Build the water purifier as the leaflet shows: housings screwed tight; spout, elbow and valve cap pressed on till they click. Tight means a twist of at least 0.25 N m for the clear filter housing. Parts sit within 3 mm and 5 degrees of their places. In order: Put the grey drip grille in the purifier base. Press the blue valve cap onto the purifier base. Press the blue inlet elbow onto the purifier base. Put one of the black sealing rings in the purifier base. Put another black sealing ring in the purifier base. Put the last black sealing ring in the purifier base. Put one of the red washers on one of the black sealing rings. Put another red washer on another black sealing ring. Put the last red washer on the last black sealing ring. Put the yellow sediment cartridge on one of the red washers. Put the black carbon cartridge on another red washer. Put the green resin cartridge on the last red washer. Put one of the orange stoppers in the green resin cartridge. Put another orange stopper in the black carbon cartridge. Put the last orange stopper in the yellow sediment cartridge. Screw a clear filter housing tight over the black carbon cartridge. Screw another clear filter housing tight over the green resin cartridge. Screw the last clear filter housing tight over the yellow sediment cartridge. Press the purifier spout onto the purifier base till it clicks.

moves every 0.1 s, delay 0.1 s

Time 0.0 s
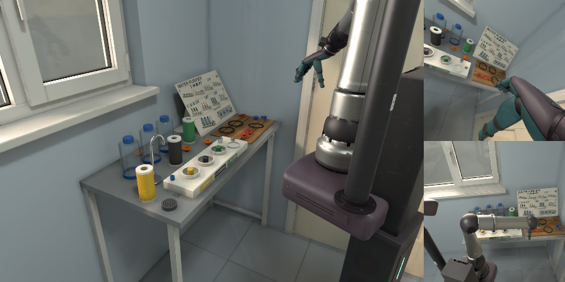C525 R599569543500600500436500577096t515488623i521606624m504606625r487607622l472604602e599488443

hold
B504499502
B514495509
R499500501 B527490518
B540485526
B550482531
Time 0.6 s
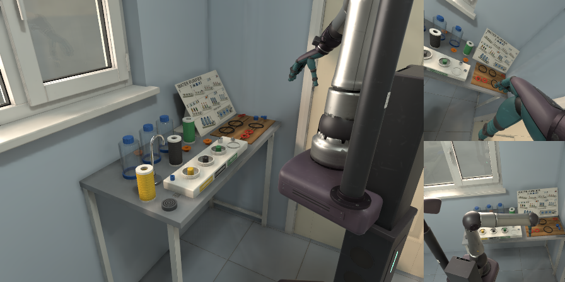C525 R592569550500600500434500575096t515488623i521606624m504606625r487607622l472604602e597488449

B555481535
B557481536
B555481535
B549483532
B540486526
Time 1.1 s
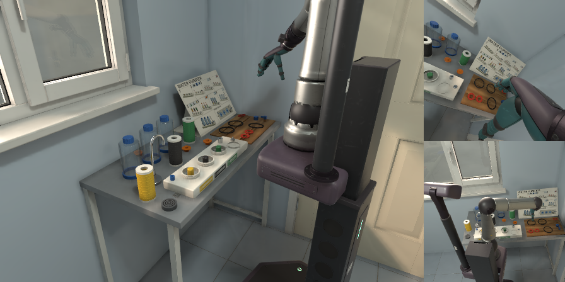C525 R563569578501600500424500565096t515488623i521606624m504606625r487607622l472604602e582488477

R502499497 B529490519
B515494510
hold
hold
hold
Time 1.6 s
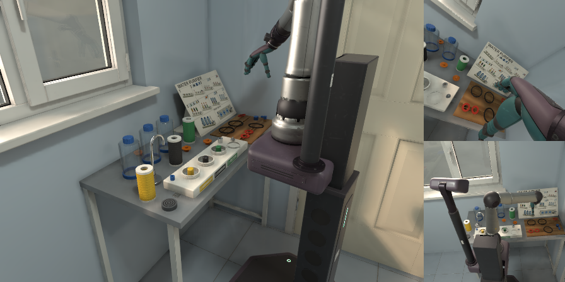C525 R553569586500600500421500562096t515488623i521606624m504606625r487607622l472604602e574488488

hold
hold
hold
hold
hold
Rr500499500
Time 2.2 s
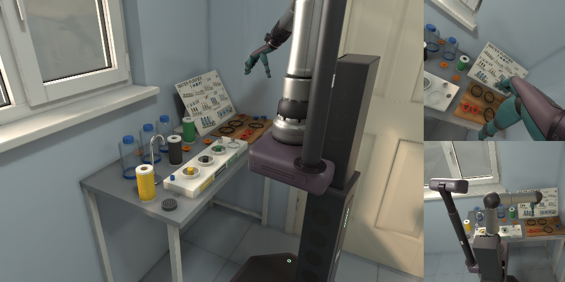C525 R553569585500600500421500562096t515488623i521606624m504606625r487607622l472604602e574488488

Ri501500500m501500500r500480501l501492504
Ri502500500m502500500r501448487l503463506
Ri502500500r502438457l507439486
Rr502459447l506447460
Rr502487461l504474456
Rr501499488l500496474
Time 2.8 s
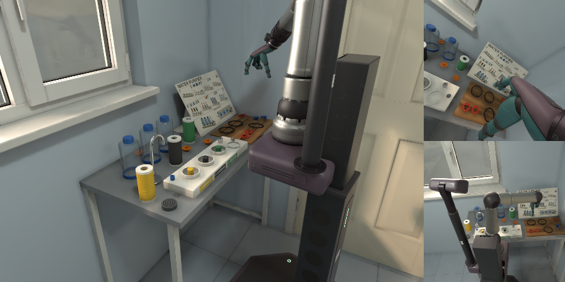C525 R553569586500600500421500562096t515488623i523606624m506606625r489541583l478543589e574488488

Rr500500498l500500492
R499499499r500500498l501500498
R493496496500499500500r500500496l501501496
R485492492500498500500r500500498l500501497
R472491486500496500500r500500499l500500498
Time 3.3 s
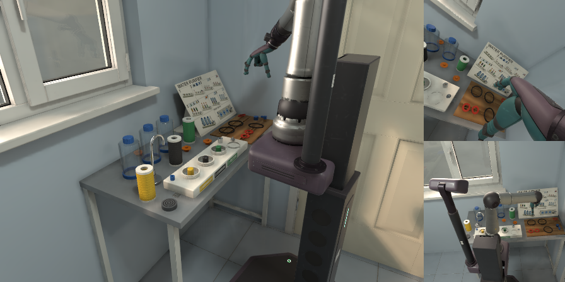C525 R552569585500600500421500562096t515488623i523606624m506606625r490540567l479539562e574488488

R460492481500495500500l500500499
R451495477500494500500
R447498475500493500500
R445500473500493500500
R445502470500492501500
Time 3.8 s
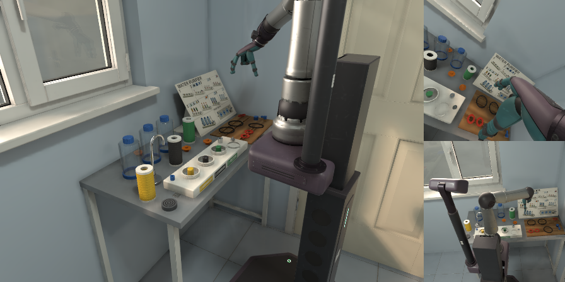C525 R534566577501600500417501555096t515488623i523606624m506606625r490540566l479539560e571488482

R447505466500492501500
R451509462500492501500t500505501i500495501m500495500
R456514458500493500500
R461517455500493500500t500504501m500495500
R465520453500492500500
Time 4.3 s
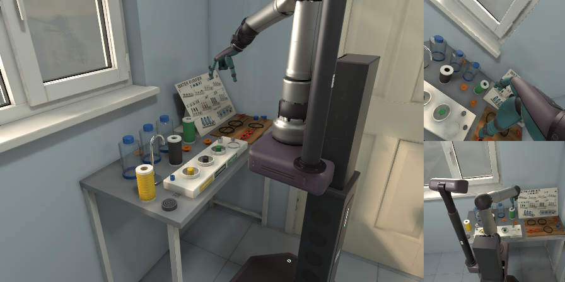C525 R511569561501600500411500545095t515492624i523601625m506602625r490540566l479539560e570488476

R467521452500492501500
R469522450500492501500e499501486
R472522449500493500500
R475524448500493500500
R476526448500492500500
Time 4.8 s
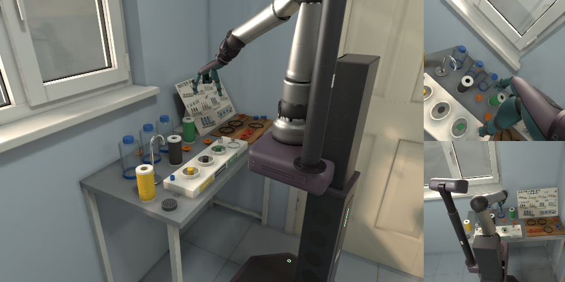C525 R495579539501600501406500534092t515493624i523601625m506600625r490540566l479539560e569488470

R477527447499492501500
R477527448499492501500t500505500i501495500m500495500
R478527447499493501500
R480528449500493500500t500505500i500495500m500495500
R484524456500494500500t500504500
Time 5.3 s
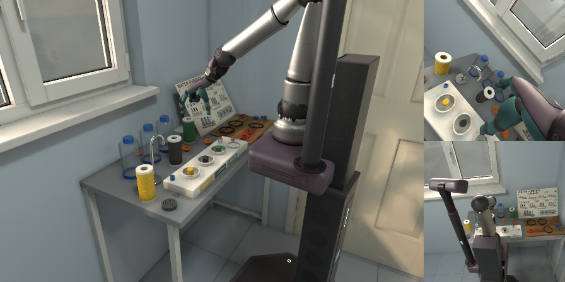C525 R484591515500600500402500522084t515497625i524596625m506596625r490540566l479539560e571488472

R487519464500495501500t500513501i499494501m500493500r500500497l500500498
R489515470500495501500t499500500i500499500m501500500r500500499l501500500
R490514472500495501500t500497500i500501500r500500501l500500501
R490514475500496500500t500494499l500500501
R491514477500497500500m500501500r500500501
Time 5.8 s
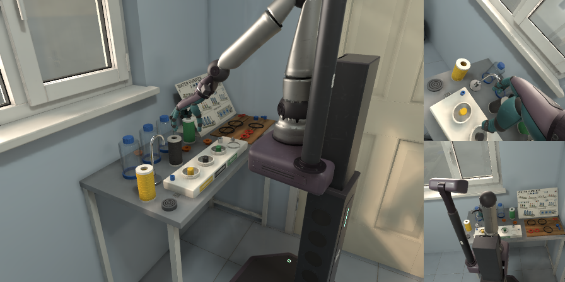C525 R478600498500600501401500514076t515502625i523593626m506593625r490540565l479539559e569488486

R491513477500497500500
R492512477500496501500
R493512477500496501500
R493512478500497500500
R493512478499497500500
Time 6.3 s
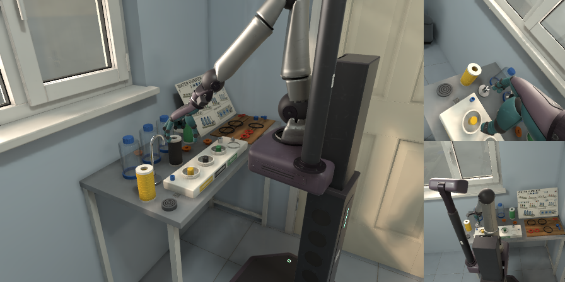C525 R473606488500600501400500508079t515500624i523594626m507594625r490540566l479539560e560489487

R493512478500497500500
R493513477500497500500
R491515472500496501500
R489518467500495501500
R488522462500494500500
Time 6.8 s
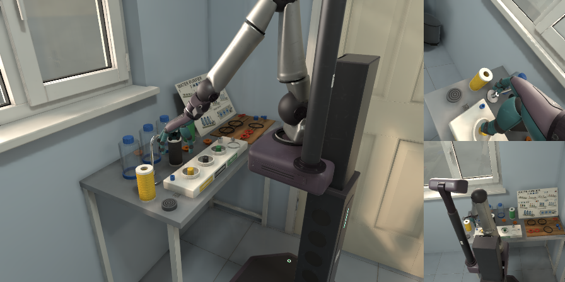C525 R470613477500600500400500503079t515499624i523594626m507594625r490540566l479539560e550490478

R486525458500494500500
R486526458500494500500
R487525462500494501500
R491522472500495501500
R495519485500496501500
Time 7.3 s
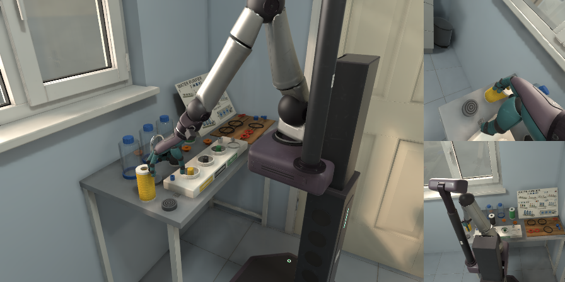C525 R463624459501600500400501494079t515499624i523594626m507594625r490540566l479539560e536497461

R499515495
hold
R501503500
hold
hold
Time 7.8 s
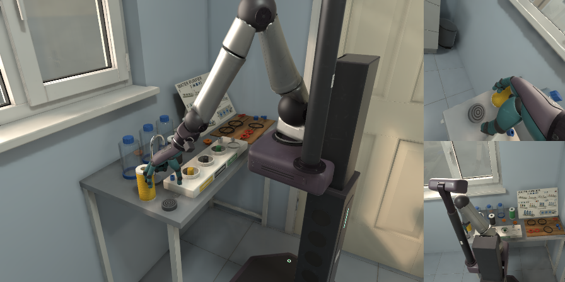C525 R461630455500600500400500490079t515499624i523594626m507594625r490540566l479539560e531501455

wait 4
R502498501
hold
hold
hold
R501494500
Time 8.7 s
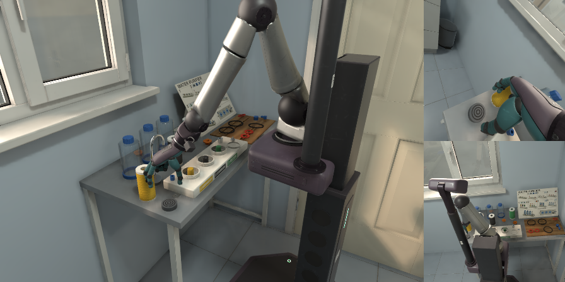C525 R462630455500600500400500490079t515499624i523594626m507594625r490540566l479539560e531501456

R501491501
R501503501
R501521502
R500532502
R500531503
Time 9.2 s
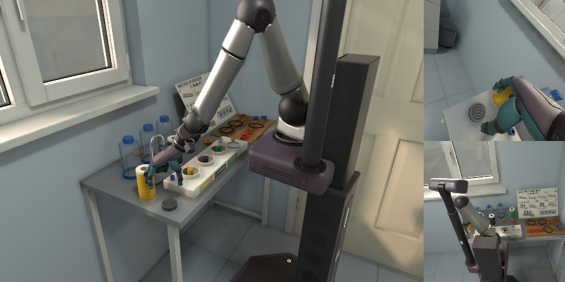C525 R462633456500600500400500490079t515499624i523594626m507594625r490540566l479539560e530502455

R501524502
R502517501
R502509500
hold
hold
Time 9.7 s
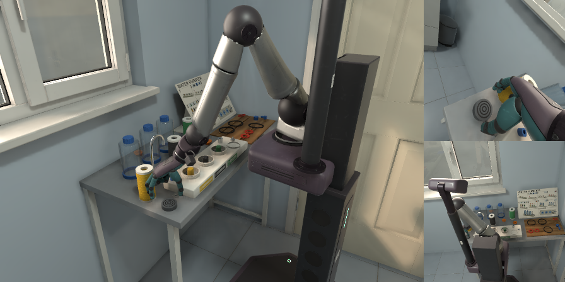C525 R462642456500600500400500490079t515499624i523594626m507594625r490540566l479539560e522510449

hold
R502505499
R503511498
R503516498
R502518499
R501516500
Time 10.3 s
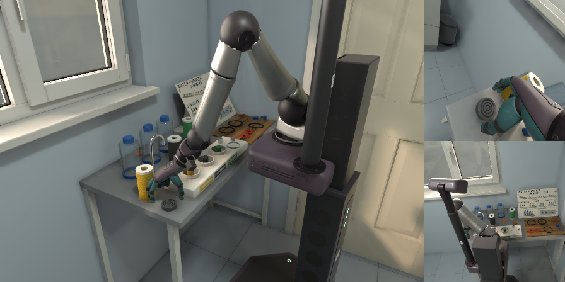C525 R462646455500600500400500490079t515499624i523594626m507594625r490540566l479539560e520512447

R501512500t500507500i500495500m500494500
Rt500513500i500489500m500488500
R502501500t500513500i500489500m500488500
Rt500512500i500490500m500488500
Rt500511500i500489500m500488500
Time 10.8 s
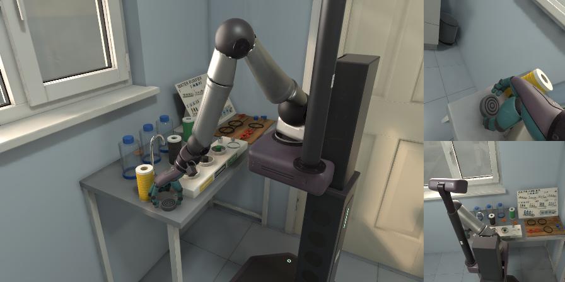C525 R462650455500600500400500490056t515512624i523583626m506582625r490540566l479539560e516517444

Rt500510500i500489500m500488500
Rt500499500i500499500m500499500
R501496501t501507499i500500499m500498498r500500499l500500499
R501492501t501515498i499497499m500496498r500500497l501500497
R501485501t501519497i499494499m499492498
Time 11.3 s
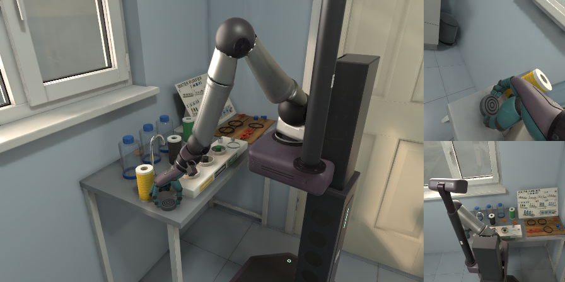C525 R462649455500600500400500490049t515514624i524578625m507578625r490540566l478539559e517516444

R502481500t501517497i499493499r500500497l501501497
R502480500t501518497i499490499m500489498r500500497l501500498
R501483500r500500497l500500498
Rr500500497l500500498
R501495500500500499500m500489497r500500497l500500498
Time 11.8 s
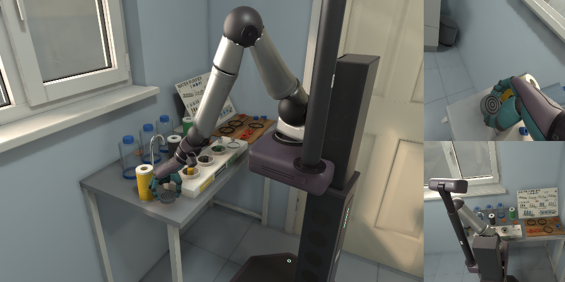C525 R462642455500600500400500490047t515516624i523578626m506578626r490540561l479540555e522510448

hold
Rr500501498l500501498
R501500501
R501499502
R504493506t500518497r499501499l500501499
R508486512
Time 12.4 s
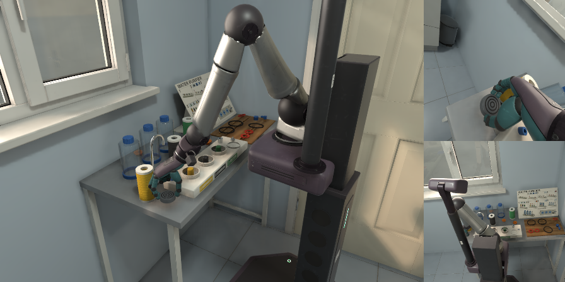C525 R463642455501600500400501490047t515515624i523577626m506578625r491541558l479541552e522509450

R516481524
R522480534r500501499
R526480543499501500500
R529480547
R531482550500501500500
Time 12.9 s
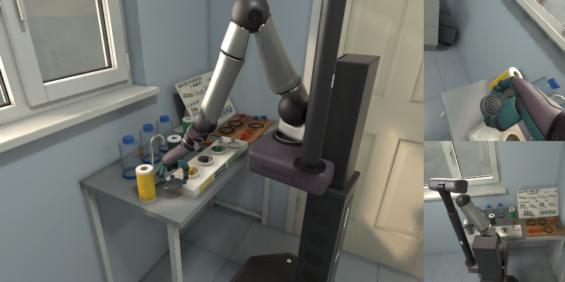C525 R469634467501600500400501491047t515515624i523577626m506578625r490542556l478542551e528501461

R532483551500501500500
R533486552500502500500e523487532
R533488552
R534490551
R534491551500501500500
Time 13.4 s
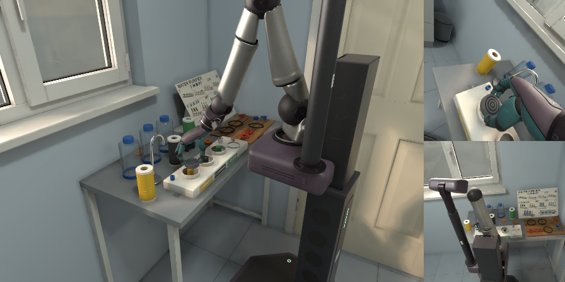C525 R483627490500600500400500493047t515515624i523577626m506578625r490542556l478542551e538494478

R535493550500501500500
R536494550
R536497551500501499500
R535499552500502499500
R534503552e486508522
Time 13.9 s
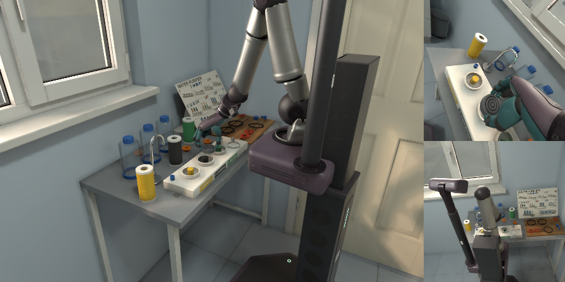C525 R498624513500600500400500494047t515515624i523577626m506578625r490542556l478542551e544492488

R534506552
R533509552501501500500
R533511551
R532514549500501500500
R530516547500501500500
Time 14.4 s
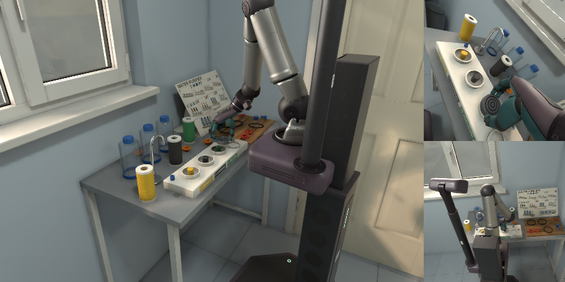C525 R513627537500600500400500497047t515515624i523577626m506578625r490542556l478542551e537497501

R526517541
R521518533500501500500
R515516523
R510514514
R505510507501501500500
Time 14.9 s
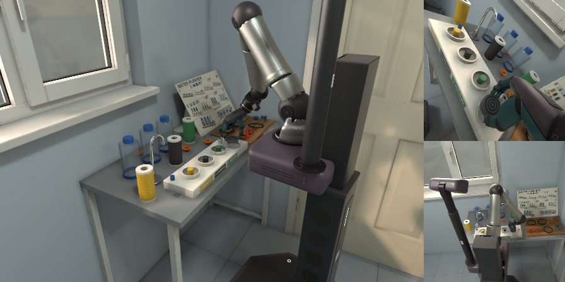C525 R524635554500600499400500498047t515515624i523577626m506578625r490542556l478542551e531508519

R502507502
hold
R501501500
hold
hold
R500501499
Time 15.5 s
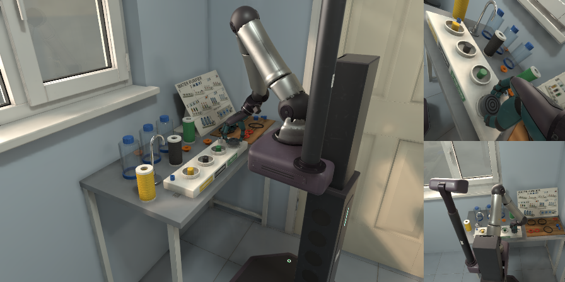C525 R525638556500600500400500499047t515515624i523577626m506578625r490542556l478542551e530510523

R500502498
R500504498
R501506498
R501507499
R501508499
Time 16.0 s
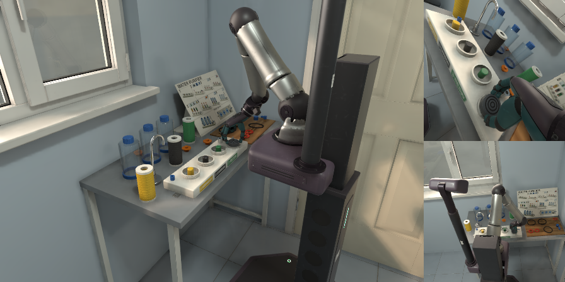C525 R525640556500600500400500499047t515515624i524577626m506578625r490542556l478542551e529511524

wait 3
Rt500509499i500496499m500495499
R501501499t501500500i500501500m500500501
Rt500498500i500502500m500502500
Rt500496500i500504500m500504500
Rt500492500i500510500m500510500r500499502l500499501
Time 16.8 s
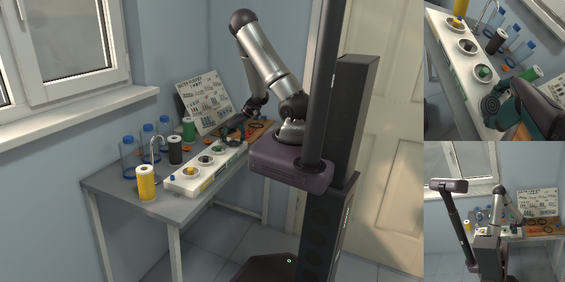C525 R525641556500600500400500499051t515513624i524579625m506579625r490542556l478542551e529512525

Rt500492500m500511500r500497503l500499504
Rt500496500i500505500r500499506l500499503
Rm500501500r500500504l501498503
Rr500499503l501499504
Rr500500502l501499504
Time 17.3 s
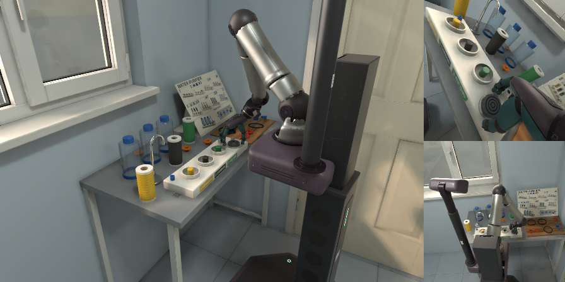C525 R525641556500600500400500499067t515506624i524587626m506589625r490540562l479539555e529513525

R501500499r500500502l500500503
Rr500500502l500500502
Rr500500502
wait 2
R501490500
R502482503500501500500
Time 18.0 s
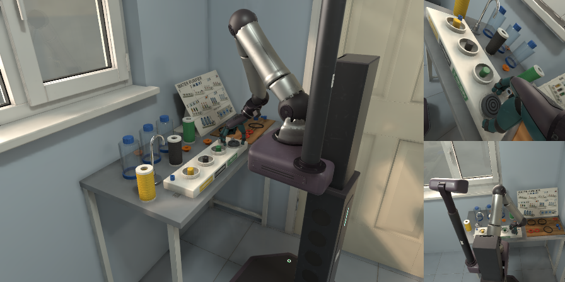C525 R525641555500600500400500499066t515506624i524587625m506588625r490540566l479539560e529513525

R507479517500506500500
R513483533500512500500
R518490548500518500500
R521495555500522500500
R523499557500524500500
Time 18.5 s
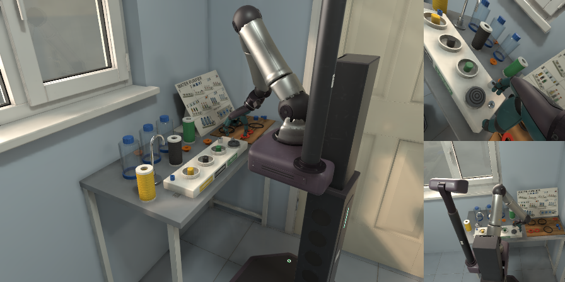C525 R529634568500600500401500515066t515506624i524587625m506588625r490540566l479539560e532510524

R523501557500524500500
R522501557500524500500
R521501558501524500500
R522502558501524500500
R522503558501524499500t500505500i500495500m500495500e499521521
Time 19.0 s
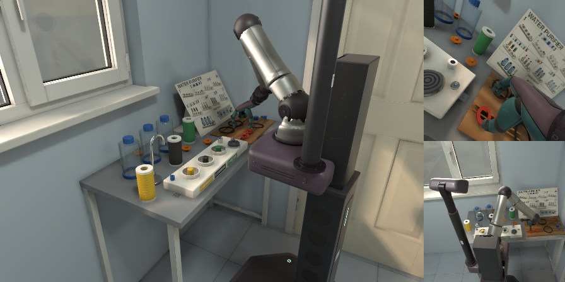C525 R539635594500600499414501550066t515506624i524587625m506588625r490540566l479539560e534517534

R523504557501524500500e499523521
R524504557501524500500t500505500i500495500m500495500
R525503556501524500500t500505500i500496500m500495500
R525501557501524499500t500503500i500499500m500499500
R524500556501524499500t500508499i500496499m500496499r500501499l500500498
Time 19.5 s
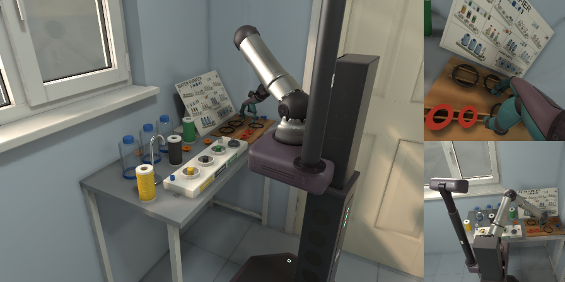C525 R550637621500600499438501578053t515512624i524581626m506581625r490540566l479539560e534527544

R523500556501524500500t500502500i500498500m500498500r500500501l501500500
R523501556501523500500t500508499i500495499m500494499r500500499l500500499
R522501555501522500500t500498500i500501500m500501500r500500501l500500501
R519502548501520499500
R516503540501517499500m500503501
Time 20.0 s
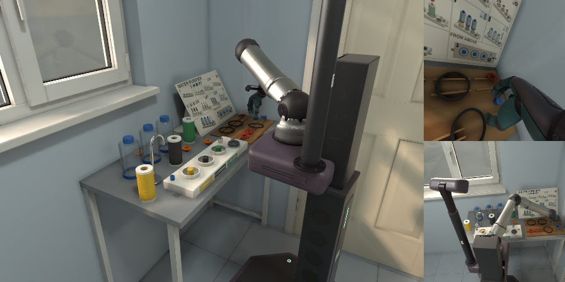C525 R560637646500600498470502595045t515518624i524578625m506578625r490540565l478539559e537540553

R511506528501512500500
R508507518501507500500
R504506509
hold
hold
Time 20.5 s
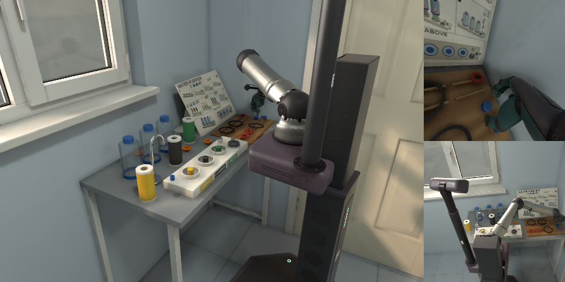C525 R564640657500600499484501599049t515515624i524579625m506580626r490540566l478539560e539551558

hold
hold
hold
R500498498
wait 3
R500504500
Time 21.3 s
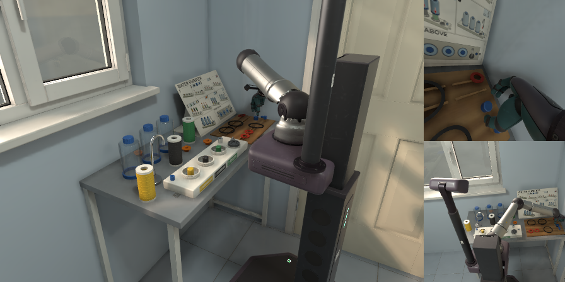C525 R564640657500600499484501599049t515515624i524579625m506580626r490540566l478539560e539551558

R501510501
R501516501
R502519500501500500500
R501516499
R500511499t500506501i500494501m500494500
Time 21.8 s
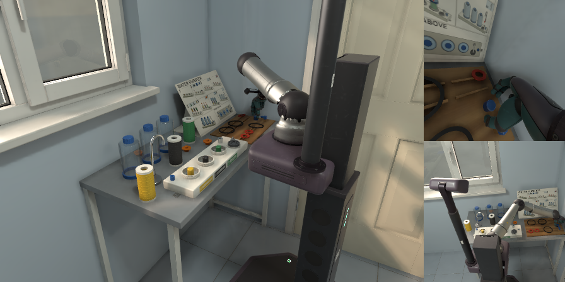C525 R565646657500600499484501599049t515515624i524579625m506580626r490540566l478539560e539554559

Rt500512501i500488501m500488500
R499501499t500512500i500488500m500488500
R499498499t500512500i500486500m500487500
Rt500511500m500488500
Rt500502500m500499500
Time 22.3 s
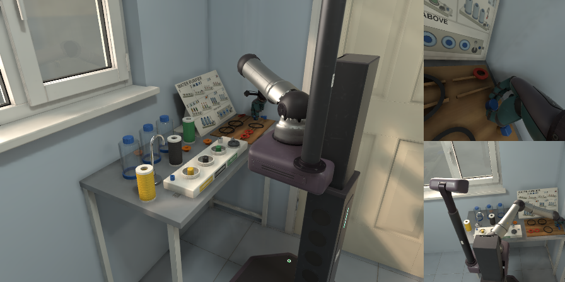C525 R564648658500600500484500599022t515527625i524564626m506566626r490540566l478539560e540555560

Rt500505498i499497499m500497498
R500496499t501512496i499495498m500494496r500500498l501500498
R500491499t502518494i499493497m500490496r500500497
R500484499t501514496i499494498m500493497l501500497
R501480498r500500497
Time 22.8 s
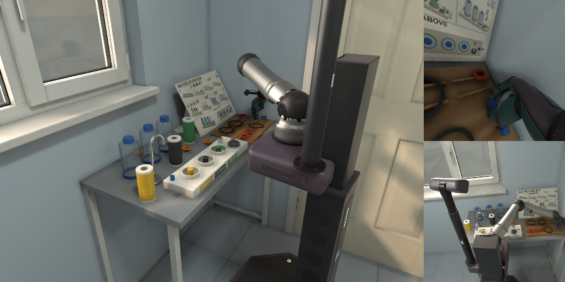C525 R564646658500600500484500599020t515528624i524562626m507565626r490540564l479539558e540555560

R500480498r500500497l501500497
R500484499r500500497
R500490499
Rr500500497l500500498
hold
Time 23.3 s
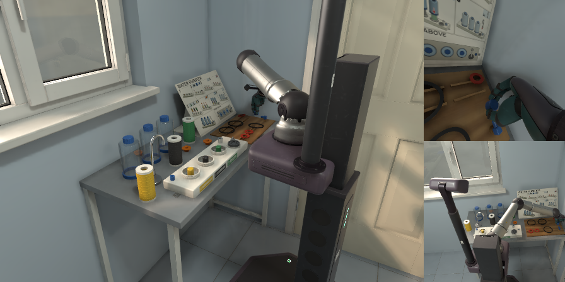C525 R564640658500600500484500599020t515528624i524562626m507565626r490540560l480539554e539551558

hold
R498494492500498500500r499501498l500501499
R494489483500496500500
R487488468500491500500
R480491455500487500500r500501499l500501499
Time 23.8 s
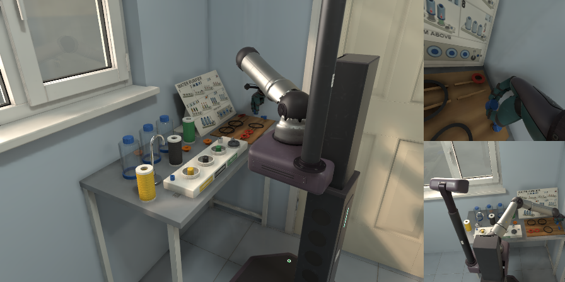C525 R563638654500600500480500598020t515528624i524562626m507565626r490541557l479540552e538548557

R476494446500483500500
R473495442500482500500t501515496m499492497r500502499l500501499
R473495440499481500500t501516496i499493498m499491497
R473494439499481500500t501518494i499492497m499490496
R473493439499481500500
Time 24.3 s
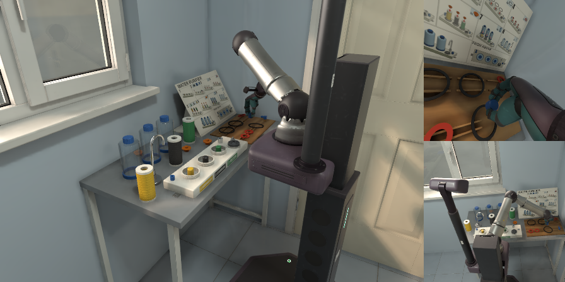C525 R552635630501600500456500590020t515528624i524562626m506565626r490542556l478542551e533532547

R473492440500481500500t501518495
R472493439499481500500t501517495
R473493438499481500500
R473494438499481500500
R473495438499481500500
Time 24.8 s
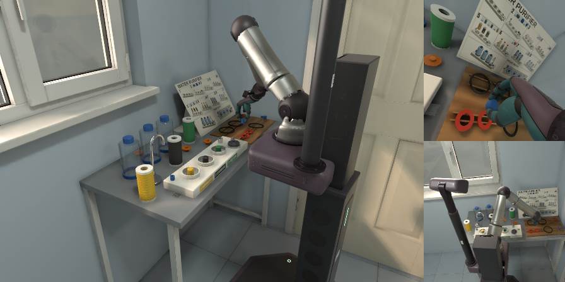C525 R540632603501600500432500573019t515528624i524561625m506565626r490543556l478542551e531518533

R474497439499481500500
R475498441499481500500e497483473
R478500447499483501500
R481503454499486501500
R486506466499491500500
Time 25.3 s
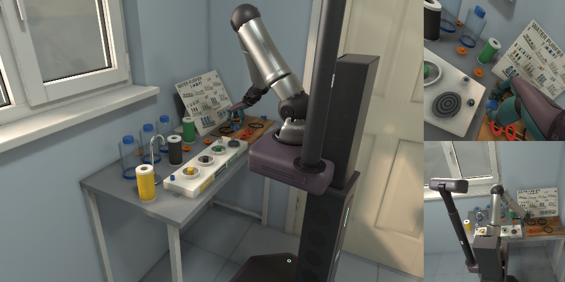C525 R528631577501600500414500551019t515528624i524561625m506565626r490543556l478542551e530509521

R490508477500495500500
R495508488
R499506496
R501503499
R501501500
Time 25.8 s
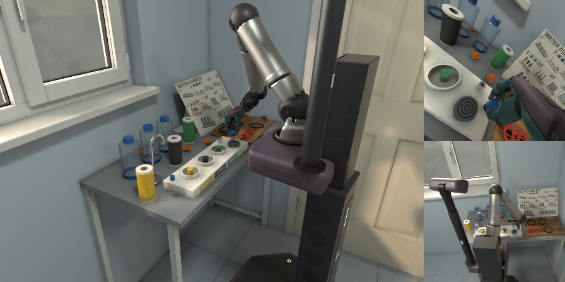C525 R525634569501600500411500545019t515528624i524561625m506565626r490543556l478542551e529508518

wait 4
R501500500
hold
hold
R501501499
R501502499
R501504499
R501505499
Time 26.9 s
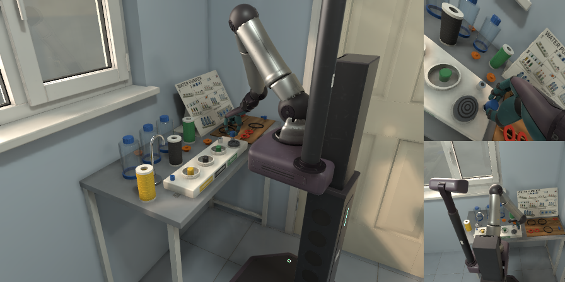C525 R525635569501600500411500545019t515528624i524561625m506565626r490543556l478542551e529509519

R501507499
R501508499
R501507499500499500500
hold
hold
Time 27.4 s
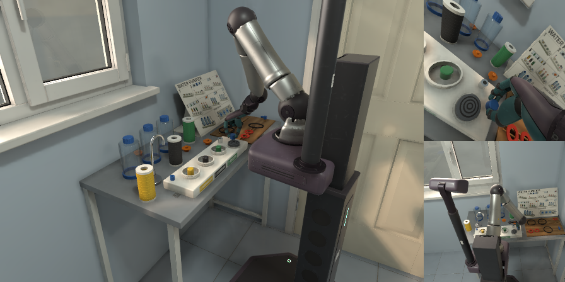C525 R525638569501600500411501545019t515528624i524561625m506565626r490543556l478542551e527511521

hold
R500503500t501521493i498491497m500489495
R500506500t502530488i497486495m500484493
R500508499t502532487
R501510499
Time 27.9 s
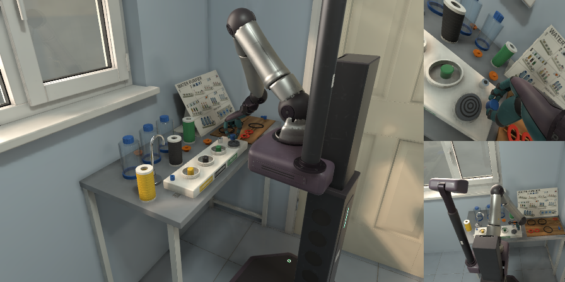C525 R525639569500600500411500545018t515529624i524560625m506564625r490543556l478542551e527512522

R501510499
Rt503531487i497486494
R501505500
R501500500
R502499500
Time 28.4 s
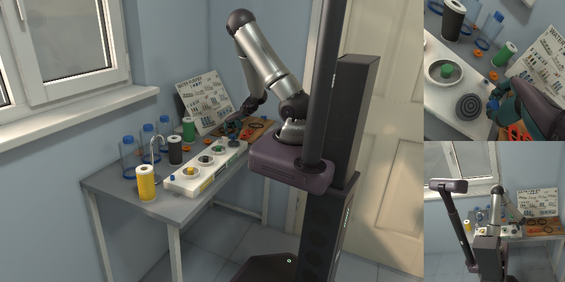C525 R525640569500600501411500545018t516529624i523560624m506564624r490543556l478542551e527513523

hold
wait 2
R501499500t502524492i498489497m499487496r500501499
R501498500t501518495i499492498m500490497
R501496500t500514497i499494499m500492498
R501495500t500511498i499496499m500494498
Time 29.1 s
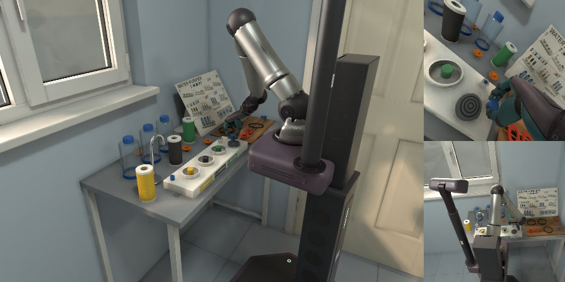C525 R525639569500600500411500545019t516528624i524560625m506564625r490543556l478542551e527512522

R501494499t500509498
Rt500507498i499497499m500495498r500500501
Rt500506498r500499501l501500501
Rt499505499i500498499m500495498r500499502
Rm500496498r500499502l501499502
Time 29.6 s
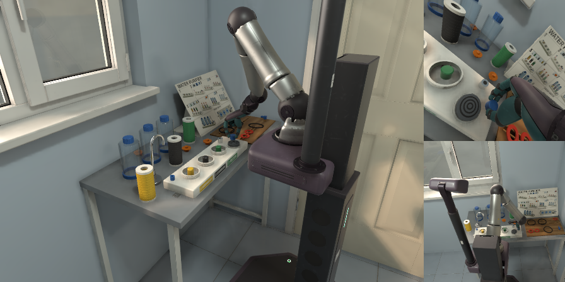C525 R525638569501600500411500545021t516528625i524561626m506565626r490542557l479541552e528511521

Rt499504499r500499503l500499502
Rl500499502
Rt499503499i499498500m500497499
R501498499t500501500i500499500m500499500r500500499l500500499
R501497499t500499500i500501500m500501500
Rt500497500i500503500m500503500
Rt500495500i500505500m500505500
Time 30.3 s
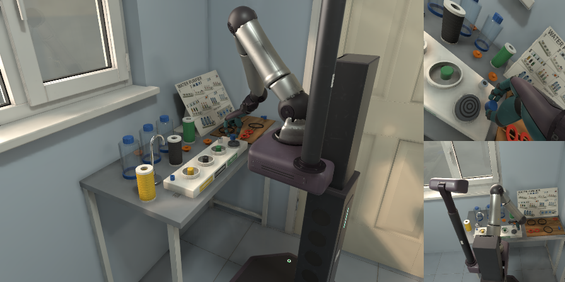C525 R525637569501600500411500545023t516526625i524562626m506567626r490541558l478540553e528510521

Rt500491500i500513500m500510500r500500502l501499502
Rt500493500i500511500m500507500r500499504l501498503
Rt500496500m500504499r500500504l501499505
Rr500500504l500500504
R501498500
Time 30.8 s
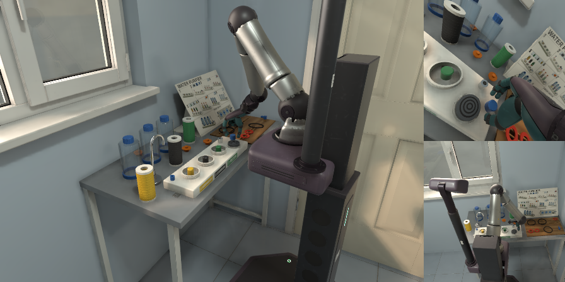C525 R525637569501600500411500545042t515518625i524575626m506576626r490541562l479539557e528510521

R502491501r500500502l500500502
R504483505500502500500r500500502
R512482518500509500500r500499501
R521486532500517500500r500499501e504498501
R528492544500524500500
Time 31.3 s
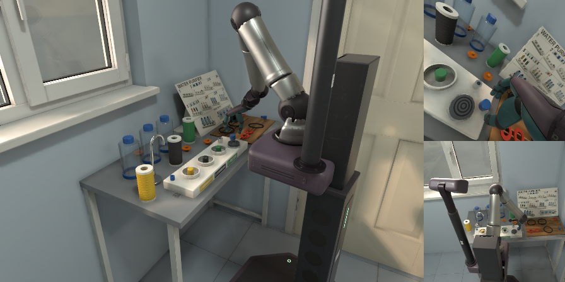C525 R527632572501600500414501550043t516518625i524575626m506576625r490541565l479539559e530508518

R532497550500528500500
R532499552500530500500
R532500552500530500500
R532500551501530500500
R533501550501530500500
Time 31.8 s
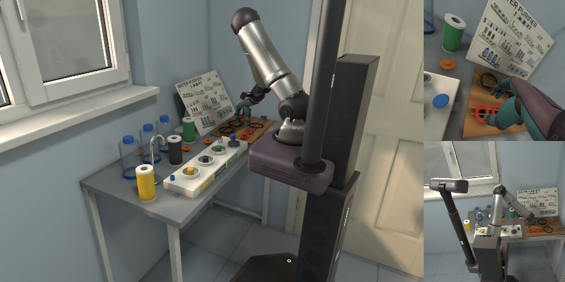C525 R541631595500600499443501582043t515518625i524575626m506576625r490540566l479539559e531511525

R533503550501530500500
R532504548501528499500
R522503533501520499500e510508516
R511501516e523494510
Re534485505
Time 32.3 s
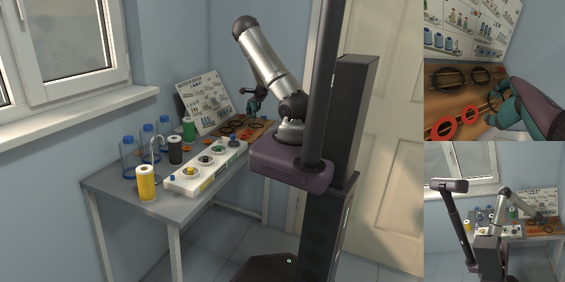C525 R553633615500600499480501598043t515518625i524575626m506576625r490540566l479539559e532518534

Re537484503
Re538487503
Re537489503
Re537491503
Re537493503
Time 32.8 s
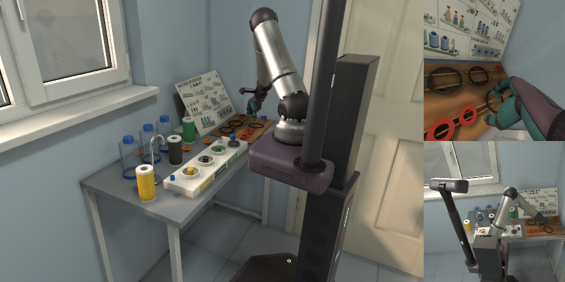C525 R554633615501600500481501598043t515518625i524575626m506576625r490540566l479539559e548512536

Re535495503
Re533497503
R506500509500506500500t500504500i500498500m500499500
R517501527500516501500r500500498l500500499
R528501542500524501500r499500500l500501500
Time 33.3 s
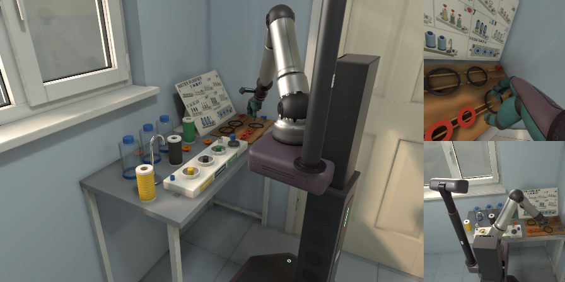C525 R555633617501600500485501599040t516519625i524575626m506575625r490540566l479539559e563510538

R535500549500529501500t500503499i500497499m500498499r500500499l500500499
R534499549500529500500t499500500i500499500m500498500r500500501l500500501
R531500547500529500500m500498500
R528501544501527499500
R525502539501523499500
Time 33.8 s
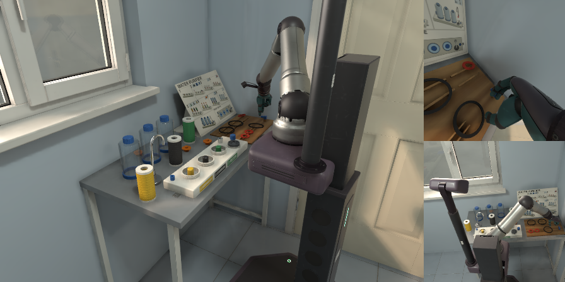C525 R569634639500600499528501596036t515521625i524573626m506573625r490540566l478539560e577520548

R519504530501517499500
R514507520501511500500
R508508511
R504507505
R501504501
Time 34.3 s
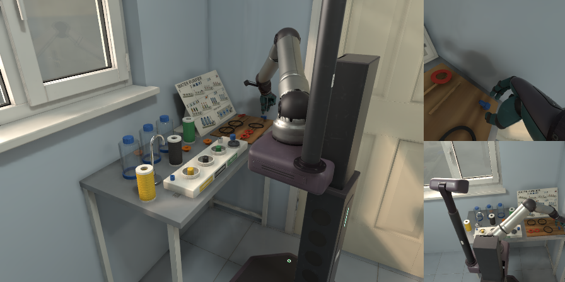C525 R576637650500600499548501588037t515521625i524573626m506573625r490540566l478539560e576530555

hold
hold
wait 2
R499499498
R499498498
hold
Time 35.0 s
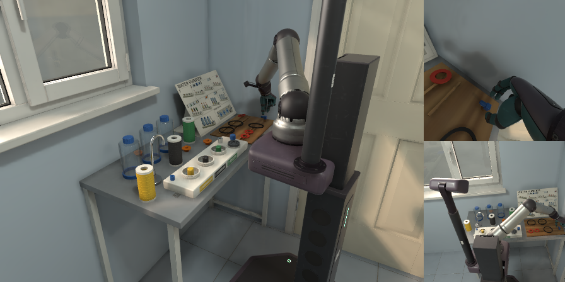C525 R576638650500600500548500588037t515521625i524573626m506573625r490540566l478539560e575531556

hold
hold
R502504500
R503510502500501500500
R503517502
R501520501
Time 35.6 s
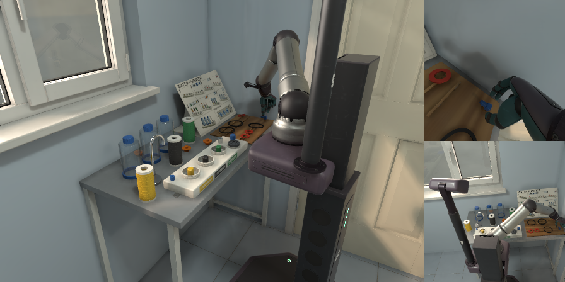C525 R576640651500600500548500588036t515521625i524573626m506573625r490540566l478539560e575532556

R501517500
R501512500t500507500i500493500m500495501
R500505499t500513500i500487500m500489501
Rt500513500i500487500m500488500
Rt500504499i499497499m500497499
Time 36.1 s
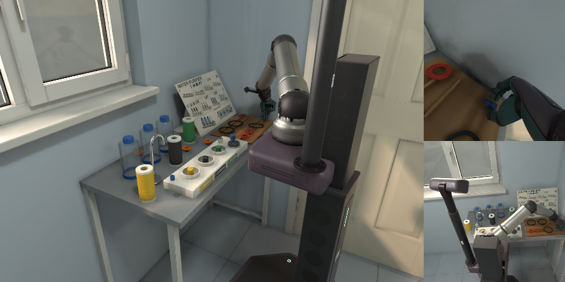C525 R577646652500600499548501587020t515529625i524564626m506565626r490540566l478539560e574537559

Rt501512496i499493498m500494497r500500498l501500498
Rt502521492i498490496m500490495r500500497
Rt503527489i498486495m499487494l501500497
R500498499m499488495r500500497l501500497
R500494499r500500497
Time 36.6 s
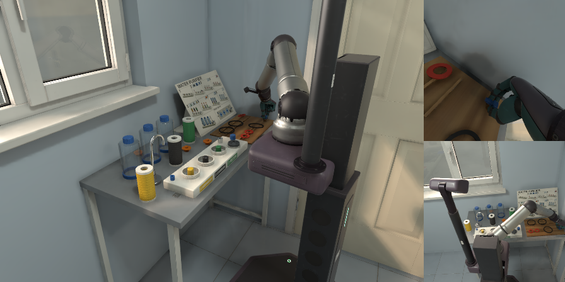C525 R577646651500600499548501587009t515535624i524559625m506560624r490540563l479539557e573537559

R500490499r500500497l500500498e505496498
R500483499r500500497l500500498
R500477498l500500498
R500476498r500501497l500501498
R501480497
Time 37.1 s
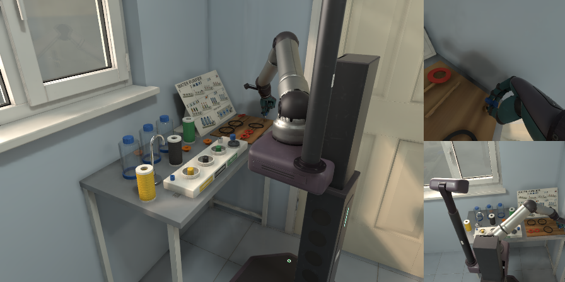C525 R576640651500600500548500587009t515535624i524559625m506561625r491540559l479539553e575534557

R501488498
Rr499501499l500501499
R500498499
hold
Rr500502499l500501499
R499498498
R495494492
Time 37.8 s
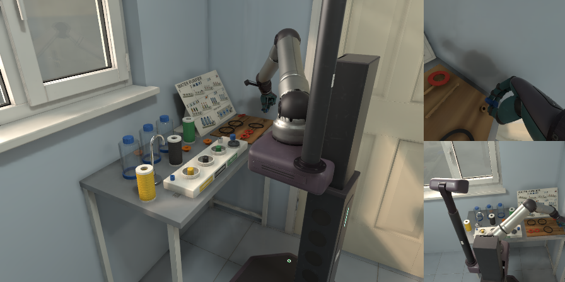C525 R577636651500600499548501587009t515535624i524559625m506561625r490542556l478542551e576531555

R489490484
R481487471
R474488460500500499500e479470479
R469489451e474468475
R465491447e471469473
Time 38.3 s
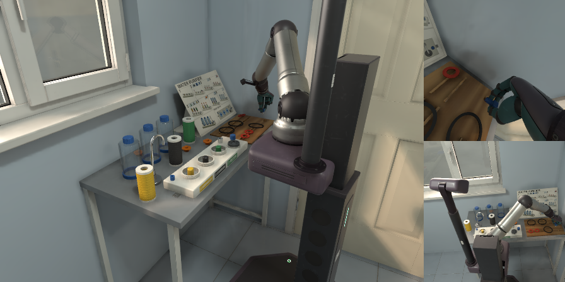C525 R569632640500600500548500587009t515535624i524559625m506561625r490543556l478542551e571523550

R463493446e468472471
R462494445500500500500e469475471
R463495446e472478471
R463496446e475480471
R464496446500499499500e478483471
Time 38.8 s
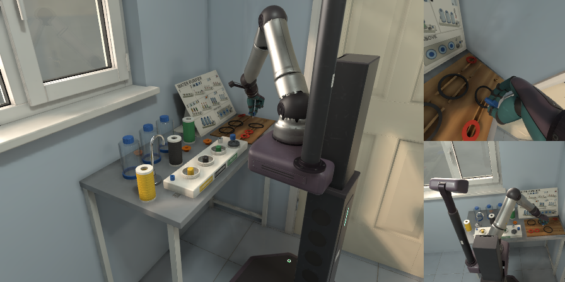C525 R552629616501600501548499587009t515535624i524559625m506561625r490543556l478542551e557510537

R464495445e481484471
R463494445e484485471
R463495444500500500500e486486472
R463496445
R463496446
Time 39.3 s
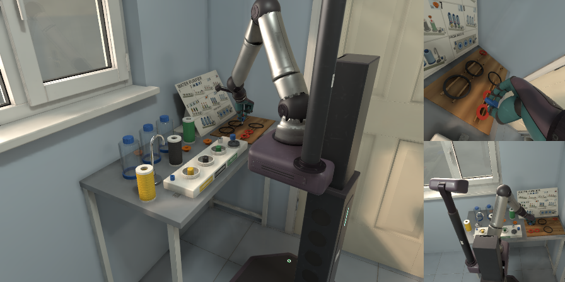C525 R535627591501600501548498588009t515535624i524559625m506561625r490543556l478542551e548503524

R464497446
R465497445500500499500
R466497445
R466497446e491497483
R465498446e490498486
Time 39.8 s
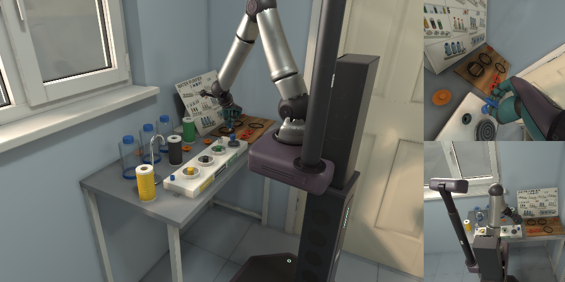C525 R519626567502600502548497588009t515535624i524559625m506561625r490543556l478542551e542499512

R463499445e487500487
R462499445500499500500e483502487
R462499445e481504488
R463499446e480505488
R464499446e479507488
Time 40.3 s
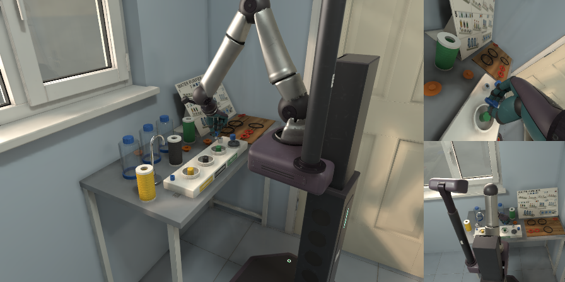C525 R502625542502600503547496588009t515535624i524559625m506561625r490543556l478542551e536499506

R464500446500500500500e477509488
R465500446e475511488
R465501446e473513487
R465502445e472515486
R465504445e470517485
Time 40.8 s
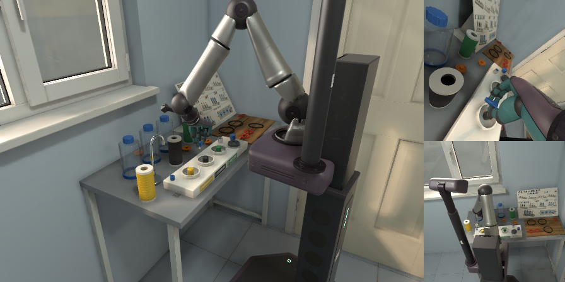C525 R485625517503600503547496588009t515535624i524559625m506561625r490543556l478542551e525503500

R466505446500500499500e469520484
R466506448e469522482
R467507450e470523481
R470507456e473522482
R475508463500499500500e476521484
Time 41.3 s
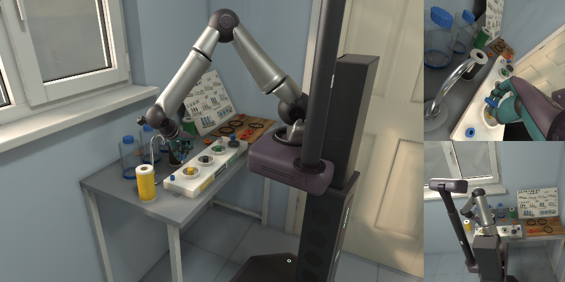C525 R469628493504600503547495588009t515535624i524559625m506561625r490543556l478542551e512512492

R482509473
R488509481
R494508490
R498506496
R500503499500500501500
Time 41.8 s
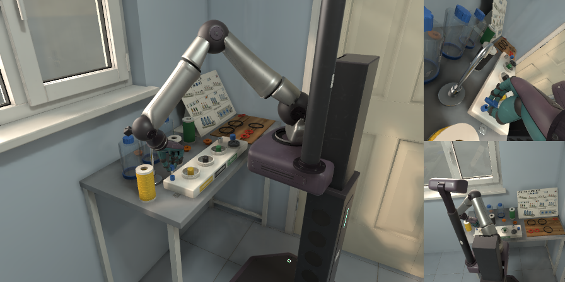C525 R462632483504600504547495588009t515535624i524559625m506561625r490543556l478542551e503519487

hold
hold
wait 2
R502499501
R503500502
hold
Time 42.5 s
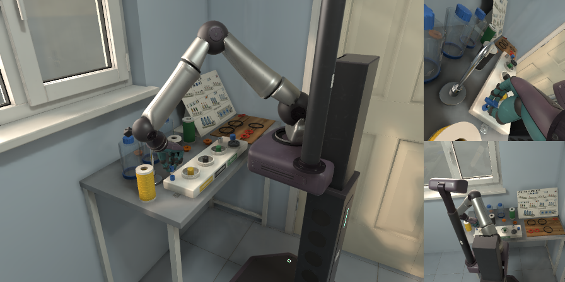C525 R462633483504600504547495588009t515535624i524559625m506561625r490543556l478542551e503520486

hold
hold
R501499501t504524490i497487495
R501500502
R501502502
R501505501
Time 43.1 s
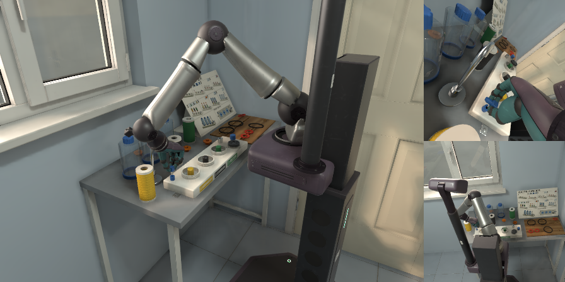C525 R462633484504600504547495588009t515535624i523559625m506560624r490543556l478542551e503520487

R501508500
R500509500
R500507500
hold
hold
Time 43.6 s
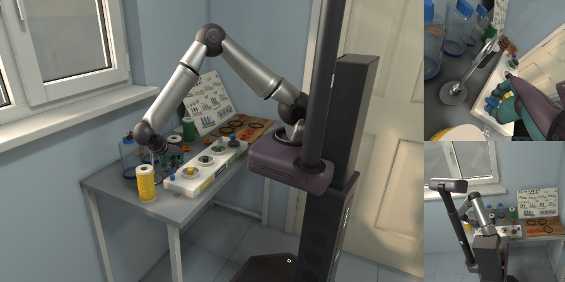C525 R462636484504600504547495588009t515535624i523559625m506560624r490543556l478542551e501522486

hold
R501503501
R501506501
R501509500
R501508500t502524490
R501507500
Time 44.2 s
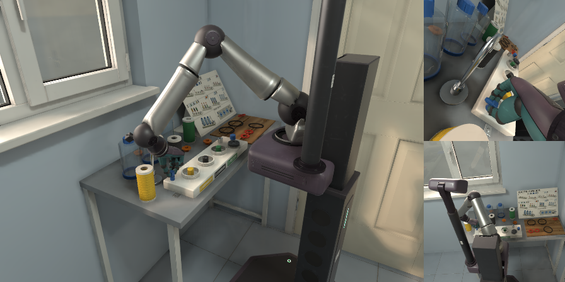C525 R462638484504600504547495588009t515535624i522559625m506560624r490543556l478542551e501523486

hold
R501503500
R502499501
hold
hold
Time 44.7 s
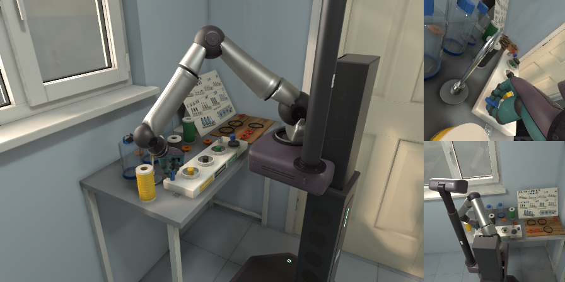C525 R462638484504600504547495588009t514535624i522559625m506560624r490543556l478542551e500523486

hold
R501498500t502518494i500490497m500492497
R501496500t501513496i500493498m500494498
R501494500t501509497i500494498m500496498
R501492500t500507498i499496498m500497499
R501492500t500505499i499496499m500498499e502498504
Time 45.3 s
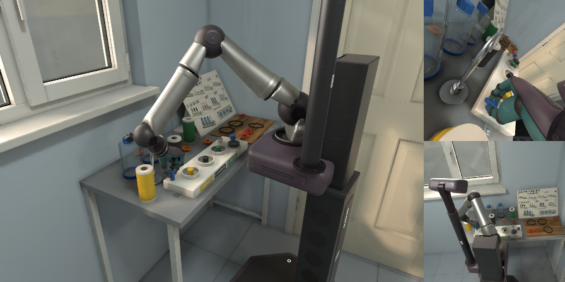C525 R462638484504600504547495588011t515534624i524560625m506561625r490543556l478542551e501523486

Rt500504499i499497499e501499504
Rt500503499m500499499r500499501l501499501
Ri500499500r500499502l501499502
Rt500503499r500499503l501499503
Rm500499500r500499503
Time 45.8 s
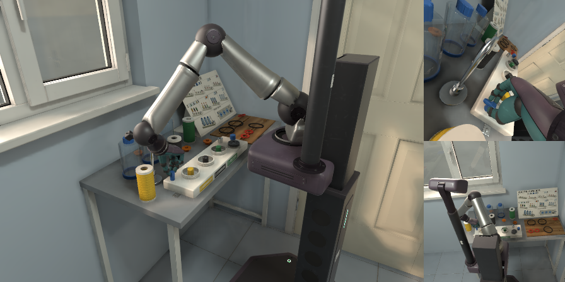C525 R462636484504600504547495588012t515533624i523560625m506561625r490542557l479541552e501522487

hold
R501499500t500502500i500499500l500500501
R501498500t500501500m500499500r500500499l500500499
Rt500499500i500501500m500501500l500500499
Rt500497500i500503500m500503500
Rt500495500i500506500m500505500
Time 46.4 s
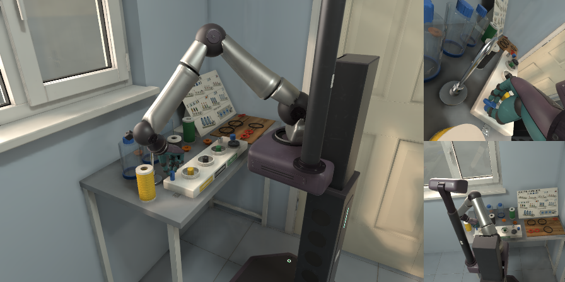C525 R462636484504600504547495588014t515533624i524560626m507562625r490541559l478540553e502522487

Rt500492500i500508500m500507500r500500502l501499502
Rm500504500r500500504l501498503
Ri500504500m500502500
Rr500501503l500500502
R501498500r500500502l500500502
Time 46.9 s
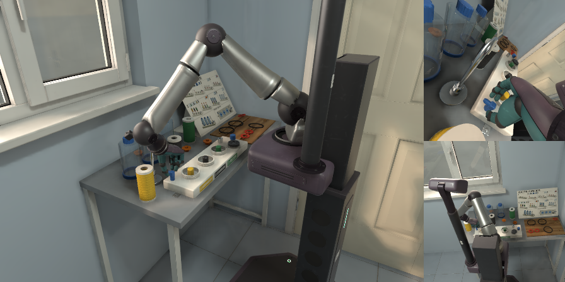C525 R462636484504600504547495588029t515525624i524569626m507569625r490541562l479539556e502522487

R501490500r500500502
R502481502l500500502
R507474510500497500500r500499502
R512473522500494500500t500495500i500505500m500506500
R518480538499491500500t500491500i500509500m500510500l500500501
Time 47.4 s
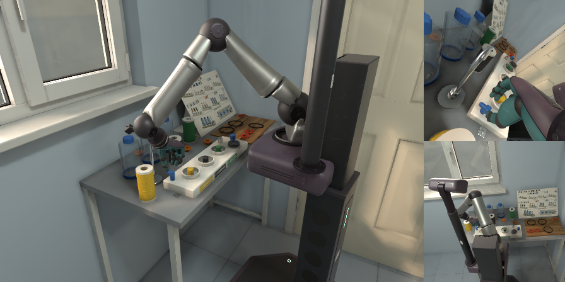C525 R463629485504600504545495589030t515524624i524570626m507569625r490541565l479539559e505518487

R522489550499490501500t500495500i500504500m500505500e528477522
R526497557499489501500t501490500i500509500m500509500
R527499558500489501500t501496500i500504500m500504500
R527499558500489500500t500490500i500510500m500510500
R527499557500490500500t500496500i500504500m500504500
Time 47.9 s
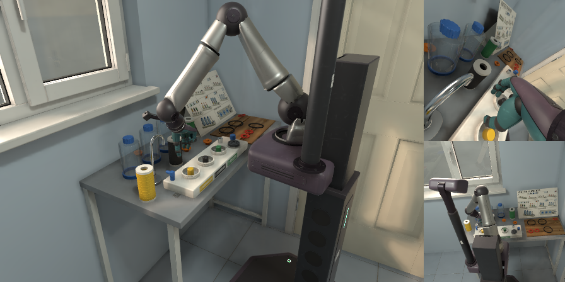C525 R473626509502600503530497595053t515513624i524581626m507581625r490540566l479539560e518507496

R528498557500490500500t500489500i500510500m500510500e528487517
R529498557500490500500t500495500i500504500m500504500e528488517
R529499558500489501500t500489500i500510500m500510500
R529501559500489501500t500494500i500506500m500506500
R529502559499489501500t500490500i500510500m500510500
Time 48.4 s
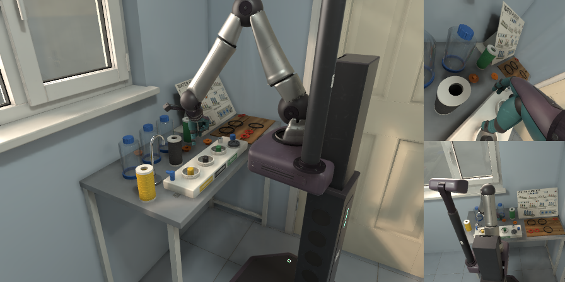C525 R485626535501600502513497599078t515500625i524593626m507593626r490540566l479539560e530501503

R529503558499490500500
R528503558500490500500t500492498i500508498m500509499
R527503557500490500500m500506500
R527504557500489501500e513503522
R526505558500489501500e512506525
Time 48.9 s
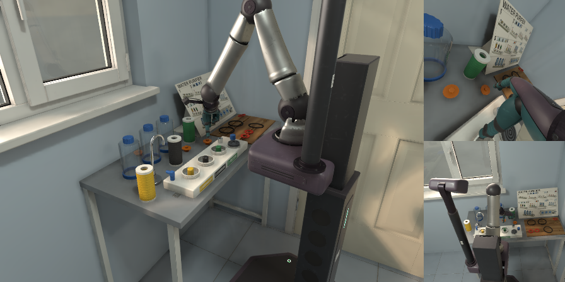C525 R497627562501600501497499600096t515489623i524601626m507605625r490540566l479539560e538500510

R527506558500489501500
R527507558500490500500
R527509558500490500500
R526512558500490500500
R526514556500490501500
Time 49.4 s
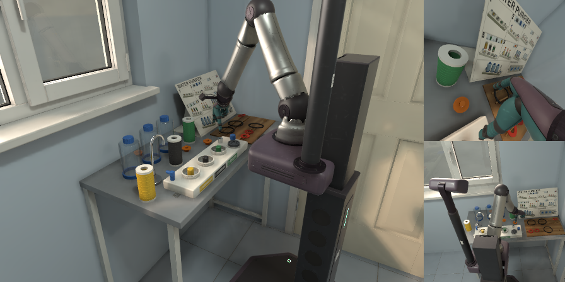C525 R509631588501600500480500598096t515489623i523601626m507606626r490540566l479539560e543504522

R526516554500490501500
R523516547500491501500
R518515540500493501500
R512513528500495500500
R508512517
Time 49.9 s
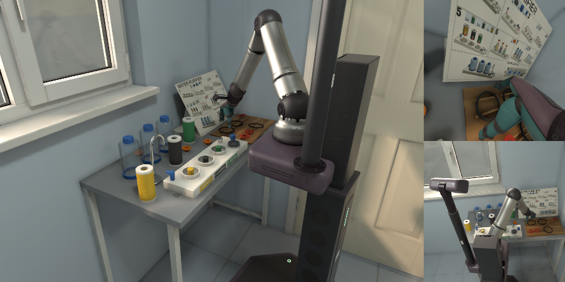C525 R519639610500600499466501594096t515489623i523601626m507606626r490540566l479539560e553513540

R505508508
hold
hold
hold
hold
hold
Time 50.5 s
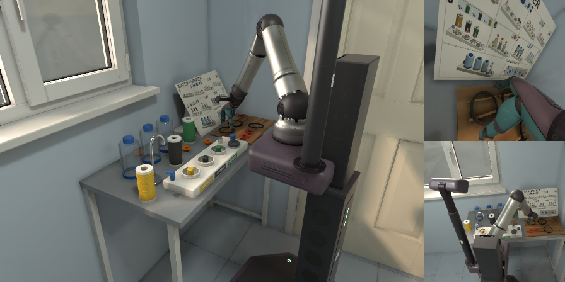C525 R520642614501600500465501594096t515489623i523601626m507606626r490540566l479539560e556517544

R500499499
R499499498
hold
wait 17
R500505499
R500511499500499501500
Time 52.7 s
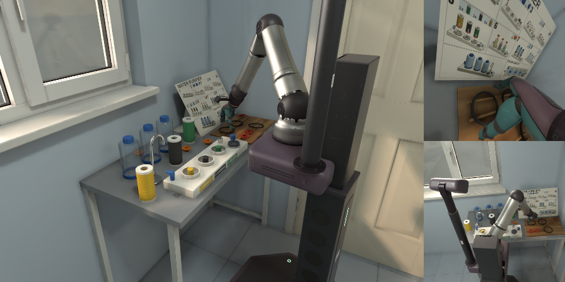C525 R520642613501600500465501594096t515489623i523601626m507606626r490540566l479539560e556517544

R500516499
R500518499
R500515499
R500512499t500510502i500497500m500495500
Rt500517502i500491500m500489500
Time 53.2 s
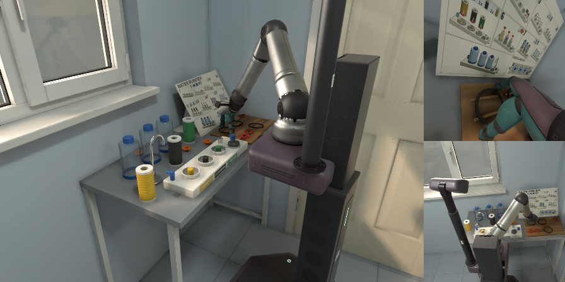C525 R520649613500600499464500593096t515489623i523601626m507605626r490540566l479539560e561523550

R500501500t500515501m500489499
Rt500499500i500497499m500489500
Rt500502501i500503500m500502500
Rt500508501i500502501m500502500r500500498l500501498
R501498499t501516501i500500501m499500500r500500497l501500497
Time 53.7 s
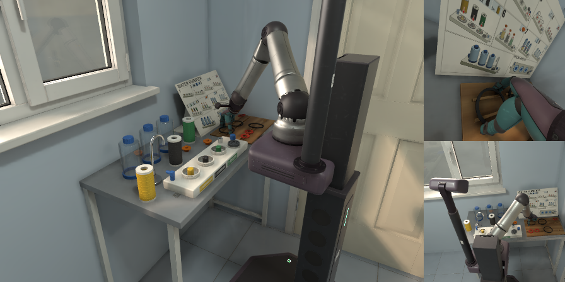C525 R519650613500600499464500593084t515498625i524597626m507596625r490540566l479539560e562524551

R501496499t501511501i500497501m500495500l501501497
R501492499i499494501m500493500r500500497l501501497
R500486499t500508500i499493501m500492500r500500497
R500482498t500509500m500494500l500500498
R500481499t500510500i500496500r499500497l500500498
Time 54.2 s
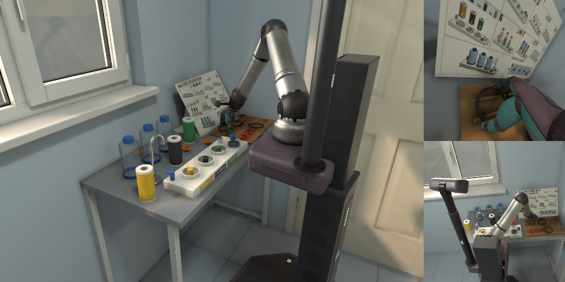C525 R520646613500600500464500593080t515501625i523597626m506596625r491540561l479540555e561522549

R500483499
R500489500r500501497l500501498
Rt500512500i500493501m500494500l500501498
hold
R501499499i499493501r500501499l500501499
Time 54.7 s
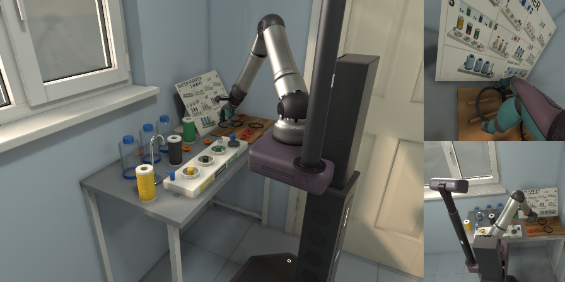C525 R519641614500600499464500593079t515502625i524597626m506595625r490541558l478541552e557517545

hold
R500498498
R499495492m501496500r499501499l500500499
R496490483500501500500
R491487469500502501500e494483482
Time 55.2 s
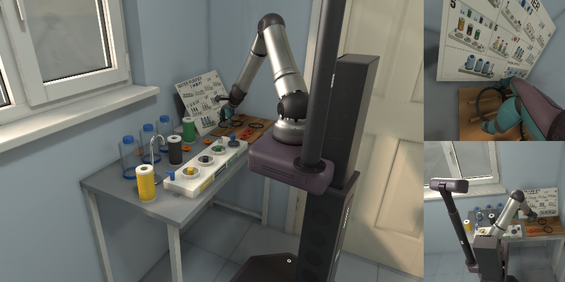C525 R519640612500600500464500593078t515502624i524597626m506594625r490542556l478542551e557517544

R485486457499503501500e493480477
R482488447499503501500e495480476
R481490442498503501500e496481477
R481493438498503501500e495483478
R482495437498503502500e494485479
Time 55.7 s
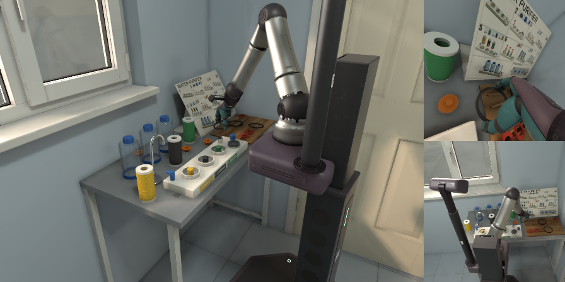C525 R512635591498600498469501595078t514502624i524597626m507594625r490542556l478542551e556508535

R483495437499504502500
R483495438499504502500
R483494438
R483494438498503501500
R482493438498503502500
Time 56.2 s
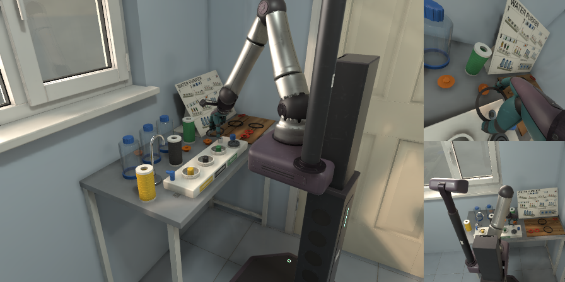C525 R503632563495600497474501597078t514502624i524597626m507594625r490542556l478542551e553502525

R481494438498504502500
R481496438498504502500
R481498437
R482499438499503501500
R482501439499503501500
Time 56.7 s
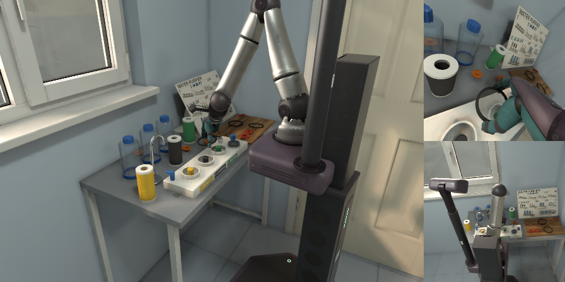C525 R494631535492600495479503598078t514502624i524597626m507594625r490542556l478542551e546499516

R482503440498504502500
R482505440498504502500
R481507441498503502500
R481509443499503502500
R482510449499503502500
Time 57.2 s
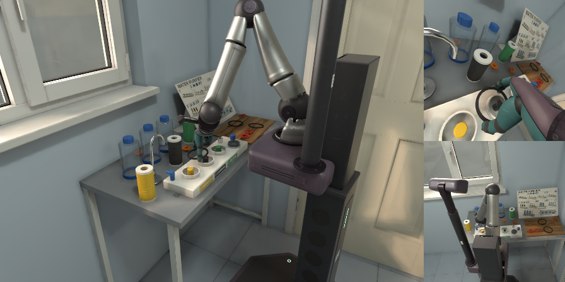C525 R486633507489599494485504599078t514502624i524597626m507594625r490542556l478542551e532503511

R486511457
R490511469499501501500
R495511480
R498509491
R500506497
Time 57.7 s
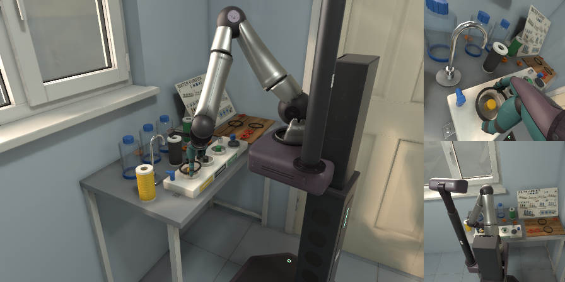C525 R480638491488599494487505599078t514502624i524597626m507594625r490542556l478542551e518510506

Re496505503
R501501500
hold
hold
Rt502511500i499493501r500501500
hold
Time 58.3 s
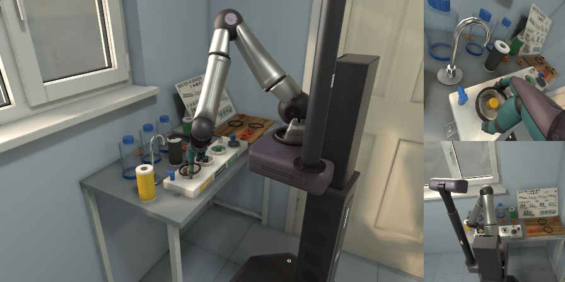C525 R480639491487599493487505599078t514502624i524597626m507594625r490542556l478542551e516512507

hold
R502499501
hold
hold
hold
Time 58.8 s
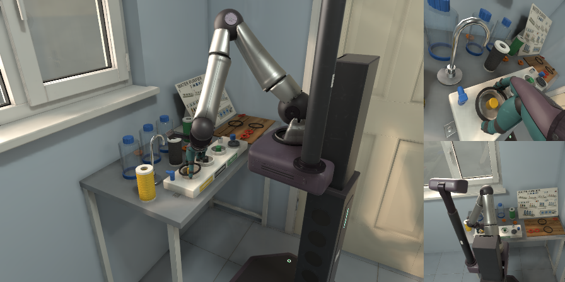C525 R480639491487599493487505599078t515502624i524597626m507594625r490543556l478542551e516512507

R503501501500500501500e499506511
R504501501500500503500e498512522
R504501501499501504500e498517530
R504502500499500504500t500512500e497525537
R508509497500496501500e492552558
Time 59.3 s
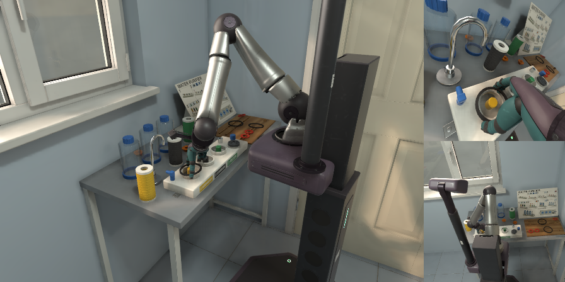C525 R480640491484599493488505599078t515502624i524597626m507594625r490543556l478542551e515516513

R508511495500495501500e493583577
R502503498498498505500e506607588
R497494503497504508500e516604573
R496495504497505507500t499510501i499491502e515572544
R498500503e507535516
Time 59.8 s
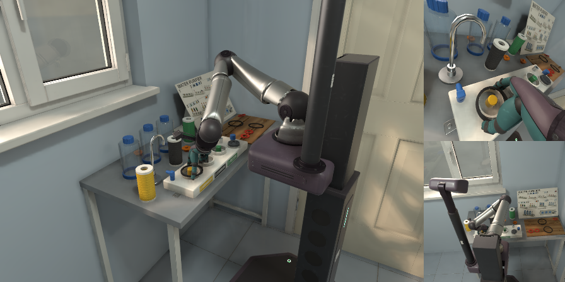C525 R481640491479597491486506599078t515503624i524598625m507594625r490543556l478542551e516550544

R501507500e500514504
R502510499
Rt501512501i499493501m500498501
hold
hold
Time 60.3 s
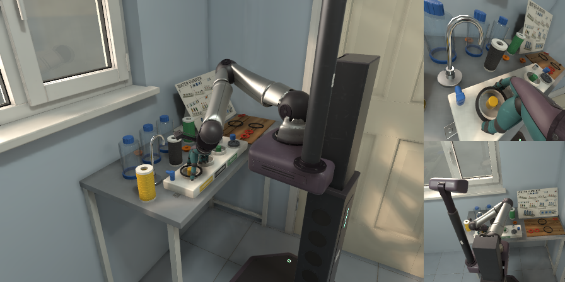C525 R481642491476597492487505599078t514502625i524597626m508593624r490543556l478542551e517559548

R501500500
R501495500
R501493500498500500500
R502494500
R502496500
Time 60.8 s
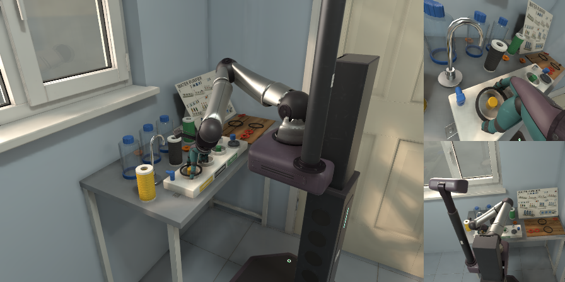C525 R481640491477597491487506599078t514502625i524597626m507594626r490543556l478542551e517558548

hold
hold
Rt502511500m500497500
hold
hold
R500499499
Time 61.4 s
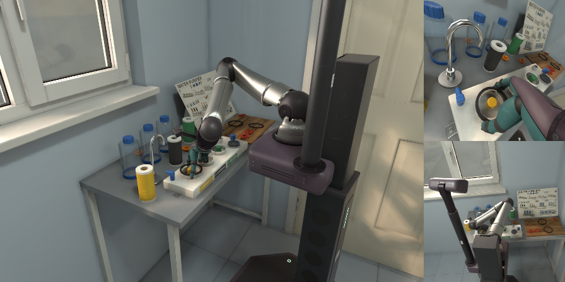C525 R481640491477597491487506599078t515502625i524597626m507594626r490543556l478542551e518557548

R500500499
R500502499
R500504500
R501508500
R501511500
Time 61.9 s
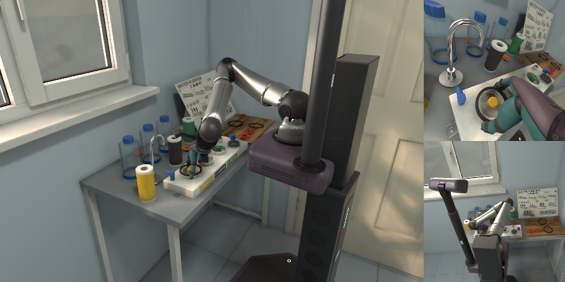C525 R480640491477597491487506599078t515502624i523597626m507593626r490543556l478542551e518558548

hold
R501507500
hold
hold
R501500500t500512501m499500502
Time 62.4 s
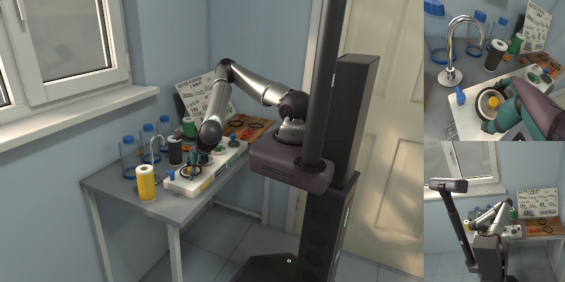C525 R480642492476597493487504599077t515502624i524597626m508592624r490543556l478542551e516558547

R501495500
R501493500e508499506
R501493500
R501495500m500497500
hold
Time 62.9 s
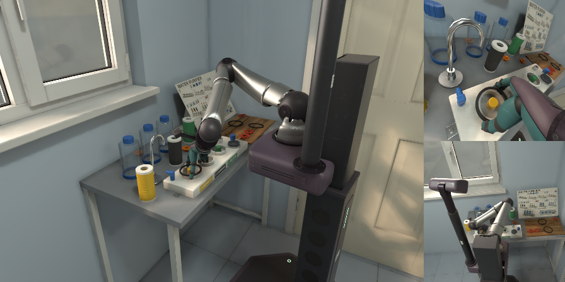C525 R480640491477597491487506599078t515503625i523598626m507594626r490543556l478542551e518558548

hold
hold
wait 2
R502502500
R502504500
R501508499
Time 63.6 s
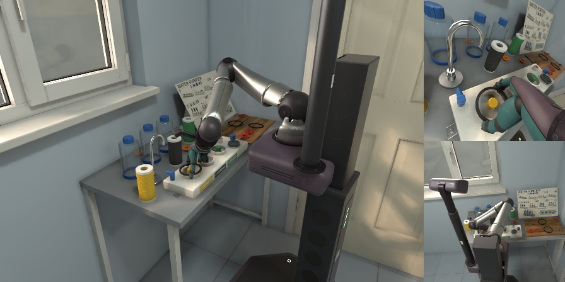C525 R480640491477597491487506599078t515502625i523598626m506593626r490543556l478542551e518558548

R501510499
R501508499
hold
hold
hold
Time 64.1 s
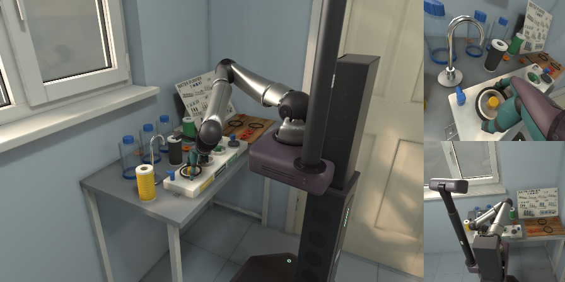C525 R480642491476597493487504599077t515502625i524597626m507593624r490543556l478542551e516558547

R501500499
R501494499
R501493499
R501493499
hold
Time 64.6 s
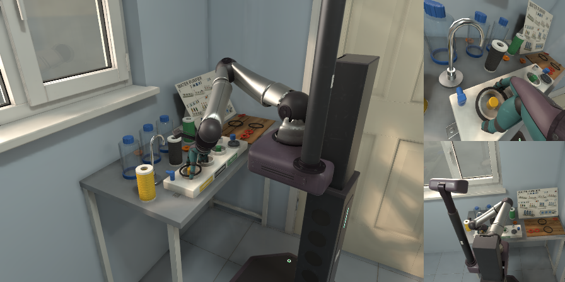C525 R480640491477597491487506599078t515503625i523598626m507593626r490543556l478542551e517557547

R501497500
R501498500
hold
hold
hold
R501500499499500503500
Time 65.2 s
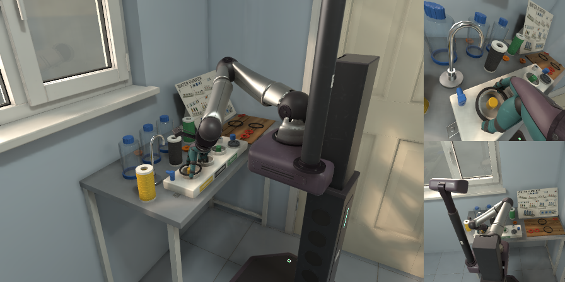C525 R480639491477597491487506599078t515503625i523598626m506593626r490543556l478542551e518557548

R501501499497500505500
R501503500
R502504500
R502508499500500501500e498509502
R502510499
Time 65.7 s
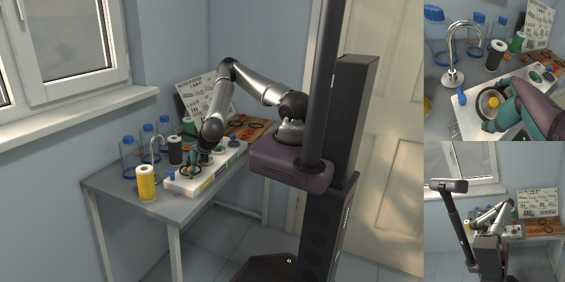C525 R480640491472595488487508599078t515503625i523598626m506594626r490543556l478542551e519558549

R501508499
R501507499
hold
hold
R500500499
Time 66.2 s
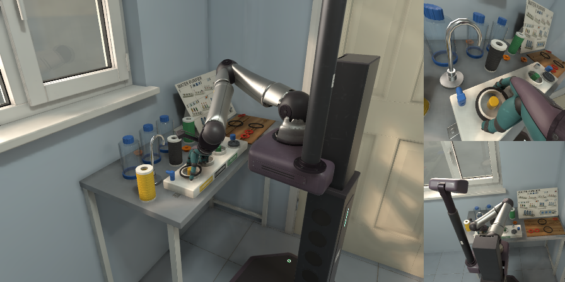C525 R480641491471595491487506599077t515503625i524598626m508593624r490543556l478542551e517559548

R500495499
R501493500
R501493500
hold
hold
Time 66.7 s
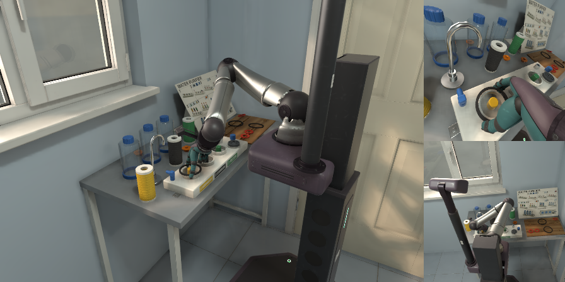C525 R480640491472595489487508599078t515503625i523598626m506594626r490543556l478542551e519558549

R501499500
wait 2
R500500500
R500500501
R500502501
R501505501
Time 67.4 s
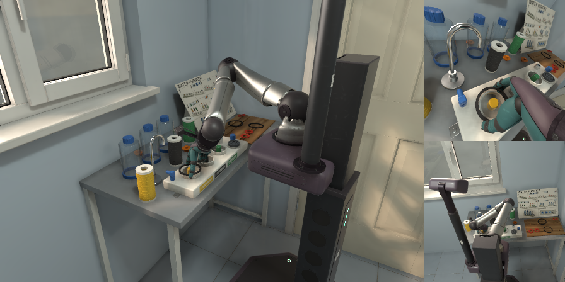C525 R480639491472595489487508599078t515503625i523598626m506593626r490543556l478542551e519558549

R501508500
R502510499
R502508499
hold
R501507499
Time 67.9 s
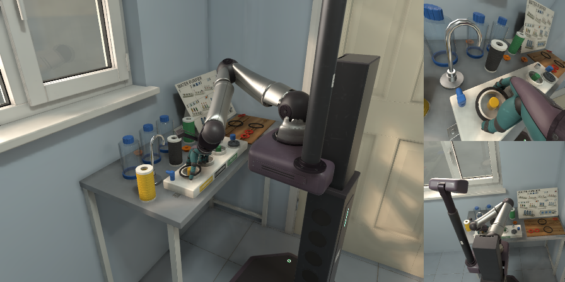C525 R480641492471595490487506599077t515503625i524598626m508592624r490543556l478542551e518558549

hold
Ri500494501m498497501
R501505499
R501500499
R501494499
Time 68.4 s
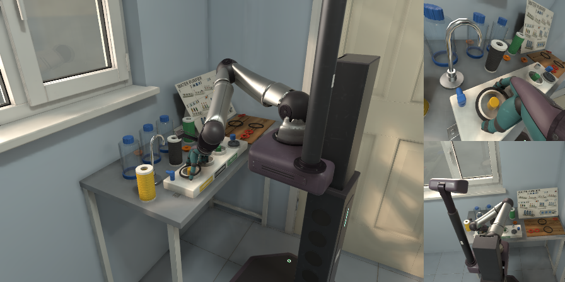C525 R480641491472595491487506599077t515503625i524598626m508592624r490543556l478542551e518559548

R502493499
R502493499
Re503501503
R502497500
hold
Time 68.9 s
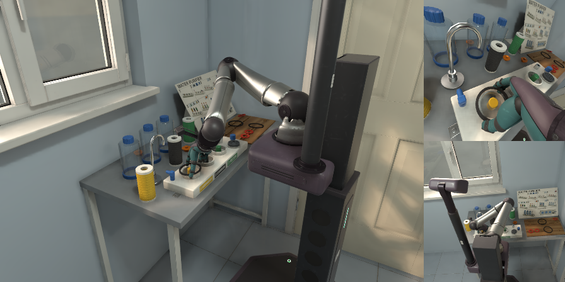C525 R480639491472595489487508599077t515503625i524599625m506593625r490543556l478542551e519557549

hold
hold
R502500499498500504500i499492501m501497500
R504501499497500507500e507510507
R504504499497500507500e506514507
R502506499e502514503
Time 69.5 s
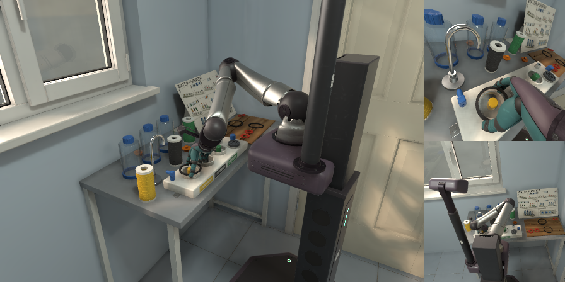C525 R480639491468594487487509599077t515503625i524598625m506593625r490543556l478542551e521558550

R501509500e500514501
R501511499500500500500e498515501
Re498512500
hold
hold
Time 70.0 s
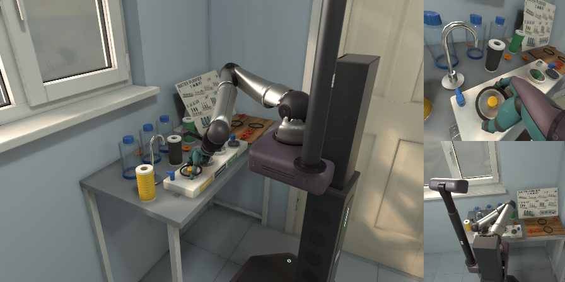C525 R481641491465593487487508599076t515503625i524598625m508592623r490543556l478542551e521564552

R500501499
R500496499
R500495499
R501495499
hold
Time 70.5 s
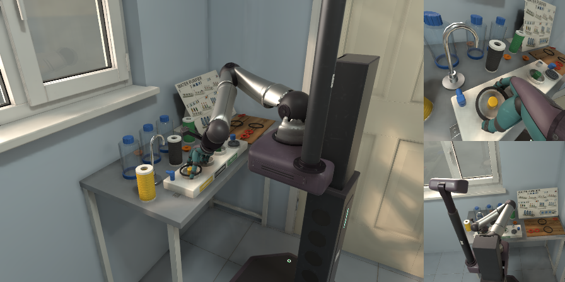C525 R480641491466593487486509599077t515503625i524598625m507593625r490543556l478542551e521563552

hold
hold
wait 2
R500501499
R500504500
R501508499
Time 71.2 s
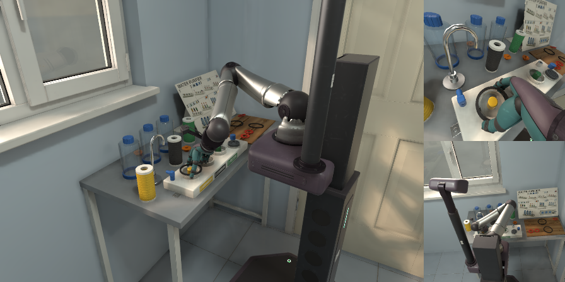C525 R481640491466593486486510599077t515503625i524598625m507593625r490543556l478542551e522563552

R501510499
R501510498t500511500
hold
hold
hold
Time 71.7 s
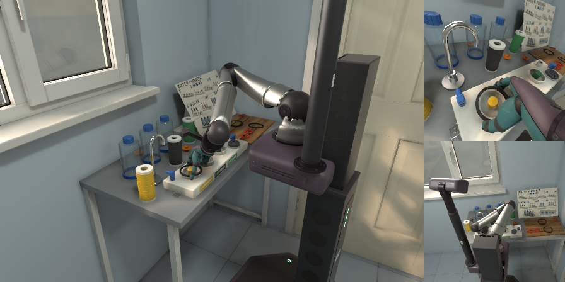C525 R481641491465593488487508599076t514504625i524598625m508592623r490543556l478542551e520563551

R501504499
R501501499t501508500i499495501m498498502
R501499499t500503500i500498500m499499500
R501498499t500499500i500501500m500501500
R501498499t500497500i500503500m501503499
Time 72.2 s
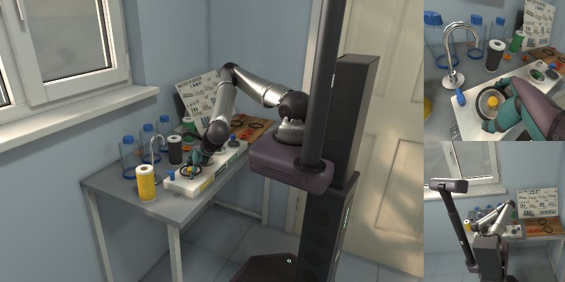C525 R480641491465593487486508599077t514503625i524599625m508593624r490543556l478542551e521563551

R501498499499500500500t500495500i500504500m501505499
Rt501488499i499504500m500513501r500498503l501498504
Ri499504499m499510502r500499503l500499503
Ri499500500m498505502r500498506l501498506
Rr500500504l500499503
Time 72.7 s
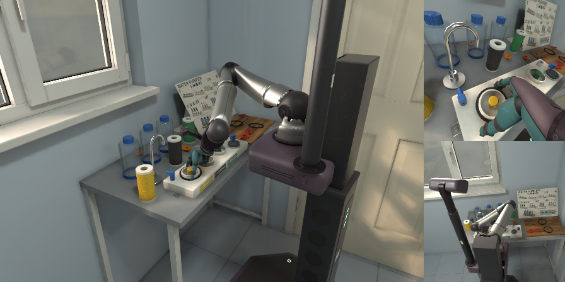C525 R480641491466593486486510599096t515492624i524605624m508605624r490542559l478540553e521563552

Rm498500501r500500504l500500502
Rm498500501r500500502l500500502
Rm497500500r500500502
R501499500m497500500r500500502
R502491500l501500502e504498502
R502482503r500499501e510492505
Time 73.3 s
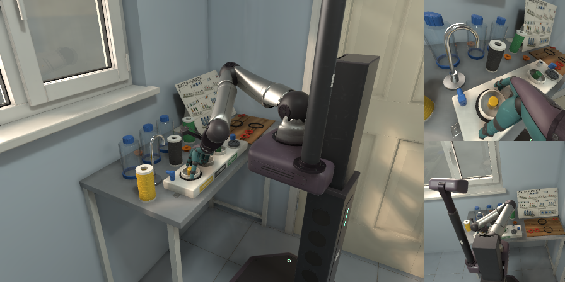C525 R480640491466593486486509599096t515490624i523604625m506605625r490541565l478539558e521562551

R506475514500499499500m501500500e526484513
R511476529r500499501e545478520
R517482544501498497500e564478526
R520489553502498497500e576480526
R522494557502497496500e583482520
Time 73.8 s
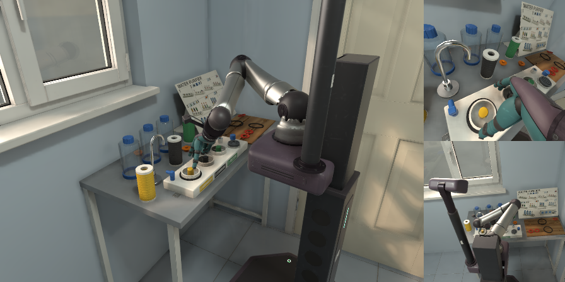C525 R483632500468594486485509598096t515490624i523604625m506605625r490540566l479539560e535556558

R523498558502497496500e585484513
R524498559502497496500e585485505
R523498559502497496500e581486498
R523499560502497496500e575487491
R522501560502497496500e567490487
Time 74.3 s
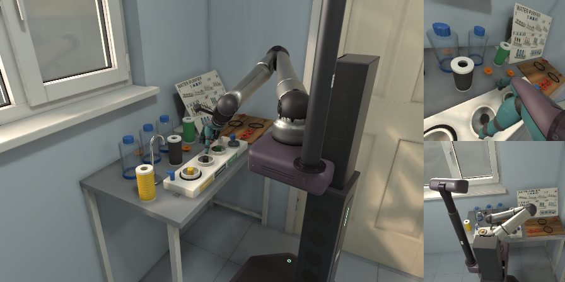C525 R494630526474596487481508598096t515490624i523604625m506605625r490540566l479539560e573548563

R522501559502498496500
R521500558503498496500
R521500558503497496500
R521502558503497496500e535495485
R522502558503497497500
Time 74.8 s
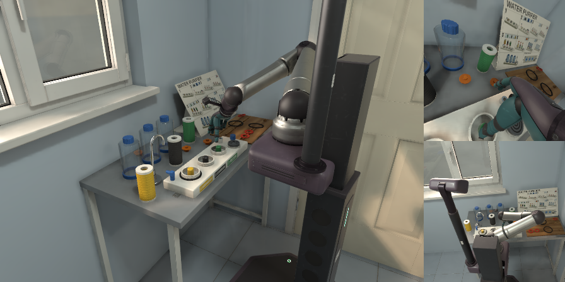C525 R503631553482598490477506597096t515490624i523604625m506605625r490540566l479539560e598543557

R522502557502497497500t500498500i500501500m500501500
R522501556502498496500
R521502556503498496500e512499493
R521503557503497496500e510503496
R522504559503497496500e508505498
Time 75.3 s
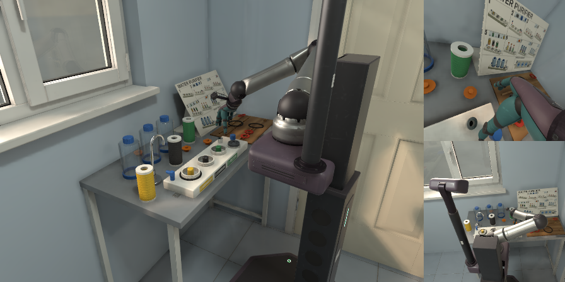C525 R513632580488599492473504596096t515488623i523605624m506605625r490540566l479539560e609541551

R523504559503497496500e505505500
R523504558503497497500e501507502
R523505557503497497500e500509504
R522507557503498496500e497512507
R520507557503498496500e495516509
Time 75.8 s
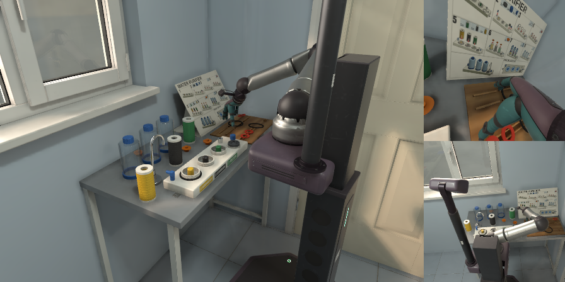C525 R523634607494600495469503595096t515488623i523605624m506605625r490540566l479539560e611544551

R518508555503498496500e493517510
R517507549503498497500e493518510
R514508541503498498500e494517509
R511509529e495515507
R508508519502499499500e496511505
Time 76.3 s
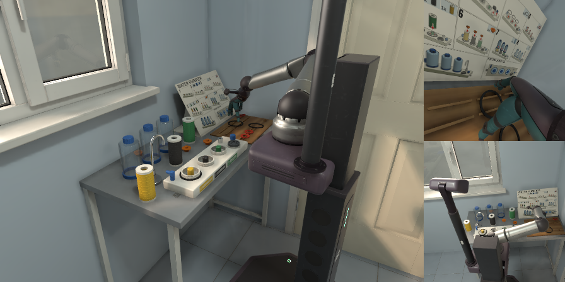C525 R532638631500600498465501594096t515488623i523605624m506605625r490540566l479539560e608552556

R504505509e498507503
hold
hold
hold
hold
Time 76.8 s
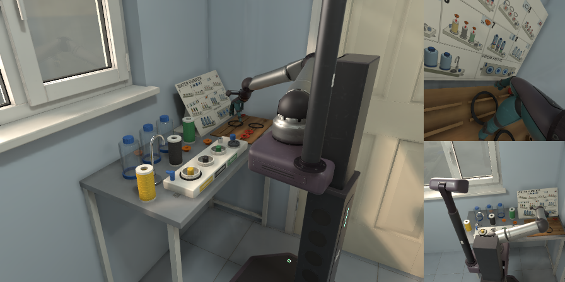C525 R534641637501600500464500593096t515488623i523605624m506605625r490540566l479539560e607555557

hold
R499498498
hold
R499498497
hold
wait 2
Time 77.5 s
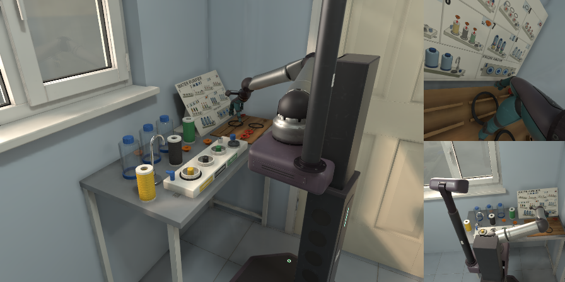C525 R533641636500600500464500593096t515488623i523605624m506605625r490540566l479539560e607555557

R500505499
R500511499
R500517499
R501519500
R501517500
R501512499t500509502i500495501m500494500e500510502
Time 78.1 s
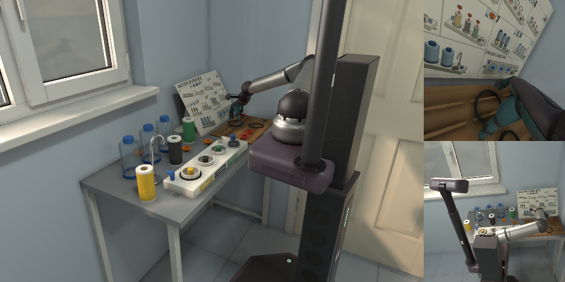C525 R533646637501600500465500593096t515488623i523605624m506605625r490540566l479539560e606557558

Rt500515502i500488501m500488500
R500500499i500487500m500488500
Rt500508500i500490500m500489500
Rt500497501i500502500m501500500
Rt500503501i500501501m500499500r500500498l500500499
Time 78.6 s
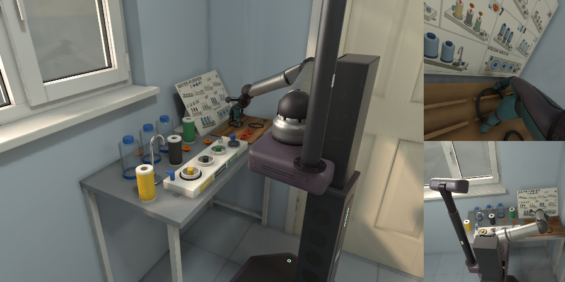C525 R533649637500600500464500593082t515497625i524594625m506595625r490540566l479539560e606560559

Rt500508502i500499501m500498500r500500497l500500497
R500496498t500510502i500496501m500496500l501500497
R500492498i500495500m500495500r500500497
R500486498r500500497l501501498
R501482499m500494500l500500498
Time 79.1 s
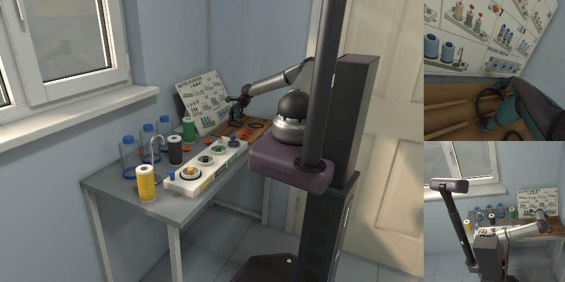C525 R533648637500600500465500593082t515498626i524595626m506595625r490540563l479539557e606559559

R501482499m500495500r500500497l500500498
R501484499l500500498
Rr500501497l500501498
hold
Rr500501498l500501498
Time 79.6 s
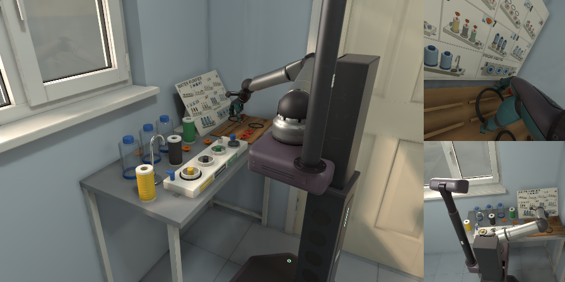C525 R533642637500600500464500593082t515498626i524594625m506595625r490540559l479540553e606555558

R500498499
hold
R500499499t500508501r500501499l500501499
R500505499
R500510499e500508502
R500515499i499495501m500495500r499501499e500512503
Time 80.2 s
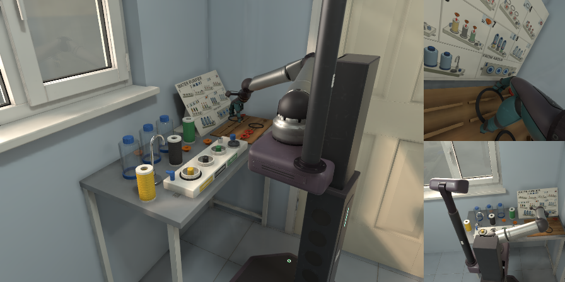C525 R533642637500600500464500593082t515498626i524594625m506595625r490542557l478542551e606555558

R501517499
R501514499
R500510498t500507501i500497500m500496500
Rt500502500i500499500m500499500
R500500498t500499500i500501500m500501500
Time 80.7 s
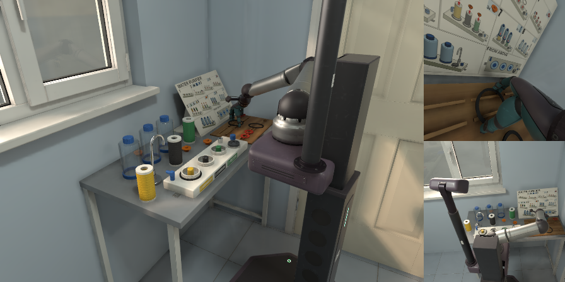C525 R533649637500600500465500593082t515497625i523594626m506595625r490542556l478542551e606559559

Rt500497500i500503500m500504500
R500497499t500496499i500503500m500505500
R500493499t500495499i500506500m500510500r500499504l501498503
R500488499t500495499l500499503
R500483498t500496499i500506499m500505500r500498507l501498505
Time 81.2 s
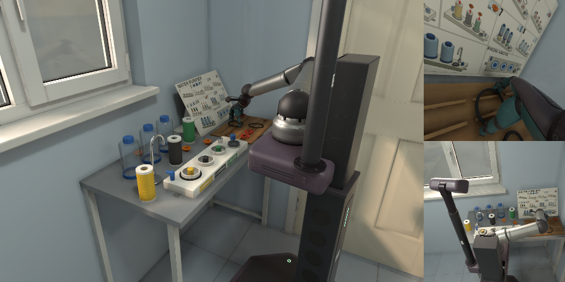C525 R533649637500600500465500593092t515493624i524599626m506601625r490542557l478542552e606559559

R500481498l500499503
R500483498r500500504
R500487499r500500502l500500502e502496498
R500492499t500499500r500500502e502500499
Rr500500502
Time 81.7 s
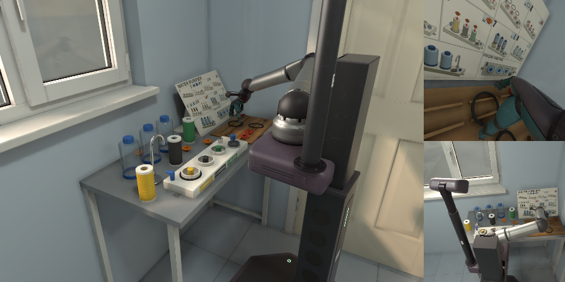C525 R533642637500600500464500593096t515489623i524605625m506606625r490540564l478540557e606555558

Rl501500502
hold
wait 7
R502504499
R503510499
R503517499
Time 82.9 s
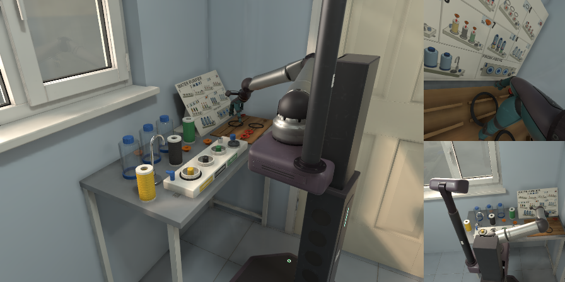C525 R533641637500600500464500593096t515488623i524605625m506606625r490540566l479540559e607555558

R502519499
R501516499
R500511499t500507501i500495501m500495500
Rt500513501i500488501m500488500
Rt500514501i500488500
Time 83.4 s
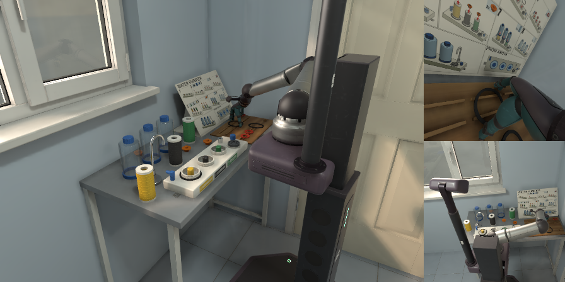C525 R534649637500600500465500593096t515489623i524603625m506605625r490540566l479540559e606559559

R500498499i500490500m500489500
Rt500498501i500502500m500501500
Rt501501501i500499501m501500500r500500498l500500499
Rt500506501i499497501m500498500r500500497l500500497
R500495498t500511502i499494501m500494500
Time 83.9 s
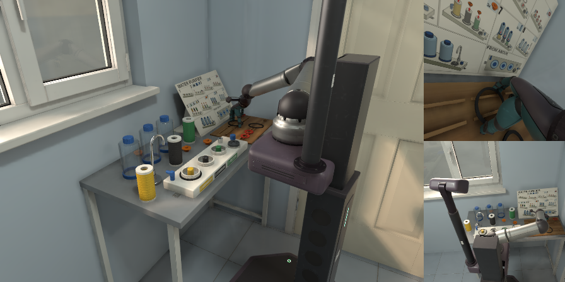C525 R534649637500600500464500593084t515496625i524596626m506595626r490540566l479540559e606559559

R500491498t500510501r500500497l501500498
R500486498i500494501r500500497l501501498e503496498
R501482499l501501498
R501482499i500494500r500500497l500500498
R500484499l500500498
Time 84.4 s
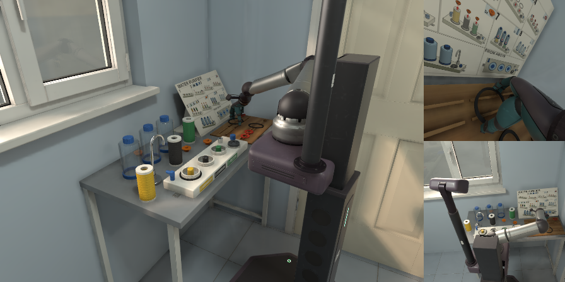C525 R534645637501600500464500593080t515498625i524594626m506594626r490540561l479540555e606557558

R500490498r500501497l500500498
hold
Rr500501498l500501498
R500498499
hold
R499498498r500501499
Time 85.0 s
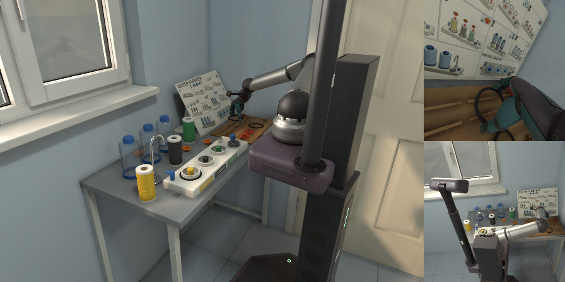C525 R534641637500600500464500593080t515498625i524594625m506593626r490541557l478541551e607555557

R497494492
R494489483
R490486469e505482492
R487486457e506479490
R483488447e505478489
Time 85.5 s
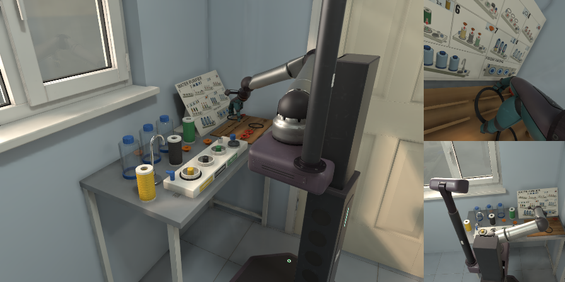C525 R531638630500600500465500593080t515498625i524594625m506593626r490542556l478541551e607551556

R481489442e503478490
R480490439e501480491
R480491438e499483493
R479493439e496486495
R478494439e493489498
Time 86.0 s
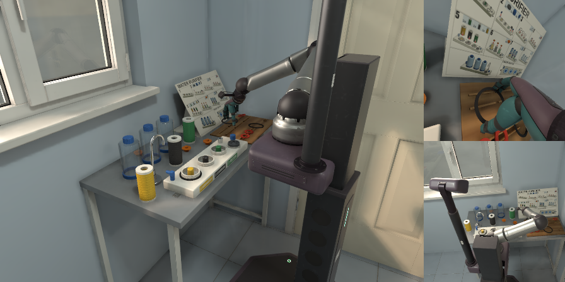C525 R523633604500600501465499594080t515498625i524594625m506593626r490542556l478541551e609542551

R479495439e491490500
R482495438e489492502
R482496439
R481496440
R481497441
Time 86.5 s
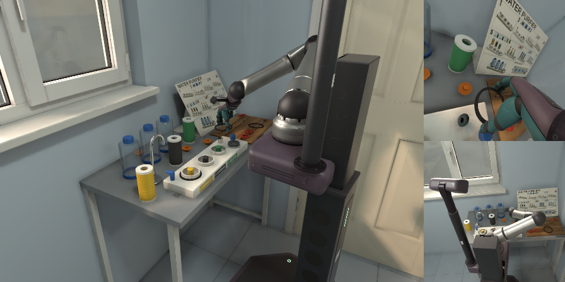C525 R514631577500600501465500594080t515498625i524594625m506593626r490542556l478541551e605537551

R481498441e471499511
R482499440e465501512
R481499439e457503514
R480501438e447504514
R478504438e438508515
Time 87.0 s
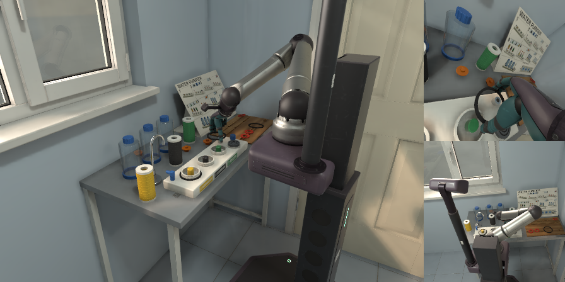C525 R505631550500600501465500594080t515498625i524594625m506593626r490542556l478541551e590537556

R479506438499499500500e432512511
R480507440e427514506
R484509446e431515501
R487510455e438516497
R491511467e453516496
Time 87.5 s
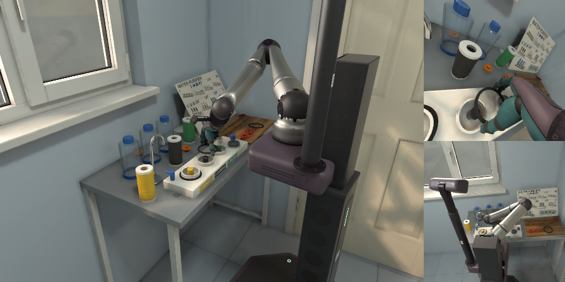C525 R496634523500600500464500593080t515498625i524594625m506593626r490542556l478541551e560542560

R494511478
R497509489
R499506496
hold
hold
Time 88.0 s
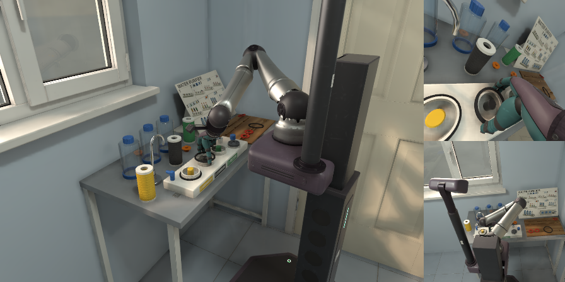C525 R494638516500600500464500593080t515498625i524594625m506593626r490542556l478541551e545547559

hold
hold
hold
R501500500
R502500501
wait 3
R501500500
R502501500
R502503501
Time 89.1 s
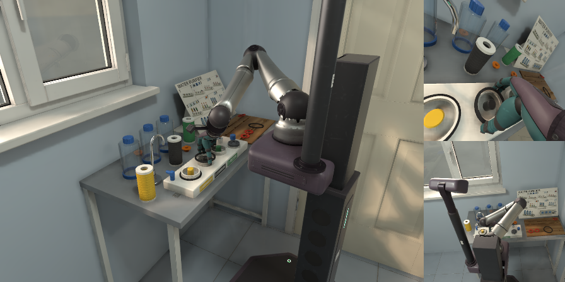C525 R494638516500600500464500593080t515498625i524594625m506593626r490542556l478541551e546547559

R502505500
R502508500
R501510499
R500508499
hold
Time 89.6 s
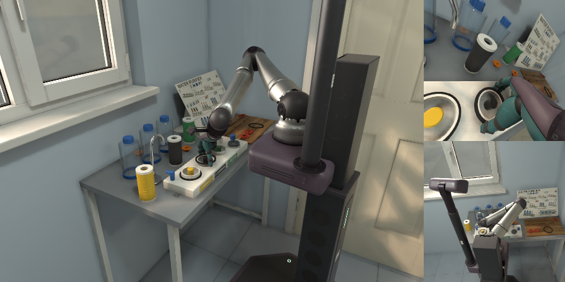C525 R494641516500600500464501593080t515498625i524594625m506593626r490542556l478541551e545549560

hold
hold
R501501500500500500500t500504501i499497501m500498500
Rt500501500i500500501m500500501
Rt500498500i500502500m500502500
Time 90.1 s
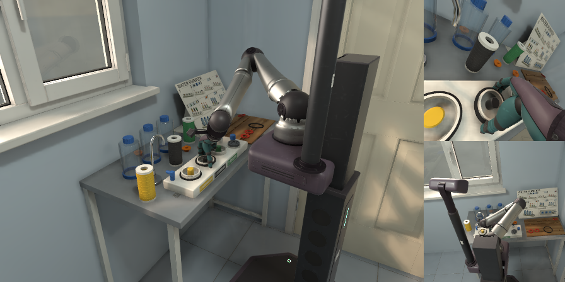C525 R494642516500600500464500593081t515497625i524594626m506593625r490542556l478541551e544549560

Rt500497499i500504499m500505500
Rt500494499i500507500m500512500r500499502l500499501
Rt500493498i500505500m500513500r500499504l500499504
Rt500497500i500504500m500512500l500499503
Rr500499506l501499505
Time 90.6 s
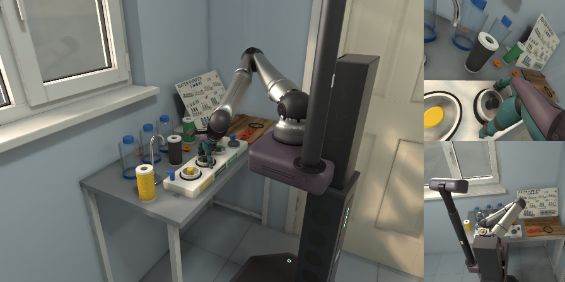C525 R494642516500600500464500593096t515490624i524601626m506604625r490541559l478540554e543549559

Rt500501500l501499504
R501499500i500501500r500500504l501499504
R501491500m500500499r500500502l500500502
R501482500m500499500r500500502
R501476500m500496500l500500501e513486499
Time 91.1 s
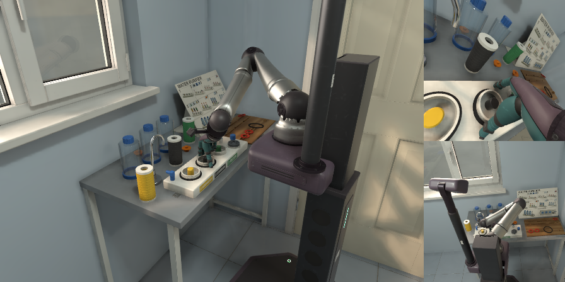C525 R494641516500600500464500593096t515490623i524603625m506608625r490540565l479539559e544549559

R501477500500501500500t500507501i500496500m500493501
R500483498500505500500t500513501i500490500m500487500
R498491497500508500500m500488500
R498501497500507500500t501507500i500495498m500488500
R499509498500504500500i500493499m500488500
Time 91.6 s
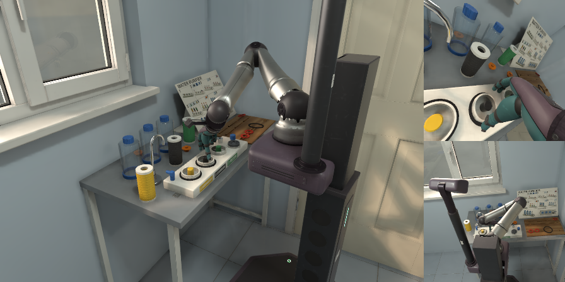C525 R494633516500600500470500595074t515504627i524592626m506594625r490540566l479539560e546544558

R501513499t500502498i500489500m500488500
R502514500t500509499i500487500m500488500
R501509503t500512500i500488500m500488500
R501503505t500512500i500495500m500495500
R501495505t500510500i500495500m500496500
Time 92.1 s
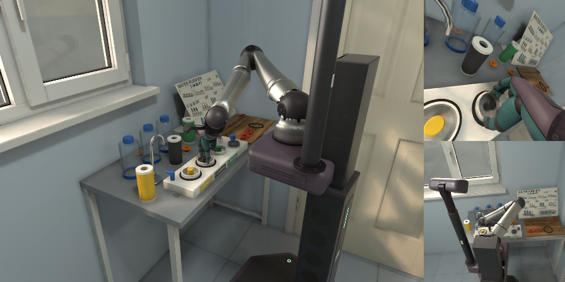C525 R494638516500600500472500596047t515513624i524577625m506575625r490540566l479539560e542547558

R502490502t500501500i500498500
R501486500t500504499i500495499m500495499r500500498l500500498e508493500
R501485499t500509499i499493499m500493499r500500497l501500497e507494500
R501490499t500501500i500499500m500499500r499500500l500500501
R501495500t500504500i500499500m500499500r500500501l500500501
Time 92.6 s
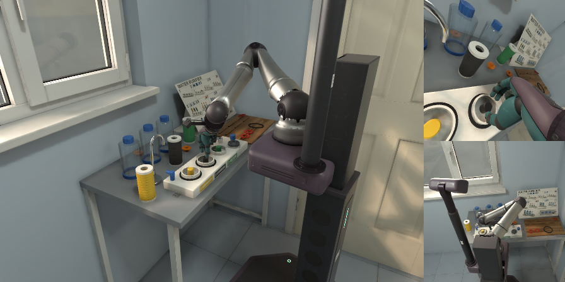C525 R494634517500600500472500596030t515524624i523569625m506569624r490540564l479539558e546544558

Rt500497501i501503501m500504501r500500502l500500502
hold
hold
R505494506500499500500
R510490515500498500500t500495500i500505500m500505500
R518488528500496501500
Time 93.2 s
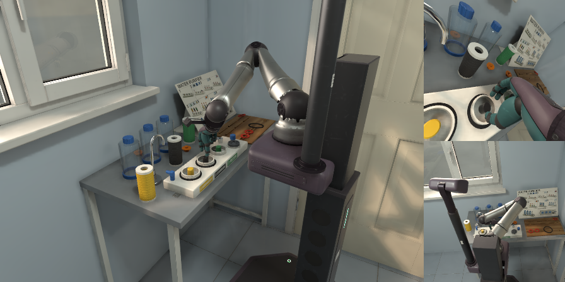C525 R494633518500600500472500596036t515521625i524572626m506572625r490540566l479539560e547543559

R525490539499493501500e577487503
R530494548499491501500t500494500i500506500m500506500e594490499
R533498553499490501500i500504500m500504500e600494491
R535501555499490502500t500491500i500509500m500509500
R535503556499490502500t500496500i500504500m500504500
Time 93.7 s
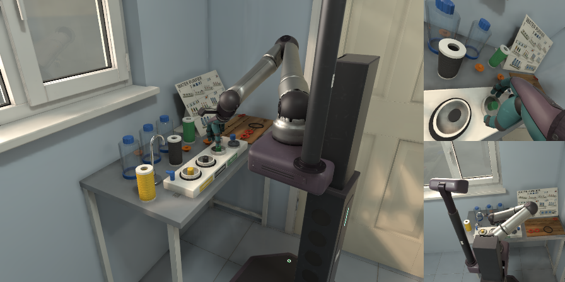C525 R504629535500600498462501592051t515514625i524580626m506580626r490540566l479539560e581538559

R536505556500490502500t500490500i500509500m500509500
R536506557500490502500t500495500i500505500m500505500
R535506557500490502500t500489500i500510500m500510500e553499466
R533507556499490502500t500494500i500506500m500506500e539498471
R532509555499490502500t500490500i500510500m500510500
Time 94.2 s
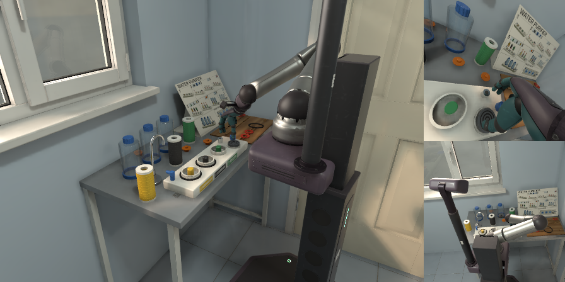C525 R520632561498600497447501585073t515503625i524591626m506591626r490540566l479539560e615536545

R532510554499490501500
R532509551499491501500t500491498i499508498m500510499
R530507547499492501500e497489495
R529505547500492501500m500504500e508507499
R529504547500492501500e525535501
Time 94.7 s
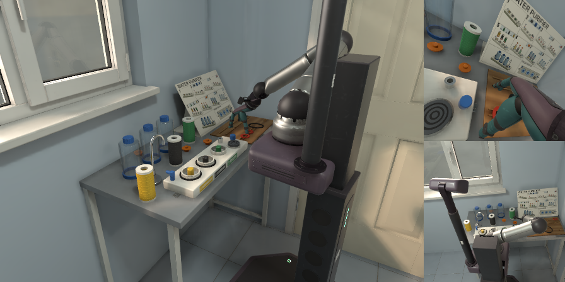C525 R534636585497600494435503576096t515489623i523602626m506605625r490540566l479539560e620531538

R531505548500492501500i501504499e535556501
R532504550499491501500e534568502
R533503552499490501500
R534502552499489501500
R533501550499490501500
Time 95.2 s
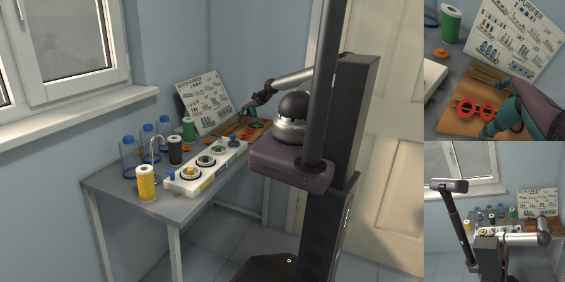C525 R548638608496600492426503567096t515488623i524605625m506606625r490540566l479539560e632554539

R530502545500491501500e495539512
R524504539500493500500e489532515
R517507528500495500500e488523514
R510508518500497500500
R505505509
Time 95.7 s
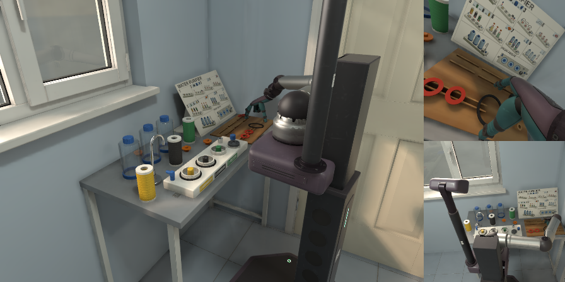C525 R561640628496599490418502557096t515488623i524605625m506606625r490540566l479539560e630572545

hold
hold
hold
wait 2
R499499498
hold
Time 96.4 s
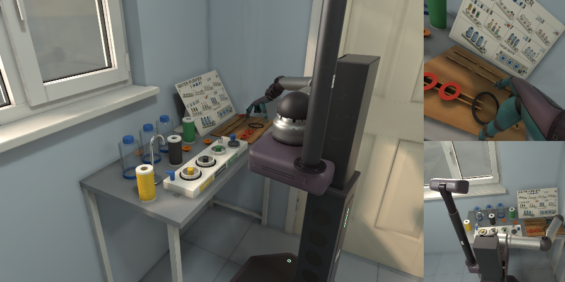C525 R562641631496599490417502556096t515488623i524605625m506606625r490540566l479539560e628573546

hold
hold
R499502499500494500500
R498505499501488501500
R497509498501484502500
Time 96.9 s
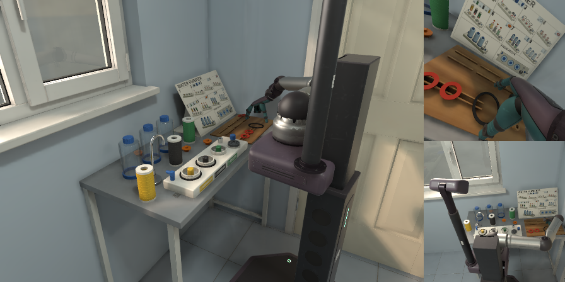C525 R562642630496599490415502553096t515488623i524605625m506606625r490540566l479539560e628574546

R498511498501483502500
R499513498501485502500
R499515498501489501500
R499515498
R498512499t500510502i500494501m500495500
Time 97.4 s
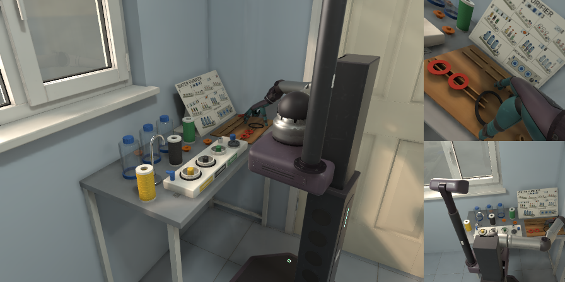C525 R561648630496599490406499533096t515488623i524605625m506606625r490540566l479539560e624581549

Rt500516502i500488501m500488500
Rt500515501i500489500
Rm500488500
Rt500499500i500504500m500500501
Rt501504501i499501501m500499500r500500499l500500499
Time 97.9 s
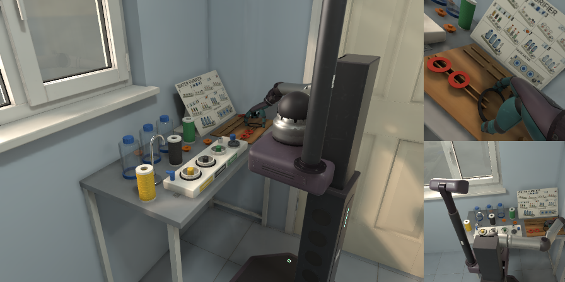C525 R560650630495599491405499532081t515500624i524595625m507597625r490540566l479539560e623583550

R501500498t501509502i499497502m499498501r500500497l500500497
R501498498t500511501i499496501m499496500l501500497
R500494499m499494500r500500497e500500500
R500487499i500496500r500500497l501501497
R500482499
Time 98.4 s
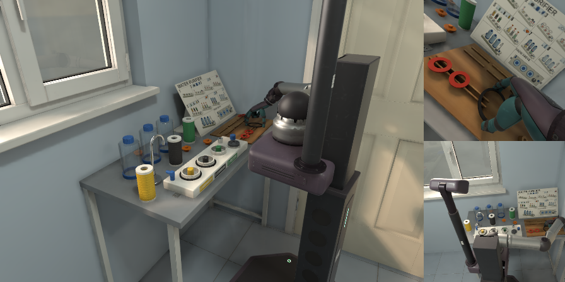C525 R561649630496599490405499532080t515502625i523597626m506598625r490540563l479539557e624583549

R500481499r500500497l500500498
R500483499t500510500m501494500r500500497l500500498
R500489499
hold
Ri500496501r500501498l500501498
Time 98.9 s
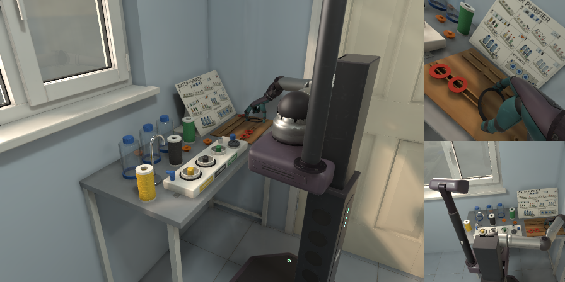C525 R561642630496599490405499532080t515502625i524596626m507598625r490540559l479540553e624579549

hold
hold
R496494492500499500500r499501499l500501499
R491489483
R482489470501499500500e516489487
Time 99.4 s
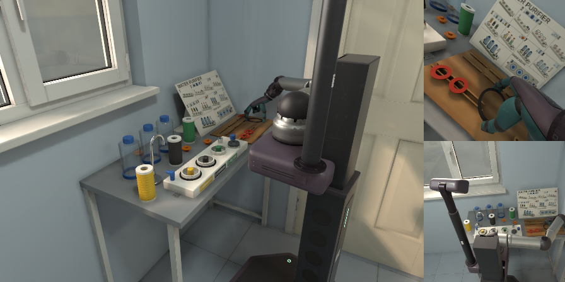C525 R560641629496599490405499532080t515502625i524596626m507598625r490541557l478541551e625579549

R476492459r500502499e520489482
R471495450502499500500e521488480
R470495446502499500500e518484482
R469495443502499500500e515480483
R469492442502499500500e511477486
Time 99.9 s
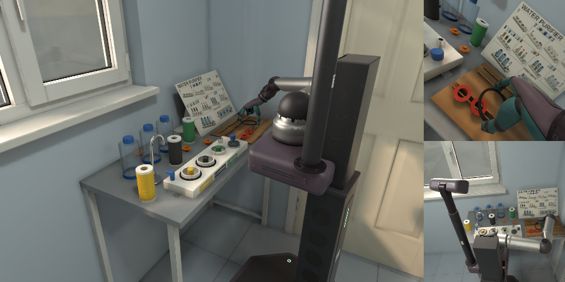C525 R549638609497600493405499531080t515502625i524596626m507598625r490543556l478542551e632573542

R468490441502499500500e509475487
R468489441502499500500e503471491
R467489442502499500500e497468495
R467488443502498499500e492464498
R466489443e485460502
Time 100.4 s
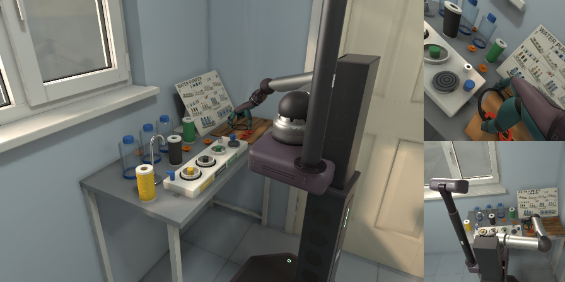C525 R534634583497600496404499529080t515502625i524596626m507598625r490543556l478542551e636560537

R466490443502499500500e480456503
R468494444502499500500
R469498444502499500500e463449507
R470502445501499500500e457454510
R471505446501498500500e464479516
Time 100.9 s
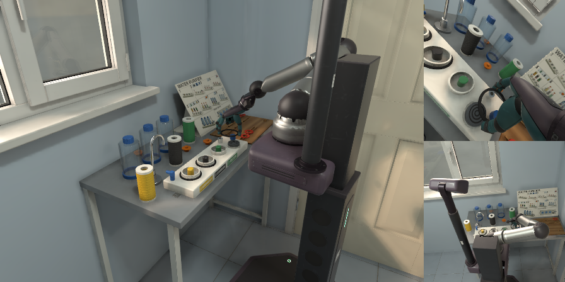C525 R520631559499600500404499527080t515502625i524596626m507598625r490543556l478542551e625539538

R474508451
R478511459501499500500
R483511472
R488511482501500501500
R494509491
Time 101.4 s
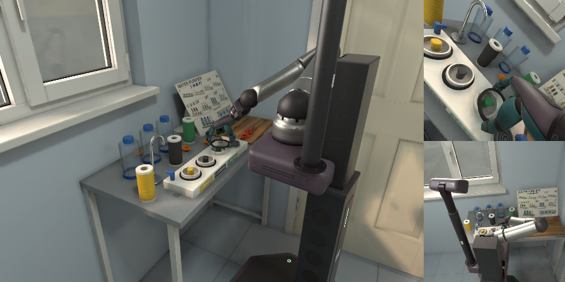C525 R509636540499600501403499525080t515502625i524596626m507598625r490543556l478542551e614541548

R498507495
R500504499
hold
hold
hold
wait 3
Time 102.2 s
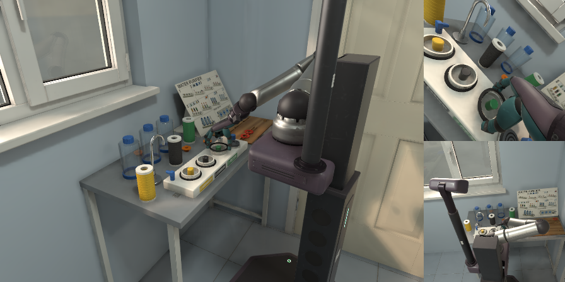C525 R508638539498600502403498525080t515502625i524596626m507598625r490543556l478542551e614548551

hold
R500501500
R499503500
R499504500
R499506500
R500508500
R500511499
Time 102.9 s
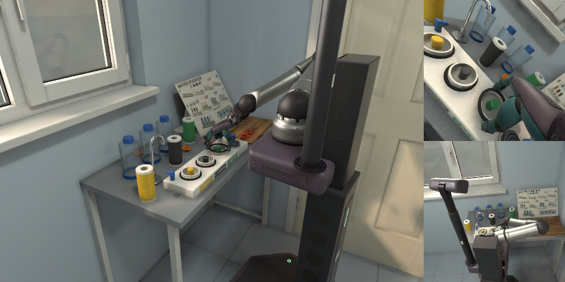C525 R508640539498600502403498525080t515502625i524596626m507598625r490543556l478542551e613550552

R500508499
hold
hold
hold
R500501500t500505500i500498500m500497500
Rt500499500i500499500m500499500
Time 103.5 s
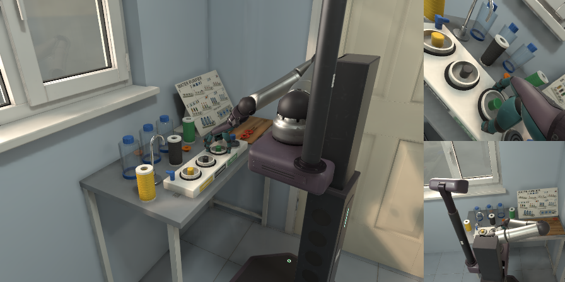C525 R508642539499600501403498525080t515502625i524596626m507598625r490543556l478542551e613553553

R500502500t500498500i500502500m500502500
Rt500496500m500504500
Rt500490499i500506499m500508500r500499502l500499501
Rt501489499m500505500r500497503l501498505
Rt501490498m500502500r500498506l500499504
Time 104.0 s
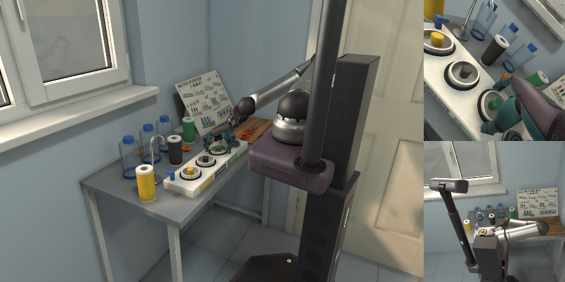C525 R507642539499600501403498525089t515497624i524599626m507602625r490543556l478541551e613553554

Rt501494498r500499504l501498504
Ri500501500m499499500l500499504
R501498499t502498499r500500502l501499504
R500491499t500501500m499498501r500500502
R499483500t499503501r500500502
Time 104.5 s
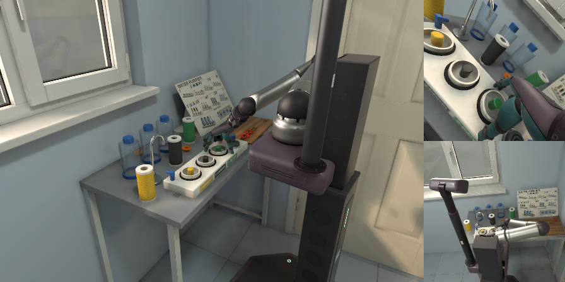C525 R508643539498600502403498525096t516486622i524604625m506604625r490541562l479539558e613554554

R499479500m501500500r500500502
R500481500t499502501r500500502l500500501
R500488499m500501500r500500502
Rt500501501
hold
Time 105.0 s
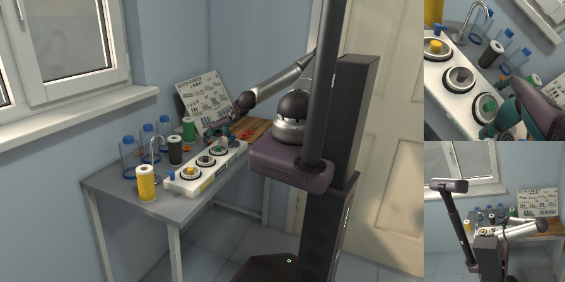C525 R507635539498600502403498525096t515489623i524603625m507604625r490540565l479539560e613545550

hold
hold
hold
Ri498501500m500493500
Rt500499500i495501500m499470494
Rt500498500i493502499m499447473
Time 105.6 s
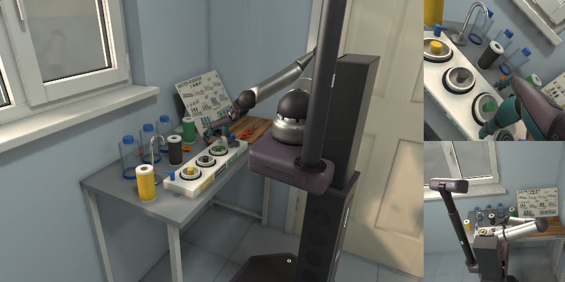C525 R507635539498600502403498525096t515490624i523603625m506599626r490540566l479539560e613544550

Ri493502499m500452456
Rm501473461
Rm501492480
Rt500499500m501498493
Rt500499500m500499494
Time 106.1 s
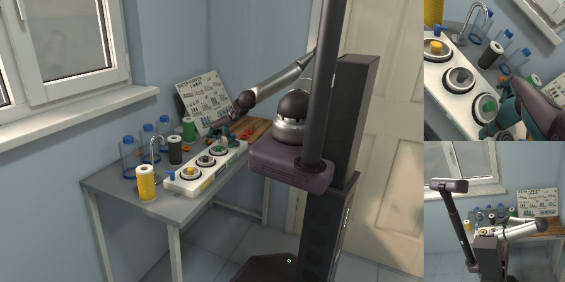C525 R507635539498600502403498525070t515489623i515604624m506544580r490540566l479539560e613544550

hold
R501499499
R501498500
R504493504
R508489511t500505501i500497501
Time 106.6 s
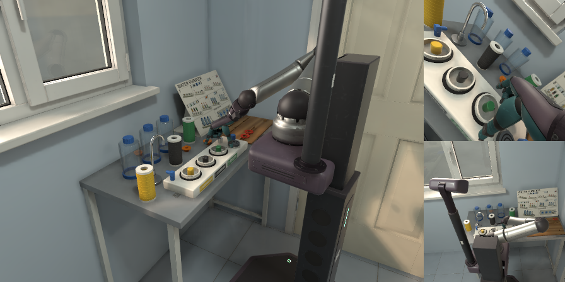C525 R508635539498600501403498525071t515488623i515604624m506543574r490540566l479539560e613544550

R516490523500501499500t500501500i500499500
R523494534t500505502i500494502m500500499l500501499
R530498543t500506501i500496500m500500501l500501500e506467472
R533500548t500513501i500491500m500500501e519491478
R534502551500501500500i500491497e535523487
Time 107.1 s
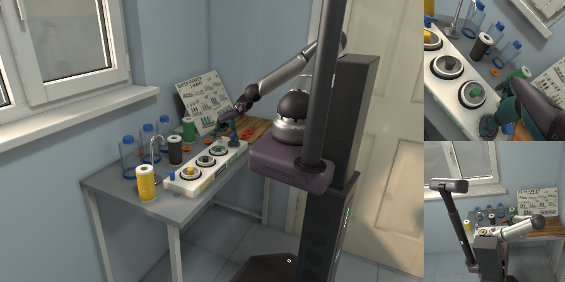C525 R517632552500600501403499526061t515494624i515597626m506543574r490541566l478539559e615530541

R534505552i500490492e544544492
R534507551t500503496i500489484e539551494
R534508550500500499500t500506492i500496493e530548495
R532509548t500510485i500497493e522543497
R530511547500500499500t500508494i500499501m500500499e514536500
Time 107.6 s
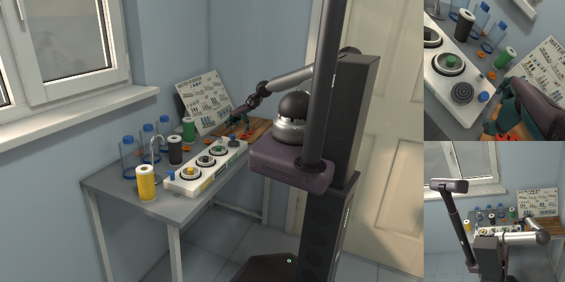C525 R532635576500600501404499527039t515508620i515582614m506543575r490541566l478540560e631547536

R526512541t499499500i500498496e508531502
R521513533500501499500t500500497e506526502
R515514522t500501497i500499500e501520504
R510514513t500506496i500497501m500500498r500500498l501500498e499514504
R504511506500500500500t500499500i500500499m500500501r500499500l500499500e499508503
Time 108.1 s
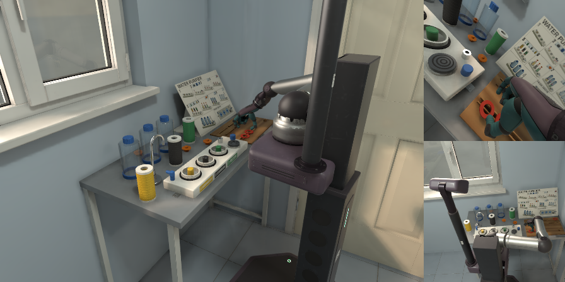C525 R542641592500600500404500528033t515514612i515579611m506543574r490541566l479540560e636561537

R502507502t500501500i501497497m500500499r500500499l500500499e499505502
Rt500503500i501496498m500500497r500500497l500500498
Rt500499499i500501500m500500501r500500501l500500501
R499500499t500499497i499504501m500500502
Rr500500502l500500502
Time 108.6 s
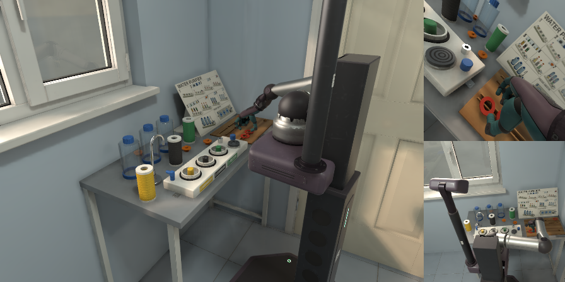C525 R543643593500600500404500528029t515515611i516576609m506543573r490540565l478539559e636563537

Rt500499498r500500501
hold
hold
hold
R499499498
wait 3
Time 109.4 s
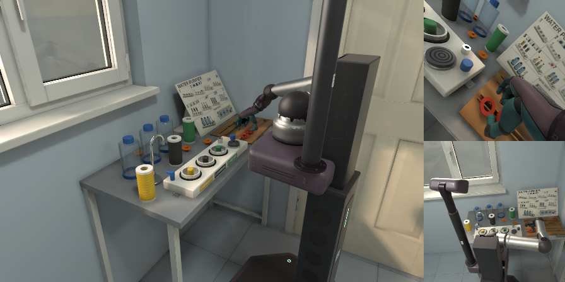C525 R543644593500600500404500528032t515514609i515580610m506544574r490540566l478539560e636563537

R499505501
R498511502
R499517502
R500520501
R500517500
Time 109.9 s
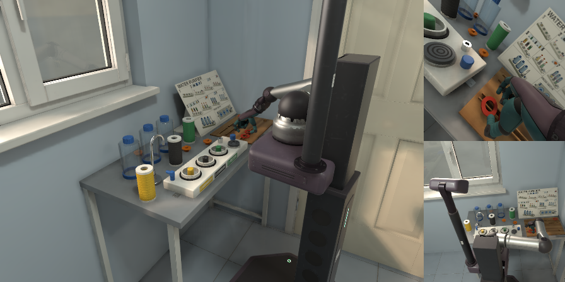C525 R542648594500600500404500528032t515514609i515580610m506544574r490540566l478539560e635565539

R500512499t501505498i501495498
R500506498t500504500i500499500
Rt500504499i500497499m500500498r500501498l501500498
Rt501502499i501498499m501500500r500501500l501500500
Ri501492498m500500501
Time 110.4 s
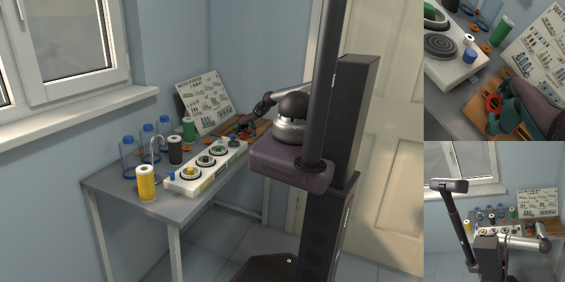C525 R542652594500600500404500528027t516518608i516577609m506544573r490540565l479539559e634568539

Rt501504499i501497499m500500501r500500501l500500501
Rt500502499i500498499
Rt499505498i500498498m500500497r500500497l500500497
hold
Rt500505499i500496499m500500497
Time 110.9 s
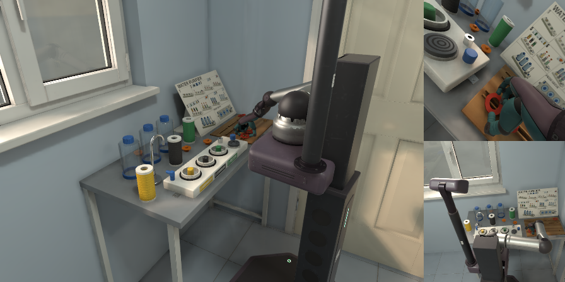C525 R542652594500600500404500528025t516519607i516575607m506544573r490541564l479539558e634567539

Rm500500497r500500497l501500498
R500499499
R500498499m500500497r500500497l500500498
R500496499m500500497r499500497l500500498
R500494499
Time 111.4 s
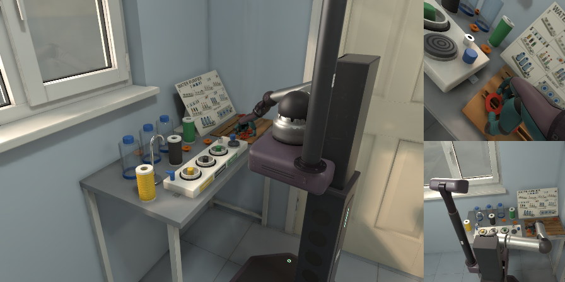C525 R542652594500600500404500528025t516519607i516575607m506544568r491540560l479539555e635567539

R500492499m500500497r500501498l500501498e503499497
R500489499
R500487498
R500484498m500501499r499501499l500501499
R500483499
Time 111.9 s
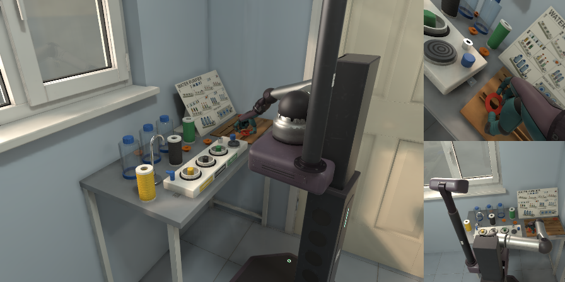C525 R543648594500600500404500528025t516519607i516575607m506544565r490541558l479540553e635566538

R500484499
R500489499
R500495499
hold
hold
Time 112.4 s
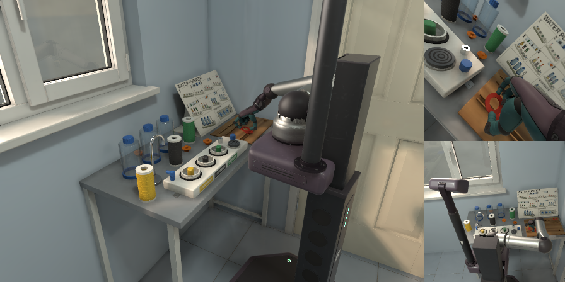C525 R543643594500600500404500528026t516519607i516575607m506545564r490542557l478541552e635562537

R496493494
R491486486499500499500
R483480474e494476499
R476478462499500498500e492468498
R471479452499501498500
R469481446498501498500
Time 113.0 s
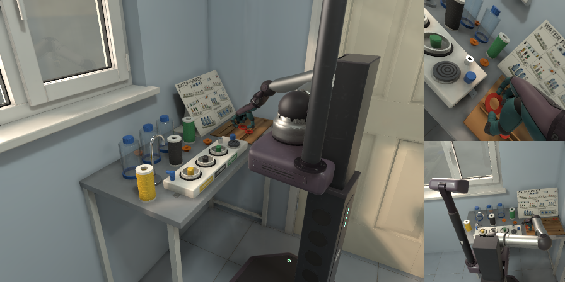C525 R538637586502600499404502528026t516519607i516575607m506545564r490542557l478541552e634555537

R467485444498501498500e474452501
R465488443498501499500e466452503
R464492444497501499500
R464495444497501498500
R464500445e434447503
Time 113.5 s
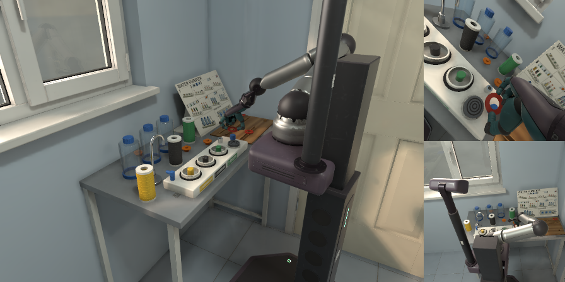C525 R523630561505600497405505530026t516519607i516575607m506545564r490542557l478541552e621532538

R465503444498501498500e431455502
R466505443497501498500e444480511
R466506443e459506524
R465506444498502499500
R464506445498502499500
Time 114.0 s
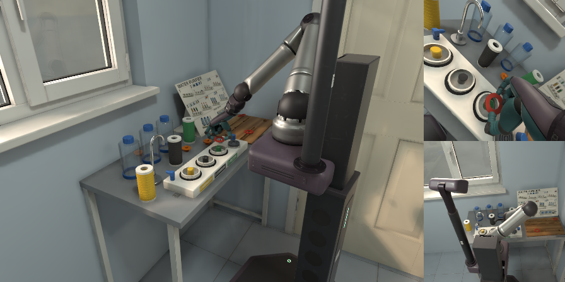C525 R507632536509599493405510530026t516519607i516575607m506545564r490542557l478541552e594518542

R465505443498502499500
R466504441498501499500
R467502442498501499500
R468501445498501498500
R471502452498501498500
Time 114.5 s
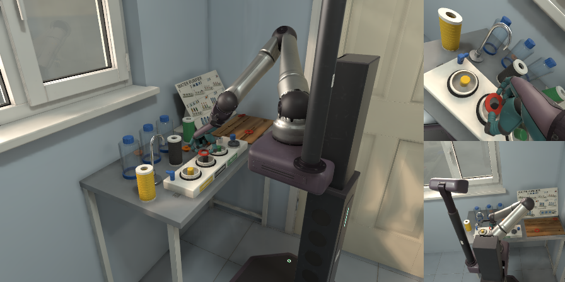C525 R491634510510599490406513532026t516519607i516575607m506545564r490542557l478541552e569529555

R475503459
R482506471
R488508480
R494508490
R498505496499500500500
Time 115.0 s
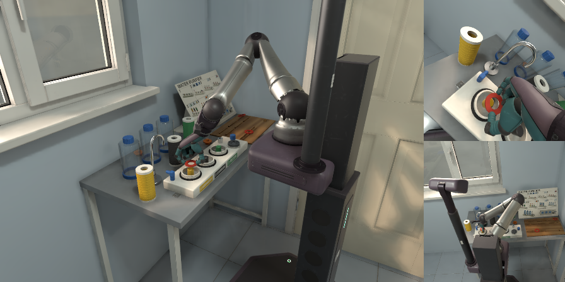C525 R480636493512599488407515532026t516519607i516575607m506545564r490542557l478541552e545535554

hold
hold
R501500500
hold
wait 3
R502500500t501505498i500496500
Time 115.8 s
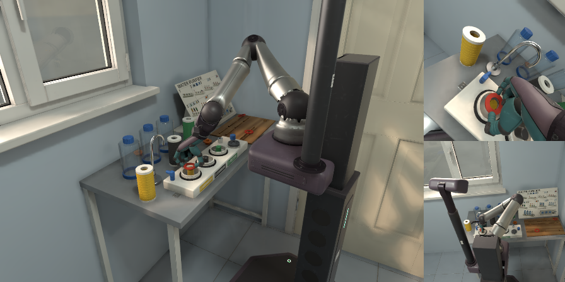C525 R480638492512598487407516532026t516519607i516575607m506545564r490542557l478541552e543537554

hold
R502500501
hold
hold
hold
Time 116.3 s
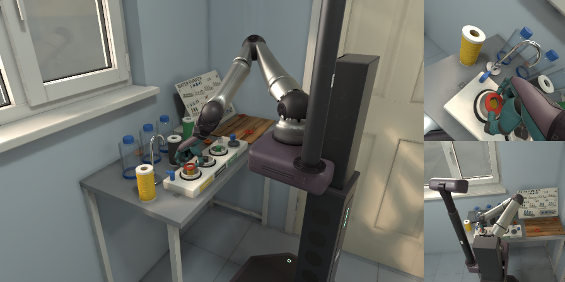C525 R480638492512598487407516532025t517519607i516576608m506545564r490542557l478541552e544537554

R502500500
R503501501
R503503501
R502505501
R501505500
R501504500
hold
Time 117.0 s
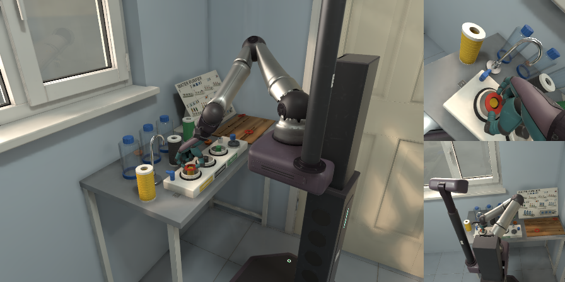C525 R481640493512598487407516532025t517519607i516576608m506545564r490542557l478541552e543538555

hold
R501500500
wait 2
R501503500
R501506500t500503499i501496499
Rt500501500i500499500
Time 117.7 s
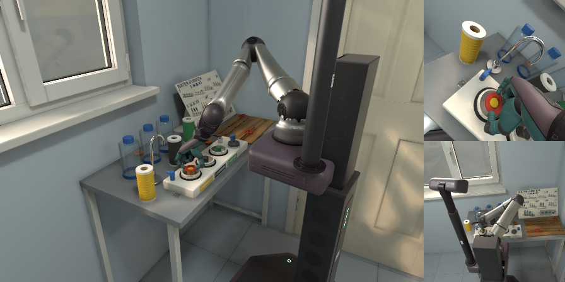C525 R481641493512598487407516532025t517519607i516576608m506545564r490542557l478541552e543539555

R500502500t500499500i500501500
Rt499497501i500504500
R501499500t499496503i499505503
R501493500t499496503
R500486500i498505503e506491497
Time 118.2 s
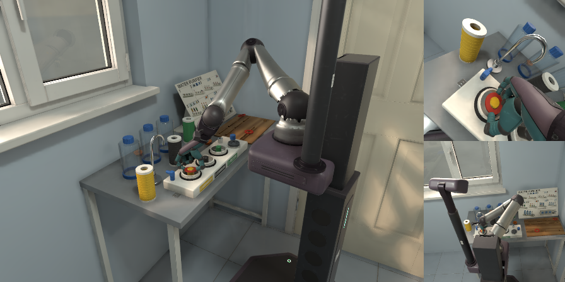C525 R480642493512598487407516532029t516516608i516576608m506545564r490542557l478541552e542540555

R499481500i499505501e509486496
R501479500i500501500m500499504r500499502l500499502e511484495
R502482500m500500506r500499504l500499504e510485494
R502486500m500500506l500499503e508490496
Rt499499500m500500506
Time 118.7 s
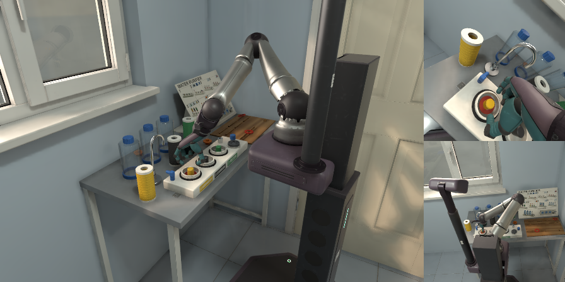C525 R480635493512598487407516532033t516514610i515581611m506544568r490541559l478540554e546534554

R501496499r500500502l501500502
hold
Rm500500501r500500502
Rr500500502l500500502
R501499501r500500502
R505494507r500500502
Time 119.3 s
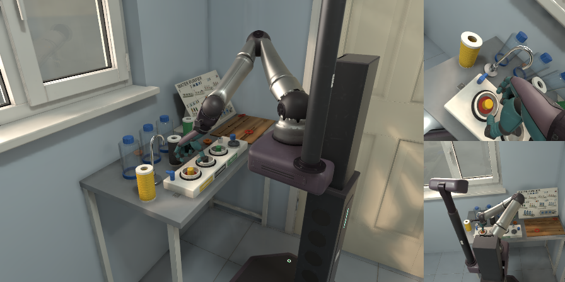C525 R480633493512598487407516532034t515513610i515581611m506544574r490541564l478540558e547532553

R511490516501500500500
R519488529501500501500r500499501l501499501
R525490539501500501500
R530494549502501502500e568490499
R534498554e571493495
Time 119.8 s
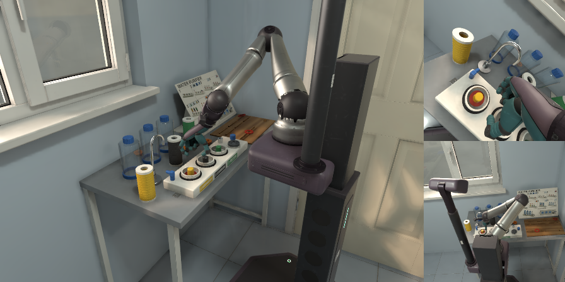C525 R486629502512599488406515532034t515513610i515581611m506544574r490540566l479539560e561527553

R535501557502500502500
R536503557502500502500
R536504556502500502500
R536505554502501502500e550494478
R536506554502501501500e542495479
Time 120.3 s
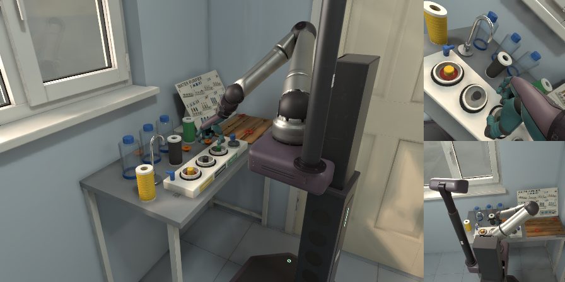C525 R501630527509599491406511533034t515513610i515581611m506544574r490540566l479539560e592524548

R535506554502500501500e536498481
R534506555502500502500e535504485
R535506556503500502500e540517489
R536506556e546531493
R536506555502500501500e547542495
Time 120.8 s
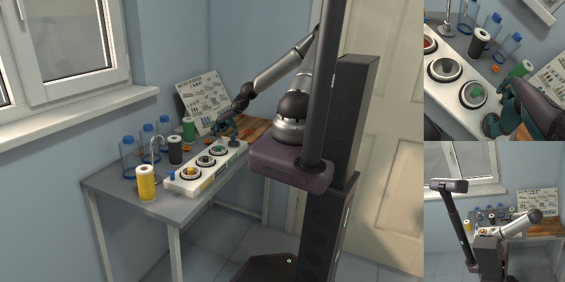C525 R516633553506600494406508534034t515513610i515581611m506544574r490540566l479539560e610525540

R535506555502500502500e545547495
R534507555503500502500e539548495
R534507556e532546495
R534506556503500501500e524543496
R534507555502500501500e519540497
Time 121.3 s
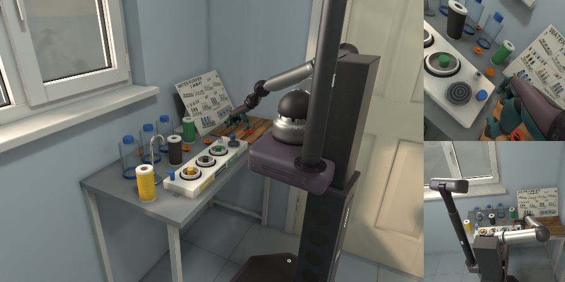C525 R532636578503600497406504535034t515513610i515581611m506544574r490540566l479539560e629546538

R533508552502500502500e513536499
R529509545502500501500e508532501
R524509537502500501500
R517510526
R511510517
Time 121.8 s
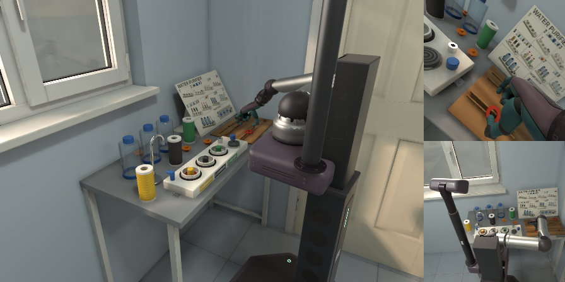C525 R546640601501600499406501535034t515513610i515581611m506544574r490540566l479539560e635563538

R505508509
R502506504
hold
hold
hold
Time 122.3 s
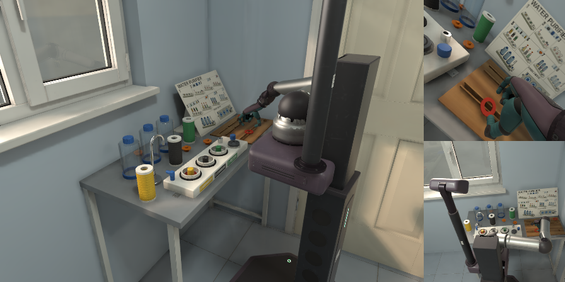C525 R549643606501600500406501535034t515513610i515581611m506544574r490540566l479539560e635567539

hold
hold
hold
R499499498
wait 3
R499505502
R499510504
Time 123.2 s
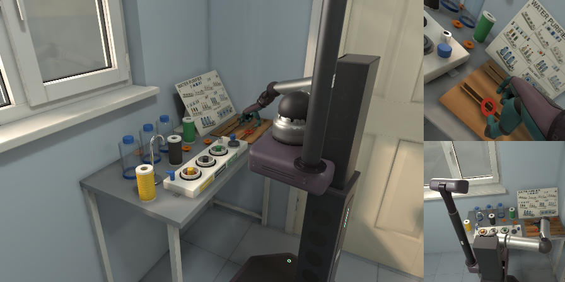C525 R549643606501600500406501535034t515513610i515581611m506544574r490540566l479539560e635566539

R499517503
R500519501
R500516499e500512501
R500511499t501505497i501494497
R500506499t501506499i500498500
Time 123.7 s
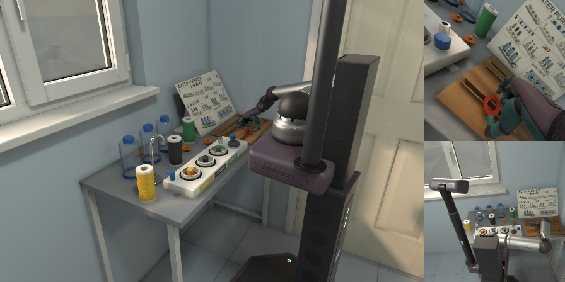C525 R549650607501600500406501535034t515513610i515581611m506544574r490540566l479539560e634570541

Rt500503500i500496499m500500499r500500499l500500499
R500501499t501503498i501492498m500500501r501500500l500501500
Rt501504498l500501500
Rt500499499i499503500m500500501l501500500
Rt499502500i499503501m500500498r499501498l500500498
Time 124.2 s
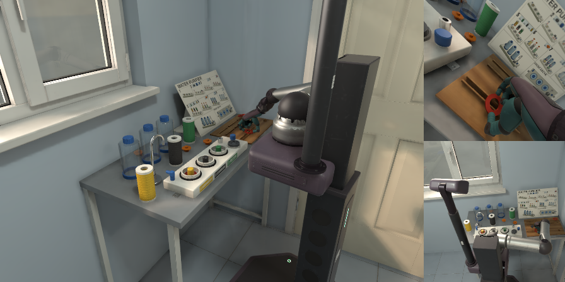C525 R549652607501600500406501535026t516517608i516573608m506544574r491540566l479540559e634572541

Ri500501500m500500497r499500497
Rt501506498i501494497m500500497l500500497
Rm500500497r500500497l501500498
Rm500500497r500500497l501501498
R499498500i500496499m500500497l501501498
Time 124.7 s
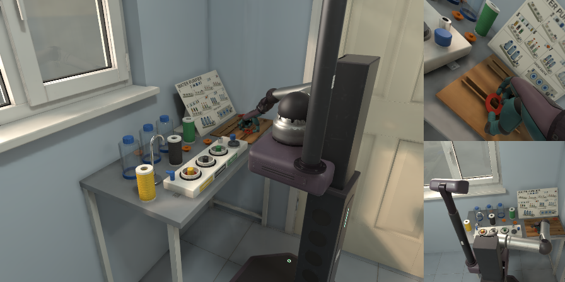C525 R549652607501600500406501535025t516519607i516575607m506544571r490540563l479540556e634572541

Rm500500497r500500497l500500498
R499496500m500500497l500500498
R500494500
R500492499m500500497r500501499l500501498
R500490499
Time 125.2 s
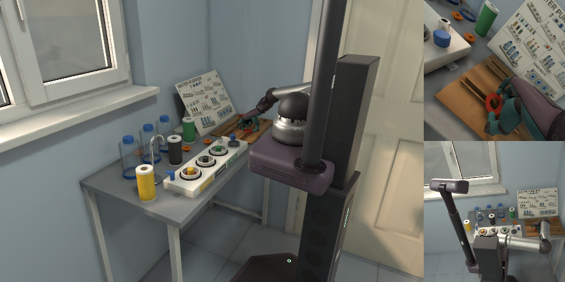C525 R549651607501600500406501535025t516519607i516575607m506544566r490540559l479540553e633571541

R499487499
R500484499m500501500r500501499
R500483499
R500484499
R500489499
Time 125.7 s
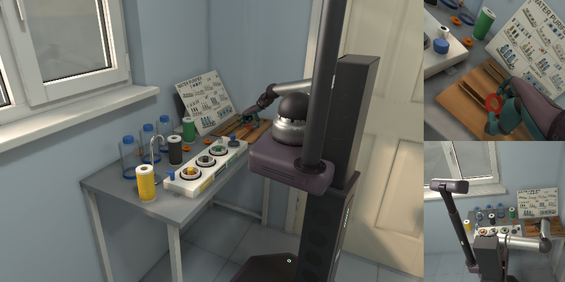C525 R549645607501600500406501535026t516519607i516575607m506545564r490541558l478541552e634568540

R500494499
hold
hold
hold
R496494493e502498498
R492488486
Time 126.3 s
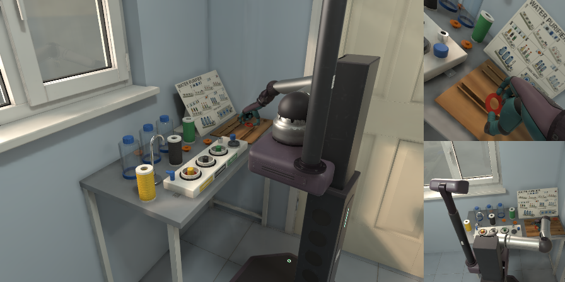C525 R549642607501600500406501535026t516519607i516575607m506545565r490542557l478541552e634566540

R484484473
R477485462500500499500
R471487451500500498500e493462496
R467489445500500497500e488458498
R466492443
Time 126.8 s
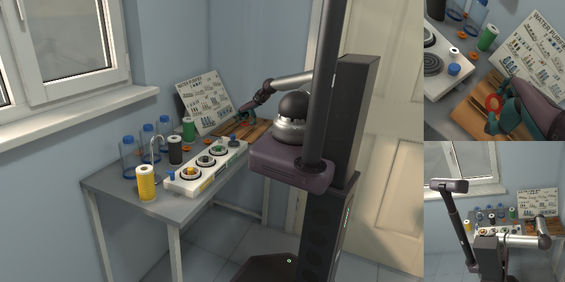C525 R541637595502600500406502535026t516519607i516575607m506545565r490542557l478541552e633556538

R466495443499500498500t499505498i501497500r500501500
R466497444499500498500e465450505
R465497444499500498500e455448506
R465497443499500498500e447448505
R465498442499500498500e447457505
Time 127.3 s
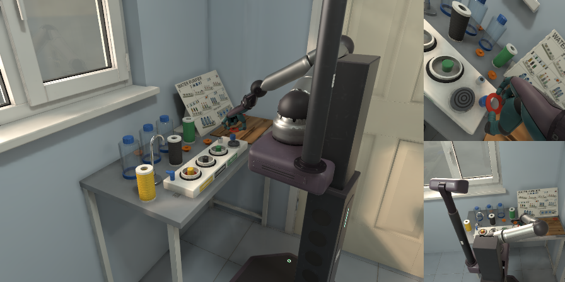C525 R526634570506600500406505535026t516520607i517576608m506545565r490542557l478541552e620534539

R465500442499500498500e457480511
R465500443499501498500e469502519
R465500444
R466499444499501499500
R467499444499500498500
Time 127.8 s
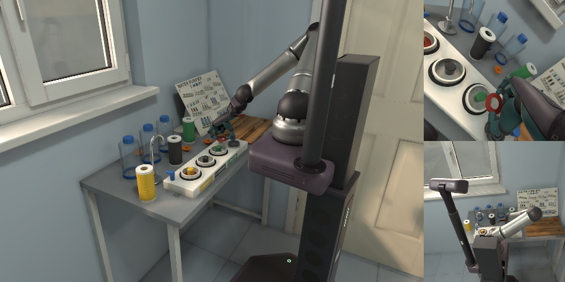C525 R510634544509600499407509535026t516520606i517576608m506545565r490542557l478541552e601526545

R469499445
R473501451500500498500
R478503459
R484506471
R489508481
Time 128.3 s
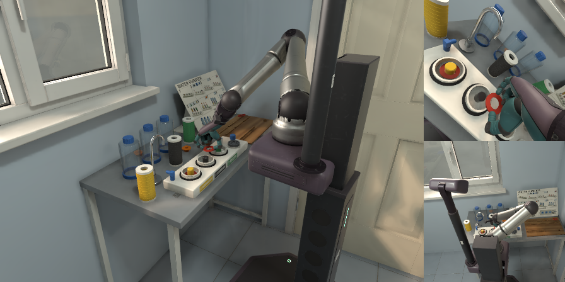C525 R497635521512599498407512535026t516520606i517576608m506545565r490542557l478541552e580532556

R494508491
R498506496
R500503499
hold
hold
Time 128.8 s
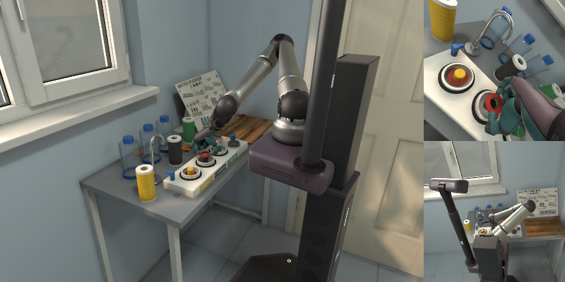C525 R494638516512599498407512535026t516520606i517576608m506545565r490542557l478541552e571536559

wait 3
R502499499
hold
hold
R501500500
hold
hold
R501500500
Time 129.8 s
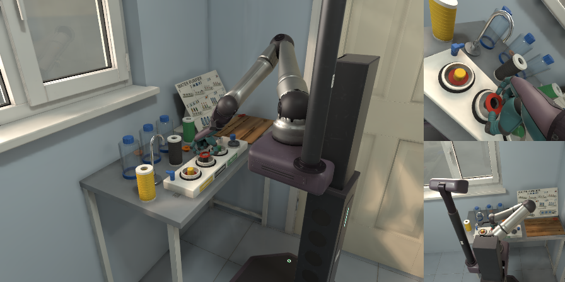C525 R494638516512599498407512535026t516520606i517576608m506545565r490542557l478541552e572537559

R502501500
R502503500
R502504500
R501505500
R500504500
hold
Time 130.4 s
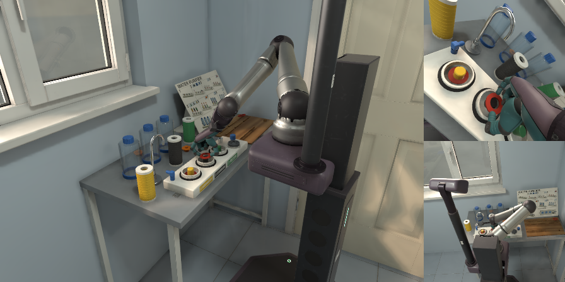C525 R494640517512599498407512535026t516520606i517576608m506545565r490542557l478541552e572538559

hold
R501500499t501504499i500495499
hold
hold
R501499499500501499500
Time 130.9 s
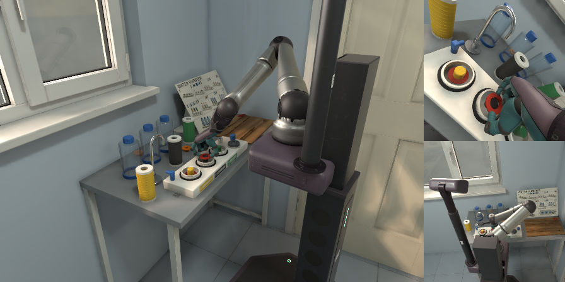C525 R494640517512599498407512535026t516519607i516576608m506545565r490542557l478541552e571539560

hold
R501500499
R501501499
hold
R501501499
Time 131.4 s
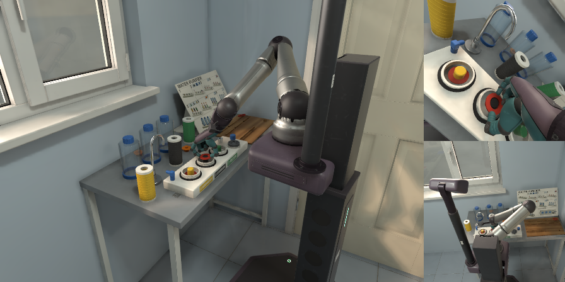C525 R494640516513599498408513536026t516519607i516575608m506545565r490542557l478541552e570539560

hold
hold
hold
R501502500
R501504500t500503499i500497499
Rt500501500i500499500
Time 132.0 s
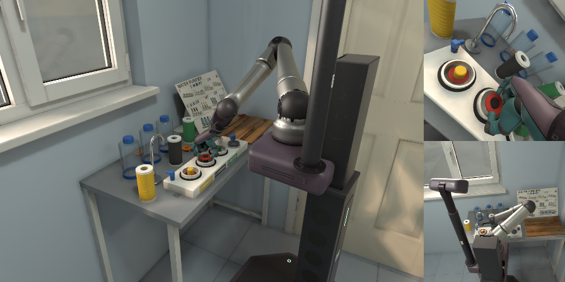C525 R494641516513599498408513536026t516519607i516575608m506545565r490542557l478541552e570539560

Rt500499500i500501500
Rt499497501i500503500
R501498499t499495503i499505502
R501493499
R501487499e507491496
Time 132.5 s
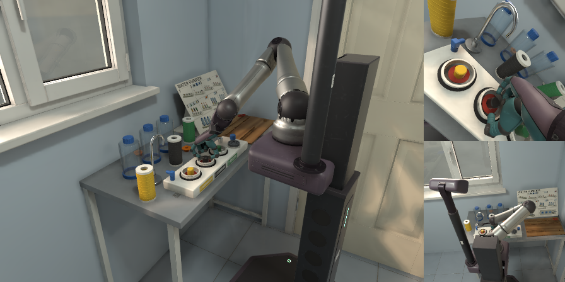C525 R494641516513599498408513536032t516515609i516579609m506545565r490542557l478541552e570540560

R501482499i500501501m500499502r500500502l500500502e509486493
R501480499m500499505r500500503l501498503e510482492
R501482500i500499500m500499507r500500504l501498505
R501487500i500499500m500500506r499500503l500499504
R500493499m500500504r500498504l500500504
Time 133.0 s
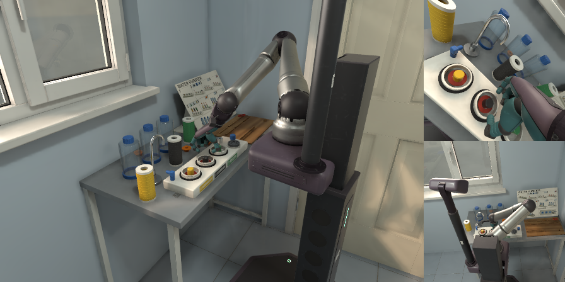C525 R494634516513599498408513536033t515514610i515581610m506544571r490542561l479539556e573534557

Rm500500503r500498504l500500502
Rl500500502
R501499500
Rr500500501
R501498501
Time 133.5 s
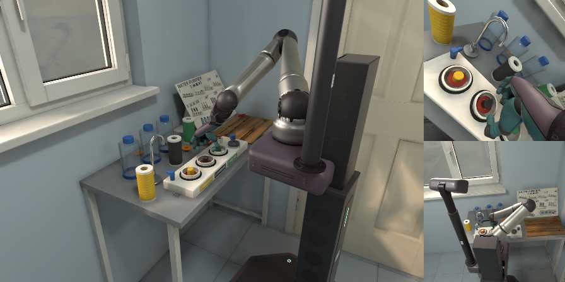C525 R494633516513599498408513536033t515514610i515580611m506544574r490540566l478539559e574532556

R503495507500501501500
R506491516500503501500
R511490530500507501500
R515492541500510501500
R518495551501513501500
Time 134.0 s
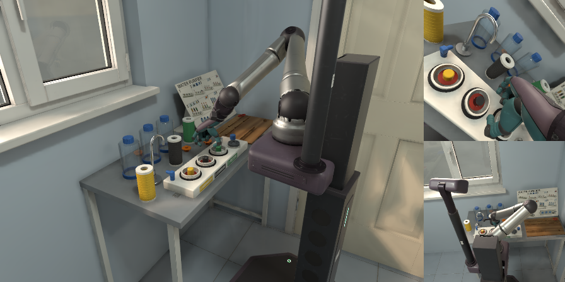C525 R497630524512599497409512541033t515514610i515580611m506544574r490540566l478539560e580529554

R520498557501515501500e539498489
R521499560501515501500e536501490
R522501560500515501500
R522502560501515502500
R522503561501516501500
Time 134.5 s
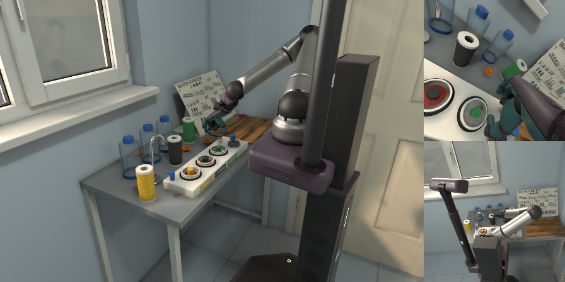C525 R505630550509599495421510560033t515514610i515580611m506544574r490540566l478539560e597528549

R522503560502516501500e518507496
R522504560501515501500e515510499
R522506560502515501500e513512502
R522507560502515501500e508512504
R521508560502515501500e504514506
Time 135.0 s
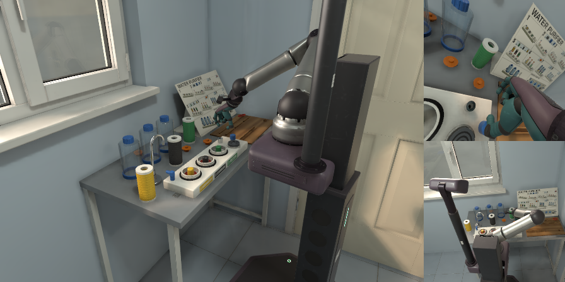C525 R515632577506600495437508578033t515514610i515580611m506544574r490540566l478539560e605531547

R520509559501515501500e503515507
R520509559502516501500e500516509
R519508558502516501500e498516510
R518508559502515501500e495518512
R518508559502515501500e493520513
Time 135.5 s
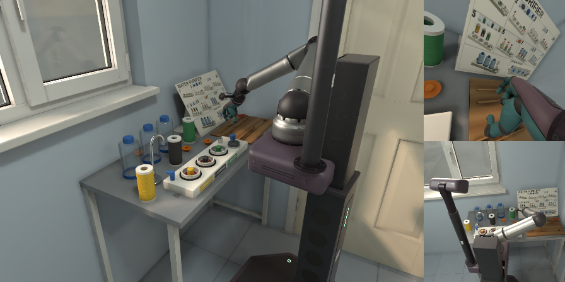C525 R524636605503600495458506591033t515514610i515580611m506544574r490540566l478539560e606538551

R519507560502515501500e491519513
R520505560502515500500e489519513
R520504560502515500500e487520513
R519503559502516500500e485522514
R520501559503516500500e483523514
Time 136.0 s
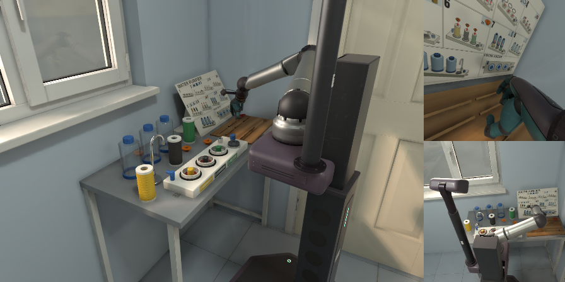C525 R532640633501600496480504598033t515514610i515580611m506544574r490540566l478539560e602547557

R521500559503515500500
R521499558502515500500
R521499556502515500500
R518501550502513500500e472529513
R514503542502511500500e473531511
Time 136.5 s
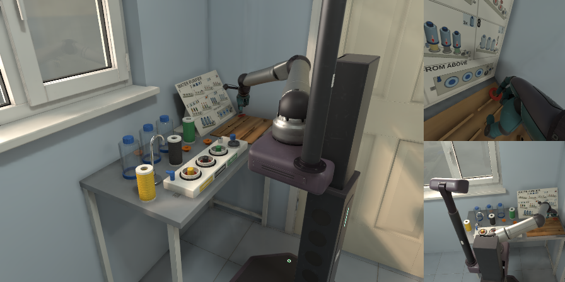C525 R541640659500600498504502600033t515514610i515580611m506544574r490540566l478539560e592558563

R510505530502507500500e478526508
R506507520502505500500
R503506510
R501504504
R501502500
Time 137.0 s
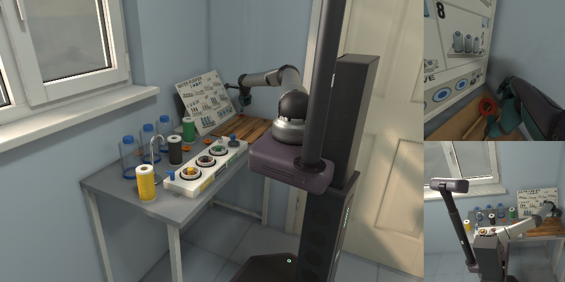C525 R545643671500600500513500599033t515514610i515580611m506544574r490540566l478539560e583569567

hold
hold
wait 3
R499498498
hold
hold
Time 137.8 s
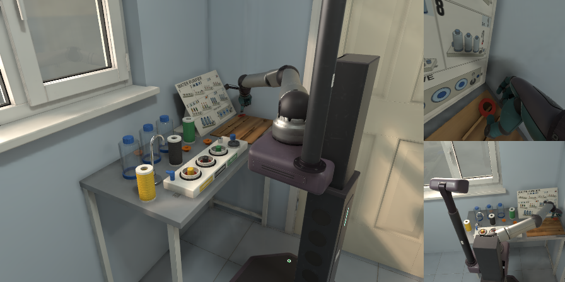C525 R545644671500600500513500599033t515514610i515580611m506544574r490540566l478539560e583569567

hold
R500501498497496496500
R500504499494492491500
R499506499492489488500
R499506499492488487500
R500506498492488487500
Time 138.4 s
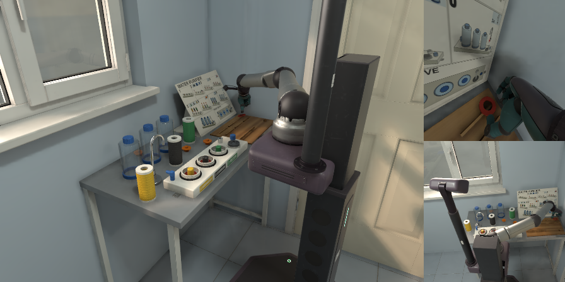C525 R545645671509599494506505600033t515514610i515580611m506544574r490540566l478539560e578572567

R500505499493489487500
R500504499496493491500
R499502499
R501500498
R501499498500500500500
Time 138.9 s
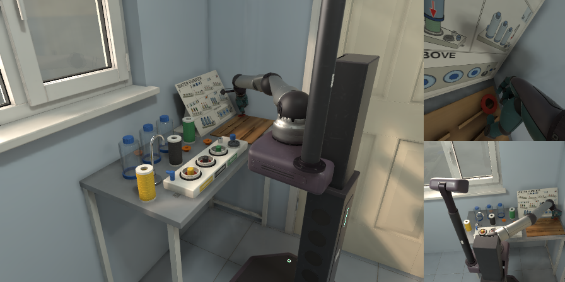C525 R545648671526596488494514599033t515514610i515580611m506544574r490540566l478539560e566577568

hold
hold
hold
R501504499500500499500
R501509499
R501511499
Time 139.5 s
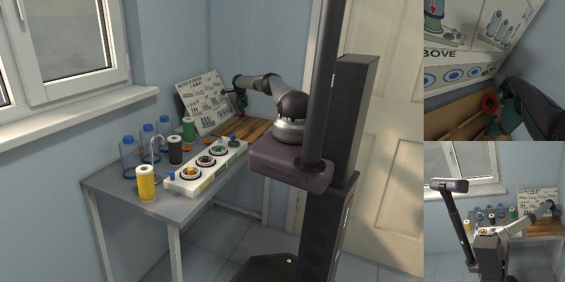C525 R546648671526596488494514599033t515514610i515580611m506544574r490540566l478539560e566578568

R500508500t501504497i501494497
R501505499t501505499i500499500
Rt500503500i500497499m500500498r500500498l501500499
R501500498t500503499i500496499m499500500r499500500l501500500
Rt500503498i501492498m500500501r500500501
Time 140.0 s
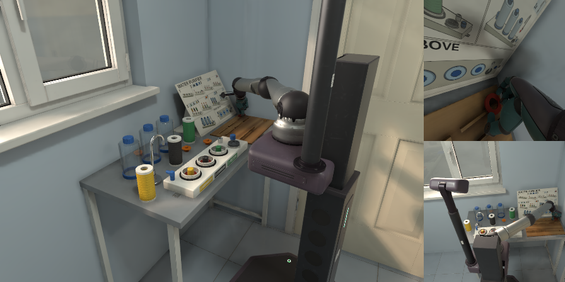C525 R546652671527596487494515599028t516518608i516578610m506544574r490540566l478539559e564581567

Rt500500499i500502500m500500501r500500501
Ri500501500m501500498r500500498l500500499
Rt500502500m500500497r500500497l500500497
Rt501505498i501495497m500500497r500500497
Ri501495498m500500497r500500497l501500497
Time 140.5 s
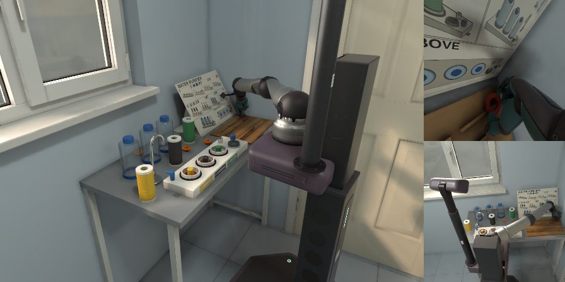C525 R546652671527596488494515599026t516518607i516576609m506544572r490540564l479539558e564581567

Rm500500497r500500497
R500498498m500500497r500500497l501501498
R500497498m500500497r500500497l500500498
R500495498t499504499m500500497r500501498l500500498
R501494498
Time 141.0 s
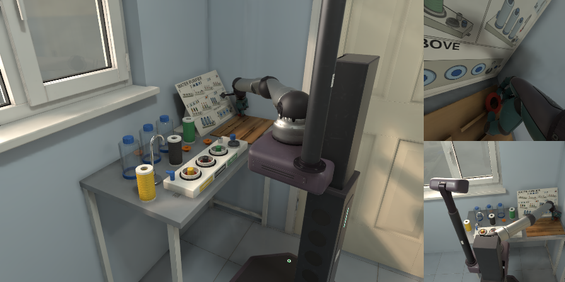C525 R546652671527596488494515599025t517519607i517575607m506544568r490540560l479540554e564581568

R501492498m500501498r500501499l500501499
R501490497
R500487496
R500484495m500500499r500501499l500501499
R500482494
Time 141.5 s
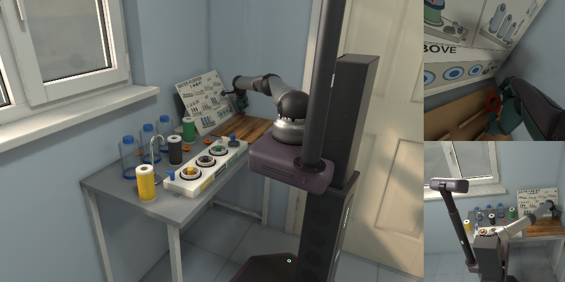C525 R546649671527596488494515599026t516519607i517575607m506545565r490541558l478541553e567577568

R501483494
R500487495
hold
hold
hold
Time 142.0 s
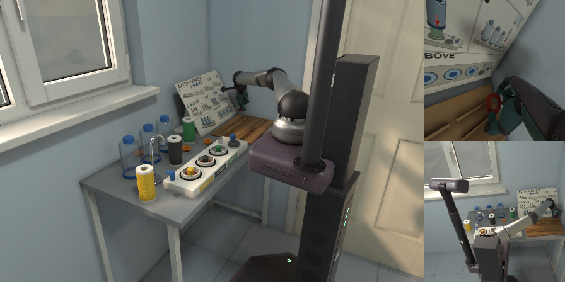C525 R546643669527596488494514599026t516519607i517575607m506545564r490542558l478541552e571571568

R498494492e510494499
R496490482
R492489468
R488492457
R485495448e528465491
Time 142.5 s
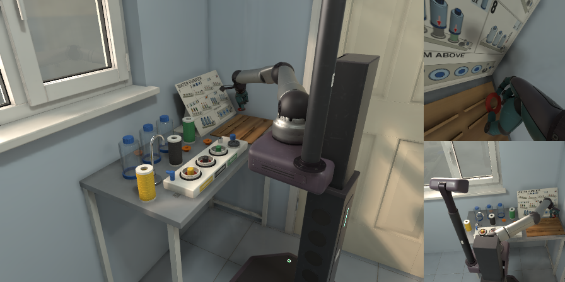C525 R544640662527596488494514599026t516519607i517575607m506545564r490542558l478541552e577566567

R483496443e523467490
R482497440499501500500e518469489
R482497439e512470489
R483496439e508471489
R483495439e505473489
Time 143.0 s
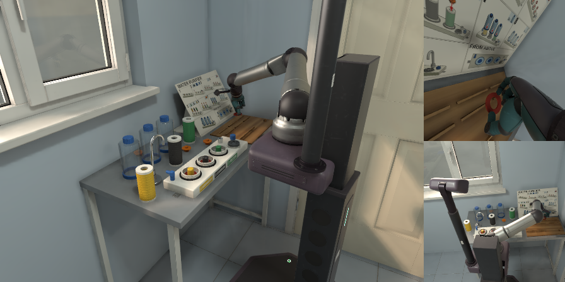C525 R537639636527596488494514599026t516519607i517575607m506545564r490542558l478541552e588550562

R483494439e503475489
R483494438e500477490
R483494439500501500500e497479491
R483494439e494480492
R482494440e492483493
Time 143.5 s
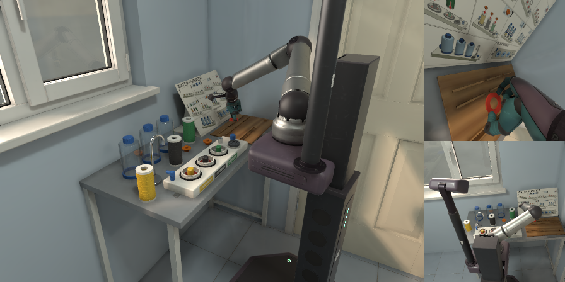C525 R529637609527596488495514599026t516519607i517575607m506545564r490542558l478541552e589538557

R482494441e490484494
R483494441e488485494
R484495440499501500500e485487495
R484496440e483490497
R483497439e479493499
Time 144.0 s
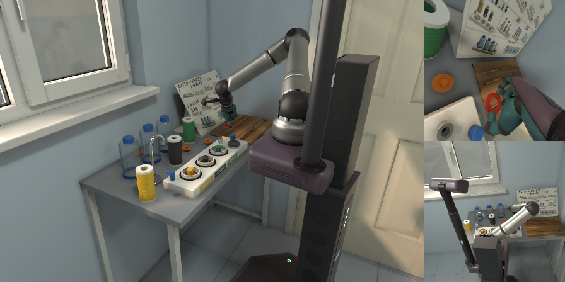C525 R521634582526596488496514599026t516519607i517575607m506545564r490542558l478541552e585530554

R483498440e476495500
R483498440e473496500
R483498442e470498500
R483498445e468499500
R485501450499501500500e467502501
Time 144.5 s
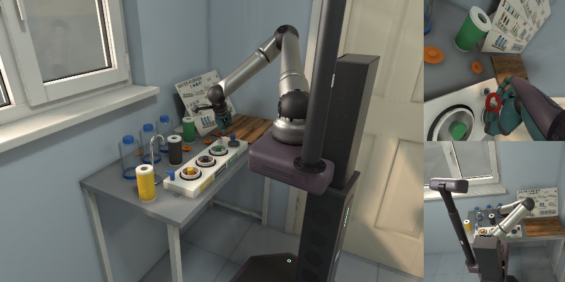C525 R513634555526596488496514599026t516519607i517575607m506545564r490542558l478541552e574528554

R488503457e469505502
R492506468t501505499r499501500e474508502
R495507479e481508502
R497507489
R499506495
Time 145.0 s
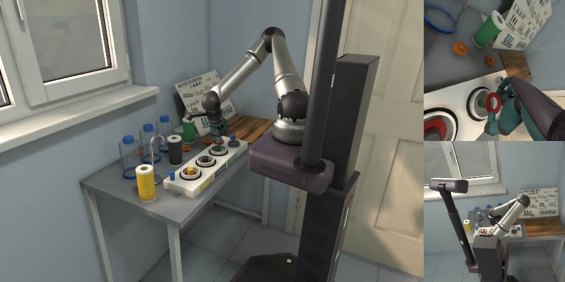C525 R509636540526596487497514599026t516519607i517575607m506545564r490542558l478541552e561529554

hold
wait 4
R501500500
R501501501
hold
hold
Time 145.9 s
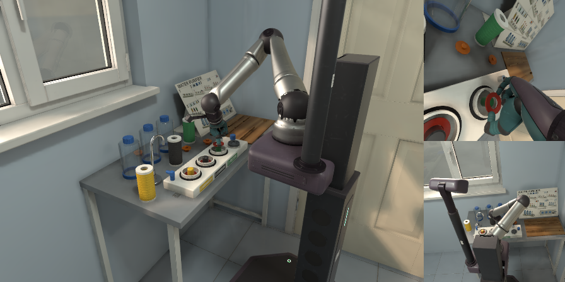C525 R509637539526596487497515599026t517519607i517575607m506545564r490543558l478541552e560531555

hold
R501501500501500503500
R501502500502500506500
R501504499502500506500
R502505499
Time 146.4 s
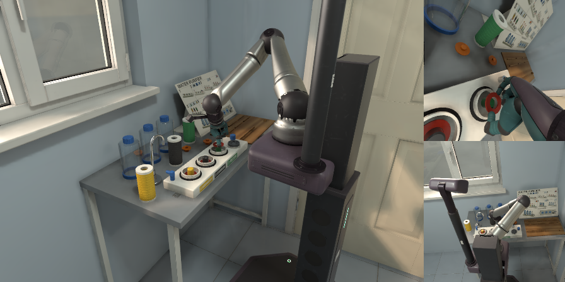C525 R508638540522597488496513599026t517519607i517575607m506545564r490543558l478541552e561531555

R501505499
R500504500
hold
hold
hold
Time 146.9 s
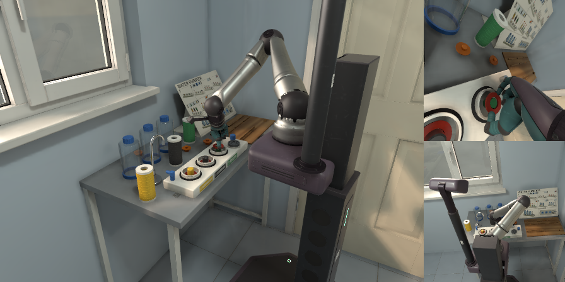C525 R508640540520597488496513599026t517519607i517575607m506545564r490543558l478541552e560532556

R501504499
R501507499t500504499i500497500
R501506500t500501500i500499500
R501502500t500499500i500501500
Rt499497501i500504500
R501499499t499495503i499505503
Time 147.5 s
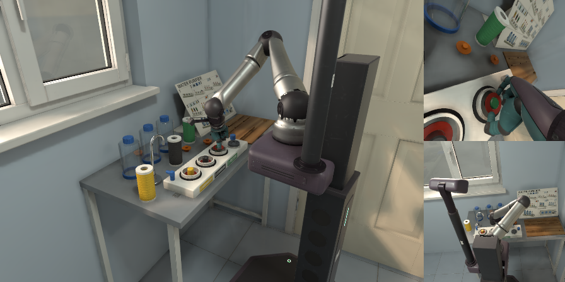C525 R509642540520597489496512599026t517518607i516575607m506545564r490543558l478541552e559533556

R500494500e505499500
R500487500i499504503
R501482500i500503502
R501479499m500499504r500498503l500500502
R501482498t500500499m500500506r500498504l501498505
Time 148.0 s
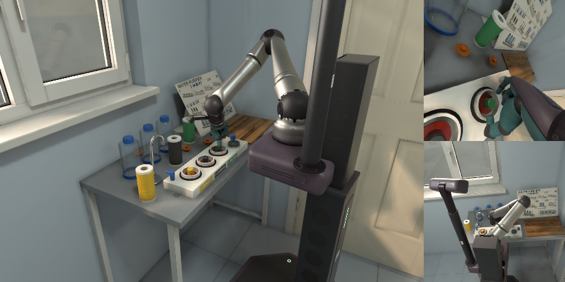C525 R508638540520597489496513599034t516513610i515580610m506545564r490543558l478541552e562531555

R501487499i500500499m500500506r500499503
Rm500500506r500500502l500500503
Rr500500502l500500502
hold
Rm500500501r500500502
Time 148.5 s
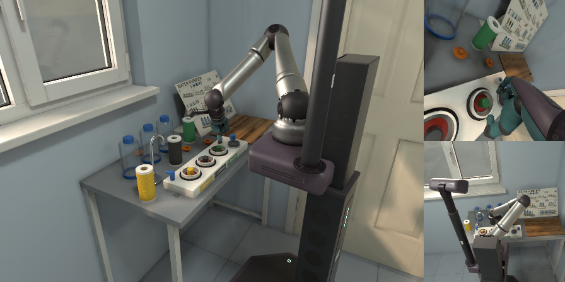C525 R509633540520597488496513599034t516513609i516581610m506544573r490541562l478540557e564527553

Rr500500502l500500501
Ri500500501
Rt500498503i500503505m500500504
Rt502492510i502511512m499504522
Rt500484514i504519513m498527543r500500501l501500501
Rt500479510i505520507m500552544
Rt501484504i506509503m501555527l501499501
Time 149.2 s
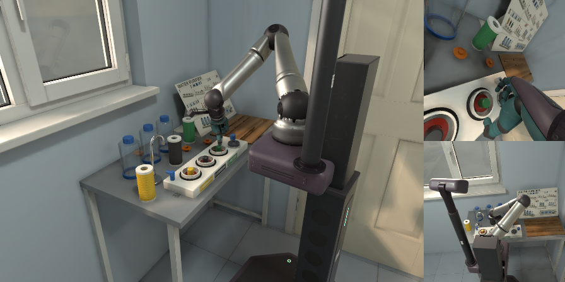C525 R509633540520597488496513599051t517505619i517594622m505549599r490541565l478540559e564527553

Rt500492500m502534507
Rt499496499i503501500m501516500
hold
Rm500504500
hold
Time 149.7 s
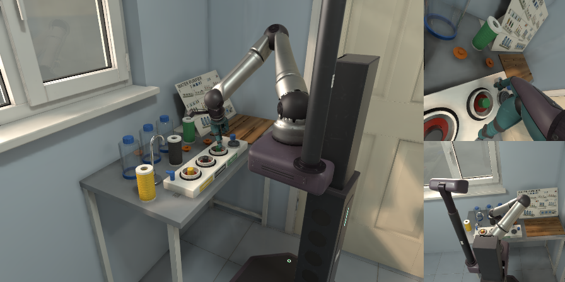C525 R509633540520597488496513599096t516488623i524603625m506605625r490541566l479539560e564527553

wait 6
R496494494500499501500
R489489487500497501500e493498498
R478488475501494502500e479499497
R470491465501492502500e466502497
R463493458502489503500e455504494
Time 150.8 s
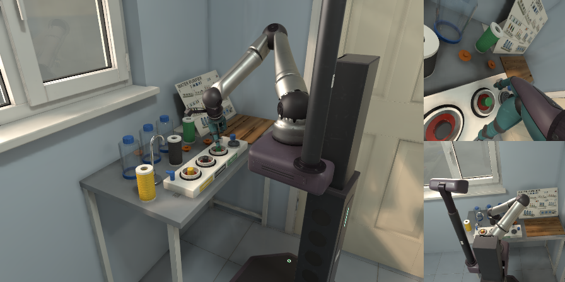C525 R505631536520597489492512599096t515487623i524603625m506606625r490541566l479539560e561526552

R460492454502488504500t500506502i500497500m500495500e453504491
R461486454501488504500e457501487
R463480454501488504500m500495500e463497484
R464474457501488504500t500506501i500504499m500500501l500500499e469494482
R465470458501487504500t500501500i500504498m500499500e474492481
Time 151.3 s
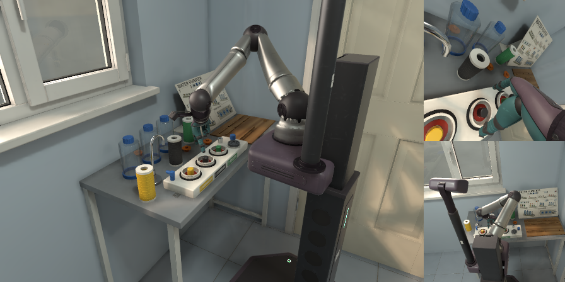C525 R487625516516599495474509596091t515493625i523597627m506602625r490541566l479539560e542527547

R464468460501487504500t500502501i500505499m500498500e476492481
R463469461500487505500t499502499i500500499m500497499e478493481
R462472460500488505500i500496500m500496500e475496480
R462475459500488505500t500501499m500495500l500500501e473499479
R461483456500488504500t500501500i500496500e467504477
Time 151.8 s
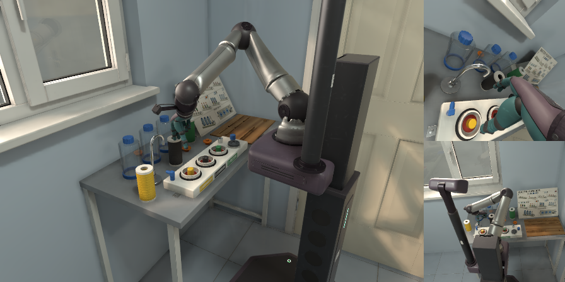C525 R470612498510600499455505589085t515498625i523599626m506599625r490541566l479539559e530524538

R459492455500487504500t500504501i500499500m500498500l501500500e464509476
R460504455500488505500t500509501i500498500m500497500r500500497l501500498e461514475
R462513457500488505500t500501500i501500500m500499500r500499500l501500500e462518476
R467518463499489504500t500503500i500498500m500497500r500500499l500500499e466520478
R473520470499491503500t500496499i500499500m500501500r500500502l500500501e473519482
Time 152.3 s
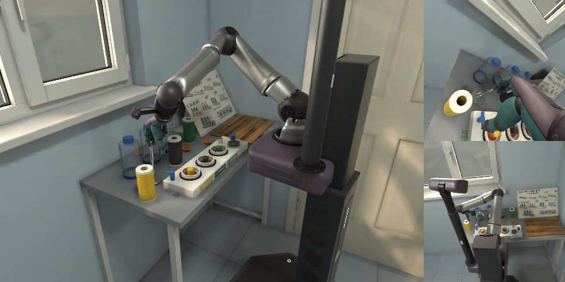C525 R451610478504600501439502579075t515504625i523595626m506593625r490540564l479539559e514528527

R482518479499494503500e480516487
R490514487
R496508494
hold
hold
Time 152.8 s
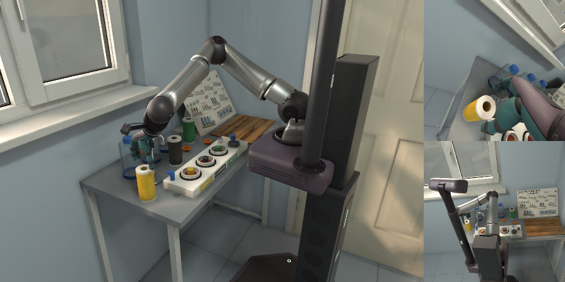C525 R442618468501600500432500573079t515500624i523594626m506594625r490540566l479539560e505534521

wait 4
R502499500
hold
hold
hold
R502505500
R502512500
R502519500
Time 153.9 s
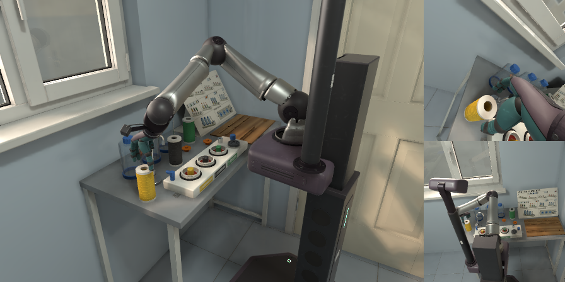C525 R442619468500600500432500573079t515500624i523594626m506594625r490540566l479539560e505534521

R502522500
R502519499e492513499
R501515499t500506500i500495500m500494500
Rt500512500i500489500m500488500
Rt500512500i500489500m500488500
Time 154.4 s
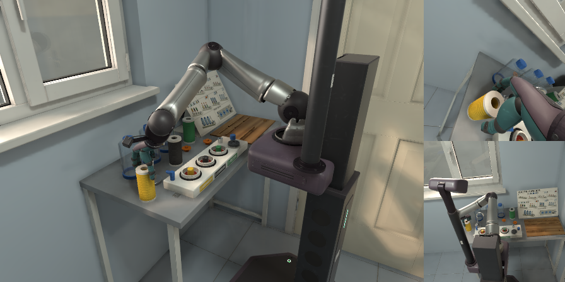C525 R442627468501600500432500573073t515503624i523591626m506591625r490540566l479539560e502539521

Rt500512500i500489500m500488500
Rt500511500i500489500m500488500
Rt500500501i500488500m500498500
R501498500t501510499i500497499m500496498r500500499l500500499
R502495500t502525495i499493498m500492497r500500497l500500498
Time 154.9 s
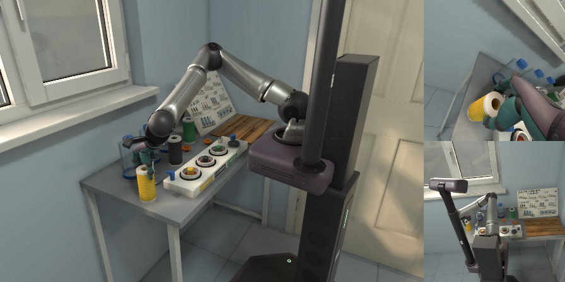C525 R442628468500600500432500573053t515510625i524577626m506578626r490540566l479539560e501539520

R502490500t503537491i498489497m500487496l501500497
R502482499t502533492i498486497m500485496r500500497
R502477499t502533492i498481497m500481496r500500497l501501497
R502477499
R502482500m500481495r500500497l500500498e505493501
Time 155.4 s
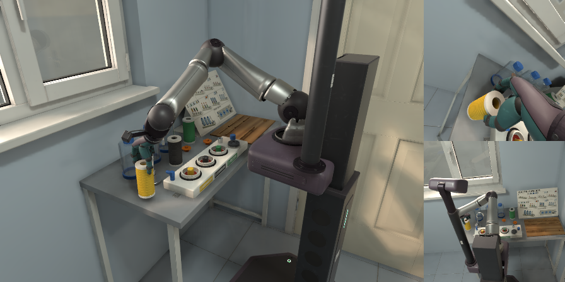C525 R443622468500600500432500573049t516515624i524579625m506579625r490540562l479539556e503536520

R502489500t502534491i499483497r500501497l500500498e502498501
R502495500501499500500
Rr500501497l500501498
hold
R501499500
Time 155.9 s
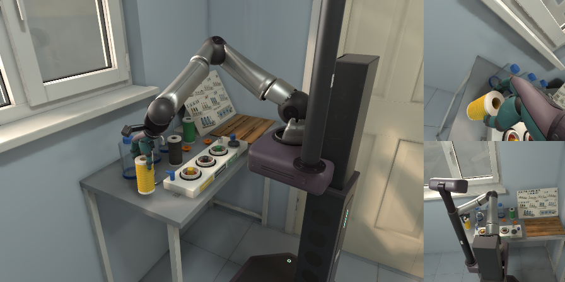C525 R443618468501600501432500573049t516514625i525578625m506579625r490541558l479540553e504534521

R501498500r500501499l500501499
R503491502
R507483504
R515475510r499501499l500501499
R524470516500499499500e527480517
R533471523500498499500e535479523
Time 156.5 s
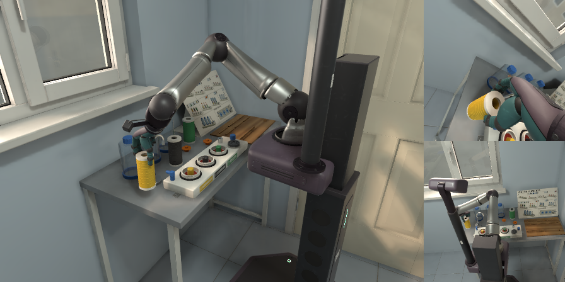C525 R445613469500600501432500573049t516514625i525578625m506579625r490542556l478542551e508531522

R539476528500498499500e541480526
R544486530501498499500e543482526
R545496531501498499500e544486526
R546502530501498499500e543490524
R544503528e543492523
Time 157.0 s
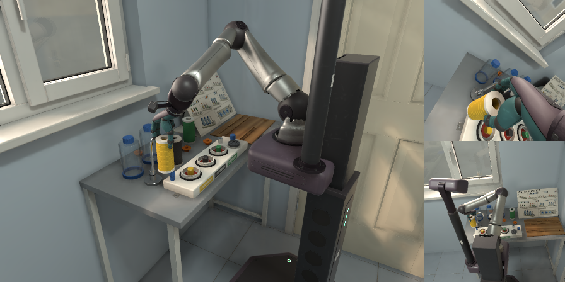C525 R462605481501600501429500571049t516514625i525578625m506579625r489543556l478542551e526522533

R540503523500499499500e539494519
R534504519500499499500e533497515
R524506513
R515508508500499499500
R507508504
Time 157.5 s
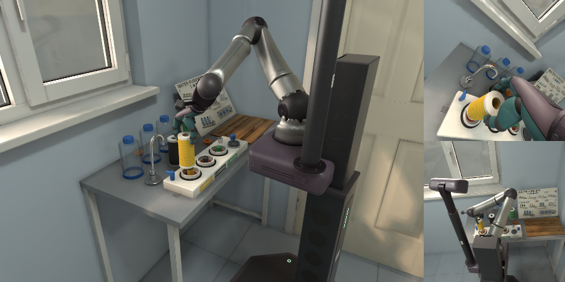C525 R478607491502600502428500569049t516514625i525578625m506579625r489543556l478542551e542520542

R503506502
hold
hold
hold
R501501499
R502502499
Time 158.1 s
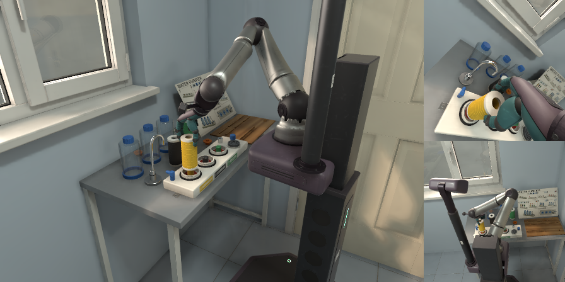C525 R480609493503600502428501569049t516514625i525578625m506579625r489543556l478542551e543520542

R502504499
R502505500
R501507500
R501509499
R501512500
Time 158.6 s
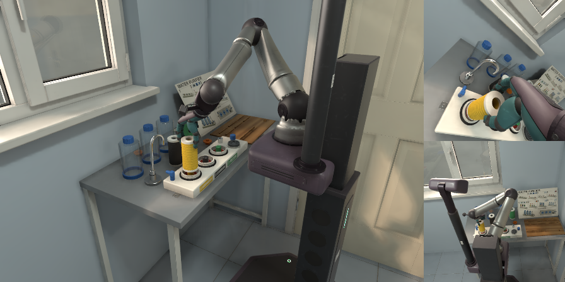C525 R480612492503600502428501569049t516514625i525578625m506579625r489543556l478542551e541521542

R501514500
R501512500e490508501
R501508500
R502504500
hold
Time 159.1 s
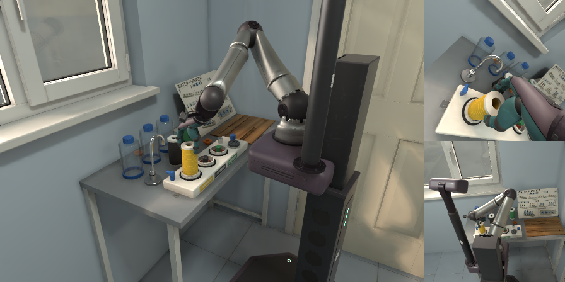C525 R480617492503600502428501569049t516514625i525578625m506579625r489543556l478542551e537523542

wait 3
Rt501518497i498491499m500491498
R501500500t500501500i500499500m500499500
Rt500498500i500502500m500502500
Rt500496500i500504500m500504500
Rt500490500i500510500m500510500r500499502l500499501
Rt500488500i499513500m500513500r501497503l501497503
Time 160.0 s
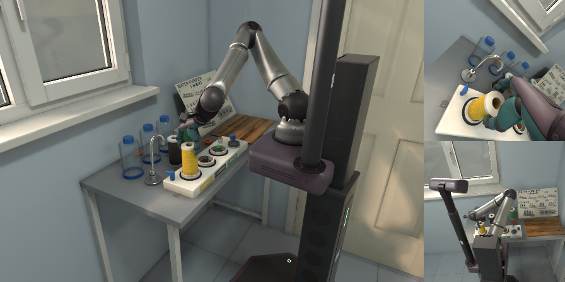C525 R480617492503600502428501569056t516510625i524582625m507582625r489543556l478542551e537524543

Rt500492500i499508500m500508500r500498506l501499504
Rt499498500m500502500r500499504l501499506
R502497500i500499500r500500503
R502489500r500500502l500499504
R501480502r500500502
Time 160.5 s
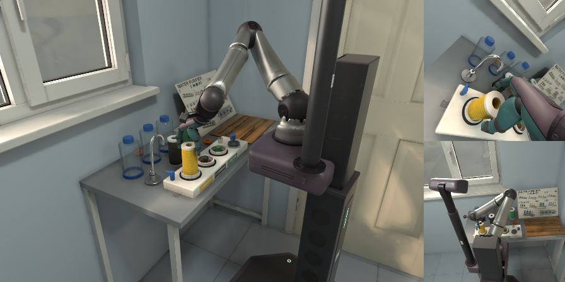C525 R480617492503600502428501569075t515501625i524592626m507592626r490540562l478540557e537523543

R496470509500501500500r500500502e522490501
R491466518500503501500r500500502l501500501e526492504
R484473532500505501500r500500502e526498509
R479487544500507501500t500498500i500503500m500503500e520505512
R477506549499507501500e511513514
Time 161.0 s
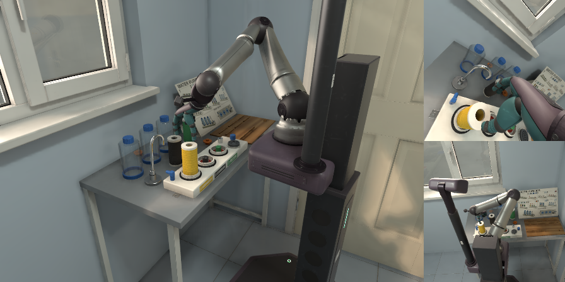C525 R476605500502600502430501572075t515502625i524591626m507592626r490540565l479539559e547520544

R477520549499508501500e502518515
R478526548500507502500e498520514
R479523547500507502500e497519512
R481516543500506502500e499516510
R484509537500506501500e499512508
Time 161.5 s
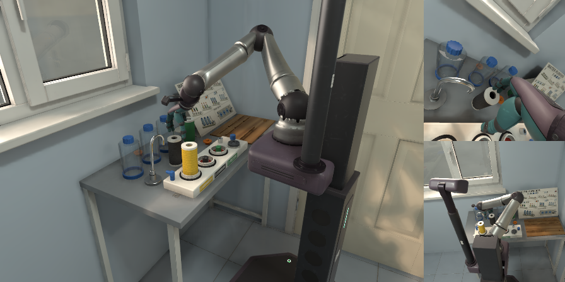C525 R465613522501600500439501579079t515500625i524594626m507594626r490540566l479539560e549527550

R489508526
R494509516
R498508507
hold
hold
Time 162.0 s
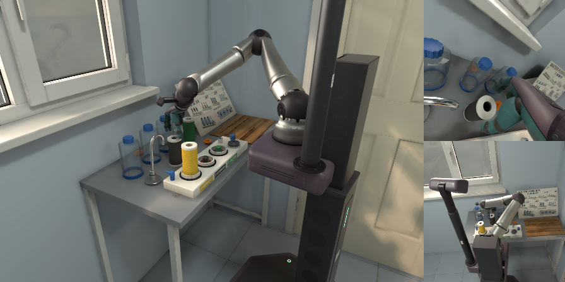C525 R461618532501600500442501582079t515500625i524594626m507594626r490540566l479539560e548531553

R501499499
hold
hold
hold
R500499499
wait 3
R501505499500501501500
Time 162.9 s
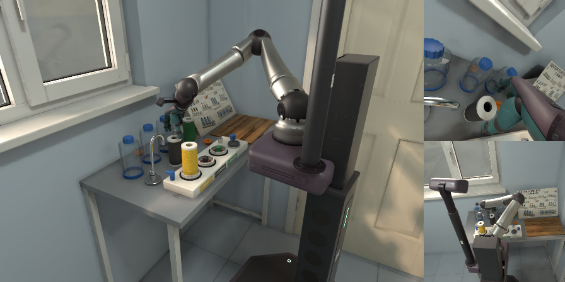C525 R460618531501600500442500582079t515500625i524594626m507594626r490540566l479539560e548532553

R502512498
R502520498
R501523499e492515506
R501520500
R501515500t500505500i500495500m500495500
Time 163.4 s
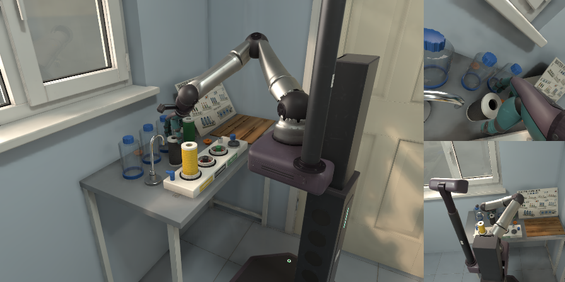C525 R460625531500600500443500582079t515500625i524594626m507594626r490540566l479539560e545534554

Rt500511500i500489500m500489500
Ri500489500m500488500
Rt500510500i500489500m500488500
R502499500t500509500i500489500m500488500
Rt500509500i500488500
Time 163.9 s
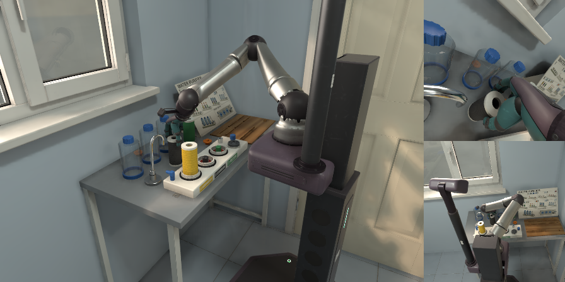C525 R460627531500600500443500582054t515511625i524580626m507581626r490540566l479539560e544537554

Rt500503500i500498500m500497499
R501495500t501518497i499495498m499493497r500501498l500500498
R501490500t503531493i498489497m499487495r500500497
R501482500t503534492i498485497m499484495r500500497l501500497
R501478500t502534492i498482497m500481495r500500497
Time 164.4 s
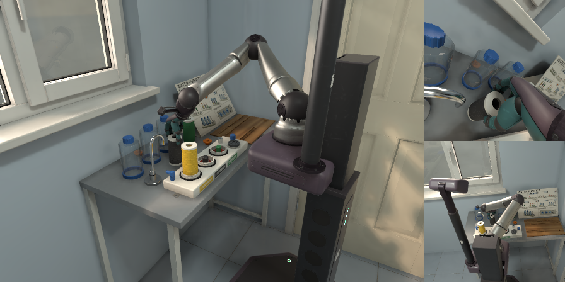C525 R461626531500600500443500582050t515514624i524578625m506579625r490540563l479539558e545536554

R500477500i498481497r500500497l501501498
R500480500r500500497l500500498
R500487500r500500497l500500498e504497500
hold
R501498500r500501498l500501498
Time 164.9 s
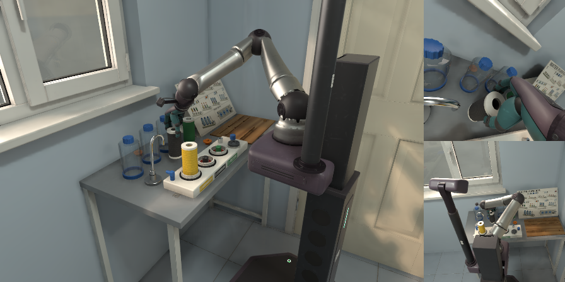C525 R460618531500600500443500582049t515513625i524577626m506578625r490540559l479540554e548531552

hold
hold
R506493497r500501498l500501498
R512487495500499500500
R523486490
R533488486500499500500r499502499
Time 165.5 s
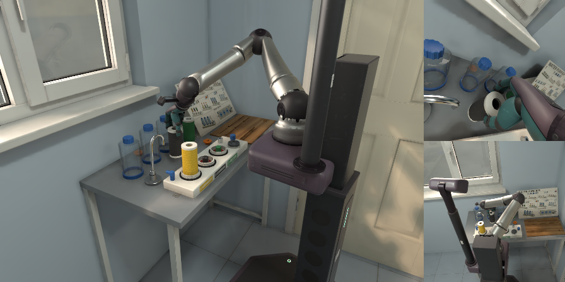C525 R462616530500600500443500582049t515513625i524577626m506578626r490541556l478541551e550530552

R541485480500499500500e530483495
R546480478500498500500e536482493
R547478478e539482491
R545481479e538483490
R540489481500499499500e531489492
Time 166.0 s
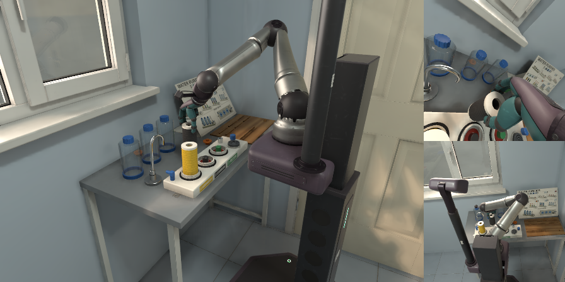C525 R479608522499600500441499581049t515513625i524577626m506578626r490543556l478541551e564522549

R533497484
R523504489
R514508493499499500500
R508509497
R504507499
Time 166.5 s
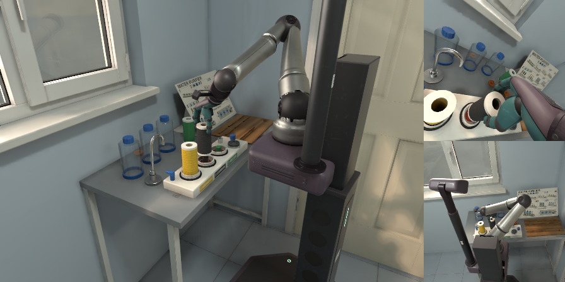C525 R493607516500600500440500580049t515513625i524577626m506578626r490543556l478541551e573519547

hold
hold
hold
R500500500
R500502501
R500503501
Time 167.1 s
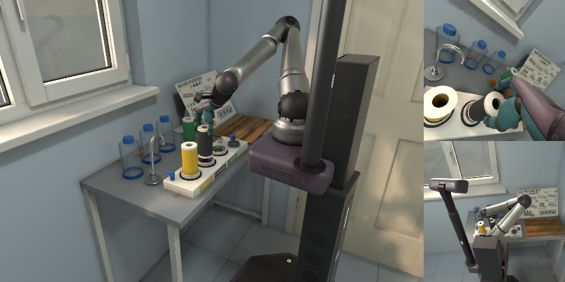C525 R493609516500600500440500580049t515513625i524577626m506578626r490543556l478541551e573520548

R501505500
R501506499
R501509499
R501512500
R501514500
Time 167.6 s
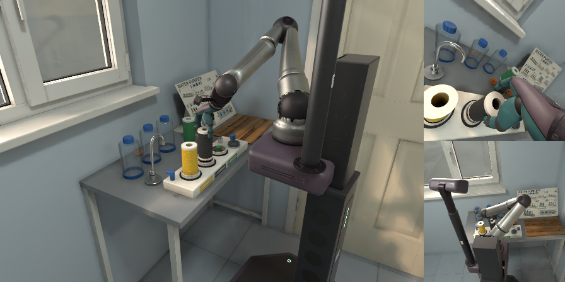C525 R493612516500600500440500580049t515513625i524577626m506578626r490543556l478541551e571520548

R501513500
R500509499
R500504499
hold
R501501500
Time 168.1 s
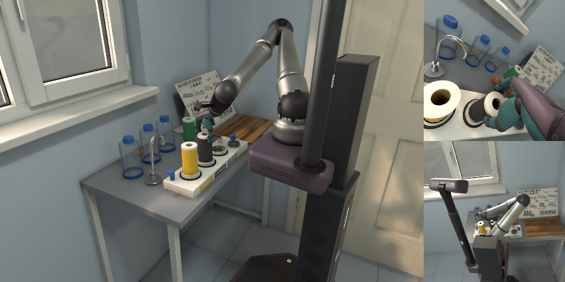C525 R493617516500600500440500580049t514513625i524577626m506578625r490543556l478541551e567522549

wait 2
Rt501518498i499491499m500491498
Rt500501500i500500501m500499500
Rt500498500i500502500m500502500
Rt500496500i500504500m500504500
Rt500492499i500511499m500510500r500499502l500499501
R501499500t500489499i500514499m500513499r501496503l501497503
Rt501493500i500510500m500509500r500499505l501498505
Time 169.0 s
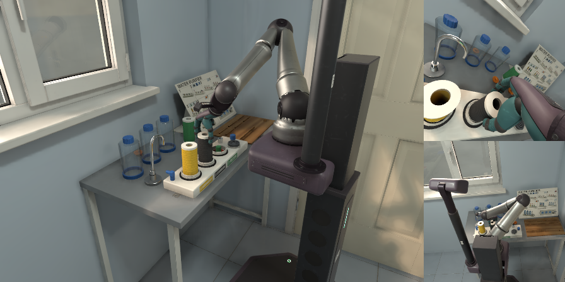C525 R493618516500600500440500580064t514506624i524585626m506586626r490542557l478541552e567522549

Rt501498500i500504500m500503500r500499504
R501498499r500501505l500500502
R501489499i500499500l500500502e506497498
R500479501r500501503e514494496
R497470512r500500502l501500502e525494494
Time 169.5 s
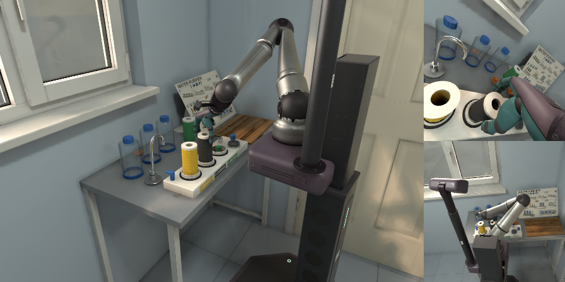C525 R493615516500600500440500580075t515502624i524592625m506591625r490541563l478539557e567521549

R492467525500501500500e531497496
R488473541r500499501l500500502e531504500
R484482552r500499501e525510505
R482494559e516515509
R481504562501501500500e508518512
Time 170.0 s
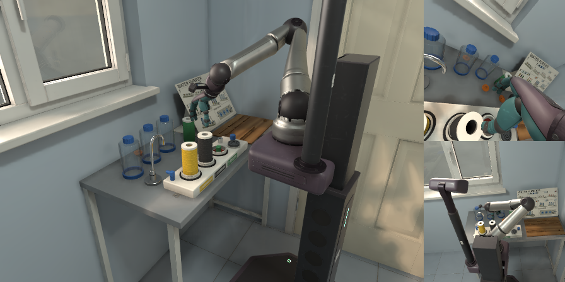C525 R488604532500600500440501580074t515502624i524591626m506591625r490540566l478539559e580521549

R483513561e501521514
R484518560t500497500i500503500m500503500e498523516
R484520559500501501500e496524516
R484519559t500498500e494524515
R483514559501501501500e492522513
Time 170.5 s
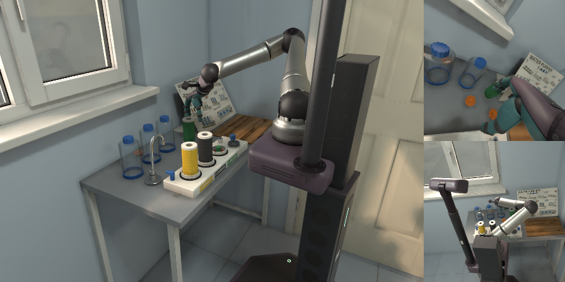C525 R480610560501600499441501581079t515499624i524594626m506594626r490540566l478539559e581531555

R483509558501501500500e489520511
R484505553501501500500e488518510
R486504544e488516508
R490506531e490513507
R494509520
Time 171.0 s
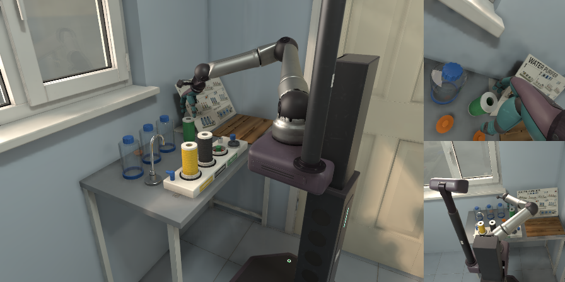C525 R472614584501600500442501582080t515499624i524594626m506594625r490540566l478539559e577540560

R497507510
hold
hold
hold
R501506498
R502514498
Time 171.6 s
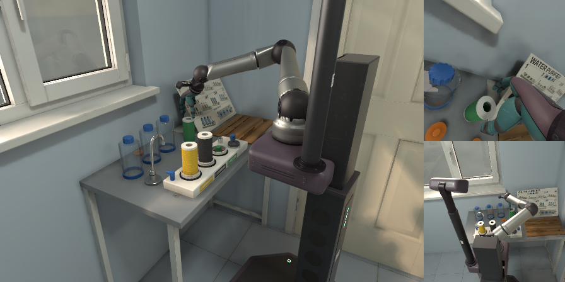C525 R471617588500600500442500582080t515499624i524594626m506594625r490540566l478539559e575543561

R502522498
R502525499e497514505
R501522499e497514505
R500517500t500507500i500495500m500494500
R500508500t500514500i500489500m500488500
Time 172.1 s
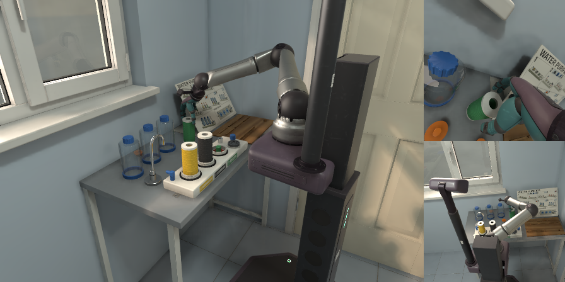C525 R472626587500600500442500582080t515499624i524594626m506594625r490540566l478539559e574547563

Rt500513500i500489500m500488500
Rt500512500i500489500m500488500
Rt500511500i500488500m500488500
Rt500498500i500488500m500495500
R500498499t500505500i499498500m500497499
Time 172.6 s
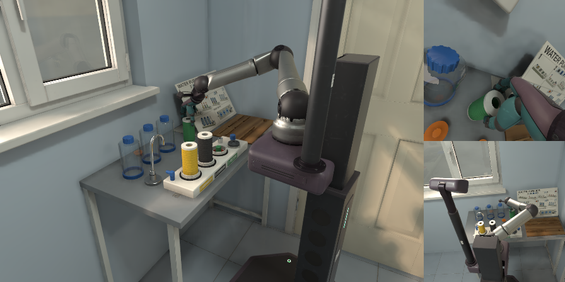C525 R471628588500600500442500582052t515513624i524580626m506579626r490540566l478539559e573548563

R501495499t501520497i499495499m500493497r500500498l501501498
R501490499t503535493i498491498m500489496r500500497
R501482499t503535492i498486497m500486496l501500497
R501477498t503534491i498481496m500482495r500500497l500500498
R501476498r500500497l500500498e503491496
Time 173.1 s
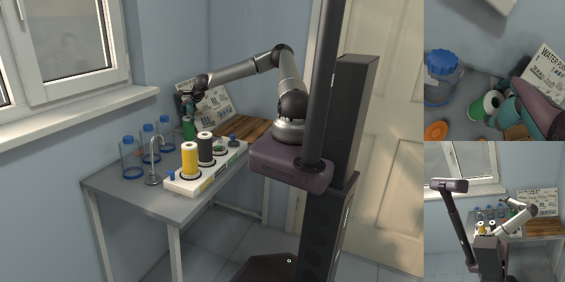C525 R471625588500600500442500582049t515515624i524580626m506579625r490540563l479540557e574546563

R501480499r500500497l500500498
R500487500r500500497l501501498
hold
Rr500501497l500501498
hold
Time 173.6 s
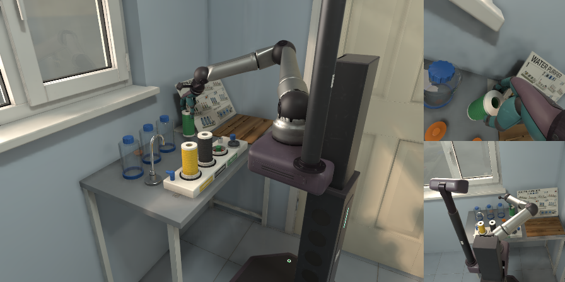C525 R471618588500600500443500582049t516515624i524579625m506578625r490540559l479540554e575543561

R501498499
R501497498r499501499l500501498
R504493495
R508488489
R516488479r500501499
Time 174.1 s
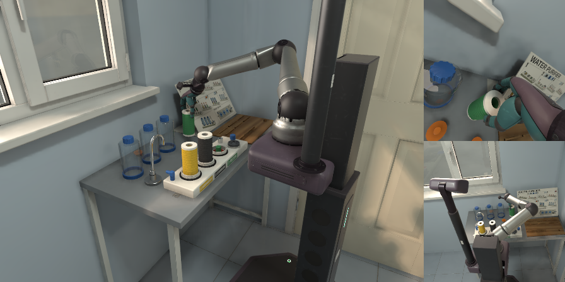C525 R472617587500600500442500582049t516515624i524579625m506578625r490542557l478542551e575542561

R523490469e520484491
R530492461e525484489
R533491456e527483487
R534489454e528481484
R535486454500501500500e528479481
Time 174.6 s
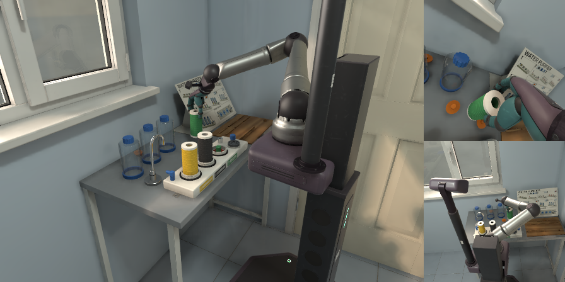C525 R484613572500600501442500582049t516515624i524579625m506578625r490542556l478542551e585535557

R536485454e529479479
R536486454e528480477
R535489456e527483478
R533493458e525487479
R528497463
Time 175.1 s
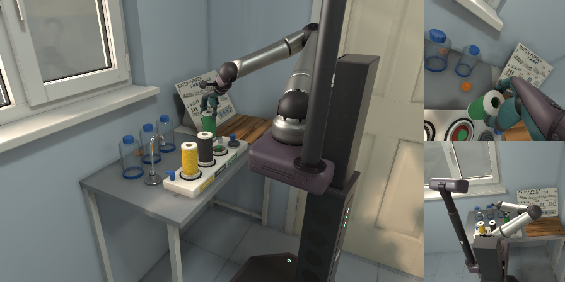C525 R499607551500600501443499582049t516515624i524579625m506578625r490542556l478542551e598526547

R523501468
R517505477
R511508485
R505507493
R501506496
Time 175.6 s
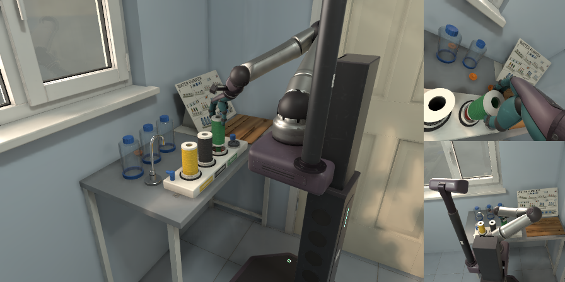C525 R508609540500600501443499582049t516515624i524579625m506578625r490542556l478542551e604523542

R500503499
hold
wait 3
R501499500
R501501500
R500503500
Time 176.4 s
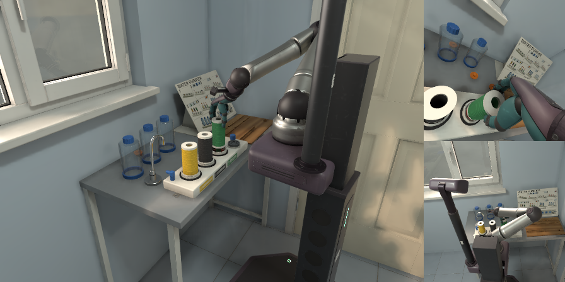C525 R508610540500600500443500582049t516515624i524579625m506578625r490542556l478542551e603523542

R500506499
R500509499
R501512500
R501514500
R501512499
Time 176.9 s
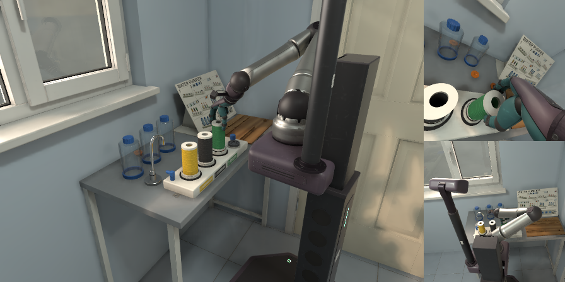C525 R508614540500600500443500582049t516515624i524579625m506578625r490542556l478542551e602524544

R500509499
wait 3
Rt502526495i499486498m499487497r500501500
Rt500509499i500495499m500495499r500501500
Rt500499500i500501500m500501500r500499500
Rt500497500i500503500m500503500r500499500
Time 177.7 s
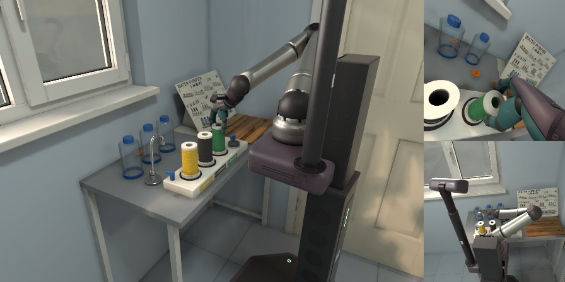C525 R508617540500600500443500582050t515514624i525579625m506578625r490543556l478542551e600526546

Rt500496500i500505500m500505500
Rt500486500i499514500m500514500r500499504l500498504
R500499499t500489500i499511500m500511500l500499503
Rt500494500i499505500m500506500r500499507l501498506
R500497499
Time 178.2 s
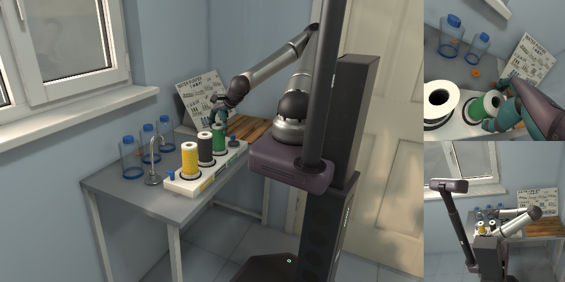C525 R508618540500600500443500582075t515502625i524592626m506591626r490541559l478540554e600526546

R501489499r500500504l500500503e506498496
R501479501t500501500l500500502
R498469509500503500500r500500502l500500502
R494465520500506500500
R487474536500509500500
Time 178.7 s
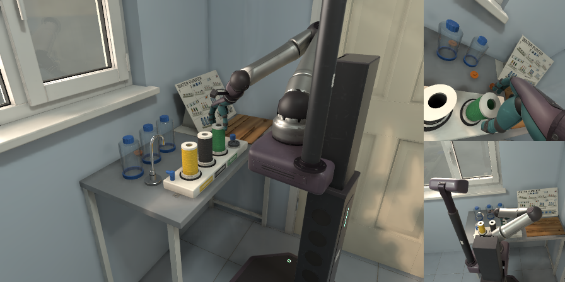C525 R508611541500600501444500583074t515502625i524592626m506592626r490541565l479539559e603524543

R482490548500512500500t500504500i500496500m500495500e484502509
R480510553500513500500e474510520
R481525551500514500500t500504500i500496500m500495500e469517526
R483538545500514500500t500504500i500496500m500495500e465522529
R485546538501514500500t500504500i500496500e463528530
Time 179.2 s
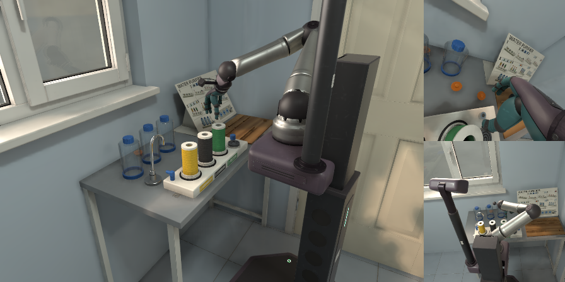C525 R500609561500600500459500591066t515506625i524588626m506587626r490540566l479539559e596525547

R487552531501514500500t500504500i500496500m500497500e463531528
R490553526501514500500t500502500i500499500e468535526
R493549521501512500500t500512499i500495500m500493499r500500498l500500499
R495543516501510500500t500504500i500498500m500497500r499500500l501500500
R497533510501507500500t500499500i500499500m500501500r500500501
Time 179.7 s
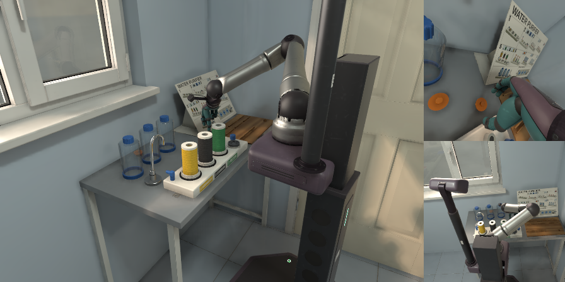C525 R495631576501600499480501598055t515512625i523583626m506581625r490541565l479539559e581539559

R499524505l500500501
R500513502500502501500i500501500
hold
hold
hold
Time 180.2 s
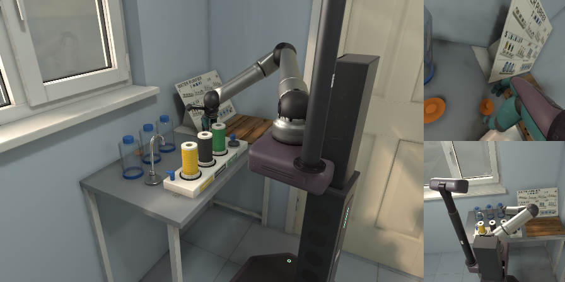C525 R494641579500600500486500599055t515512625i523582626m506582625r490540566l478539560e576545562

R502505501
R503510503501500499500e498509503
R503517503e498514505
R501519501
R501518500
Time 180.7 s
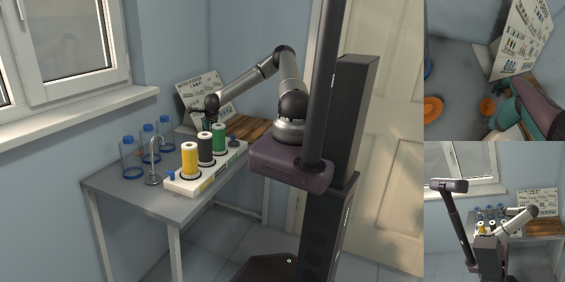C525 R494645580501600500487500599055t515512625i523582626m506582625r490540566l478539560e576548563

R501513500t500506500i500494500m500494500
R501507500t500512500i500488500m500488500
Rt500512500i500488500m500488500
Rt500511500i500488500m500488500
R501499499t500504499i500498499m500498499
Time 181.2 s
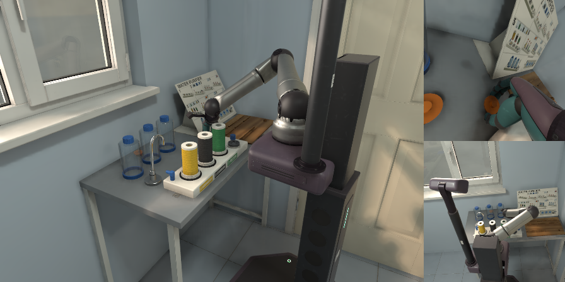C525 R494650580501600500487500599039t515519625i524573626m506573626r490540566l478539560e574552564

Rt501515496i499494498m500495497r500500497l500500498
R501499499t502526493i498491497m500492496l501500497
R500496499t502527493i498488497m500489496r500500497
R500493499t502526493i498485497m500487496r500500497l501501497
R500487499r500500497
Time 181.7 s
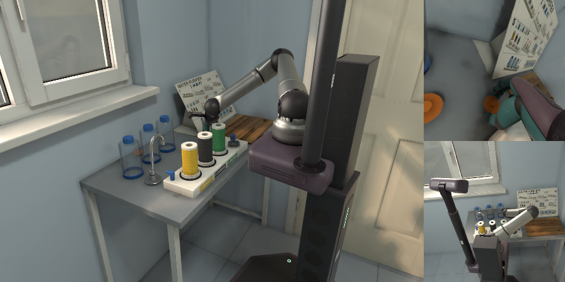C525 R494649580501600500487500599036t515521624i524572625m506572625r490540563l479539557e575551564

R501483500r500500497l500500498
R501481500r500500497l500500498
R501484500
R500490499r500501497l500501498
hold
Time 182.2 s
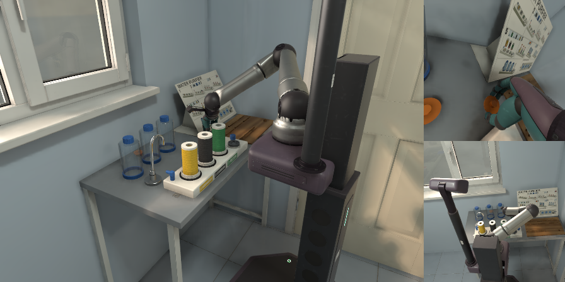C525 R495643580501600500487500599036t515520624i524572626m506572625r491540559l479540553e576546563

R500498499
Rr499501499l500501498
hold
hold
R500496499r500501499e502500501
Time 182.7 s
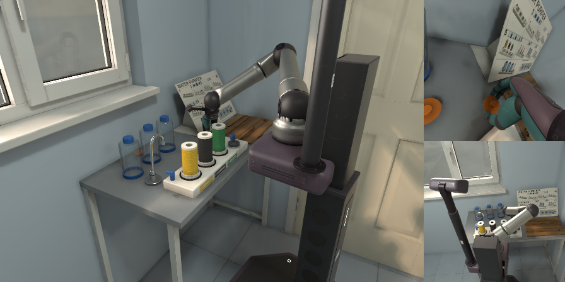C525 R494642580501600500487500599036t515520624i524572626m506572625r490542557l478542551e576546562

R500489499e502494501
R501481499e502485501
R501474499e501476500
R501470499e501471499
R500470500e500471499
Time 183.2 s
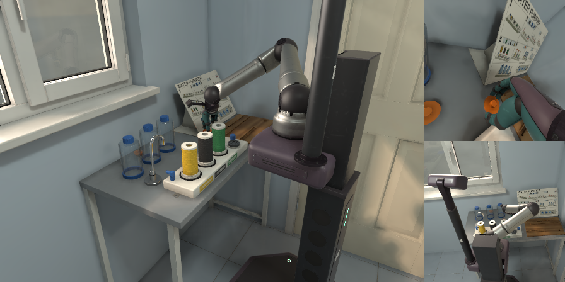C525 R494635580501600500487500599036t515520624i524572626m506572625r490543556l478542551e577541563

R500472500e500473499
R500476499e500477500
R501478499e500479500
R501478499e500479500
R501479499e500479501
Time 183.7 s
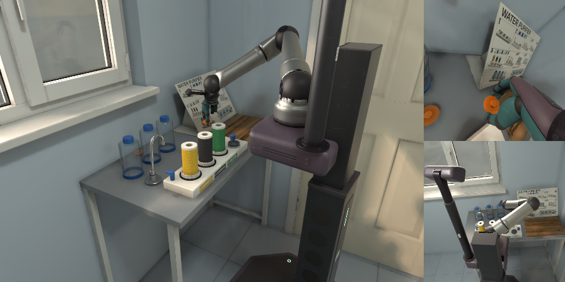C525 R494623580501600500487500599036t515520624i524572626m506572625r490543556l478542551e577529562

R500476499e500477501
R500475499e500476501
R500474499e500475500
R501478499e499477500
R501484499e499482502
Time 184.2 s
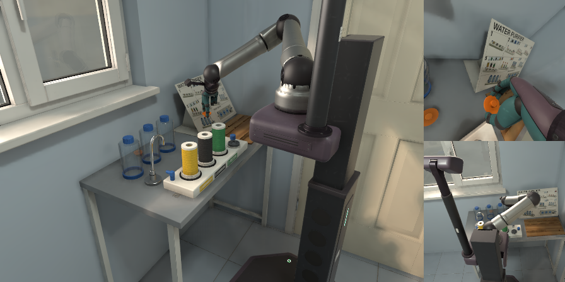C525 R494612580501600500487500599036t515520624i524572626m506572625r490543556l478542551e577519562

hold
hold
hold
R500498499
hold
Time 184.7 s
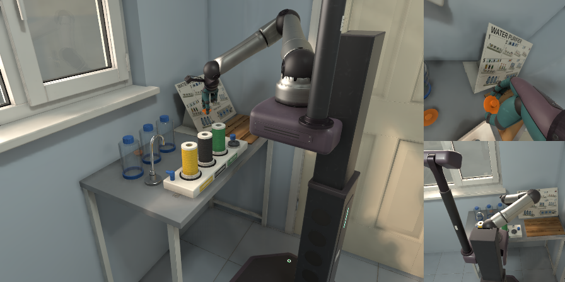C525 R494610580501600500487500599036t515520624i524572626m506572625r490543556l478542551e576514563

hold
R502493494
R505488487500501500500
R510487473500502500500
R514490461500503500500
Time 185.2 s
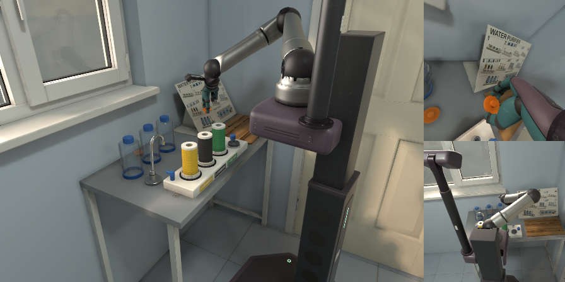C525 R495607577501600500487500599036t515520624i524572626m506572625r490543556l478542551e577513562

R517492449500503500500e500491496
R519492444500503500500e497492497
R520492442500504500500e492492497
R519492444500504500500e488493498
R516496451
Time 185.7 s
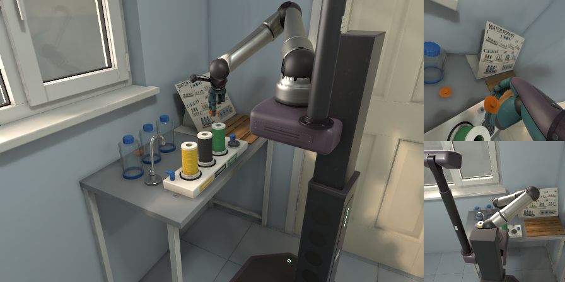C525 R503604554500600501492499600036t515520624i524572626m506572625r490543556l478542551e576508560

R513500459499502499500
R509506472499502499500
R506509482
R503509491
R502506496
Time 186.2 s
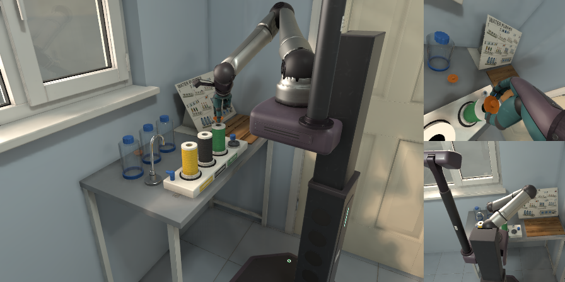C525 R508605540501600500496500600036t515520624i524572626m506572625r490543556l478542551e569508561

hold
hold
hold
R500501500
R500503500
R500504500
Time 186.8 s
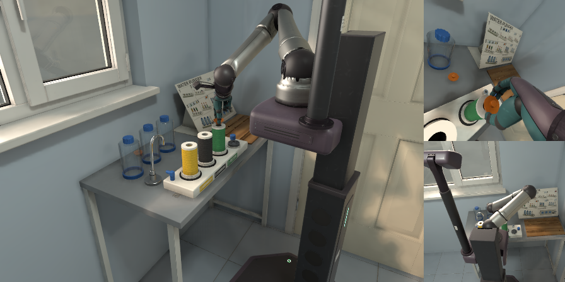C525 R508607540501600500496500600036t515520624i524572626m506572625r490543556l478542551e568509561

R501505499
R501505499
R501506499
hold
hold
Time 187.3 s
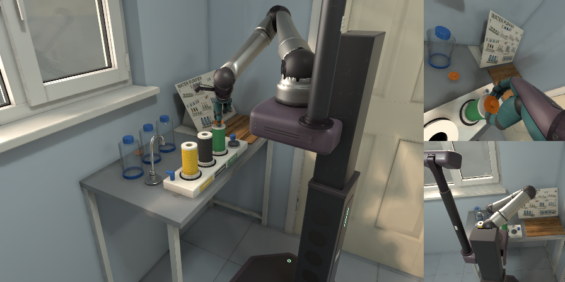C525 R508609540501600500496500600036t515520624i524572626m506572625r490543556l478542551e567511562

hold
R501501500
R500502500t501520495i499489497m499491497
Rt500507499i500496499m500497499
Rt500499500i500501500m500501500
R501499499t500497500i500503500m501503500
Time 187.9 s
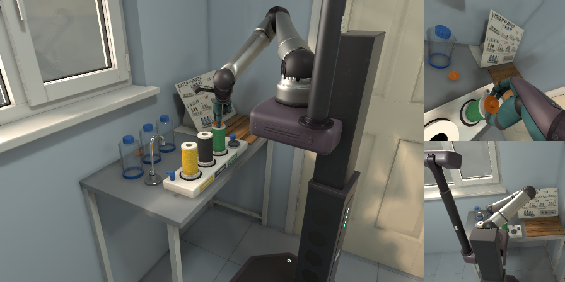C525 R507610540501600500496500600038t515519624i524572626m506572625r490543556l478542551e566512562

Rt500496500i499505500m500505500
Rt500493500i499509500m500508500r500500503l500498504
Rt500495500i500506500m500506500r500499504l500499503
Rt500498500m500503500r500498507l501498506
Rr500499504l501499503
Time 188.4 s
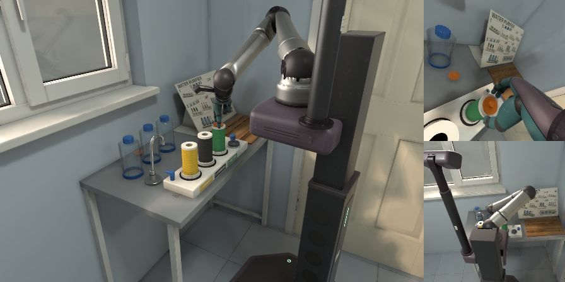C525 R507610540501600500496500600053t515512624i523581626m506581625r490542559l478540554e566512562

Ri500499500r500501503l500500502
R501498500r500500502l500500502e503502501
R501491500
R499483501r500500502
R487480508r500500502l500500502
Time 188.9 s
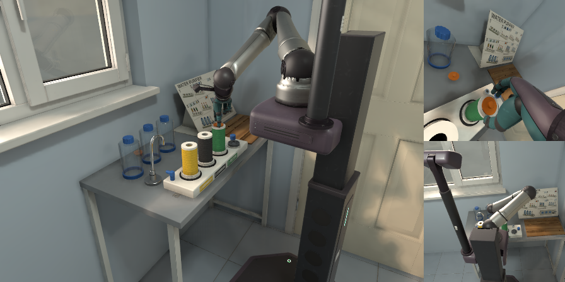C525 R507608540501600500496500600052t515513624i524580626m506581625r490541564l478539558e567511562

R474486515500501501500r500499501e495495498
R464504520500502501500r500499501e481511503
R462523520e471525507
R465539518500502500500e465533508
R469546515t500498500i500502500m500502500e466538507
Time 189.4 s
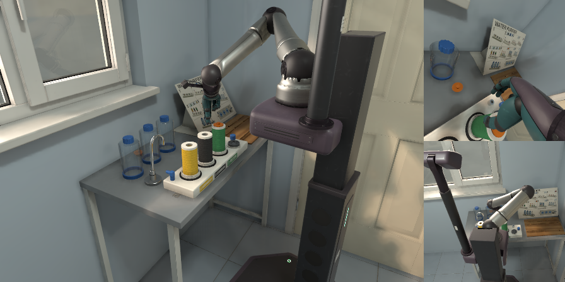C525 R494609547501600500498500600052t515513624i524580626m506581625r490540566l478539560e563512562

R471550514501502501500e468541506
R472550515501502501500m500501500e470541503
R469546518e471537500
R467541520500502501500e474534498
R468531520e476528496
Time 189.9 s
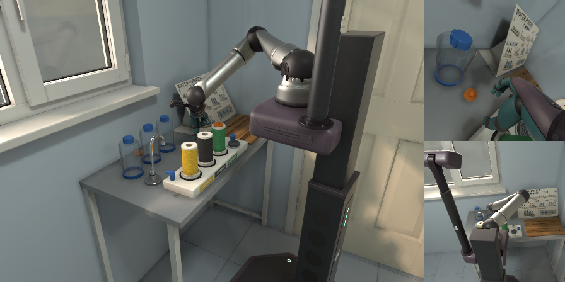C525 R480631555501600500500500600056t515511624i524582626m506582625r490540566l478539560e548530564

R472523517
R480517511
R489514506
R496508502
hold
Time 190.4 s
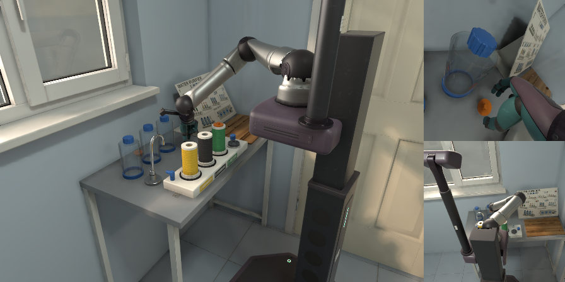C525 R470641561500600499502501600056t515511624i524582626m506582625r490540566l478539560e539539562

hold
R501499500500501500500
hold
hold
R502505499
R503511499
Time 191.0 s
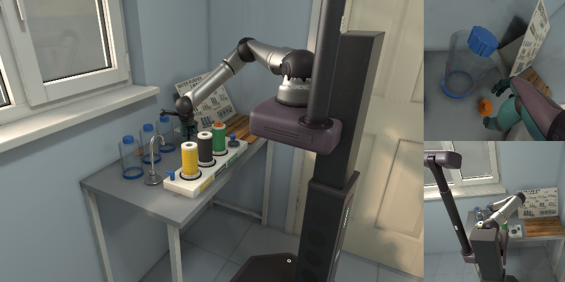C525 R470642561500600499502501600056t515511624i524582626m506582625r490540566l478539560e539540562

R502517499
R501518500
R501516499e498515499
R502511499t500506500i500495500m500494500
Rt500512500i500488500m500488500
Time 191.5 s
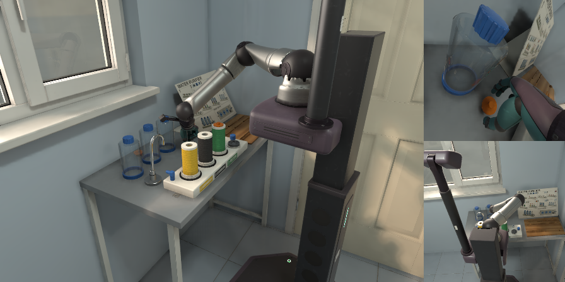C525 R470648561500600499502501600056t515511624i524582626m506582625r490540566l478539560e537544561

Rt500512500i500488500m500488500
Rt500511500i500487500m500488500
Rt500503499i500497499m500499499
Rt501514497i499494498m500497498r500500498l501500498
Rt502520495i498493497m500496497r500500497
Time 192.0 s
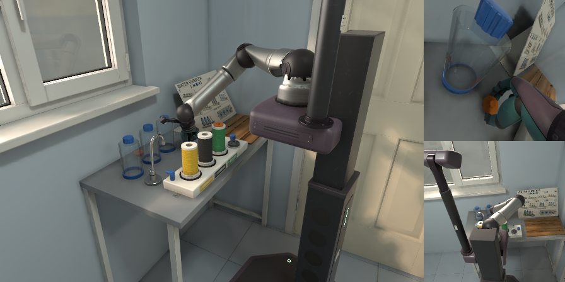C525 R470650561500600500502500600038t515518625i524572626m506570626r490540566l478539560e538546562

R500496500i499491498m500494498l501500497
R500492500t502519496i499488498m500491498r500500497
R500486500t502518496r500500497l501500498
R501483500r500500497l501500498
R501482500
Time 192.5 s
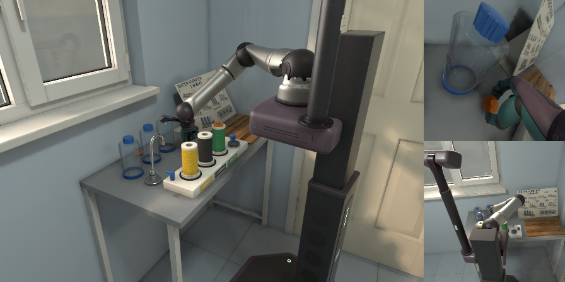C525 R470647561500600499502501600036t515521624i525573626m507571625r490540562l479539556e538544562

R501484499r500500497l500500498
R500489500
Rr500501497l500500498
hold
hold
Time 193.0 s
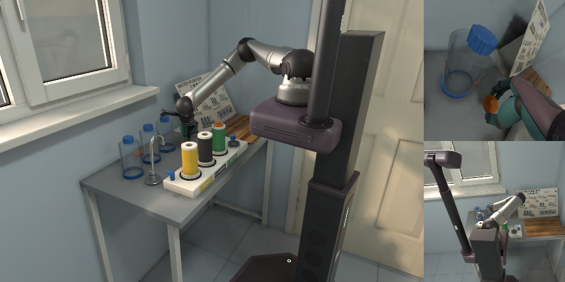C525 R470642561500600499502501600036t515521624i525573626m507571625r491540558l479540553e539540562

R504493495i498488497r499501499l500501499
R507486489
R513480477e505489501
R518477466t503518496r500502499l500501499e504488500
R521470460e505484500
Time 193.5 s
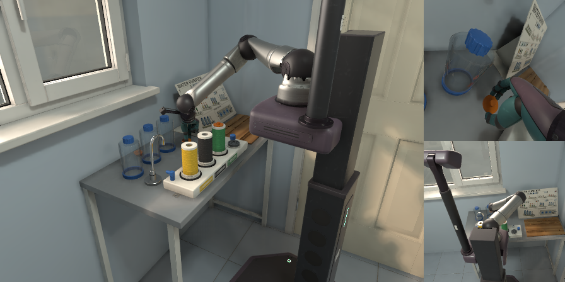C525 R472638557500600500502500600036t515520624i524573626m507571625r490541557l479541552e540537562

R521462459500501500500t503521495i498487497m499491497l500501499e504478499
R521455462t502524494i498486497m499490497e505474498
R520452464t502527493i498484496m499489496e504473496
R519451466500501499500e505471496
R519452466e502474494
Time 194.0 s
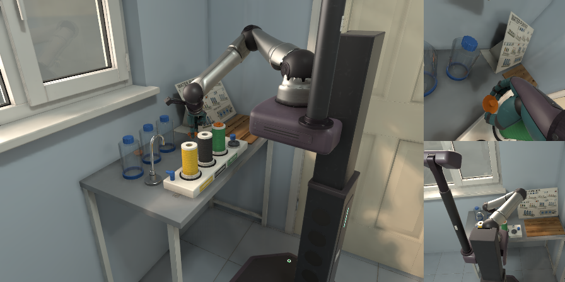C525 R481621540499600500503500600036t516520624i524572626m506570625r490543556l478542551e543527562

R520458463
R522466460
R522480460
R520492464500501500500
R515503473e481494490
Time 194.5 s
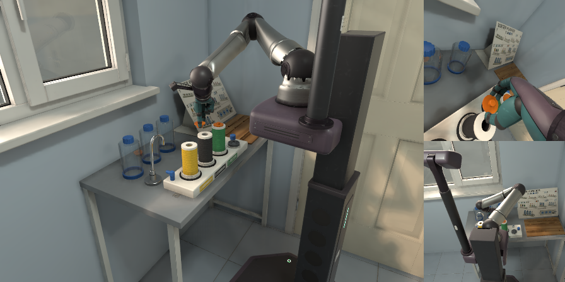C525 R490604523500600500504500600035t516520624i524572625m505570625r490543556l478542551e541517559

R509508483e483494491
R505508491t500519496i498488498m501494498e489496494
R503507496
hold
hold
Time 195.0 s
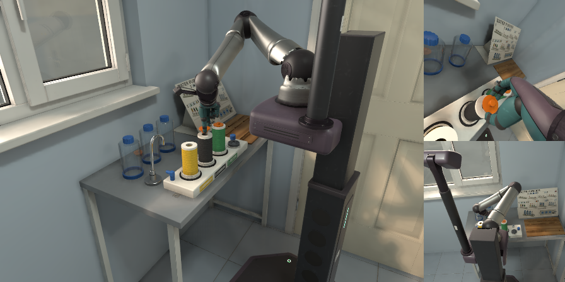C525 R494606516500600500505500600036t515520624i524573626m506570625r490543556l478542551e535515555

hold
R501500500
R501501500
R501502500
R501504500
R501505500
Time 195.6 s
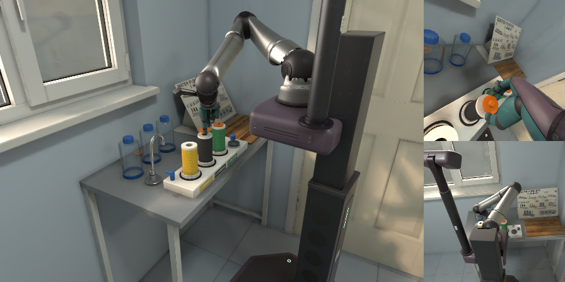C525 R494607516500600500505500600036t514520624i523572626m506570625r490543556l478542551e534516555

R501506500
hold
hold
hold
hold
R501501500
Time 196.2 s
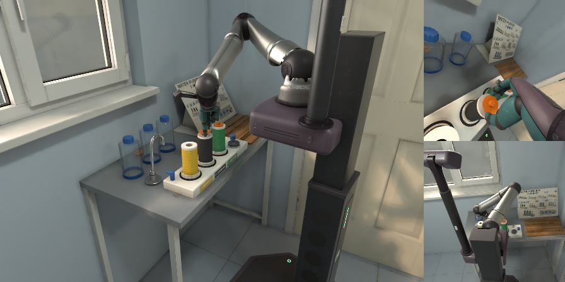C525 R494609516500600500505500600036t514520624i523572626m506570625r490543556l478542551e534517555

R501503500t502515497i499491498m500495499
R501502500t501505499i500497499m500498499
Rt500499500i500501500m500501500
Rt500497500i500503500m500503500
Rt500495500i500505500m500505500
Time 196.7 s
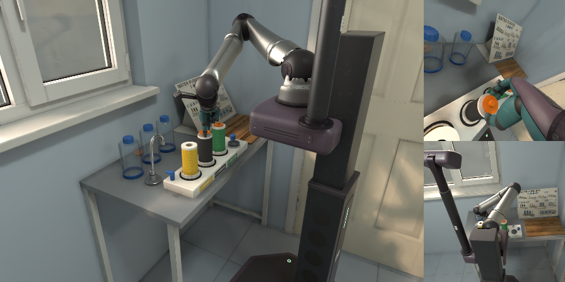C525 R494610516500600500505500600039t515518624i524574626m506572625r490543556l478542551e533517555

Rt500493500i500508500m500509500r500498504l500498504
Rt500496500i500505500m500507500l500499503
Rm500504500r500498507l501498506
Rr500500504l501500503
Rr500500504l500500503
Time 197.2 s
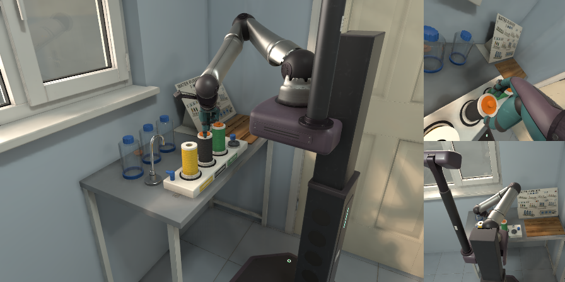C525 R494610516500600500505500600053t514513624i524581626m507581625r490541562l478540556e533517555

R501497500l500500502
R501489500r500500502
R497481502r500500502
R482479508500497500500l501500501e508490500
R464483514500495500500r500499501
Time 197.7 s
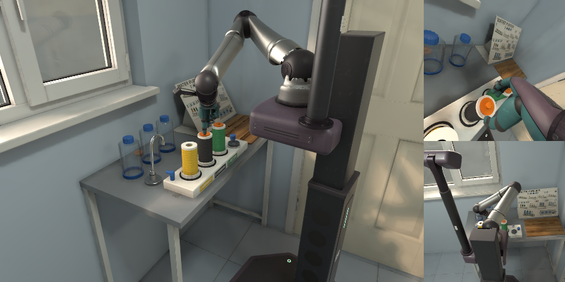C525 R493606516500600500505500600053t514513624i524581626m507581625r490541565l478540558e535515555

R451490519500493500500
R445496521500492500500e490502496
R442499523500491500500e487507496
R440500523500491500500t501496500i500504500m500505500e483510495
R440500523500491501500e482510494
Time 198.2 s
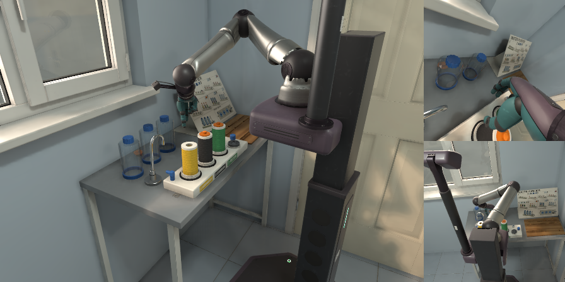C525 R470603525501600500493500600053t515513624i524581626m507581625r490540566l479540559e533514554

R442501522500492501500t500496500e481510493
R443501523500492501500e480512492
R444501523500492501500e479513491
R449502520500492501500e479515491
R457503517501494501500e481514491
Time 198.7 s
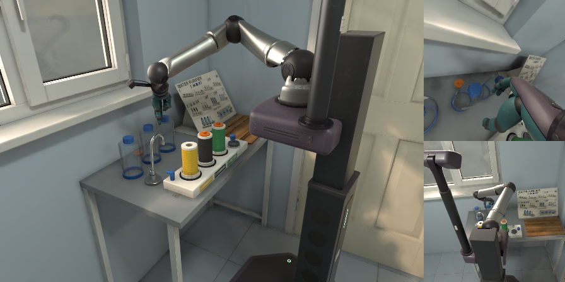C525 R443603536501600499481501598061t515508624i524585626m507585625r490540566l479540559e524519550

R470506511501496501500
R482508507
R492506503500499501500
R498503501
hold
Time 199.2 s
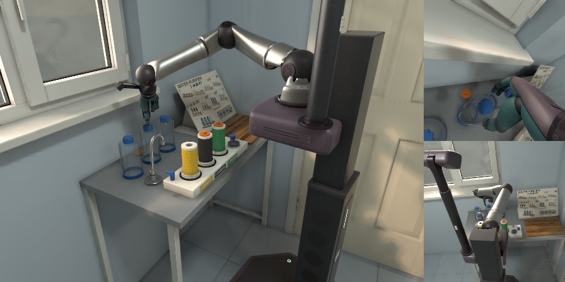C525 R432606540501600500476500597061t515508624i524585626m507585625r490540566l479540559e517524547

hold
hold
R502504499
R502510499
R502516499
R502519500
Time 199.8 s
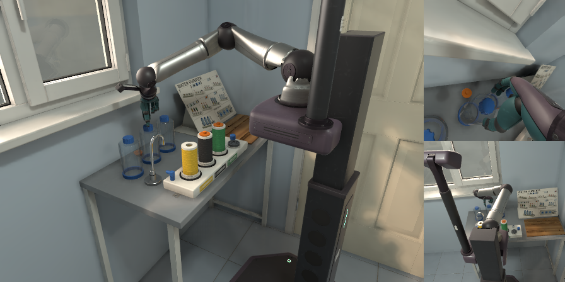C525 R432608539500600500476500597061t515508624i524585626m507585625r490540566l479540559e517525547

R502517500
R502512500t500506500i500495500m500494500e498510501
Rt500512500i500489500m500488500
Rt500512500i500489500m500488500
R501499500t500511500i500487500m500488500
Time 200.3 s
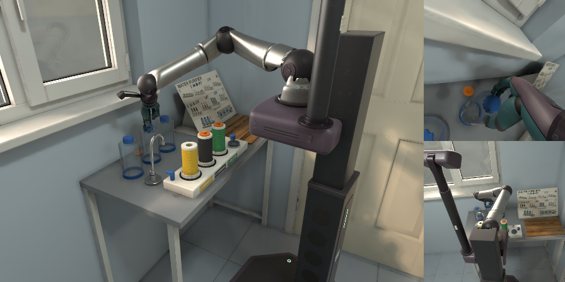C525 R432614540500600500476500597046t515516625i524577626m507577625r490540566l479540559e516528547

Rt500510500i500488500m500488500
Rt500510500i500496499m500495500
Rt501506498i499496498m500499498r500500499
R501496499t501514496i499493497m499496497r500500497l500500498
R501492499t502519494i498489497m499491496
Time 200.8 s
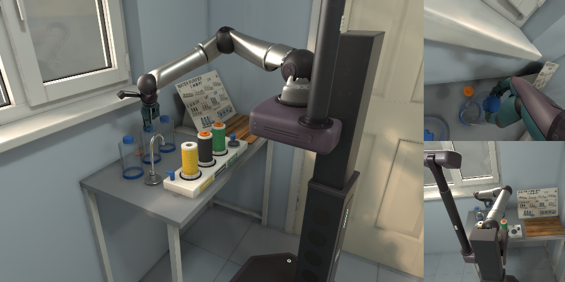C525 R432614540500600500476500597034t515522625i524570626m507571625r490540566l479540559e516528548

R501485500r500500497l500500497
R502481500t502520495i498488497m500490497r500500497
R502480501r500500497l501501498
R502483501r500500497l501501498
R501489501
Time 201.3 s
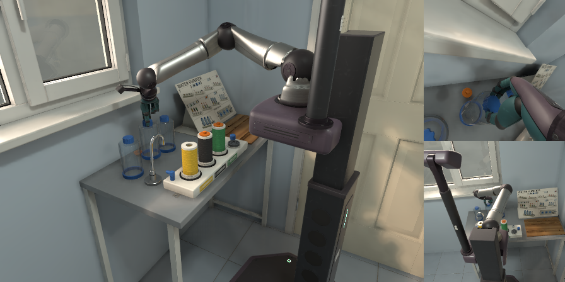C525 R432608539500600500476500597032t515522624i524570625m506570625r490540561l479540555e517525547

Rr500501497l500500498
hold
Rl500500498
hold
Rr499501499l500501499
hold
R502499500
R502499501t501520495r500501499l500501499
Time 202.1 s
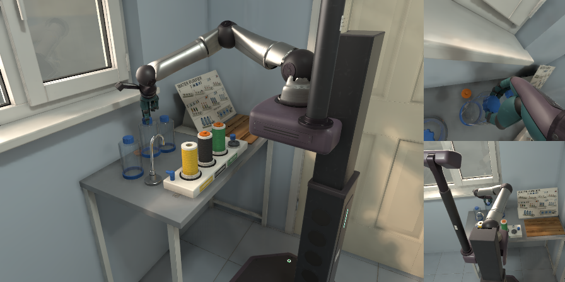C525 R432606539500600500476500597032t515522624i524570625m506570625r490542557l478541552e517523547

hold
hold
hold
R507492497e505498503
R514487494e509494505
R525496488e512494507
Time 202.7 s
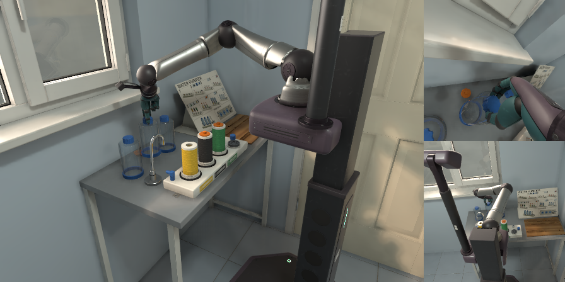C525 R433605539500600500476500597032t515522624i524570625m506570625r490542556l478542551e518523548

R534511484500499500500e512499508
R535522484
R528523488
R517520493
R509516497
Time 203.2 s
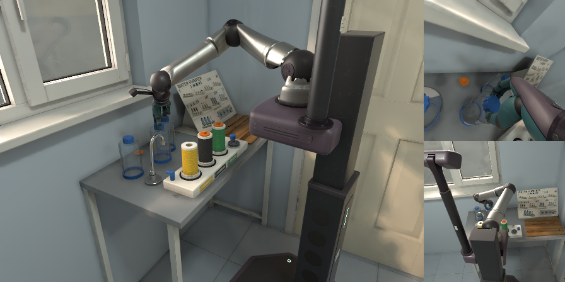C525 R446611533500600500475500597032t515522624i524570625m506570625r490542556l478542551e523522551

R504509499
R502503500
R501500500
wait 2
R501501500t501510498i500494499m500495499
Rt501500500i500499500m500499500
Rt500498500i500502500m500502500
Rt500496500i499504500m500504500
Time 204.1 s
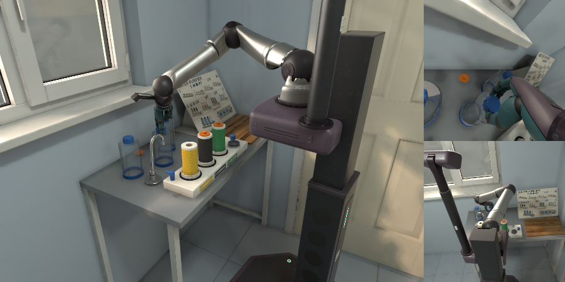C525 R447615533500600500475500597034t515521624i524570626m506570625r490542556l478542551e523524551

R501500499t500490500i500511500m500511500r500499502l500499501
Rt500487500i500515500m500515500r500497503l501498505
Rt500491500m500511500r500499506l500499503
Ri500505500m500505500r500499504l501498505
Rr500500503l500499504
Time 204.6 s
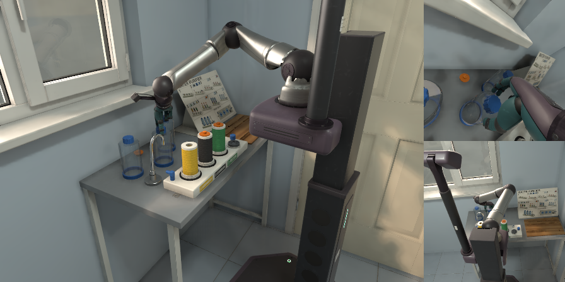C525 R447615533500600500475500597062t514509624i524586626m506585625r490540561l478541554e522524551

Ri500499500r500500502
Rr500500502l500500502
Rr500500502
Rr500500502l501500501
Rr500500502
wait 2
R501495500
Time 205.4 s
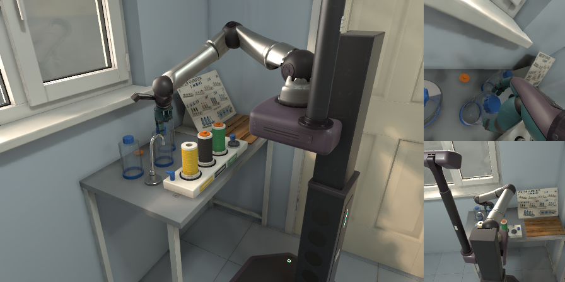C525 R447615533500600500475500597062t514508624i524586626m506586625r490540566l479539559e523524551

R501491500
R501491500e502498501
hold
hold
hold
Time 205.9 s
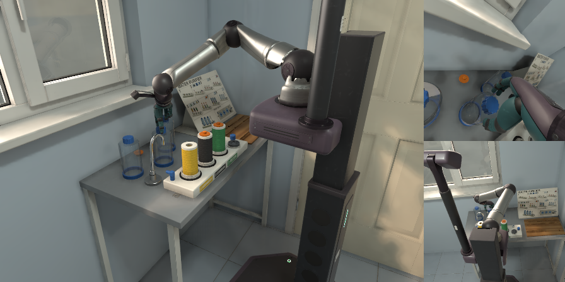C525 R447612533500600500475500597062t514508624i524586626m506586625r490540566l479539559e523523551

hold
Rt501498500i499503500m500495499
Rt501492501i497510501m499479490
Rt500485500i494514500m499465472
Rt500483499i494516498m500467457
Rt500488498i495510497m502480465
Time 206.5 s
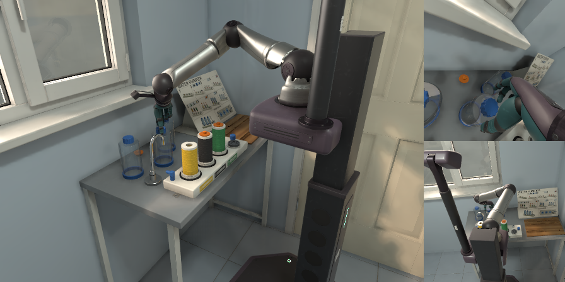C525 R447612533500600500475500597065t515497625i519598626m504556605r490540566l479539559e523523551

Rm501493482
R502499500m500498493
Rm500500495
Rm500500496
hold
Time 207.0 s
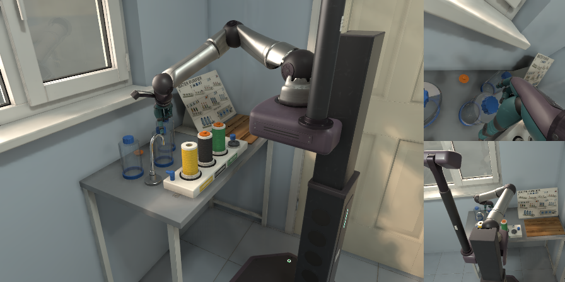C525 R447612533500600500475500597072t515488623i516606623m506544576r490540566l479539559e523523551

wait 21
R498491501500497500500
R494481503500494499500t500504502i499496502
R486470509501487499500i499491503m500500499
R480464514501480498500t500504501i500492502m500501500e512484502
R480461515501475498500t500506501m501500500e518484505
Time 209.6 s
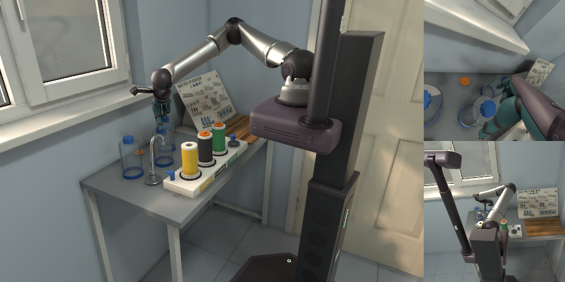C525 R445607534501600500468500595067t515490624i515602625m506543574r490540566l479539559e525520551

R484466514501472498500t500510500i500497499m500500501e520487507
R483492513502470498500t500509500i500497499e513501508
R479523514502470498500t500507499i500491500e503519508
R474545514502470498500t500507499i500488500e496533508
R473553513503470499500t499500500i500497500e492538506
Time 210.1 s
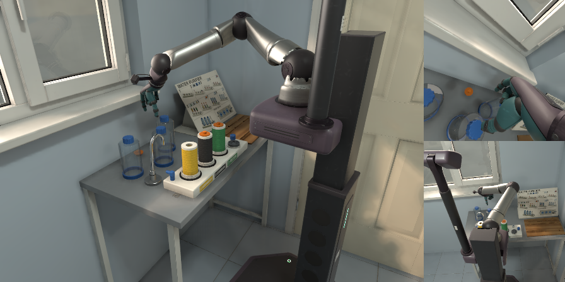C525 R435599541505600504431501573051t515502625i515592625m506544575r490540566l479539559e531517554

R474553512503470499500t500507500i500494500m500500498r500500499e490540504
R475554512503470499500t500504500i500497500m500500499r500501500
R476554512503470500500t500503500
R477553511503471500500t500503500m500500501r500500501
R480548509503475501500t500506500i500492500m500500499r500500499
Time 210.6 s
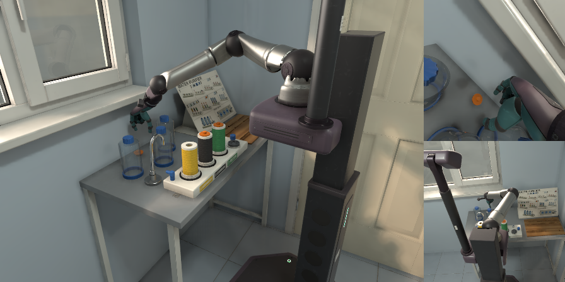C525 R423623548505599510406501533039t515509625i515583625m506544574r490540566l479539559e526534555

R483540507502479501500t500502500i500499500m500500501r500500501e488537493
R489531504501486501500t500505500i500494500m500500499r500500499e491531494
R494522503501492501500t500499500i500504500m500500501r500500501e496525496
R498512501e496514497
hold
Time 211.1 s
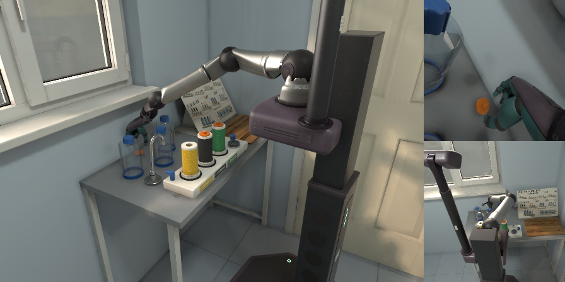C525 R415640551501599514400500504032t515514625i515578625m506544574r490540566l479539559e521548553

hold
hold
hold
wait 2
R501505500
R501510501
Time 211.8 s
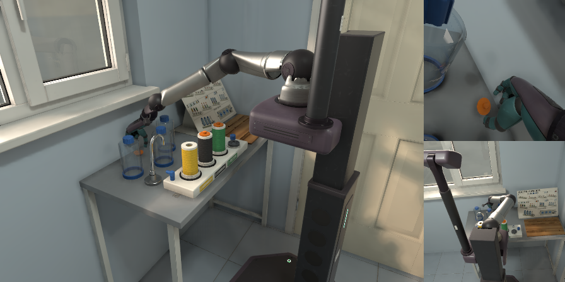C525 R415642551500599514400500504036t515512625i515582625m506544574r490540566l479539559e521550552

R502516500
R502518500
R502516500
R502511500t500506500i500494500
R501504500500500500500t500512500i500488500
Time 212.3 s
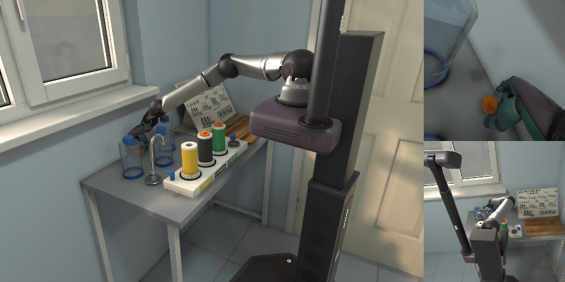C525 R415649551501599514400500504036t515512625i515582625m506544574r490540566l479539559e520554551

R501500499t500512500i500488500
Rt500511500i500488500
Rt500502499i500495499r500500499
Rt501509498i501489498m500500497r500500497l500500498
R501498500t502516496i503483496
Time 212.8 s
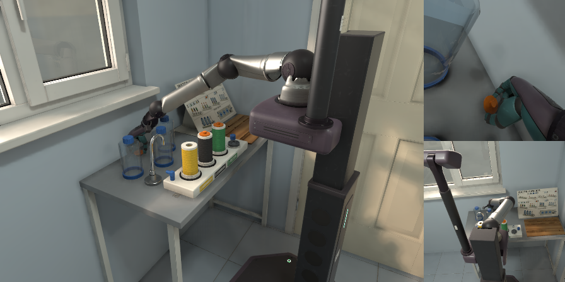C525 R415649551501599514400500504025t514519625i515573626m506544574r490540566l479539559e520554551

R501496500t502518496i502484496m500500497r500500497l501500497
R501492500t501520495i502481495m500500497r500500497
R501486500t501519496m500500497r500500497l501500498
R501482500m500500497r500500497l500500498e504493504
R501482500m500500497r500500497l500500498
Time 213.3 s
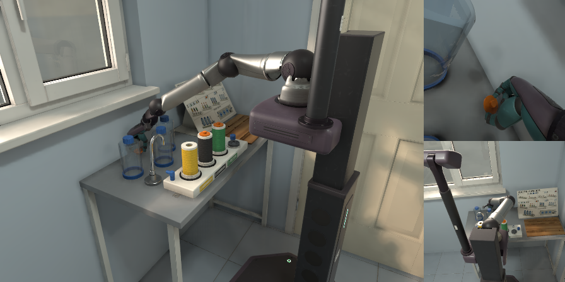C525 R415646551501599514400500504023t515520624i515573626m506544569r491540561l479540555e520553551

R502485499
R502490500m500500497r500501497l500501498
hold
Rm500500497l500501498
R501499500m500501498r499501499
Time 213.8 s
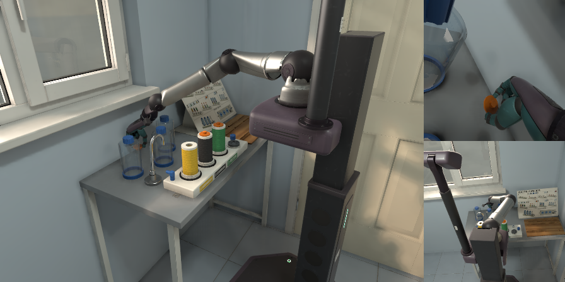C525 R415642551501599514400500504023t515520624i515573625m506544564r491541557l479541552e521550552

hold
R501497499
R504490498r500502499l500501499
R508480495500499500500
R513468490500498500500
R517459484500497500500e516470510
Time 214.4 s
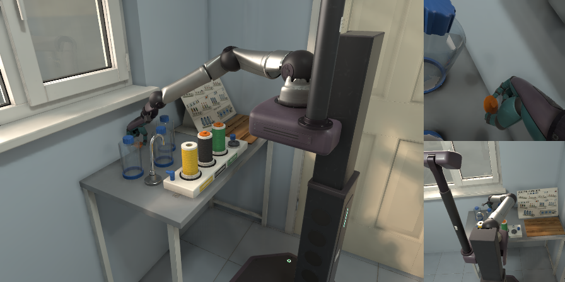C525 R416637550501599514400500503024t515520624i515573625m506545563r490543556l478542551e522547553

R522452480500496500500e521465511
R526448477500495500500e523463510
R529448474500495499500e525461508
R532450471499496499500
R536455467499496499500
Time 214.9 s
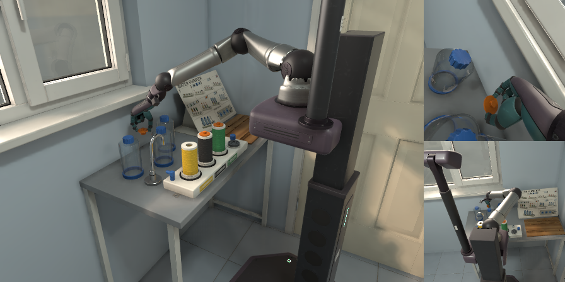C525 R427616541499599515400500497024t515520624i515572625m506545563r490543556l478542551e532531558

R540461465499495500500e528464502
R543471462500495500500e528471502
R545481461500495500500e526478502
R548491459500495499500e523485502
R550497457499495499500e522489503
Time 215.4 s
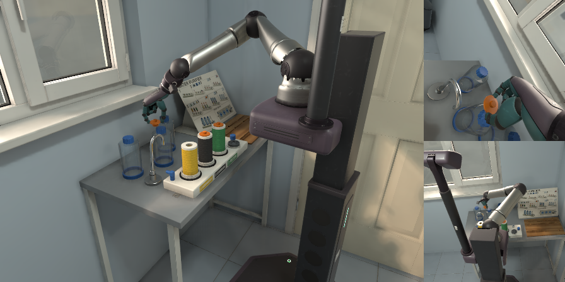C525 R445602524498599515401500489024t515520624i515572625m506545563r490543556l478542551e544515559

R551500455499495499500e518495503
R550500455500496500500
R548501455500496500500
R545501457500496500500
R540502462499496499500
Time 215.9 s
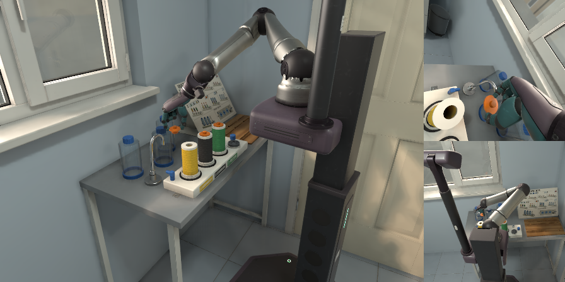C525 R467602505497599514402500483024t515520624i515572625m506545563r490543556l478542551e552513561

R534503469500496499500
R525506478
R516509485
R508509492
R504507497
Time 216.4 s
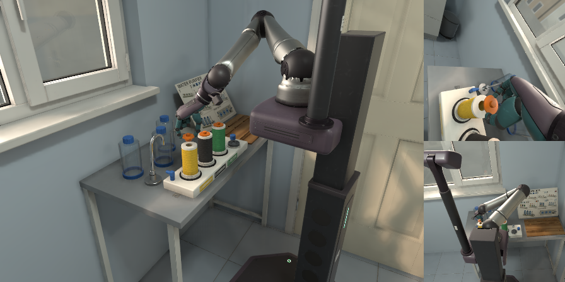C525 R479604493497599514402501479024t515520624i515572625m506545563r490543556l478542551e552515561

hold
hold
hold
R501502499
R501503499
R501505499
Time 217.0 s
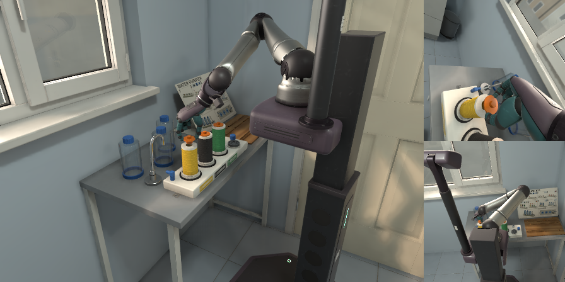C525 R480606493498599514402501479024t515520624i515572625m506545563r490543556l478542551e551517562

R501505500
R501506499
R501506499
hold
hold
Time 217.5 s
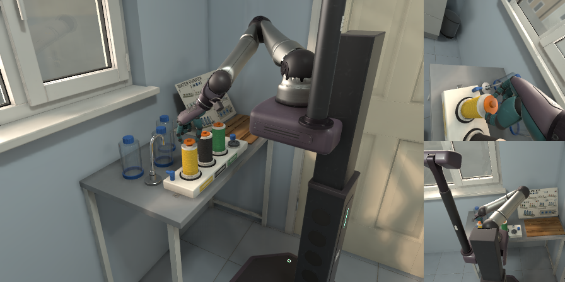C525 R480609493498599514402501479024t515520624i515572625m506545563r490543556l478542551e550520562

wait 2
R501501500
R501503499t500514497i502485497
Rt500505499i501495499
R500500499t500499500i500501500
Rt501497500i500503500
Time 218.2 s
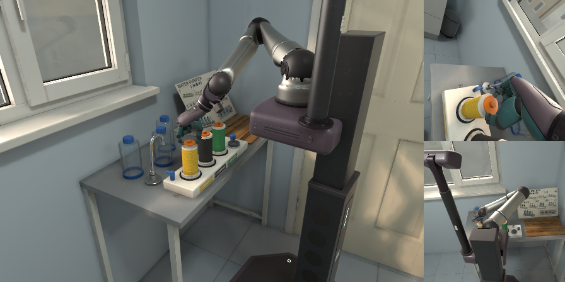C525 R480610492498599514402501479025t514519624i515573626m506545563r490543556l478542551e549522563

R501498500t501495500i500505500
R501493500t500493500i500507500m500499505r500498504l500498504
R501487500t500496500i500505500m500498507r500499503l500499503
R502482500t500499500i500502500m500499507r500498507l501498505e509485499
R502480500m500500506r500500504
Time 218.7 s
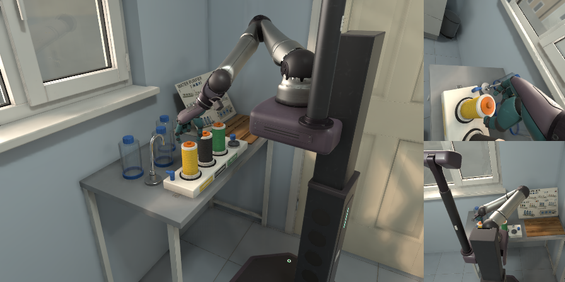C525 R480607493498599514402501479034t515512624i515581626m506543569r490542559l478540554e550519562

R502482500r500500504l500500502
R501486500r500500502l500500502
Rm500500501r500500502l500499502
Rm500500501l501499503
Rr500499502
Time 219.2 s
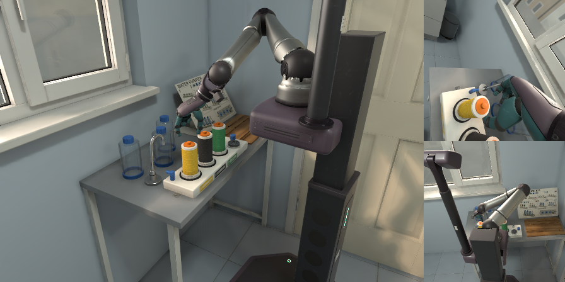C525 R480601493498599514402501479034t515513624i515581626m506543574r490541565l479539559e553513561

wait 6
Rt500499500i500501500m500500501
Rt500494501i502507501m499501512
Rt500485501i505513501m498513534
Rt500479499i506520499m499544547
Rt500482498i506518498m501557537
Rt500489498i504511498m502548515
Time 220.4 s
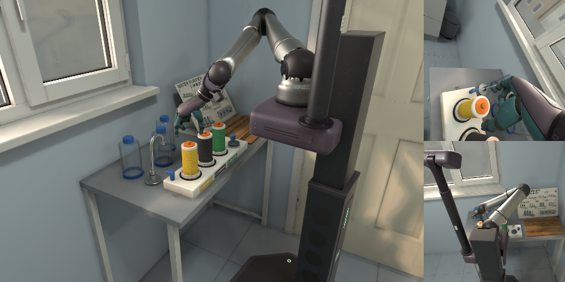C525 R480601493498599514402501479062t515499625i519594626m504557610r490540566l479539560e553513561

Rm502525501
Ri501501500
hold
R499496501499499500500
R495491506499497500500
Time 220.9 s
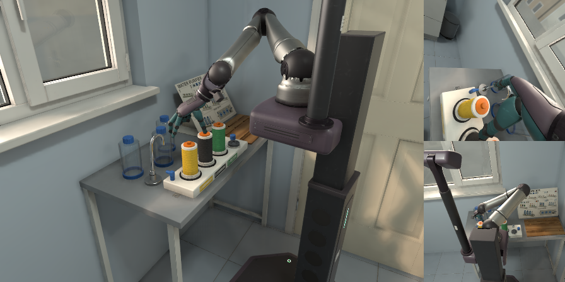C525 R480601493498599514402501479096t515488623i523605624m507606625r490540566l479539560e553513561

R488489515498494500500t500506502i500498501m500499501
R479492527498490499500t500512503i500496502m500496501r500500499l500501499
R474497534497487499500t500514501i500489501m500489500r499500500l500501500
R472502537496486499500i500489500m500490499
R473504537496486500500t500506499i500491499m500490499r500500501l500500501e500492496
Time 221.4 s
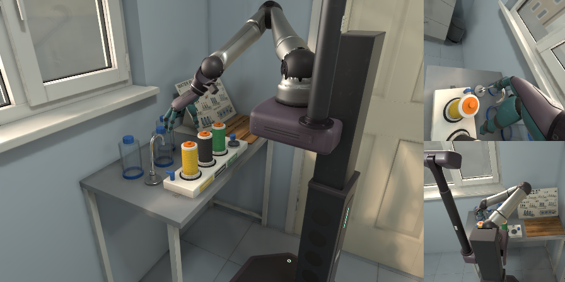C525 R473598501498599511405502468086t515499626i523599626m507601626r490540566l479539559e558506559

R471505538497486500500i500492499m500489500e500520509
R469507540497485500500t500504500i500496500m500495500
R467510541496483499500t500504500i500496500m500495500
R466509541496482498500m500499500r500500499
R468508538496483498500t500508500i500496500m500496500r500500498l500500498e484563510
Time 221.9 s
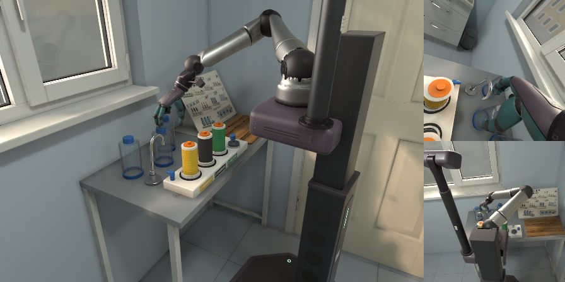C525 R459601518497600505415500447066t515507625i523587625m507588625r490540566l479539560e559518563

R473506533497485498500t500502500i500498500m500498500r500500499l500500499
R480507525498489499500t500508500i500495500m500495500r500500498l500500498
R486507517499493500500t500497500i501501500m500501500r500500501l500500501
R493507509500497500500m500501500
R497504504i500503500
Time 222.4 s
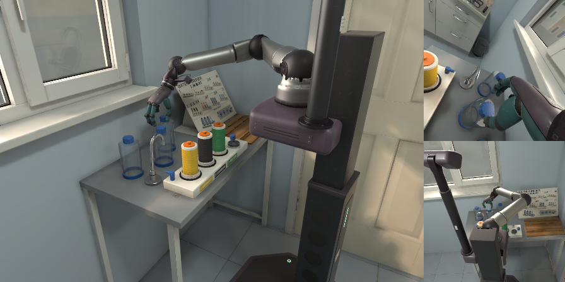C525 R447605532500600499428499431054t515513625i523582625m506583625r490540565l478539558e551538566

hold
hold
hold
R502504500
R504509500501500500500
R504516500
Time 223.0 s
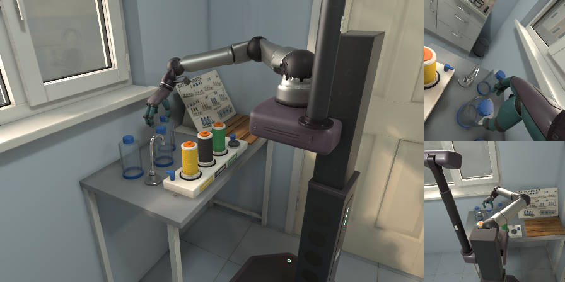C525 R446607533500600500428500430061t515509625i523585625m506585625r490540566l478539560e550539565

R503518500
R501516500
R500511500t500505500i500494500m500494500
Rt500511500i500488500m500488500
Rt500511500i500488500m500488500
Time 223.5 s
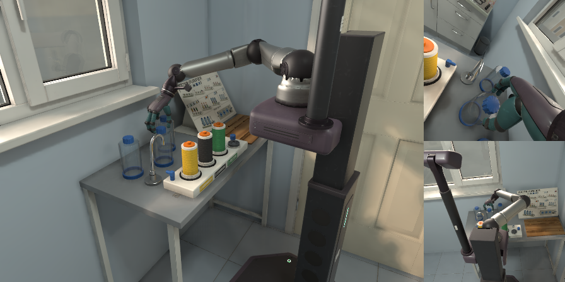C525 R447614534500600501428500430059t515509625i523584625m506584625r490540566l478539560e550542565

Rt500511500i500488500m500488500
Rt500510500i500489500m500489500
Rt500507500i500498500m500498500
R501499500t501506498i500498499m500498498r500500499l501500499
R501497500t501514496i499495498m499495497r500500497l501500497
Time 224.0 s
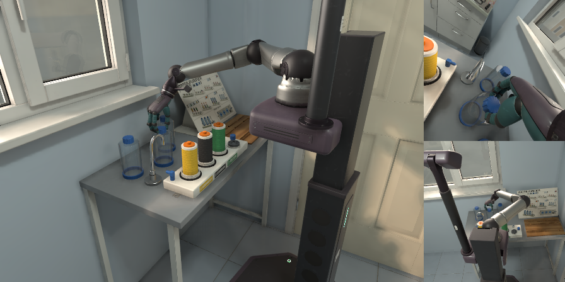C525 R446614534500600501428500430034t515520625i524570626m507570626r490540566l478539560e549543565

R501493500t502519494i499490497m499490496e501501501
R501486499r500500497l501500497
R501481498t501519495i499488497m500489497r500500497l501500498
R501480499l500500498
R501483500r500500497l500500498
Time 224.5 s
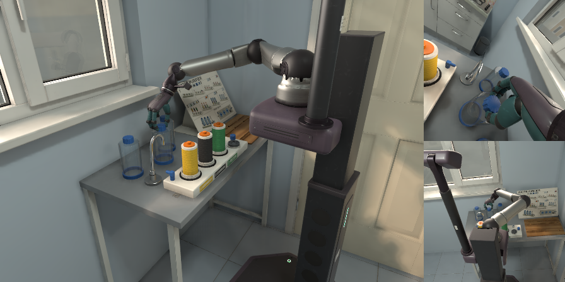C525 R447611534500600501428500430032t516523624i524570625m506570625r490540562l479539556e550541565

R502489500l500500498
Rr500501497l500501498
hold
hold
Rr499501499l500501498
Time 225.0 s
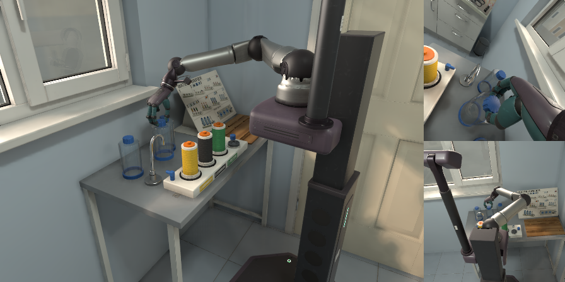C525 R447606534500600501428500430032t515522624i524570625m506570625r490541558l479540553e551539566

R501495500e499499500
R501489500e499492500
R500480500r500501499e500484500
R500473499e499476500
R501467499e499471500
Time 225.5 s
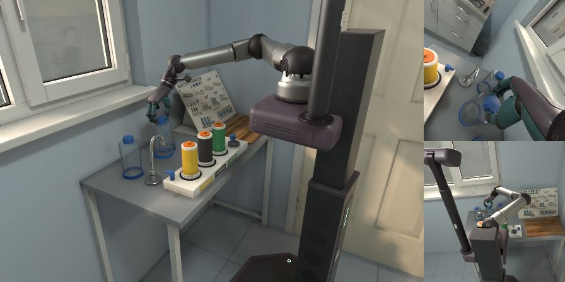C525 R447603534500600501429500430032t515522624i524570625m506570625r490542557l478541551e551536566

R501466499e499469500
R501468500e499470500
R501472500e499473500
R501472500e499473500
R501473499e499474500
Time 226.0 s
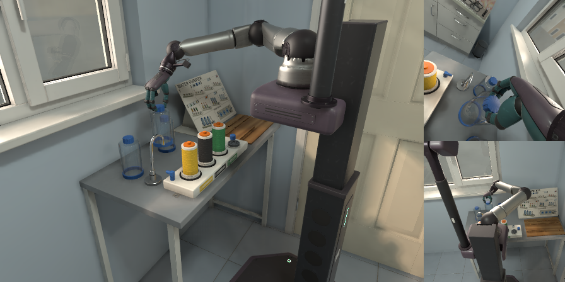C525 R447589534500600501428500430032t515522624i524570625m506570625r490542556l478541551e551523566

R501471499e499473500
R501472499e499474500
R501475499e499476500
R501482499e499481500
Re500490500
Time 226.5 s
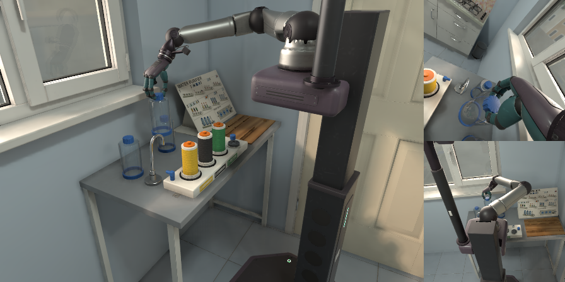C525 R447577534500600501428500430032t515522624i524570625m506570625r490542556l478541551e551510566

hold
hold
R501497500
hold
hold
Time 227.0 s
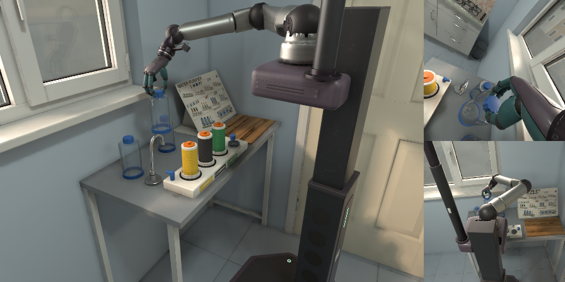C525 R447575534500600501428500430032t515522624i524570625m506570625r490542556l478541551e551508566

R507493498500498500500
R514488495500495500500
R527487490500489501500
R539490486500484501500
R547491483500481500500
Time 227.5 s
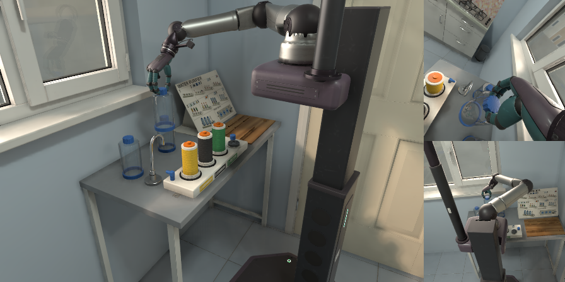C525 R453572532499600501435500424032t515522624i524570625m506570625r490542556l478541551e554507566

R549489481500480500500e528501503
R549488481500479500500e529504503
R549488481499479500500
R550488482499479500500
R550492482499479500500
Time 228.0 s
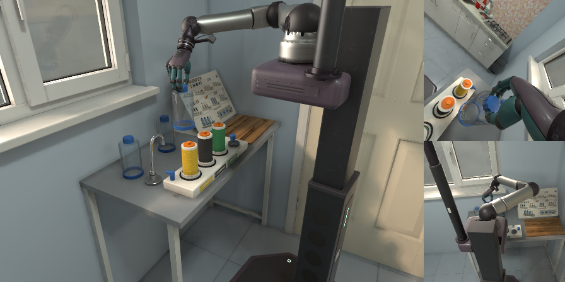C525 R474567524498600500462499408032t515522624i525570625m506570625r490542556l478541551e567507568

R550497482500480500500e526503499
R547505483500481500500e524509499
R533525488499487500500
R516543494
R504555498i497488497r500501499
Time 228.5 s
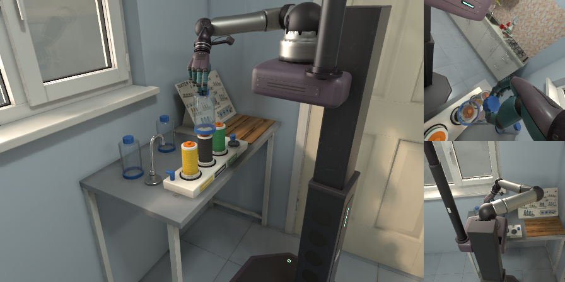C525 R493571517497600499487499401032t515522624i525570625m506570625r490542556l478541551e579509567

R500555498e492528499
R500549498e495526499
R501541498501500500500e496522499
R501530498e497515499
R501521498e498511499
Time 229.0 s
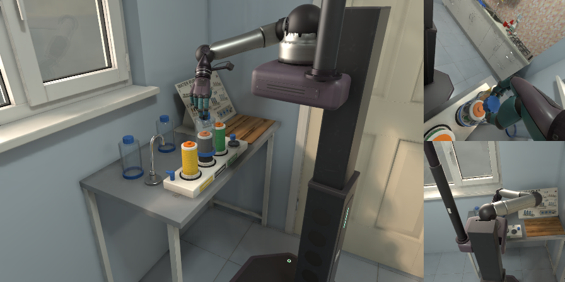C525 R493594517498600499488499401032t515522624i523570625m506569625r490543556l478541551e577521567

R501513499
R501507500
hold
hold
hold
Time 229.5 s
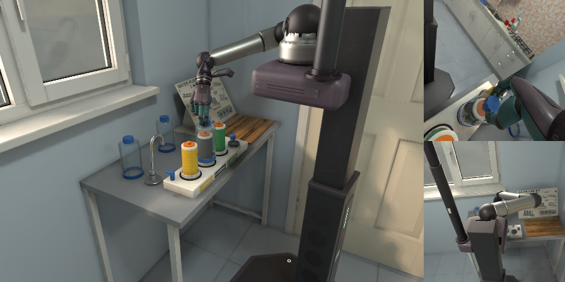C525 R493599517498600499488499401032t515522624i523570625m506569625r490543556l478541551e576524567

R500499499
R499500499
R499502499
R500504498
R501505499
R501506499
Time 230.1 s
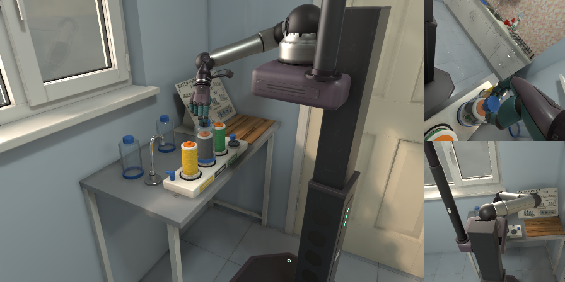C525 R493600517498600499488499401032t515522624i523570625m506569625r490543556l478541551e576525567

hold
hold
Rt500519495m501490496
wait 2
Re498494501
Re492480503
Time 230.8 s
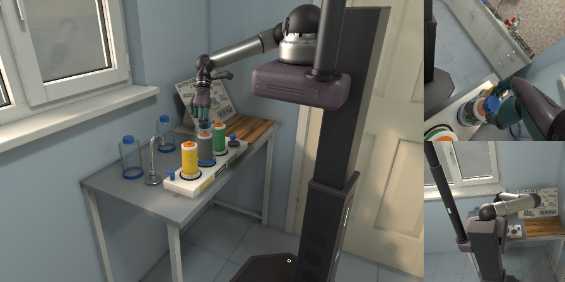C525 R493602516498600499488499401032t515522624i523570625m507570625r490543556l478541551e575526567

Re486467504
Re482463503
hold
hold
R501500500500500499500
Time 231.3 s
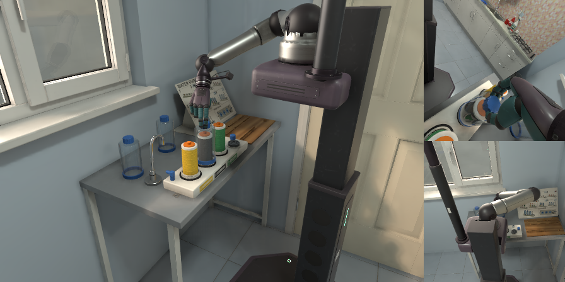C525 R493602516498600499488499401032t515522624i523570625m507570625r490543556l478541551e570514568

R500500500501503498500
R500501500501521498500
R500501500501541499500e502443497
R501501501500554500500
R500501501501558500500
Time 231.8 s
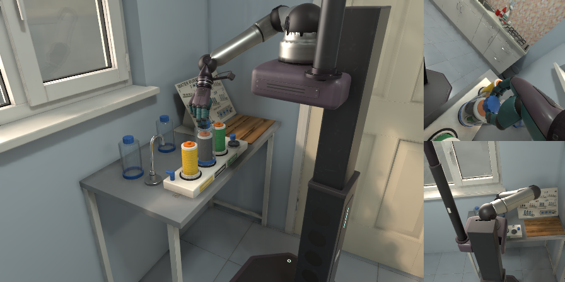C525 R493602516500600500466500406032t514521624i523569625m507569625r490543556l478541551e571507568

R500501500500558501500
R500500499500557501500t503520496i499490498e433428468
R500500499499558501500e419442460
R500500501500560500500
R501500501501561500500t507521496i498492498e429486465
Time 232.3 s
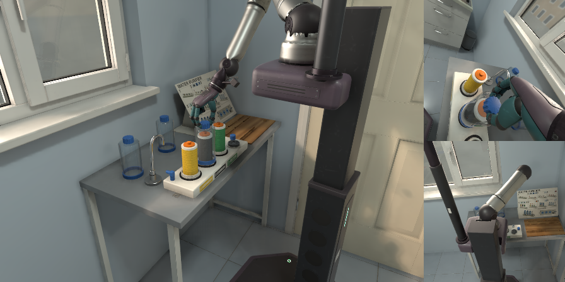C525 R493602516500600499406500467032t511520624i524567625m507568624r490543556l478541551e552475558

R501500501502561500500
R502500501502561499500e447512477
R503500500502561499500m499493498
R503500499501561499500e460521483
R502500499501561499500t506523495
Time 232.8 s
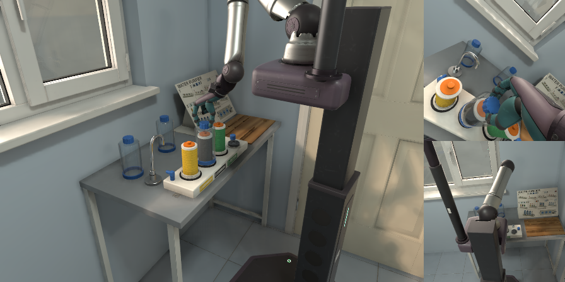C525 R493602517500600499418500557033t514520624i523567625m507568624r490543556l478541551e526474545

R502500499501561499500e474524491
R501500498501561499500
R501500498500562499500
R501500498500562499500e491524502
R500500498500561500500
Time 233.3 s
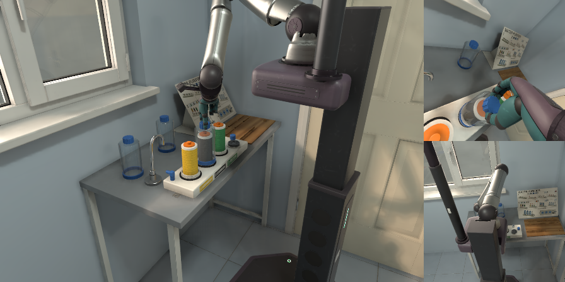C525 R494602516500600500499500600032t514521625i523568625m506568625r490543556l478541551e515483542

R500500499500561500500
R500500499500561500500
R500501499499561500500t504519495e511523516
R500501499499546500500t502508499i499495499m500496499
R500501500499526500500t500499500i500501500m500501500
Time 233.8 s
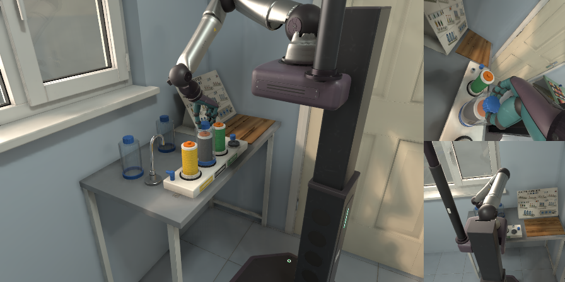C525 R493602516500600500581500559032t515522624i523570625m506569625r490543556l478541551e516492546

Rt500497500i500502500m500502500
Rt501495500i500504500m500504500
Rt501488500i500513500m500513500r500499502l500499502
Rt501478500i500526499m500525500r500498506l500498505
Rt500482500i500520500r500499505
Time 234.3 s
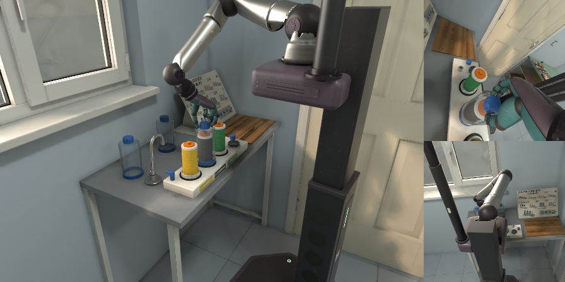C525 R493603516500600499592500539045t515516625i523576626m506576625r490543556l478541551e518495548

Rm500512500r500499503
Rt500497500i500501500m500502500r500500502l501500502
R501499500500499500500r500500502
R501499500500484500500r500500502l501500502
R501499500500462500500t500501500r500500502l500500502
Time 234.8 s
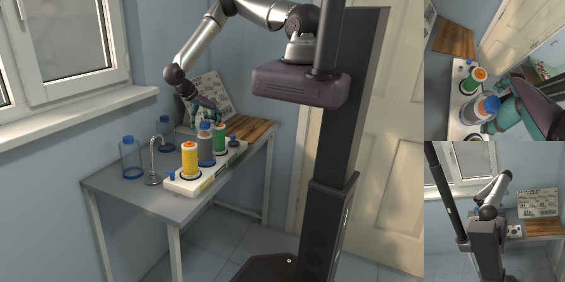C525 R493603516500600499592500539083t515498625i523595625m506596625r490541562l479539556e518495548

R501499500500445500500r500500502
R501499499500438500500r500500502l500500502e491481486
R501499500501437501500
R501499500501437501500r500499501
R502499500500436501500e506478495
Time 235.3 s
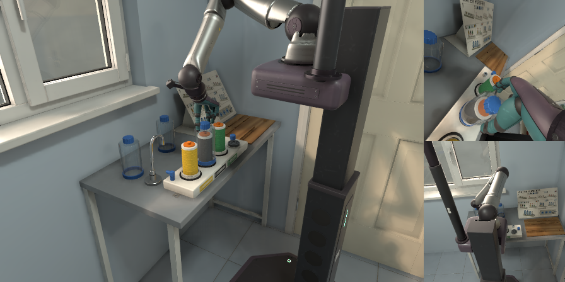C525 R493603516500600499538500593082t515499625i523595625m506596625r490541565l479539559e514488543

R502499499500436500500
R502499499500436500500e518479505
R502499499500437500500
R501499500500437501500
R501499500500437501500e540480518
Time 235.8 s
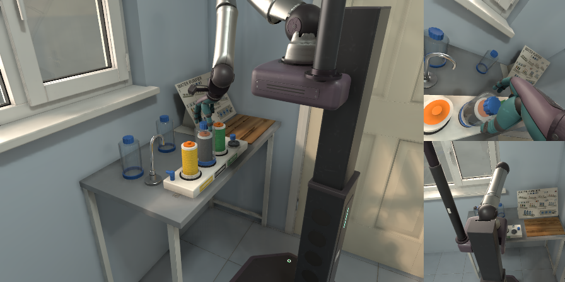C525 R493603516501600500442501582082t515499625i523595625m506596625r490540566l479539560e519478543

R502499500500436501500
R503499500499436501500
R503500500499437501500
R504500501499440500500
R504501502500443500500
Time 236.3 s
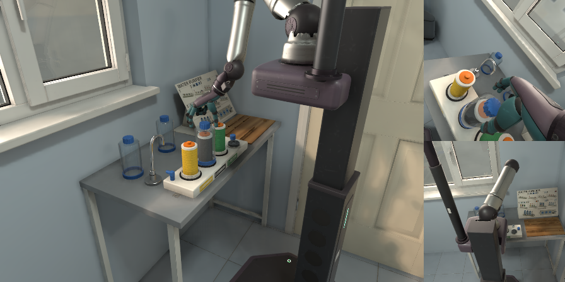C525 R492602515500600500400500495082t515499625i523595625m506596625r490540566l479539560e539471551

R503501506501446500500e591565543
R501500508501448501500e570571532
R500498505500445501500e536565519
R499498501499441501500
R499499500499438500500
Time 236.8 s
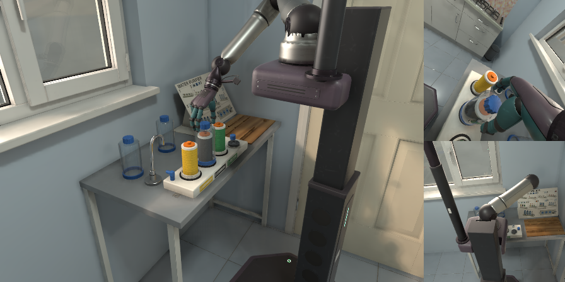C525 R493603517500600502440501420082t515499625i523595625m506596625r490540566l479539560e568493566

R499499500499437499500
R499499500499437499500
R499498499499440499500
R499498498499459499500e460508492
R499499499500480499500
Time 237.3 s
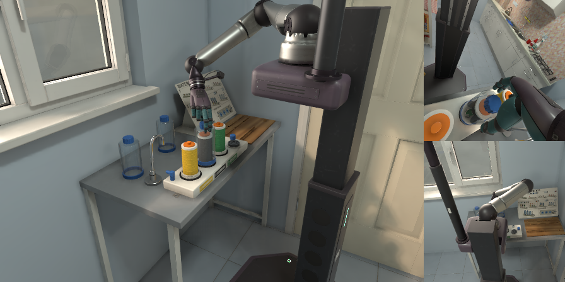C525 R493603517499600500533501406082t515499625i523595625m506596625r490540566l479539560e552505566

hold
R501499500
R501499499
Rt500504500i500494500m500494500
Rt500510500i500488500m500488500
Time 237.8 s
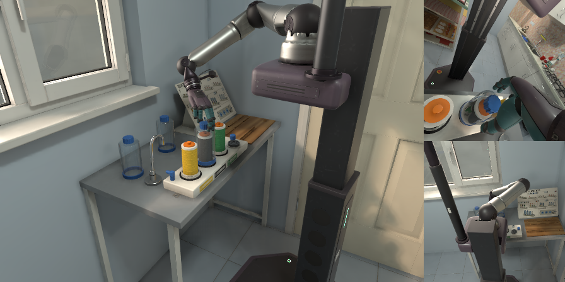C525 R493603516500600500549500413082t515499625i523595625m506596625r490540566l479539560e547506565

Rt500510500i500488500m500488500
Rt500509500i500489500m501488500
Rt500509500i500488500m501488500
Rt500509500i500488500m500488500
Rt500509500i500488500m500487500
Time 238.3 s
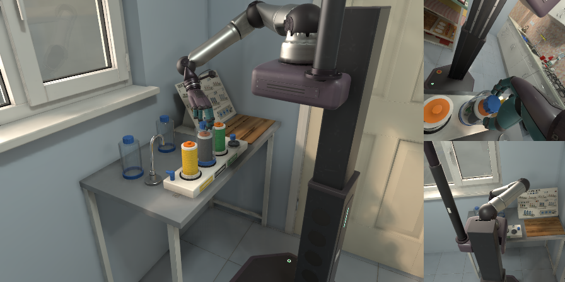C525 R493603516500600500549500413051t515511625i523578626m507578626r490540566l479539560e547506565

Rt500510500m500489500
Rt500511499i500501499m500500499
Rt500502499i500497499m500497498
Rt501511497i499490498m499491496r500500499l500500499
Rt502521494i498482496m499483494r500500497l501500497
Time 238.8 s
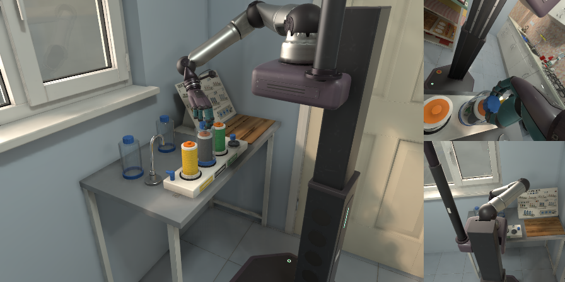C525 R493603516500600500549500413035t515522625i524572625m507572626r490540566l479539560e547506565

R501499500500503500500t503530490i498480494m499480493
R501500501500522500500r500500497l501501497
R501500501500544500500t503530490r500500497l501500498
R501500501500559501500m499483493l500500498e555491509
R501500501500564501500r500500497l500500498
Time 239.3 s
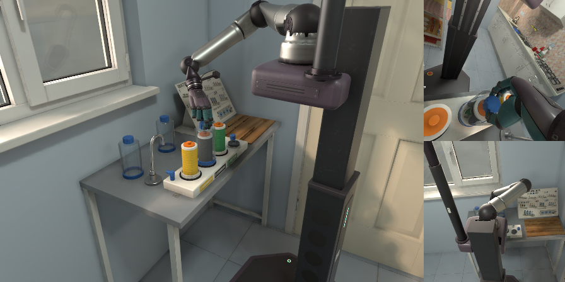C525 R493603516500600500528500404031t515522624i525568625m506568625r490540562l479540556e553506566

R501500501500565500500
R501500501500564500500t505530490r500501497l500501498
R501500500500562500500
R501500499500559501500
R501499498499559501500r499501499l500501498e436433468
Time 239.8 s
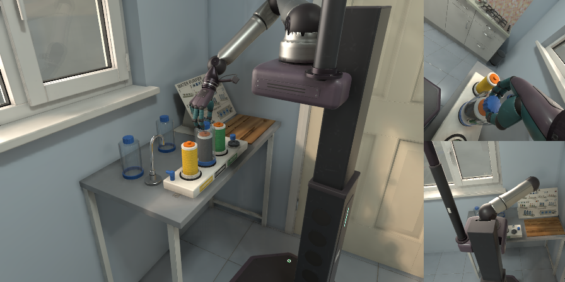C525 R493603516501600501436501424031t514522624i525568625m505568625r490541558l479540553e567492566

R500499498499560501500
R500499500500562500500e423468462
R501499500501563500500t507532490i497485496m501486495r500501499
R501499501502564499500
R502499500502565499500e448515479
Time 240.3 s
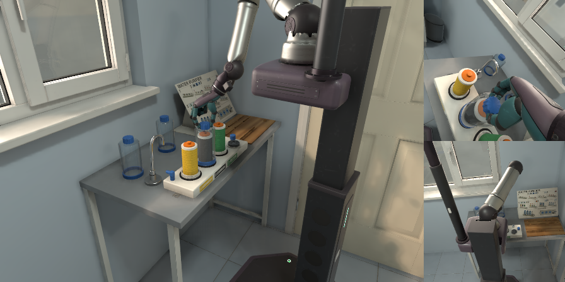C525 R493603516500600498400500507031t512520624i524566625m505566625r490542557l478541551e538472552

R502500499502565499500t508533489i497485495r500501499
R502500499501565499500
R502499499501564499500e468524488
R501499498500564499500
R500500498500564499500
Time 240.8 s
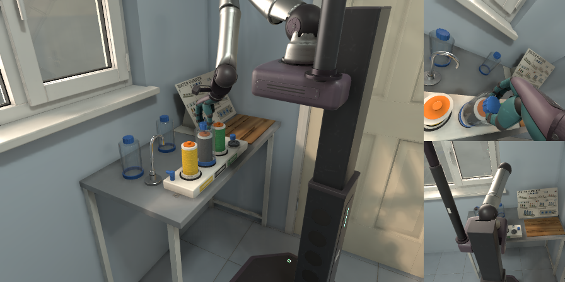C525 R493603517500600499453500588031t513521624i524567625m506567625r490543556l478541551e519481544

R500500498500565499500e489526501
R499500498500565500500
R499500498500565500500
R499500498500565500500e506524512
R498500499499565500500t508530491
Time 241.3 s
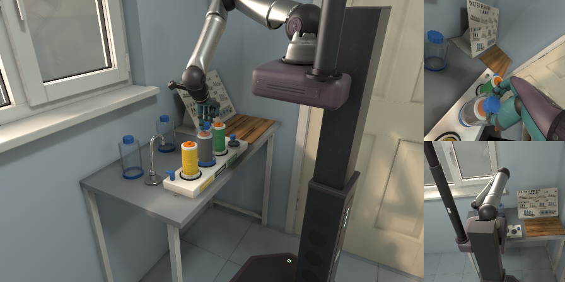C525 R494603516500600500549500587031t513521624i524568626m506567625r490543556l478541551e515492545

R498499500499551500500t504515497i499492498m500493498
R498499500500529500500t499499500i500499500m500499500
Rt499497500i500502500m500502500
R499499500500503501500t500495500i499503500m500503500
Rt502489500i499511499m500511499r500499502l500499502
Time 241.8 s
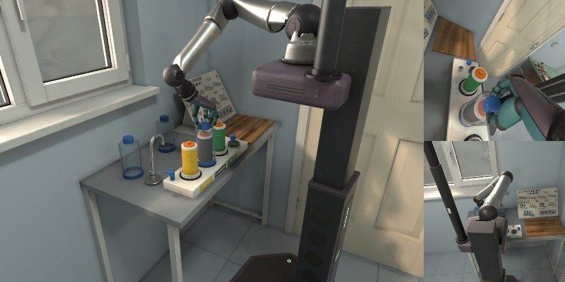C525 R493603516501600500592499540035t512520624i524570626m506570626r490543556l478541551e518498549

R500500500t502480500i500524498m501522498r500499504l500499503
Rt502482500i500525499m501527498r500497505l501498506
Ri500514500m500515500r500499506l500500504
Rm500504500l500500502
Ri500498500r500500504l500500502
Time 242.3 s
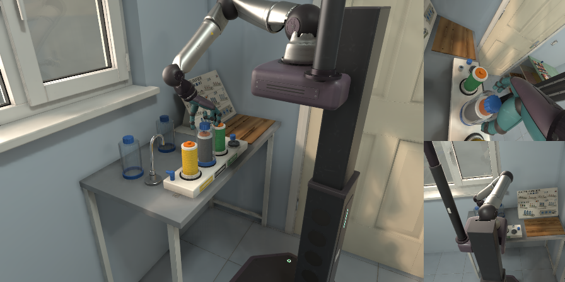C525 R493604516500600500592500539083t515499624i524597625m506598625r490540561l478540556e518498549

R502499500500486500500m500498500r500500502
R502499500500464500500i500499500r500500502
R502499500500446500500l500500501e490485489
R501499499500438500500
R501499499500437500500l501500501
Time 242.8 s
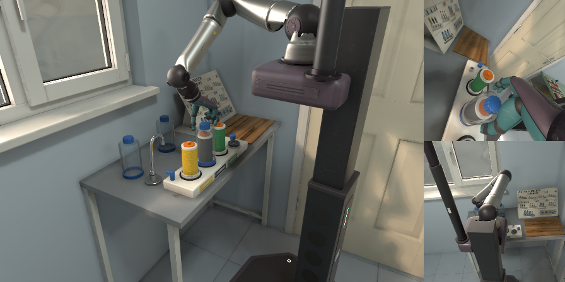C525 R493604516500600499572500569082t515498624i524595625m506595625r490540565l478540558e516495547

R501499500500436500500
R501499500500436501500e505476495
R502499499500436501500l500499501
R502499499500437501500e517477504
R502499499500437501500
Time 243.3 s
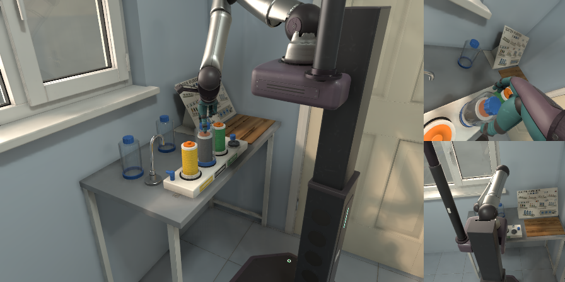C525 R493604516500600499480501598082t515498624i524595625m506595625r490540566l479539559e516484543

R502499500500437501500e532477512
R502499500500437501500
R502499500500437501500
R503499500500436501500e552486521
R503500501500437500500
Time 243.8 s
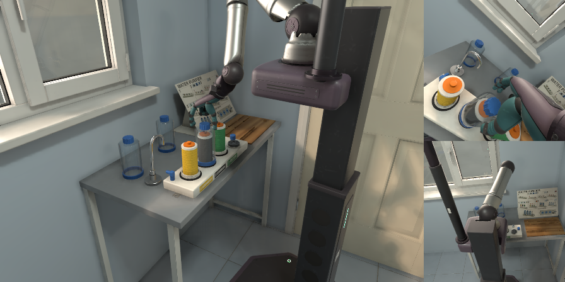C525 R492603516500600500407500537082t515498624i524595625m506595625r490540566l479539560e529474548

R504500502500439500500
R504500503500442500500
R503501505500445500500e589563542
R501500508501447500500e576576534
R499498506499444501500e546572522
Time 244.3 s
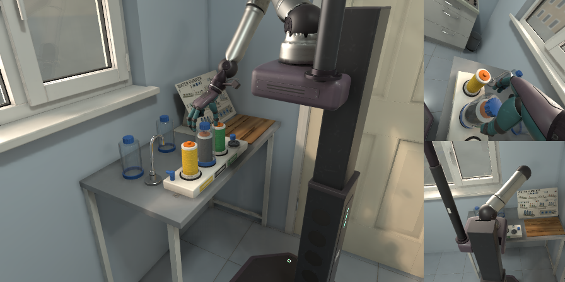C525 R493604515501600501417501445082t515498624i524595625m506595625r490540566l479539560e559482562

R499498503499441501500e509561511
R499498500498438500500
R499498499499437499500
R499498499499436499500
R498499499499440499500
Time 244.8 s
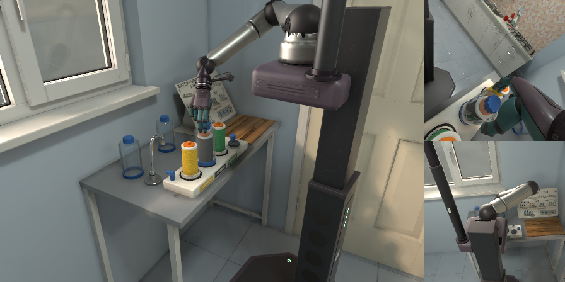C525 R493604517499600501495501400082t515498624i524595625m506595625r490540566l479539560e563506567

R499499500499459499500e460507492
R499499499500480499500
hold
hold
hold
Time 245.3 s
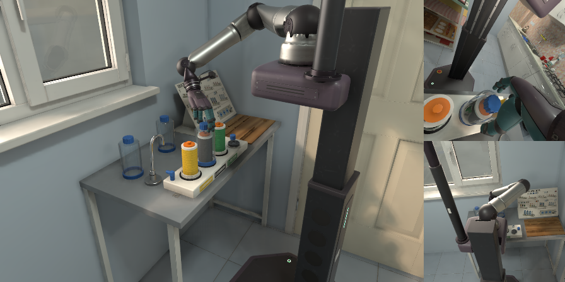C525 R493604516500600500550500413082t515498624i524595625m506595625r490540566l479539560e547508565

Rt500508500i500493500m500494500
Rt500514500i500487500m500488500
Rt500514500i500487500m500488500
Rt500513500i500487500m500488500
Rt500512500i500488500m500488500
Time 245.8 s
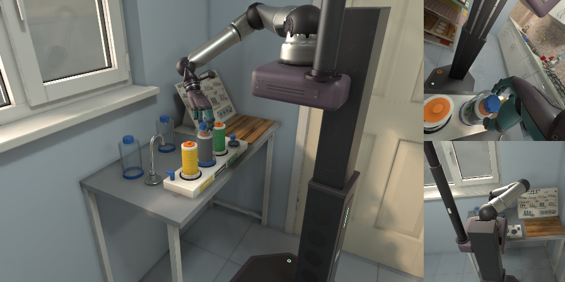C525 R493604516500600500550500413056t515511624i524582625m506583625r490540566l479539560e547508565

Rt500510500i500488500m500488500
Rt500509500i500488500m500488500
Rt500509500i500501500m500490500
Rt500502499i499497499m500498499
Rt501515497i498491498m500494497r500500498l500501498
Rt502526492i498484496m500487494r500500497l501500497
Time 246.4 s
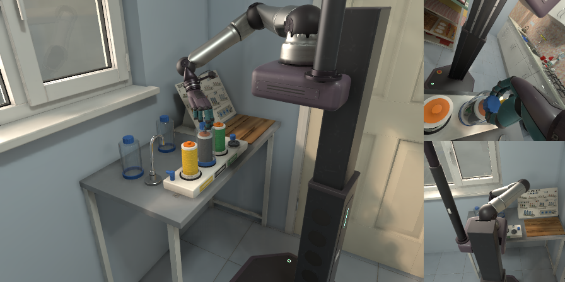C525 R493603516500600500550500413034t515522624i524572625m506571626r490540566l479539560e547508565

Rt503529490i498482495m499484494l501501497
R501499500500504500500t503531490i498481495m499483494r500500497l501501497
R501499500500522501500r500500497
R501499500500542501500i498481495m500483494l500500498e540499508
R501499500500557501500t503530489r500500497l500500498
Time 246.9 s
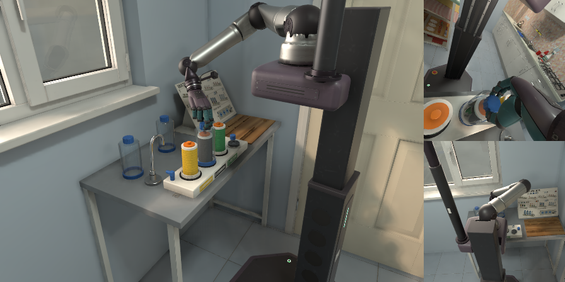C525 R493604516500600500536500407031t515524624i524570626m506570625r490540561l479540555e549508565

R501499500500562500500
R501499500500563500500t504531489r500501497l500501498
R500499500499562500500
R500499499500560501500
R500500498500557501500t505531489r499501498l500501498
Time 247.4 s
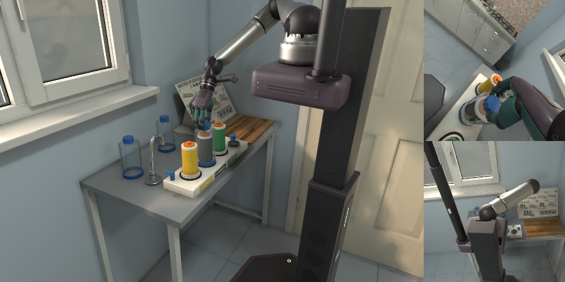C525 R493604517501600500445501416031t514523624i525569626m506570625r490541558l479541552e569500567

R500499497499555501500
R500499497499554501500
R500499498500556501500e418459461
R500499499501559500500
R500500500502561499500t509533489i497486496m500487495r500501500e438500472
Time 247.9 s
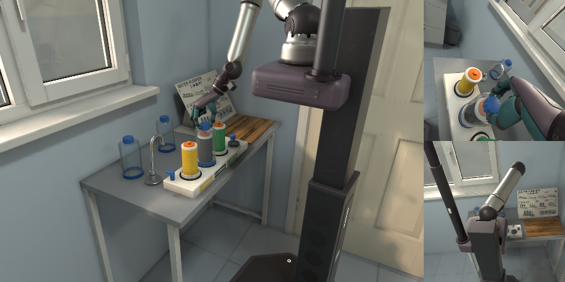C525 R493604516500600498401499489031t512521624i525567625m506568625r490542556l478542551e545473555

R500500500502562499500
R501500499502562499500
R501500499501562499500
R501499498501562499500e466521486
R500499498500562499500t507534488i497484495
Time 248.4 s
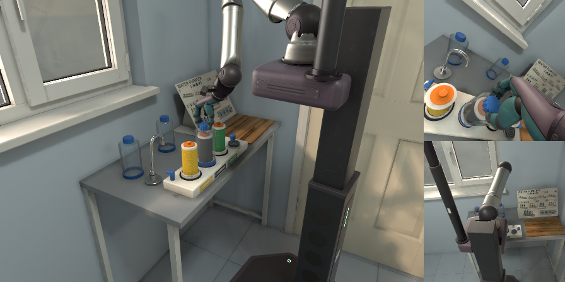C525 R494604517500600499435500576031t514521624i524568626m506567625r490543556l478542551e522477544

R500499498500562499500
R499500498500562500500e487523500
R499500498500562500500
R499499498499562500500
R499499498499553500500
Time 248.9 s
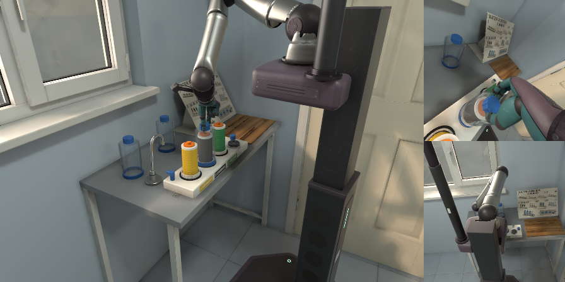C525 R494604516500600500526500597031t514522624i524568626m506567625r490543556l478542551e514487542

R499499499499533500500
Rt513533489
R501499498t517533489m499485494
hold
Rt519533488
R501499499499497500500
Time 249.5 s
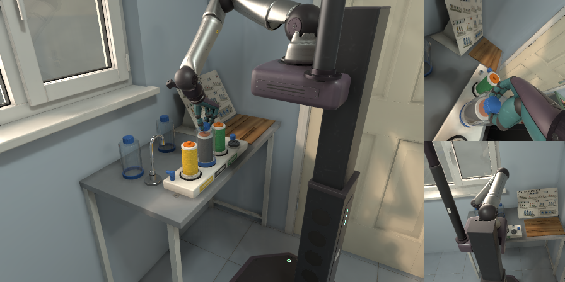C525 R493604516500600500559500581030t507523623i525567626m507569625r490543556l478542551e514491544

R501499499499489500500e501499500
R501499499499486500500t511519496i498491497m499491497
R500498500499490500500t499502500i500499500m500499500
Rt497498500i500501500m501502500
Rt497496499i500503500m501504500
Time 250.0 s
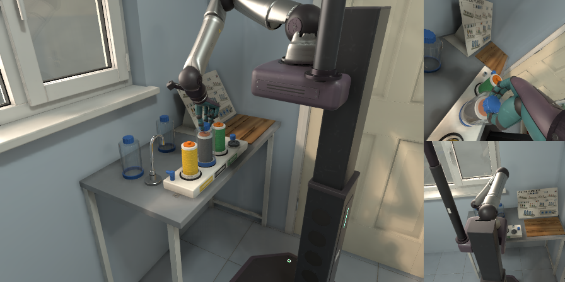C525 R493604516500600500547500588032t511522624i525569626m506570625r490543556l478542551e514490544

Rt500492500i500509500m501509500r500499502l500499501
Rt503481500i499521499m500522499r500499504l500499504
Rt505485501i499517500m500517500l501498506
Rt505491500m500509499r500499506l500500504
Ri499501500m499500500l500500502
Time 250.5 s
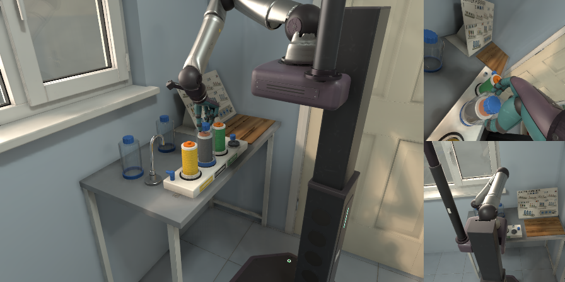C525 R493604516500600499547501588068t511506624i524588626m507590625r490542559l478540554e514490544

Rt502500500r500499505l500500502
R502499500m500499500r500500502
Rr500500502
Rl501500501
hold
hold
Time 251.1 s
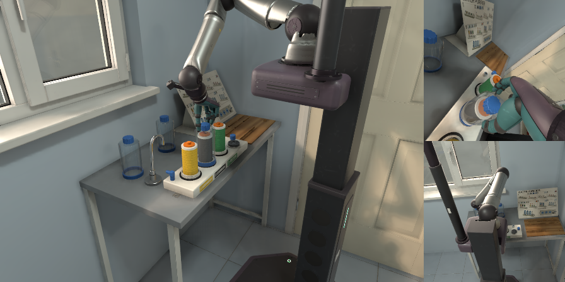C525 R493604516500600499547501588070t515504624i523589626m506589625r490540566l479540558e514490544

R502490500l500499501
R500481501501498500500
R492477509501490500500
R483480519500479500500
R474487529500469500500
R471494535500463500500e519483507
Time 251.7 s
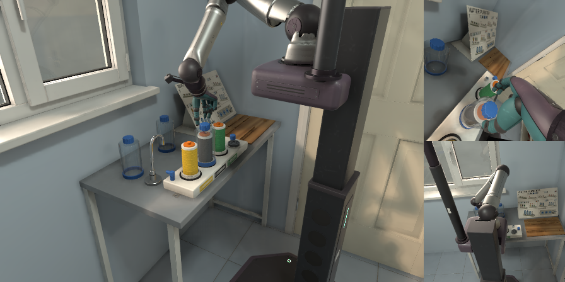C525 R490597519500600500536500593070t515504624i523589626m506589625r490540566l478539559e517483544

R469500537500460500500e520487509
R469503537500459501500e522491511
R468506536500459501500e521493511
R469509536500459501500t500504500i500496500m500496500e521497512
R468510536500459501500t501509500i500497500r500500499e520500512
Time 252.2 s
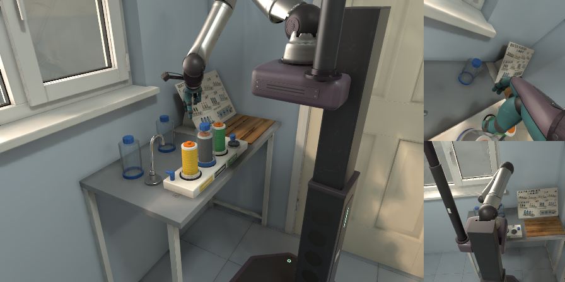C525 R476597535501600499477501597070t515504624i523589626m507589625r490540566l478539559e526477547

R468510536500459501500t500504500i500497500r500499500e519503513
R468509536500458501500t500511500i500495500m500495500r500500499
R468508537500458501500t500498500i500499500m500499500r500500501
R467507537500459501500
R467505536500460501500m500502500
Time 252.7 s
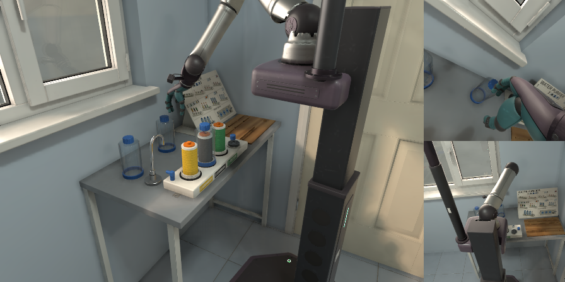C525 R461601552501600500423501563055t515514624i523583626m506583625r490540566l478539559e533478552

R469504534500462501500t500498500
R473504530500466501500
R480506522500476501500
R488507514500487501500
R495505507500495501500
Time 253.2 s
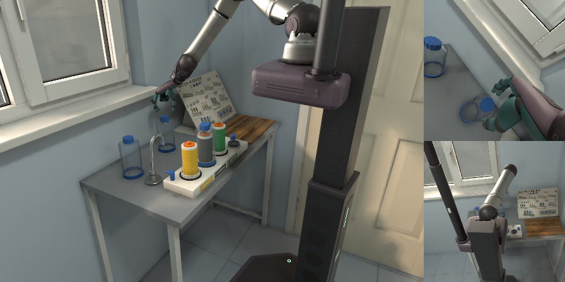C525 R447604566501600501401501513061t515508624i523585626m507585625r490540566l478539559e528483551

hold
hold
hold
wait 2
R500499499
R499499499
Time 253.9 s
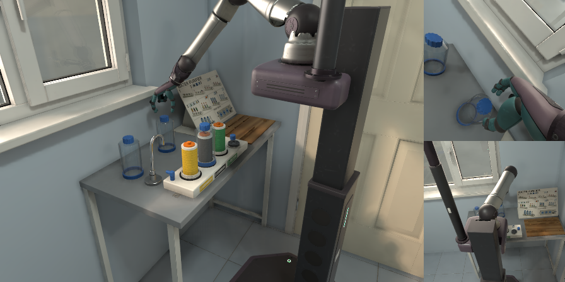C525 R446605568500600501400500509061t515508624i523585626m507585625r490540566l478539559e527486552

hold
hold
hold
R501505498
R502511496
R502518496
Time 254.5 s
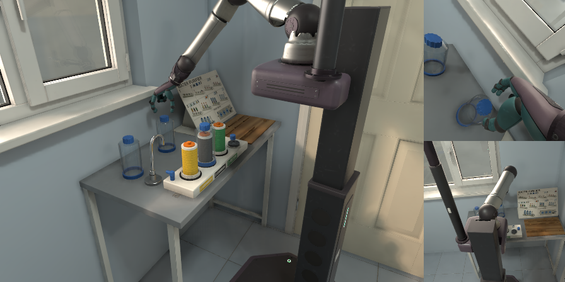C525 R445606568500600501400500509061t515508624i523585626m507585625r490540566l478539559e527486552

R501520498
R501518499
R502512499500500500500t500506500i500495500m500494500
Rt500512500i500489500m500488500
Rt500512500i500489500m500488500
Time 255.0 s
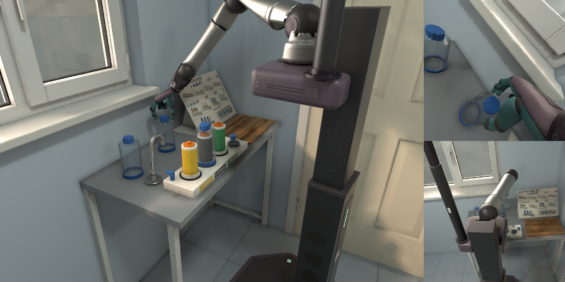C525 R445614567500600500400500509059t515509624i523584626m506584625r490540566l478539559e527493554

Rt500511500i500488500m500488500
Rt500510500i500488500m500489500
Rt500506500i500494500m500501500
R501499499t500503499i500498499m500499499r500500499
R501497499t501512497i499496498m500495498r500500497l501500498
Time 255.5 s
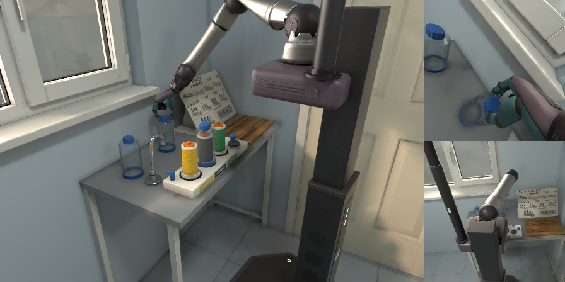C525 R445614567500600501400500509034t515521625i524569626m507571626r490540566l478539559e527493554

R501492500t501514497i499493498m499491498
R501486500r500500497l501501497
R501481501t501515496i499492498m500492497r500500497
R501480500r500500497l501500498
R502483499t501517496i499492498m500491497r500500497l500500498
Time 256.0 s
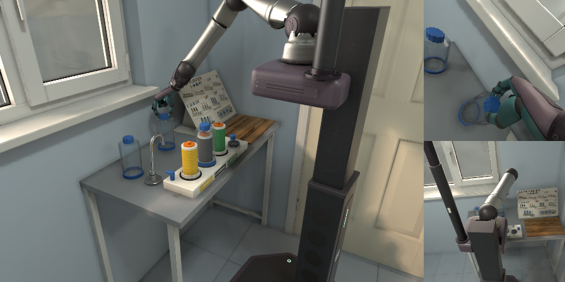C525 R445610567500600501400500509033t515522624i524569625m506571625r490540562l479540556e527490553

R501489499t501519495i499491498r500500497l500500498
Rl500500498
Rr500501497l500501498
Rl500501498
hold
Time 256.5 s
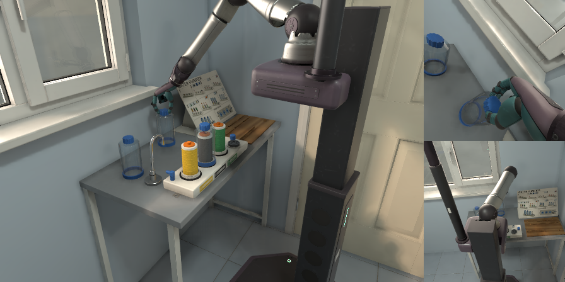C525 R445606567500600500400500509032t515523624i524569625m506571625r490540559l479540553e527486552

R502497499500499500500
R506490498500496500500m500490497r500501499l500501499
R511481495500492500500
R519470491500484500500
R527463487500476500500r499502499e523471499
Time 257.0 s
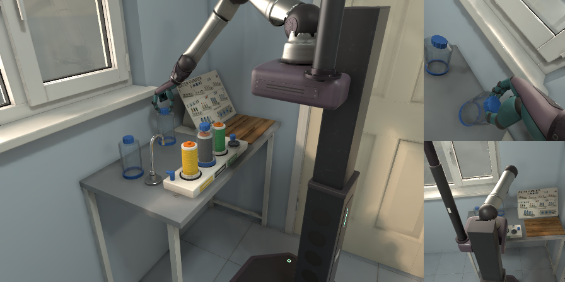C525 R447604566500600501400500505032t515523624i524569625m506571625r490542556l478542551e529484552

R537459484500470500500
R543459480500466500500
R547461479500464500500
R549464479500464499500
R551466478499464499500
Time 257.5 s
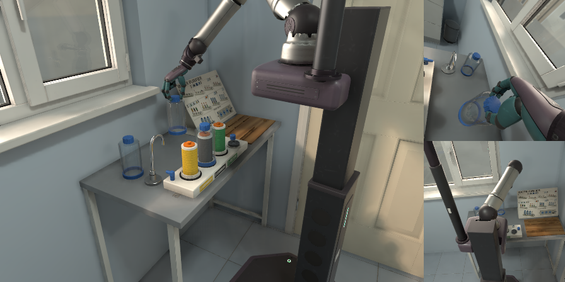C525 R462587559499600502408500460032t515523624i524569625m506571625r490543556l478542551e543470552

R553466477499464499500
R554468476499464500500
R554470476500464500500e521476487
R553472476500464500500
R553473477500464499500
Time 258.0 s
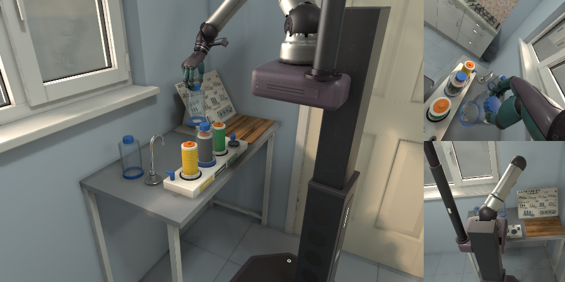C525 R485572549498600502443501418032t515523624i524569625m506571625r490543556l478542551e556458548

R551481479499464499500
R547493481499465499500
R531519488499474499500
R514542495500485499500
R503558499
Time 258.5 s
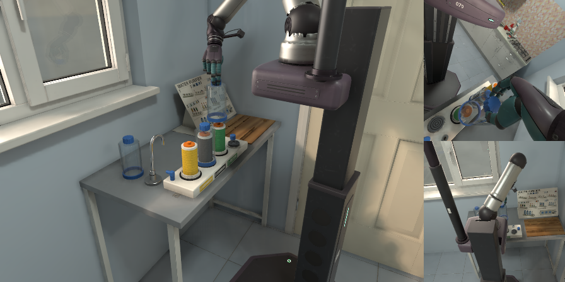C525 R506567541498600501492501400032t515523624i524569625m506571625r490543556l478542551e562452544

R501561500
R502554499500500500500
R502545497
R501533498
R501524498
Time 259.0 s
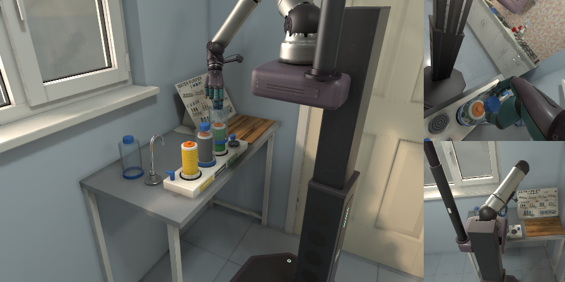C525 R507592541499600500497500400032t515523624i524569625m506571625r490543556l478542551e555469556

R501514498
R501507498
R501502499
hold
hold
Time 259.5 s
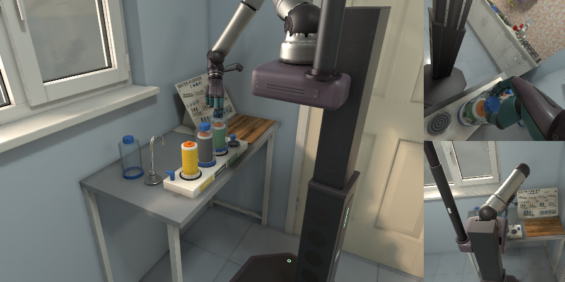C525 R507600540498600501497501400032t515523624i524569625m506571625r490543556l478542551e553475558

hold
R501499499500500501500
R501499498
R501501498499500501500
R500503498
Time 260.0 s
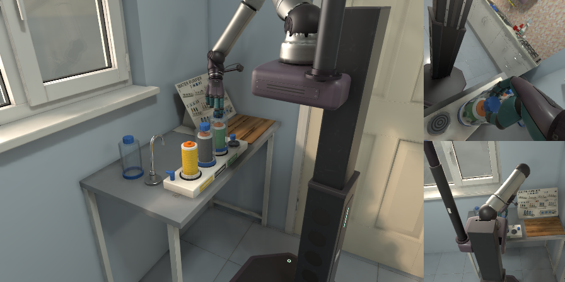C525 R507600540498600501497501400032t515523624i524569625m506571625r490543556l478542551e554475558

R500505499t502518495
R501506499
hold
hold
hold
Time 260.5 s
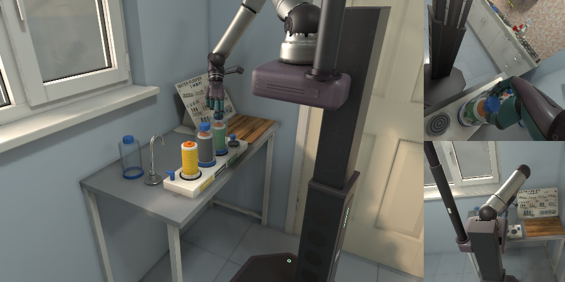C525 R507602540497600500497500400032t516522624i524569625m506570625r490543556l478542551e553477559

Re504505503
Re516512508
Re528521513
Re534527514
Re537533514
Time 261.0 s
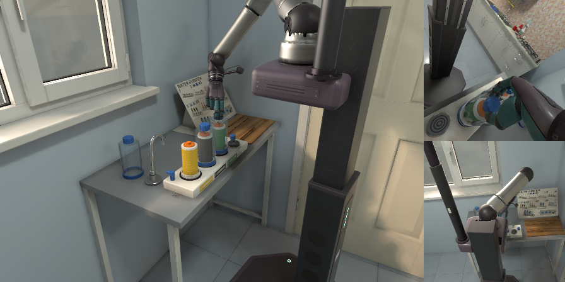C525 R507602540497600500498500400032t516522624i524568625m506570625r490543556l478542551e558480561

Re536536512
Re536539510
Re533541507
Re530543505
R500500499500500499500
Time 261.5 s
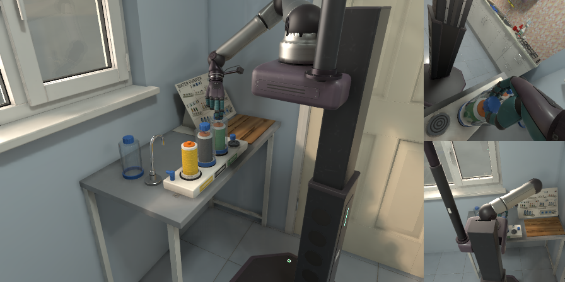C525 R507602540497600500498500400032t516522624i524568625m506570625r490543556l478542551e575496566

R499501500500505498500
R499501499500523497500e516500498
R499501499500543498500
R500501499500557500500
R500500499501561500500
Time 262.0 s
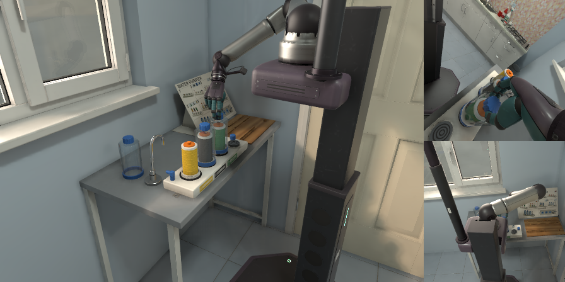C525 R507602540500600500465500406032t516522624i524568625m506570625r490543556l478542551e584502566

R500500500501562500500
R500501499500562500500
R501501499500562501500
R500500499500562501500
R500500500500562500500
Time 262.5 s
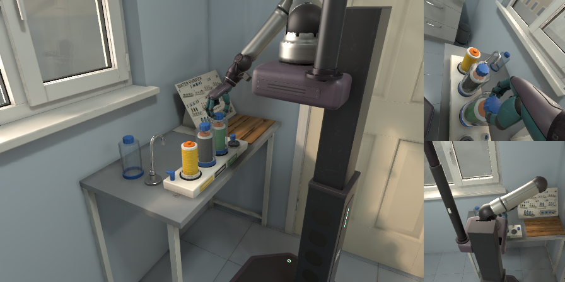C525 R507602540500600499403500475032t515522624i524568625m506570625r490543556l478542551e589485562

R500500500501562500500
R501500501501561499500e431491492
R502500500502561499500
R503500500501561498500
R503500499501561498500e451519498
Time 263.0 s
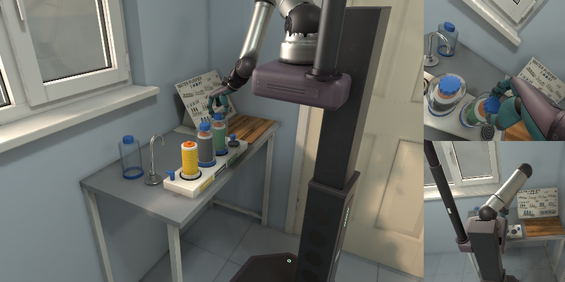C525 R507602540499600499424500565032t514521624i524568625m506570625r490543556l478542551e559473558

R503500499501561498500
R503500498500562498500e467526500
R503500498500562498500
R503500498500562499500i497491498
R503500498500561499500e487525503
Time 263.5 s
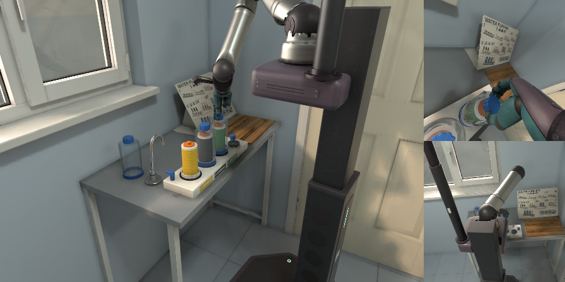C525 R507602540499600500510500599032t516522624i524568625m506570625r490543556l478542551e541482558

R502500497499561499500
R502500497499560499500
R502500497499560500500e506524508
R502500498499561500500
R501500498499556500500t500513498i499492498m500494498
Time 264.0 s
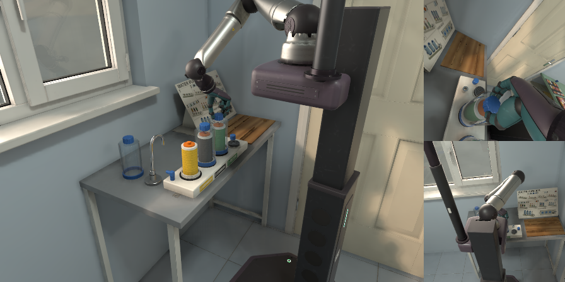C525 R507602540500600501587500549032t517522624i523569626m506570625r490543556l478542551e539493560

R501500498499538500500t500504499i500498499m500498499
Rt500499500i500501500m500501500
Rt500497500i499504500m500504500
Rt499495500i499506500m500506500
Rt498482500i500520499m500518500r500499502l500499501
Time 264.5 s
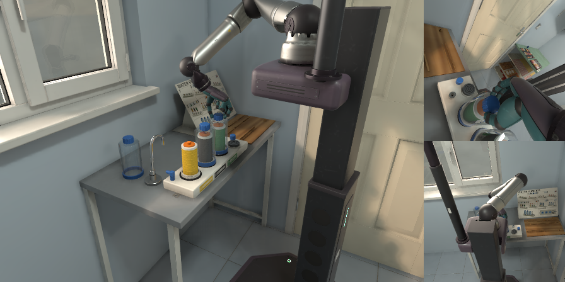C525 R507602539500600500600500508038t518519624i523572626m506572625r490543556l478542551e543497562

Rt498479500i500523499m500522500r500498506l501498505
Rt499484500i500517500r500498504l500499504
R501500500i500507500r500499506l500500504
Rr500499505l501499504
R501500500500495500500r500499505l501499504
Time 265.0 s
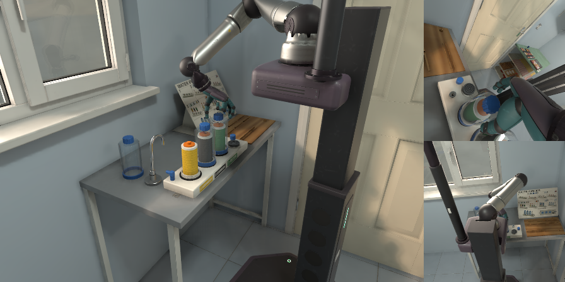C525 R507603539500600500600500508082t516498624i523596625m506595625r490541562l478540556e543497562

R501500500500477500500r500500502
R501499499500457500500r500500501e488489494
R501499498500444500500t499500500
R501499499500439500500
R500500500500439500500e494479492
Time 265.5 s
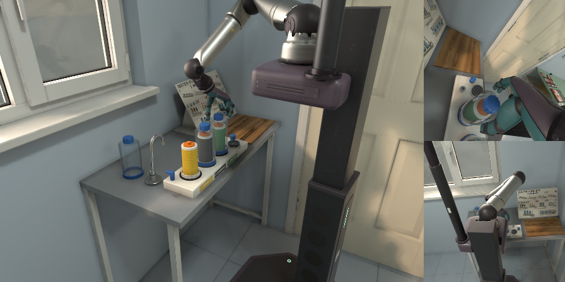C525 R507603539500600499582500557082t515498624i523596625m506595625r490540566l479539559e540494560

R500500500500439500500
R501499499500439501500e507478495
R502499499500439501500
R502499499500439501500e520477499
R502499499500440501500
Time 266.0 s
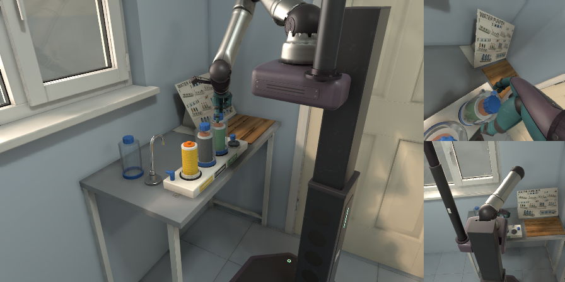C525 R507603540501600499499501600083t515498624i523596625m506595625r490540566l479539559e540484558

R501499499500440501500e534478501
R501499499500439501500
R501499499500439501500
R502499500500439501500e553487503
R502500500500439501500
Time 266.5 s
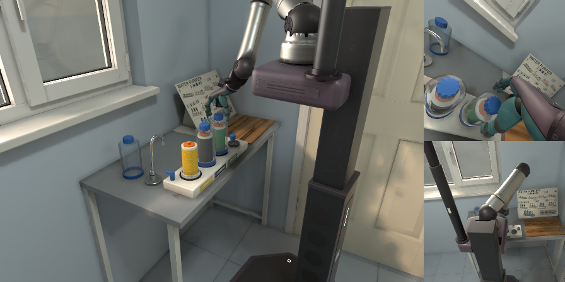C525 R507603539500600500418500557083t515498624i523596625m506595625r490540566l479539559e554473557

R503500500499439501500
R503500500500440500500
R504500503500441500500e589561511
R503500505501442500500e575575509
R501499505500441501500e545574508
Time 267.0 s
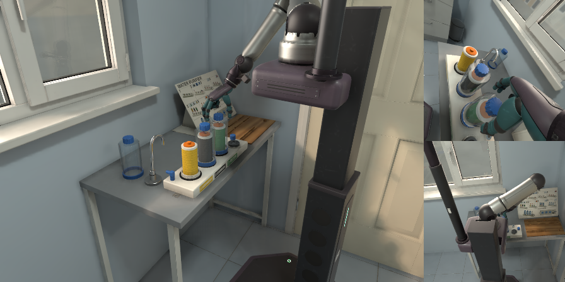C525 R507603539501600500406501465083t515498624i523596625m506595625r490540566l479539559e584481561

R500498504499440501500e508558509
R500499502499440500500e479540511
R499498500498440500500
R499498500499443500500
R499498499499461500500
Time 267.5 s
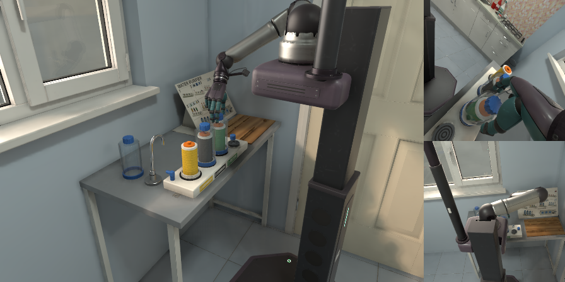C525 R507603540500600501473501404083t515498624i523596625m506595625r490540566l479539559e589505566

R499498499499481499500
hold
hold
R500500499500500500500
R500500499t500507500i500494500m500494500
Rt500513500i500488500m500488500
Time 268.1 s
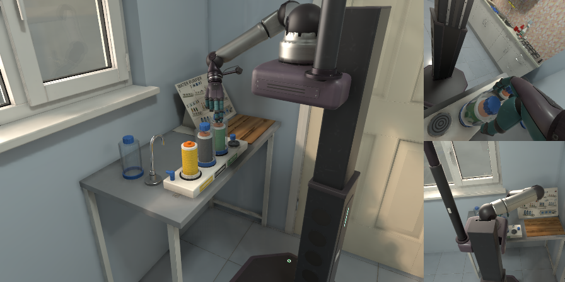C525 R507603540500600500499500400083t515498624i523596625m506595625r490540566l479539559e579506567

Rt500512500i500488500m500488500
Rt500512500i500488500m500488500
Rt500511500i500488500m500488500
Rt500510500i500488500m500488500
Rt500509500i500488500m500488500
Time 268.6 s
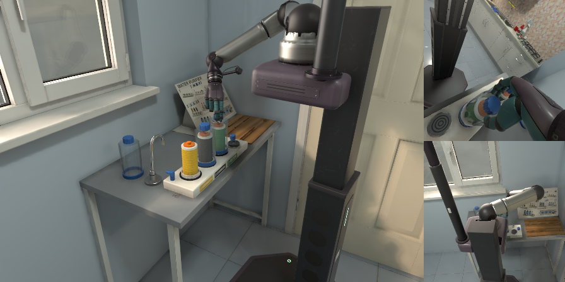C525 R507603540500600500499500400048t515515624i523578625m506578625r490540566l479539559e579507567

Rt500509500i500489500m500490500
Rt500497500i500498500m500501500
Rt501511497i500496498m500495497r500500499l500500499
Rt502524493i499490496m500490495r500500497l500500497
Rt503533489i498485495m500484494l501500497
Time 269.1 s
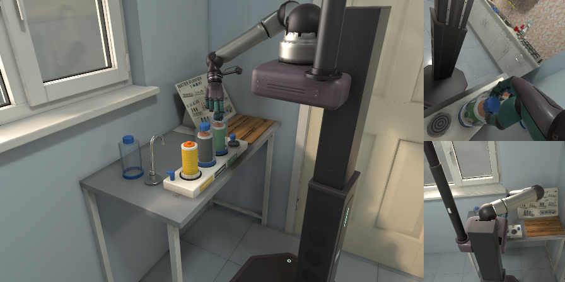C525 R507603540500600500499500400033t515521624i524569625m506570625r490540565l478539559e579507567

R501499499500504500500t503530490r500500497
R501499499500521500500t503531490i498483495m499483494r500500497l501501498e522500497
R501499499500542500500l501501498
R501499499500556500500r500500497l500500498
R501500500500560500500r500501497l500500498
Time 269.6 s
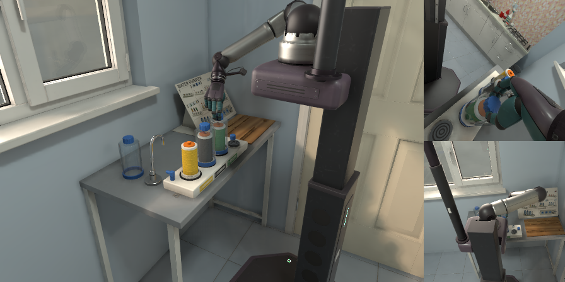C525 R507603540500600500467500406031t514522624i524568625m506569625r490540561l479540555e586506566

R501500500500561500500
R501500499500561500500t505531490r500501497l500501498
R501500498500560500500
R501500498500558500500
R500499498500558501500r500501499l500501499e410438487
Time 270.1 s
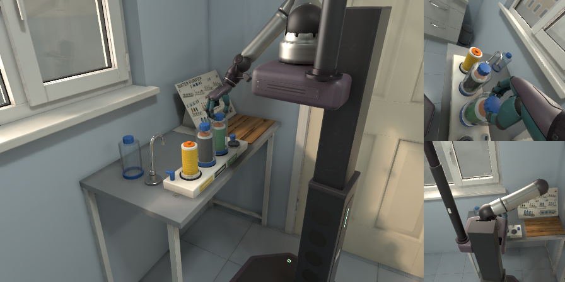C525 R507603540501600499404501471031t514522624i524568625m506569625r490541557l478541552e591488562

R501499499501559500500
R501499500502561499500e420482488
R502499500502562498500t507532490i497485496r499501499
R502499500502562498500
R503500499501561498500
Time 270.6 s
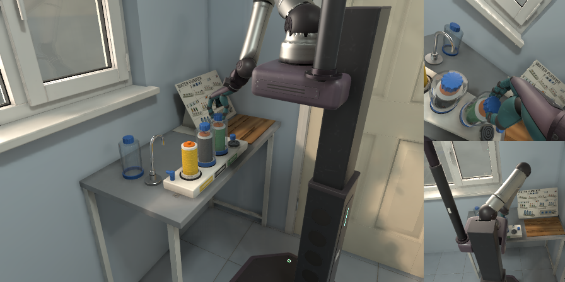C525 R507603540499600499420500560031t514522624i524568625m506569625r490542556l478542551e556472557

R503500499501561499500e456518494
R503500498501561499500
R502500498500561499500e473522498
R502500498500561498500
R501500498499561499500e488522503
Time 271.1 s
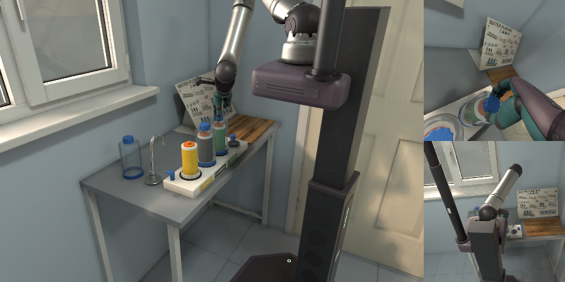C525 R507603540499600500504500600031t516522624i524568626m506568625r489543556l478542551e538479555

R501500498499561499500
R501500498499561499500e500523508
R501500498499561499500
R501500498500561500500t502532489i498483494m500485494r500501500
R500500498500560500500t501527492i498485496m500487496
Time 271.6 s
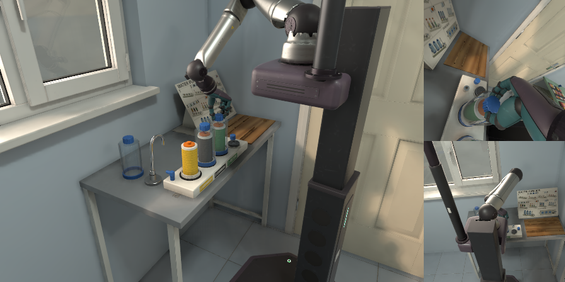C525 R507603539500600500584500554031t517522624i524569626m506568625r489543556l478542551e535489557

R500500498499544500500t500512498i499494499m500495499r500500499e514514509
R500500498499523500500t500499500i500501500m500501500r500499500
Rt501497500i500503500m500502500
Rt501496500i499504500m500504500
Rt500488499i499514499m500514499r500499504l500499503
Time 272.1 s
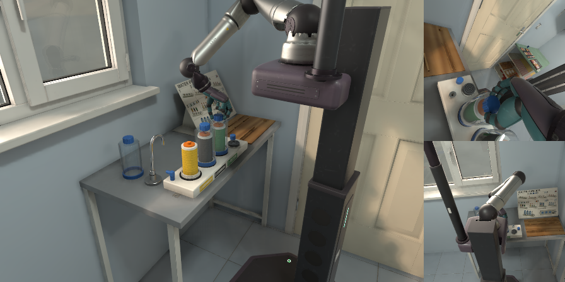C525 R507603539500600500600500508036t517519624i524571626m506571626r490542556l478542551e540494560

Rt499478500i499527499m500525500r500499503
Ri500521500m500521500r500499507l501498506
Rt499489500i500510500m500511500
Rl500500503
R501499500500498500500t499500500r500500502l500500502
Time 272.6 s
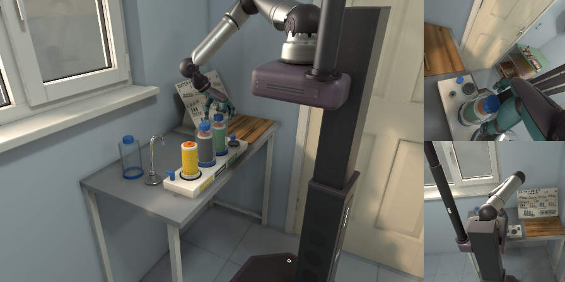C525 R507604539500600499600500508082t516498624i523596626m506595626r490541563l479539557e539494560

R502499500500483500500r500500502
R502500500500462500500
R501500499500446500500l501500501e488486492
R500499499500440500500r500500501
R500498499500439500500
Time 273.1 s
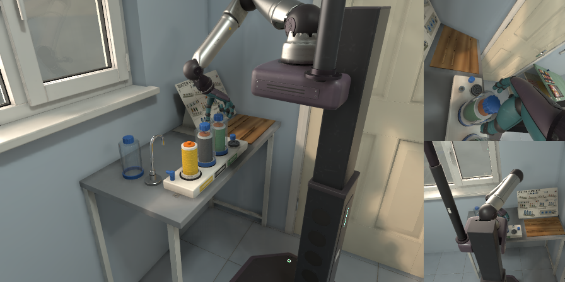C525 R507604539500600499585500553082t515498624i523596626m506595626r490541565l479539559e536491558

R501498500501439501500
R501499499500439501500e503479494
R501499499500439501500
R501499499500440500500e516481499
R501500499500440501500
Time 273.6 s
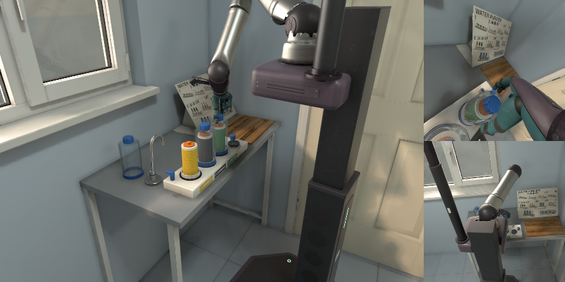C525 R507603540500600499505501600082t515498624i523596626m506595626r490541566l479539559e536481555

R502500499500440501500
R502499499500439501500e538482505
R502499499500439501500
R502499500500439501500
R502500500500439501500e562495509
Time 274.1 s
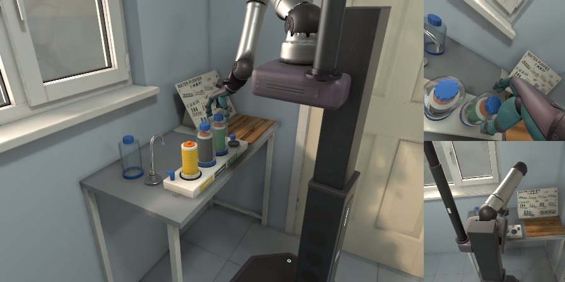C525 R507603539500600500421501561082t515498624i523596626m506595626r490541566l479539559e549473556

R503500500499439501500
R503500500499442501500
R504500503500446500500
R504500505501448500500e591573510
R502499507501447501500e565577506
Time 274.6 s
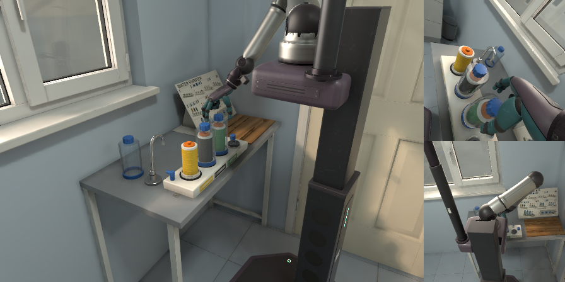C525 R507604538501600499403501474082t515498624i523596626m506595626r490541566l479539559e581479561

R500498504500444501500e527567506
R499497502499441501500
R499498500499440500500
R499498499498439500500
R499499499498447500500
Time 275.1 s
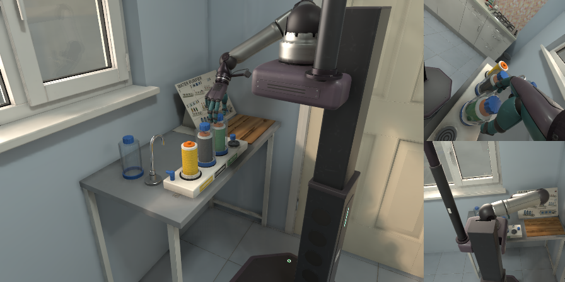C525 R507604540500600501461501408082t515498624i523595626m506595626r490541566l479539559e593506565

R499499499499467499500
hold
hold
R501499500500500500500
hold
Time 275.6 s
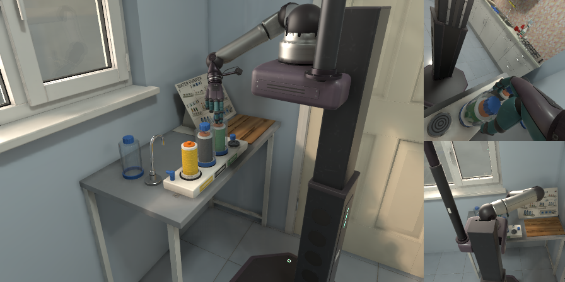C525 R507603540500600500499500400082t515498624i523595626m506595626r490541566l479539559e580508567

R500499499
Rt500509500i500492500m501491500
Rt500512500i500489500m501488500
Rt500511500i500490500m500488500
Rt500510500i500489500m500488500
Rt500510500i500489500m500488500
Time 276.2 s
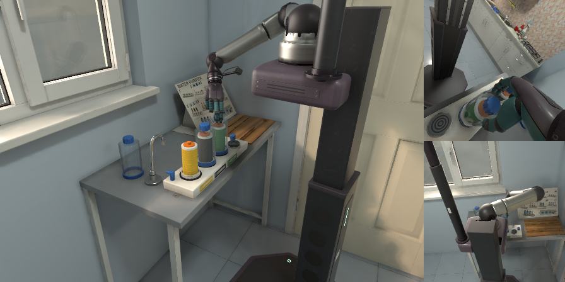C525 R507603540500600500499500400061t515509625i523585626m507584626r490541566l479539559e580508567

Rt500510500i500489500m500487500
Rt500509500i500487500m500487500
Rt500510500i500488500m500494500
Rt500498500i500493500m500500499
Rt500504499i500497499m500495498
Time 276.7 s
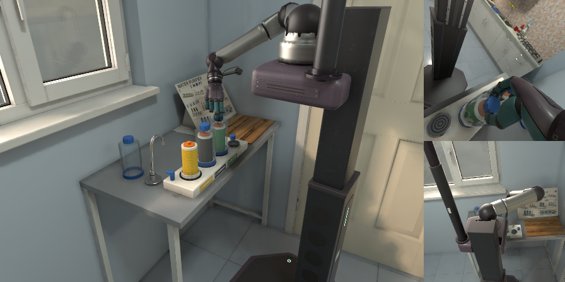C525 R507603540500600500499500400034t515519625i524568626m507569627r490541566l479539559e580508567

Rt501517496i499492497m499489496r500500498l500500498
Rt503530491i498486495m499484494r500500497
R501500500500509500500t503534489i498484495m499482493l501500497e509502499
R500500500500530500500i498483495m499481493r500500497
R501500500500550500500r500500497l501501498e545494491
R501500500500561500500l500500498
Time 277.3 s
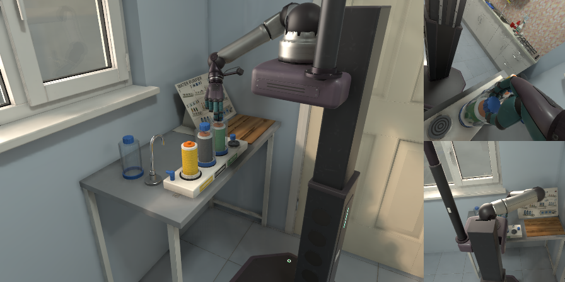C525 R507603540500600500486500401031t515521624i524567626m506568626r490541563l479539556e584508567

R501500500500563500500r500500497l500500498
R501500500500561500500
R501501499501557500500t504532489i497482494r500501497l500501498
R501501498500555500500
R501500498500553500500
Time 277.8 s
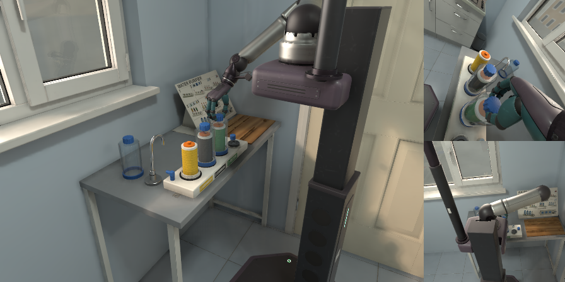C525 R507604540501600500412501452031t514522624i524567626m505568626r490541559l479540553e595494562

R501500498500555500500r500501498l500501498e403441485
R501500499501559500500
R502500500501563499500
R503500500501565498500t507534489i498485495m501483493r499501499
R504501499501566498500e438511490
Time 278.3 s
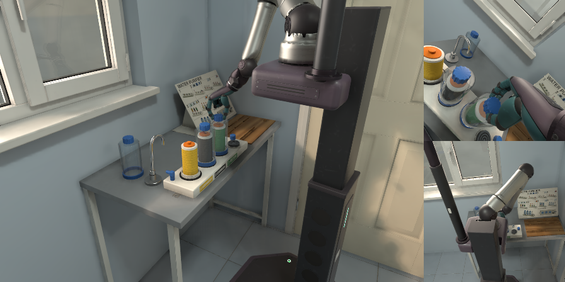C525 R507604540499600498408500538031t512520624i523566625m505567626r490542556l478542551e559472557

R504501498501566498500e447517492
R504501497501565498500e457520494
R503501497500565498500e465520495
R503501497500566498500
R502501496499566499500e483522501
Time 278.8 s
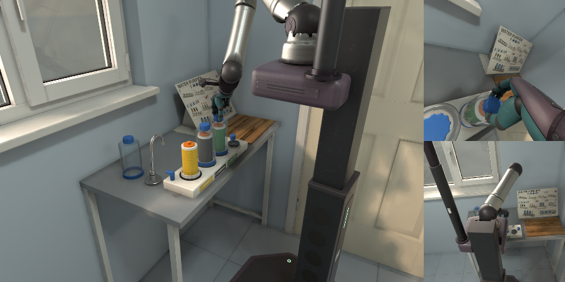C525 R507604540499600500485500599031t515521624i524567625m506567626r489543556l478542551e537478554

R502500496499566499500e492523505
R501500496499565499500e499524508
R501500496499555499500e502520508
R502499496499534499500t511533489i497483494m499481492
Rt516532490m498479492
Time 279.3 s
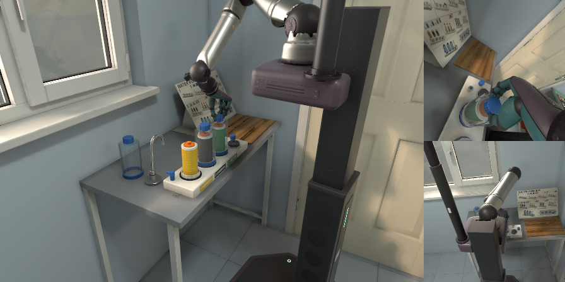C525 R507604540500600501574500567030t506522623i525565625m508569626r489543556l478542551e534487556

R503499494t520532490i496485495
hold
R503499494499502500500t521533489m497478491
hold
Rt521533489i495483494m498479491
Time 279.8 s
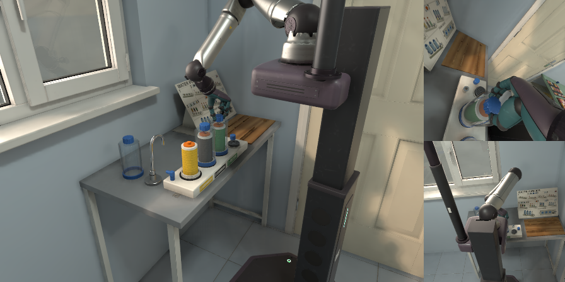C525 R507604540500600500581500558030t507522623i526565625m507569626r489543556l478542551e534488556

R500500497499498500500
R500500497499489500500t520533488i495481493m500481492
R500500497499486500500t512519496i497489497m500489496
R500499497499490501500t500502500i500498500m500499500
Rt497498500i501501500m500502500
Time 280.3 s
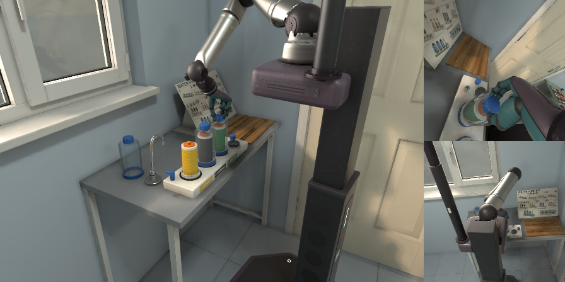C525 R508604539501600500575500567031t512522624i525567626m506567626r489543556l478542551e533487556

Rt497497500i500503500m500504500
R500500498500500500500t499492499i499509499m500509499r500499502l500499501
Rt502482500i499521499m500521499r500499504l500499504
Rt504486500i498522498m500520498l500499503
R501499500t504492500i499511499m501511499r500499506l501499505
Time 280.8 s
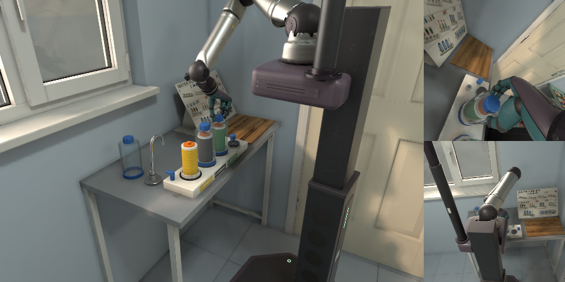C525 R507604539500600500572500569052t510512624i525579626m506579626r490542558l478541552e533487556

Rt503498500i499501500m501502500
Rr500499505l500500503
R501499500r500500502l500500502
Rm500499500r500500502
Rt501501500
Rl501500501
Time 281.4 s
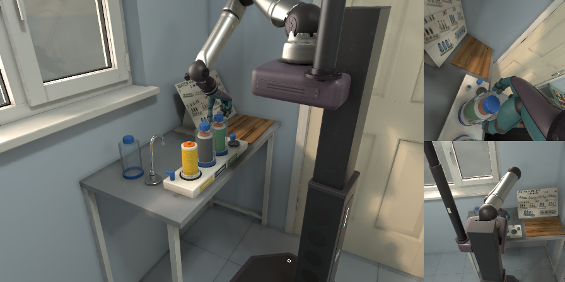C525 R507604539500600500572500569071t515504624i524590625m507590625r490540566l478540558e533487556

hold
Rl501499501
R502499500
R502491500
R501482499500499500500
R490476495500491500500
R476475491500481500500
R462479486500470500500e485487486
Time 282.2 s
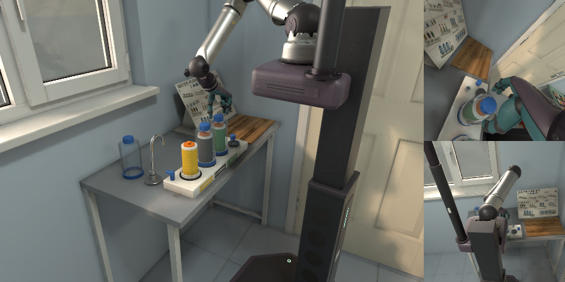C525 R507599539500600500570500571070t515504624i524590625m507589625r490540566l479539560e534482555

R455485484500463500500
R452491482500460500500
R451495482500460500500
R450500482500460501500
R449504483500459501500
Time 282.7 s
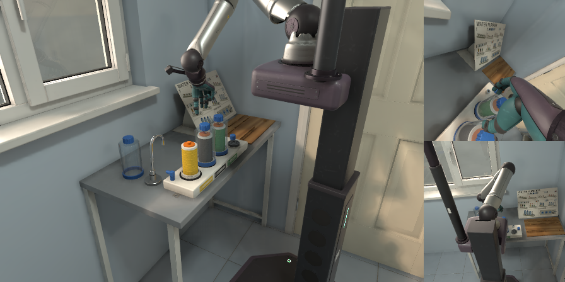C525 R487592532501600499523500597070t515504624i524590625m507589625r490540566l479539560e526478548

R450508484500459501500e485507493
R452511485500459501500t500504500i500496500m500496500e488509496
R453514485500460501500t500509501e489511497
R454516484500459501500t500503500e489512497
R452515484500459501500e490513498
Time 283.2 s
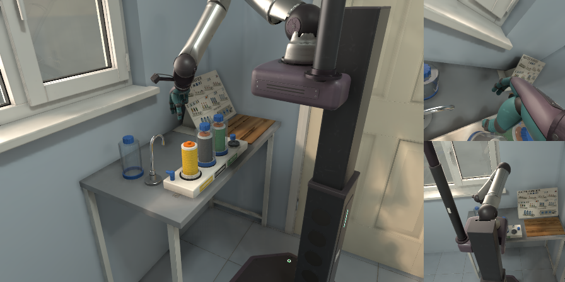C525 R464596525501600500460501592063t515508624i524587625m507587625r490540566l479539560e519480544

R451513483500459501500
R450510485499460501500t500499500
R450508484499459501500
R451505485499460501500
R451503484499460501500
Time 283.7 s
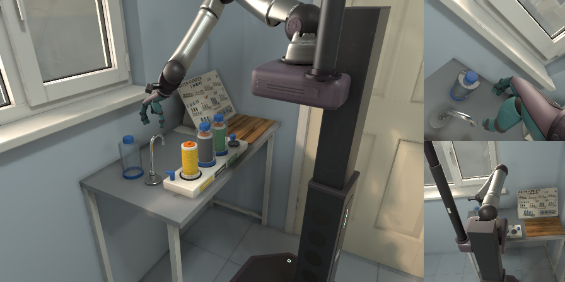C525 R441602518501600500413501549062t515508624i524586625m507586625r490540566l479539560e514484541

R456503485500463501500
R461503486500468501500
R471504489499478501500
R480505493499487501500
R490504497
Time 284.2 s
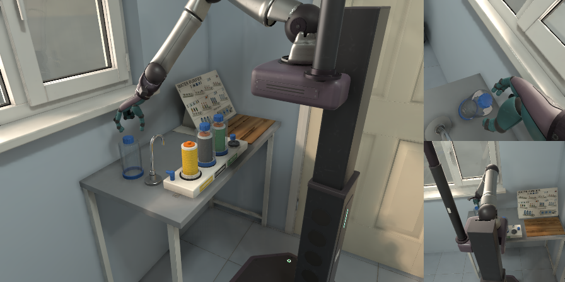C525 R421605511501600501400501498062t515508624i524586625m507586625r490540566l479539560e502483527

hold
R501500501500500501500
hold
hold
hold
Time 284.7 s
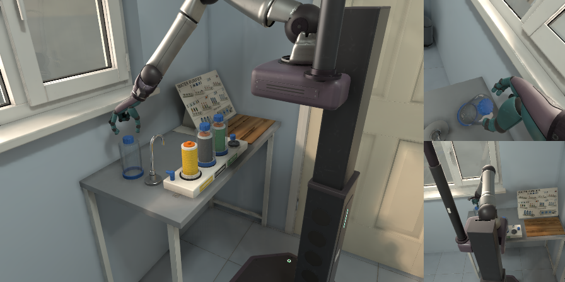C525 R419606510500600500400500493062t515508624i524586625m507586625r490540566l479539560e500484524

R502505500
R503510501
R503516501
R503518501
R502516500e502520511
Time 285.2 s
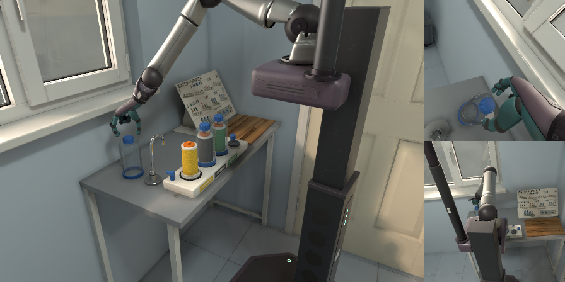C525 R419609510500600500400500493062t515508624i524586625m507586625r490540566l479539560e500488527

R502512500t500506500i500493500m500494500
Rt500512500i500487500m500488500
Rt500512500i500488500m500488500
Rt500511500i500488500m500488500
Rt500509500i500489500m500488500
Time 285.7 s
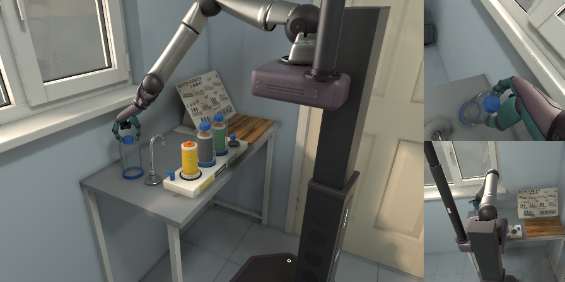C525 R419614510500600500400500493042t515518624i524575625m507575625r490540566l479539560e501494530

Rt500506500i500502500m500495500
R502498500t500505499i499499499m500499499l500500499
R502496500t501514496i499495498m499496497r500500497l500500498
R502492500t501515496i499490498m499492496l501500497
R502486500t501512497i499492498m500493497r500500497
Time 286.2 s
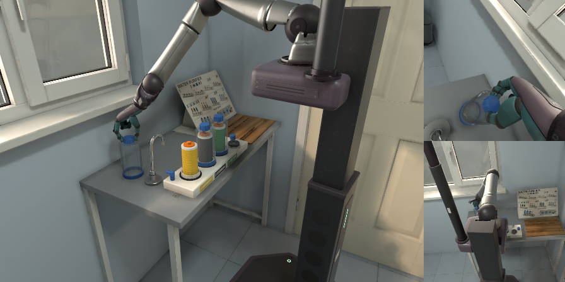C525 R419614510500600500400500493034t515522624i524571625m506571626r490540565l479539559e501494530

R502481500t501513497r500500497l501501497
R502480499t501515497m500493498
R502483499t501517496i499492499m500492498r500500497l500500498
R501489500t501518496r500501497l500500498
Rt501519495i499489498m500490497l500500498
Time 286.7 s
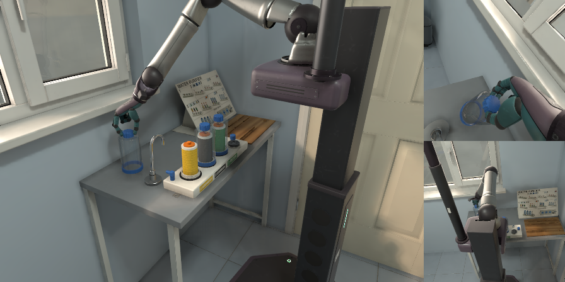C525 R419607510500600500400500493033t515522624i524570625m506570625r490540561l479540555e501487527

Rr500501497l500501498
hold
hold
Rr500501499l500501499
R502499499
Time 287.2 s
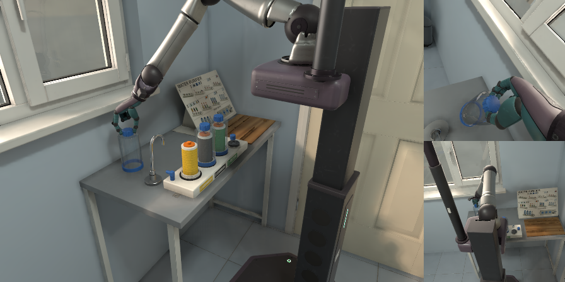C525 R419606510500600500400500493032t515523624i524570625m506570625r490541557l478540552e500485526

R503499499
Rr500501499
hold
hold
R502490500500498500500
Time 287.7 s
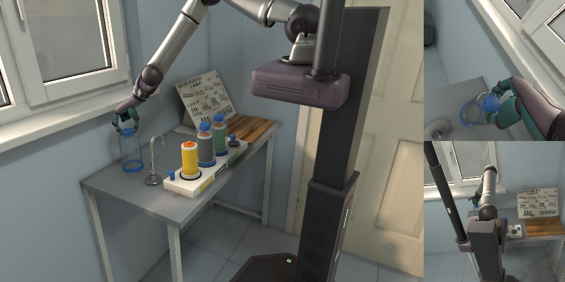C525 R419606510500600500400500493032t515523624i524570625m506570625r490543556l478541551e501485526

R502479499500494500500
R501464499500488500500
R502454499500482500500
R503445500499478500500
R506441500499475500500e508464473
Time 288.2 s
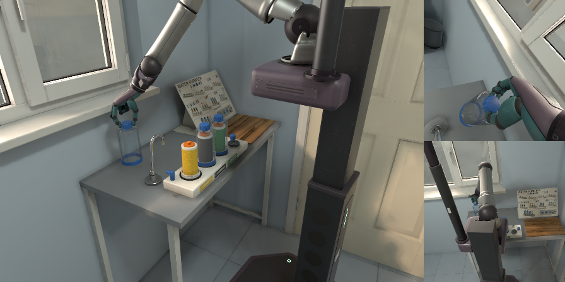C525 R419596510500600500402500480032t515523624i524570625m506570625r490543556l478541551e500474516

R513440499499474499500
R522442496500473499500
R534450491500473499500
R544459488500473500500
R551468485499473499500
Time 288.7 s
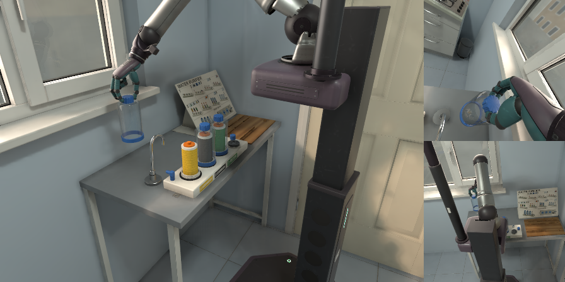C525 R425571508500600500418500443032t515523624i525570625m506570625r490543556l478541551e507458509

R556475484499473499500
R558482484499473499500e525479499
R560486483499473499500e523481497
R560488482499473499500e522482495
R561490480499472499500
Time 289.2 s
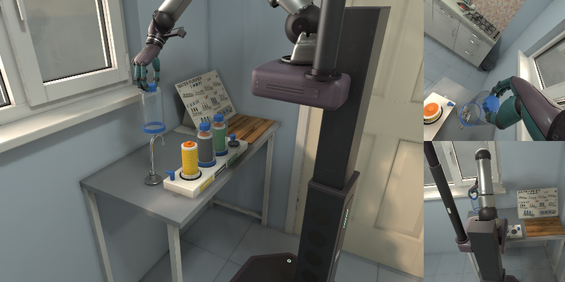C525 R449560501501600500448500415032t515523624i525570625m506570625r490543556l478541551e520446509

R562493481500472499500
R561499482500473499500t503519495i498489497l500501500
R549515486500473499500
R534533491499474499500
R518549496499482499500
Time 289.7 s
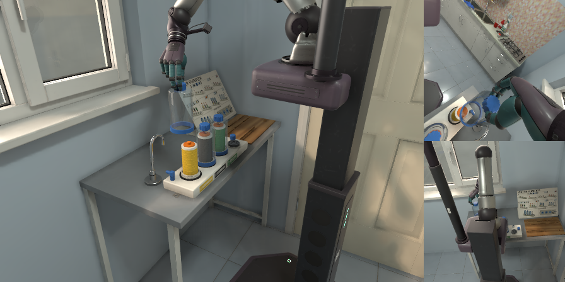C525 R475559493501600500488501401032t516522624i524570625m506570625r490543556l478542551e529439507

R507557499e464534518
R503559500500497500500
R502557500
R502550500
R501543501
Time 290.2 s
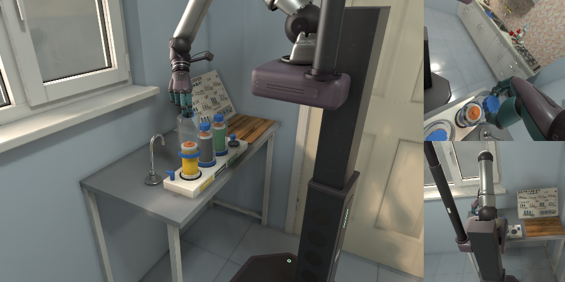C525 R479584492503600500504500400032t516522624i524570625m506569625r490543556l478542551e514454516

R501532501
R501522501t501519495
R501513500
R501506500
R501502500
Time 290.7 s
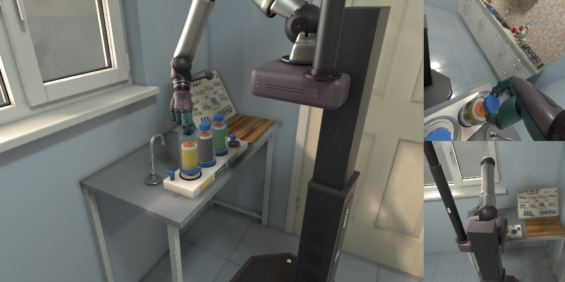C525 R479598492502600500504500400032t516522624i524570625m506569625r490543556l478542551e508466521

hold
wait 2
R502499500
R502500500
R502502500
R501505500
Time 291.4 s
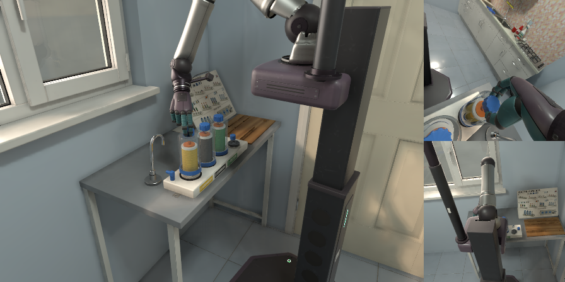C525 R479599492502600500504500400032t516522624i524570625m506569625r490543556l478542551e507467521

R501506500t500519495
R502506500
R502504500
hold
hold
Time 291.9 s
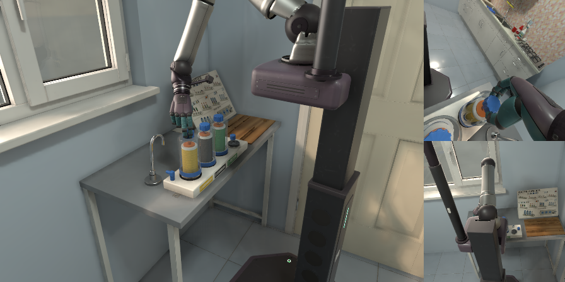C525 R479601492502600500504500400032t515523624i524570625m506570625r490543556l478542551e506468522

R503503501500500501500
R504502500500504502500e503500504
R503500499500523503500e514497516
R502500499500542502500
R502500500500546501500
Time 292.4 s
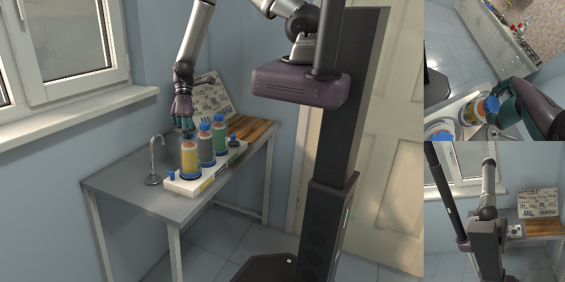C525 R479602492500600500495500400032t514522624i524569625m506569625r490543556l478542551e508468524

R502500501500539500500
R502501500500532500500
R502501500500529500500t504521495i498491498
R504502499500528499500
R504501499499529499500e583589573
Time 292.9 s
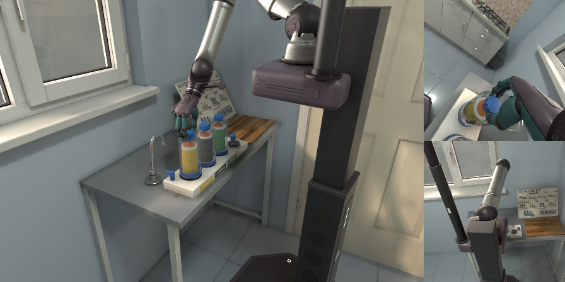C525 R479602492500600501440500420032t513521624i524568625m506569625r490543556l478542551e524473544

R503500500499531500500t506520496e580596558
R502500501500532501500e562587535
R501500500501536501500t509520496
R501501499501546501500
R501500499500556501500
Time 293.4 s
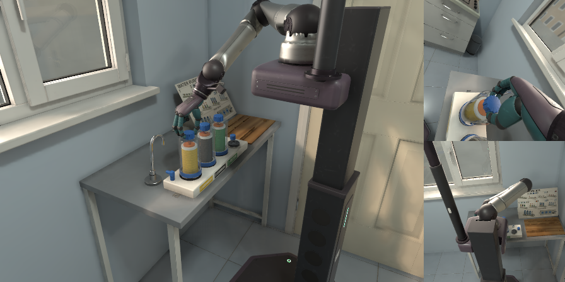C525 R480602493501600500410501457032t513523624i524570625m506570625r490543556l478542551e553508566

R501500499500562501500e490585482
R501501498500565500500t505519495i498488497e458559476
R500500498501565500500e437541470
R501500498501565500500e430529466
R501500498501565500500e430517464
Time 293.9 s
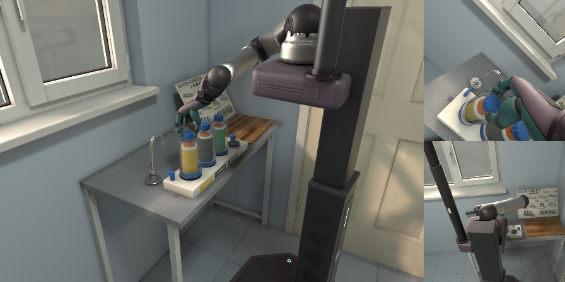C525 R480602493501600499411501546032t516523624i524570625m506570625r490543556l478542551e548540560

R501500498501565500500e432502464
R500500498501565500500e432479466
R500500499502565499500e439464472
R500500499501565499500e451463475
R500500499501565499500t502519495e466470481
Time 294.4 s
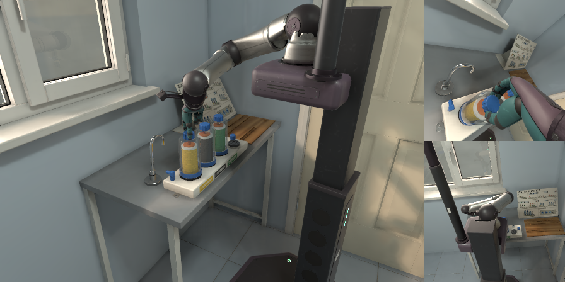C525 R480602492500600499492501600032t516523624i524570625m506569625r490543556l478542551e519539545

R500500499501565500500e476469487
R500501499500559500500t501513497i499492498m500494498e483468492
R500500499500539500500t501503500i500498500m500499500
R500500500t501498500i500502500m500501500
R500500500500505500500t501496500i500503500m500503500
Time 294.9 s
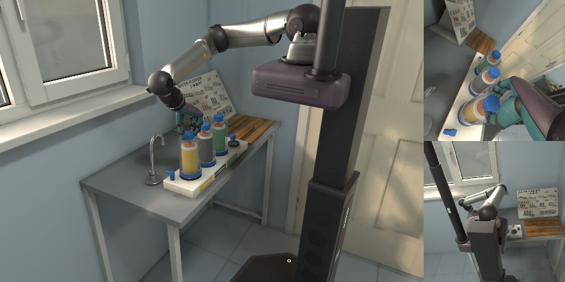C525 R480602492500600500573500568033t515522624i524571625m506570625r490543556l478542551e508525540

Rt501494500i499506500m500507500r500500501l500500501
Rt500482500i500520500m500520500r500500503l501498503
Rt500479500i500522500m500524499r500499503l501497504
Rt499484500m500517500r500498506l500499504
Ri500506500m500506500r500499504l500500502
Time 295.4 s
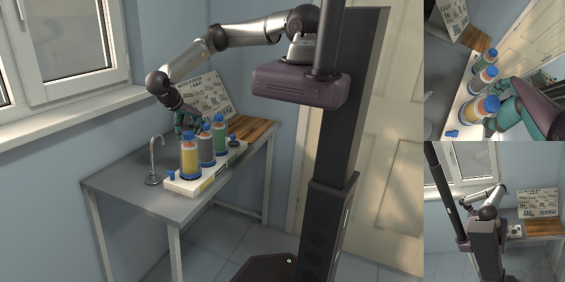C525 R479603491500600500576500565069t516505625i524590626m506589625r490542559l478540554e508525540

Rr500500504l500500502
R502500500500493500500r500500502e494487496
R502500500500473500500r500500502l500500502e483456487
R501499500500453501500r500500502e478435479
R502498500500440500500r500500502l500500502
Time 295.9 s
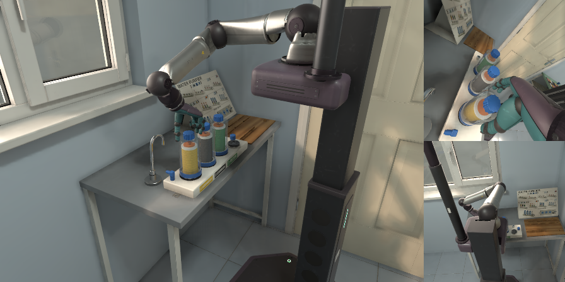C525 R479603492500600500569500573083t515498624i524596626m506596625r490541564l478540557e505519538

R502498501500436500500r500499501
R502498501500435500500
R502499501500436500500l501499501
R502499499500436500500
R502499499500436500500e518465511
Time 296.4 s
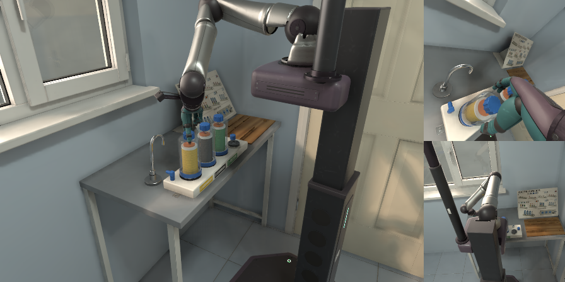C525 R480603492500600500478500597083t515498624i524596626m506596625r490540566l478540559e503498534

R502499499500436500500
R502499500500436501500e531467521
R501499500499435501500
R501499500499435501500e541473524
R502499500499435500500
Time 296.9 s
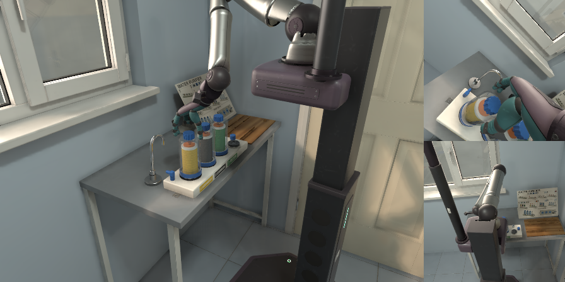C525 R479603492501600500405500532083t515498624i524596626m506595625r490540566l479539560e513482540

R502499501499436500500
R502499502499436500500
R502500503499436501500
R501500503500436501500e531534532
R500500504500436501500
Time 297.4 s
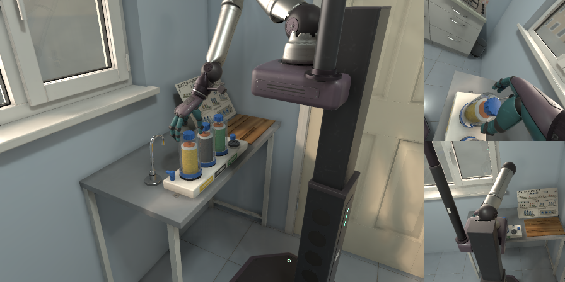C525 R480602491500600500423501436083t515498624i524596626m506595625r490540566l479539560e530478551

R499499502499436500500e497538511
R499499501499436499500
R498499500499436499500
R498499499499436499500
R498499499499436499500
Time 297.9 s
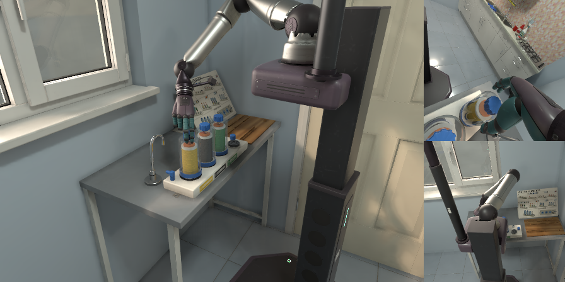C525 R480603492499600501514501401083t515498624i524596626m506595625r490540566l479539560e529493555

R499499499500443499500
R499499499500463500500
hold
hold
hold
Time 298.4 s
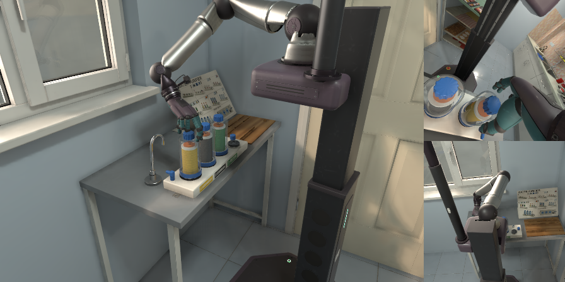C525 R479603492499600500577500436083t515498624i524596626m506595625r490540566l479539560e514497546

hold
R501499499500500500500
R501499499t500502500m500498500
Rt500512500i500490500m500488500
Rm500488500
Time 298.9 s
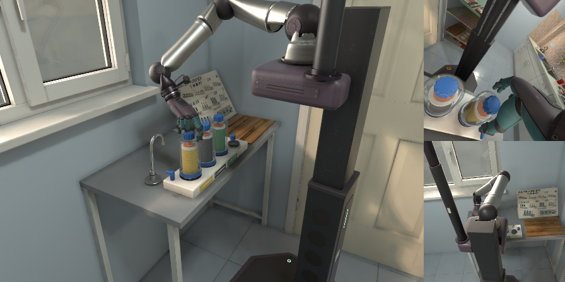C525 R479603492500600500577500436082t515498624i524596626m506595625r490540566l479539560e514498546

Rt500511500i500491500m500488500
Rt500510500i500491500m500488500
Rt500510500i500490500m500488500
Rt500509500i500490500m500488500
Rt500509500i500487500m500488500
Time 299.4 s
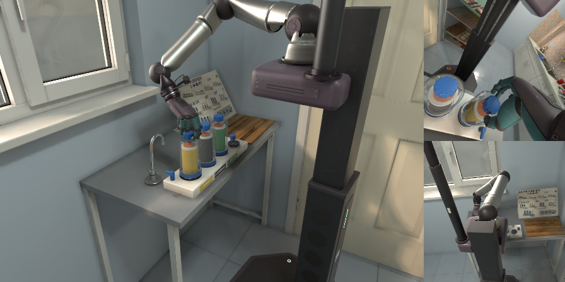C525 R479603492500600500577500436046t515516625i524580626m506575625r490540566l479539560e514498546

Rt500510500i500487500m500495500
Rt500498499i500492499m500500499
Rt500504499i499497499m500496498
Rt501517496i498491497m500489496r500500498l500500498
R501499501500500500500t503530492i498486496m499484495r500500497
Rt503534489i498482495m499482494l501500497
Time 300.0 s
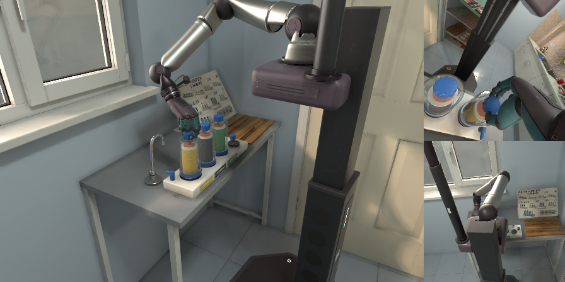C525 R479603492500600500577500436033t515520624i524569626m506568625r490540565l479539559e514498546

R501499501500501500500r500500497
R501499500500516500500t503533489m500482493r500500497l501501497
R501500500500538500500
R501500501500556500500r500500497l500500498
R502500501500563500500l500500498
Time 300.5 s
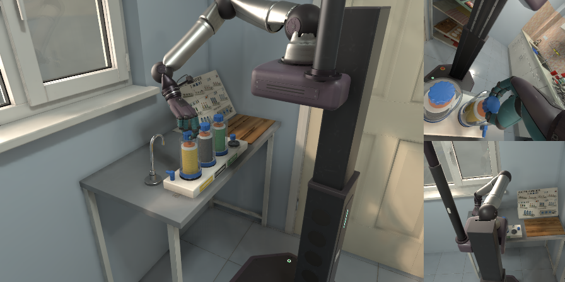C525 R479603492500600500563500423031t514521624i525568626m507568626r491540561l479540555e517497548

R502500501500565500500i496483494r500501497l500500498
R502500500500565501500
R502500500500565501500t506533489r499501498l500501498
R502500499500565501500
R502500499499565500500
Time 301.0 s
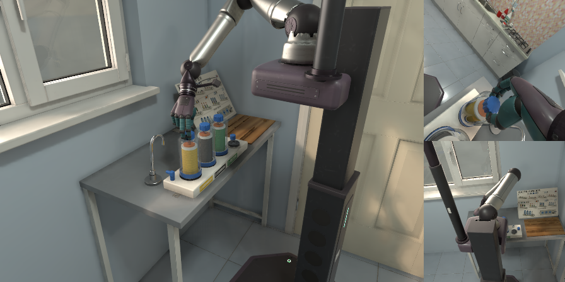C525 R479603492500600501469501405031t513521624i524568626m506568626r490541557l479540552e533488556

R502500499499565500500i498483495r500502499l500501499
R502500499500566500500e466482472
R502500499501566500500
R502500499501565500500
R502500499501565500500t507534489e458521477
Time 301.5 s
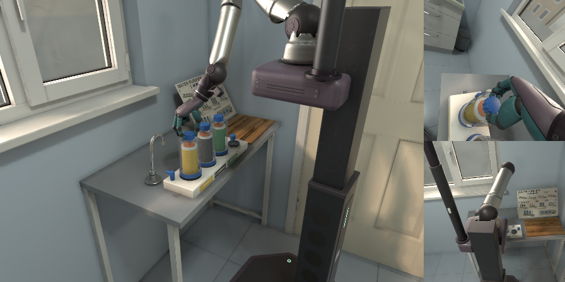C525 R479603493500600499403500477031t513521624i524567626m506567626r490543556l478541551e524478547

R503500499501564499500
R503500499501565499500
R502500498501565499500e467536481
R502500497501565499500
R502500497500565500500
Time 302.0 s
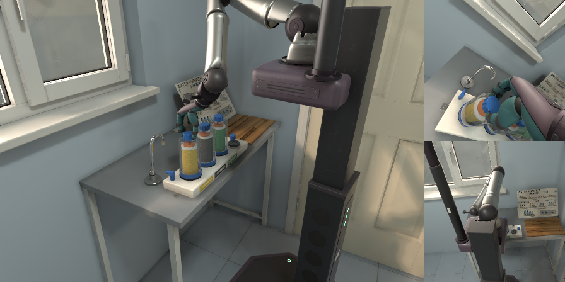C525 R480603493500600500429500571031t514521625i524567626m506567626r490543556l478542551e508489537

R502500497500565500500t507535488m499483493e484535489
R502500497500565500500
R501500497500565499500e495533499
R501500497499565499500
R500501498499564500500t506531490i497484495m500485494
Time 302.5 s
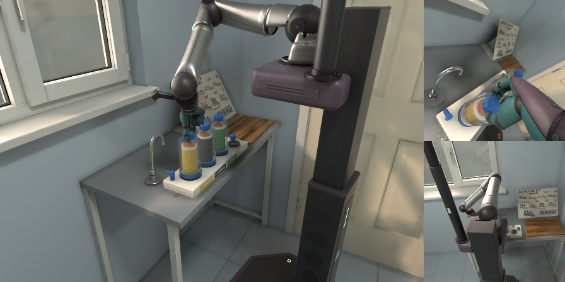C525 R480603492500600500523500597031t514521624i524568626m506567626r490543556l478542551e501504534

R500500498500549500500t502514497i499493498m500493497e506522508
R500500498500527500500t500499500i501500500m500501500
Rt500497500i500502500m500502500
R500500499t500495500i500504500m500503500
Rt500489499i500512499m500512499r500498502l500499501
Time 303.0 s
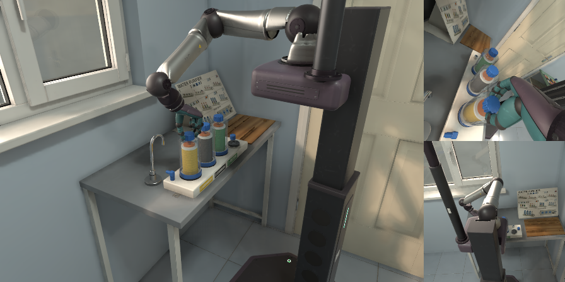C525 R480603492500600500576499565035t514520624i525570626m506570626r490543556l478542551e503512536

Rt500480500i500526499m500523499r500498506l500498505
Rt501482500i499523499m500525499r500500505l500499504
Ri499513499m500515499r500499503l501498504
Ri499502500m500504500r500500502l501499504
Rt500499500r500500502l501500504
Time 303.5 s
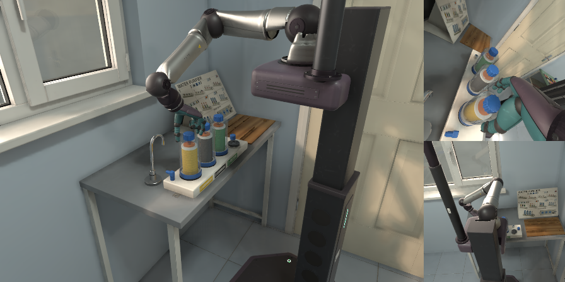C525 R480604491500600500576500565082t515499624i524596625m506596625r490541561l478540555e503513536

R501499500500484500500r500500502
R501499500500462500500r500500502
R502499500500444500500r500500502l500500501
R502499500500437500500r500500502e497476494
R502499500500436500500
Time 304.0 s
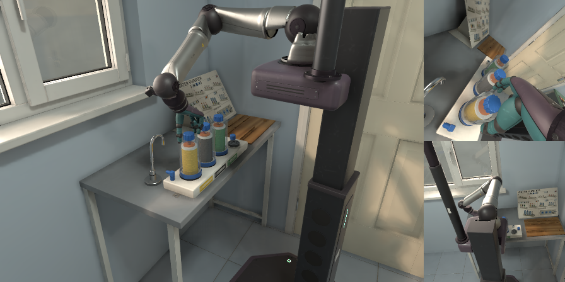C525 R480604492500600500547500588083t515498624i524596625m506596625r490541564l479539559e501508534

R501499500500436501500
R501499500500436501500
R502499500500435500500e516466510
R503499500500435500500
R503499500500436500500e528466519
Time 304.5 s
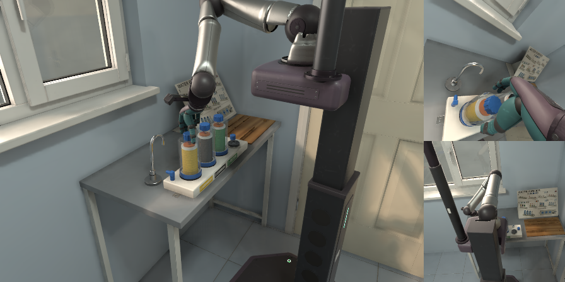C525 R479604492501600500450500586083t515498624i524596625m506596625r490541566l479539560e504494535

R502499500499436501500
R501499500499436501500
R502499501499436501500e540474522
R502499501500435500500
R502499502500435500500
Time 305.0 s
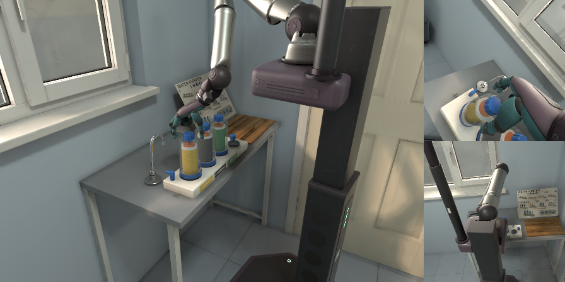C525 R479604492500600500400500503083t515498624i524596625m506596625r490541566l479539560e518479543

R502499502500435500500
R502500503499436500500
R501500504499436500500e529541532
R500499505500437500500e511544520
R499498503499436500500e493540508
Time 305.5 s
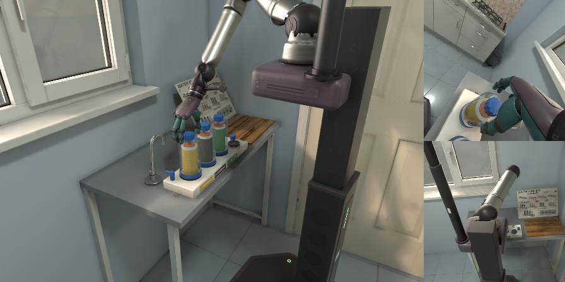C525 R480604492500600501446501416083t515498624i524596625m506596625r490541566l479539560e534485555

R499499501499436499500
R499499500499436499500
R499499499499436499500
R499499499500437499500
R499499499500452499500
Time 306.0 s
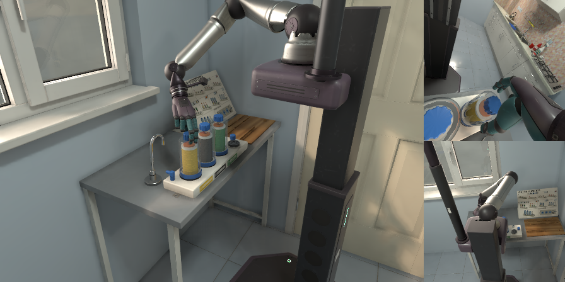C525 R480604492499600500543501410083t515498624i524596626m506596625r490541566l479539560e524498553

R499499498500474499500
hold
hold
hold
R501499500
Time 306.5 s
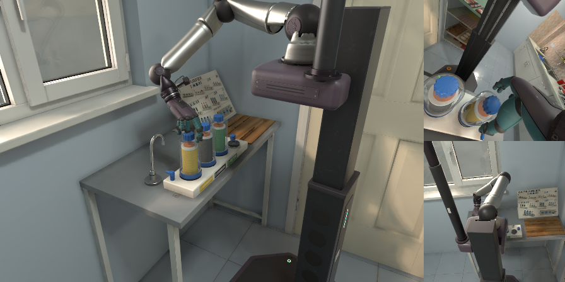C525 R479604492500600500577500436083t515498624i524596626m506596625r490541566l479539560e514500547

hold
hold
R500499501
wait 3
Rt500502500i500498500m500498500
Rt500512500i500489500m500488500
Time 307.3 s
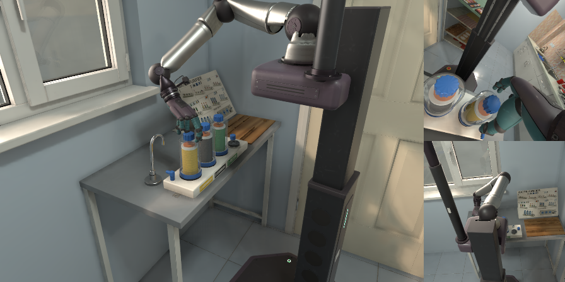C525 R479603492500600500577500436083t515498624i524596626m506595625r490541566l479539560e514500547

Rt500512500i500489500
Rt500511500i500489500m501488500
Rt500511500i500489500m501488500
Rt500510500i500488500m500488500
Rt500510500i500488500m500487500
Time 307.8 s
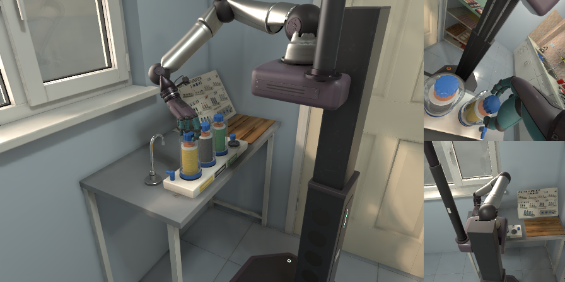C525 R479603492500600500577500436048t515514625i524579626m507577626r490541566l479539560e514500547

Rt500509500i500487500m500488500
Rt500510500i500497500m500499500
Rt500501499i500498499m500497498
Rt501514496i499492497m499492496r500500499l500500498
Rt502525492i498485496m499484494r500500497
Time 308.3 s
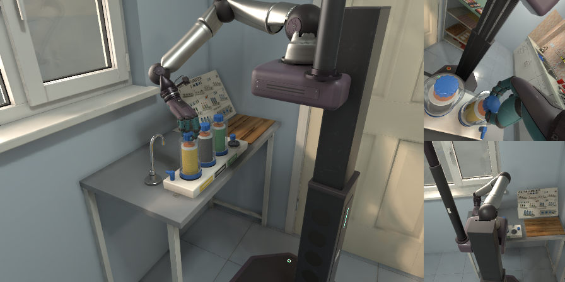C525 R479603492500600500577500436035t515521625i524571626m506571626r490541566l479539560e514500547

Rt503531490i498482495m499482493l501500497
R501499500500516501500r500500497
R501499500500537501500t504531490i497482495m500483494r500500497l501501498
R501499500500555500500l500500498
R501499500500562500500r500500497l500500498
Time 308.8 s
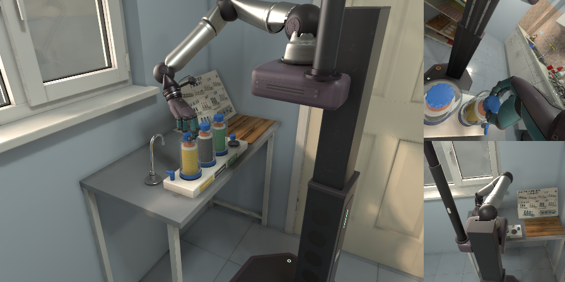C525 R479604492499600500557501418031t515523624i524569625m506569625r490541561l479540556e518499549

R501499500500564500500
R501500501500564501500r500501497l500501498
R502500500499564501500
R502500500499564501500
R501500499499564500500r499501498l500501498
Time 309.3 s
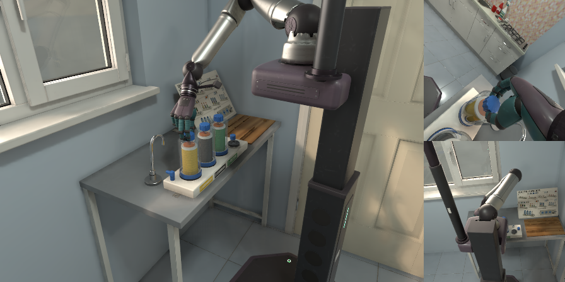C525 R479604492500600501462501407031t515522624i524569625m506568625r491541558l479541553e534490557

R501499498499564500500
R501499498500564500500e462474466
R501499499501564500500
R502499499501564500500
R502499499501564500500e459514473
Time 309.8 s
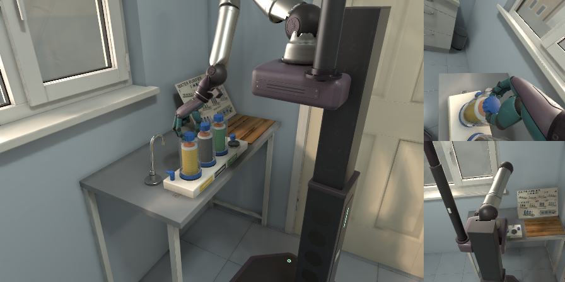C525 R479604493500600499402500482031t514521624i524568625m506567625r490542556l478541551e523477546

R502499499501563500500
R502499499501563499500e464528477
R502499498501563499500
R502500498501564499500e472534482
R502500498501564500500t507534488i498485495m500486494r500501500
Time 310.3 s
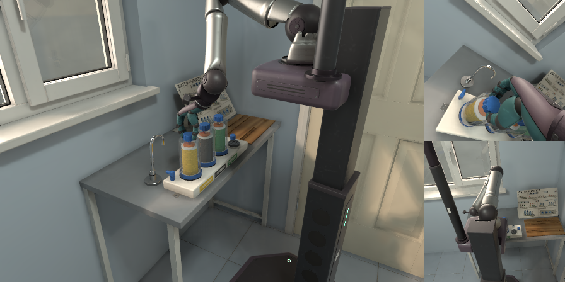C525 R480604493500600499431501572031t513521624i524568625m506567625r490542556l478541551e507487536

R501500498501564500500
R501500498500564499500e489532495
R500499498500563499500t507533489i497484495
R500499498500548500500
R501499498500527500500t512532489m499483493
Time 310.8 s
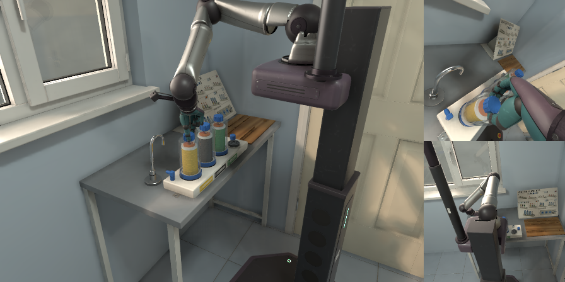C525 R480604492500600500521500598031t508523624i524568625m507569625r490543556l478541551e500501532

hold
R503499498t519532489m498481493
hold
Rt520532489
R502499498499495500500
R502499498499487500500t515529491i497486496m498483494e501497501
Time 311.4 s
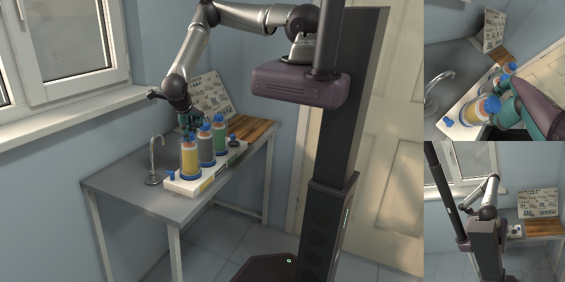C525 R479604492500600500535500594030t506523623i525567625m507570625r490543556l478541551e500503532

R502499498499486500500t509514498i498494499m499492498
R502498499t498500500i500500499m501500500
Rt497498500i500502500m501503500
Rt497496499i500503500m501505500
R502499499500500500500t502489499i500512500m500512499r500498502l500499502
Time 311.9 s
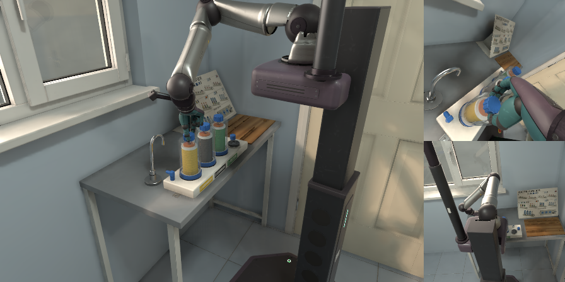C525 R480604492500600500521500598035t507521624i525570625m508572626r490543556l478541551e500502532

Rt505482500i500522499m499519499r500499504l500498505
Rt506486501i499517500m499514500l500499504
Rt505493501i499508500m499506500r500499506
Ri499500500l501500502
R501492500r500499505
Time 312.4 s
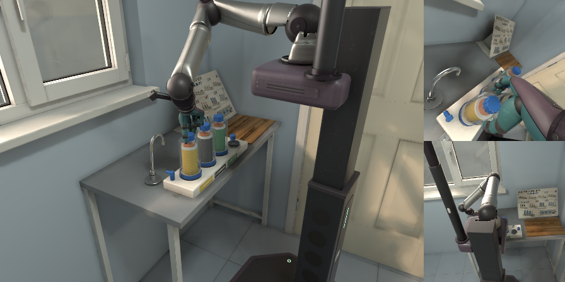C525 R480604492500600500521500598071t513504624i524591625m507590625r490541561l478540555e500502532

R501482500500499500500t501501500r500500502
R499477501500491500500r500500502l500500502
R495479502500480500500
R491485502500469500500e508479504
R488492502500462500500t501502500i500497500m500498500l501499501
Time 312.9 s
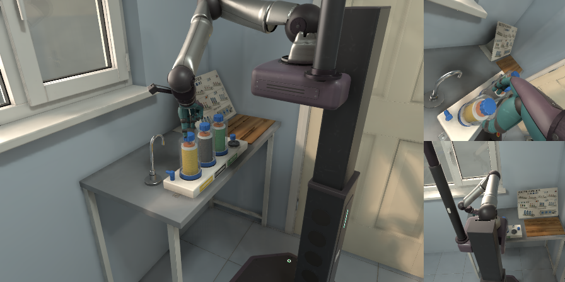C525 R479597492500600500510500599070t514505624i524589625m507589625r490540566l478540558e502496532

R487496502500459500500t501505500
R487498502500458500500t500501500i500498500
R487499502500458501500t500508500i500496500m500496499r500500499e515481510
R487499502500458501500t500501500i500498500m500499500r500500499e518482512
R487498502500457501500t500505500i500495500m500495500r499500500e522482515
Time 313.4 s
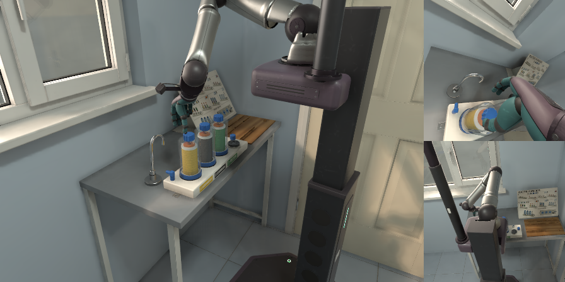C525 R472595493501600500450500587063t515508624i524586625m507587625r490540566l479539559e507487535

R487498502500457500500i500496500m500495500r500500501e524481515
R487498502500458500500m500495500e525482516
R486498502499458501500t500508500i500496500m500497500r500500499
R486498503499458501500t500501500i500499500m500499500r500500499
R486498503499458501500t500504500i500496500m500495500
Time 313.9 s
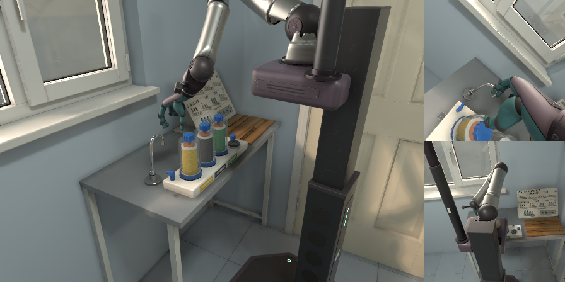C525 R466595494501600501407500537051t515514624i524580625m507580625r490540566l479539559e516479541

R486499503499458500500t501510498i500494499m500494499r500500499l500501499
R486500503499458500500t500501500i500499500m500499500r500501500l500501500
R486499504499458500500t500506499i500496500m500497500
R486499504499458501500t499499501i500499501m500499501r500500501l500500501
R486499504499458500500t500502500i500496500m500496500
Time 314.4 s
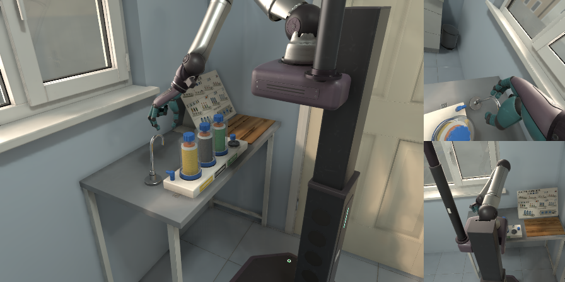C525 R458595495500600501404501471040t515521624i524576625m507576625r490541566l479540559e522473542

R486499503500458500500t500503500i500498500m500498500
R486499503500458500500t500500501e486512496
R487499502500458500500t500505499i500497499m500497499r500500499
R487499502499458500500t500499500i500499500m500499500r500500499
R487499502499458500500r500499500
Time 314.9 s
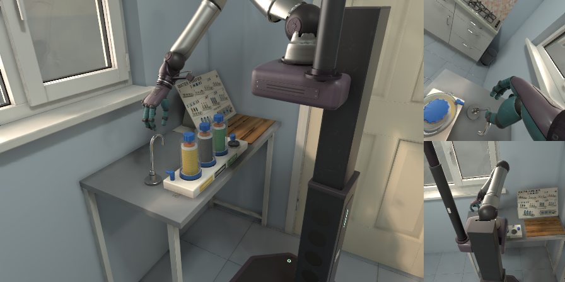C525 R451595497500600501443501418033t515523624i524572625m507572625r490540566l479539560e518476541

R486500502499458500500m500500501r500500501
R486500502500458500500
R487502502500458499500
R489504502501458499500
R492509501500458499500
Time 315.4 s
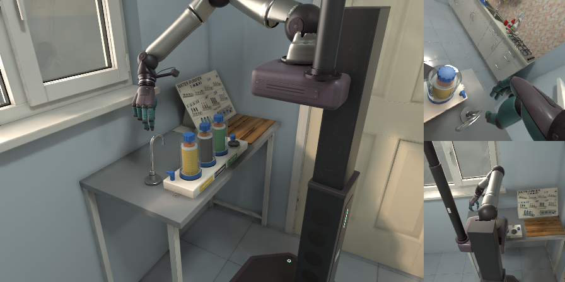C525 R444595497499600500506500400033t515523624i524571625m507571626r490540567l479539560e507488536

R497512501500458500500
R500514500500466500500
R502514500501476500500
R502511500501487500500
R502508500
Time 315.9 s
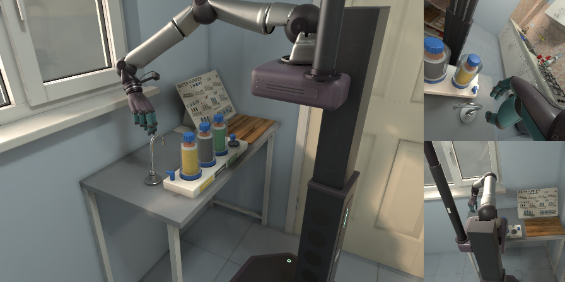C525 R442601497499600500559500419033t515523624i524571625m507571626r490540567l479539560e496501526

R502504500
hold
hold
R502506500500495500500
R503513500500490500500
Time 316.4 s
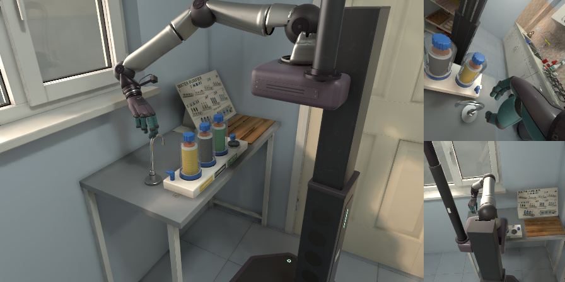C525 R442603497499600500563500423033t515523624i524571625m507571626r490540567l479539560e495503524

R503521500500491500500
R503525500500495500500
R502527501
R502527500
R502522500
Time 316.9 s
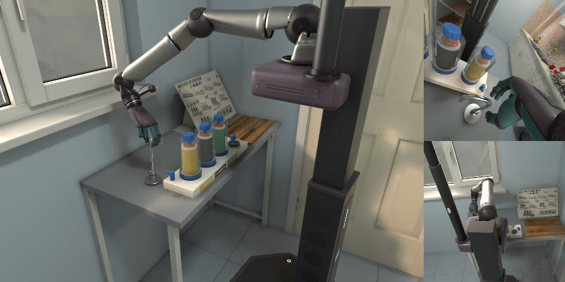C525 R442614498500600500571500429033t515523624i524571625m507571626r490540567l479539560e493511521

R502516500
R501508501
hold
R501500500
Rt500504500i500496500m500494500
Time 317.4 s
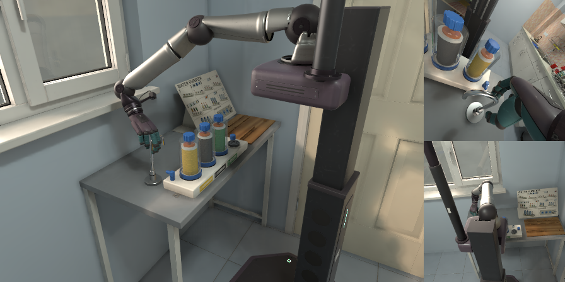C525 R442619498500600500570500429033t515523624i524571625m507571626r490540567l479539560e492517519

R502499500
Rt500504500i500495500m500494500
Rt500504500i500495500m500494500
Ri500495500m500494500
Rt500503500i500495500m500494499
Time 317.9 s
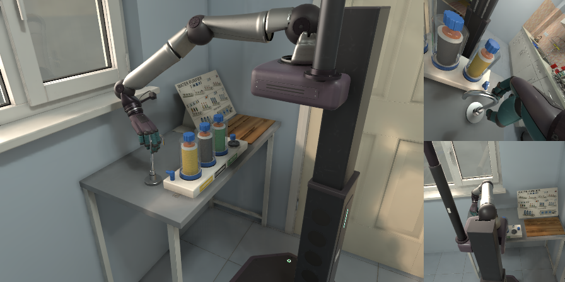C525 R442619498500600500571500429021t515528624i524565625m507563626r490540567l479539560e492517519

Rt500504500i500495500m500494499
Ri500495500m500495500
Rt500504500i500495500m500496500
Rt500504500i500495500m500495500
Rt500504500i500495500m499500500
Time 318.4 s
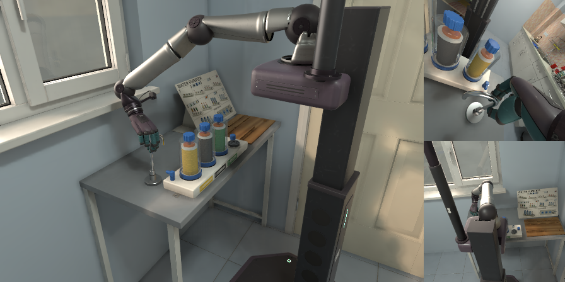C525 R442619497500600500571500429008t515533624i524557625m507555625r490540567l479539560e492517519

Rt500499500i500495500m500501500
Rt500502499i500499499m500498499r500500499
Rt500506498i499498498m500494498r500500498l500500499
Rt500509498r500500497l501500497
R502496500i499498499r500500497
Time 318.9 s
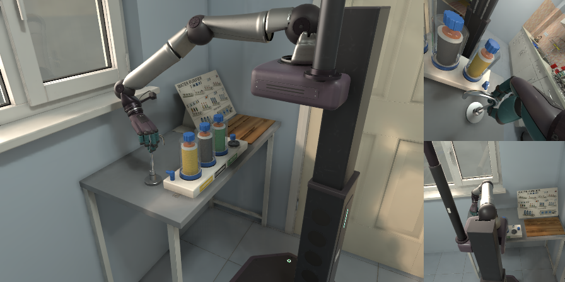C525 R442619498500600500571500429004t516534624i523553624m506554625r490540565l478539559e492517519

R502492500t500507498r500500497l501501497
R501490500r500500497
R501490500r500500497l500500498
R501493500r500500497l500500498
Rt500508497m499494497l500500498
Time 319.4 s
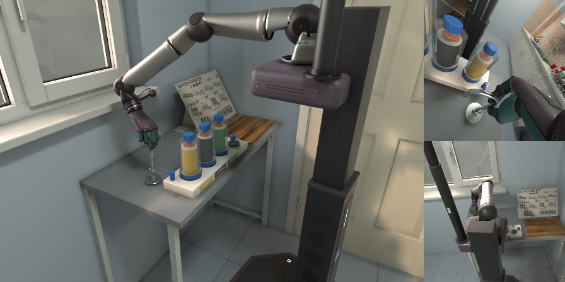C525 R442616497500600500571500429003t516535624i523553624m506554626r490540561l479540555e492514520

Rt500509497i500497499r500501497l500501498
Rt500510497m500493497l500501498
R502499500l500501498
R502498500i499497499m500493497r500501499
R502490501
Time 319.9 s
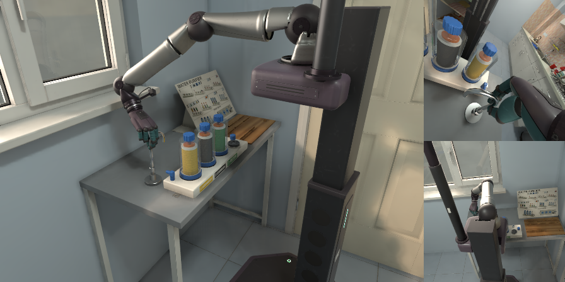C525 R442616497500600500571500429003t516536624i524553624m507554626r490541557l478541552e492514520

R504481503500501500500
R514474512500508500500m499493496r499501499
R526472523501516500500
R536472534501523500500
R541473540500526499500
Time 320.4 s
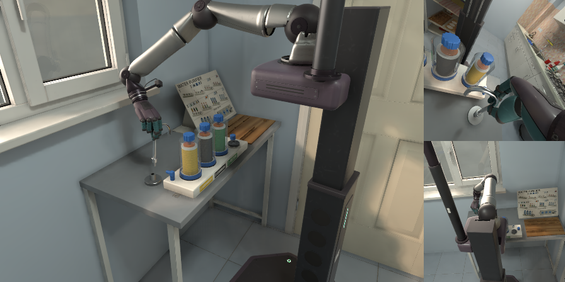C525 R447607503500600501561501421002t516536624i523553624m506554625r490542556l478541551e497504527

R543476542500527499500
R543479542500528499500t499507498i500498500m500494497r500501499
R544482542500528499500t498506498i500499500m500495497
R546484543500528499500r500501500
R546486544500527500500
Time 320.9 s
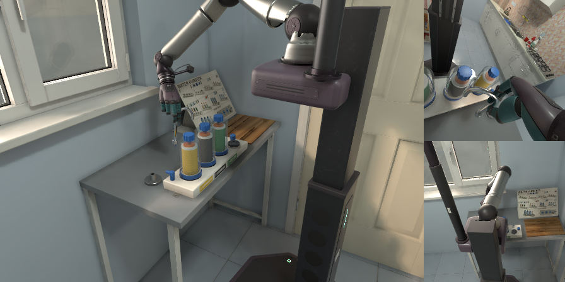C525 R466598522501600501522501403003t516536624i524553625m507554625r490543556l478541551e518487546

R546488544500527499500
R546491544500527499500
R544495542500527499500
R537499535500523499500
R529502527500518499500
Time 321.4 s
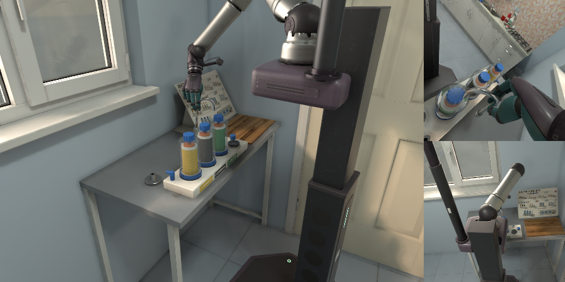C525 R487594542503600501480501402003t515536624i524553625m507554625r490543556l478541551e543477556

R524504523500515499500e523497505
R523505521501514500500e521498504
R523506520501513500500
R522507519500513500500
R521509519500513500500
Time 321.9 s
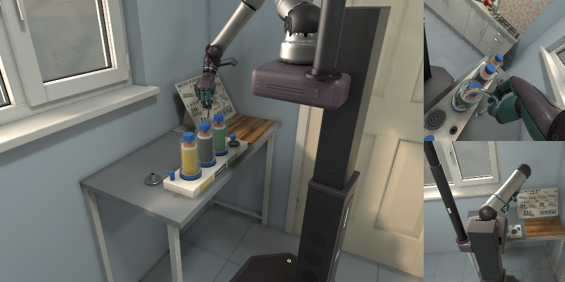C525 R498596553503600500457502410003t515536624i524553625m507554625r490543556l478541551e555475559

R521511519500514500500
R523514521500515499500
R524516521500515499500
R520516517500512500500
R514513511501507500500
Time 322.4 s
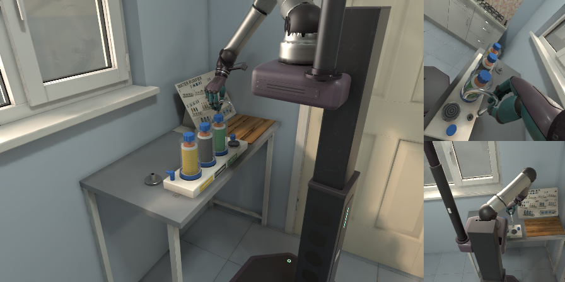C525 R508602562504600499438502421003t515536624i524553625m507554625r490543556l478541551e565479561

R507510505501503500500
R502507501
hold
hold
hold
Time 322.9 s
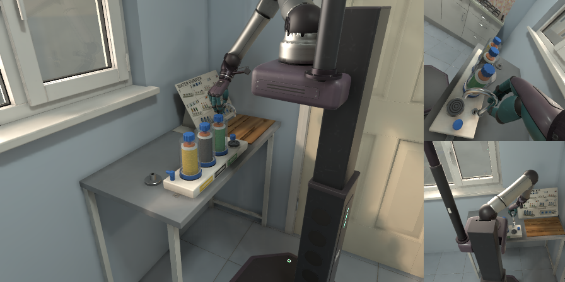C525 R510606565504600499435502424003t515536624i524553625m507554625r490543556l478541551e568482563

hold
hold
hold
R500499498
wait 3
R499500500494501499500
R499501501489501498500
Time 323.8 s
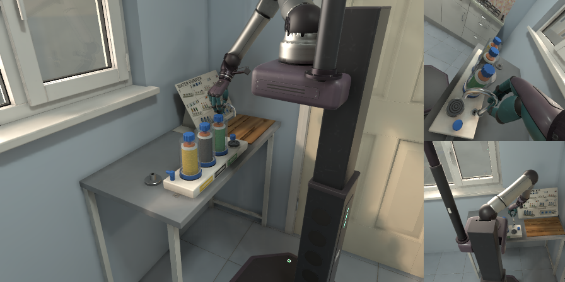C525 R510606564504600499435502424003t515536624i524553625m507554625r490543556l478541551e568482563

R499503501490501498500
R499503500
hold
hold
hold
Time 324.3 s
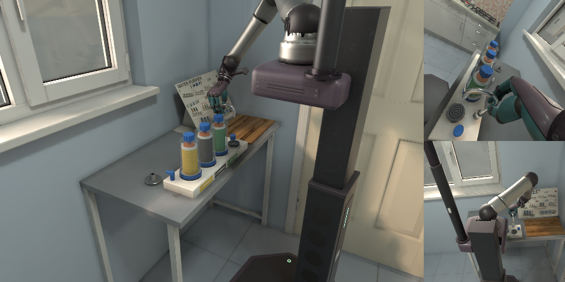C525 R509607564506599489434495425003t515536624i524553625m507554625r490543556l478541551e566487564

R501500499
R501501499
R501502499
R501503499
R501504499
R500505498
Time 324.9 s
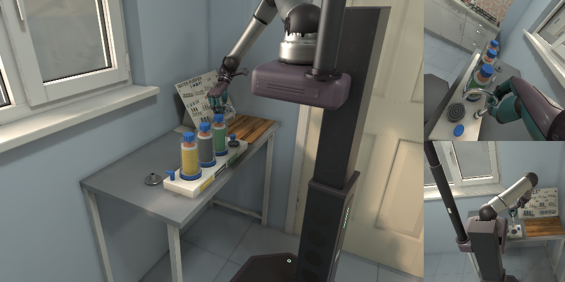C525 R510608565506599489434496425003t515536624i524553625m507554625r490543556l478541551e566488565

hold
hold
hold
R501502499
R501505499
R501507499
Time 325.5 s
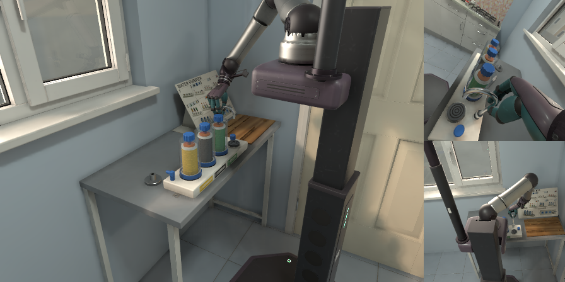C525 R509610564506599489434496425003t515536624i524553625m507554625r490543556l478541551e566489565

R500508499t500506498i499500500m499493497
R500508499
R501507498
R501505499
R501504499t499508498i500498499
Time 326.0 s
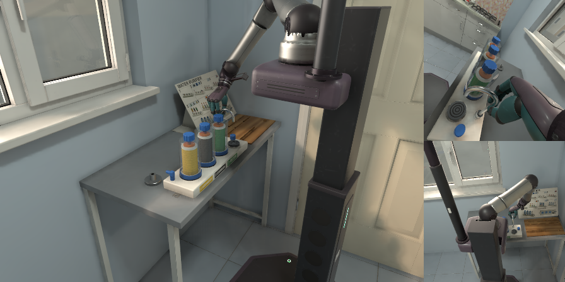C525 R509613564506599489434495425003t516535624i523553625m506553625r490543556l478541551e565492566

R501501499t499509497
R501498499t499510497m500494497
R501495499
R501493498t499508498
R501492498t499509497
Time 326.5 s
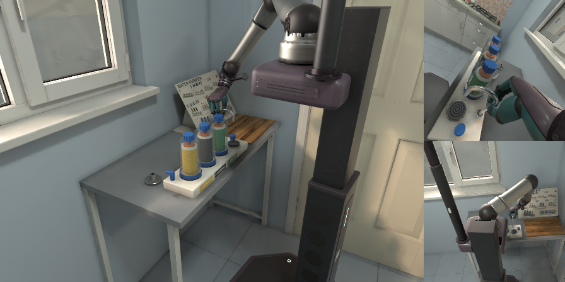C525 R509613565506599489434496425003t516535624i523553625m506553625r490543556l478541551e565492566

Rt499510497m499493496
hold
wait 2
Rt501505499i500499500m500496499
R500497498t500499500i500501500m501500500
Rt500498500i500502500m500502500
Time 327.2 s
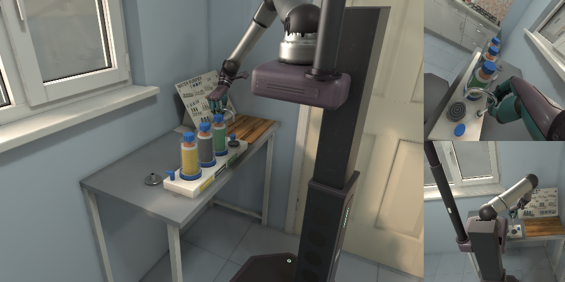C525 R510612565506599489434495425003t514535624i523553625m505553625r490543556l478541551e566491565

Rt500496500i500505500m500504500
Rt500490500i500512501m499514500r500499502l500499501
Rt501486500i500515501m500517500r500500504l500499504
Rt501492500i500512500m500512500r500499504l500499503
Rm501505500l501499505
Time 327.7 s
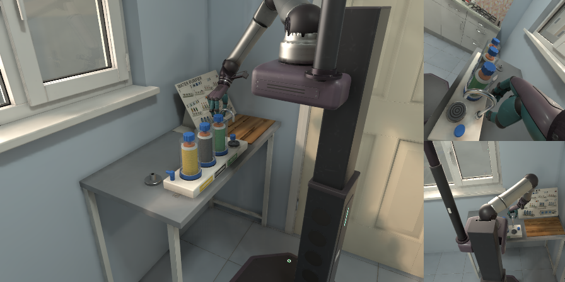C525 R509611564506599489434496425030t515522624i523567626m505569625r490543559l478540554e566490565

Rt500501500r500497504l501499504
Ri500501500r500498504l501499504
Rl500500502
Rr500500502l500500501
Rr500500502l500500501
hold
R501497499501500501500
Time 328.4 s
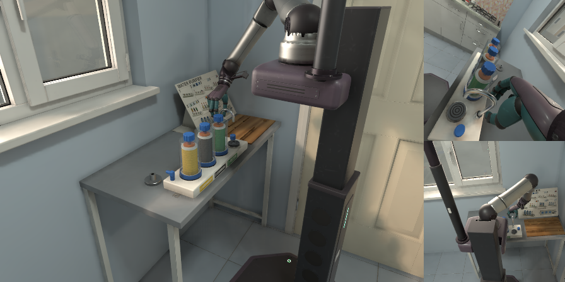C525 R509611564506599489434496425034t515522624i523571625m506571625r490540565l478539559e566491565

R501491499504499503500
R503484498507499506500
R506480495509498509500
R512481491510497511500
R518484488511496512500
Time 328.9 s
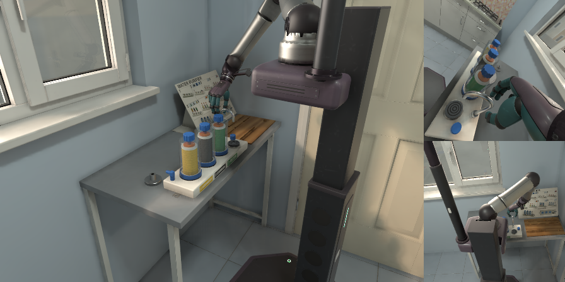C525 R510606564498600497436497424034t515522624i523571625m506571625r490540566l478539560e571485564

R522487486511497512500
R524489484511497512500
R523492484511497512500
R518497486511496512500
R511502491509497510500e533509493
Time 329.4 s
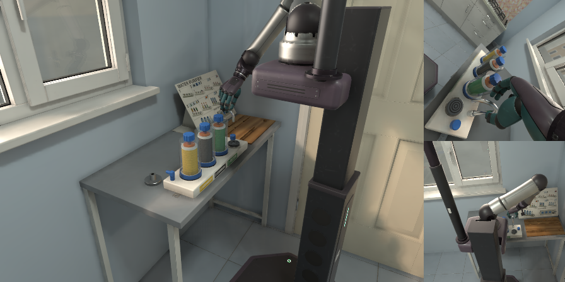C525 R519601558479597514440499420034t515522624i523571625m506571625r490540566l478539560e591479559

R504507495507498508500e522513497
R500508498504499505500
R499505499502499503500
hold
hold
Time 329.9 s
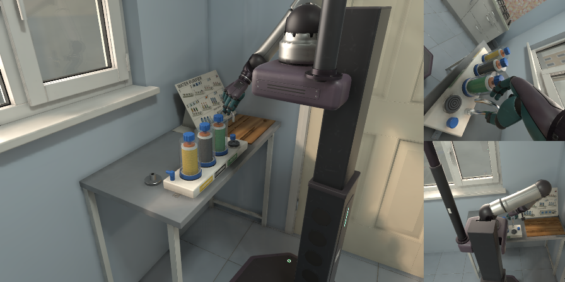C525 R520603557469593521443500418034t515522624i523571625m506571625r490540566l478539560e601484558

hold
R500500499t500511500i500490500m500489500
Rt500512500i500489500m500488500
Rt500512500i500488500m500488500
R501499499501499500500t500504499i500499500m500498499
R501499500501498500500t500503500i500497500m500498500
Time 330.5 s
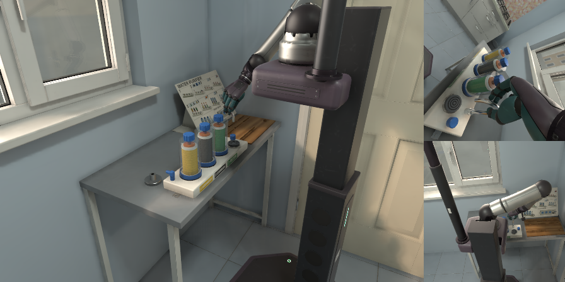C525 R520603557469593521443500418012t515533625i524560625m506560626r490540566l478539560e601484558

R502499500501497500500t500502499i500498499m500497499
R502500500500497500500t501506498i499495499m500495498r500501498l501500498
R502500501500496500500t501509497i499494498m500493497r500500497l501500497
R502499501500496500500r500500497
R503499501500496500500i499494498r500500497l501500497
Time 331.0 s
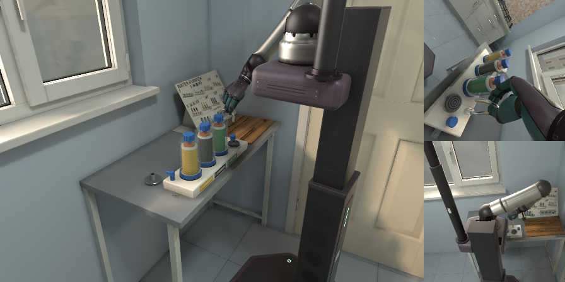C525 R521603557468593520446500416007t515537623i524559625m507559625r490540564l479539558e601484558

R503499501r500500497
R502499501500498500500r500500497l500500498
R502499501i499493498r500500497l500500498
hold
Rr500501497l500501498
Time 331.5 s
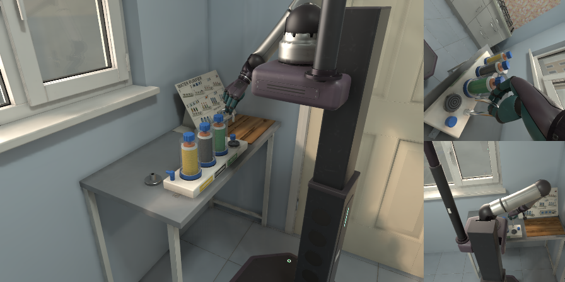C525 R520603558467593519450500413006t516537623i524560626m507558625r490540560l479539554e600484558

hold
hold
R501499499501505500500r500501499l500501499
R500499497501509500500t500505498i499494498m499495498
R501499497500508500500t500502499i500498499m500498499
Rt500499500i500502500m500501500r500499500l500499501
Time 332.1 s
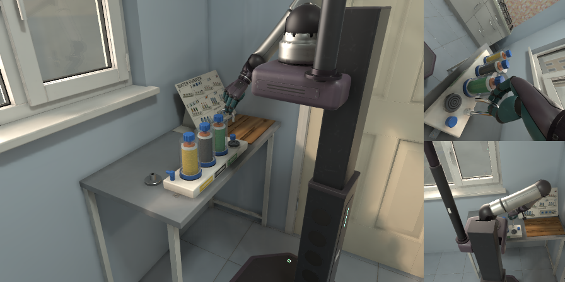C525 R520603557468593521446500416007t515537623i524559625m507558625r490541557l478541552e601484558

R501499498t500498500i500504500m500504500
Rt501496500i500506500m500505500
Rt500487500i500511500m500513499r500499502l501499503
Rt500489501i500509500m500510500r500501505l501499504
Rt500492501i500505500r500500505l500500503
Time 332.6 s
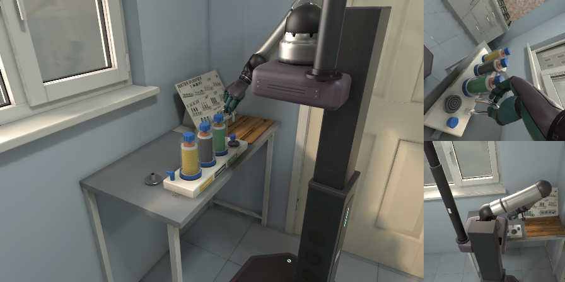C525 R521603557469593521443500418019t515531624i524566625m507565625r491540557l478540553e602484557

R500499499r500499504l500500502
Rt500498500r500499503l500500502
hold
Rr500500502l500500502
R500498499
R502493497r499501501
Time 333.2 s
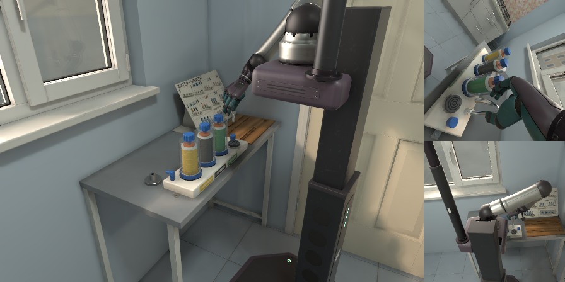C525 R521603557469593521443500418034t515522624i524571625m507572625r491539565l478539558e602484557

R504486496r499501501l501500501
R509476495
R512467494
R515460495
R515458496
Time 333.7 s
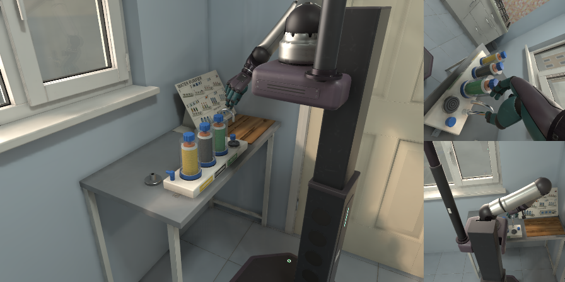C525 R524593556469593521443500418034t515522624i524571625m507572625r490540566l479539560e604477553

R514462497
R513468497
R510477497
R506484498e500484488
R503492498e498490494
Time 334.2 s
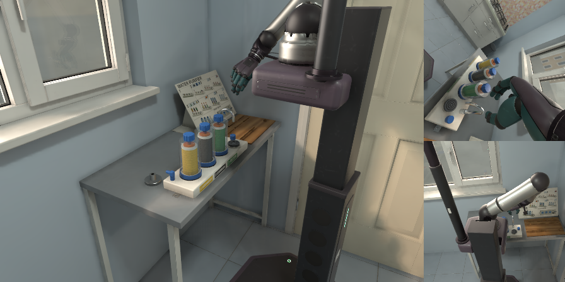C525 R530579555469593521443500418034t515522624i524571625m507572625r490540566l479539560e609464542

Re498495498
hold
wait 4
R500500500
hold
hold
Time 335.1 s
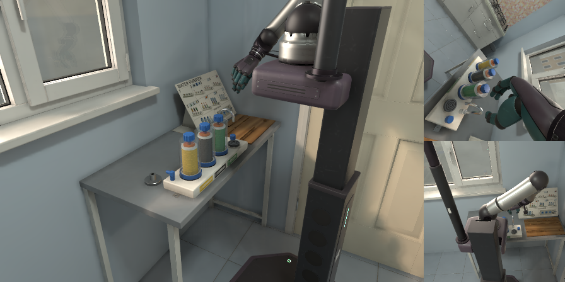C525 R530577555469593521443500418034t515522624i524571625m507572625r490540566l479539560e609461541

hold
R492501499500500499500
R482503499499501497500
R467507501497501496500
R456510502496502494500
R447513503495502494500
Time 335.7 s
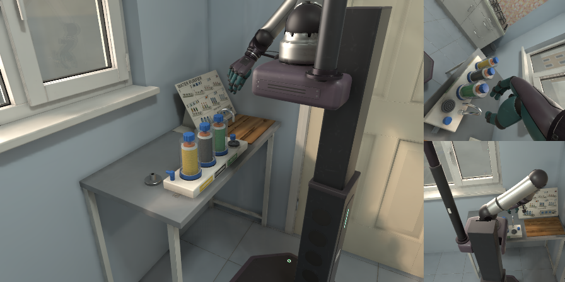C525 R525579555472594520443500418034t515522624i524571625m507572625r490540566l479539560e603462545

R443514502494503493500
R442514503494503493500
R444512503494502493500
R452510503495502494500
R461508501496502495500
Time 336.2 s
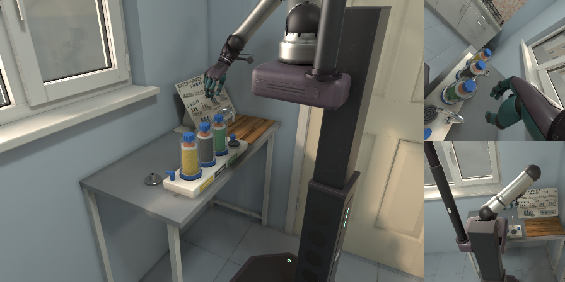C525 R500585557483598512440499420034t515522624i524571625m507572625r490540566l479539560e577468556

R472505501
R481503499498501498500
R491501499
hold
R500500500
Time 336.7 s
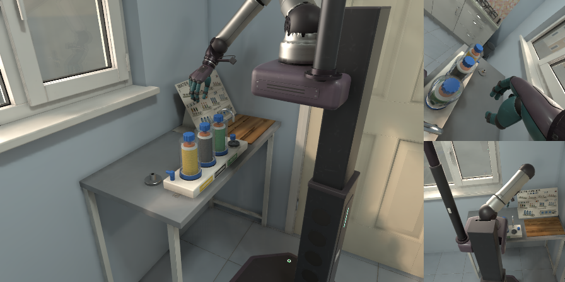C525 R487588557489599507438498422034t515522624i524571625m507572625r490540566l479539560e564472558

hold
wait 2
R509500500500499499500
R519501501498499497500
R533504504497498495500
R544507506495498493500
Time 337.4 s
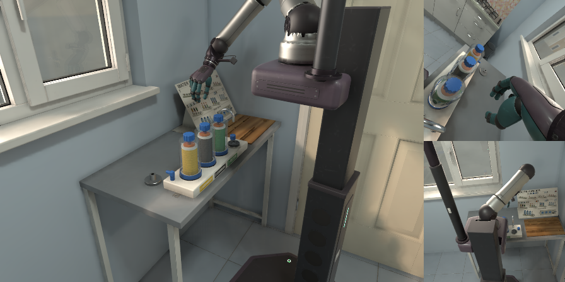C525 R490589557490599507438499421034t515522624i524571625m507572625r490540566l479539560e565472558

R552509507494498491500
R552509507494498490500
R543511505495497491500
R531514504496498492500
R517516502496498494500
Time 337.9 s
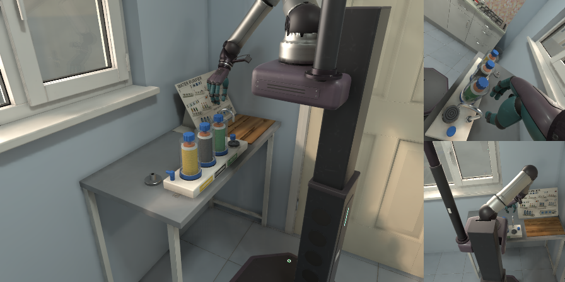C525 R511593560502600498441500419034t515522624i524571625m507572625r490540566l479539560e571472559

R507515500
R502509499499499498500
hold
R500500499
hold
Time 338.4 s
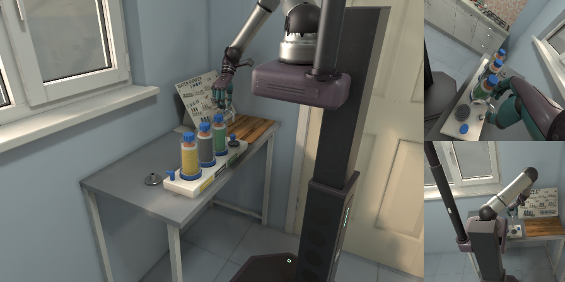C525 R516598561508600495443500418034t515522624i524571625m507572625r490540566l479539560e569476561

hold
hold
R500504499
R501508498
R501510498
R501509499
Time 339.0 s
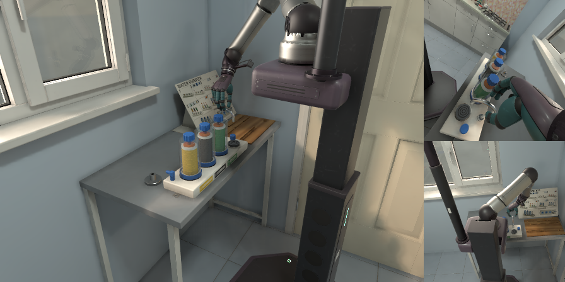C525 R515600561508600495443500418034t515522624i524571625m507572625r490540566l479539560e568478561

hold
R501502499
hold
Rt500512500i500488500m500488500
hold
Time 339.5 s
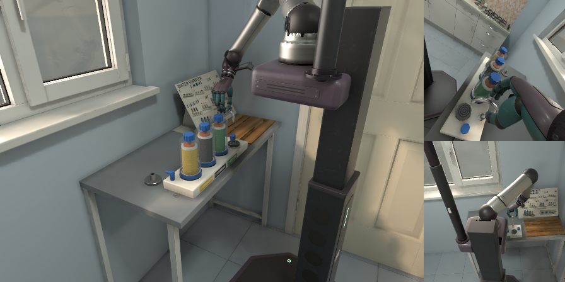C525 R515602561508600495443500418034t515523624i524571625m507572626r490540566l479539560e568479562

Rt500512500i500488500m499488500
Rt500503500
Rt500501500i500499500m500499500
Rt500504498i499497498m500497498r500500499l500500499
Rt501510496i499494497m500494496r500500497l500500497
Rt501513495i498492497m499493496
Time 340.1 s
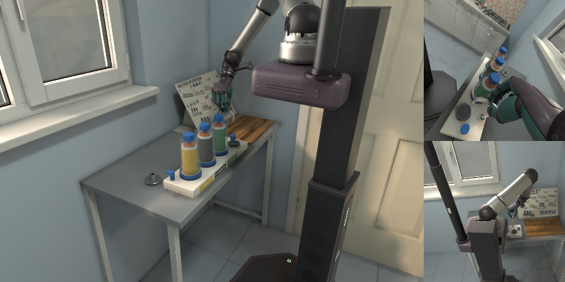C525 R515602561508600495443500418009t515535624i524559626m506559626r490540566l479539559e568479562

Rt502516494i498491497m499491496r500500497l501500497
Rt502521492i498488496m499489495r500500497l501501498
R500499499500501500500t503524490i498486495m500487494l501501498
Rt503525488i498486494r500500497l500500498
R501498499t503526488i497485494m499486493l500500498
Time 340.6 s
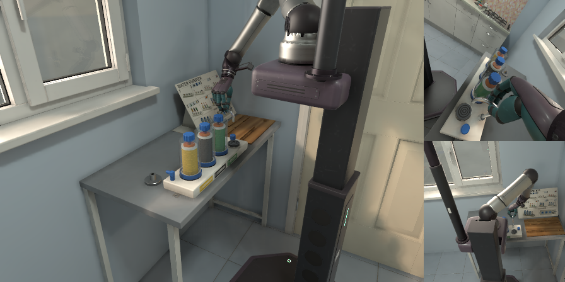C525 R515602561508600495442500418005t515537623i524557625m506558625r490540561l479540555e568480562

R501497499r500501497l500500498
R501495498l500501498
R501494499e496495498
R500493499r500501498l500501499
R500493499
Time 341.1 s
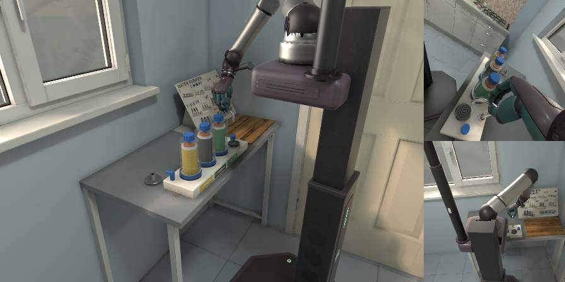C525 R515602561508600494442500419005t515537623i524557625m506558625r490541558l478541552e568479562

R500496498
R500496499r500502499l500501499
hold
R501497500
R501498499
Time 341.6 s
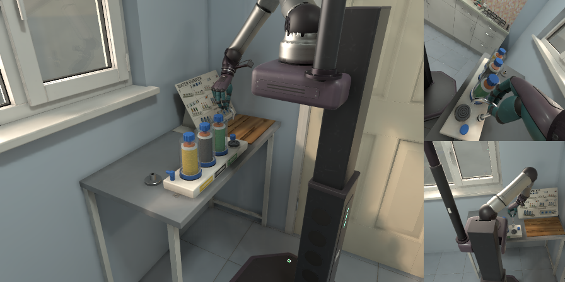C525 R515599561508600495442500419005t515537623i524557625m506558625r490543556l478542551e568477561

hold
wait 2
R501497500500498500500
R502495500500497500500
R502494500500496500500
R502495500500495501500
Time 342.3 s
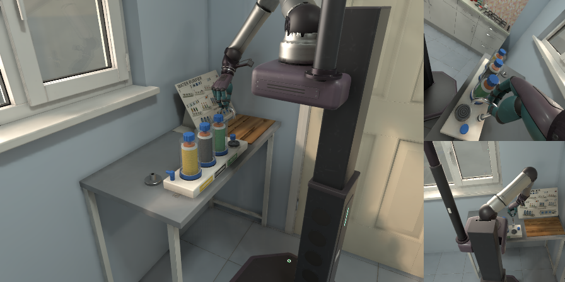C525 R516598561508600495444500417005t515537623i524557625m506558625r490543556l478542551e568476560

R502496500500495501500
R502498500500496501500
R501500500
R501503499
R500505499
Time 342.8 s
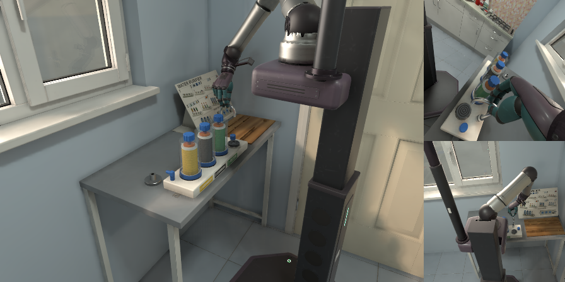C525 R516597561507600495449499414005t515537623i524557625m506558625r490543556l478542551e568476560

R500506499
R500506500
hold
R501501500t503518492i497490496m499492497
hold
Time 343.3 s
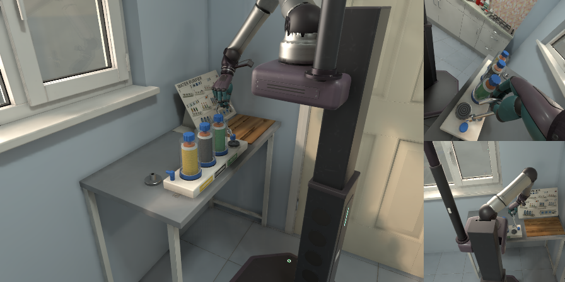C525 R516599562507600495449499414000t515547620i523552623m506551622r490543556l478542551e567478561

Ri497489495m500491496
Rt503518491i498487495
Rm500491495
Rt503519490i498486494
Rm499491495
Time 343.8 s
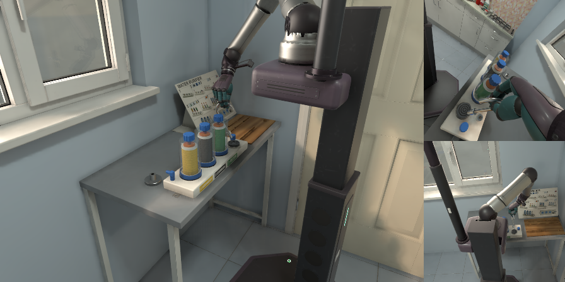C525 R516599562507600495449499414000t516547621i523552625m506550622r490543556l478542551e567478561

Rm501492496
Ri496487494m502494497
Ri495486494m502496498
Rm500494497
Rt502518491
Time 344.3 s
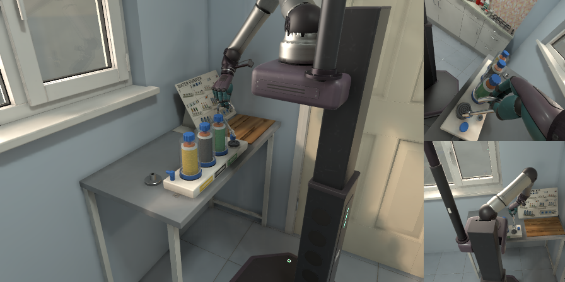C525 R516599562507600495449499414000t517549620i524553625m506546621r490543556l478542551e567478561

hold
hold
Rt501519490i499482492m498494496
hold
R501499498501500502500
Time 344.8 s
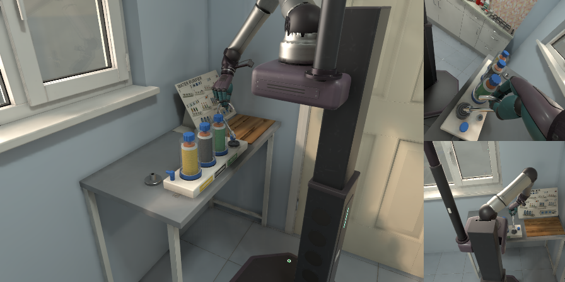C525 R516599562507600495449499414000t517549621i522555626m506546621r490543556l478542551e567478561

R503499497503500505500i496485493m499493496
R505498497505501510500
R506498496507502513500
R507499496509502516500t502519490i494486494
R507499496510502517500
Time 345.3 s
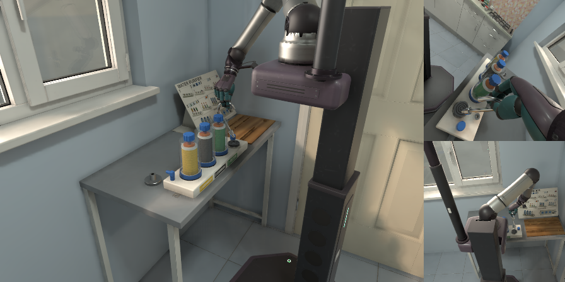C525 R517599561497600500448499415000t517549620i526551625m506545621r490543556l478542551e575477561

R508499496510503518500i495485493
R508499497510503518500i496483492
R508500496510503518500
R507499496510502517500i492487494m499492496
R506499496509502516500
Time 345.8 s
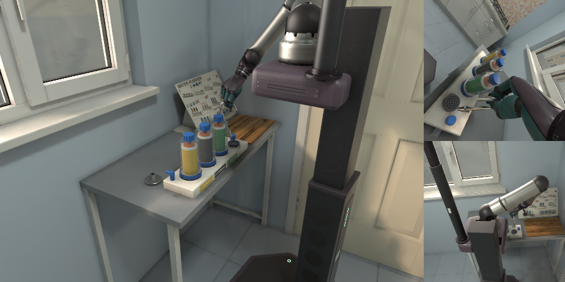C525 R519599561471594516445497416000t517550620i527549624m506546621r490543556l478542551e597481558

R505499497508502514500e548529485
R504499498506502510500t503519490e540527486
R502499498504501507500m500492495e528521489
R501499499i492487494
Ri492486493
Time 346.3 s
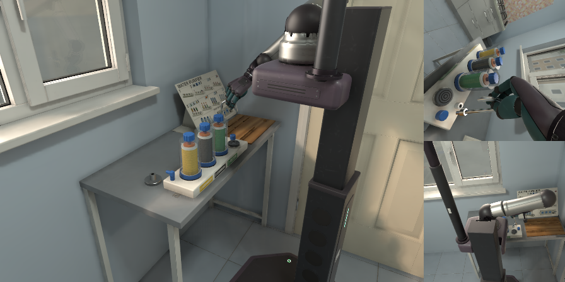C525 R521598560454585527443496418000t516551620i527548624m505545621r490543556l478542551e617492552

Rt504519490
Ri492485492
Ri493485492
hold
hold
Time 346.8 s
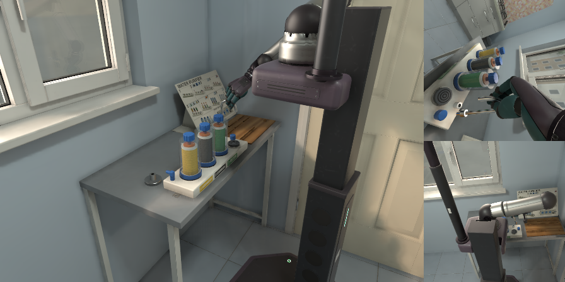C525 R521598560453584528443496418000t516551620i524550625m505544621r490543556l478542551e618493551

R500500498499500501500e504506499
R499501498498500502500e507512498
R499502498496501504500t505519489e512520496
R499502499494502506500
R499503499493502507500i494484492
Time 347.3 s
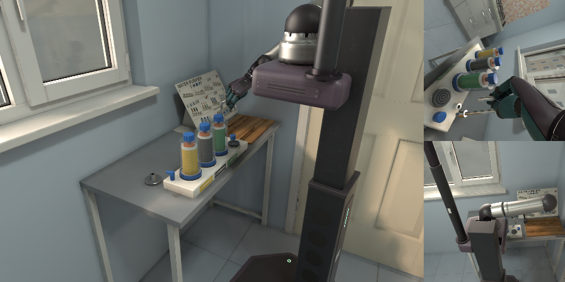C525 R520599560451583526443492418000t516551620i525549624m505544621r490543556l478542551e620496551

R499504499493502507500m500492495
R498504498494502506500t506518489
R498503498495501504500i495484492m500493496
R499502498m500495498
R499501499498500501500i495483491m500496498
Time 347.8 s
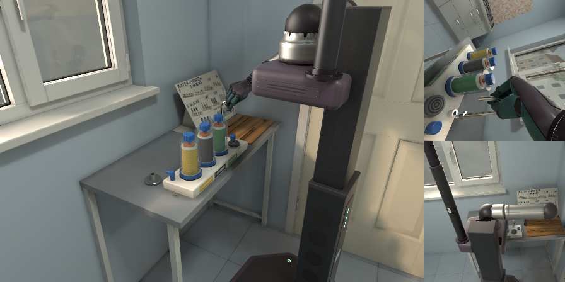C525 R519600559444581519442478421000t516551620i524550625m505542619r490543556l478542551e625506549

Rt506518490i493483491m500495497
R500500498
Ri495484492
hold
hold
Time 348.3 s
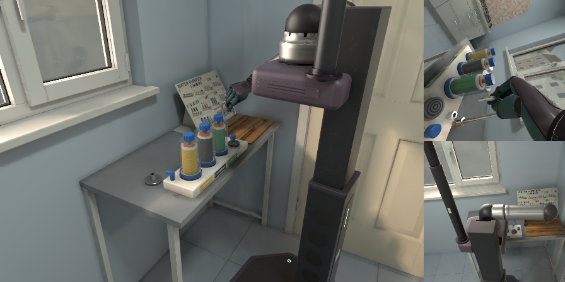C525 R519601559443581517442476422000t515552619i523549624m505542619r490543556l478542551e625508549

R500499500500499501500t507515492i495485493m500497499
R500499500499498501500t507512494i495487494m500498500
R500500500498496502500t507510496i496489495m500500501
R499500499497493503500t506508496m500501501
R499501499496492504500t506507497i494491496m501499500
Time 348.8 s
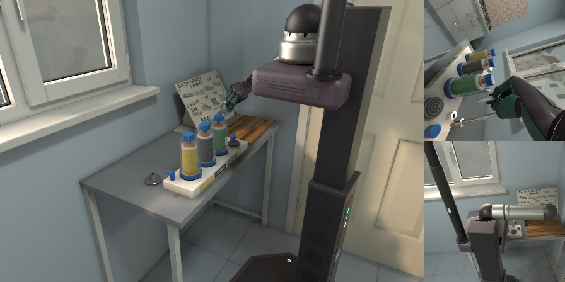C525 R519601559442580515445475421000t517552620i526548624m505543621r490543556l478542551e624509549

R499501499496492504500t506505498i496491496m501500500
R500501499496493504500t500503499i498494498m500502502
R500500499497494503500
R500501499
R499501499499498501500t501503499
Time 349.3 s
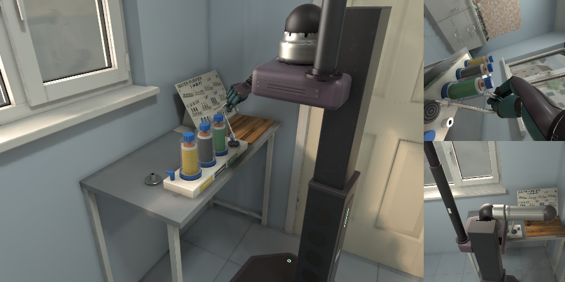C525 R519601559436577503456467417000t515552620i524550625m505541619r490543556l478542551e622513551

hold
hold
hold
hold
hold
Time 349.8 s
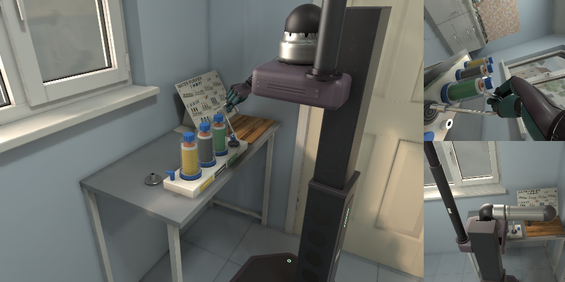C525 R518602559435576501458466416000t515552620i524550625m505541619r490543556l478542551e621514552

hold
hold
hold
hold
hold
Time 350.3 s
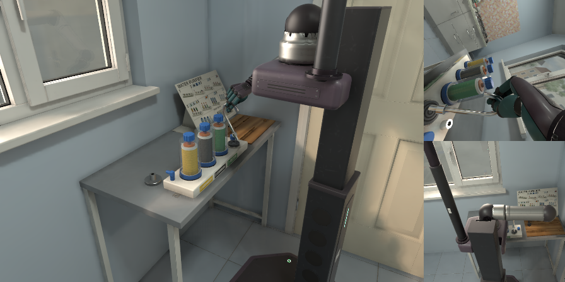C525 R518602559436576501458466416000t515552620i524550625m505541619r490543556l478542551e621514552

hold
hold
hold
R500499499
R499499499
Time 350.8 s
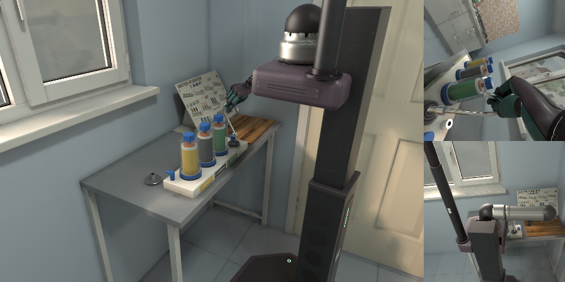C525 R518602559436576501458466416000t515552620i524550625m505541619r490543556l478542551e621514552

R497499500
R494499502
R490499504
R487500505
R484499506
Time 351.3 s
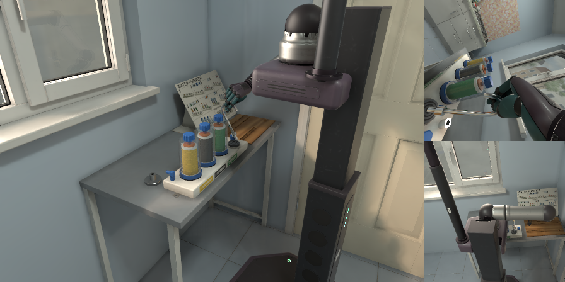C525 R517601560436576501458466416000t515552620i524550625m505541619r490543556l478542551e620515553

R482499507
R480498507t501501500m501504504
R479499508t501496502i498497499m501506505
R479499509t501495502m501507505r499500501l501499501
R480498509t500496502m501506504
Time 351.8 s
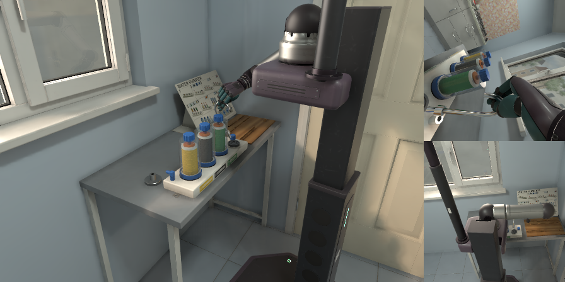C525 R508601564436577501458465416000t516552621i524550625m505541620r490543556l478542551e613516557

R482498507r500499502
R484499505l500500501
R488499503
R491499502t500497501i498494498
R495498501t500496501i498495498
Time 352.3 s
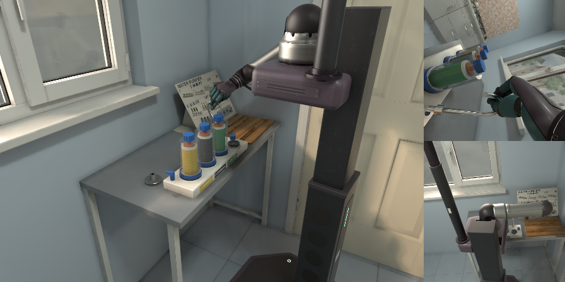C525 R500601567436577501458465416000t516552621i524551626m505541620r490542558l478541552e606518560

R497498500
hold
hold
hold
hold
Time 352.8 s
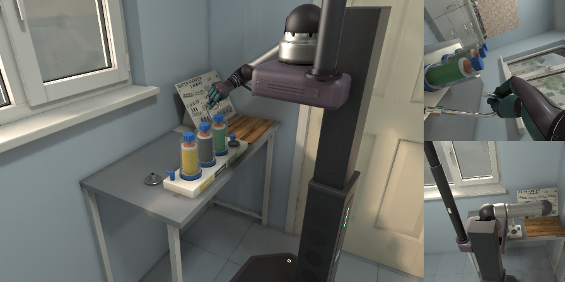C525 R499601568436576501458466416000t516551621i524551626m505540620r490542558l478541552e605518560

hold
hold
hold
R501499498
hold
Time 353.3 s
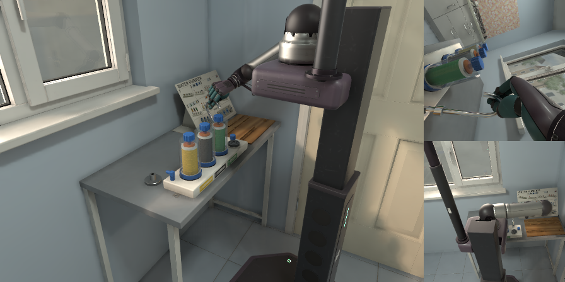C525 R499601568436576501458466416000t516551621i524551626m505540620r490542558l478541552e605518560

hold
R500499498
hold
hold
hold
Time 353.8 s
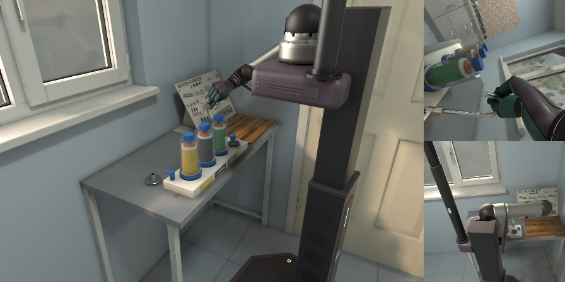C525 R499601568436576501458466416000t516551621i524551626m505540620r490542558l478541552e605518560

R501500499
R502500500
R502501501
R502501502
R502501502
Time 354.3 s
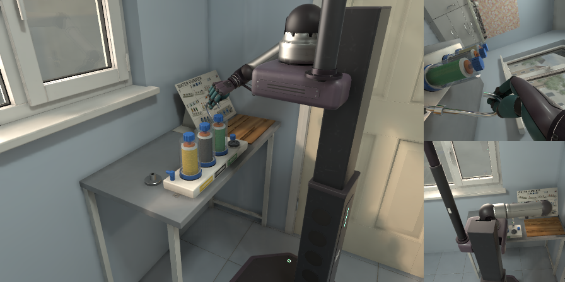C525 R499601568436576501458466416000t516551621i524551626m505540620r490542558l478541552e606518560

R502501501
hold
hold
hold
hold
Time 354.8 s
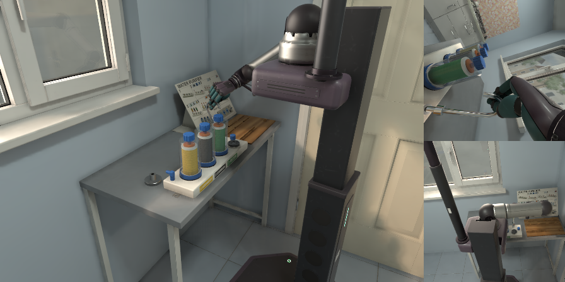C525 R500602569436576501458466416000t516551621i524551626m505540620r490542558l478541552e605519560

hold
hold
hold
R500500499
R500502499
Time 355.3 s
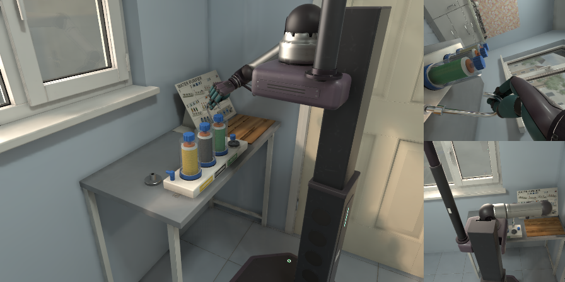C525 R500602569436576501458466416000t516551621i524551626m505540620r490542558l478541552e605519560

R500503499
R500504498
R500503498
R500502498
R500501499
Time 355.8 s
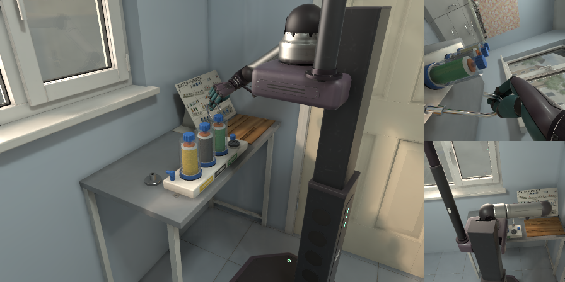C525 R499603569436576501458466416000t516551621i524551626m505540620r490542558l478541552e605520560

hold
hold
hold
R502499497
R504499496
R507500495
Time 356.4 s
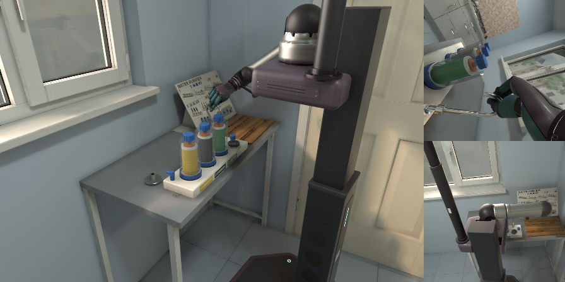C525 R500604569436576501458466416000t516551621i524551626m505540620r490542558l478541552e605520560

R509500494
R510500493m501507504
R511500493
R512500492t500497501
R513500491
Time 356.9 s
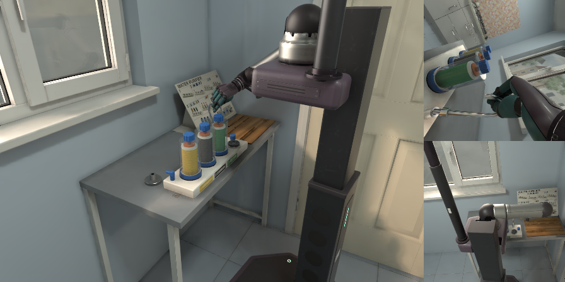C525 R504604566436576501458466416000t516551621i524551626m505541620r490542558l478541552e608520559

R514499490t500498501
R514499490r500500499
R514500490m501506504l501500499
R514501490i498494498m501505504r500501499
R513501491t500499501l500500499
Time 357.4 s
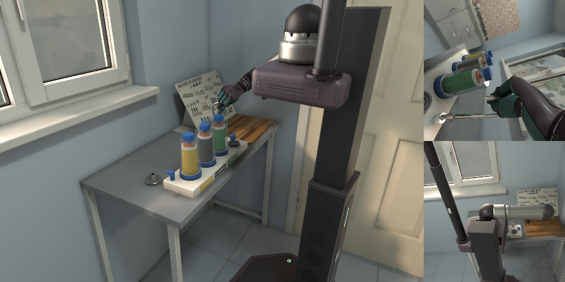C525 R510604563435576501458466416000t516551621i524551626m505541620r490542557l478541552e614518556

R512502492r500501499
R511502492e509503494
R510503493t500497501i498495498m501506504e511507492
R509503493e512508491
R507503494r500499501l501500501e509507493
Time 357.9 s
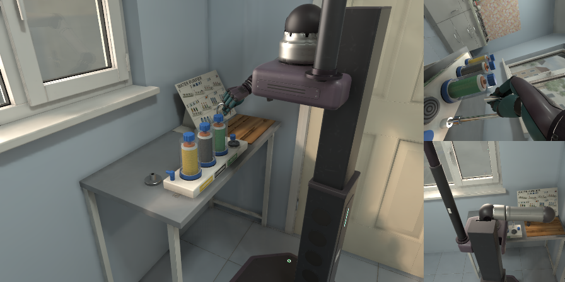C525 R515605560435576501458466416000t516551621i525551626m505541620r490543556l478541551e619519553

R506503496t500495502i498497499m501507504r500499502e506505495
R504503497r500499503l501499502e504502497
R503502498t500496501e501502499
Rt500499501i498493498m501505504r499500500e501502499
Rt501500500m501504503r499500498l500501499
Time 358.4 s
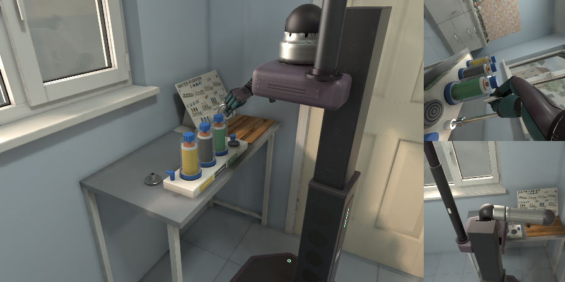C525 R517606558435576501458466416000t516551621i525552626m505541620r490542559l479540553e622521551

Rt500502500i497492497
Rt500503499i497492497r500501498l500501498
Rt500505498i497492497m500503502
hold
Rm500502502
Rt501505498
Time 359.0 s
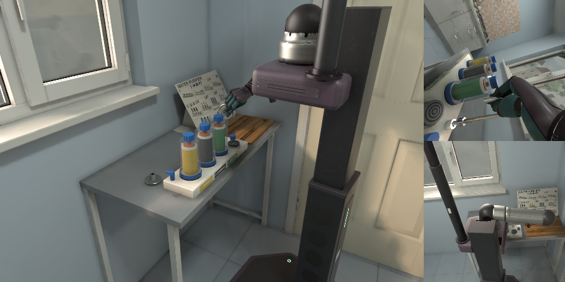C525 R518606558435576501458466416000t516552621i525550626m505541620r490543556l478542551e622521550

R500502499i497492497
R500503499
R500504499
R500506499
R500508500
R500509500
R500510501t501504498
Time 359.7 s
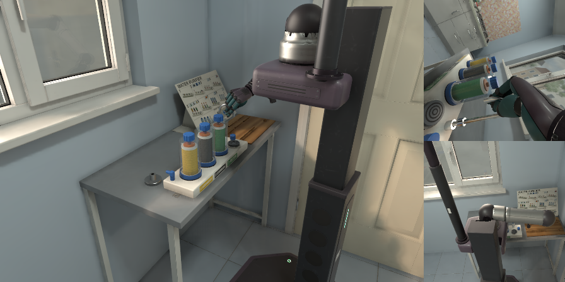C525 R518606558435576501458465416000t516552621i525550626m505540620r490544556l478542551e622522550

R499510501
R498511501
hold
hold
Rr500499500
hold
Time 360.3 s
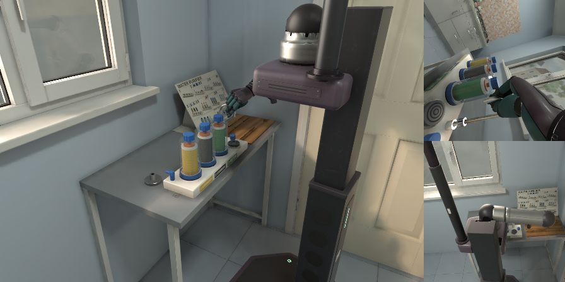C525 R519607558434575502458465416000t516551621i525550626m505540620r490544556l478542551e623522550

hold
R497509502t501505498
R497508502
R497505501
R497502501
R497501500
R497500500
hold
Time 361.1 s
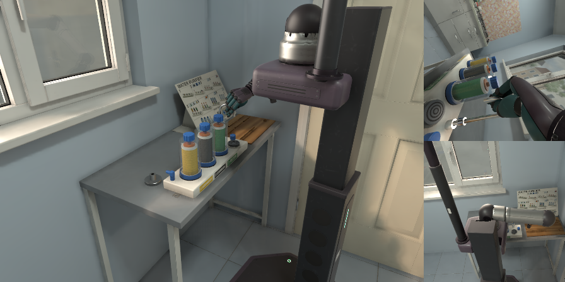C525 R518606558435576502458466416000t516552621i525550626m505540620r490543556l478542551e622522550

hold
hold
R499501500500500498500
R497500501500500497500
R495499502500500495500
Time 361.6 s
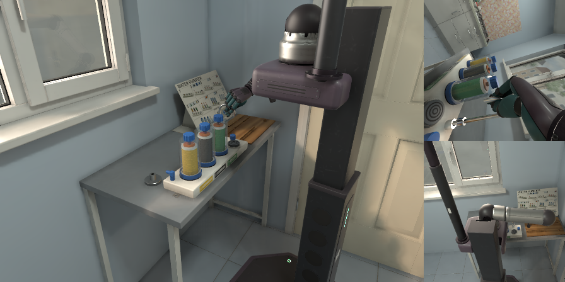C525 R518606558436577501457466416000t516552621i525550626m505540620r490543556l478542551e622521550

R494499502501500494500
R492498504501499491500
R490498505501499489500
R488497507501499487500
R487497508501499486500t501503498m501503502
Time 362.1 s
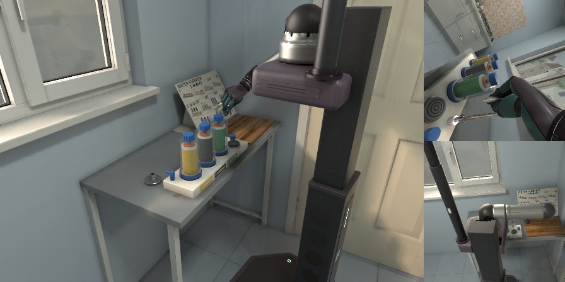C525 R515606560446584502454472415000t516552621i525550626m505540620r490543556l478542551e616515555

R486497508501499484500t500502500i497493498m501504503
R485497509501499484500t500501500i497494498
R484497508501499483500
R484497509501500484500
R485497509501500484500
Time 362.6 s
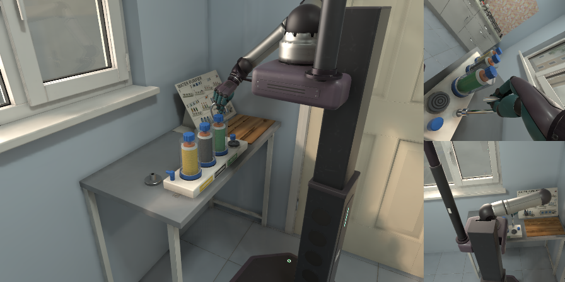C525 R509605565468595502451485414000t516551621i525550626m505540620r490543556l478542551e599502563

R486497508501499485500
R488498506501499487500
R489498506501499489500t499498501i498495498m501506504
R492498504501500491500r500500501l500500501
R494498503501500493500t499499500
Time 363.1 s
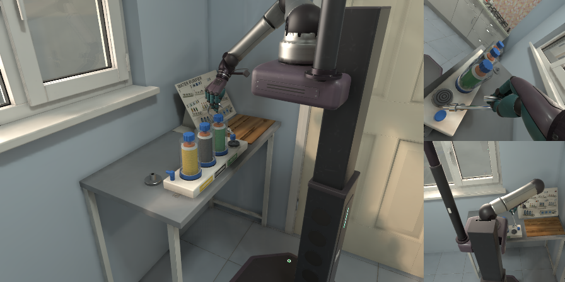C525 R504605569489599503449497414000t516551622i525550626m505540620r490543556l478542551e580494566

R496497502501500496500
R498496501501500498500m501505503
R499494500t500501500l501500500
R500493499
R500493499
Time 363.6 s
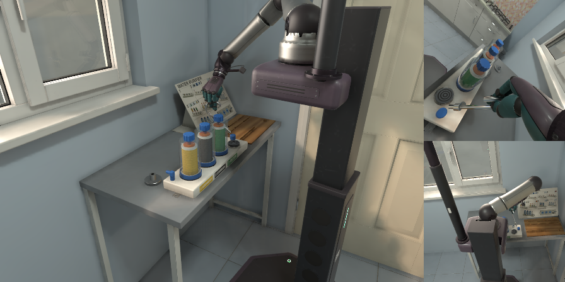C525 R502603570494600504449500414000t516550622i525550625m505540620r490543557l478542552e574491565

R500494499t500502499r500500499
R500496499l500500499
R500497499i498495498
Rt500503499m501504503
hold
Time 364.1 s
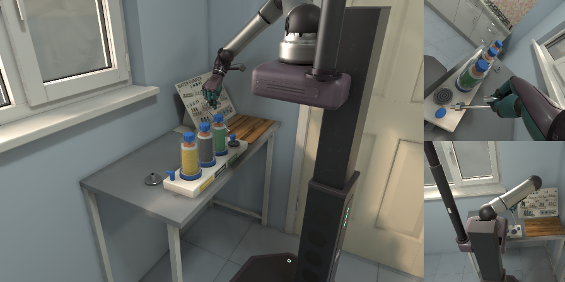C525 R502601570494600504449500414000t516550621i525550625m505540620r490543556l478542551e575490565

hold
Rt500504499i497495498
hold
hold
Rt500505498i498494498
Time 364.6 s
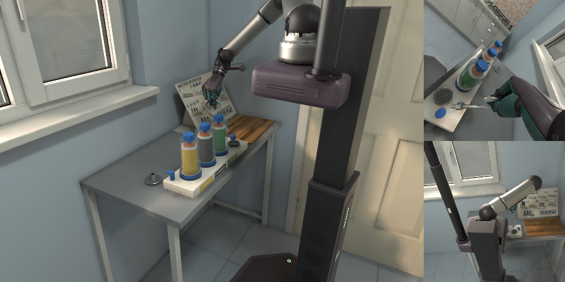C525 R502601570494600504449500414000t516550622i525550626m505540620r490543556l478542551e575490565

hold
Rm500503503
Rt500505498
Rt500506498
Ri497494498
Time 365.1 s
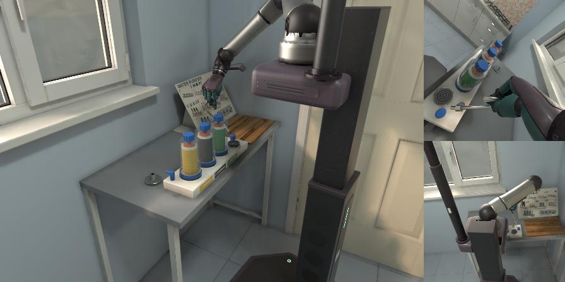C525 R502601570494600504449500414000t516551622i525550626m505540620r490543556l478542551e575490565

Rm500503502
R501498499t500506497i497493497
R501495499
R501492499t500507497
R500489499
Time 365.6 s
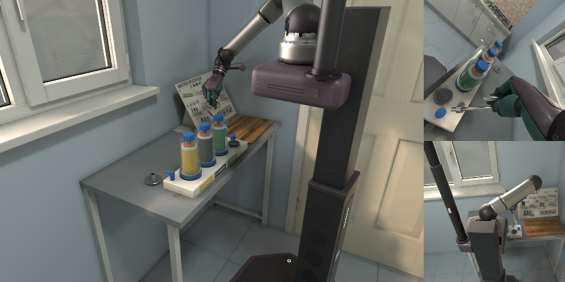C525 R502601570494600504449500414000t515552621i525549625m505540620r490543556l478542551e575490565

R500487499t500503499i498497499m500501501
R500487499t500499500i500499500m500499500
R500489499t500497500i500502500m500502500
R500492499t500495500i500504500m500505500
R500495498t500495501i501506501m500506501
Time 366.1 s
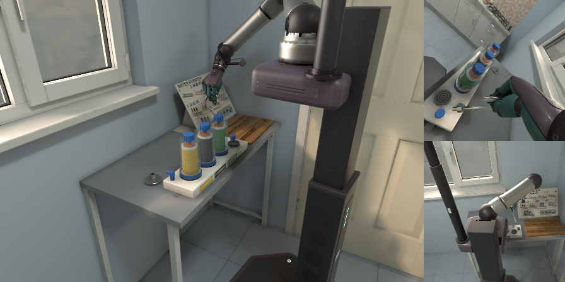C525 R502596570494600504449500414000t515551621i526551626m505540620r490543556l478542551e575486564

Rt500495501i501505500
Rt500494502i500506500
R501499499t500493502i501507500
Rt500492502i501509499
hold
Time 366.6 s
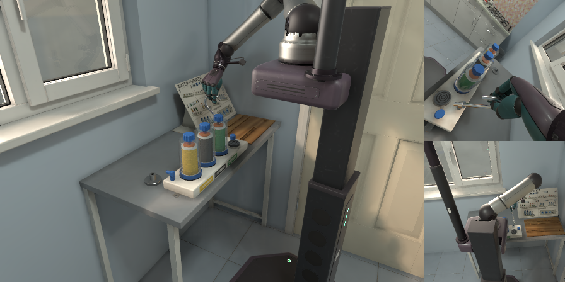C525 R502595570494600504449500414000t517549621i526557627m505542619r490543556l478542551e576485564

Rt498498501i499499498
Rt498500500i499495499
Rt498501500i499495500
hold
hold
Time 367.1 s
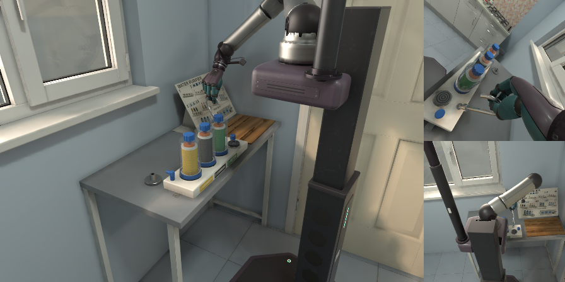C525 R502595570494600504449500414000t517547621i525557625m505544620r490543556l478542551e576485564

hold
hold
hold
hold
hold
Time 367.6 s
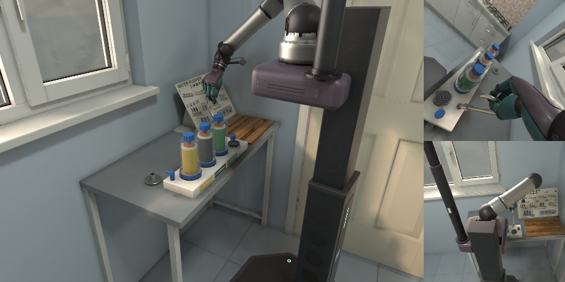C525 R502595570494600504449500414000t517547621i525557626m505544620r490543556l478542551e576485564

hold
hold
hold
hold
hold
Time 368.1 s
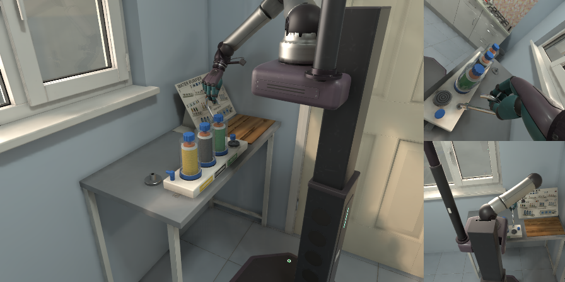C525 R502595570494600504449500414000t517547621i525557626m505544620r490543556l478542551e576485564

hold
hold
hold
hold
hold
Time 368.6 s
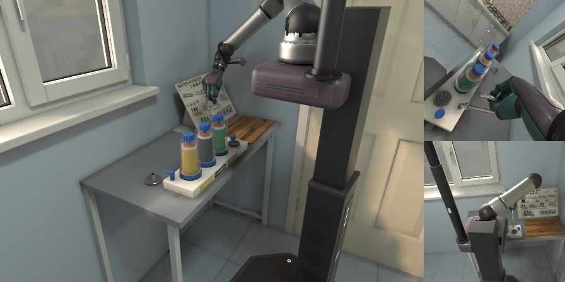C525 R502595570494600504449500414000t517547621i525557626m505544620r490543556l478542551e576485564

Rt498495502i499501500m500508503r500499502l500499501
Rt498492502m500511504r500500504l501498505
Rt498490502m501511504r500499504l500499504
Rt498491502i499500500m501508503r500498506l500499503
Rm501504502r500498505l500500502
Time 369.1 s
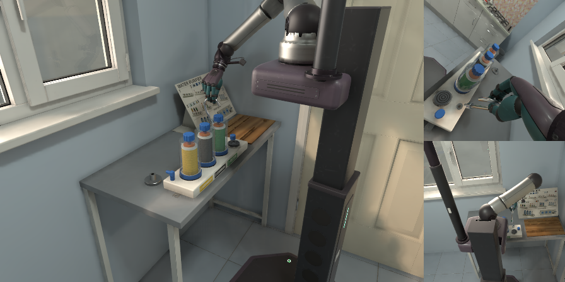C525 R502595570494600504449500414002t515539623i524558626m506555624r490542560l478540555e576485564

Rm501503501r500499504
Rl501500502
Rr500500502
Rm500499500l500500502
Rl500500502
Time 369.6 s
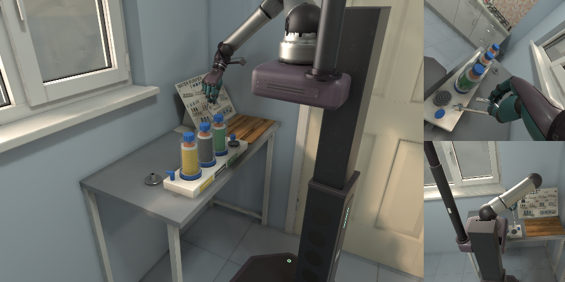C525 R502595570494600504449500414008t515536624i524558626m507559626r490540566l479539557e576485564

hold
Rt500499500
Rt500499500
Rt500501500
Rt500501500
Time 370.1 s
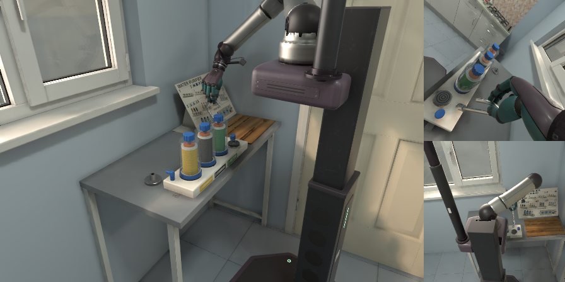C525 R502595570494600504449500414009t515534625i524558626m507558626r490540566l478539559e576485564

hold
Rt500501500
hold
Rt500502500
Rt500502499
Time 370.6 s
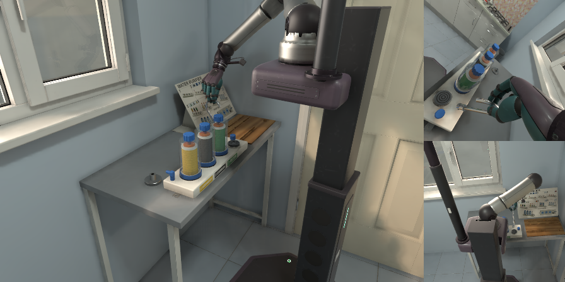C525 R502595570494600504449500414008t515535625i524558626m507558626r490540566l478539559e576485564

hold
Rm499500499
Ri500500499
hold
Rt500502500
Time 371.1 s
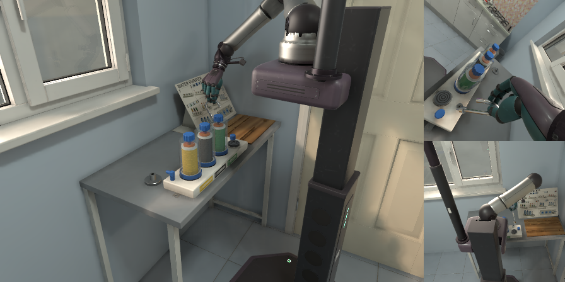C525 R502595570494600504449500414008t515535624i524558625m506559625r490540566l478539559e576485564

Rm500499500
Rt501500500i500501500m501496500
Rt500504499i499499500m500498500
Rt501511497i499495499m500497498r500500497l501500498
Rt501517494i499493498m499495497
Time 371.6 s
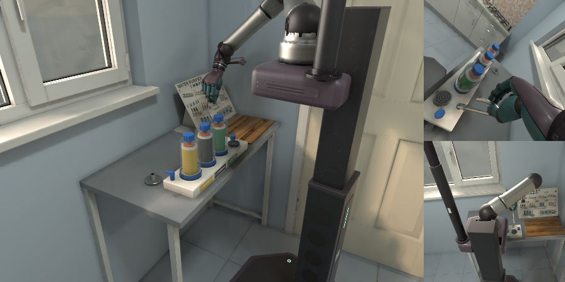C525 R502595570494600504449500414007t515536624i523559625m506557626r490540566l478539559e576485564

Rt501516494i499493497m500493496r500500497l501500497
Rt501515494i499492497m500492496r500500497
Rr500500497l500500498
Rm499495498r500500497l500500498
Rr500500497l500500498
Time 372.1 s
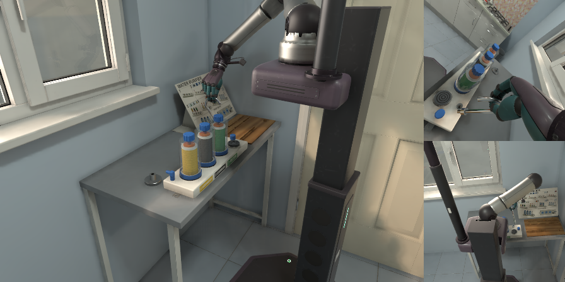C525 R502595570494600504449500414000t515546621i523554624m506553623r490540561l479540555e576485564

Rt500490504i500501502m500501503r500500504l500499504
Ri500500502m501500503r500500506l500499505
Rt500491503i500498501m501498502
Rt500499500i500496500m500498500
Rt500509498i499497499m500497498r499500500
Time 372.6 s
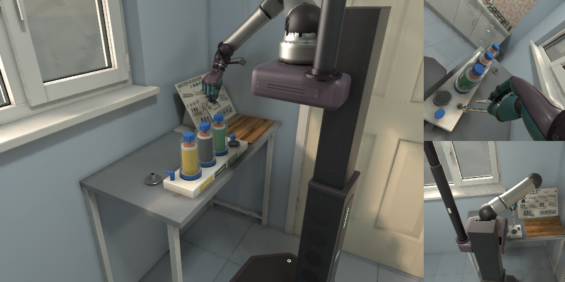C525 R502595570494600504449500414002t515536625i524554626m507553626r490540566l479539559e576485564

Rt501516495i499495497m499495496r500500497l501501498
Rt502518493i498493496m499493495
Rm499494497r500500497l501500497
Rt502513495r500500497l500500498
Ri499494498r500500497l500500498
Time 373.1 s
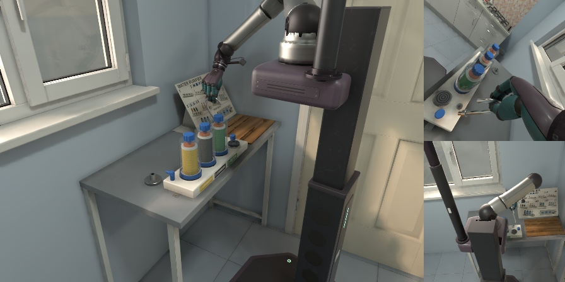C525 R502595570494600504449500414000t515544622i523552624m506550624r490540563l479539556e576485564

Rt501506498i500497499m500499499r500500499l501500500
Rt500500499i500499500m500502500r500500502l500500502
Rt500497500i500502500m500504500l500500502
Rt500496500i500503500m500504500r500500502
Rt500496501i500504500m500504501r500500502l500500502
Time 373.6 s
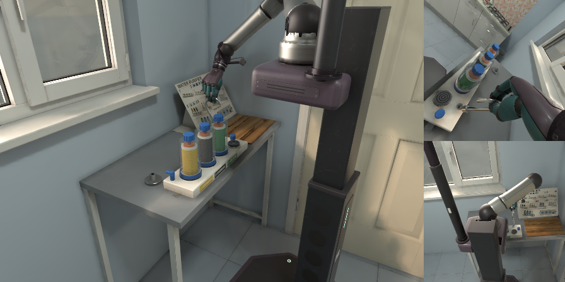C525 R502595570494600504449500414000t515542623i523553625m506553624r490540563l479539557e576485564

hold
hold
hold
hold
hold
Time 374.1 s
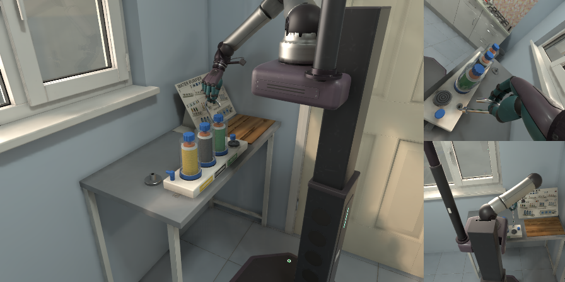C525 R502595570494600504449500414004t515538624i523557625m506557625r490540565l479539559e576485564

hold
hold
hold
hold
hold
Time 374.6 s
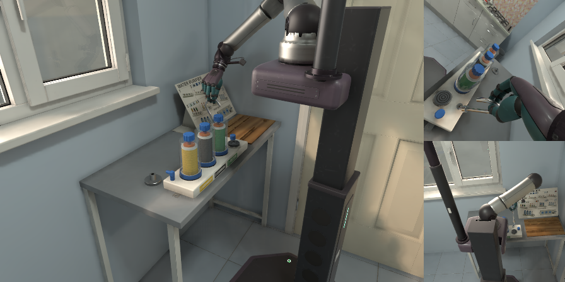C525 R502595570494600504449500414004t515538624i523557625m506557625r490540565l479539559e576485564

hold
hold
hold
hold
hold
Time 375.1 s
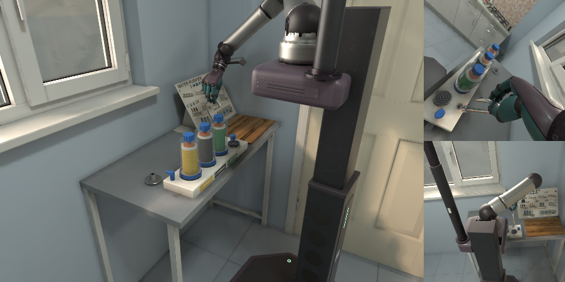C525 R502595570494600504449500414004t515538624i523557625m506557625r490540565l479539559e576485564

hold
hold
hold
hold
hold
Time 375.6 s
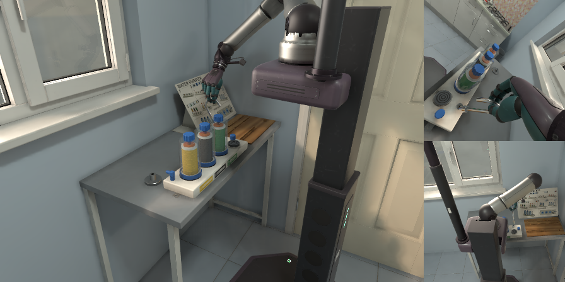C525 R502595570494600504449500414004t515538624i523557625m506557625r490540565l479539559e576485564

hold
hold
hold
hold
hold
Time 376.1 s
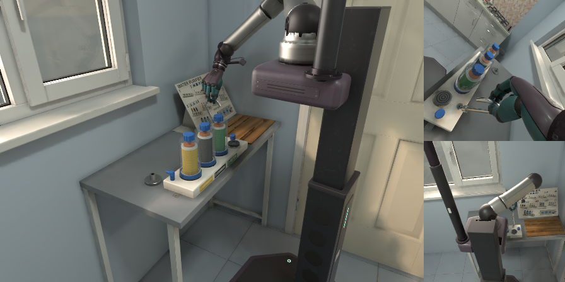C525 R502595570494600504449500414004t515538624i523557625m506557625r490540565l479539559e576485564

hold
Rt501501500
hold
hold
hold
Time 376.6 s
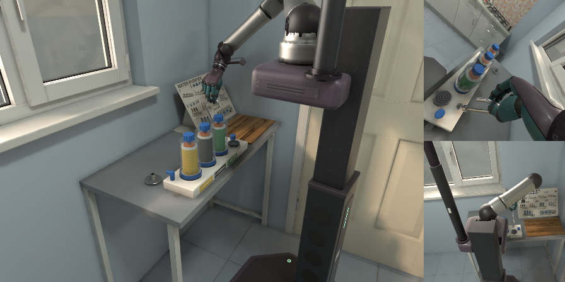C525 R502595570494600504449500414004t515538624i523557625m506557625r490540565l479539559e576485564

Ri500499500
Rt500501500
hold
Ri500499500
Rm501499500
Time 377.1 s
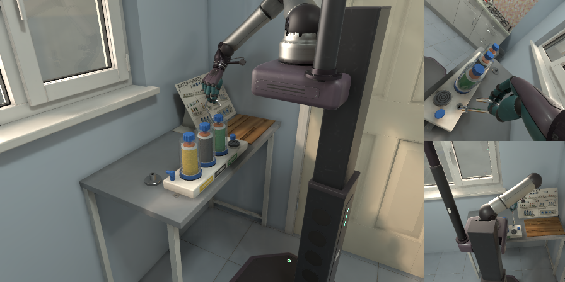C525 R502595570494600504449500414003t515538624i524557625m506557625r490540565l479539559e576485564

hold
hold
Rt499501500
Rm500499499
hold
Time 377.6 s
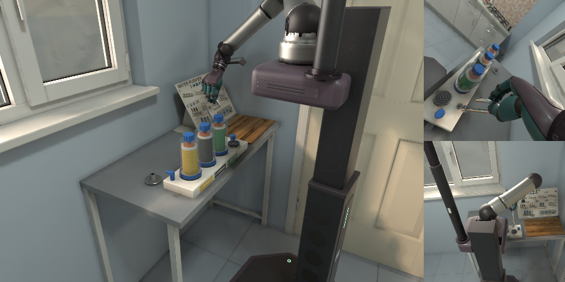C525 R502595570494600504449500414003t515538624i524556625m507556625r490540565l479539559e576485564

Rt500501499
Rm499500499
hold
Rm499500500
hold
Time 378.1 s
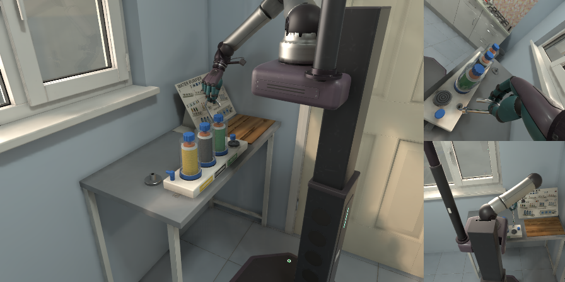C525 R502595570494600504449500414003t515538624i524556625m506557624r490540565l479539559e576485564

hold
hold
hold
Rm501499500
hold
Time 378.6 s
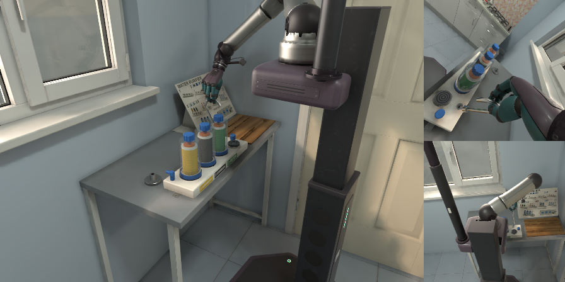C525 R502595570494600504449500414003t515538624i524556625m506557625r490540565l479539559e576485564

hold
hold
hold
hold
hold
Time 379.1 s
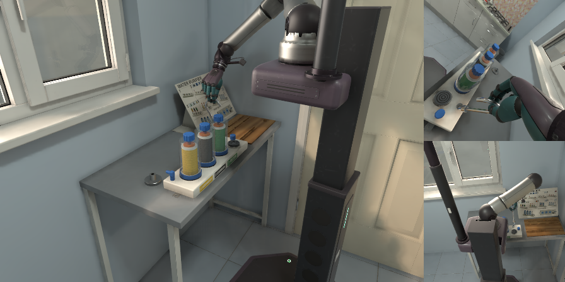C525 R502595570494600504449500414003t515538624i524556625m507556625r490540565l479539559e576485564

hold
Rt501500500
hold
hold
hold
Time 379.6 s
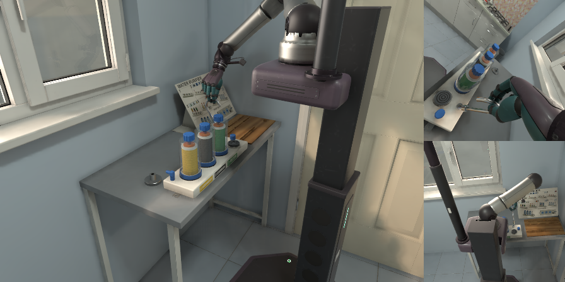C525 R502595570494600504449500414003t516538624i524556625m507556625r490540565l479539559e576485564

hold
Rt500501500
hold
hold
hold
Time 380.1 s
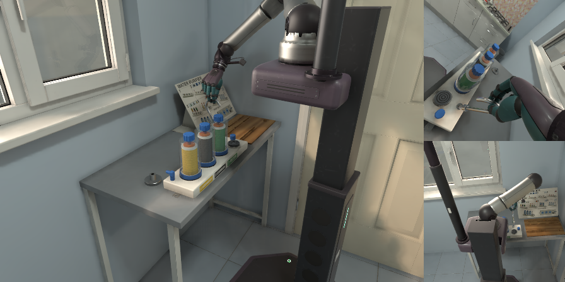C525 R502595570494600504449500414003t516538624i524556625m507556625r490540565l479539559e576485564

Rt499501500
hold
Rm499500500
hold
hold
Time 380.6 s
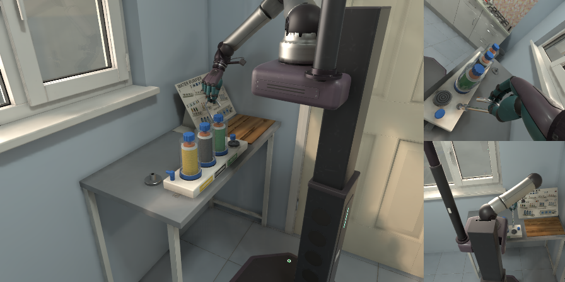C525 R502595570494600504449500414003t515538624i524556625m506556625r490540565l479539559e576485564

hold
hold
hold
hold
Rt501501500i499500500m501500500
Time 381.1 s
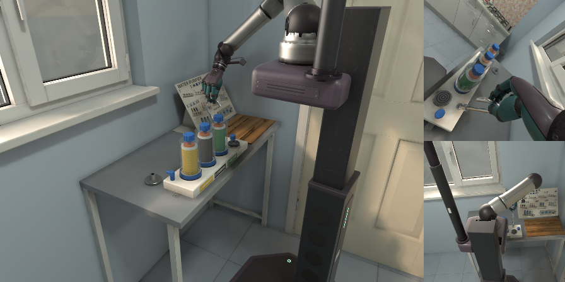C525 R502595570494600504449500414003t515538624i524556625m506556625r490540565l479539559e576485564

hold
hold
Rt500501499
hold
Rt500500499i501499500
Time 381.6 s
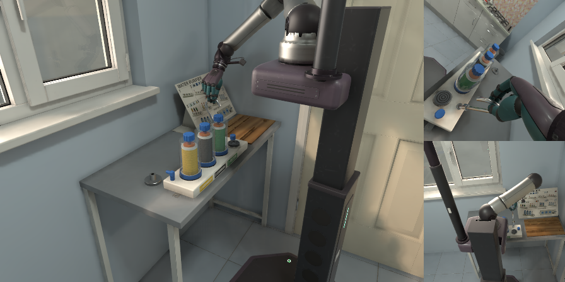C525 R502595570494600504449500414003t515538624i523557625m507557625r490540565l479539559e576485564

hold
hold
hold
hold
Rt500501500
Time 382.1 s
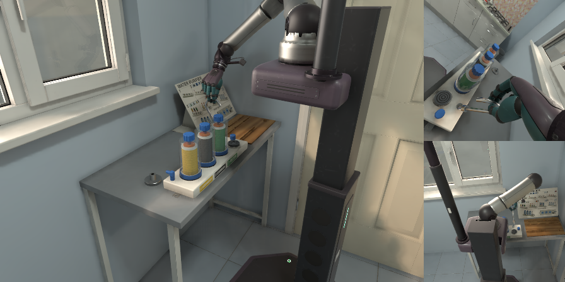C525 R502595570494600504449500414003t515538623i524556625m507557625r490540565l479539559e576485564

hold
hold
hold
hold
Rm499500500
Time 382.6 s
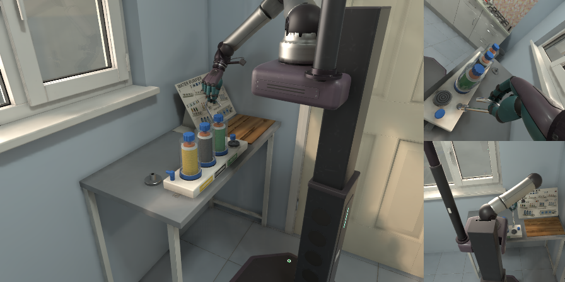C525 R502595570494600504449500414003t515538624i524556625m507557625r490540565l479539559e576485564

hold
hold
Rt500501501i499500500
hold
Ri500500499
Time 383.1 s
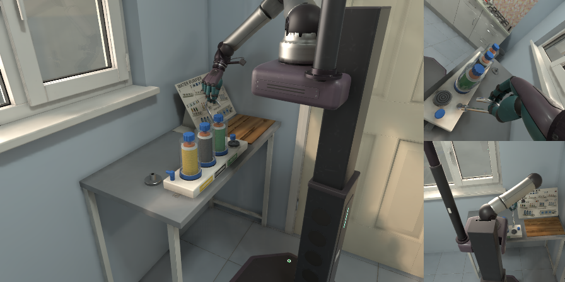C525 R502595570494600504449500414004t515538624i523556625m506557625r490540565l479539559e576485564

Ri500500499m501499499
Rt500501499
hold
hold
hold
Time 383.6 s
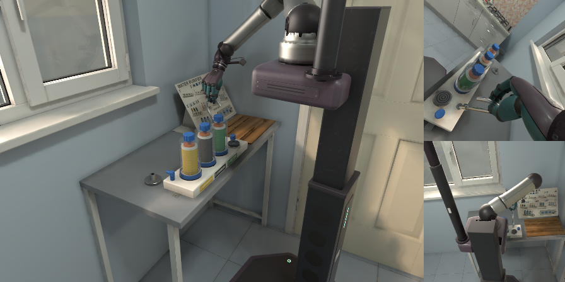C525 R502595570494600504449500414003t515538624i523557625m507556624r490540565l479539559e576485564

hold
Rm499500500
hold
hold
hold
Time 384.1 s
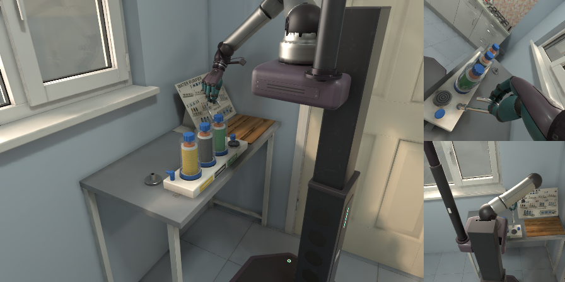C525 R502595570494600504449500414003t515538624i523557625m506556624r490540565l479539559e576485564

hold
hold
hold
Rt499500499
hold
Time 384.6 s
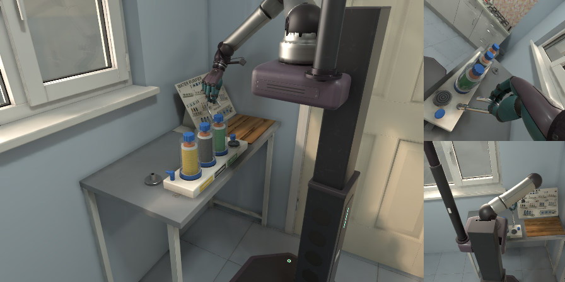C525 R502595570494600504449500414003t515538624i523557625m506556624r490540565l479539559e576485564

hold
Rt500498501i500502501m501501501r500500501l500500501
Rt501504500i500499500m500499500l501500500
Rt502510497i500496499m500496498r500501498l500500498
Rt502512496i499495498m500495497r500500497l501500497
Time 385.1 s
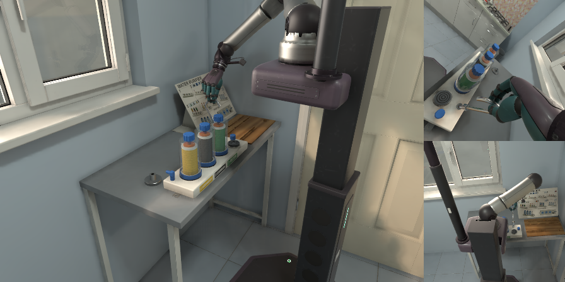C525 R502595570494600504449500414004t515538624i523557625m506557625r490540565l479539559e576485564

R500500499t501506498i499497499m500497499
Rt499499500r500500497l501501498
Rt499498501l500500498
R500500498t500498501i501500500m500501500r500500497l500500498
Rt500498501i501501501r499501498l500501498
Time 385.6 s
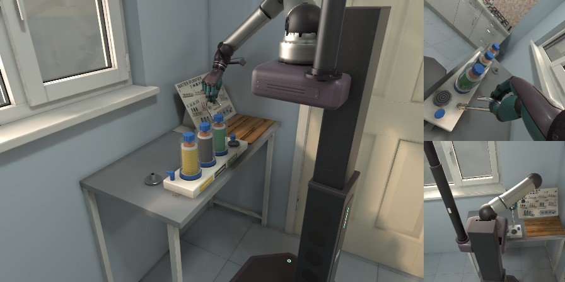C525 R502595570494600504449500414000t515542623i523555624m506554624r491540561l479540555e576485564

R500501497t500498501m500502501r499501499l500501499
R501501498t500497501r500501501l500500501
R501502498r500500502l500499502
R500501498m500501500r500500503l500499503
R500501497t500499500
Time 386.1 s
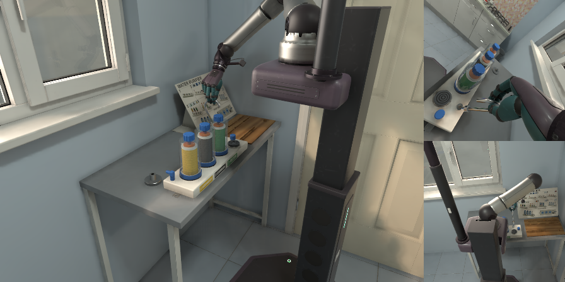C525 R502596569494600504449500414002t515539624i524556625m506556625r490541561l478540555e575486564

R500501497m500499500r500500502
R500502498t500499500i500501500m501500500r500500502l501500501
R500501498
Rm500501500
R500500498l500500501
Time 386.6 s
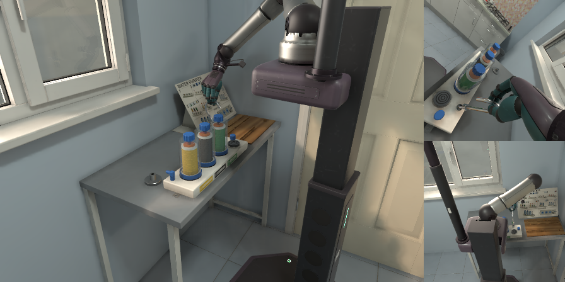C525 R502597569494600504449500414005t515537624i524557625m507557625r490541564l479539558e575486564

R500500498
hold
Rt500501500i500499500m500498500
Rr500500501
hold
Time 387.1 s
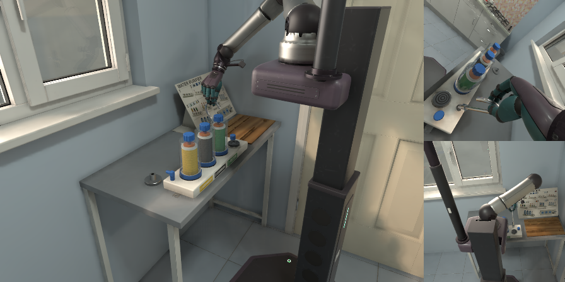C525 R502597569494600504449500414005t515537624i524557626m506557625r490541564l479539558e575487564

hold
hold
hold
hold
hold
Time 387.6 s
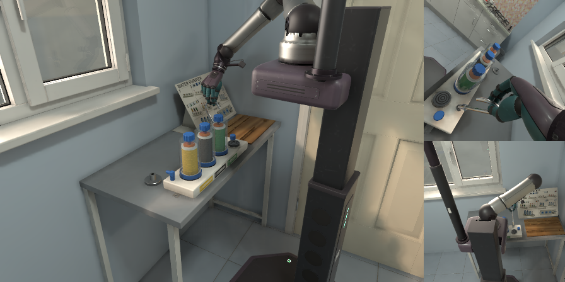C525 R502597569494600504449500414005t515537624i524557626m506556626r490541565l479539559e575487564

hold
R500500499
hold
R500500500
hold
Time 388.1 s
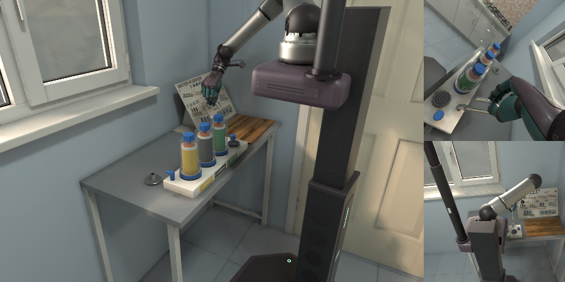C525 R501597569494600504449500414005t515537624i524557626m506556626r490541565l479539559e575487564

hold
R500500499
R500501498
hold
R500501499
hold
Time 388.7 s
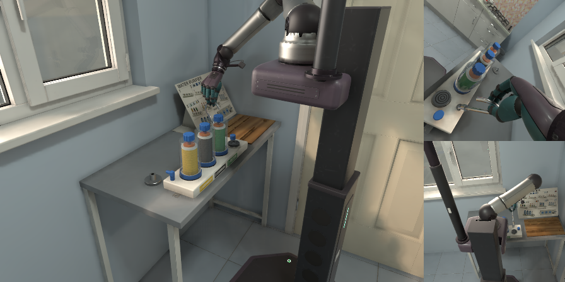C525 R501598569494600504449500414005t515537624i524557626m506556626r490541565l479539559e575487564

hold
R500500499
hold
hold
hold
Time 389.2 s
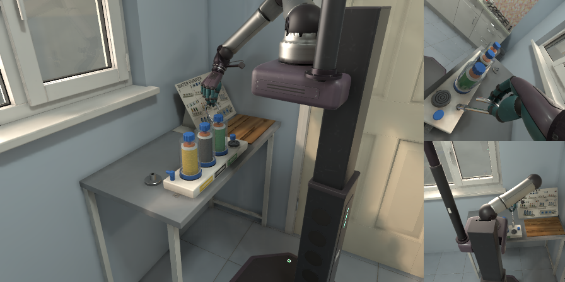C525 R501598569494600504449500414005t515537624i524557626m506556626r490541565l479539559e574488564

hold
R500500499
hold
hold
hold
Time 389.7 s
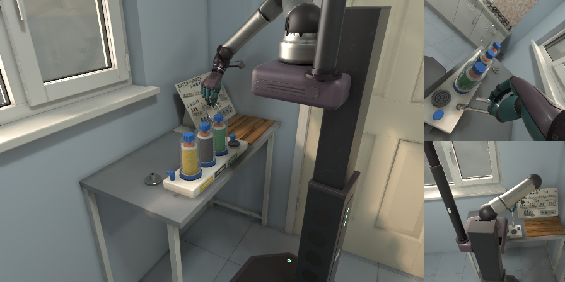C525 R501599569494600504449500414005t515537624i524557626m506556626r490541565l479539559e574488565

hold
hold
hold
hold
R500500499
hold
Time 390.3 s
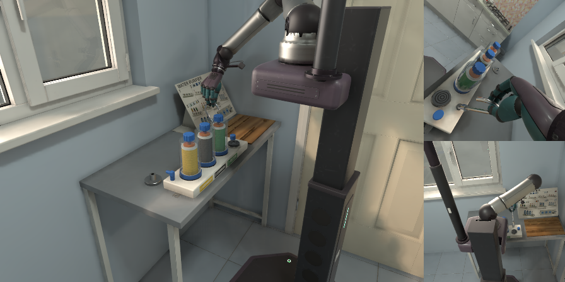C525 R501599569494600504449500414005t515537624i524557626m506556626r490541565l479539559e574488565

R500500500
R500500500
R500501499
R499501499
hold
hold
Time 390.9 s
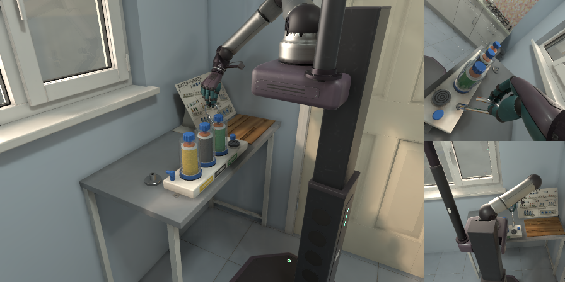C525 R501599569494600504449500414005t515537624i524557626m506556626r490541565l479539559e574488565

hold
R500499499
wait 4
R501500499
hold
hold
R500500499
hold
R501501499
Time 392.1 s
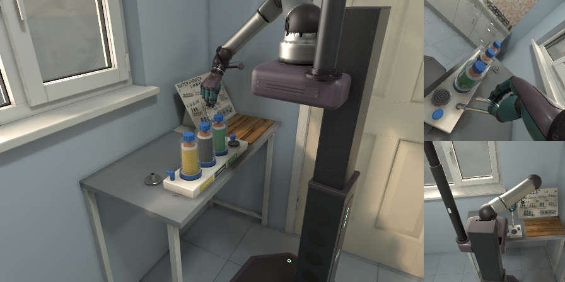C525 R500600569494600504449500414005t515537624i524557626m506556626r490541565l479539559e574489565

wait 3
R501500498
hold
hold
Rt501500500m500501500
R500499499
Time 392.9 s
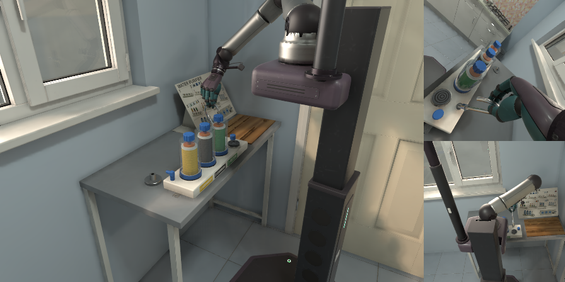C525 R501600569494600504449500414004t515537624i524557626m506557625r490541565l479539559e574489565

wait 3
R501500499t499500500
R502500498
R503500498501500501500
R504500498501500502500
R505500498501500503500
R505500497502500503500
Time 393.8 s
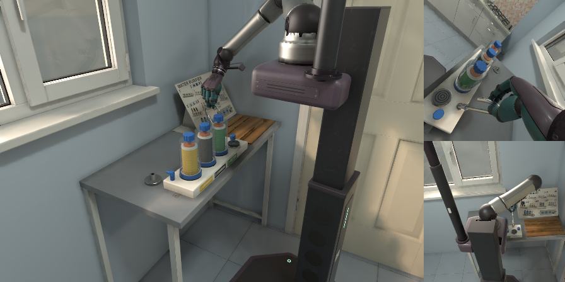C525 R501600569493600505449500414005t515537624i524557626m506557625r490541565l479539559e575489565

R505499496
R505498496502500503500
R505498496502500503500
R506498496502500503500
R506498496502499503500
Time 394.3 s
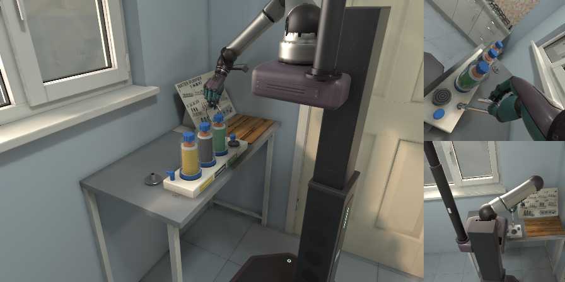C525 R503600568488599507449500414005t515537624i524557626m506557625r490541565l479539559e579488564

R506499497502500503500
R505499497502500503500
R505499497502500503500
R505499497502500503500
R505499497501500503500
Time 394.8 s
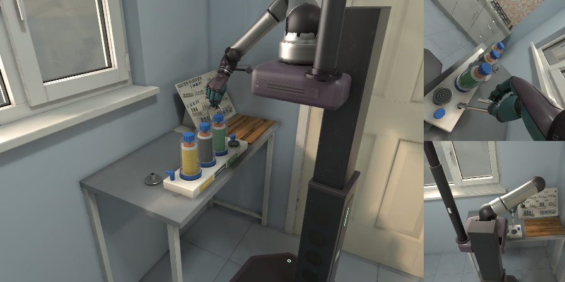C525 R505600567484598510449501414005t515537624i524557626m506557625r490541565l479539559e584488564

R504499496501500503500
R504499497501500502500
R503499497501500502500
R503499497
hold
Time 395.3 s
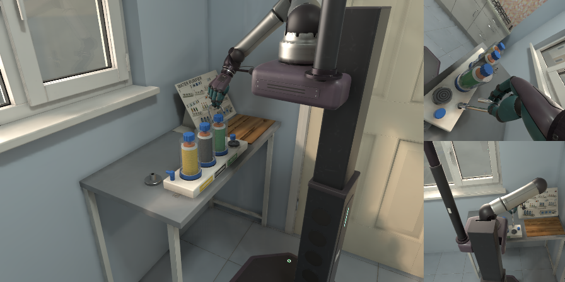C525 R507600566480597512449500414005t515537624i524557626m506557625r490541565l479539559e588488563

hold
hold
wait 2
R501499498501500501500
R502499498
R503499498501500502500
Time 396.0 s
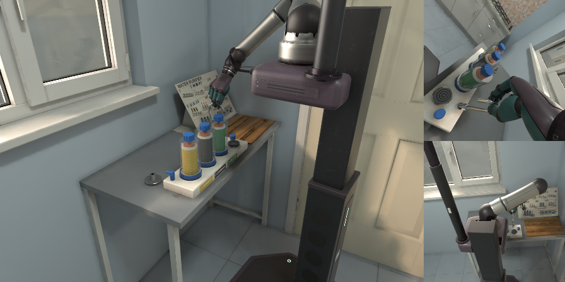C525 R507600566479597513449500414005t515537624i524557626m506557625r490541565l479539559e589488563

R503500497501500502500
R504500497501500502500
R505500496502500502500
R505500496502500503500
R505500496502500504500
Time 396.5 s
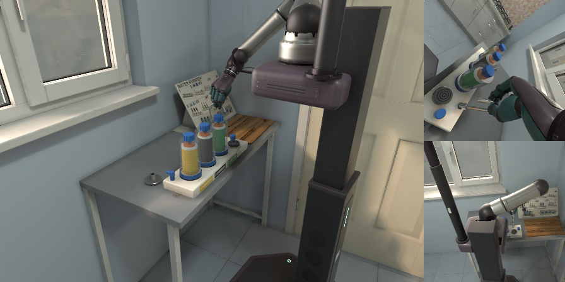C525 R509600565476596514449500414005t515537624i524557626m506557625r490541565l479539559e592488562

R505500496502500504500
R506500496502500503500
R506500495502500503500
R506500495502500504500
R506500494503500504500
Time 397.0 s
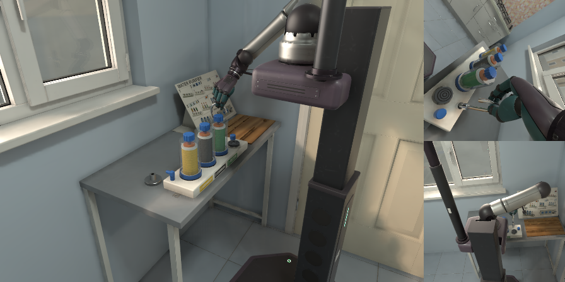C525 R511600564471594517449500414005t515537624i524557626m506557625r490541565l479539559e597490561

R506500495503500504500
R506500495502500503500
R506501496502500503500
R505501496502500503500
R505501496502500503500
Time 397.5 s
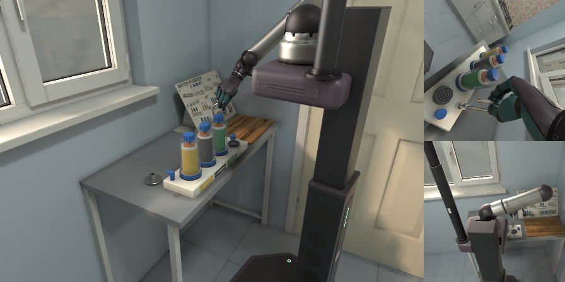C525 R513600563466592521449500414005t515537624i524557626m506557625r490541565l479539559e603491559

R505500496501500503500
R504500497
R503500497501500502500
R502500498
R501500498501500501500t500499500i500501500r500499501l500500501
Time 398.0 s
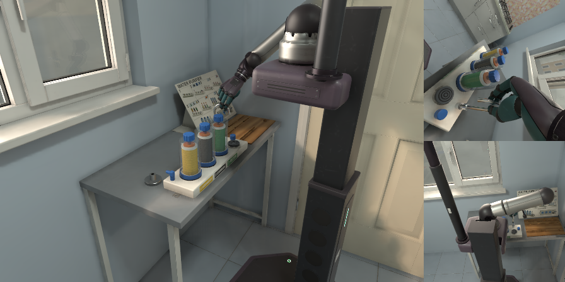C525 R515601562462590522449500414005t515537624i524557625m506557625r490541565l479539559e608493557

hold
hold
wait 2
R501499499
hold
R502500499501500501500
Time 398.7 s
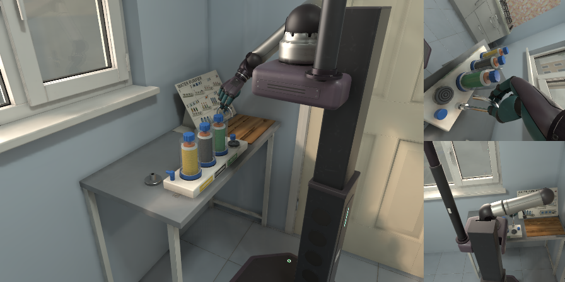C525 R515601562462590523449500414006t515536624i524557626m506557626r490540566l478539559e608494557

R502500498
R503501497501500502500
R503501497
R503501497501500502500
R503500498501500502500
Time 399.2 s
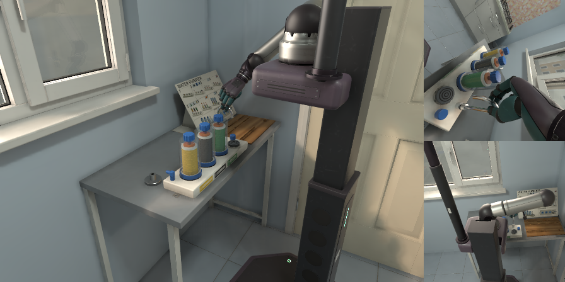C525 R516601561460588524449500414006t515536624i524557626m506557626r490540566l478539559e611495556

R504501497502500502500
R505501497502500502500
R504501496501500502500
R504501497501500503500
R503502497
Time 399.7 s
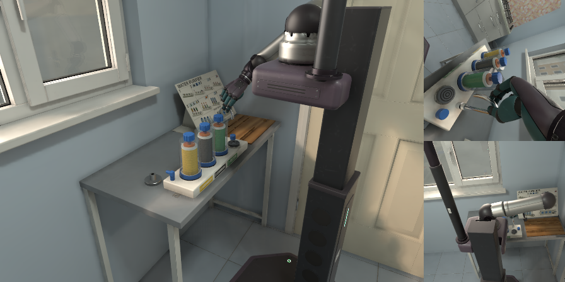C525 R518602560457587525449500414007t515536624i524558626m506557626r490540566l478539559e614497555

R503502498502500502500
R503501498502500502500t500501500
R503501497
R503501497501500502500
R502501497t501501500
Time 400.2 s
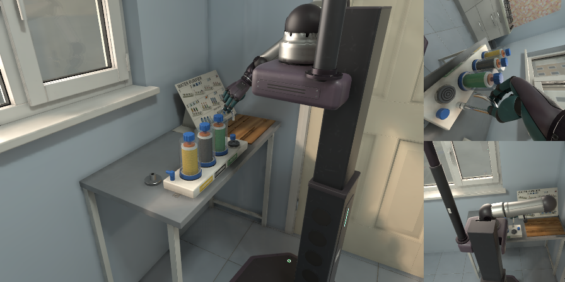C525 R519602560454585527449500414007t515536625i524558626m506557626r490540566l478539559e618499553

R502501498
hold
hold
R500500499
Rt500501499m500500499
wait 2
Rt499501500
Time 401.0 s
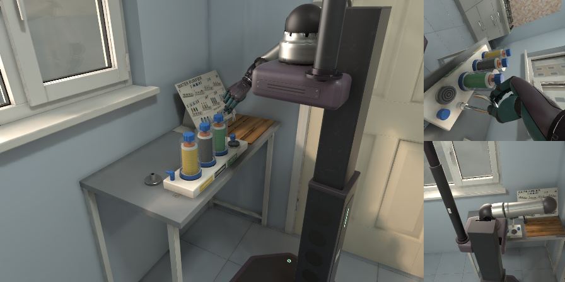C525 R519603560453584528449500414006t516536624i524558626m507558625r490540566l478539559e619500552

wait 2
Rm499499500
hold
R501499499
R501499500t499500500
Rt500500499
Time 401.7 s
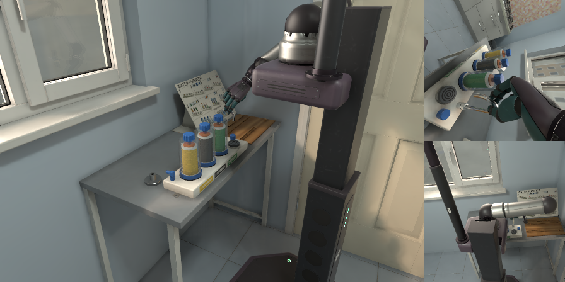C525 R519603560453584528449500414006t515536624i524558626m506558625r490540566l478539559e619500552

R501499501t500500499m501498500
Rt500501500
R501499501
hold
R501500500
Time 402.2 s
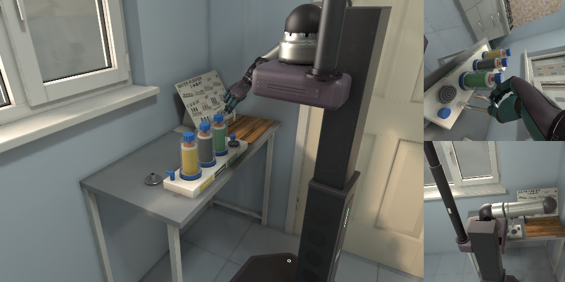C525 R520603560453584528449500414007t515536624i524558626m507557626r490540566l478539559e619500552

hold
hold
Rt501501500m499499499
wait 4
R501499500
R501500500t500501499m501498499
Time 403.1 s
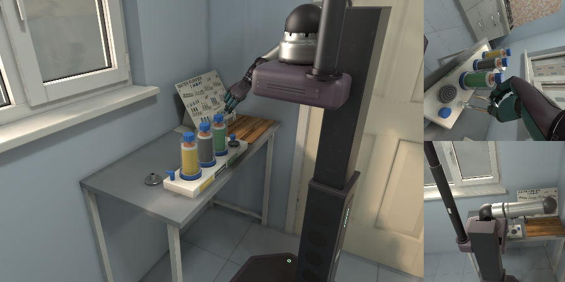C525 R520603560453584528449500414006t515536625i524558626m506558625r490540566l478539559e619501552

hold
R501500500
hold
Rt500494500i500506500m500505499
Rt500486500i500513500m500514499
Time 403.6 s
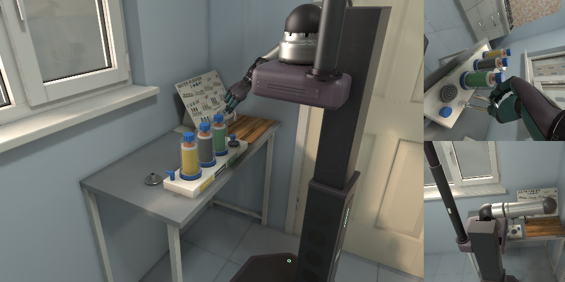C525 R520603561453584527449500414007t515536624i524558626m507558625r490540566l478539559e619501552

Rt500485500m500516499
Rt500492500i500507500m499509501
Rt500498500m499501501
Rt500501500
R500498499
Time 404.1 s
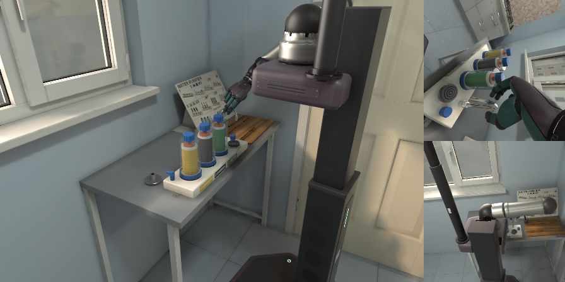C525 R520603561453584528449500414033t515522624i524570626m506571625r490540566l478539559e620501552

R503493497
R506488495
R508485494
R507487494
R505491496
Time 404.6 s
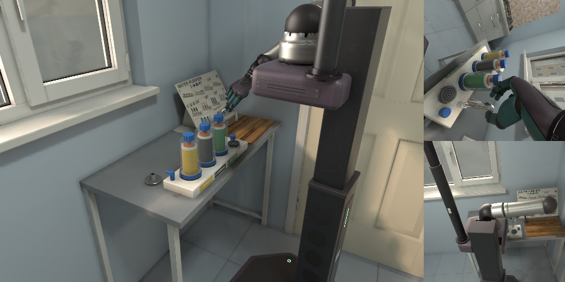C525 R522599560453584528449500414032t515523624i524570626m506570625r490540566l478539559e621498550

hold
hold
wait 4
R499500500
hold
hold
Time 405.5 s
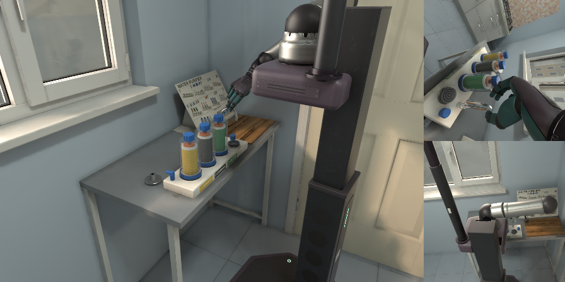C525 R523598559453584528449500414032t515523624i524570626m506570625r490540566l478539559e622496549

hold
hold
R499494499499499498500
R497489500497497495500
R493488502495495491500
R489491504494494488500
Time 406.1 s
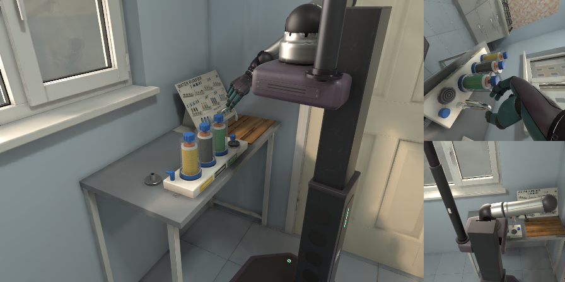C525 R523596559455585526451500413032t515523624i524570626m506570625r490540566l478539559e620493550

R487494506493494486500
R486495506493494486500
R486494505493494485500
R486493504494493485500
R486494504494493485500
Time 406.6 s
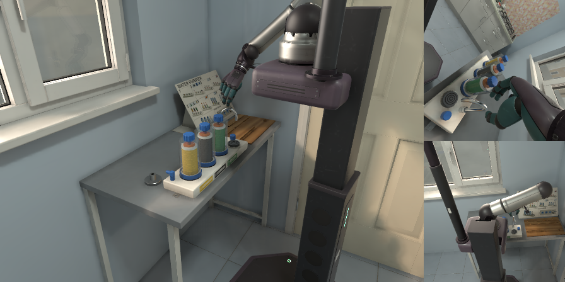C525 R518594562472595512459500409032t515523624i524570626m506570625r490540566l478539559e601485558

R486496505494493485500
R486498505495493485500
R487500504496494485500
R490505503497496489500
R494510501498497493500
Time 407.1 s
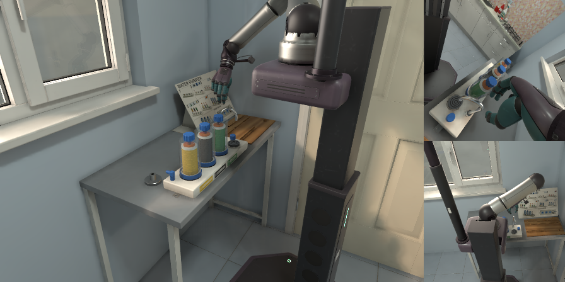C525 R512593564494600502469500405032t515523624i524570626m506570625r490540566l478539559e580482562

R498510500
R500507499
R501503499
hold
hold
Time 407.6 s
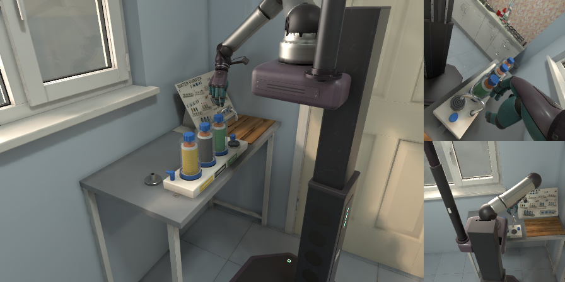C525 R511596564500600500472500404032t515523624i524570626m506570625r490540566l478539559e574486564

hold
R499507500t500499500i500501500m500501500
R497514500
R498522500
R499525500
R501528500
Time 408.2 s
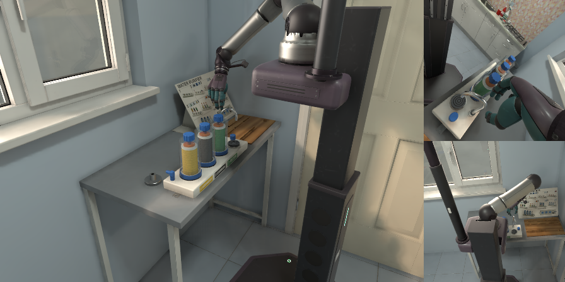C525 R510601565500600500472500404034t515522624i524571626m506571625r490540566l478539559e573489565

R501527499
R501523499
R500516498
R500508498
hold
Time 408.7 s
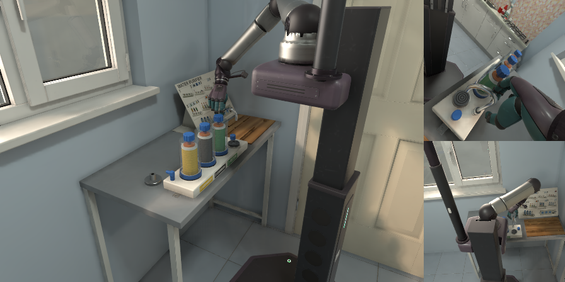C525 R510612565500600500472500404034t515522624i524571626m506571625r490540566l478539559e571497567

R501500499
Rt500504500i500494500m500496500
hold
Rt500504500i500494500m500496500
Rt500504500i500494500m500495500
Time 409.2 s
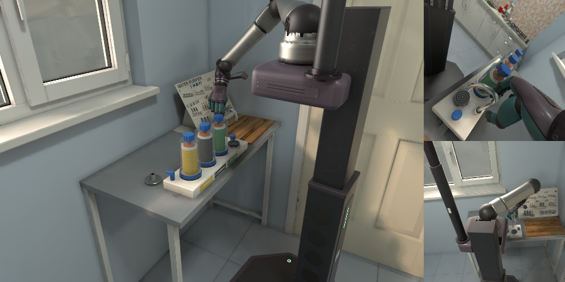C525 R510613565500600500472500404028t515525624i524567626m506568625r490540566l478539559e570498567

Ri500494500
Rt500503500i500494500m500495500
Rt500504500i500494500m500495500
Ri500494500m500495500
Rt500504500i500494499m500495500
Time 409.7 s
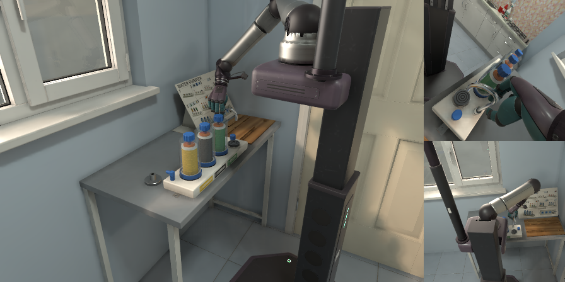C525 R510613565500600500472500404015t515530624i524558626m506561625r490540566l478539559e570498567

Rt499504500i500494499m500495500
Rt499504500i500496500m500495500
Rt500504500m500495500
Rt500501500i499499500m500499500
Rt501505498i499498498m500498498r500500499
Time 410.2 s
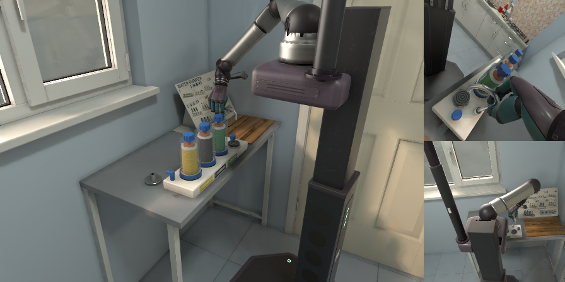C525 R510613565500600500472500404004t515534625i524551626m506555626r490540566l478539559e570498567

R500500499t501510497i499496498m500497497r500500497l501500497
Rt501510497m500496498
Rt500507498i499497499r500500497
R501499499r500500497l501500498
Rr500500497l500500498
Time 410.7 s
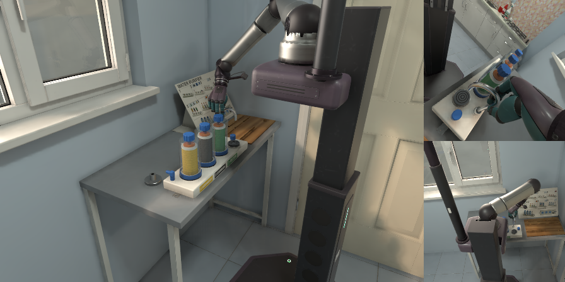C525 R510613565500600500472500404002t515536624i524550625m506555625r490540563l479539557e570498567

Rr500500497l500500498
Rr500500497l500500498
hold
R500499499r500501498l500501498
R500498499
hold
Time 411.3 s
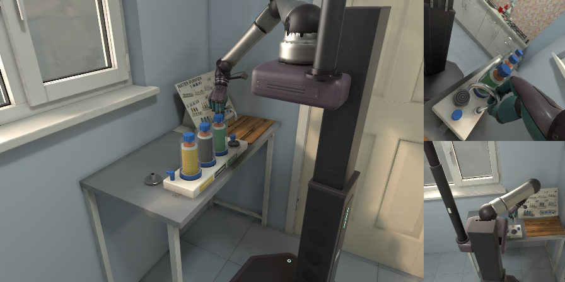C525 R510613565500600500472500404002t515536624i524550625m506555625r491540558l479540553e570498567

R500497499r499501499l500501499
R500497499
R500497499500505500500
R500498499500510499500i500498499r500502499
R499498499500513498500
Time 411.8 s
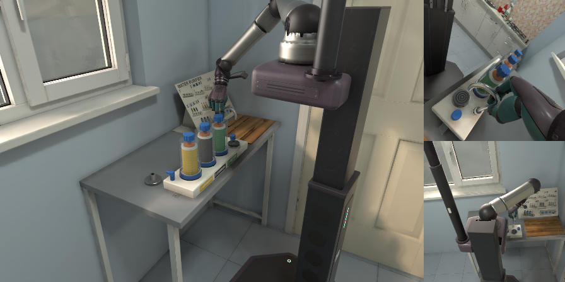C525 R510612565500600500470500405002t515536624i524550625m506555625r490541557l478541552e571497567

R499498499500513498500
R499499499500509499500
R500499499
R501499499500501500500t500507498m500495497
Rt500508498m500494497
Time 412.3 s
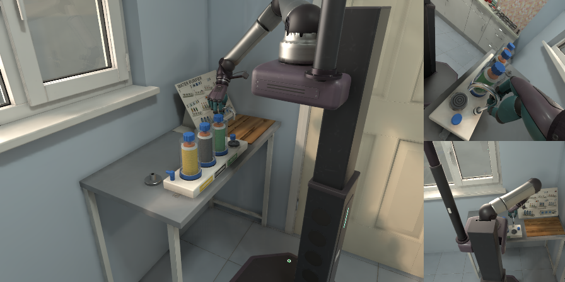C525 R510612565502600499455501410002t515536624i524550625m506555625r490543556l478541551e573496567

Rt500509497i499497499
Rt500510497m499493497
hold
R500501499
R500503499
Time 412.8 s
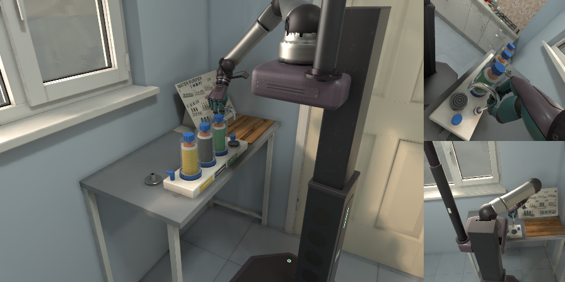C525 R510612565502600499455500410001t515536624i524550625m506555625r490543556l478541551e573496566

R500505499
R501505499
R501505499
hold
R501503499
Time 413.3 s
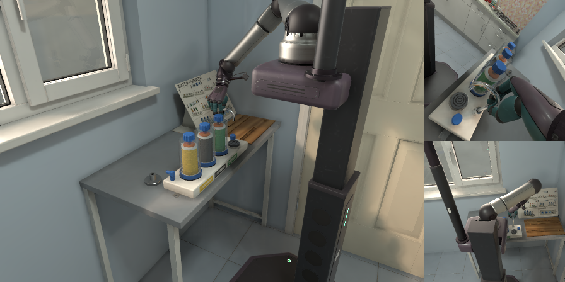C525 R510613565502600499455500410001t515537624i524550625m506555625r490543556l478541551e573497567

hold
R501501499
R501499499
R501496499
R501493499
R501492499
hold
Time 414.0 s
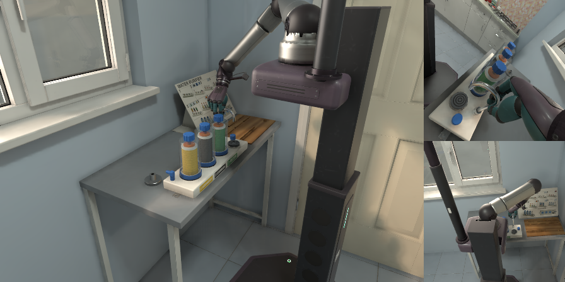C525 R510613565502600499456501410001t515537624i524550625m506555626r490543556l478541551e573497567

Rt499509497m500491495
hold
hold
R501496498t500504499i499499500m499495498
Rt500501500i499500500m499500500
Rt500498500i500502500m500502500
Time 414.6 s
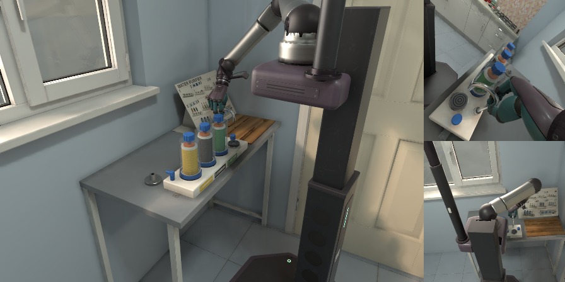C525 R510612565502600499455500410001t515536624i524550625m506556626r490543556l478541551e573496566

R500497499t500496500i501506501m500504500
Rt500490499i502513500m500511499r500499502l500499502
Rt500485500i501519500m500516499r500499504l500499504
Rt500490500i499515499m500511499l500499503
Ri499509500r500499506l501498503
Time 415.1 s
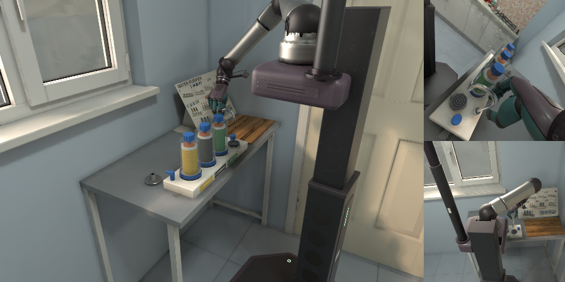C525 R510611565502600499455500410029t515524624i525566625m506570625r490542559l478540554e573495566

Rr500499505l501498503
R501498499r500499505
R501491499r500500502
R501480499r500500502l500500501
R500467499r500500501l500500501
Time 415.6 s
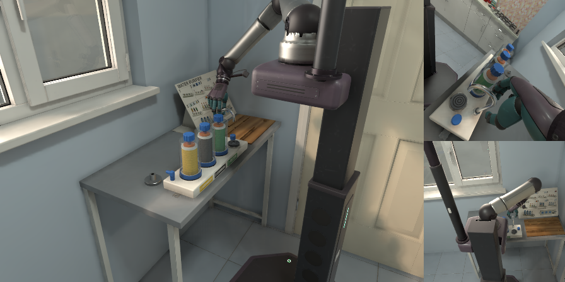C525 R510609565502600499455501410035t515522624i524571625m506572625r490540565l479538558e573495566

R500456498
R506451491l500501501
R512451484
R516449479
R516448479
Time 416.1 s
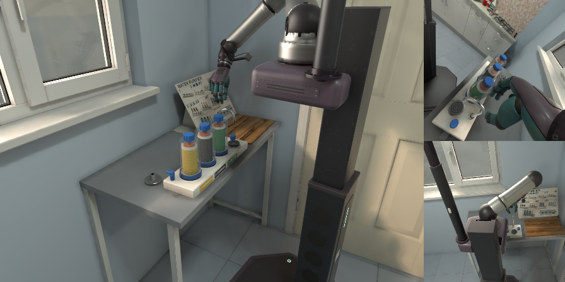C525 R512589561502600500455501410035t515522624i524571625m506572625r490540566l478539559e578480562

R515456479
R514469479
R511488484
R507502490
R504507495
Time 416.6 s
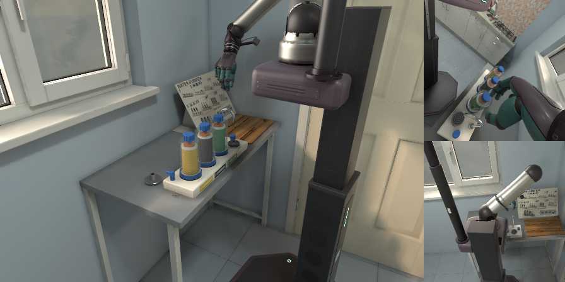C525 R518575553502600500456501410035t515522624i524571625m506572625r490540566l478539559e586465553

hold
hold
hold
hold
hold
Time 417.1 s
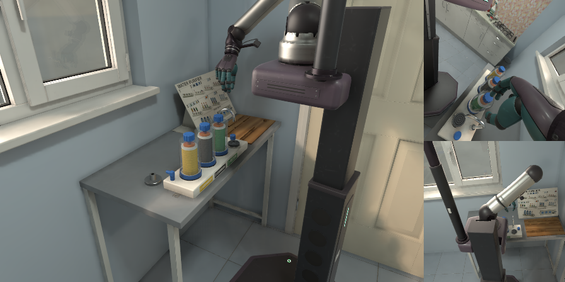C525 R519577553502600499455501410035t515522624i524571625m506572625r490540566l478539559e586465553

hold
hold
hold
hold
hold
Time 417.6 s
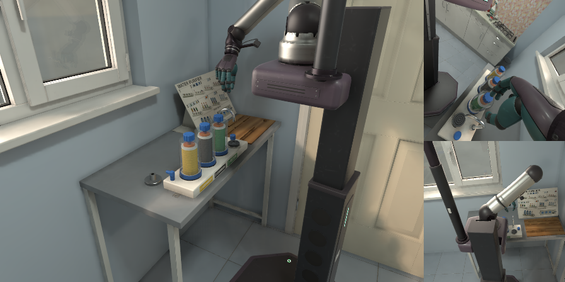C525 R519577553502600499455501410035t515522624i524571625m506572625r490540566l478539559e586465553

done
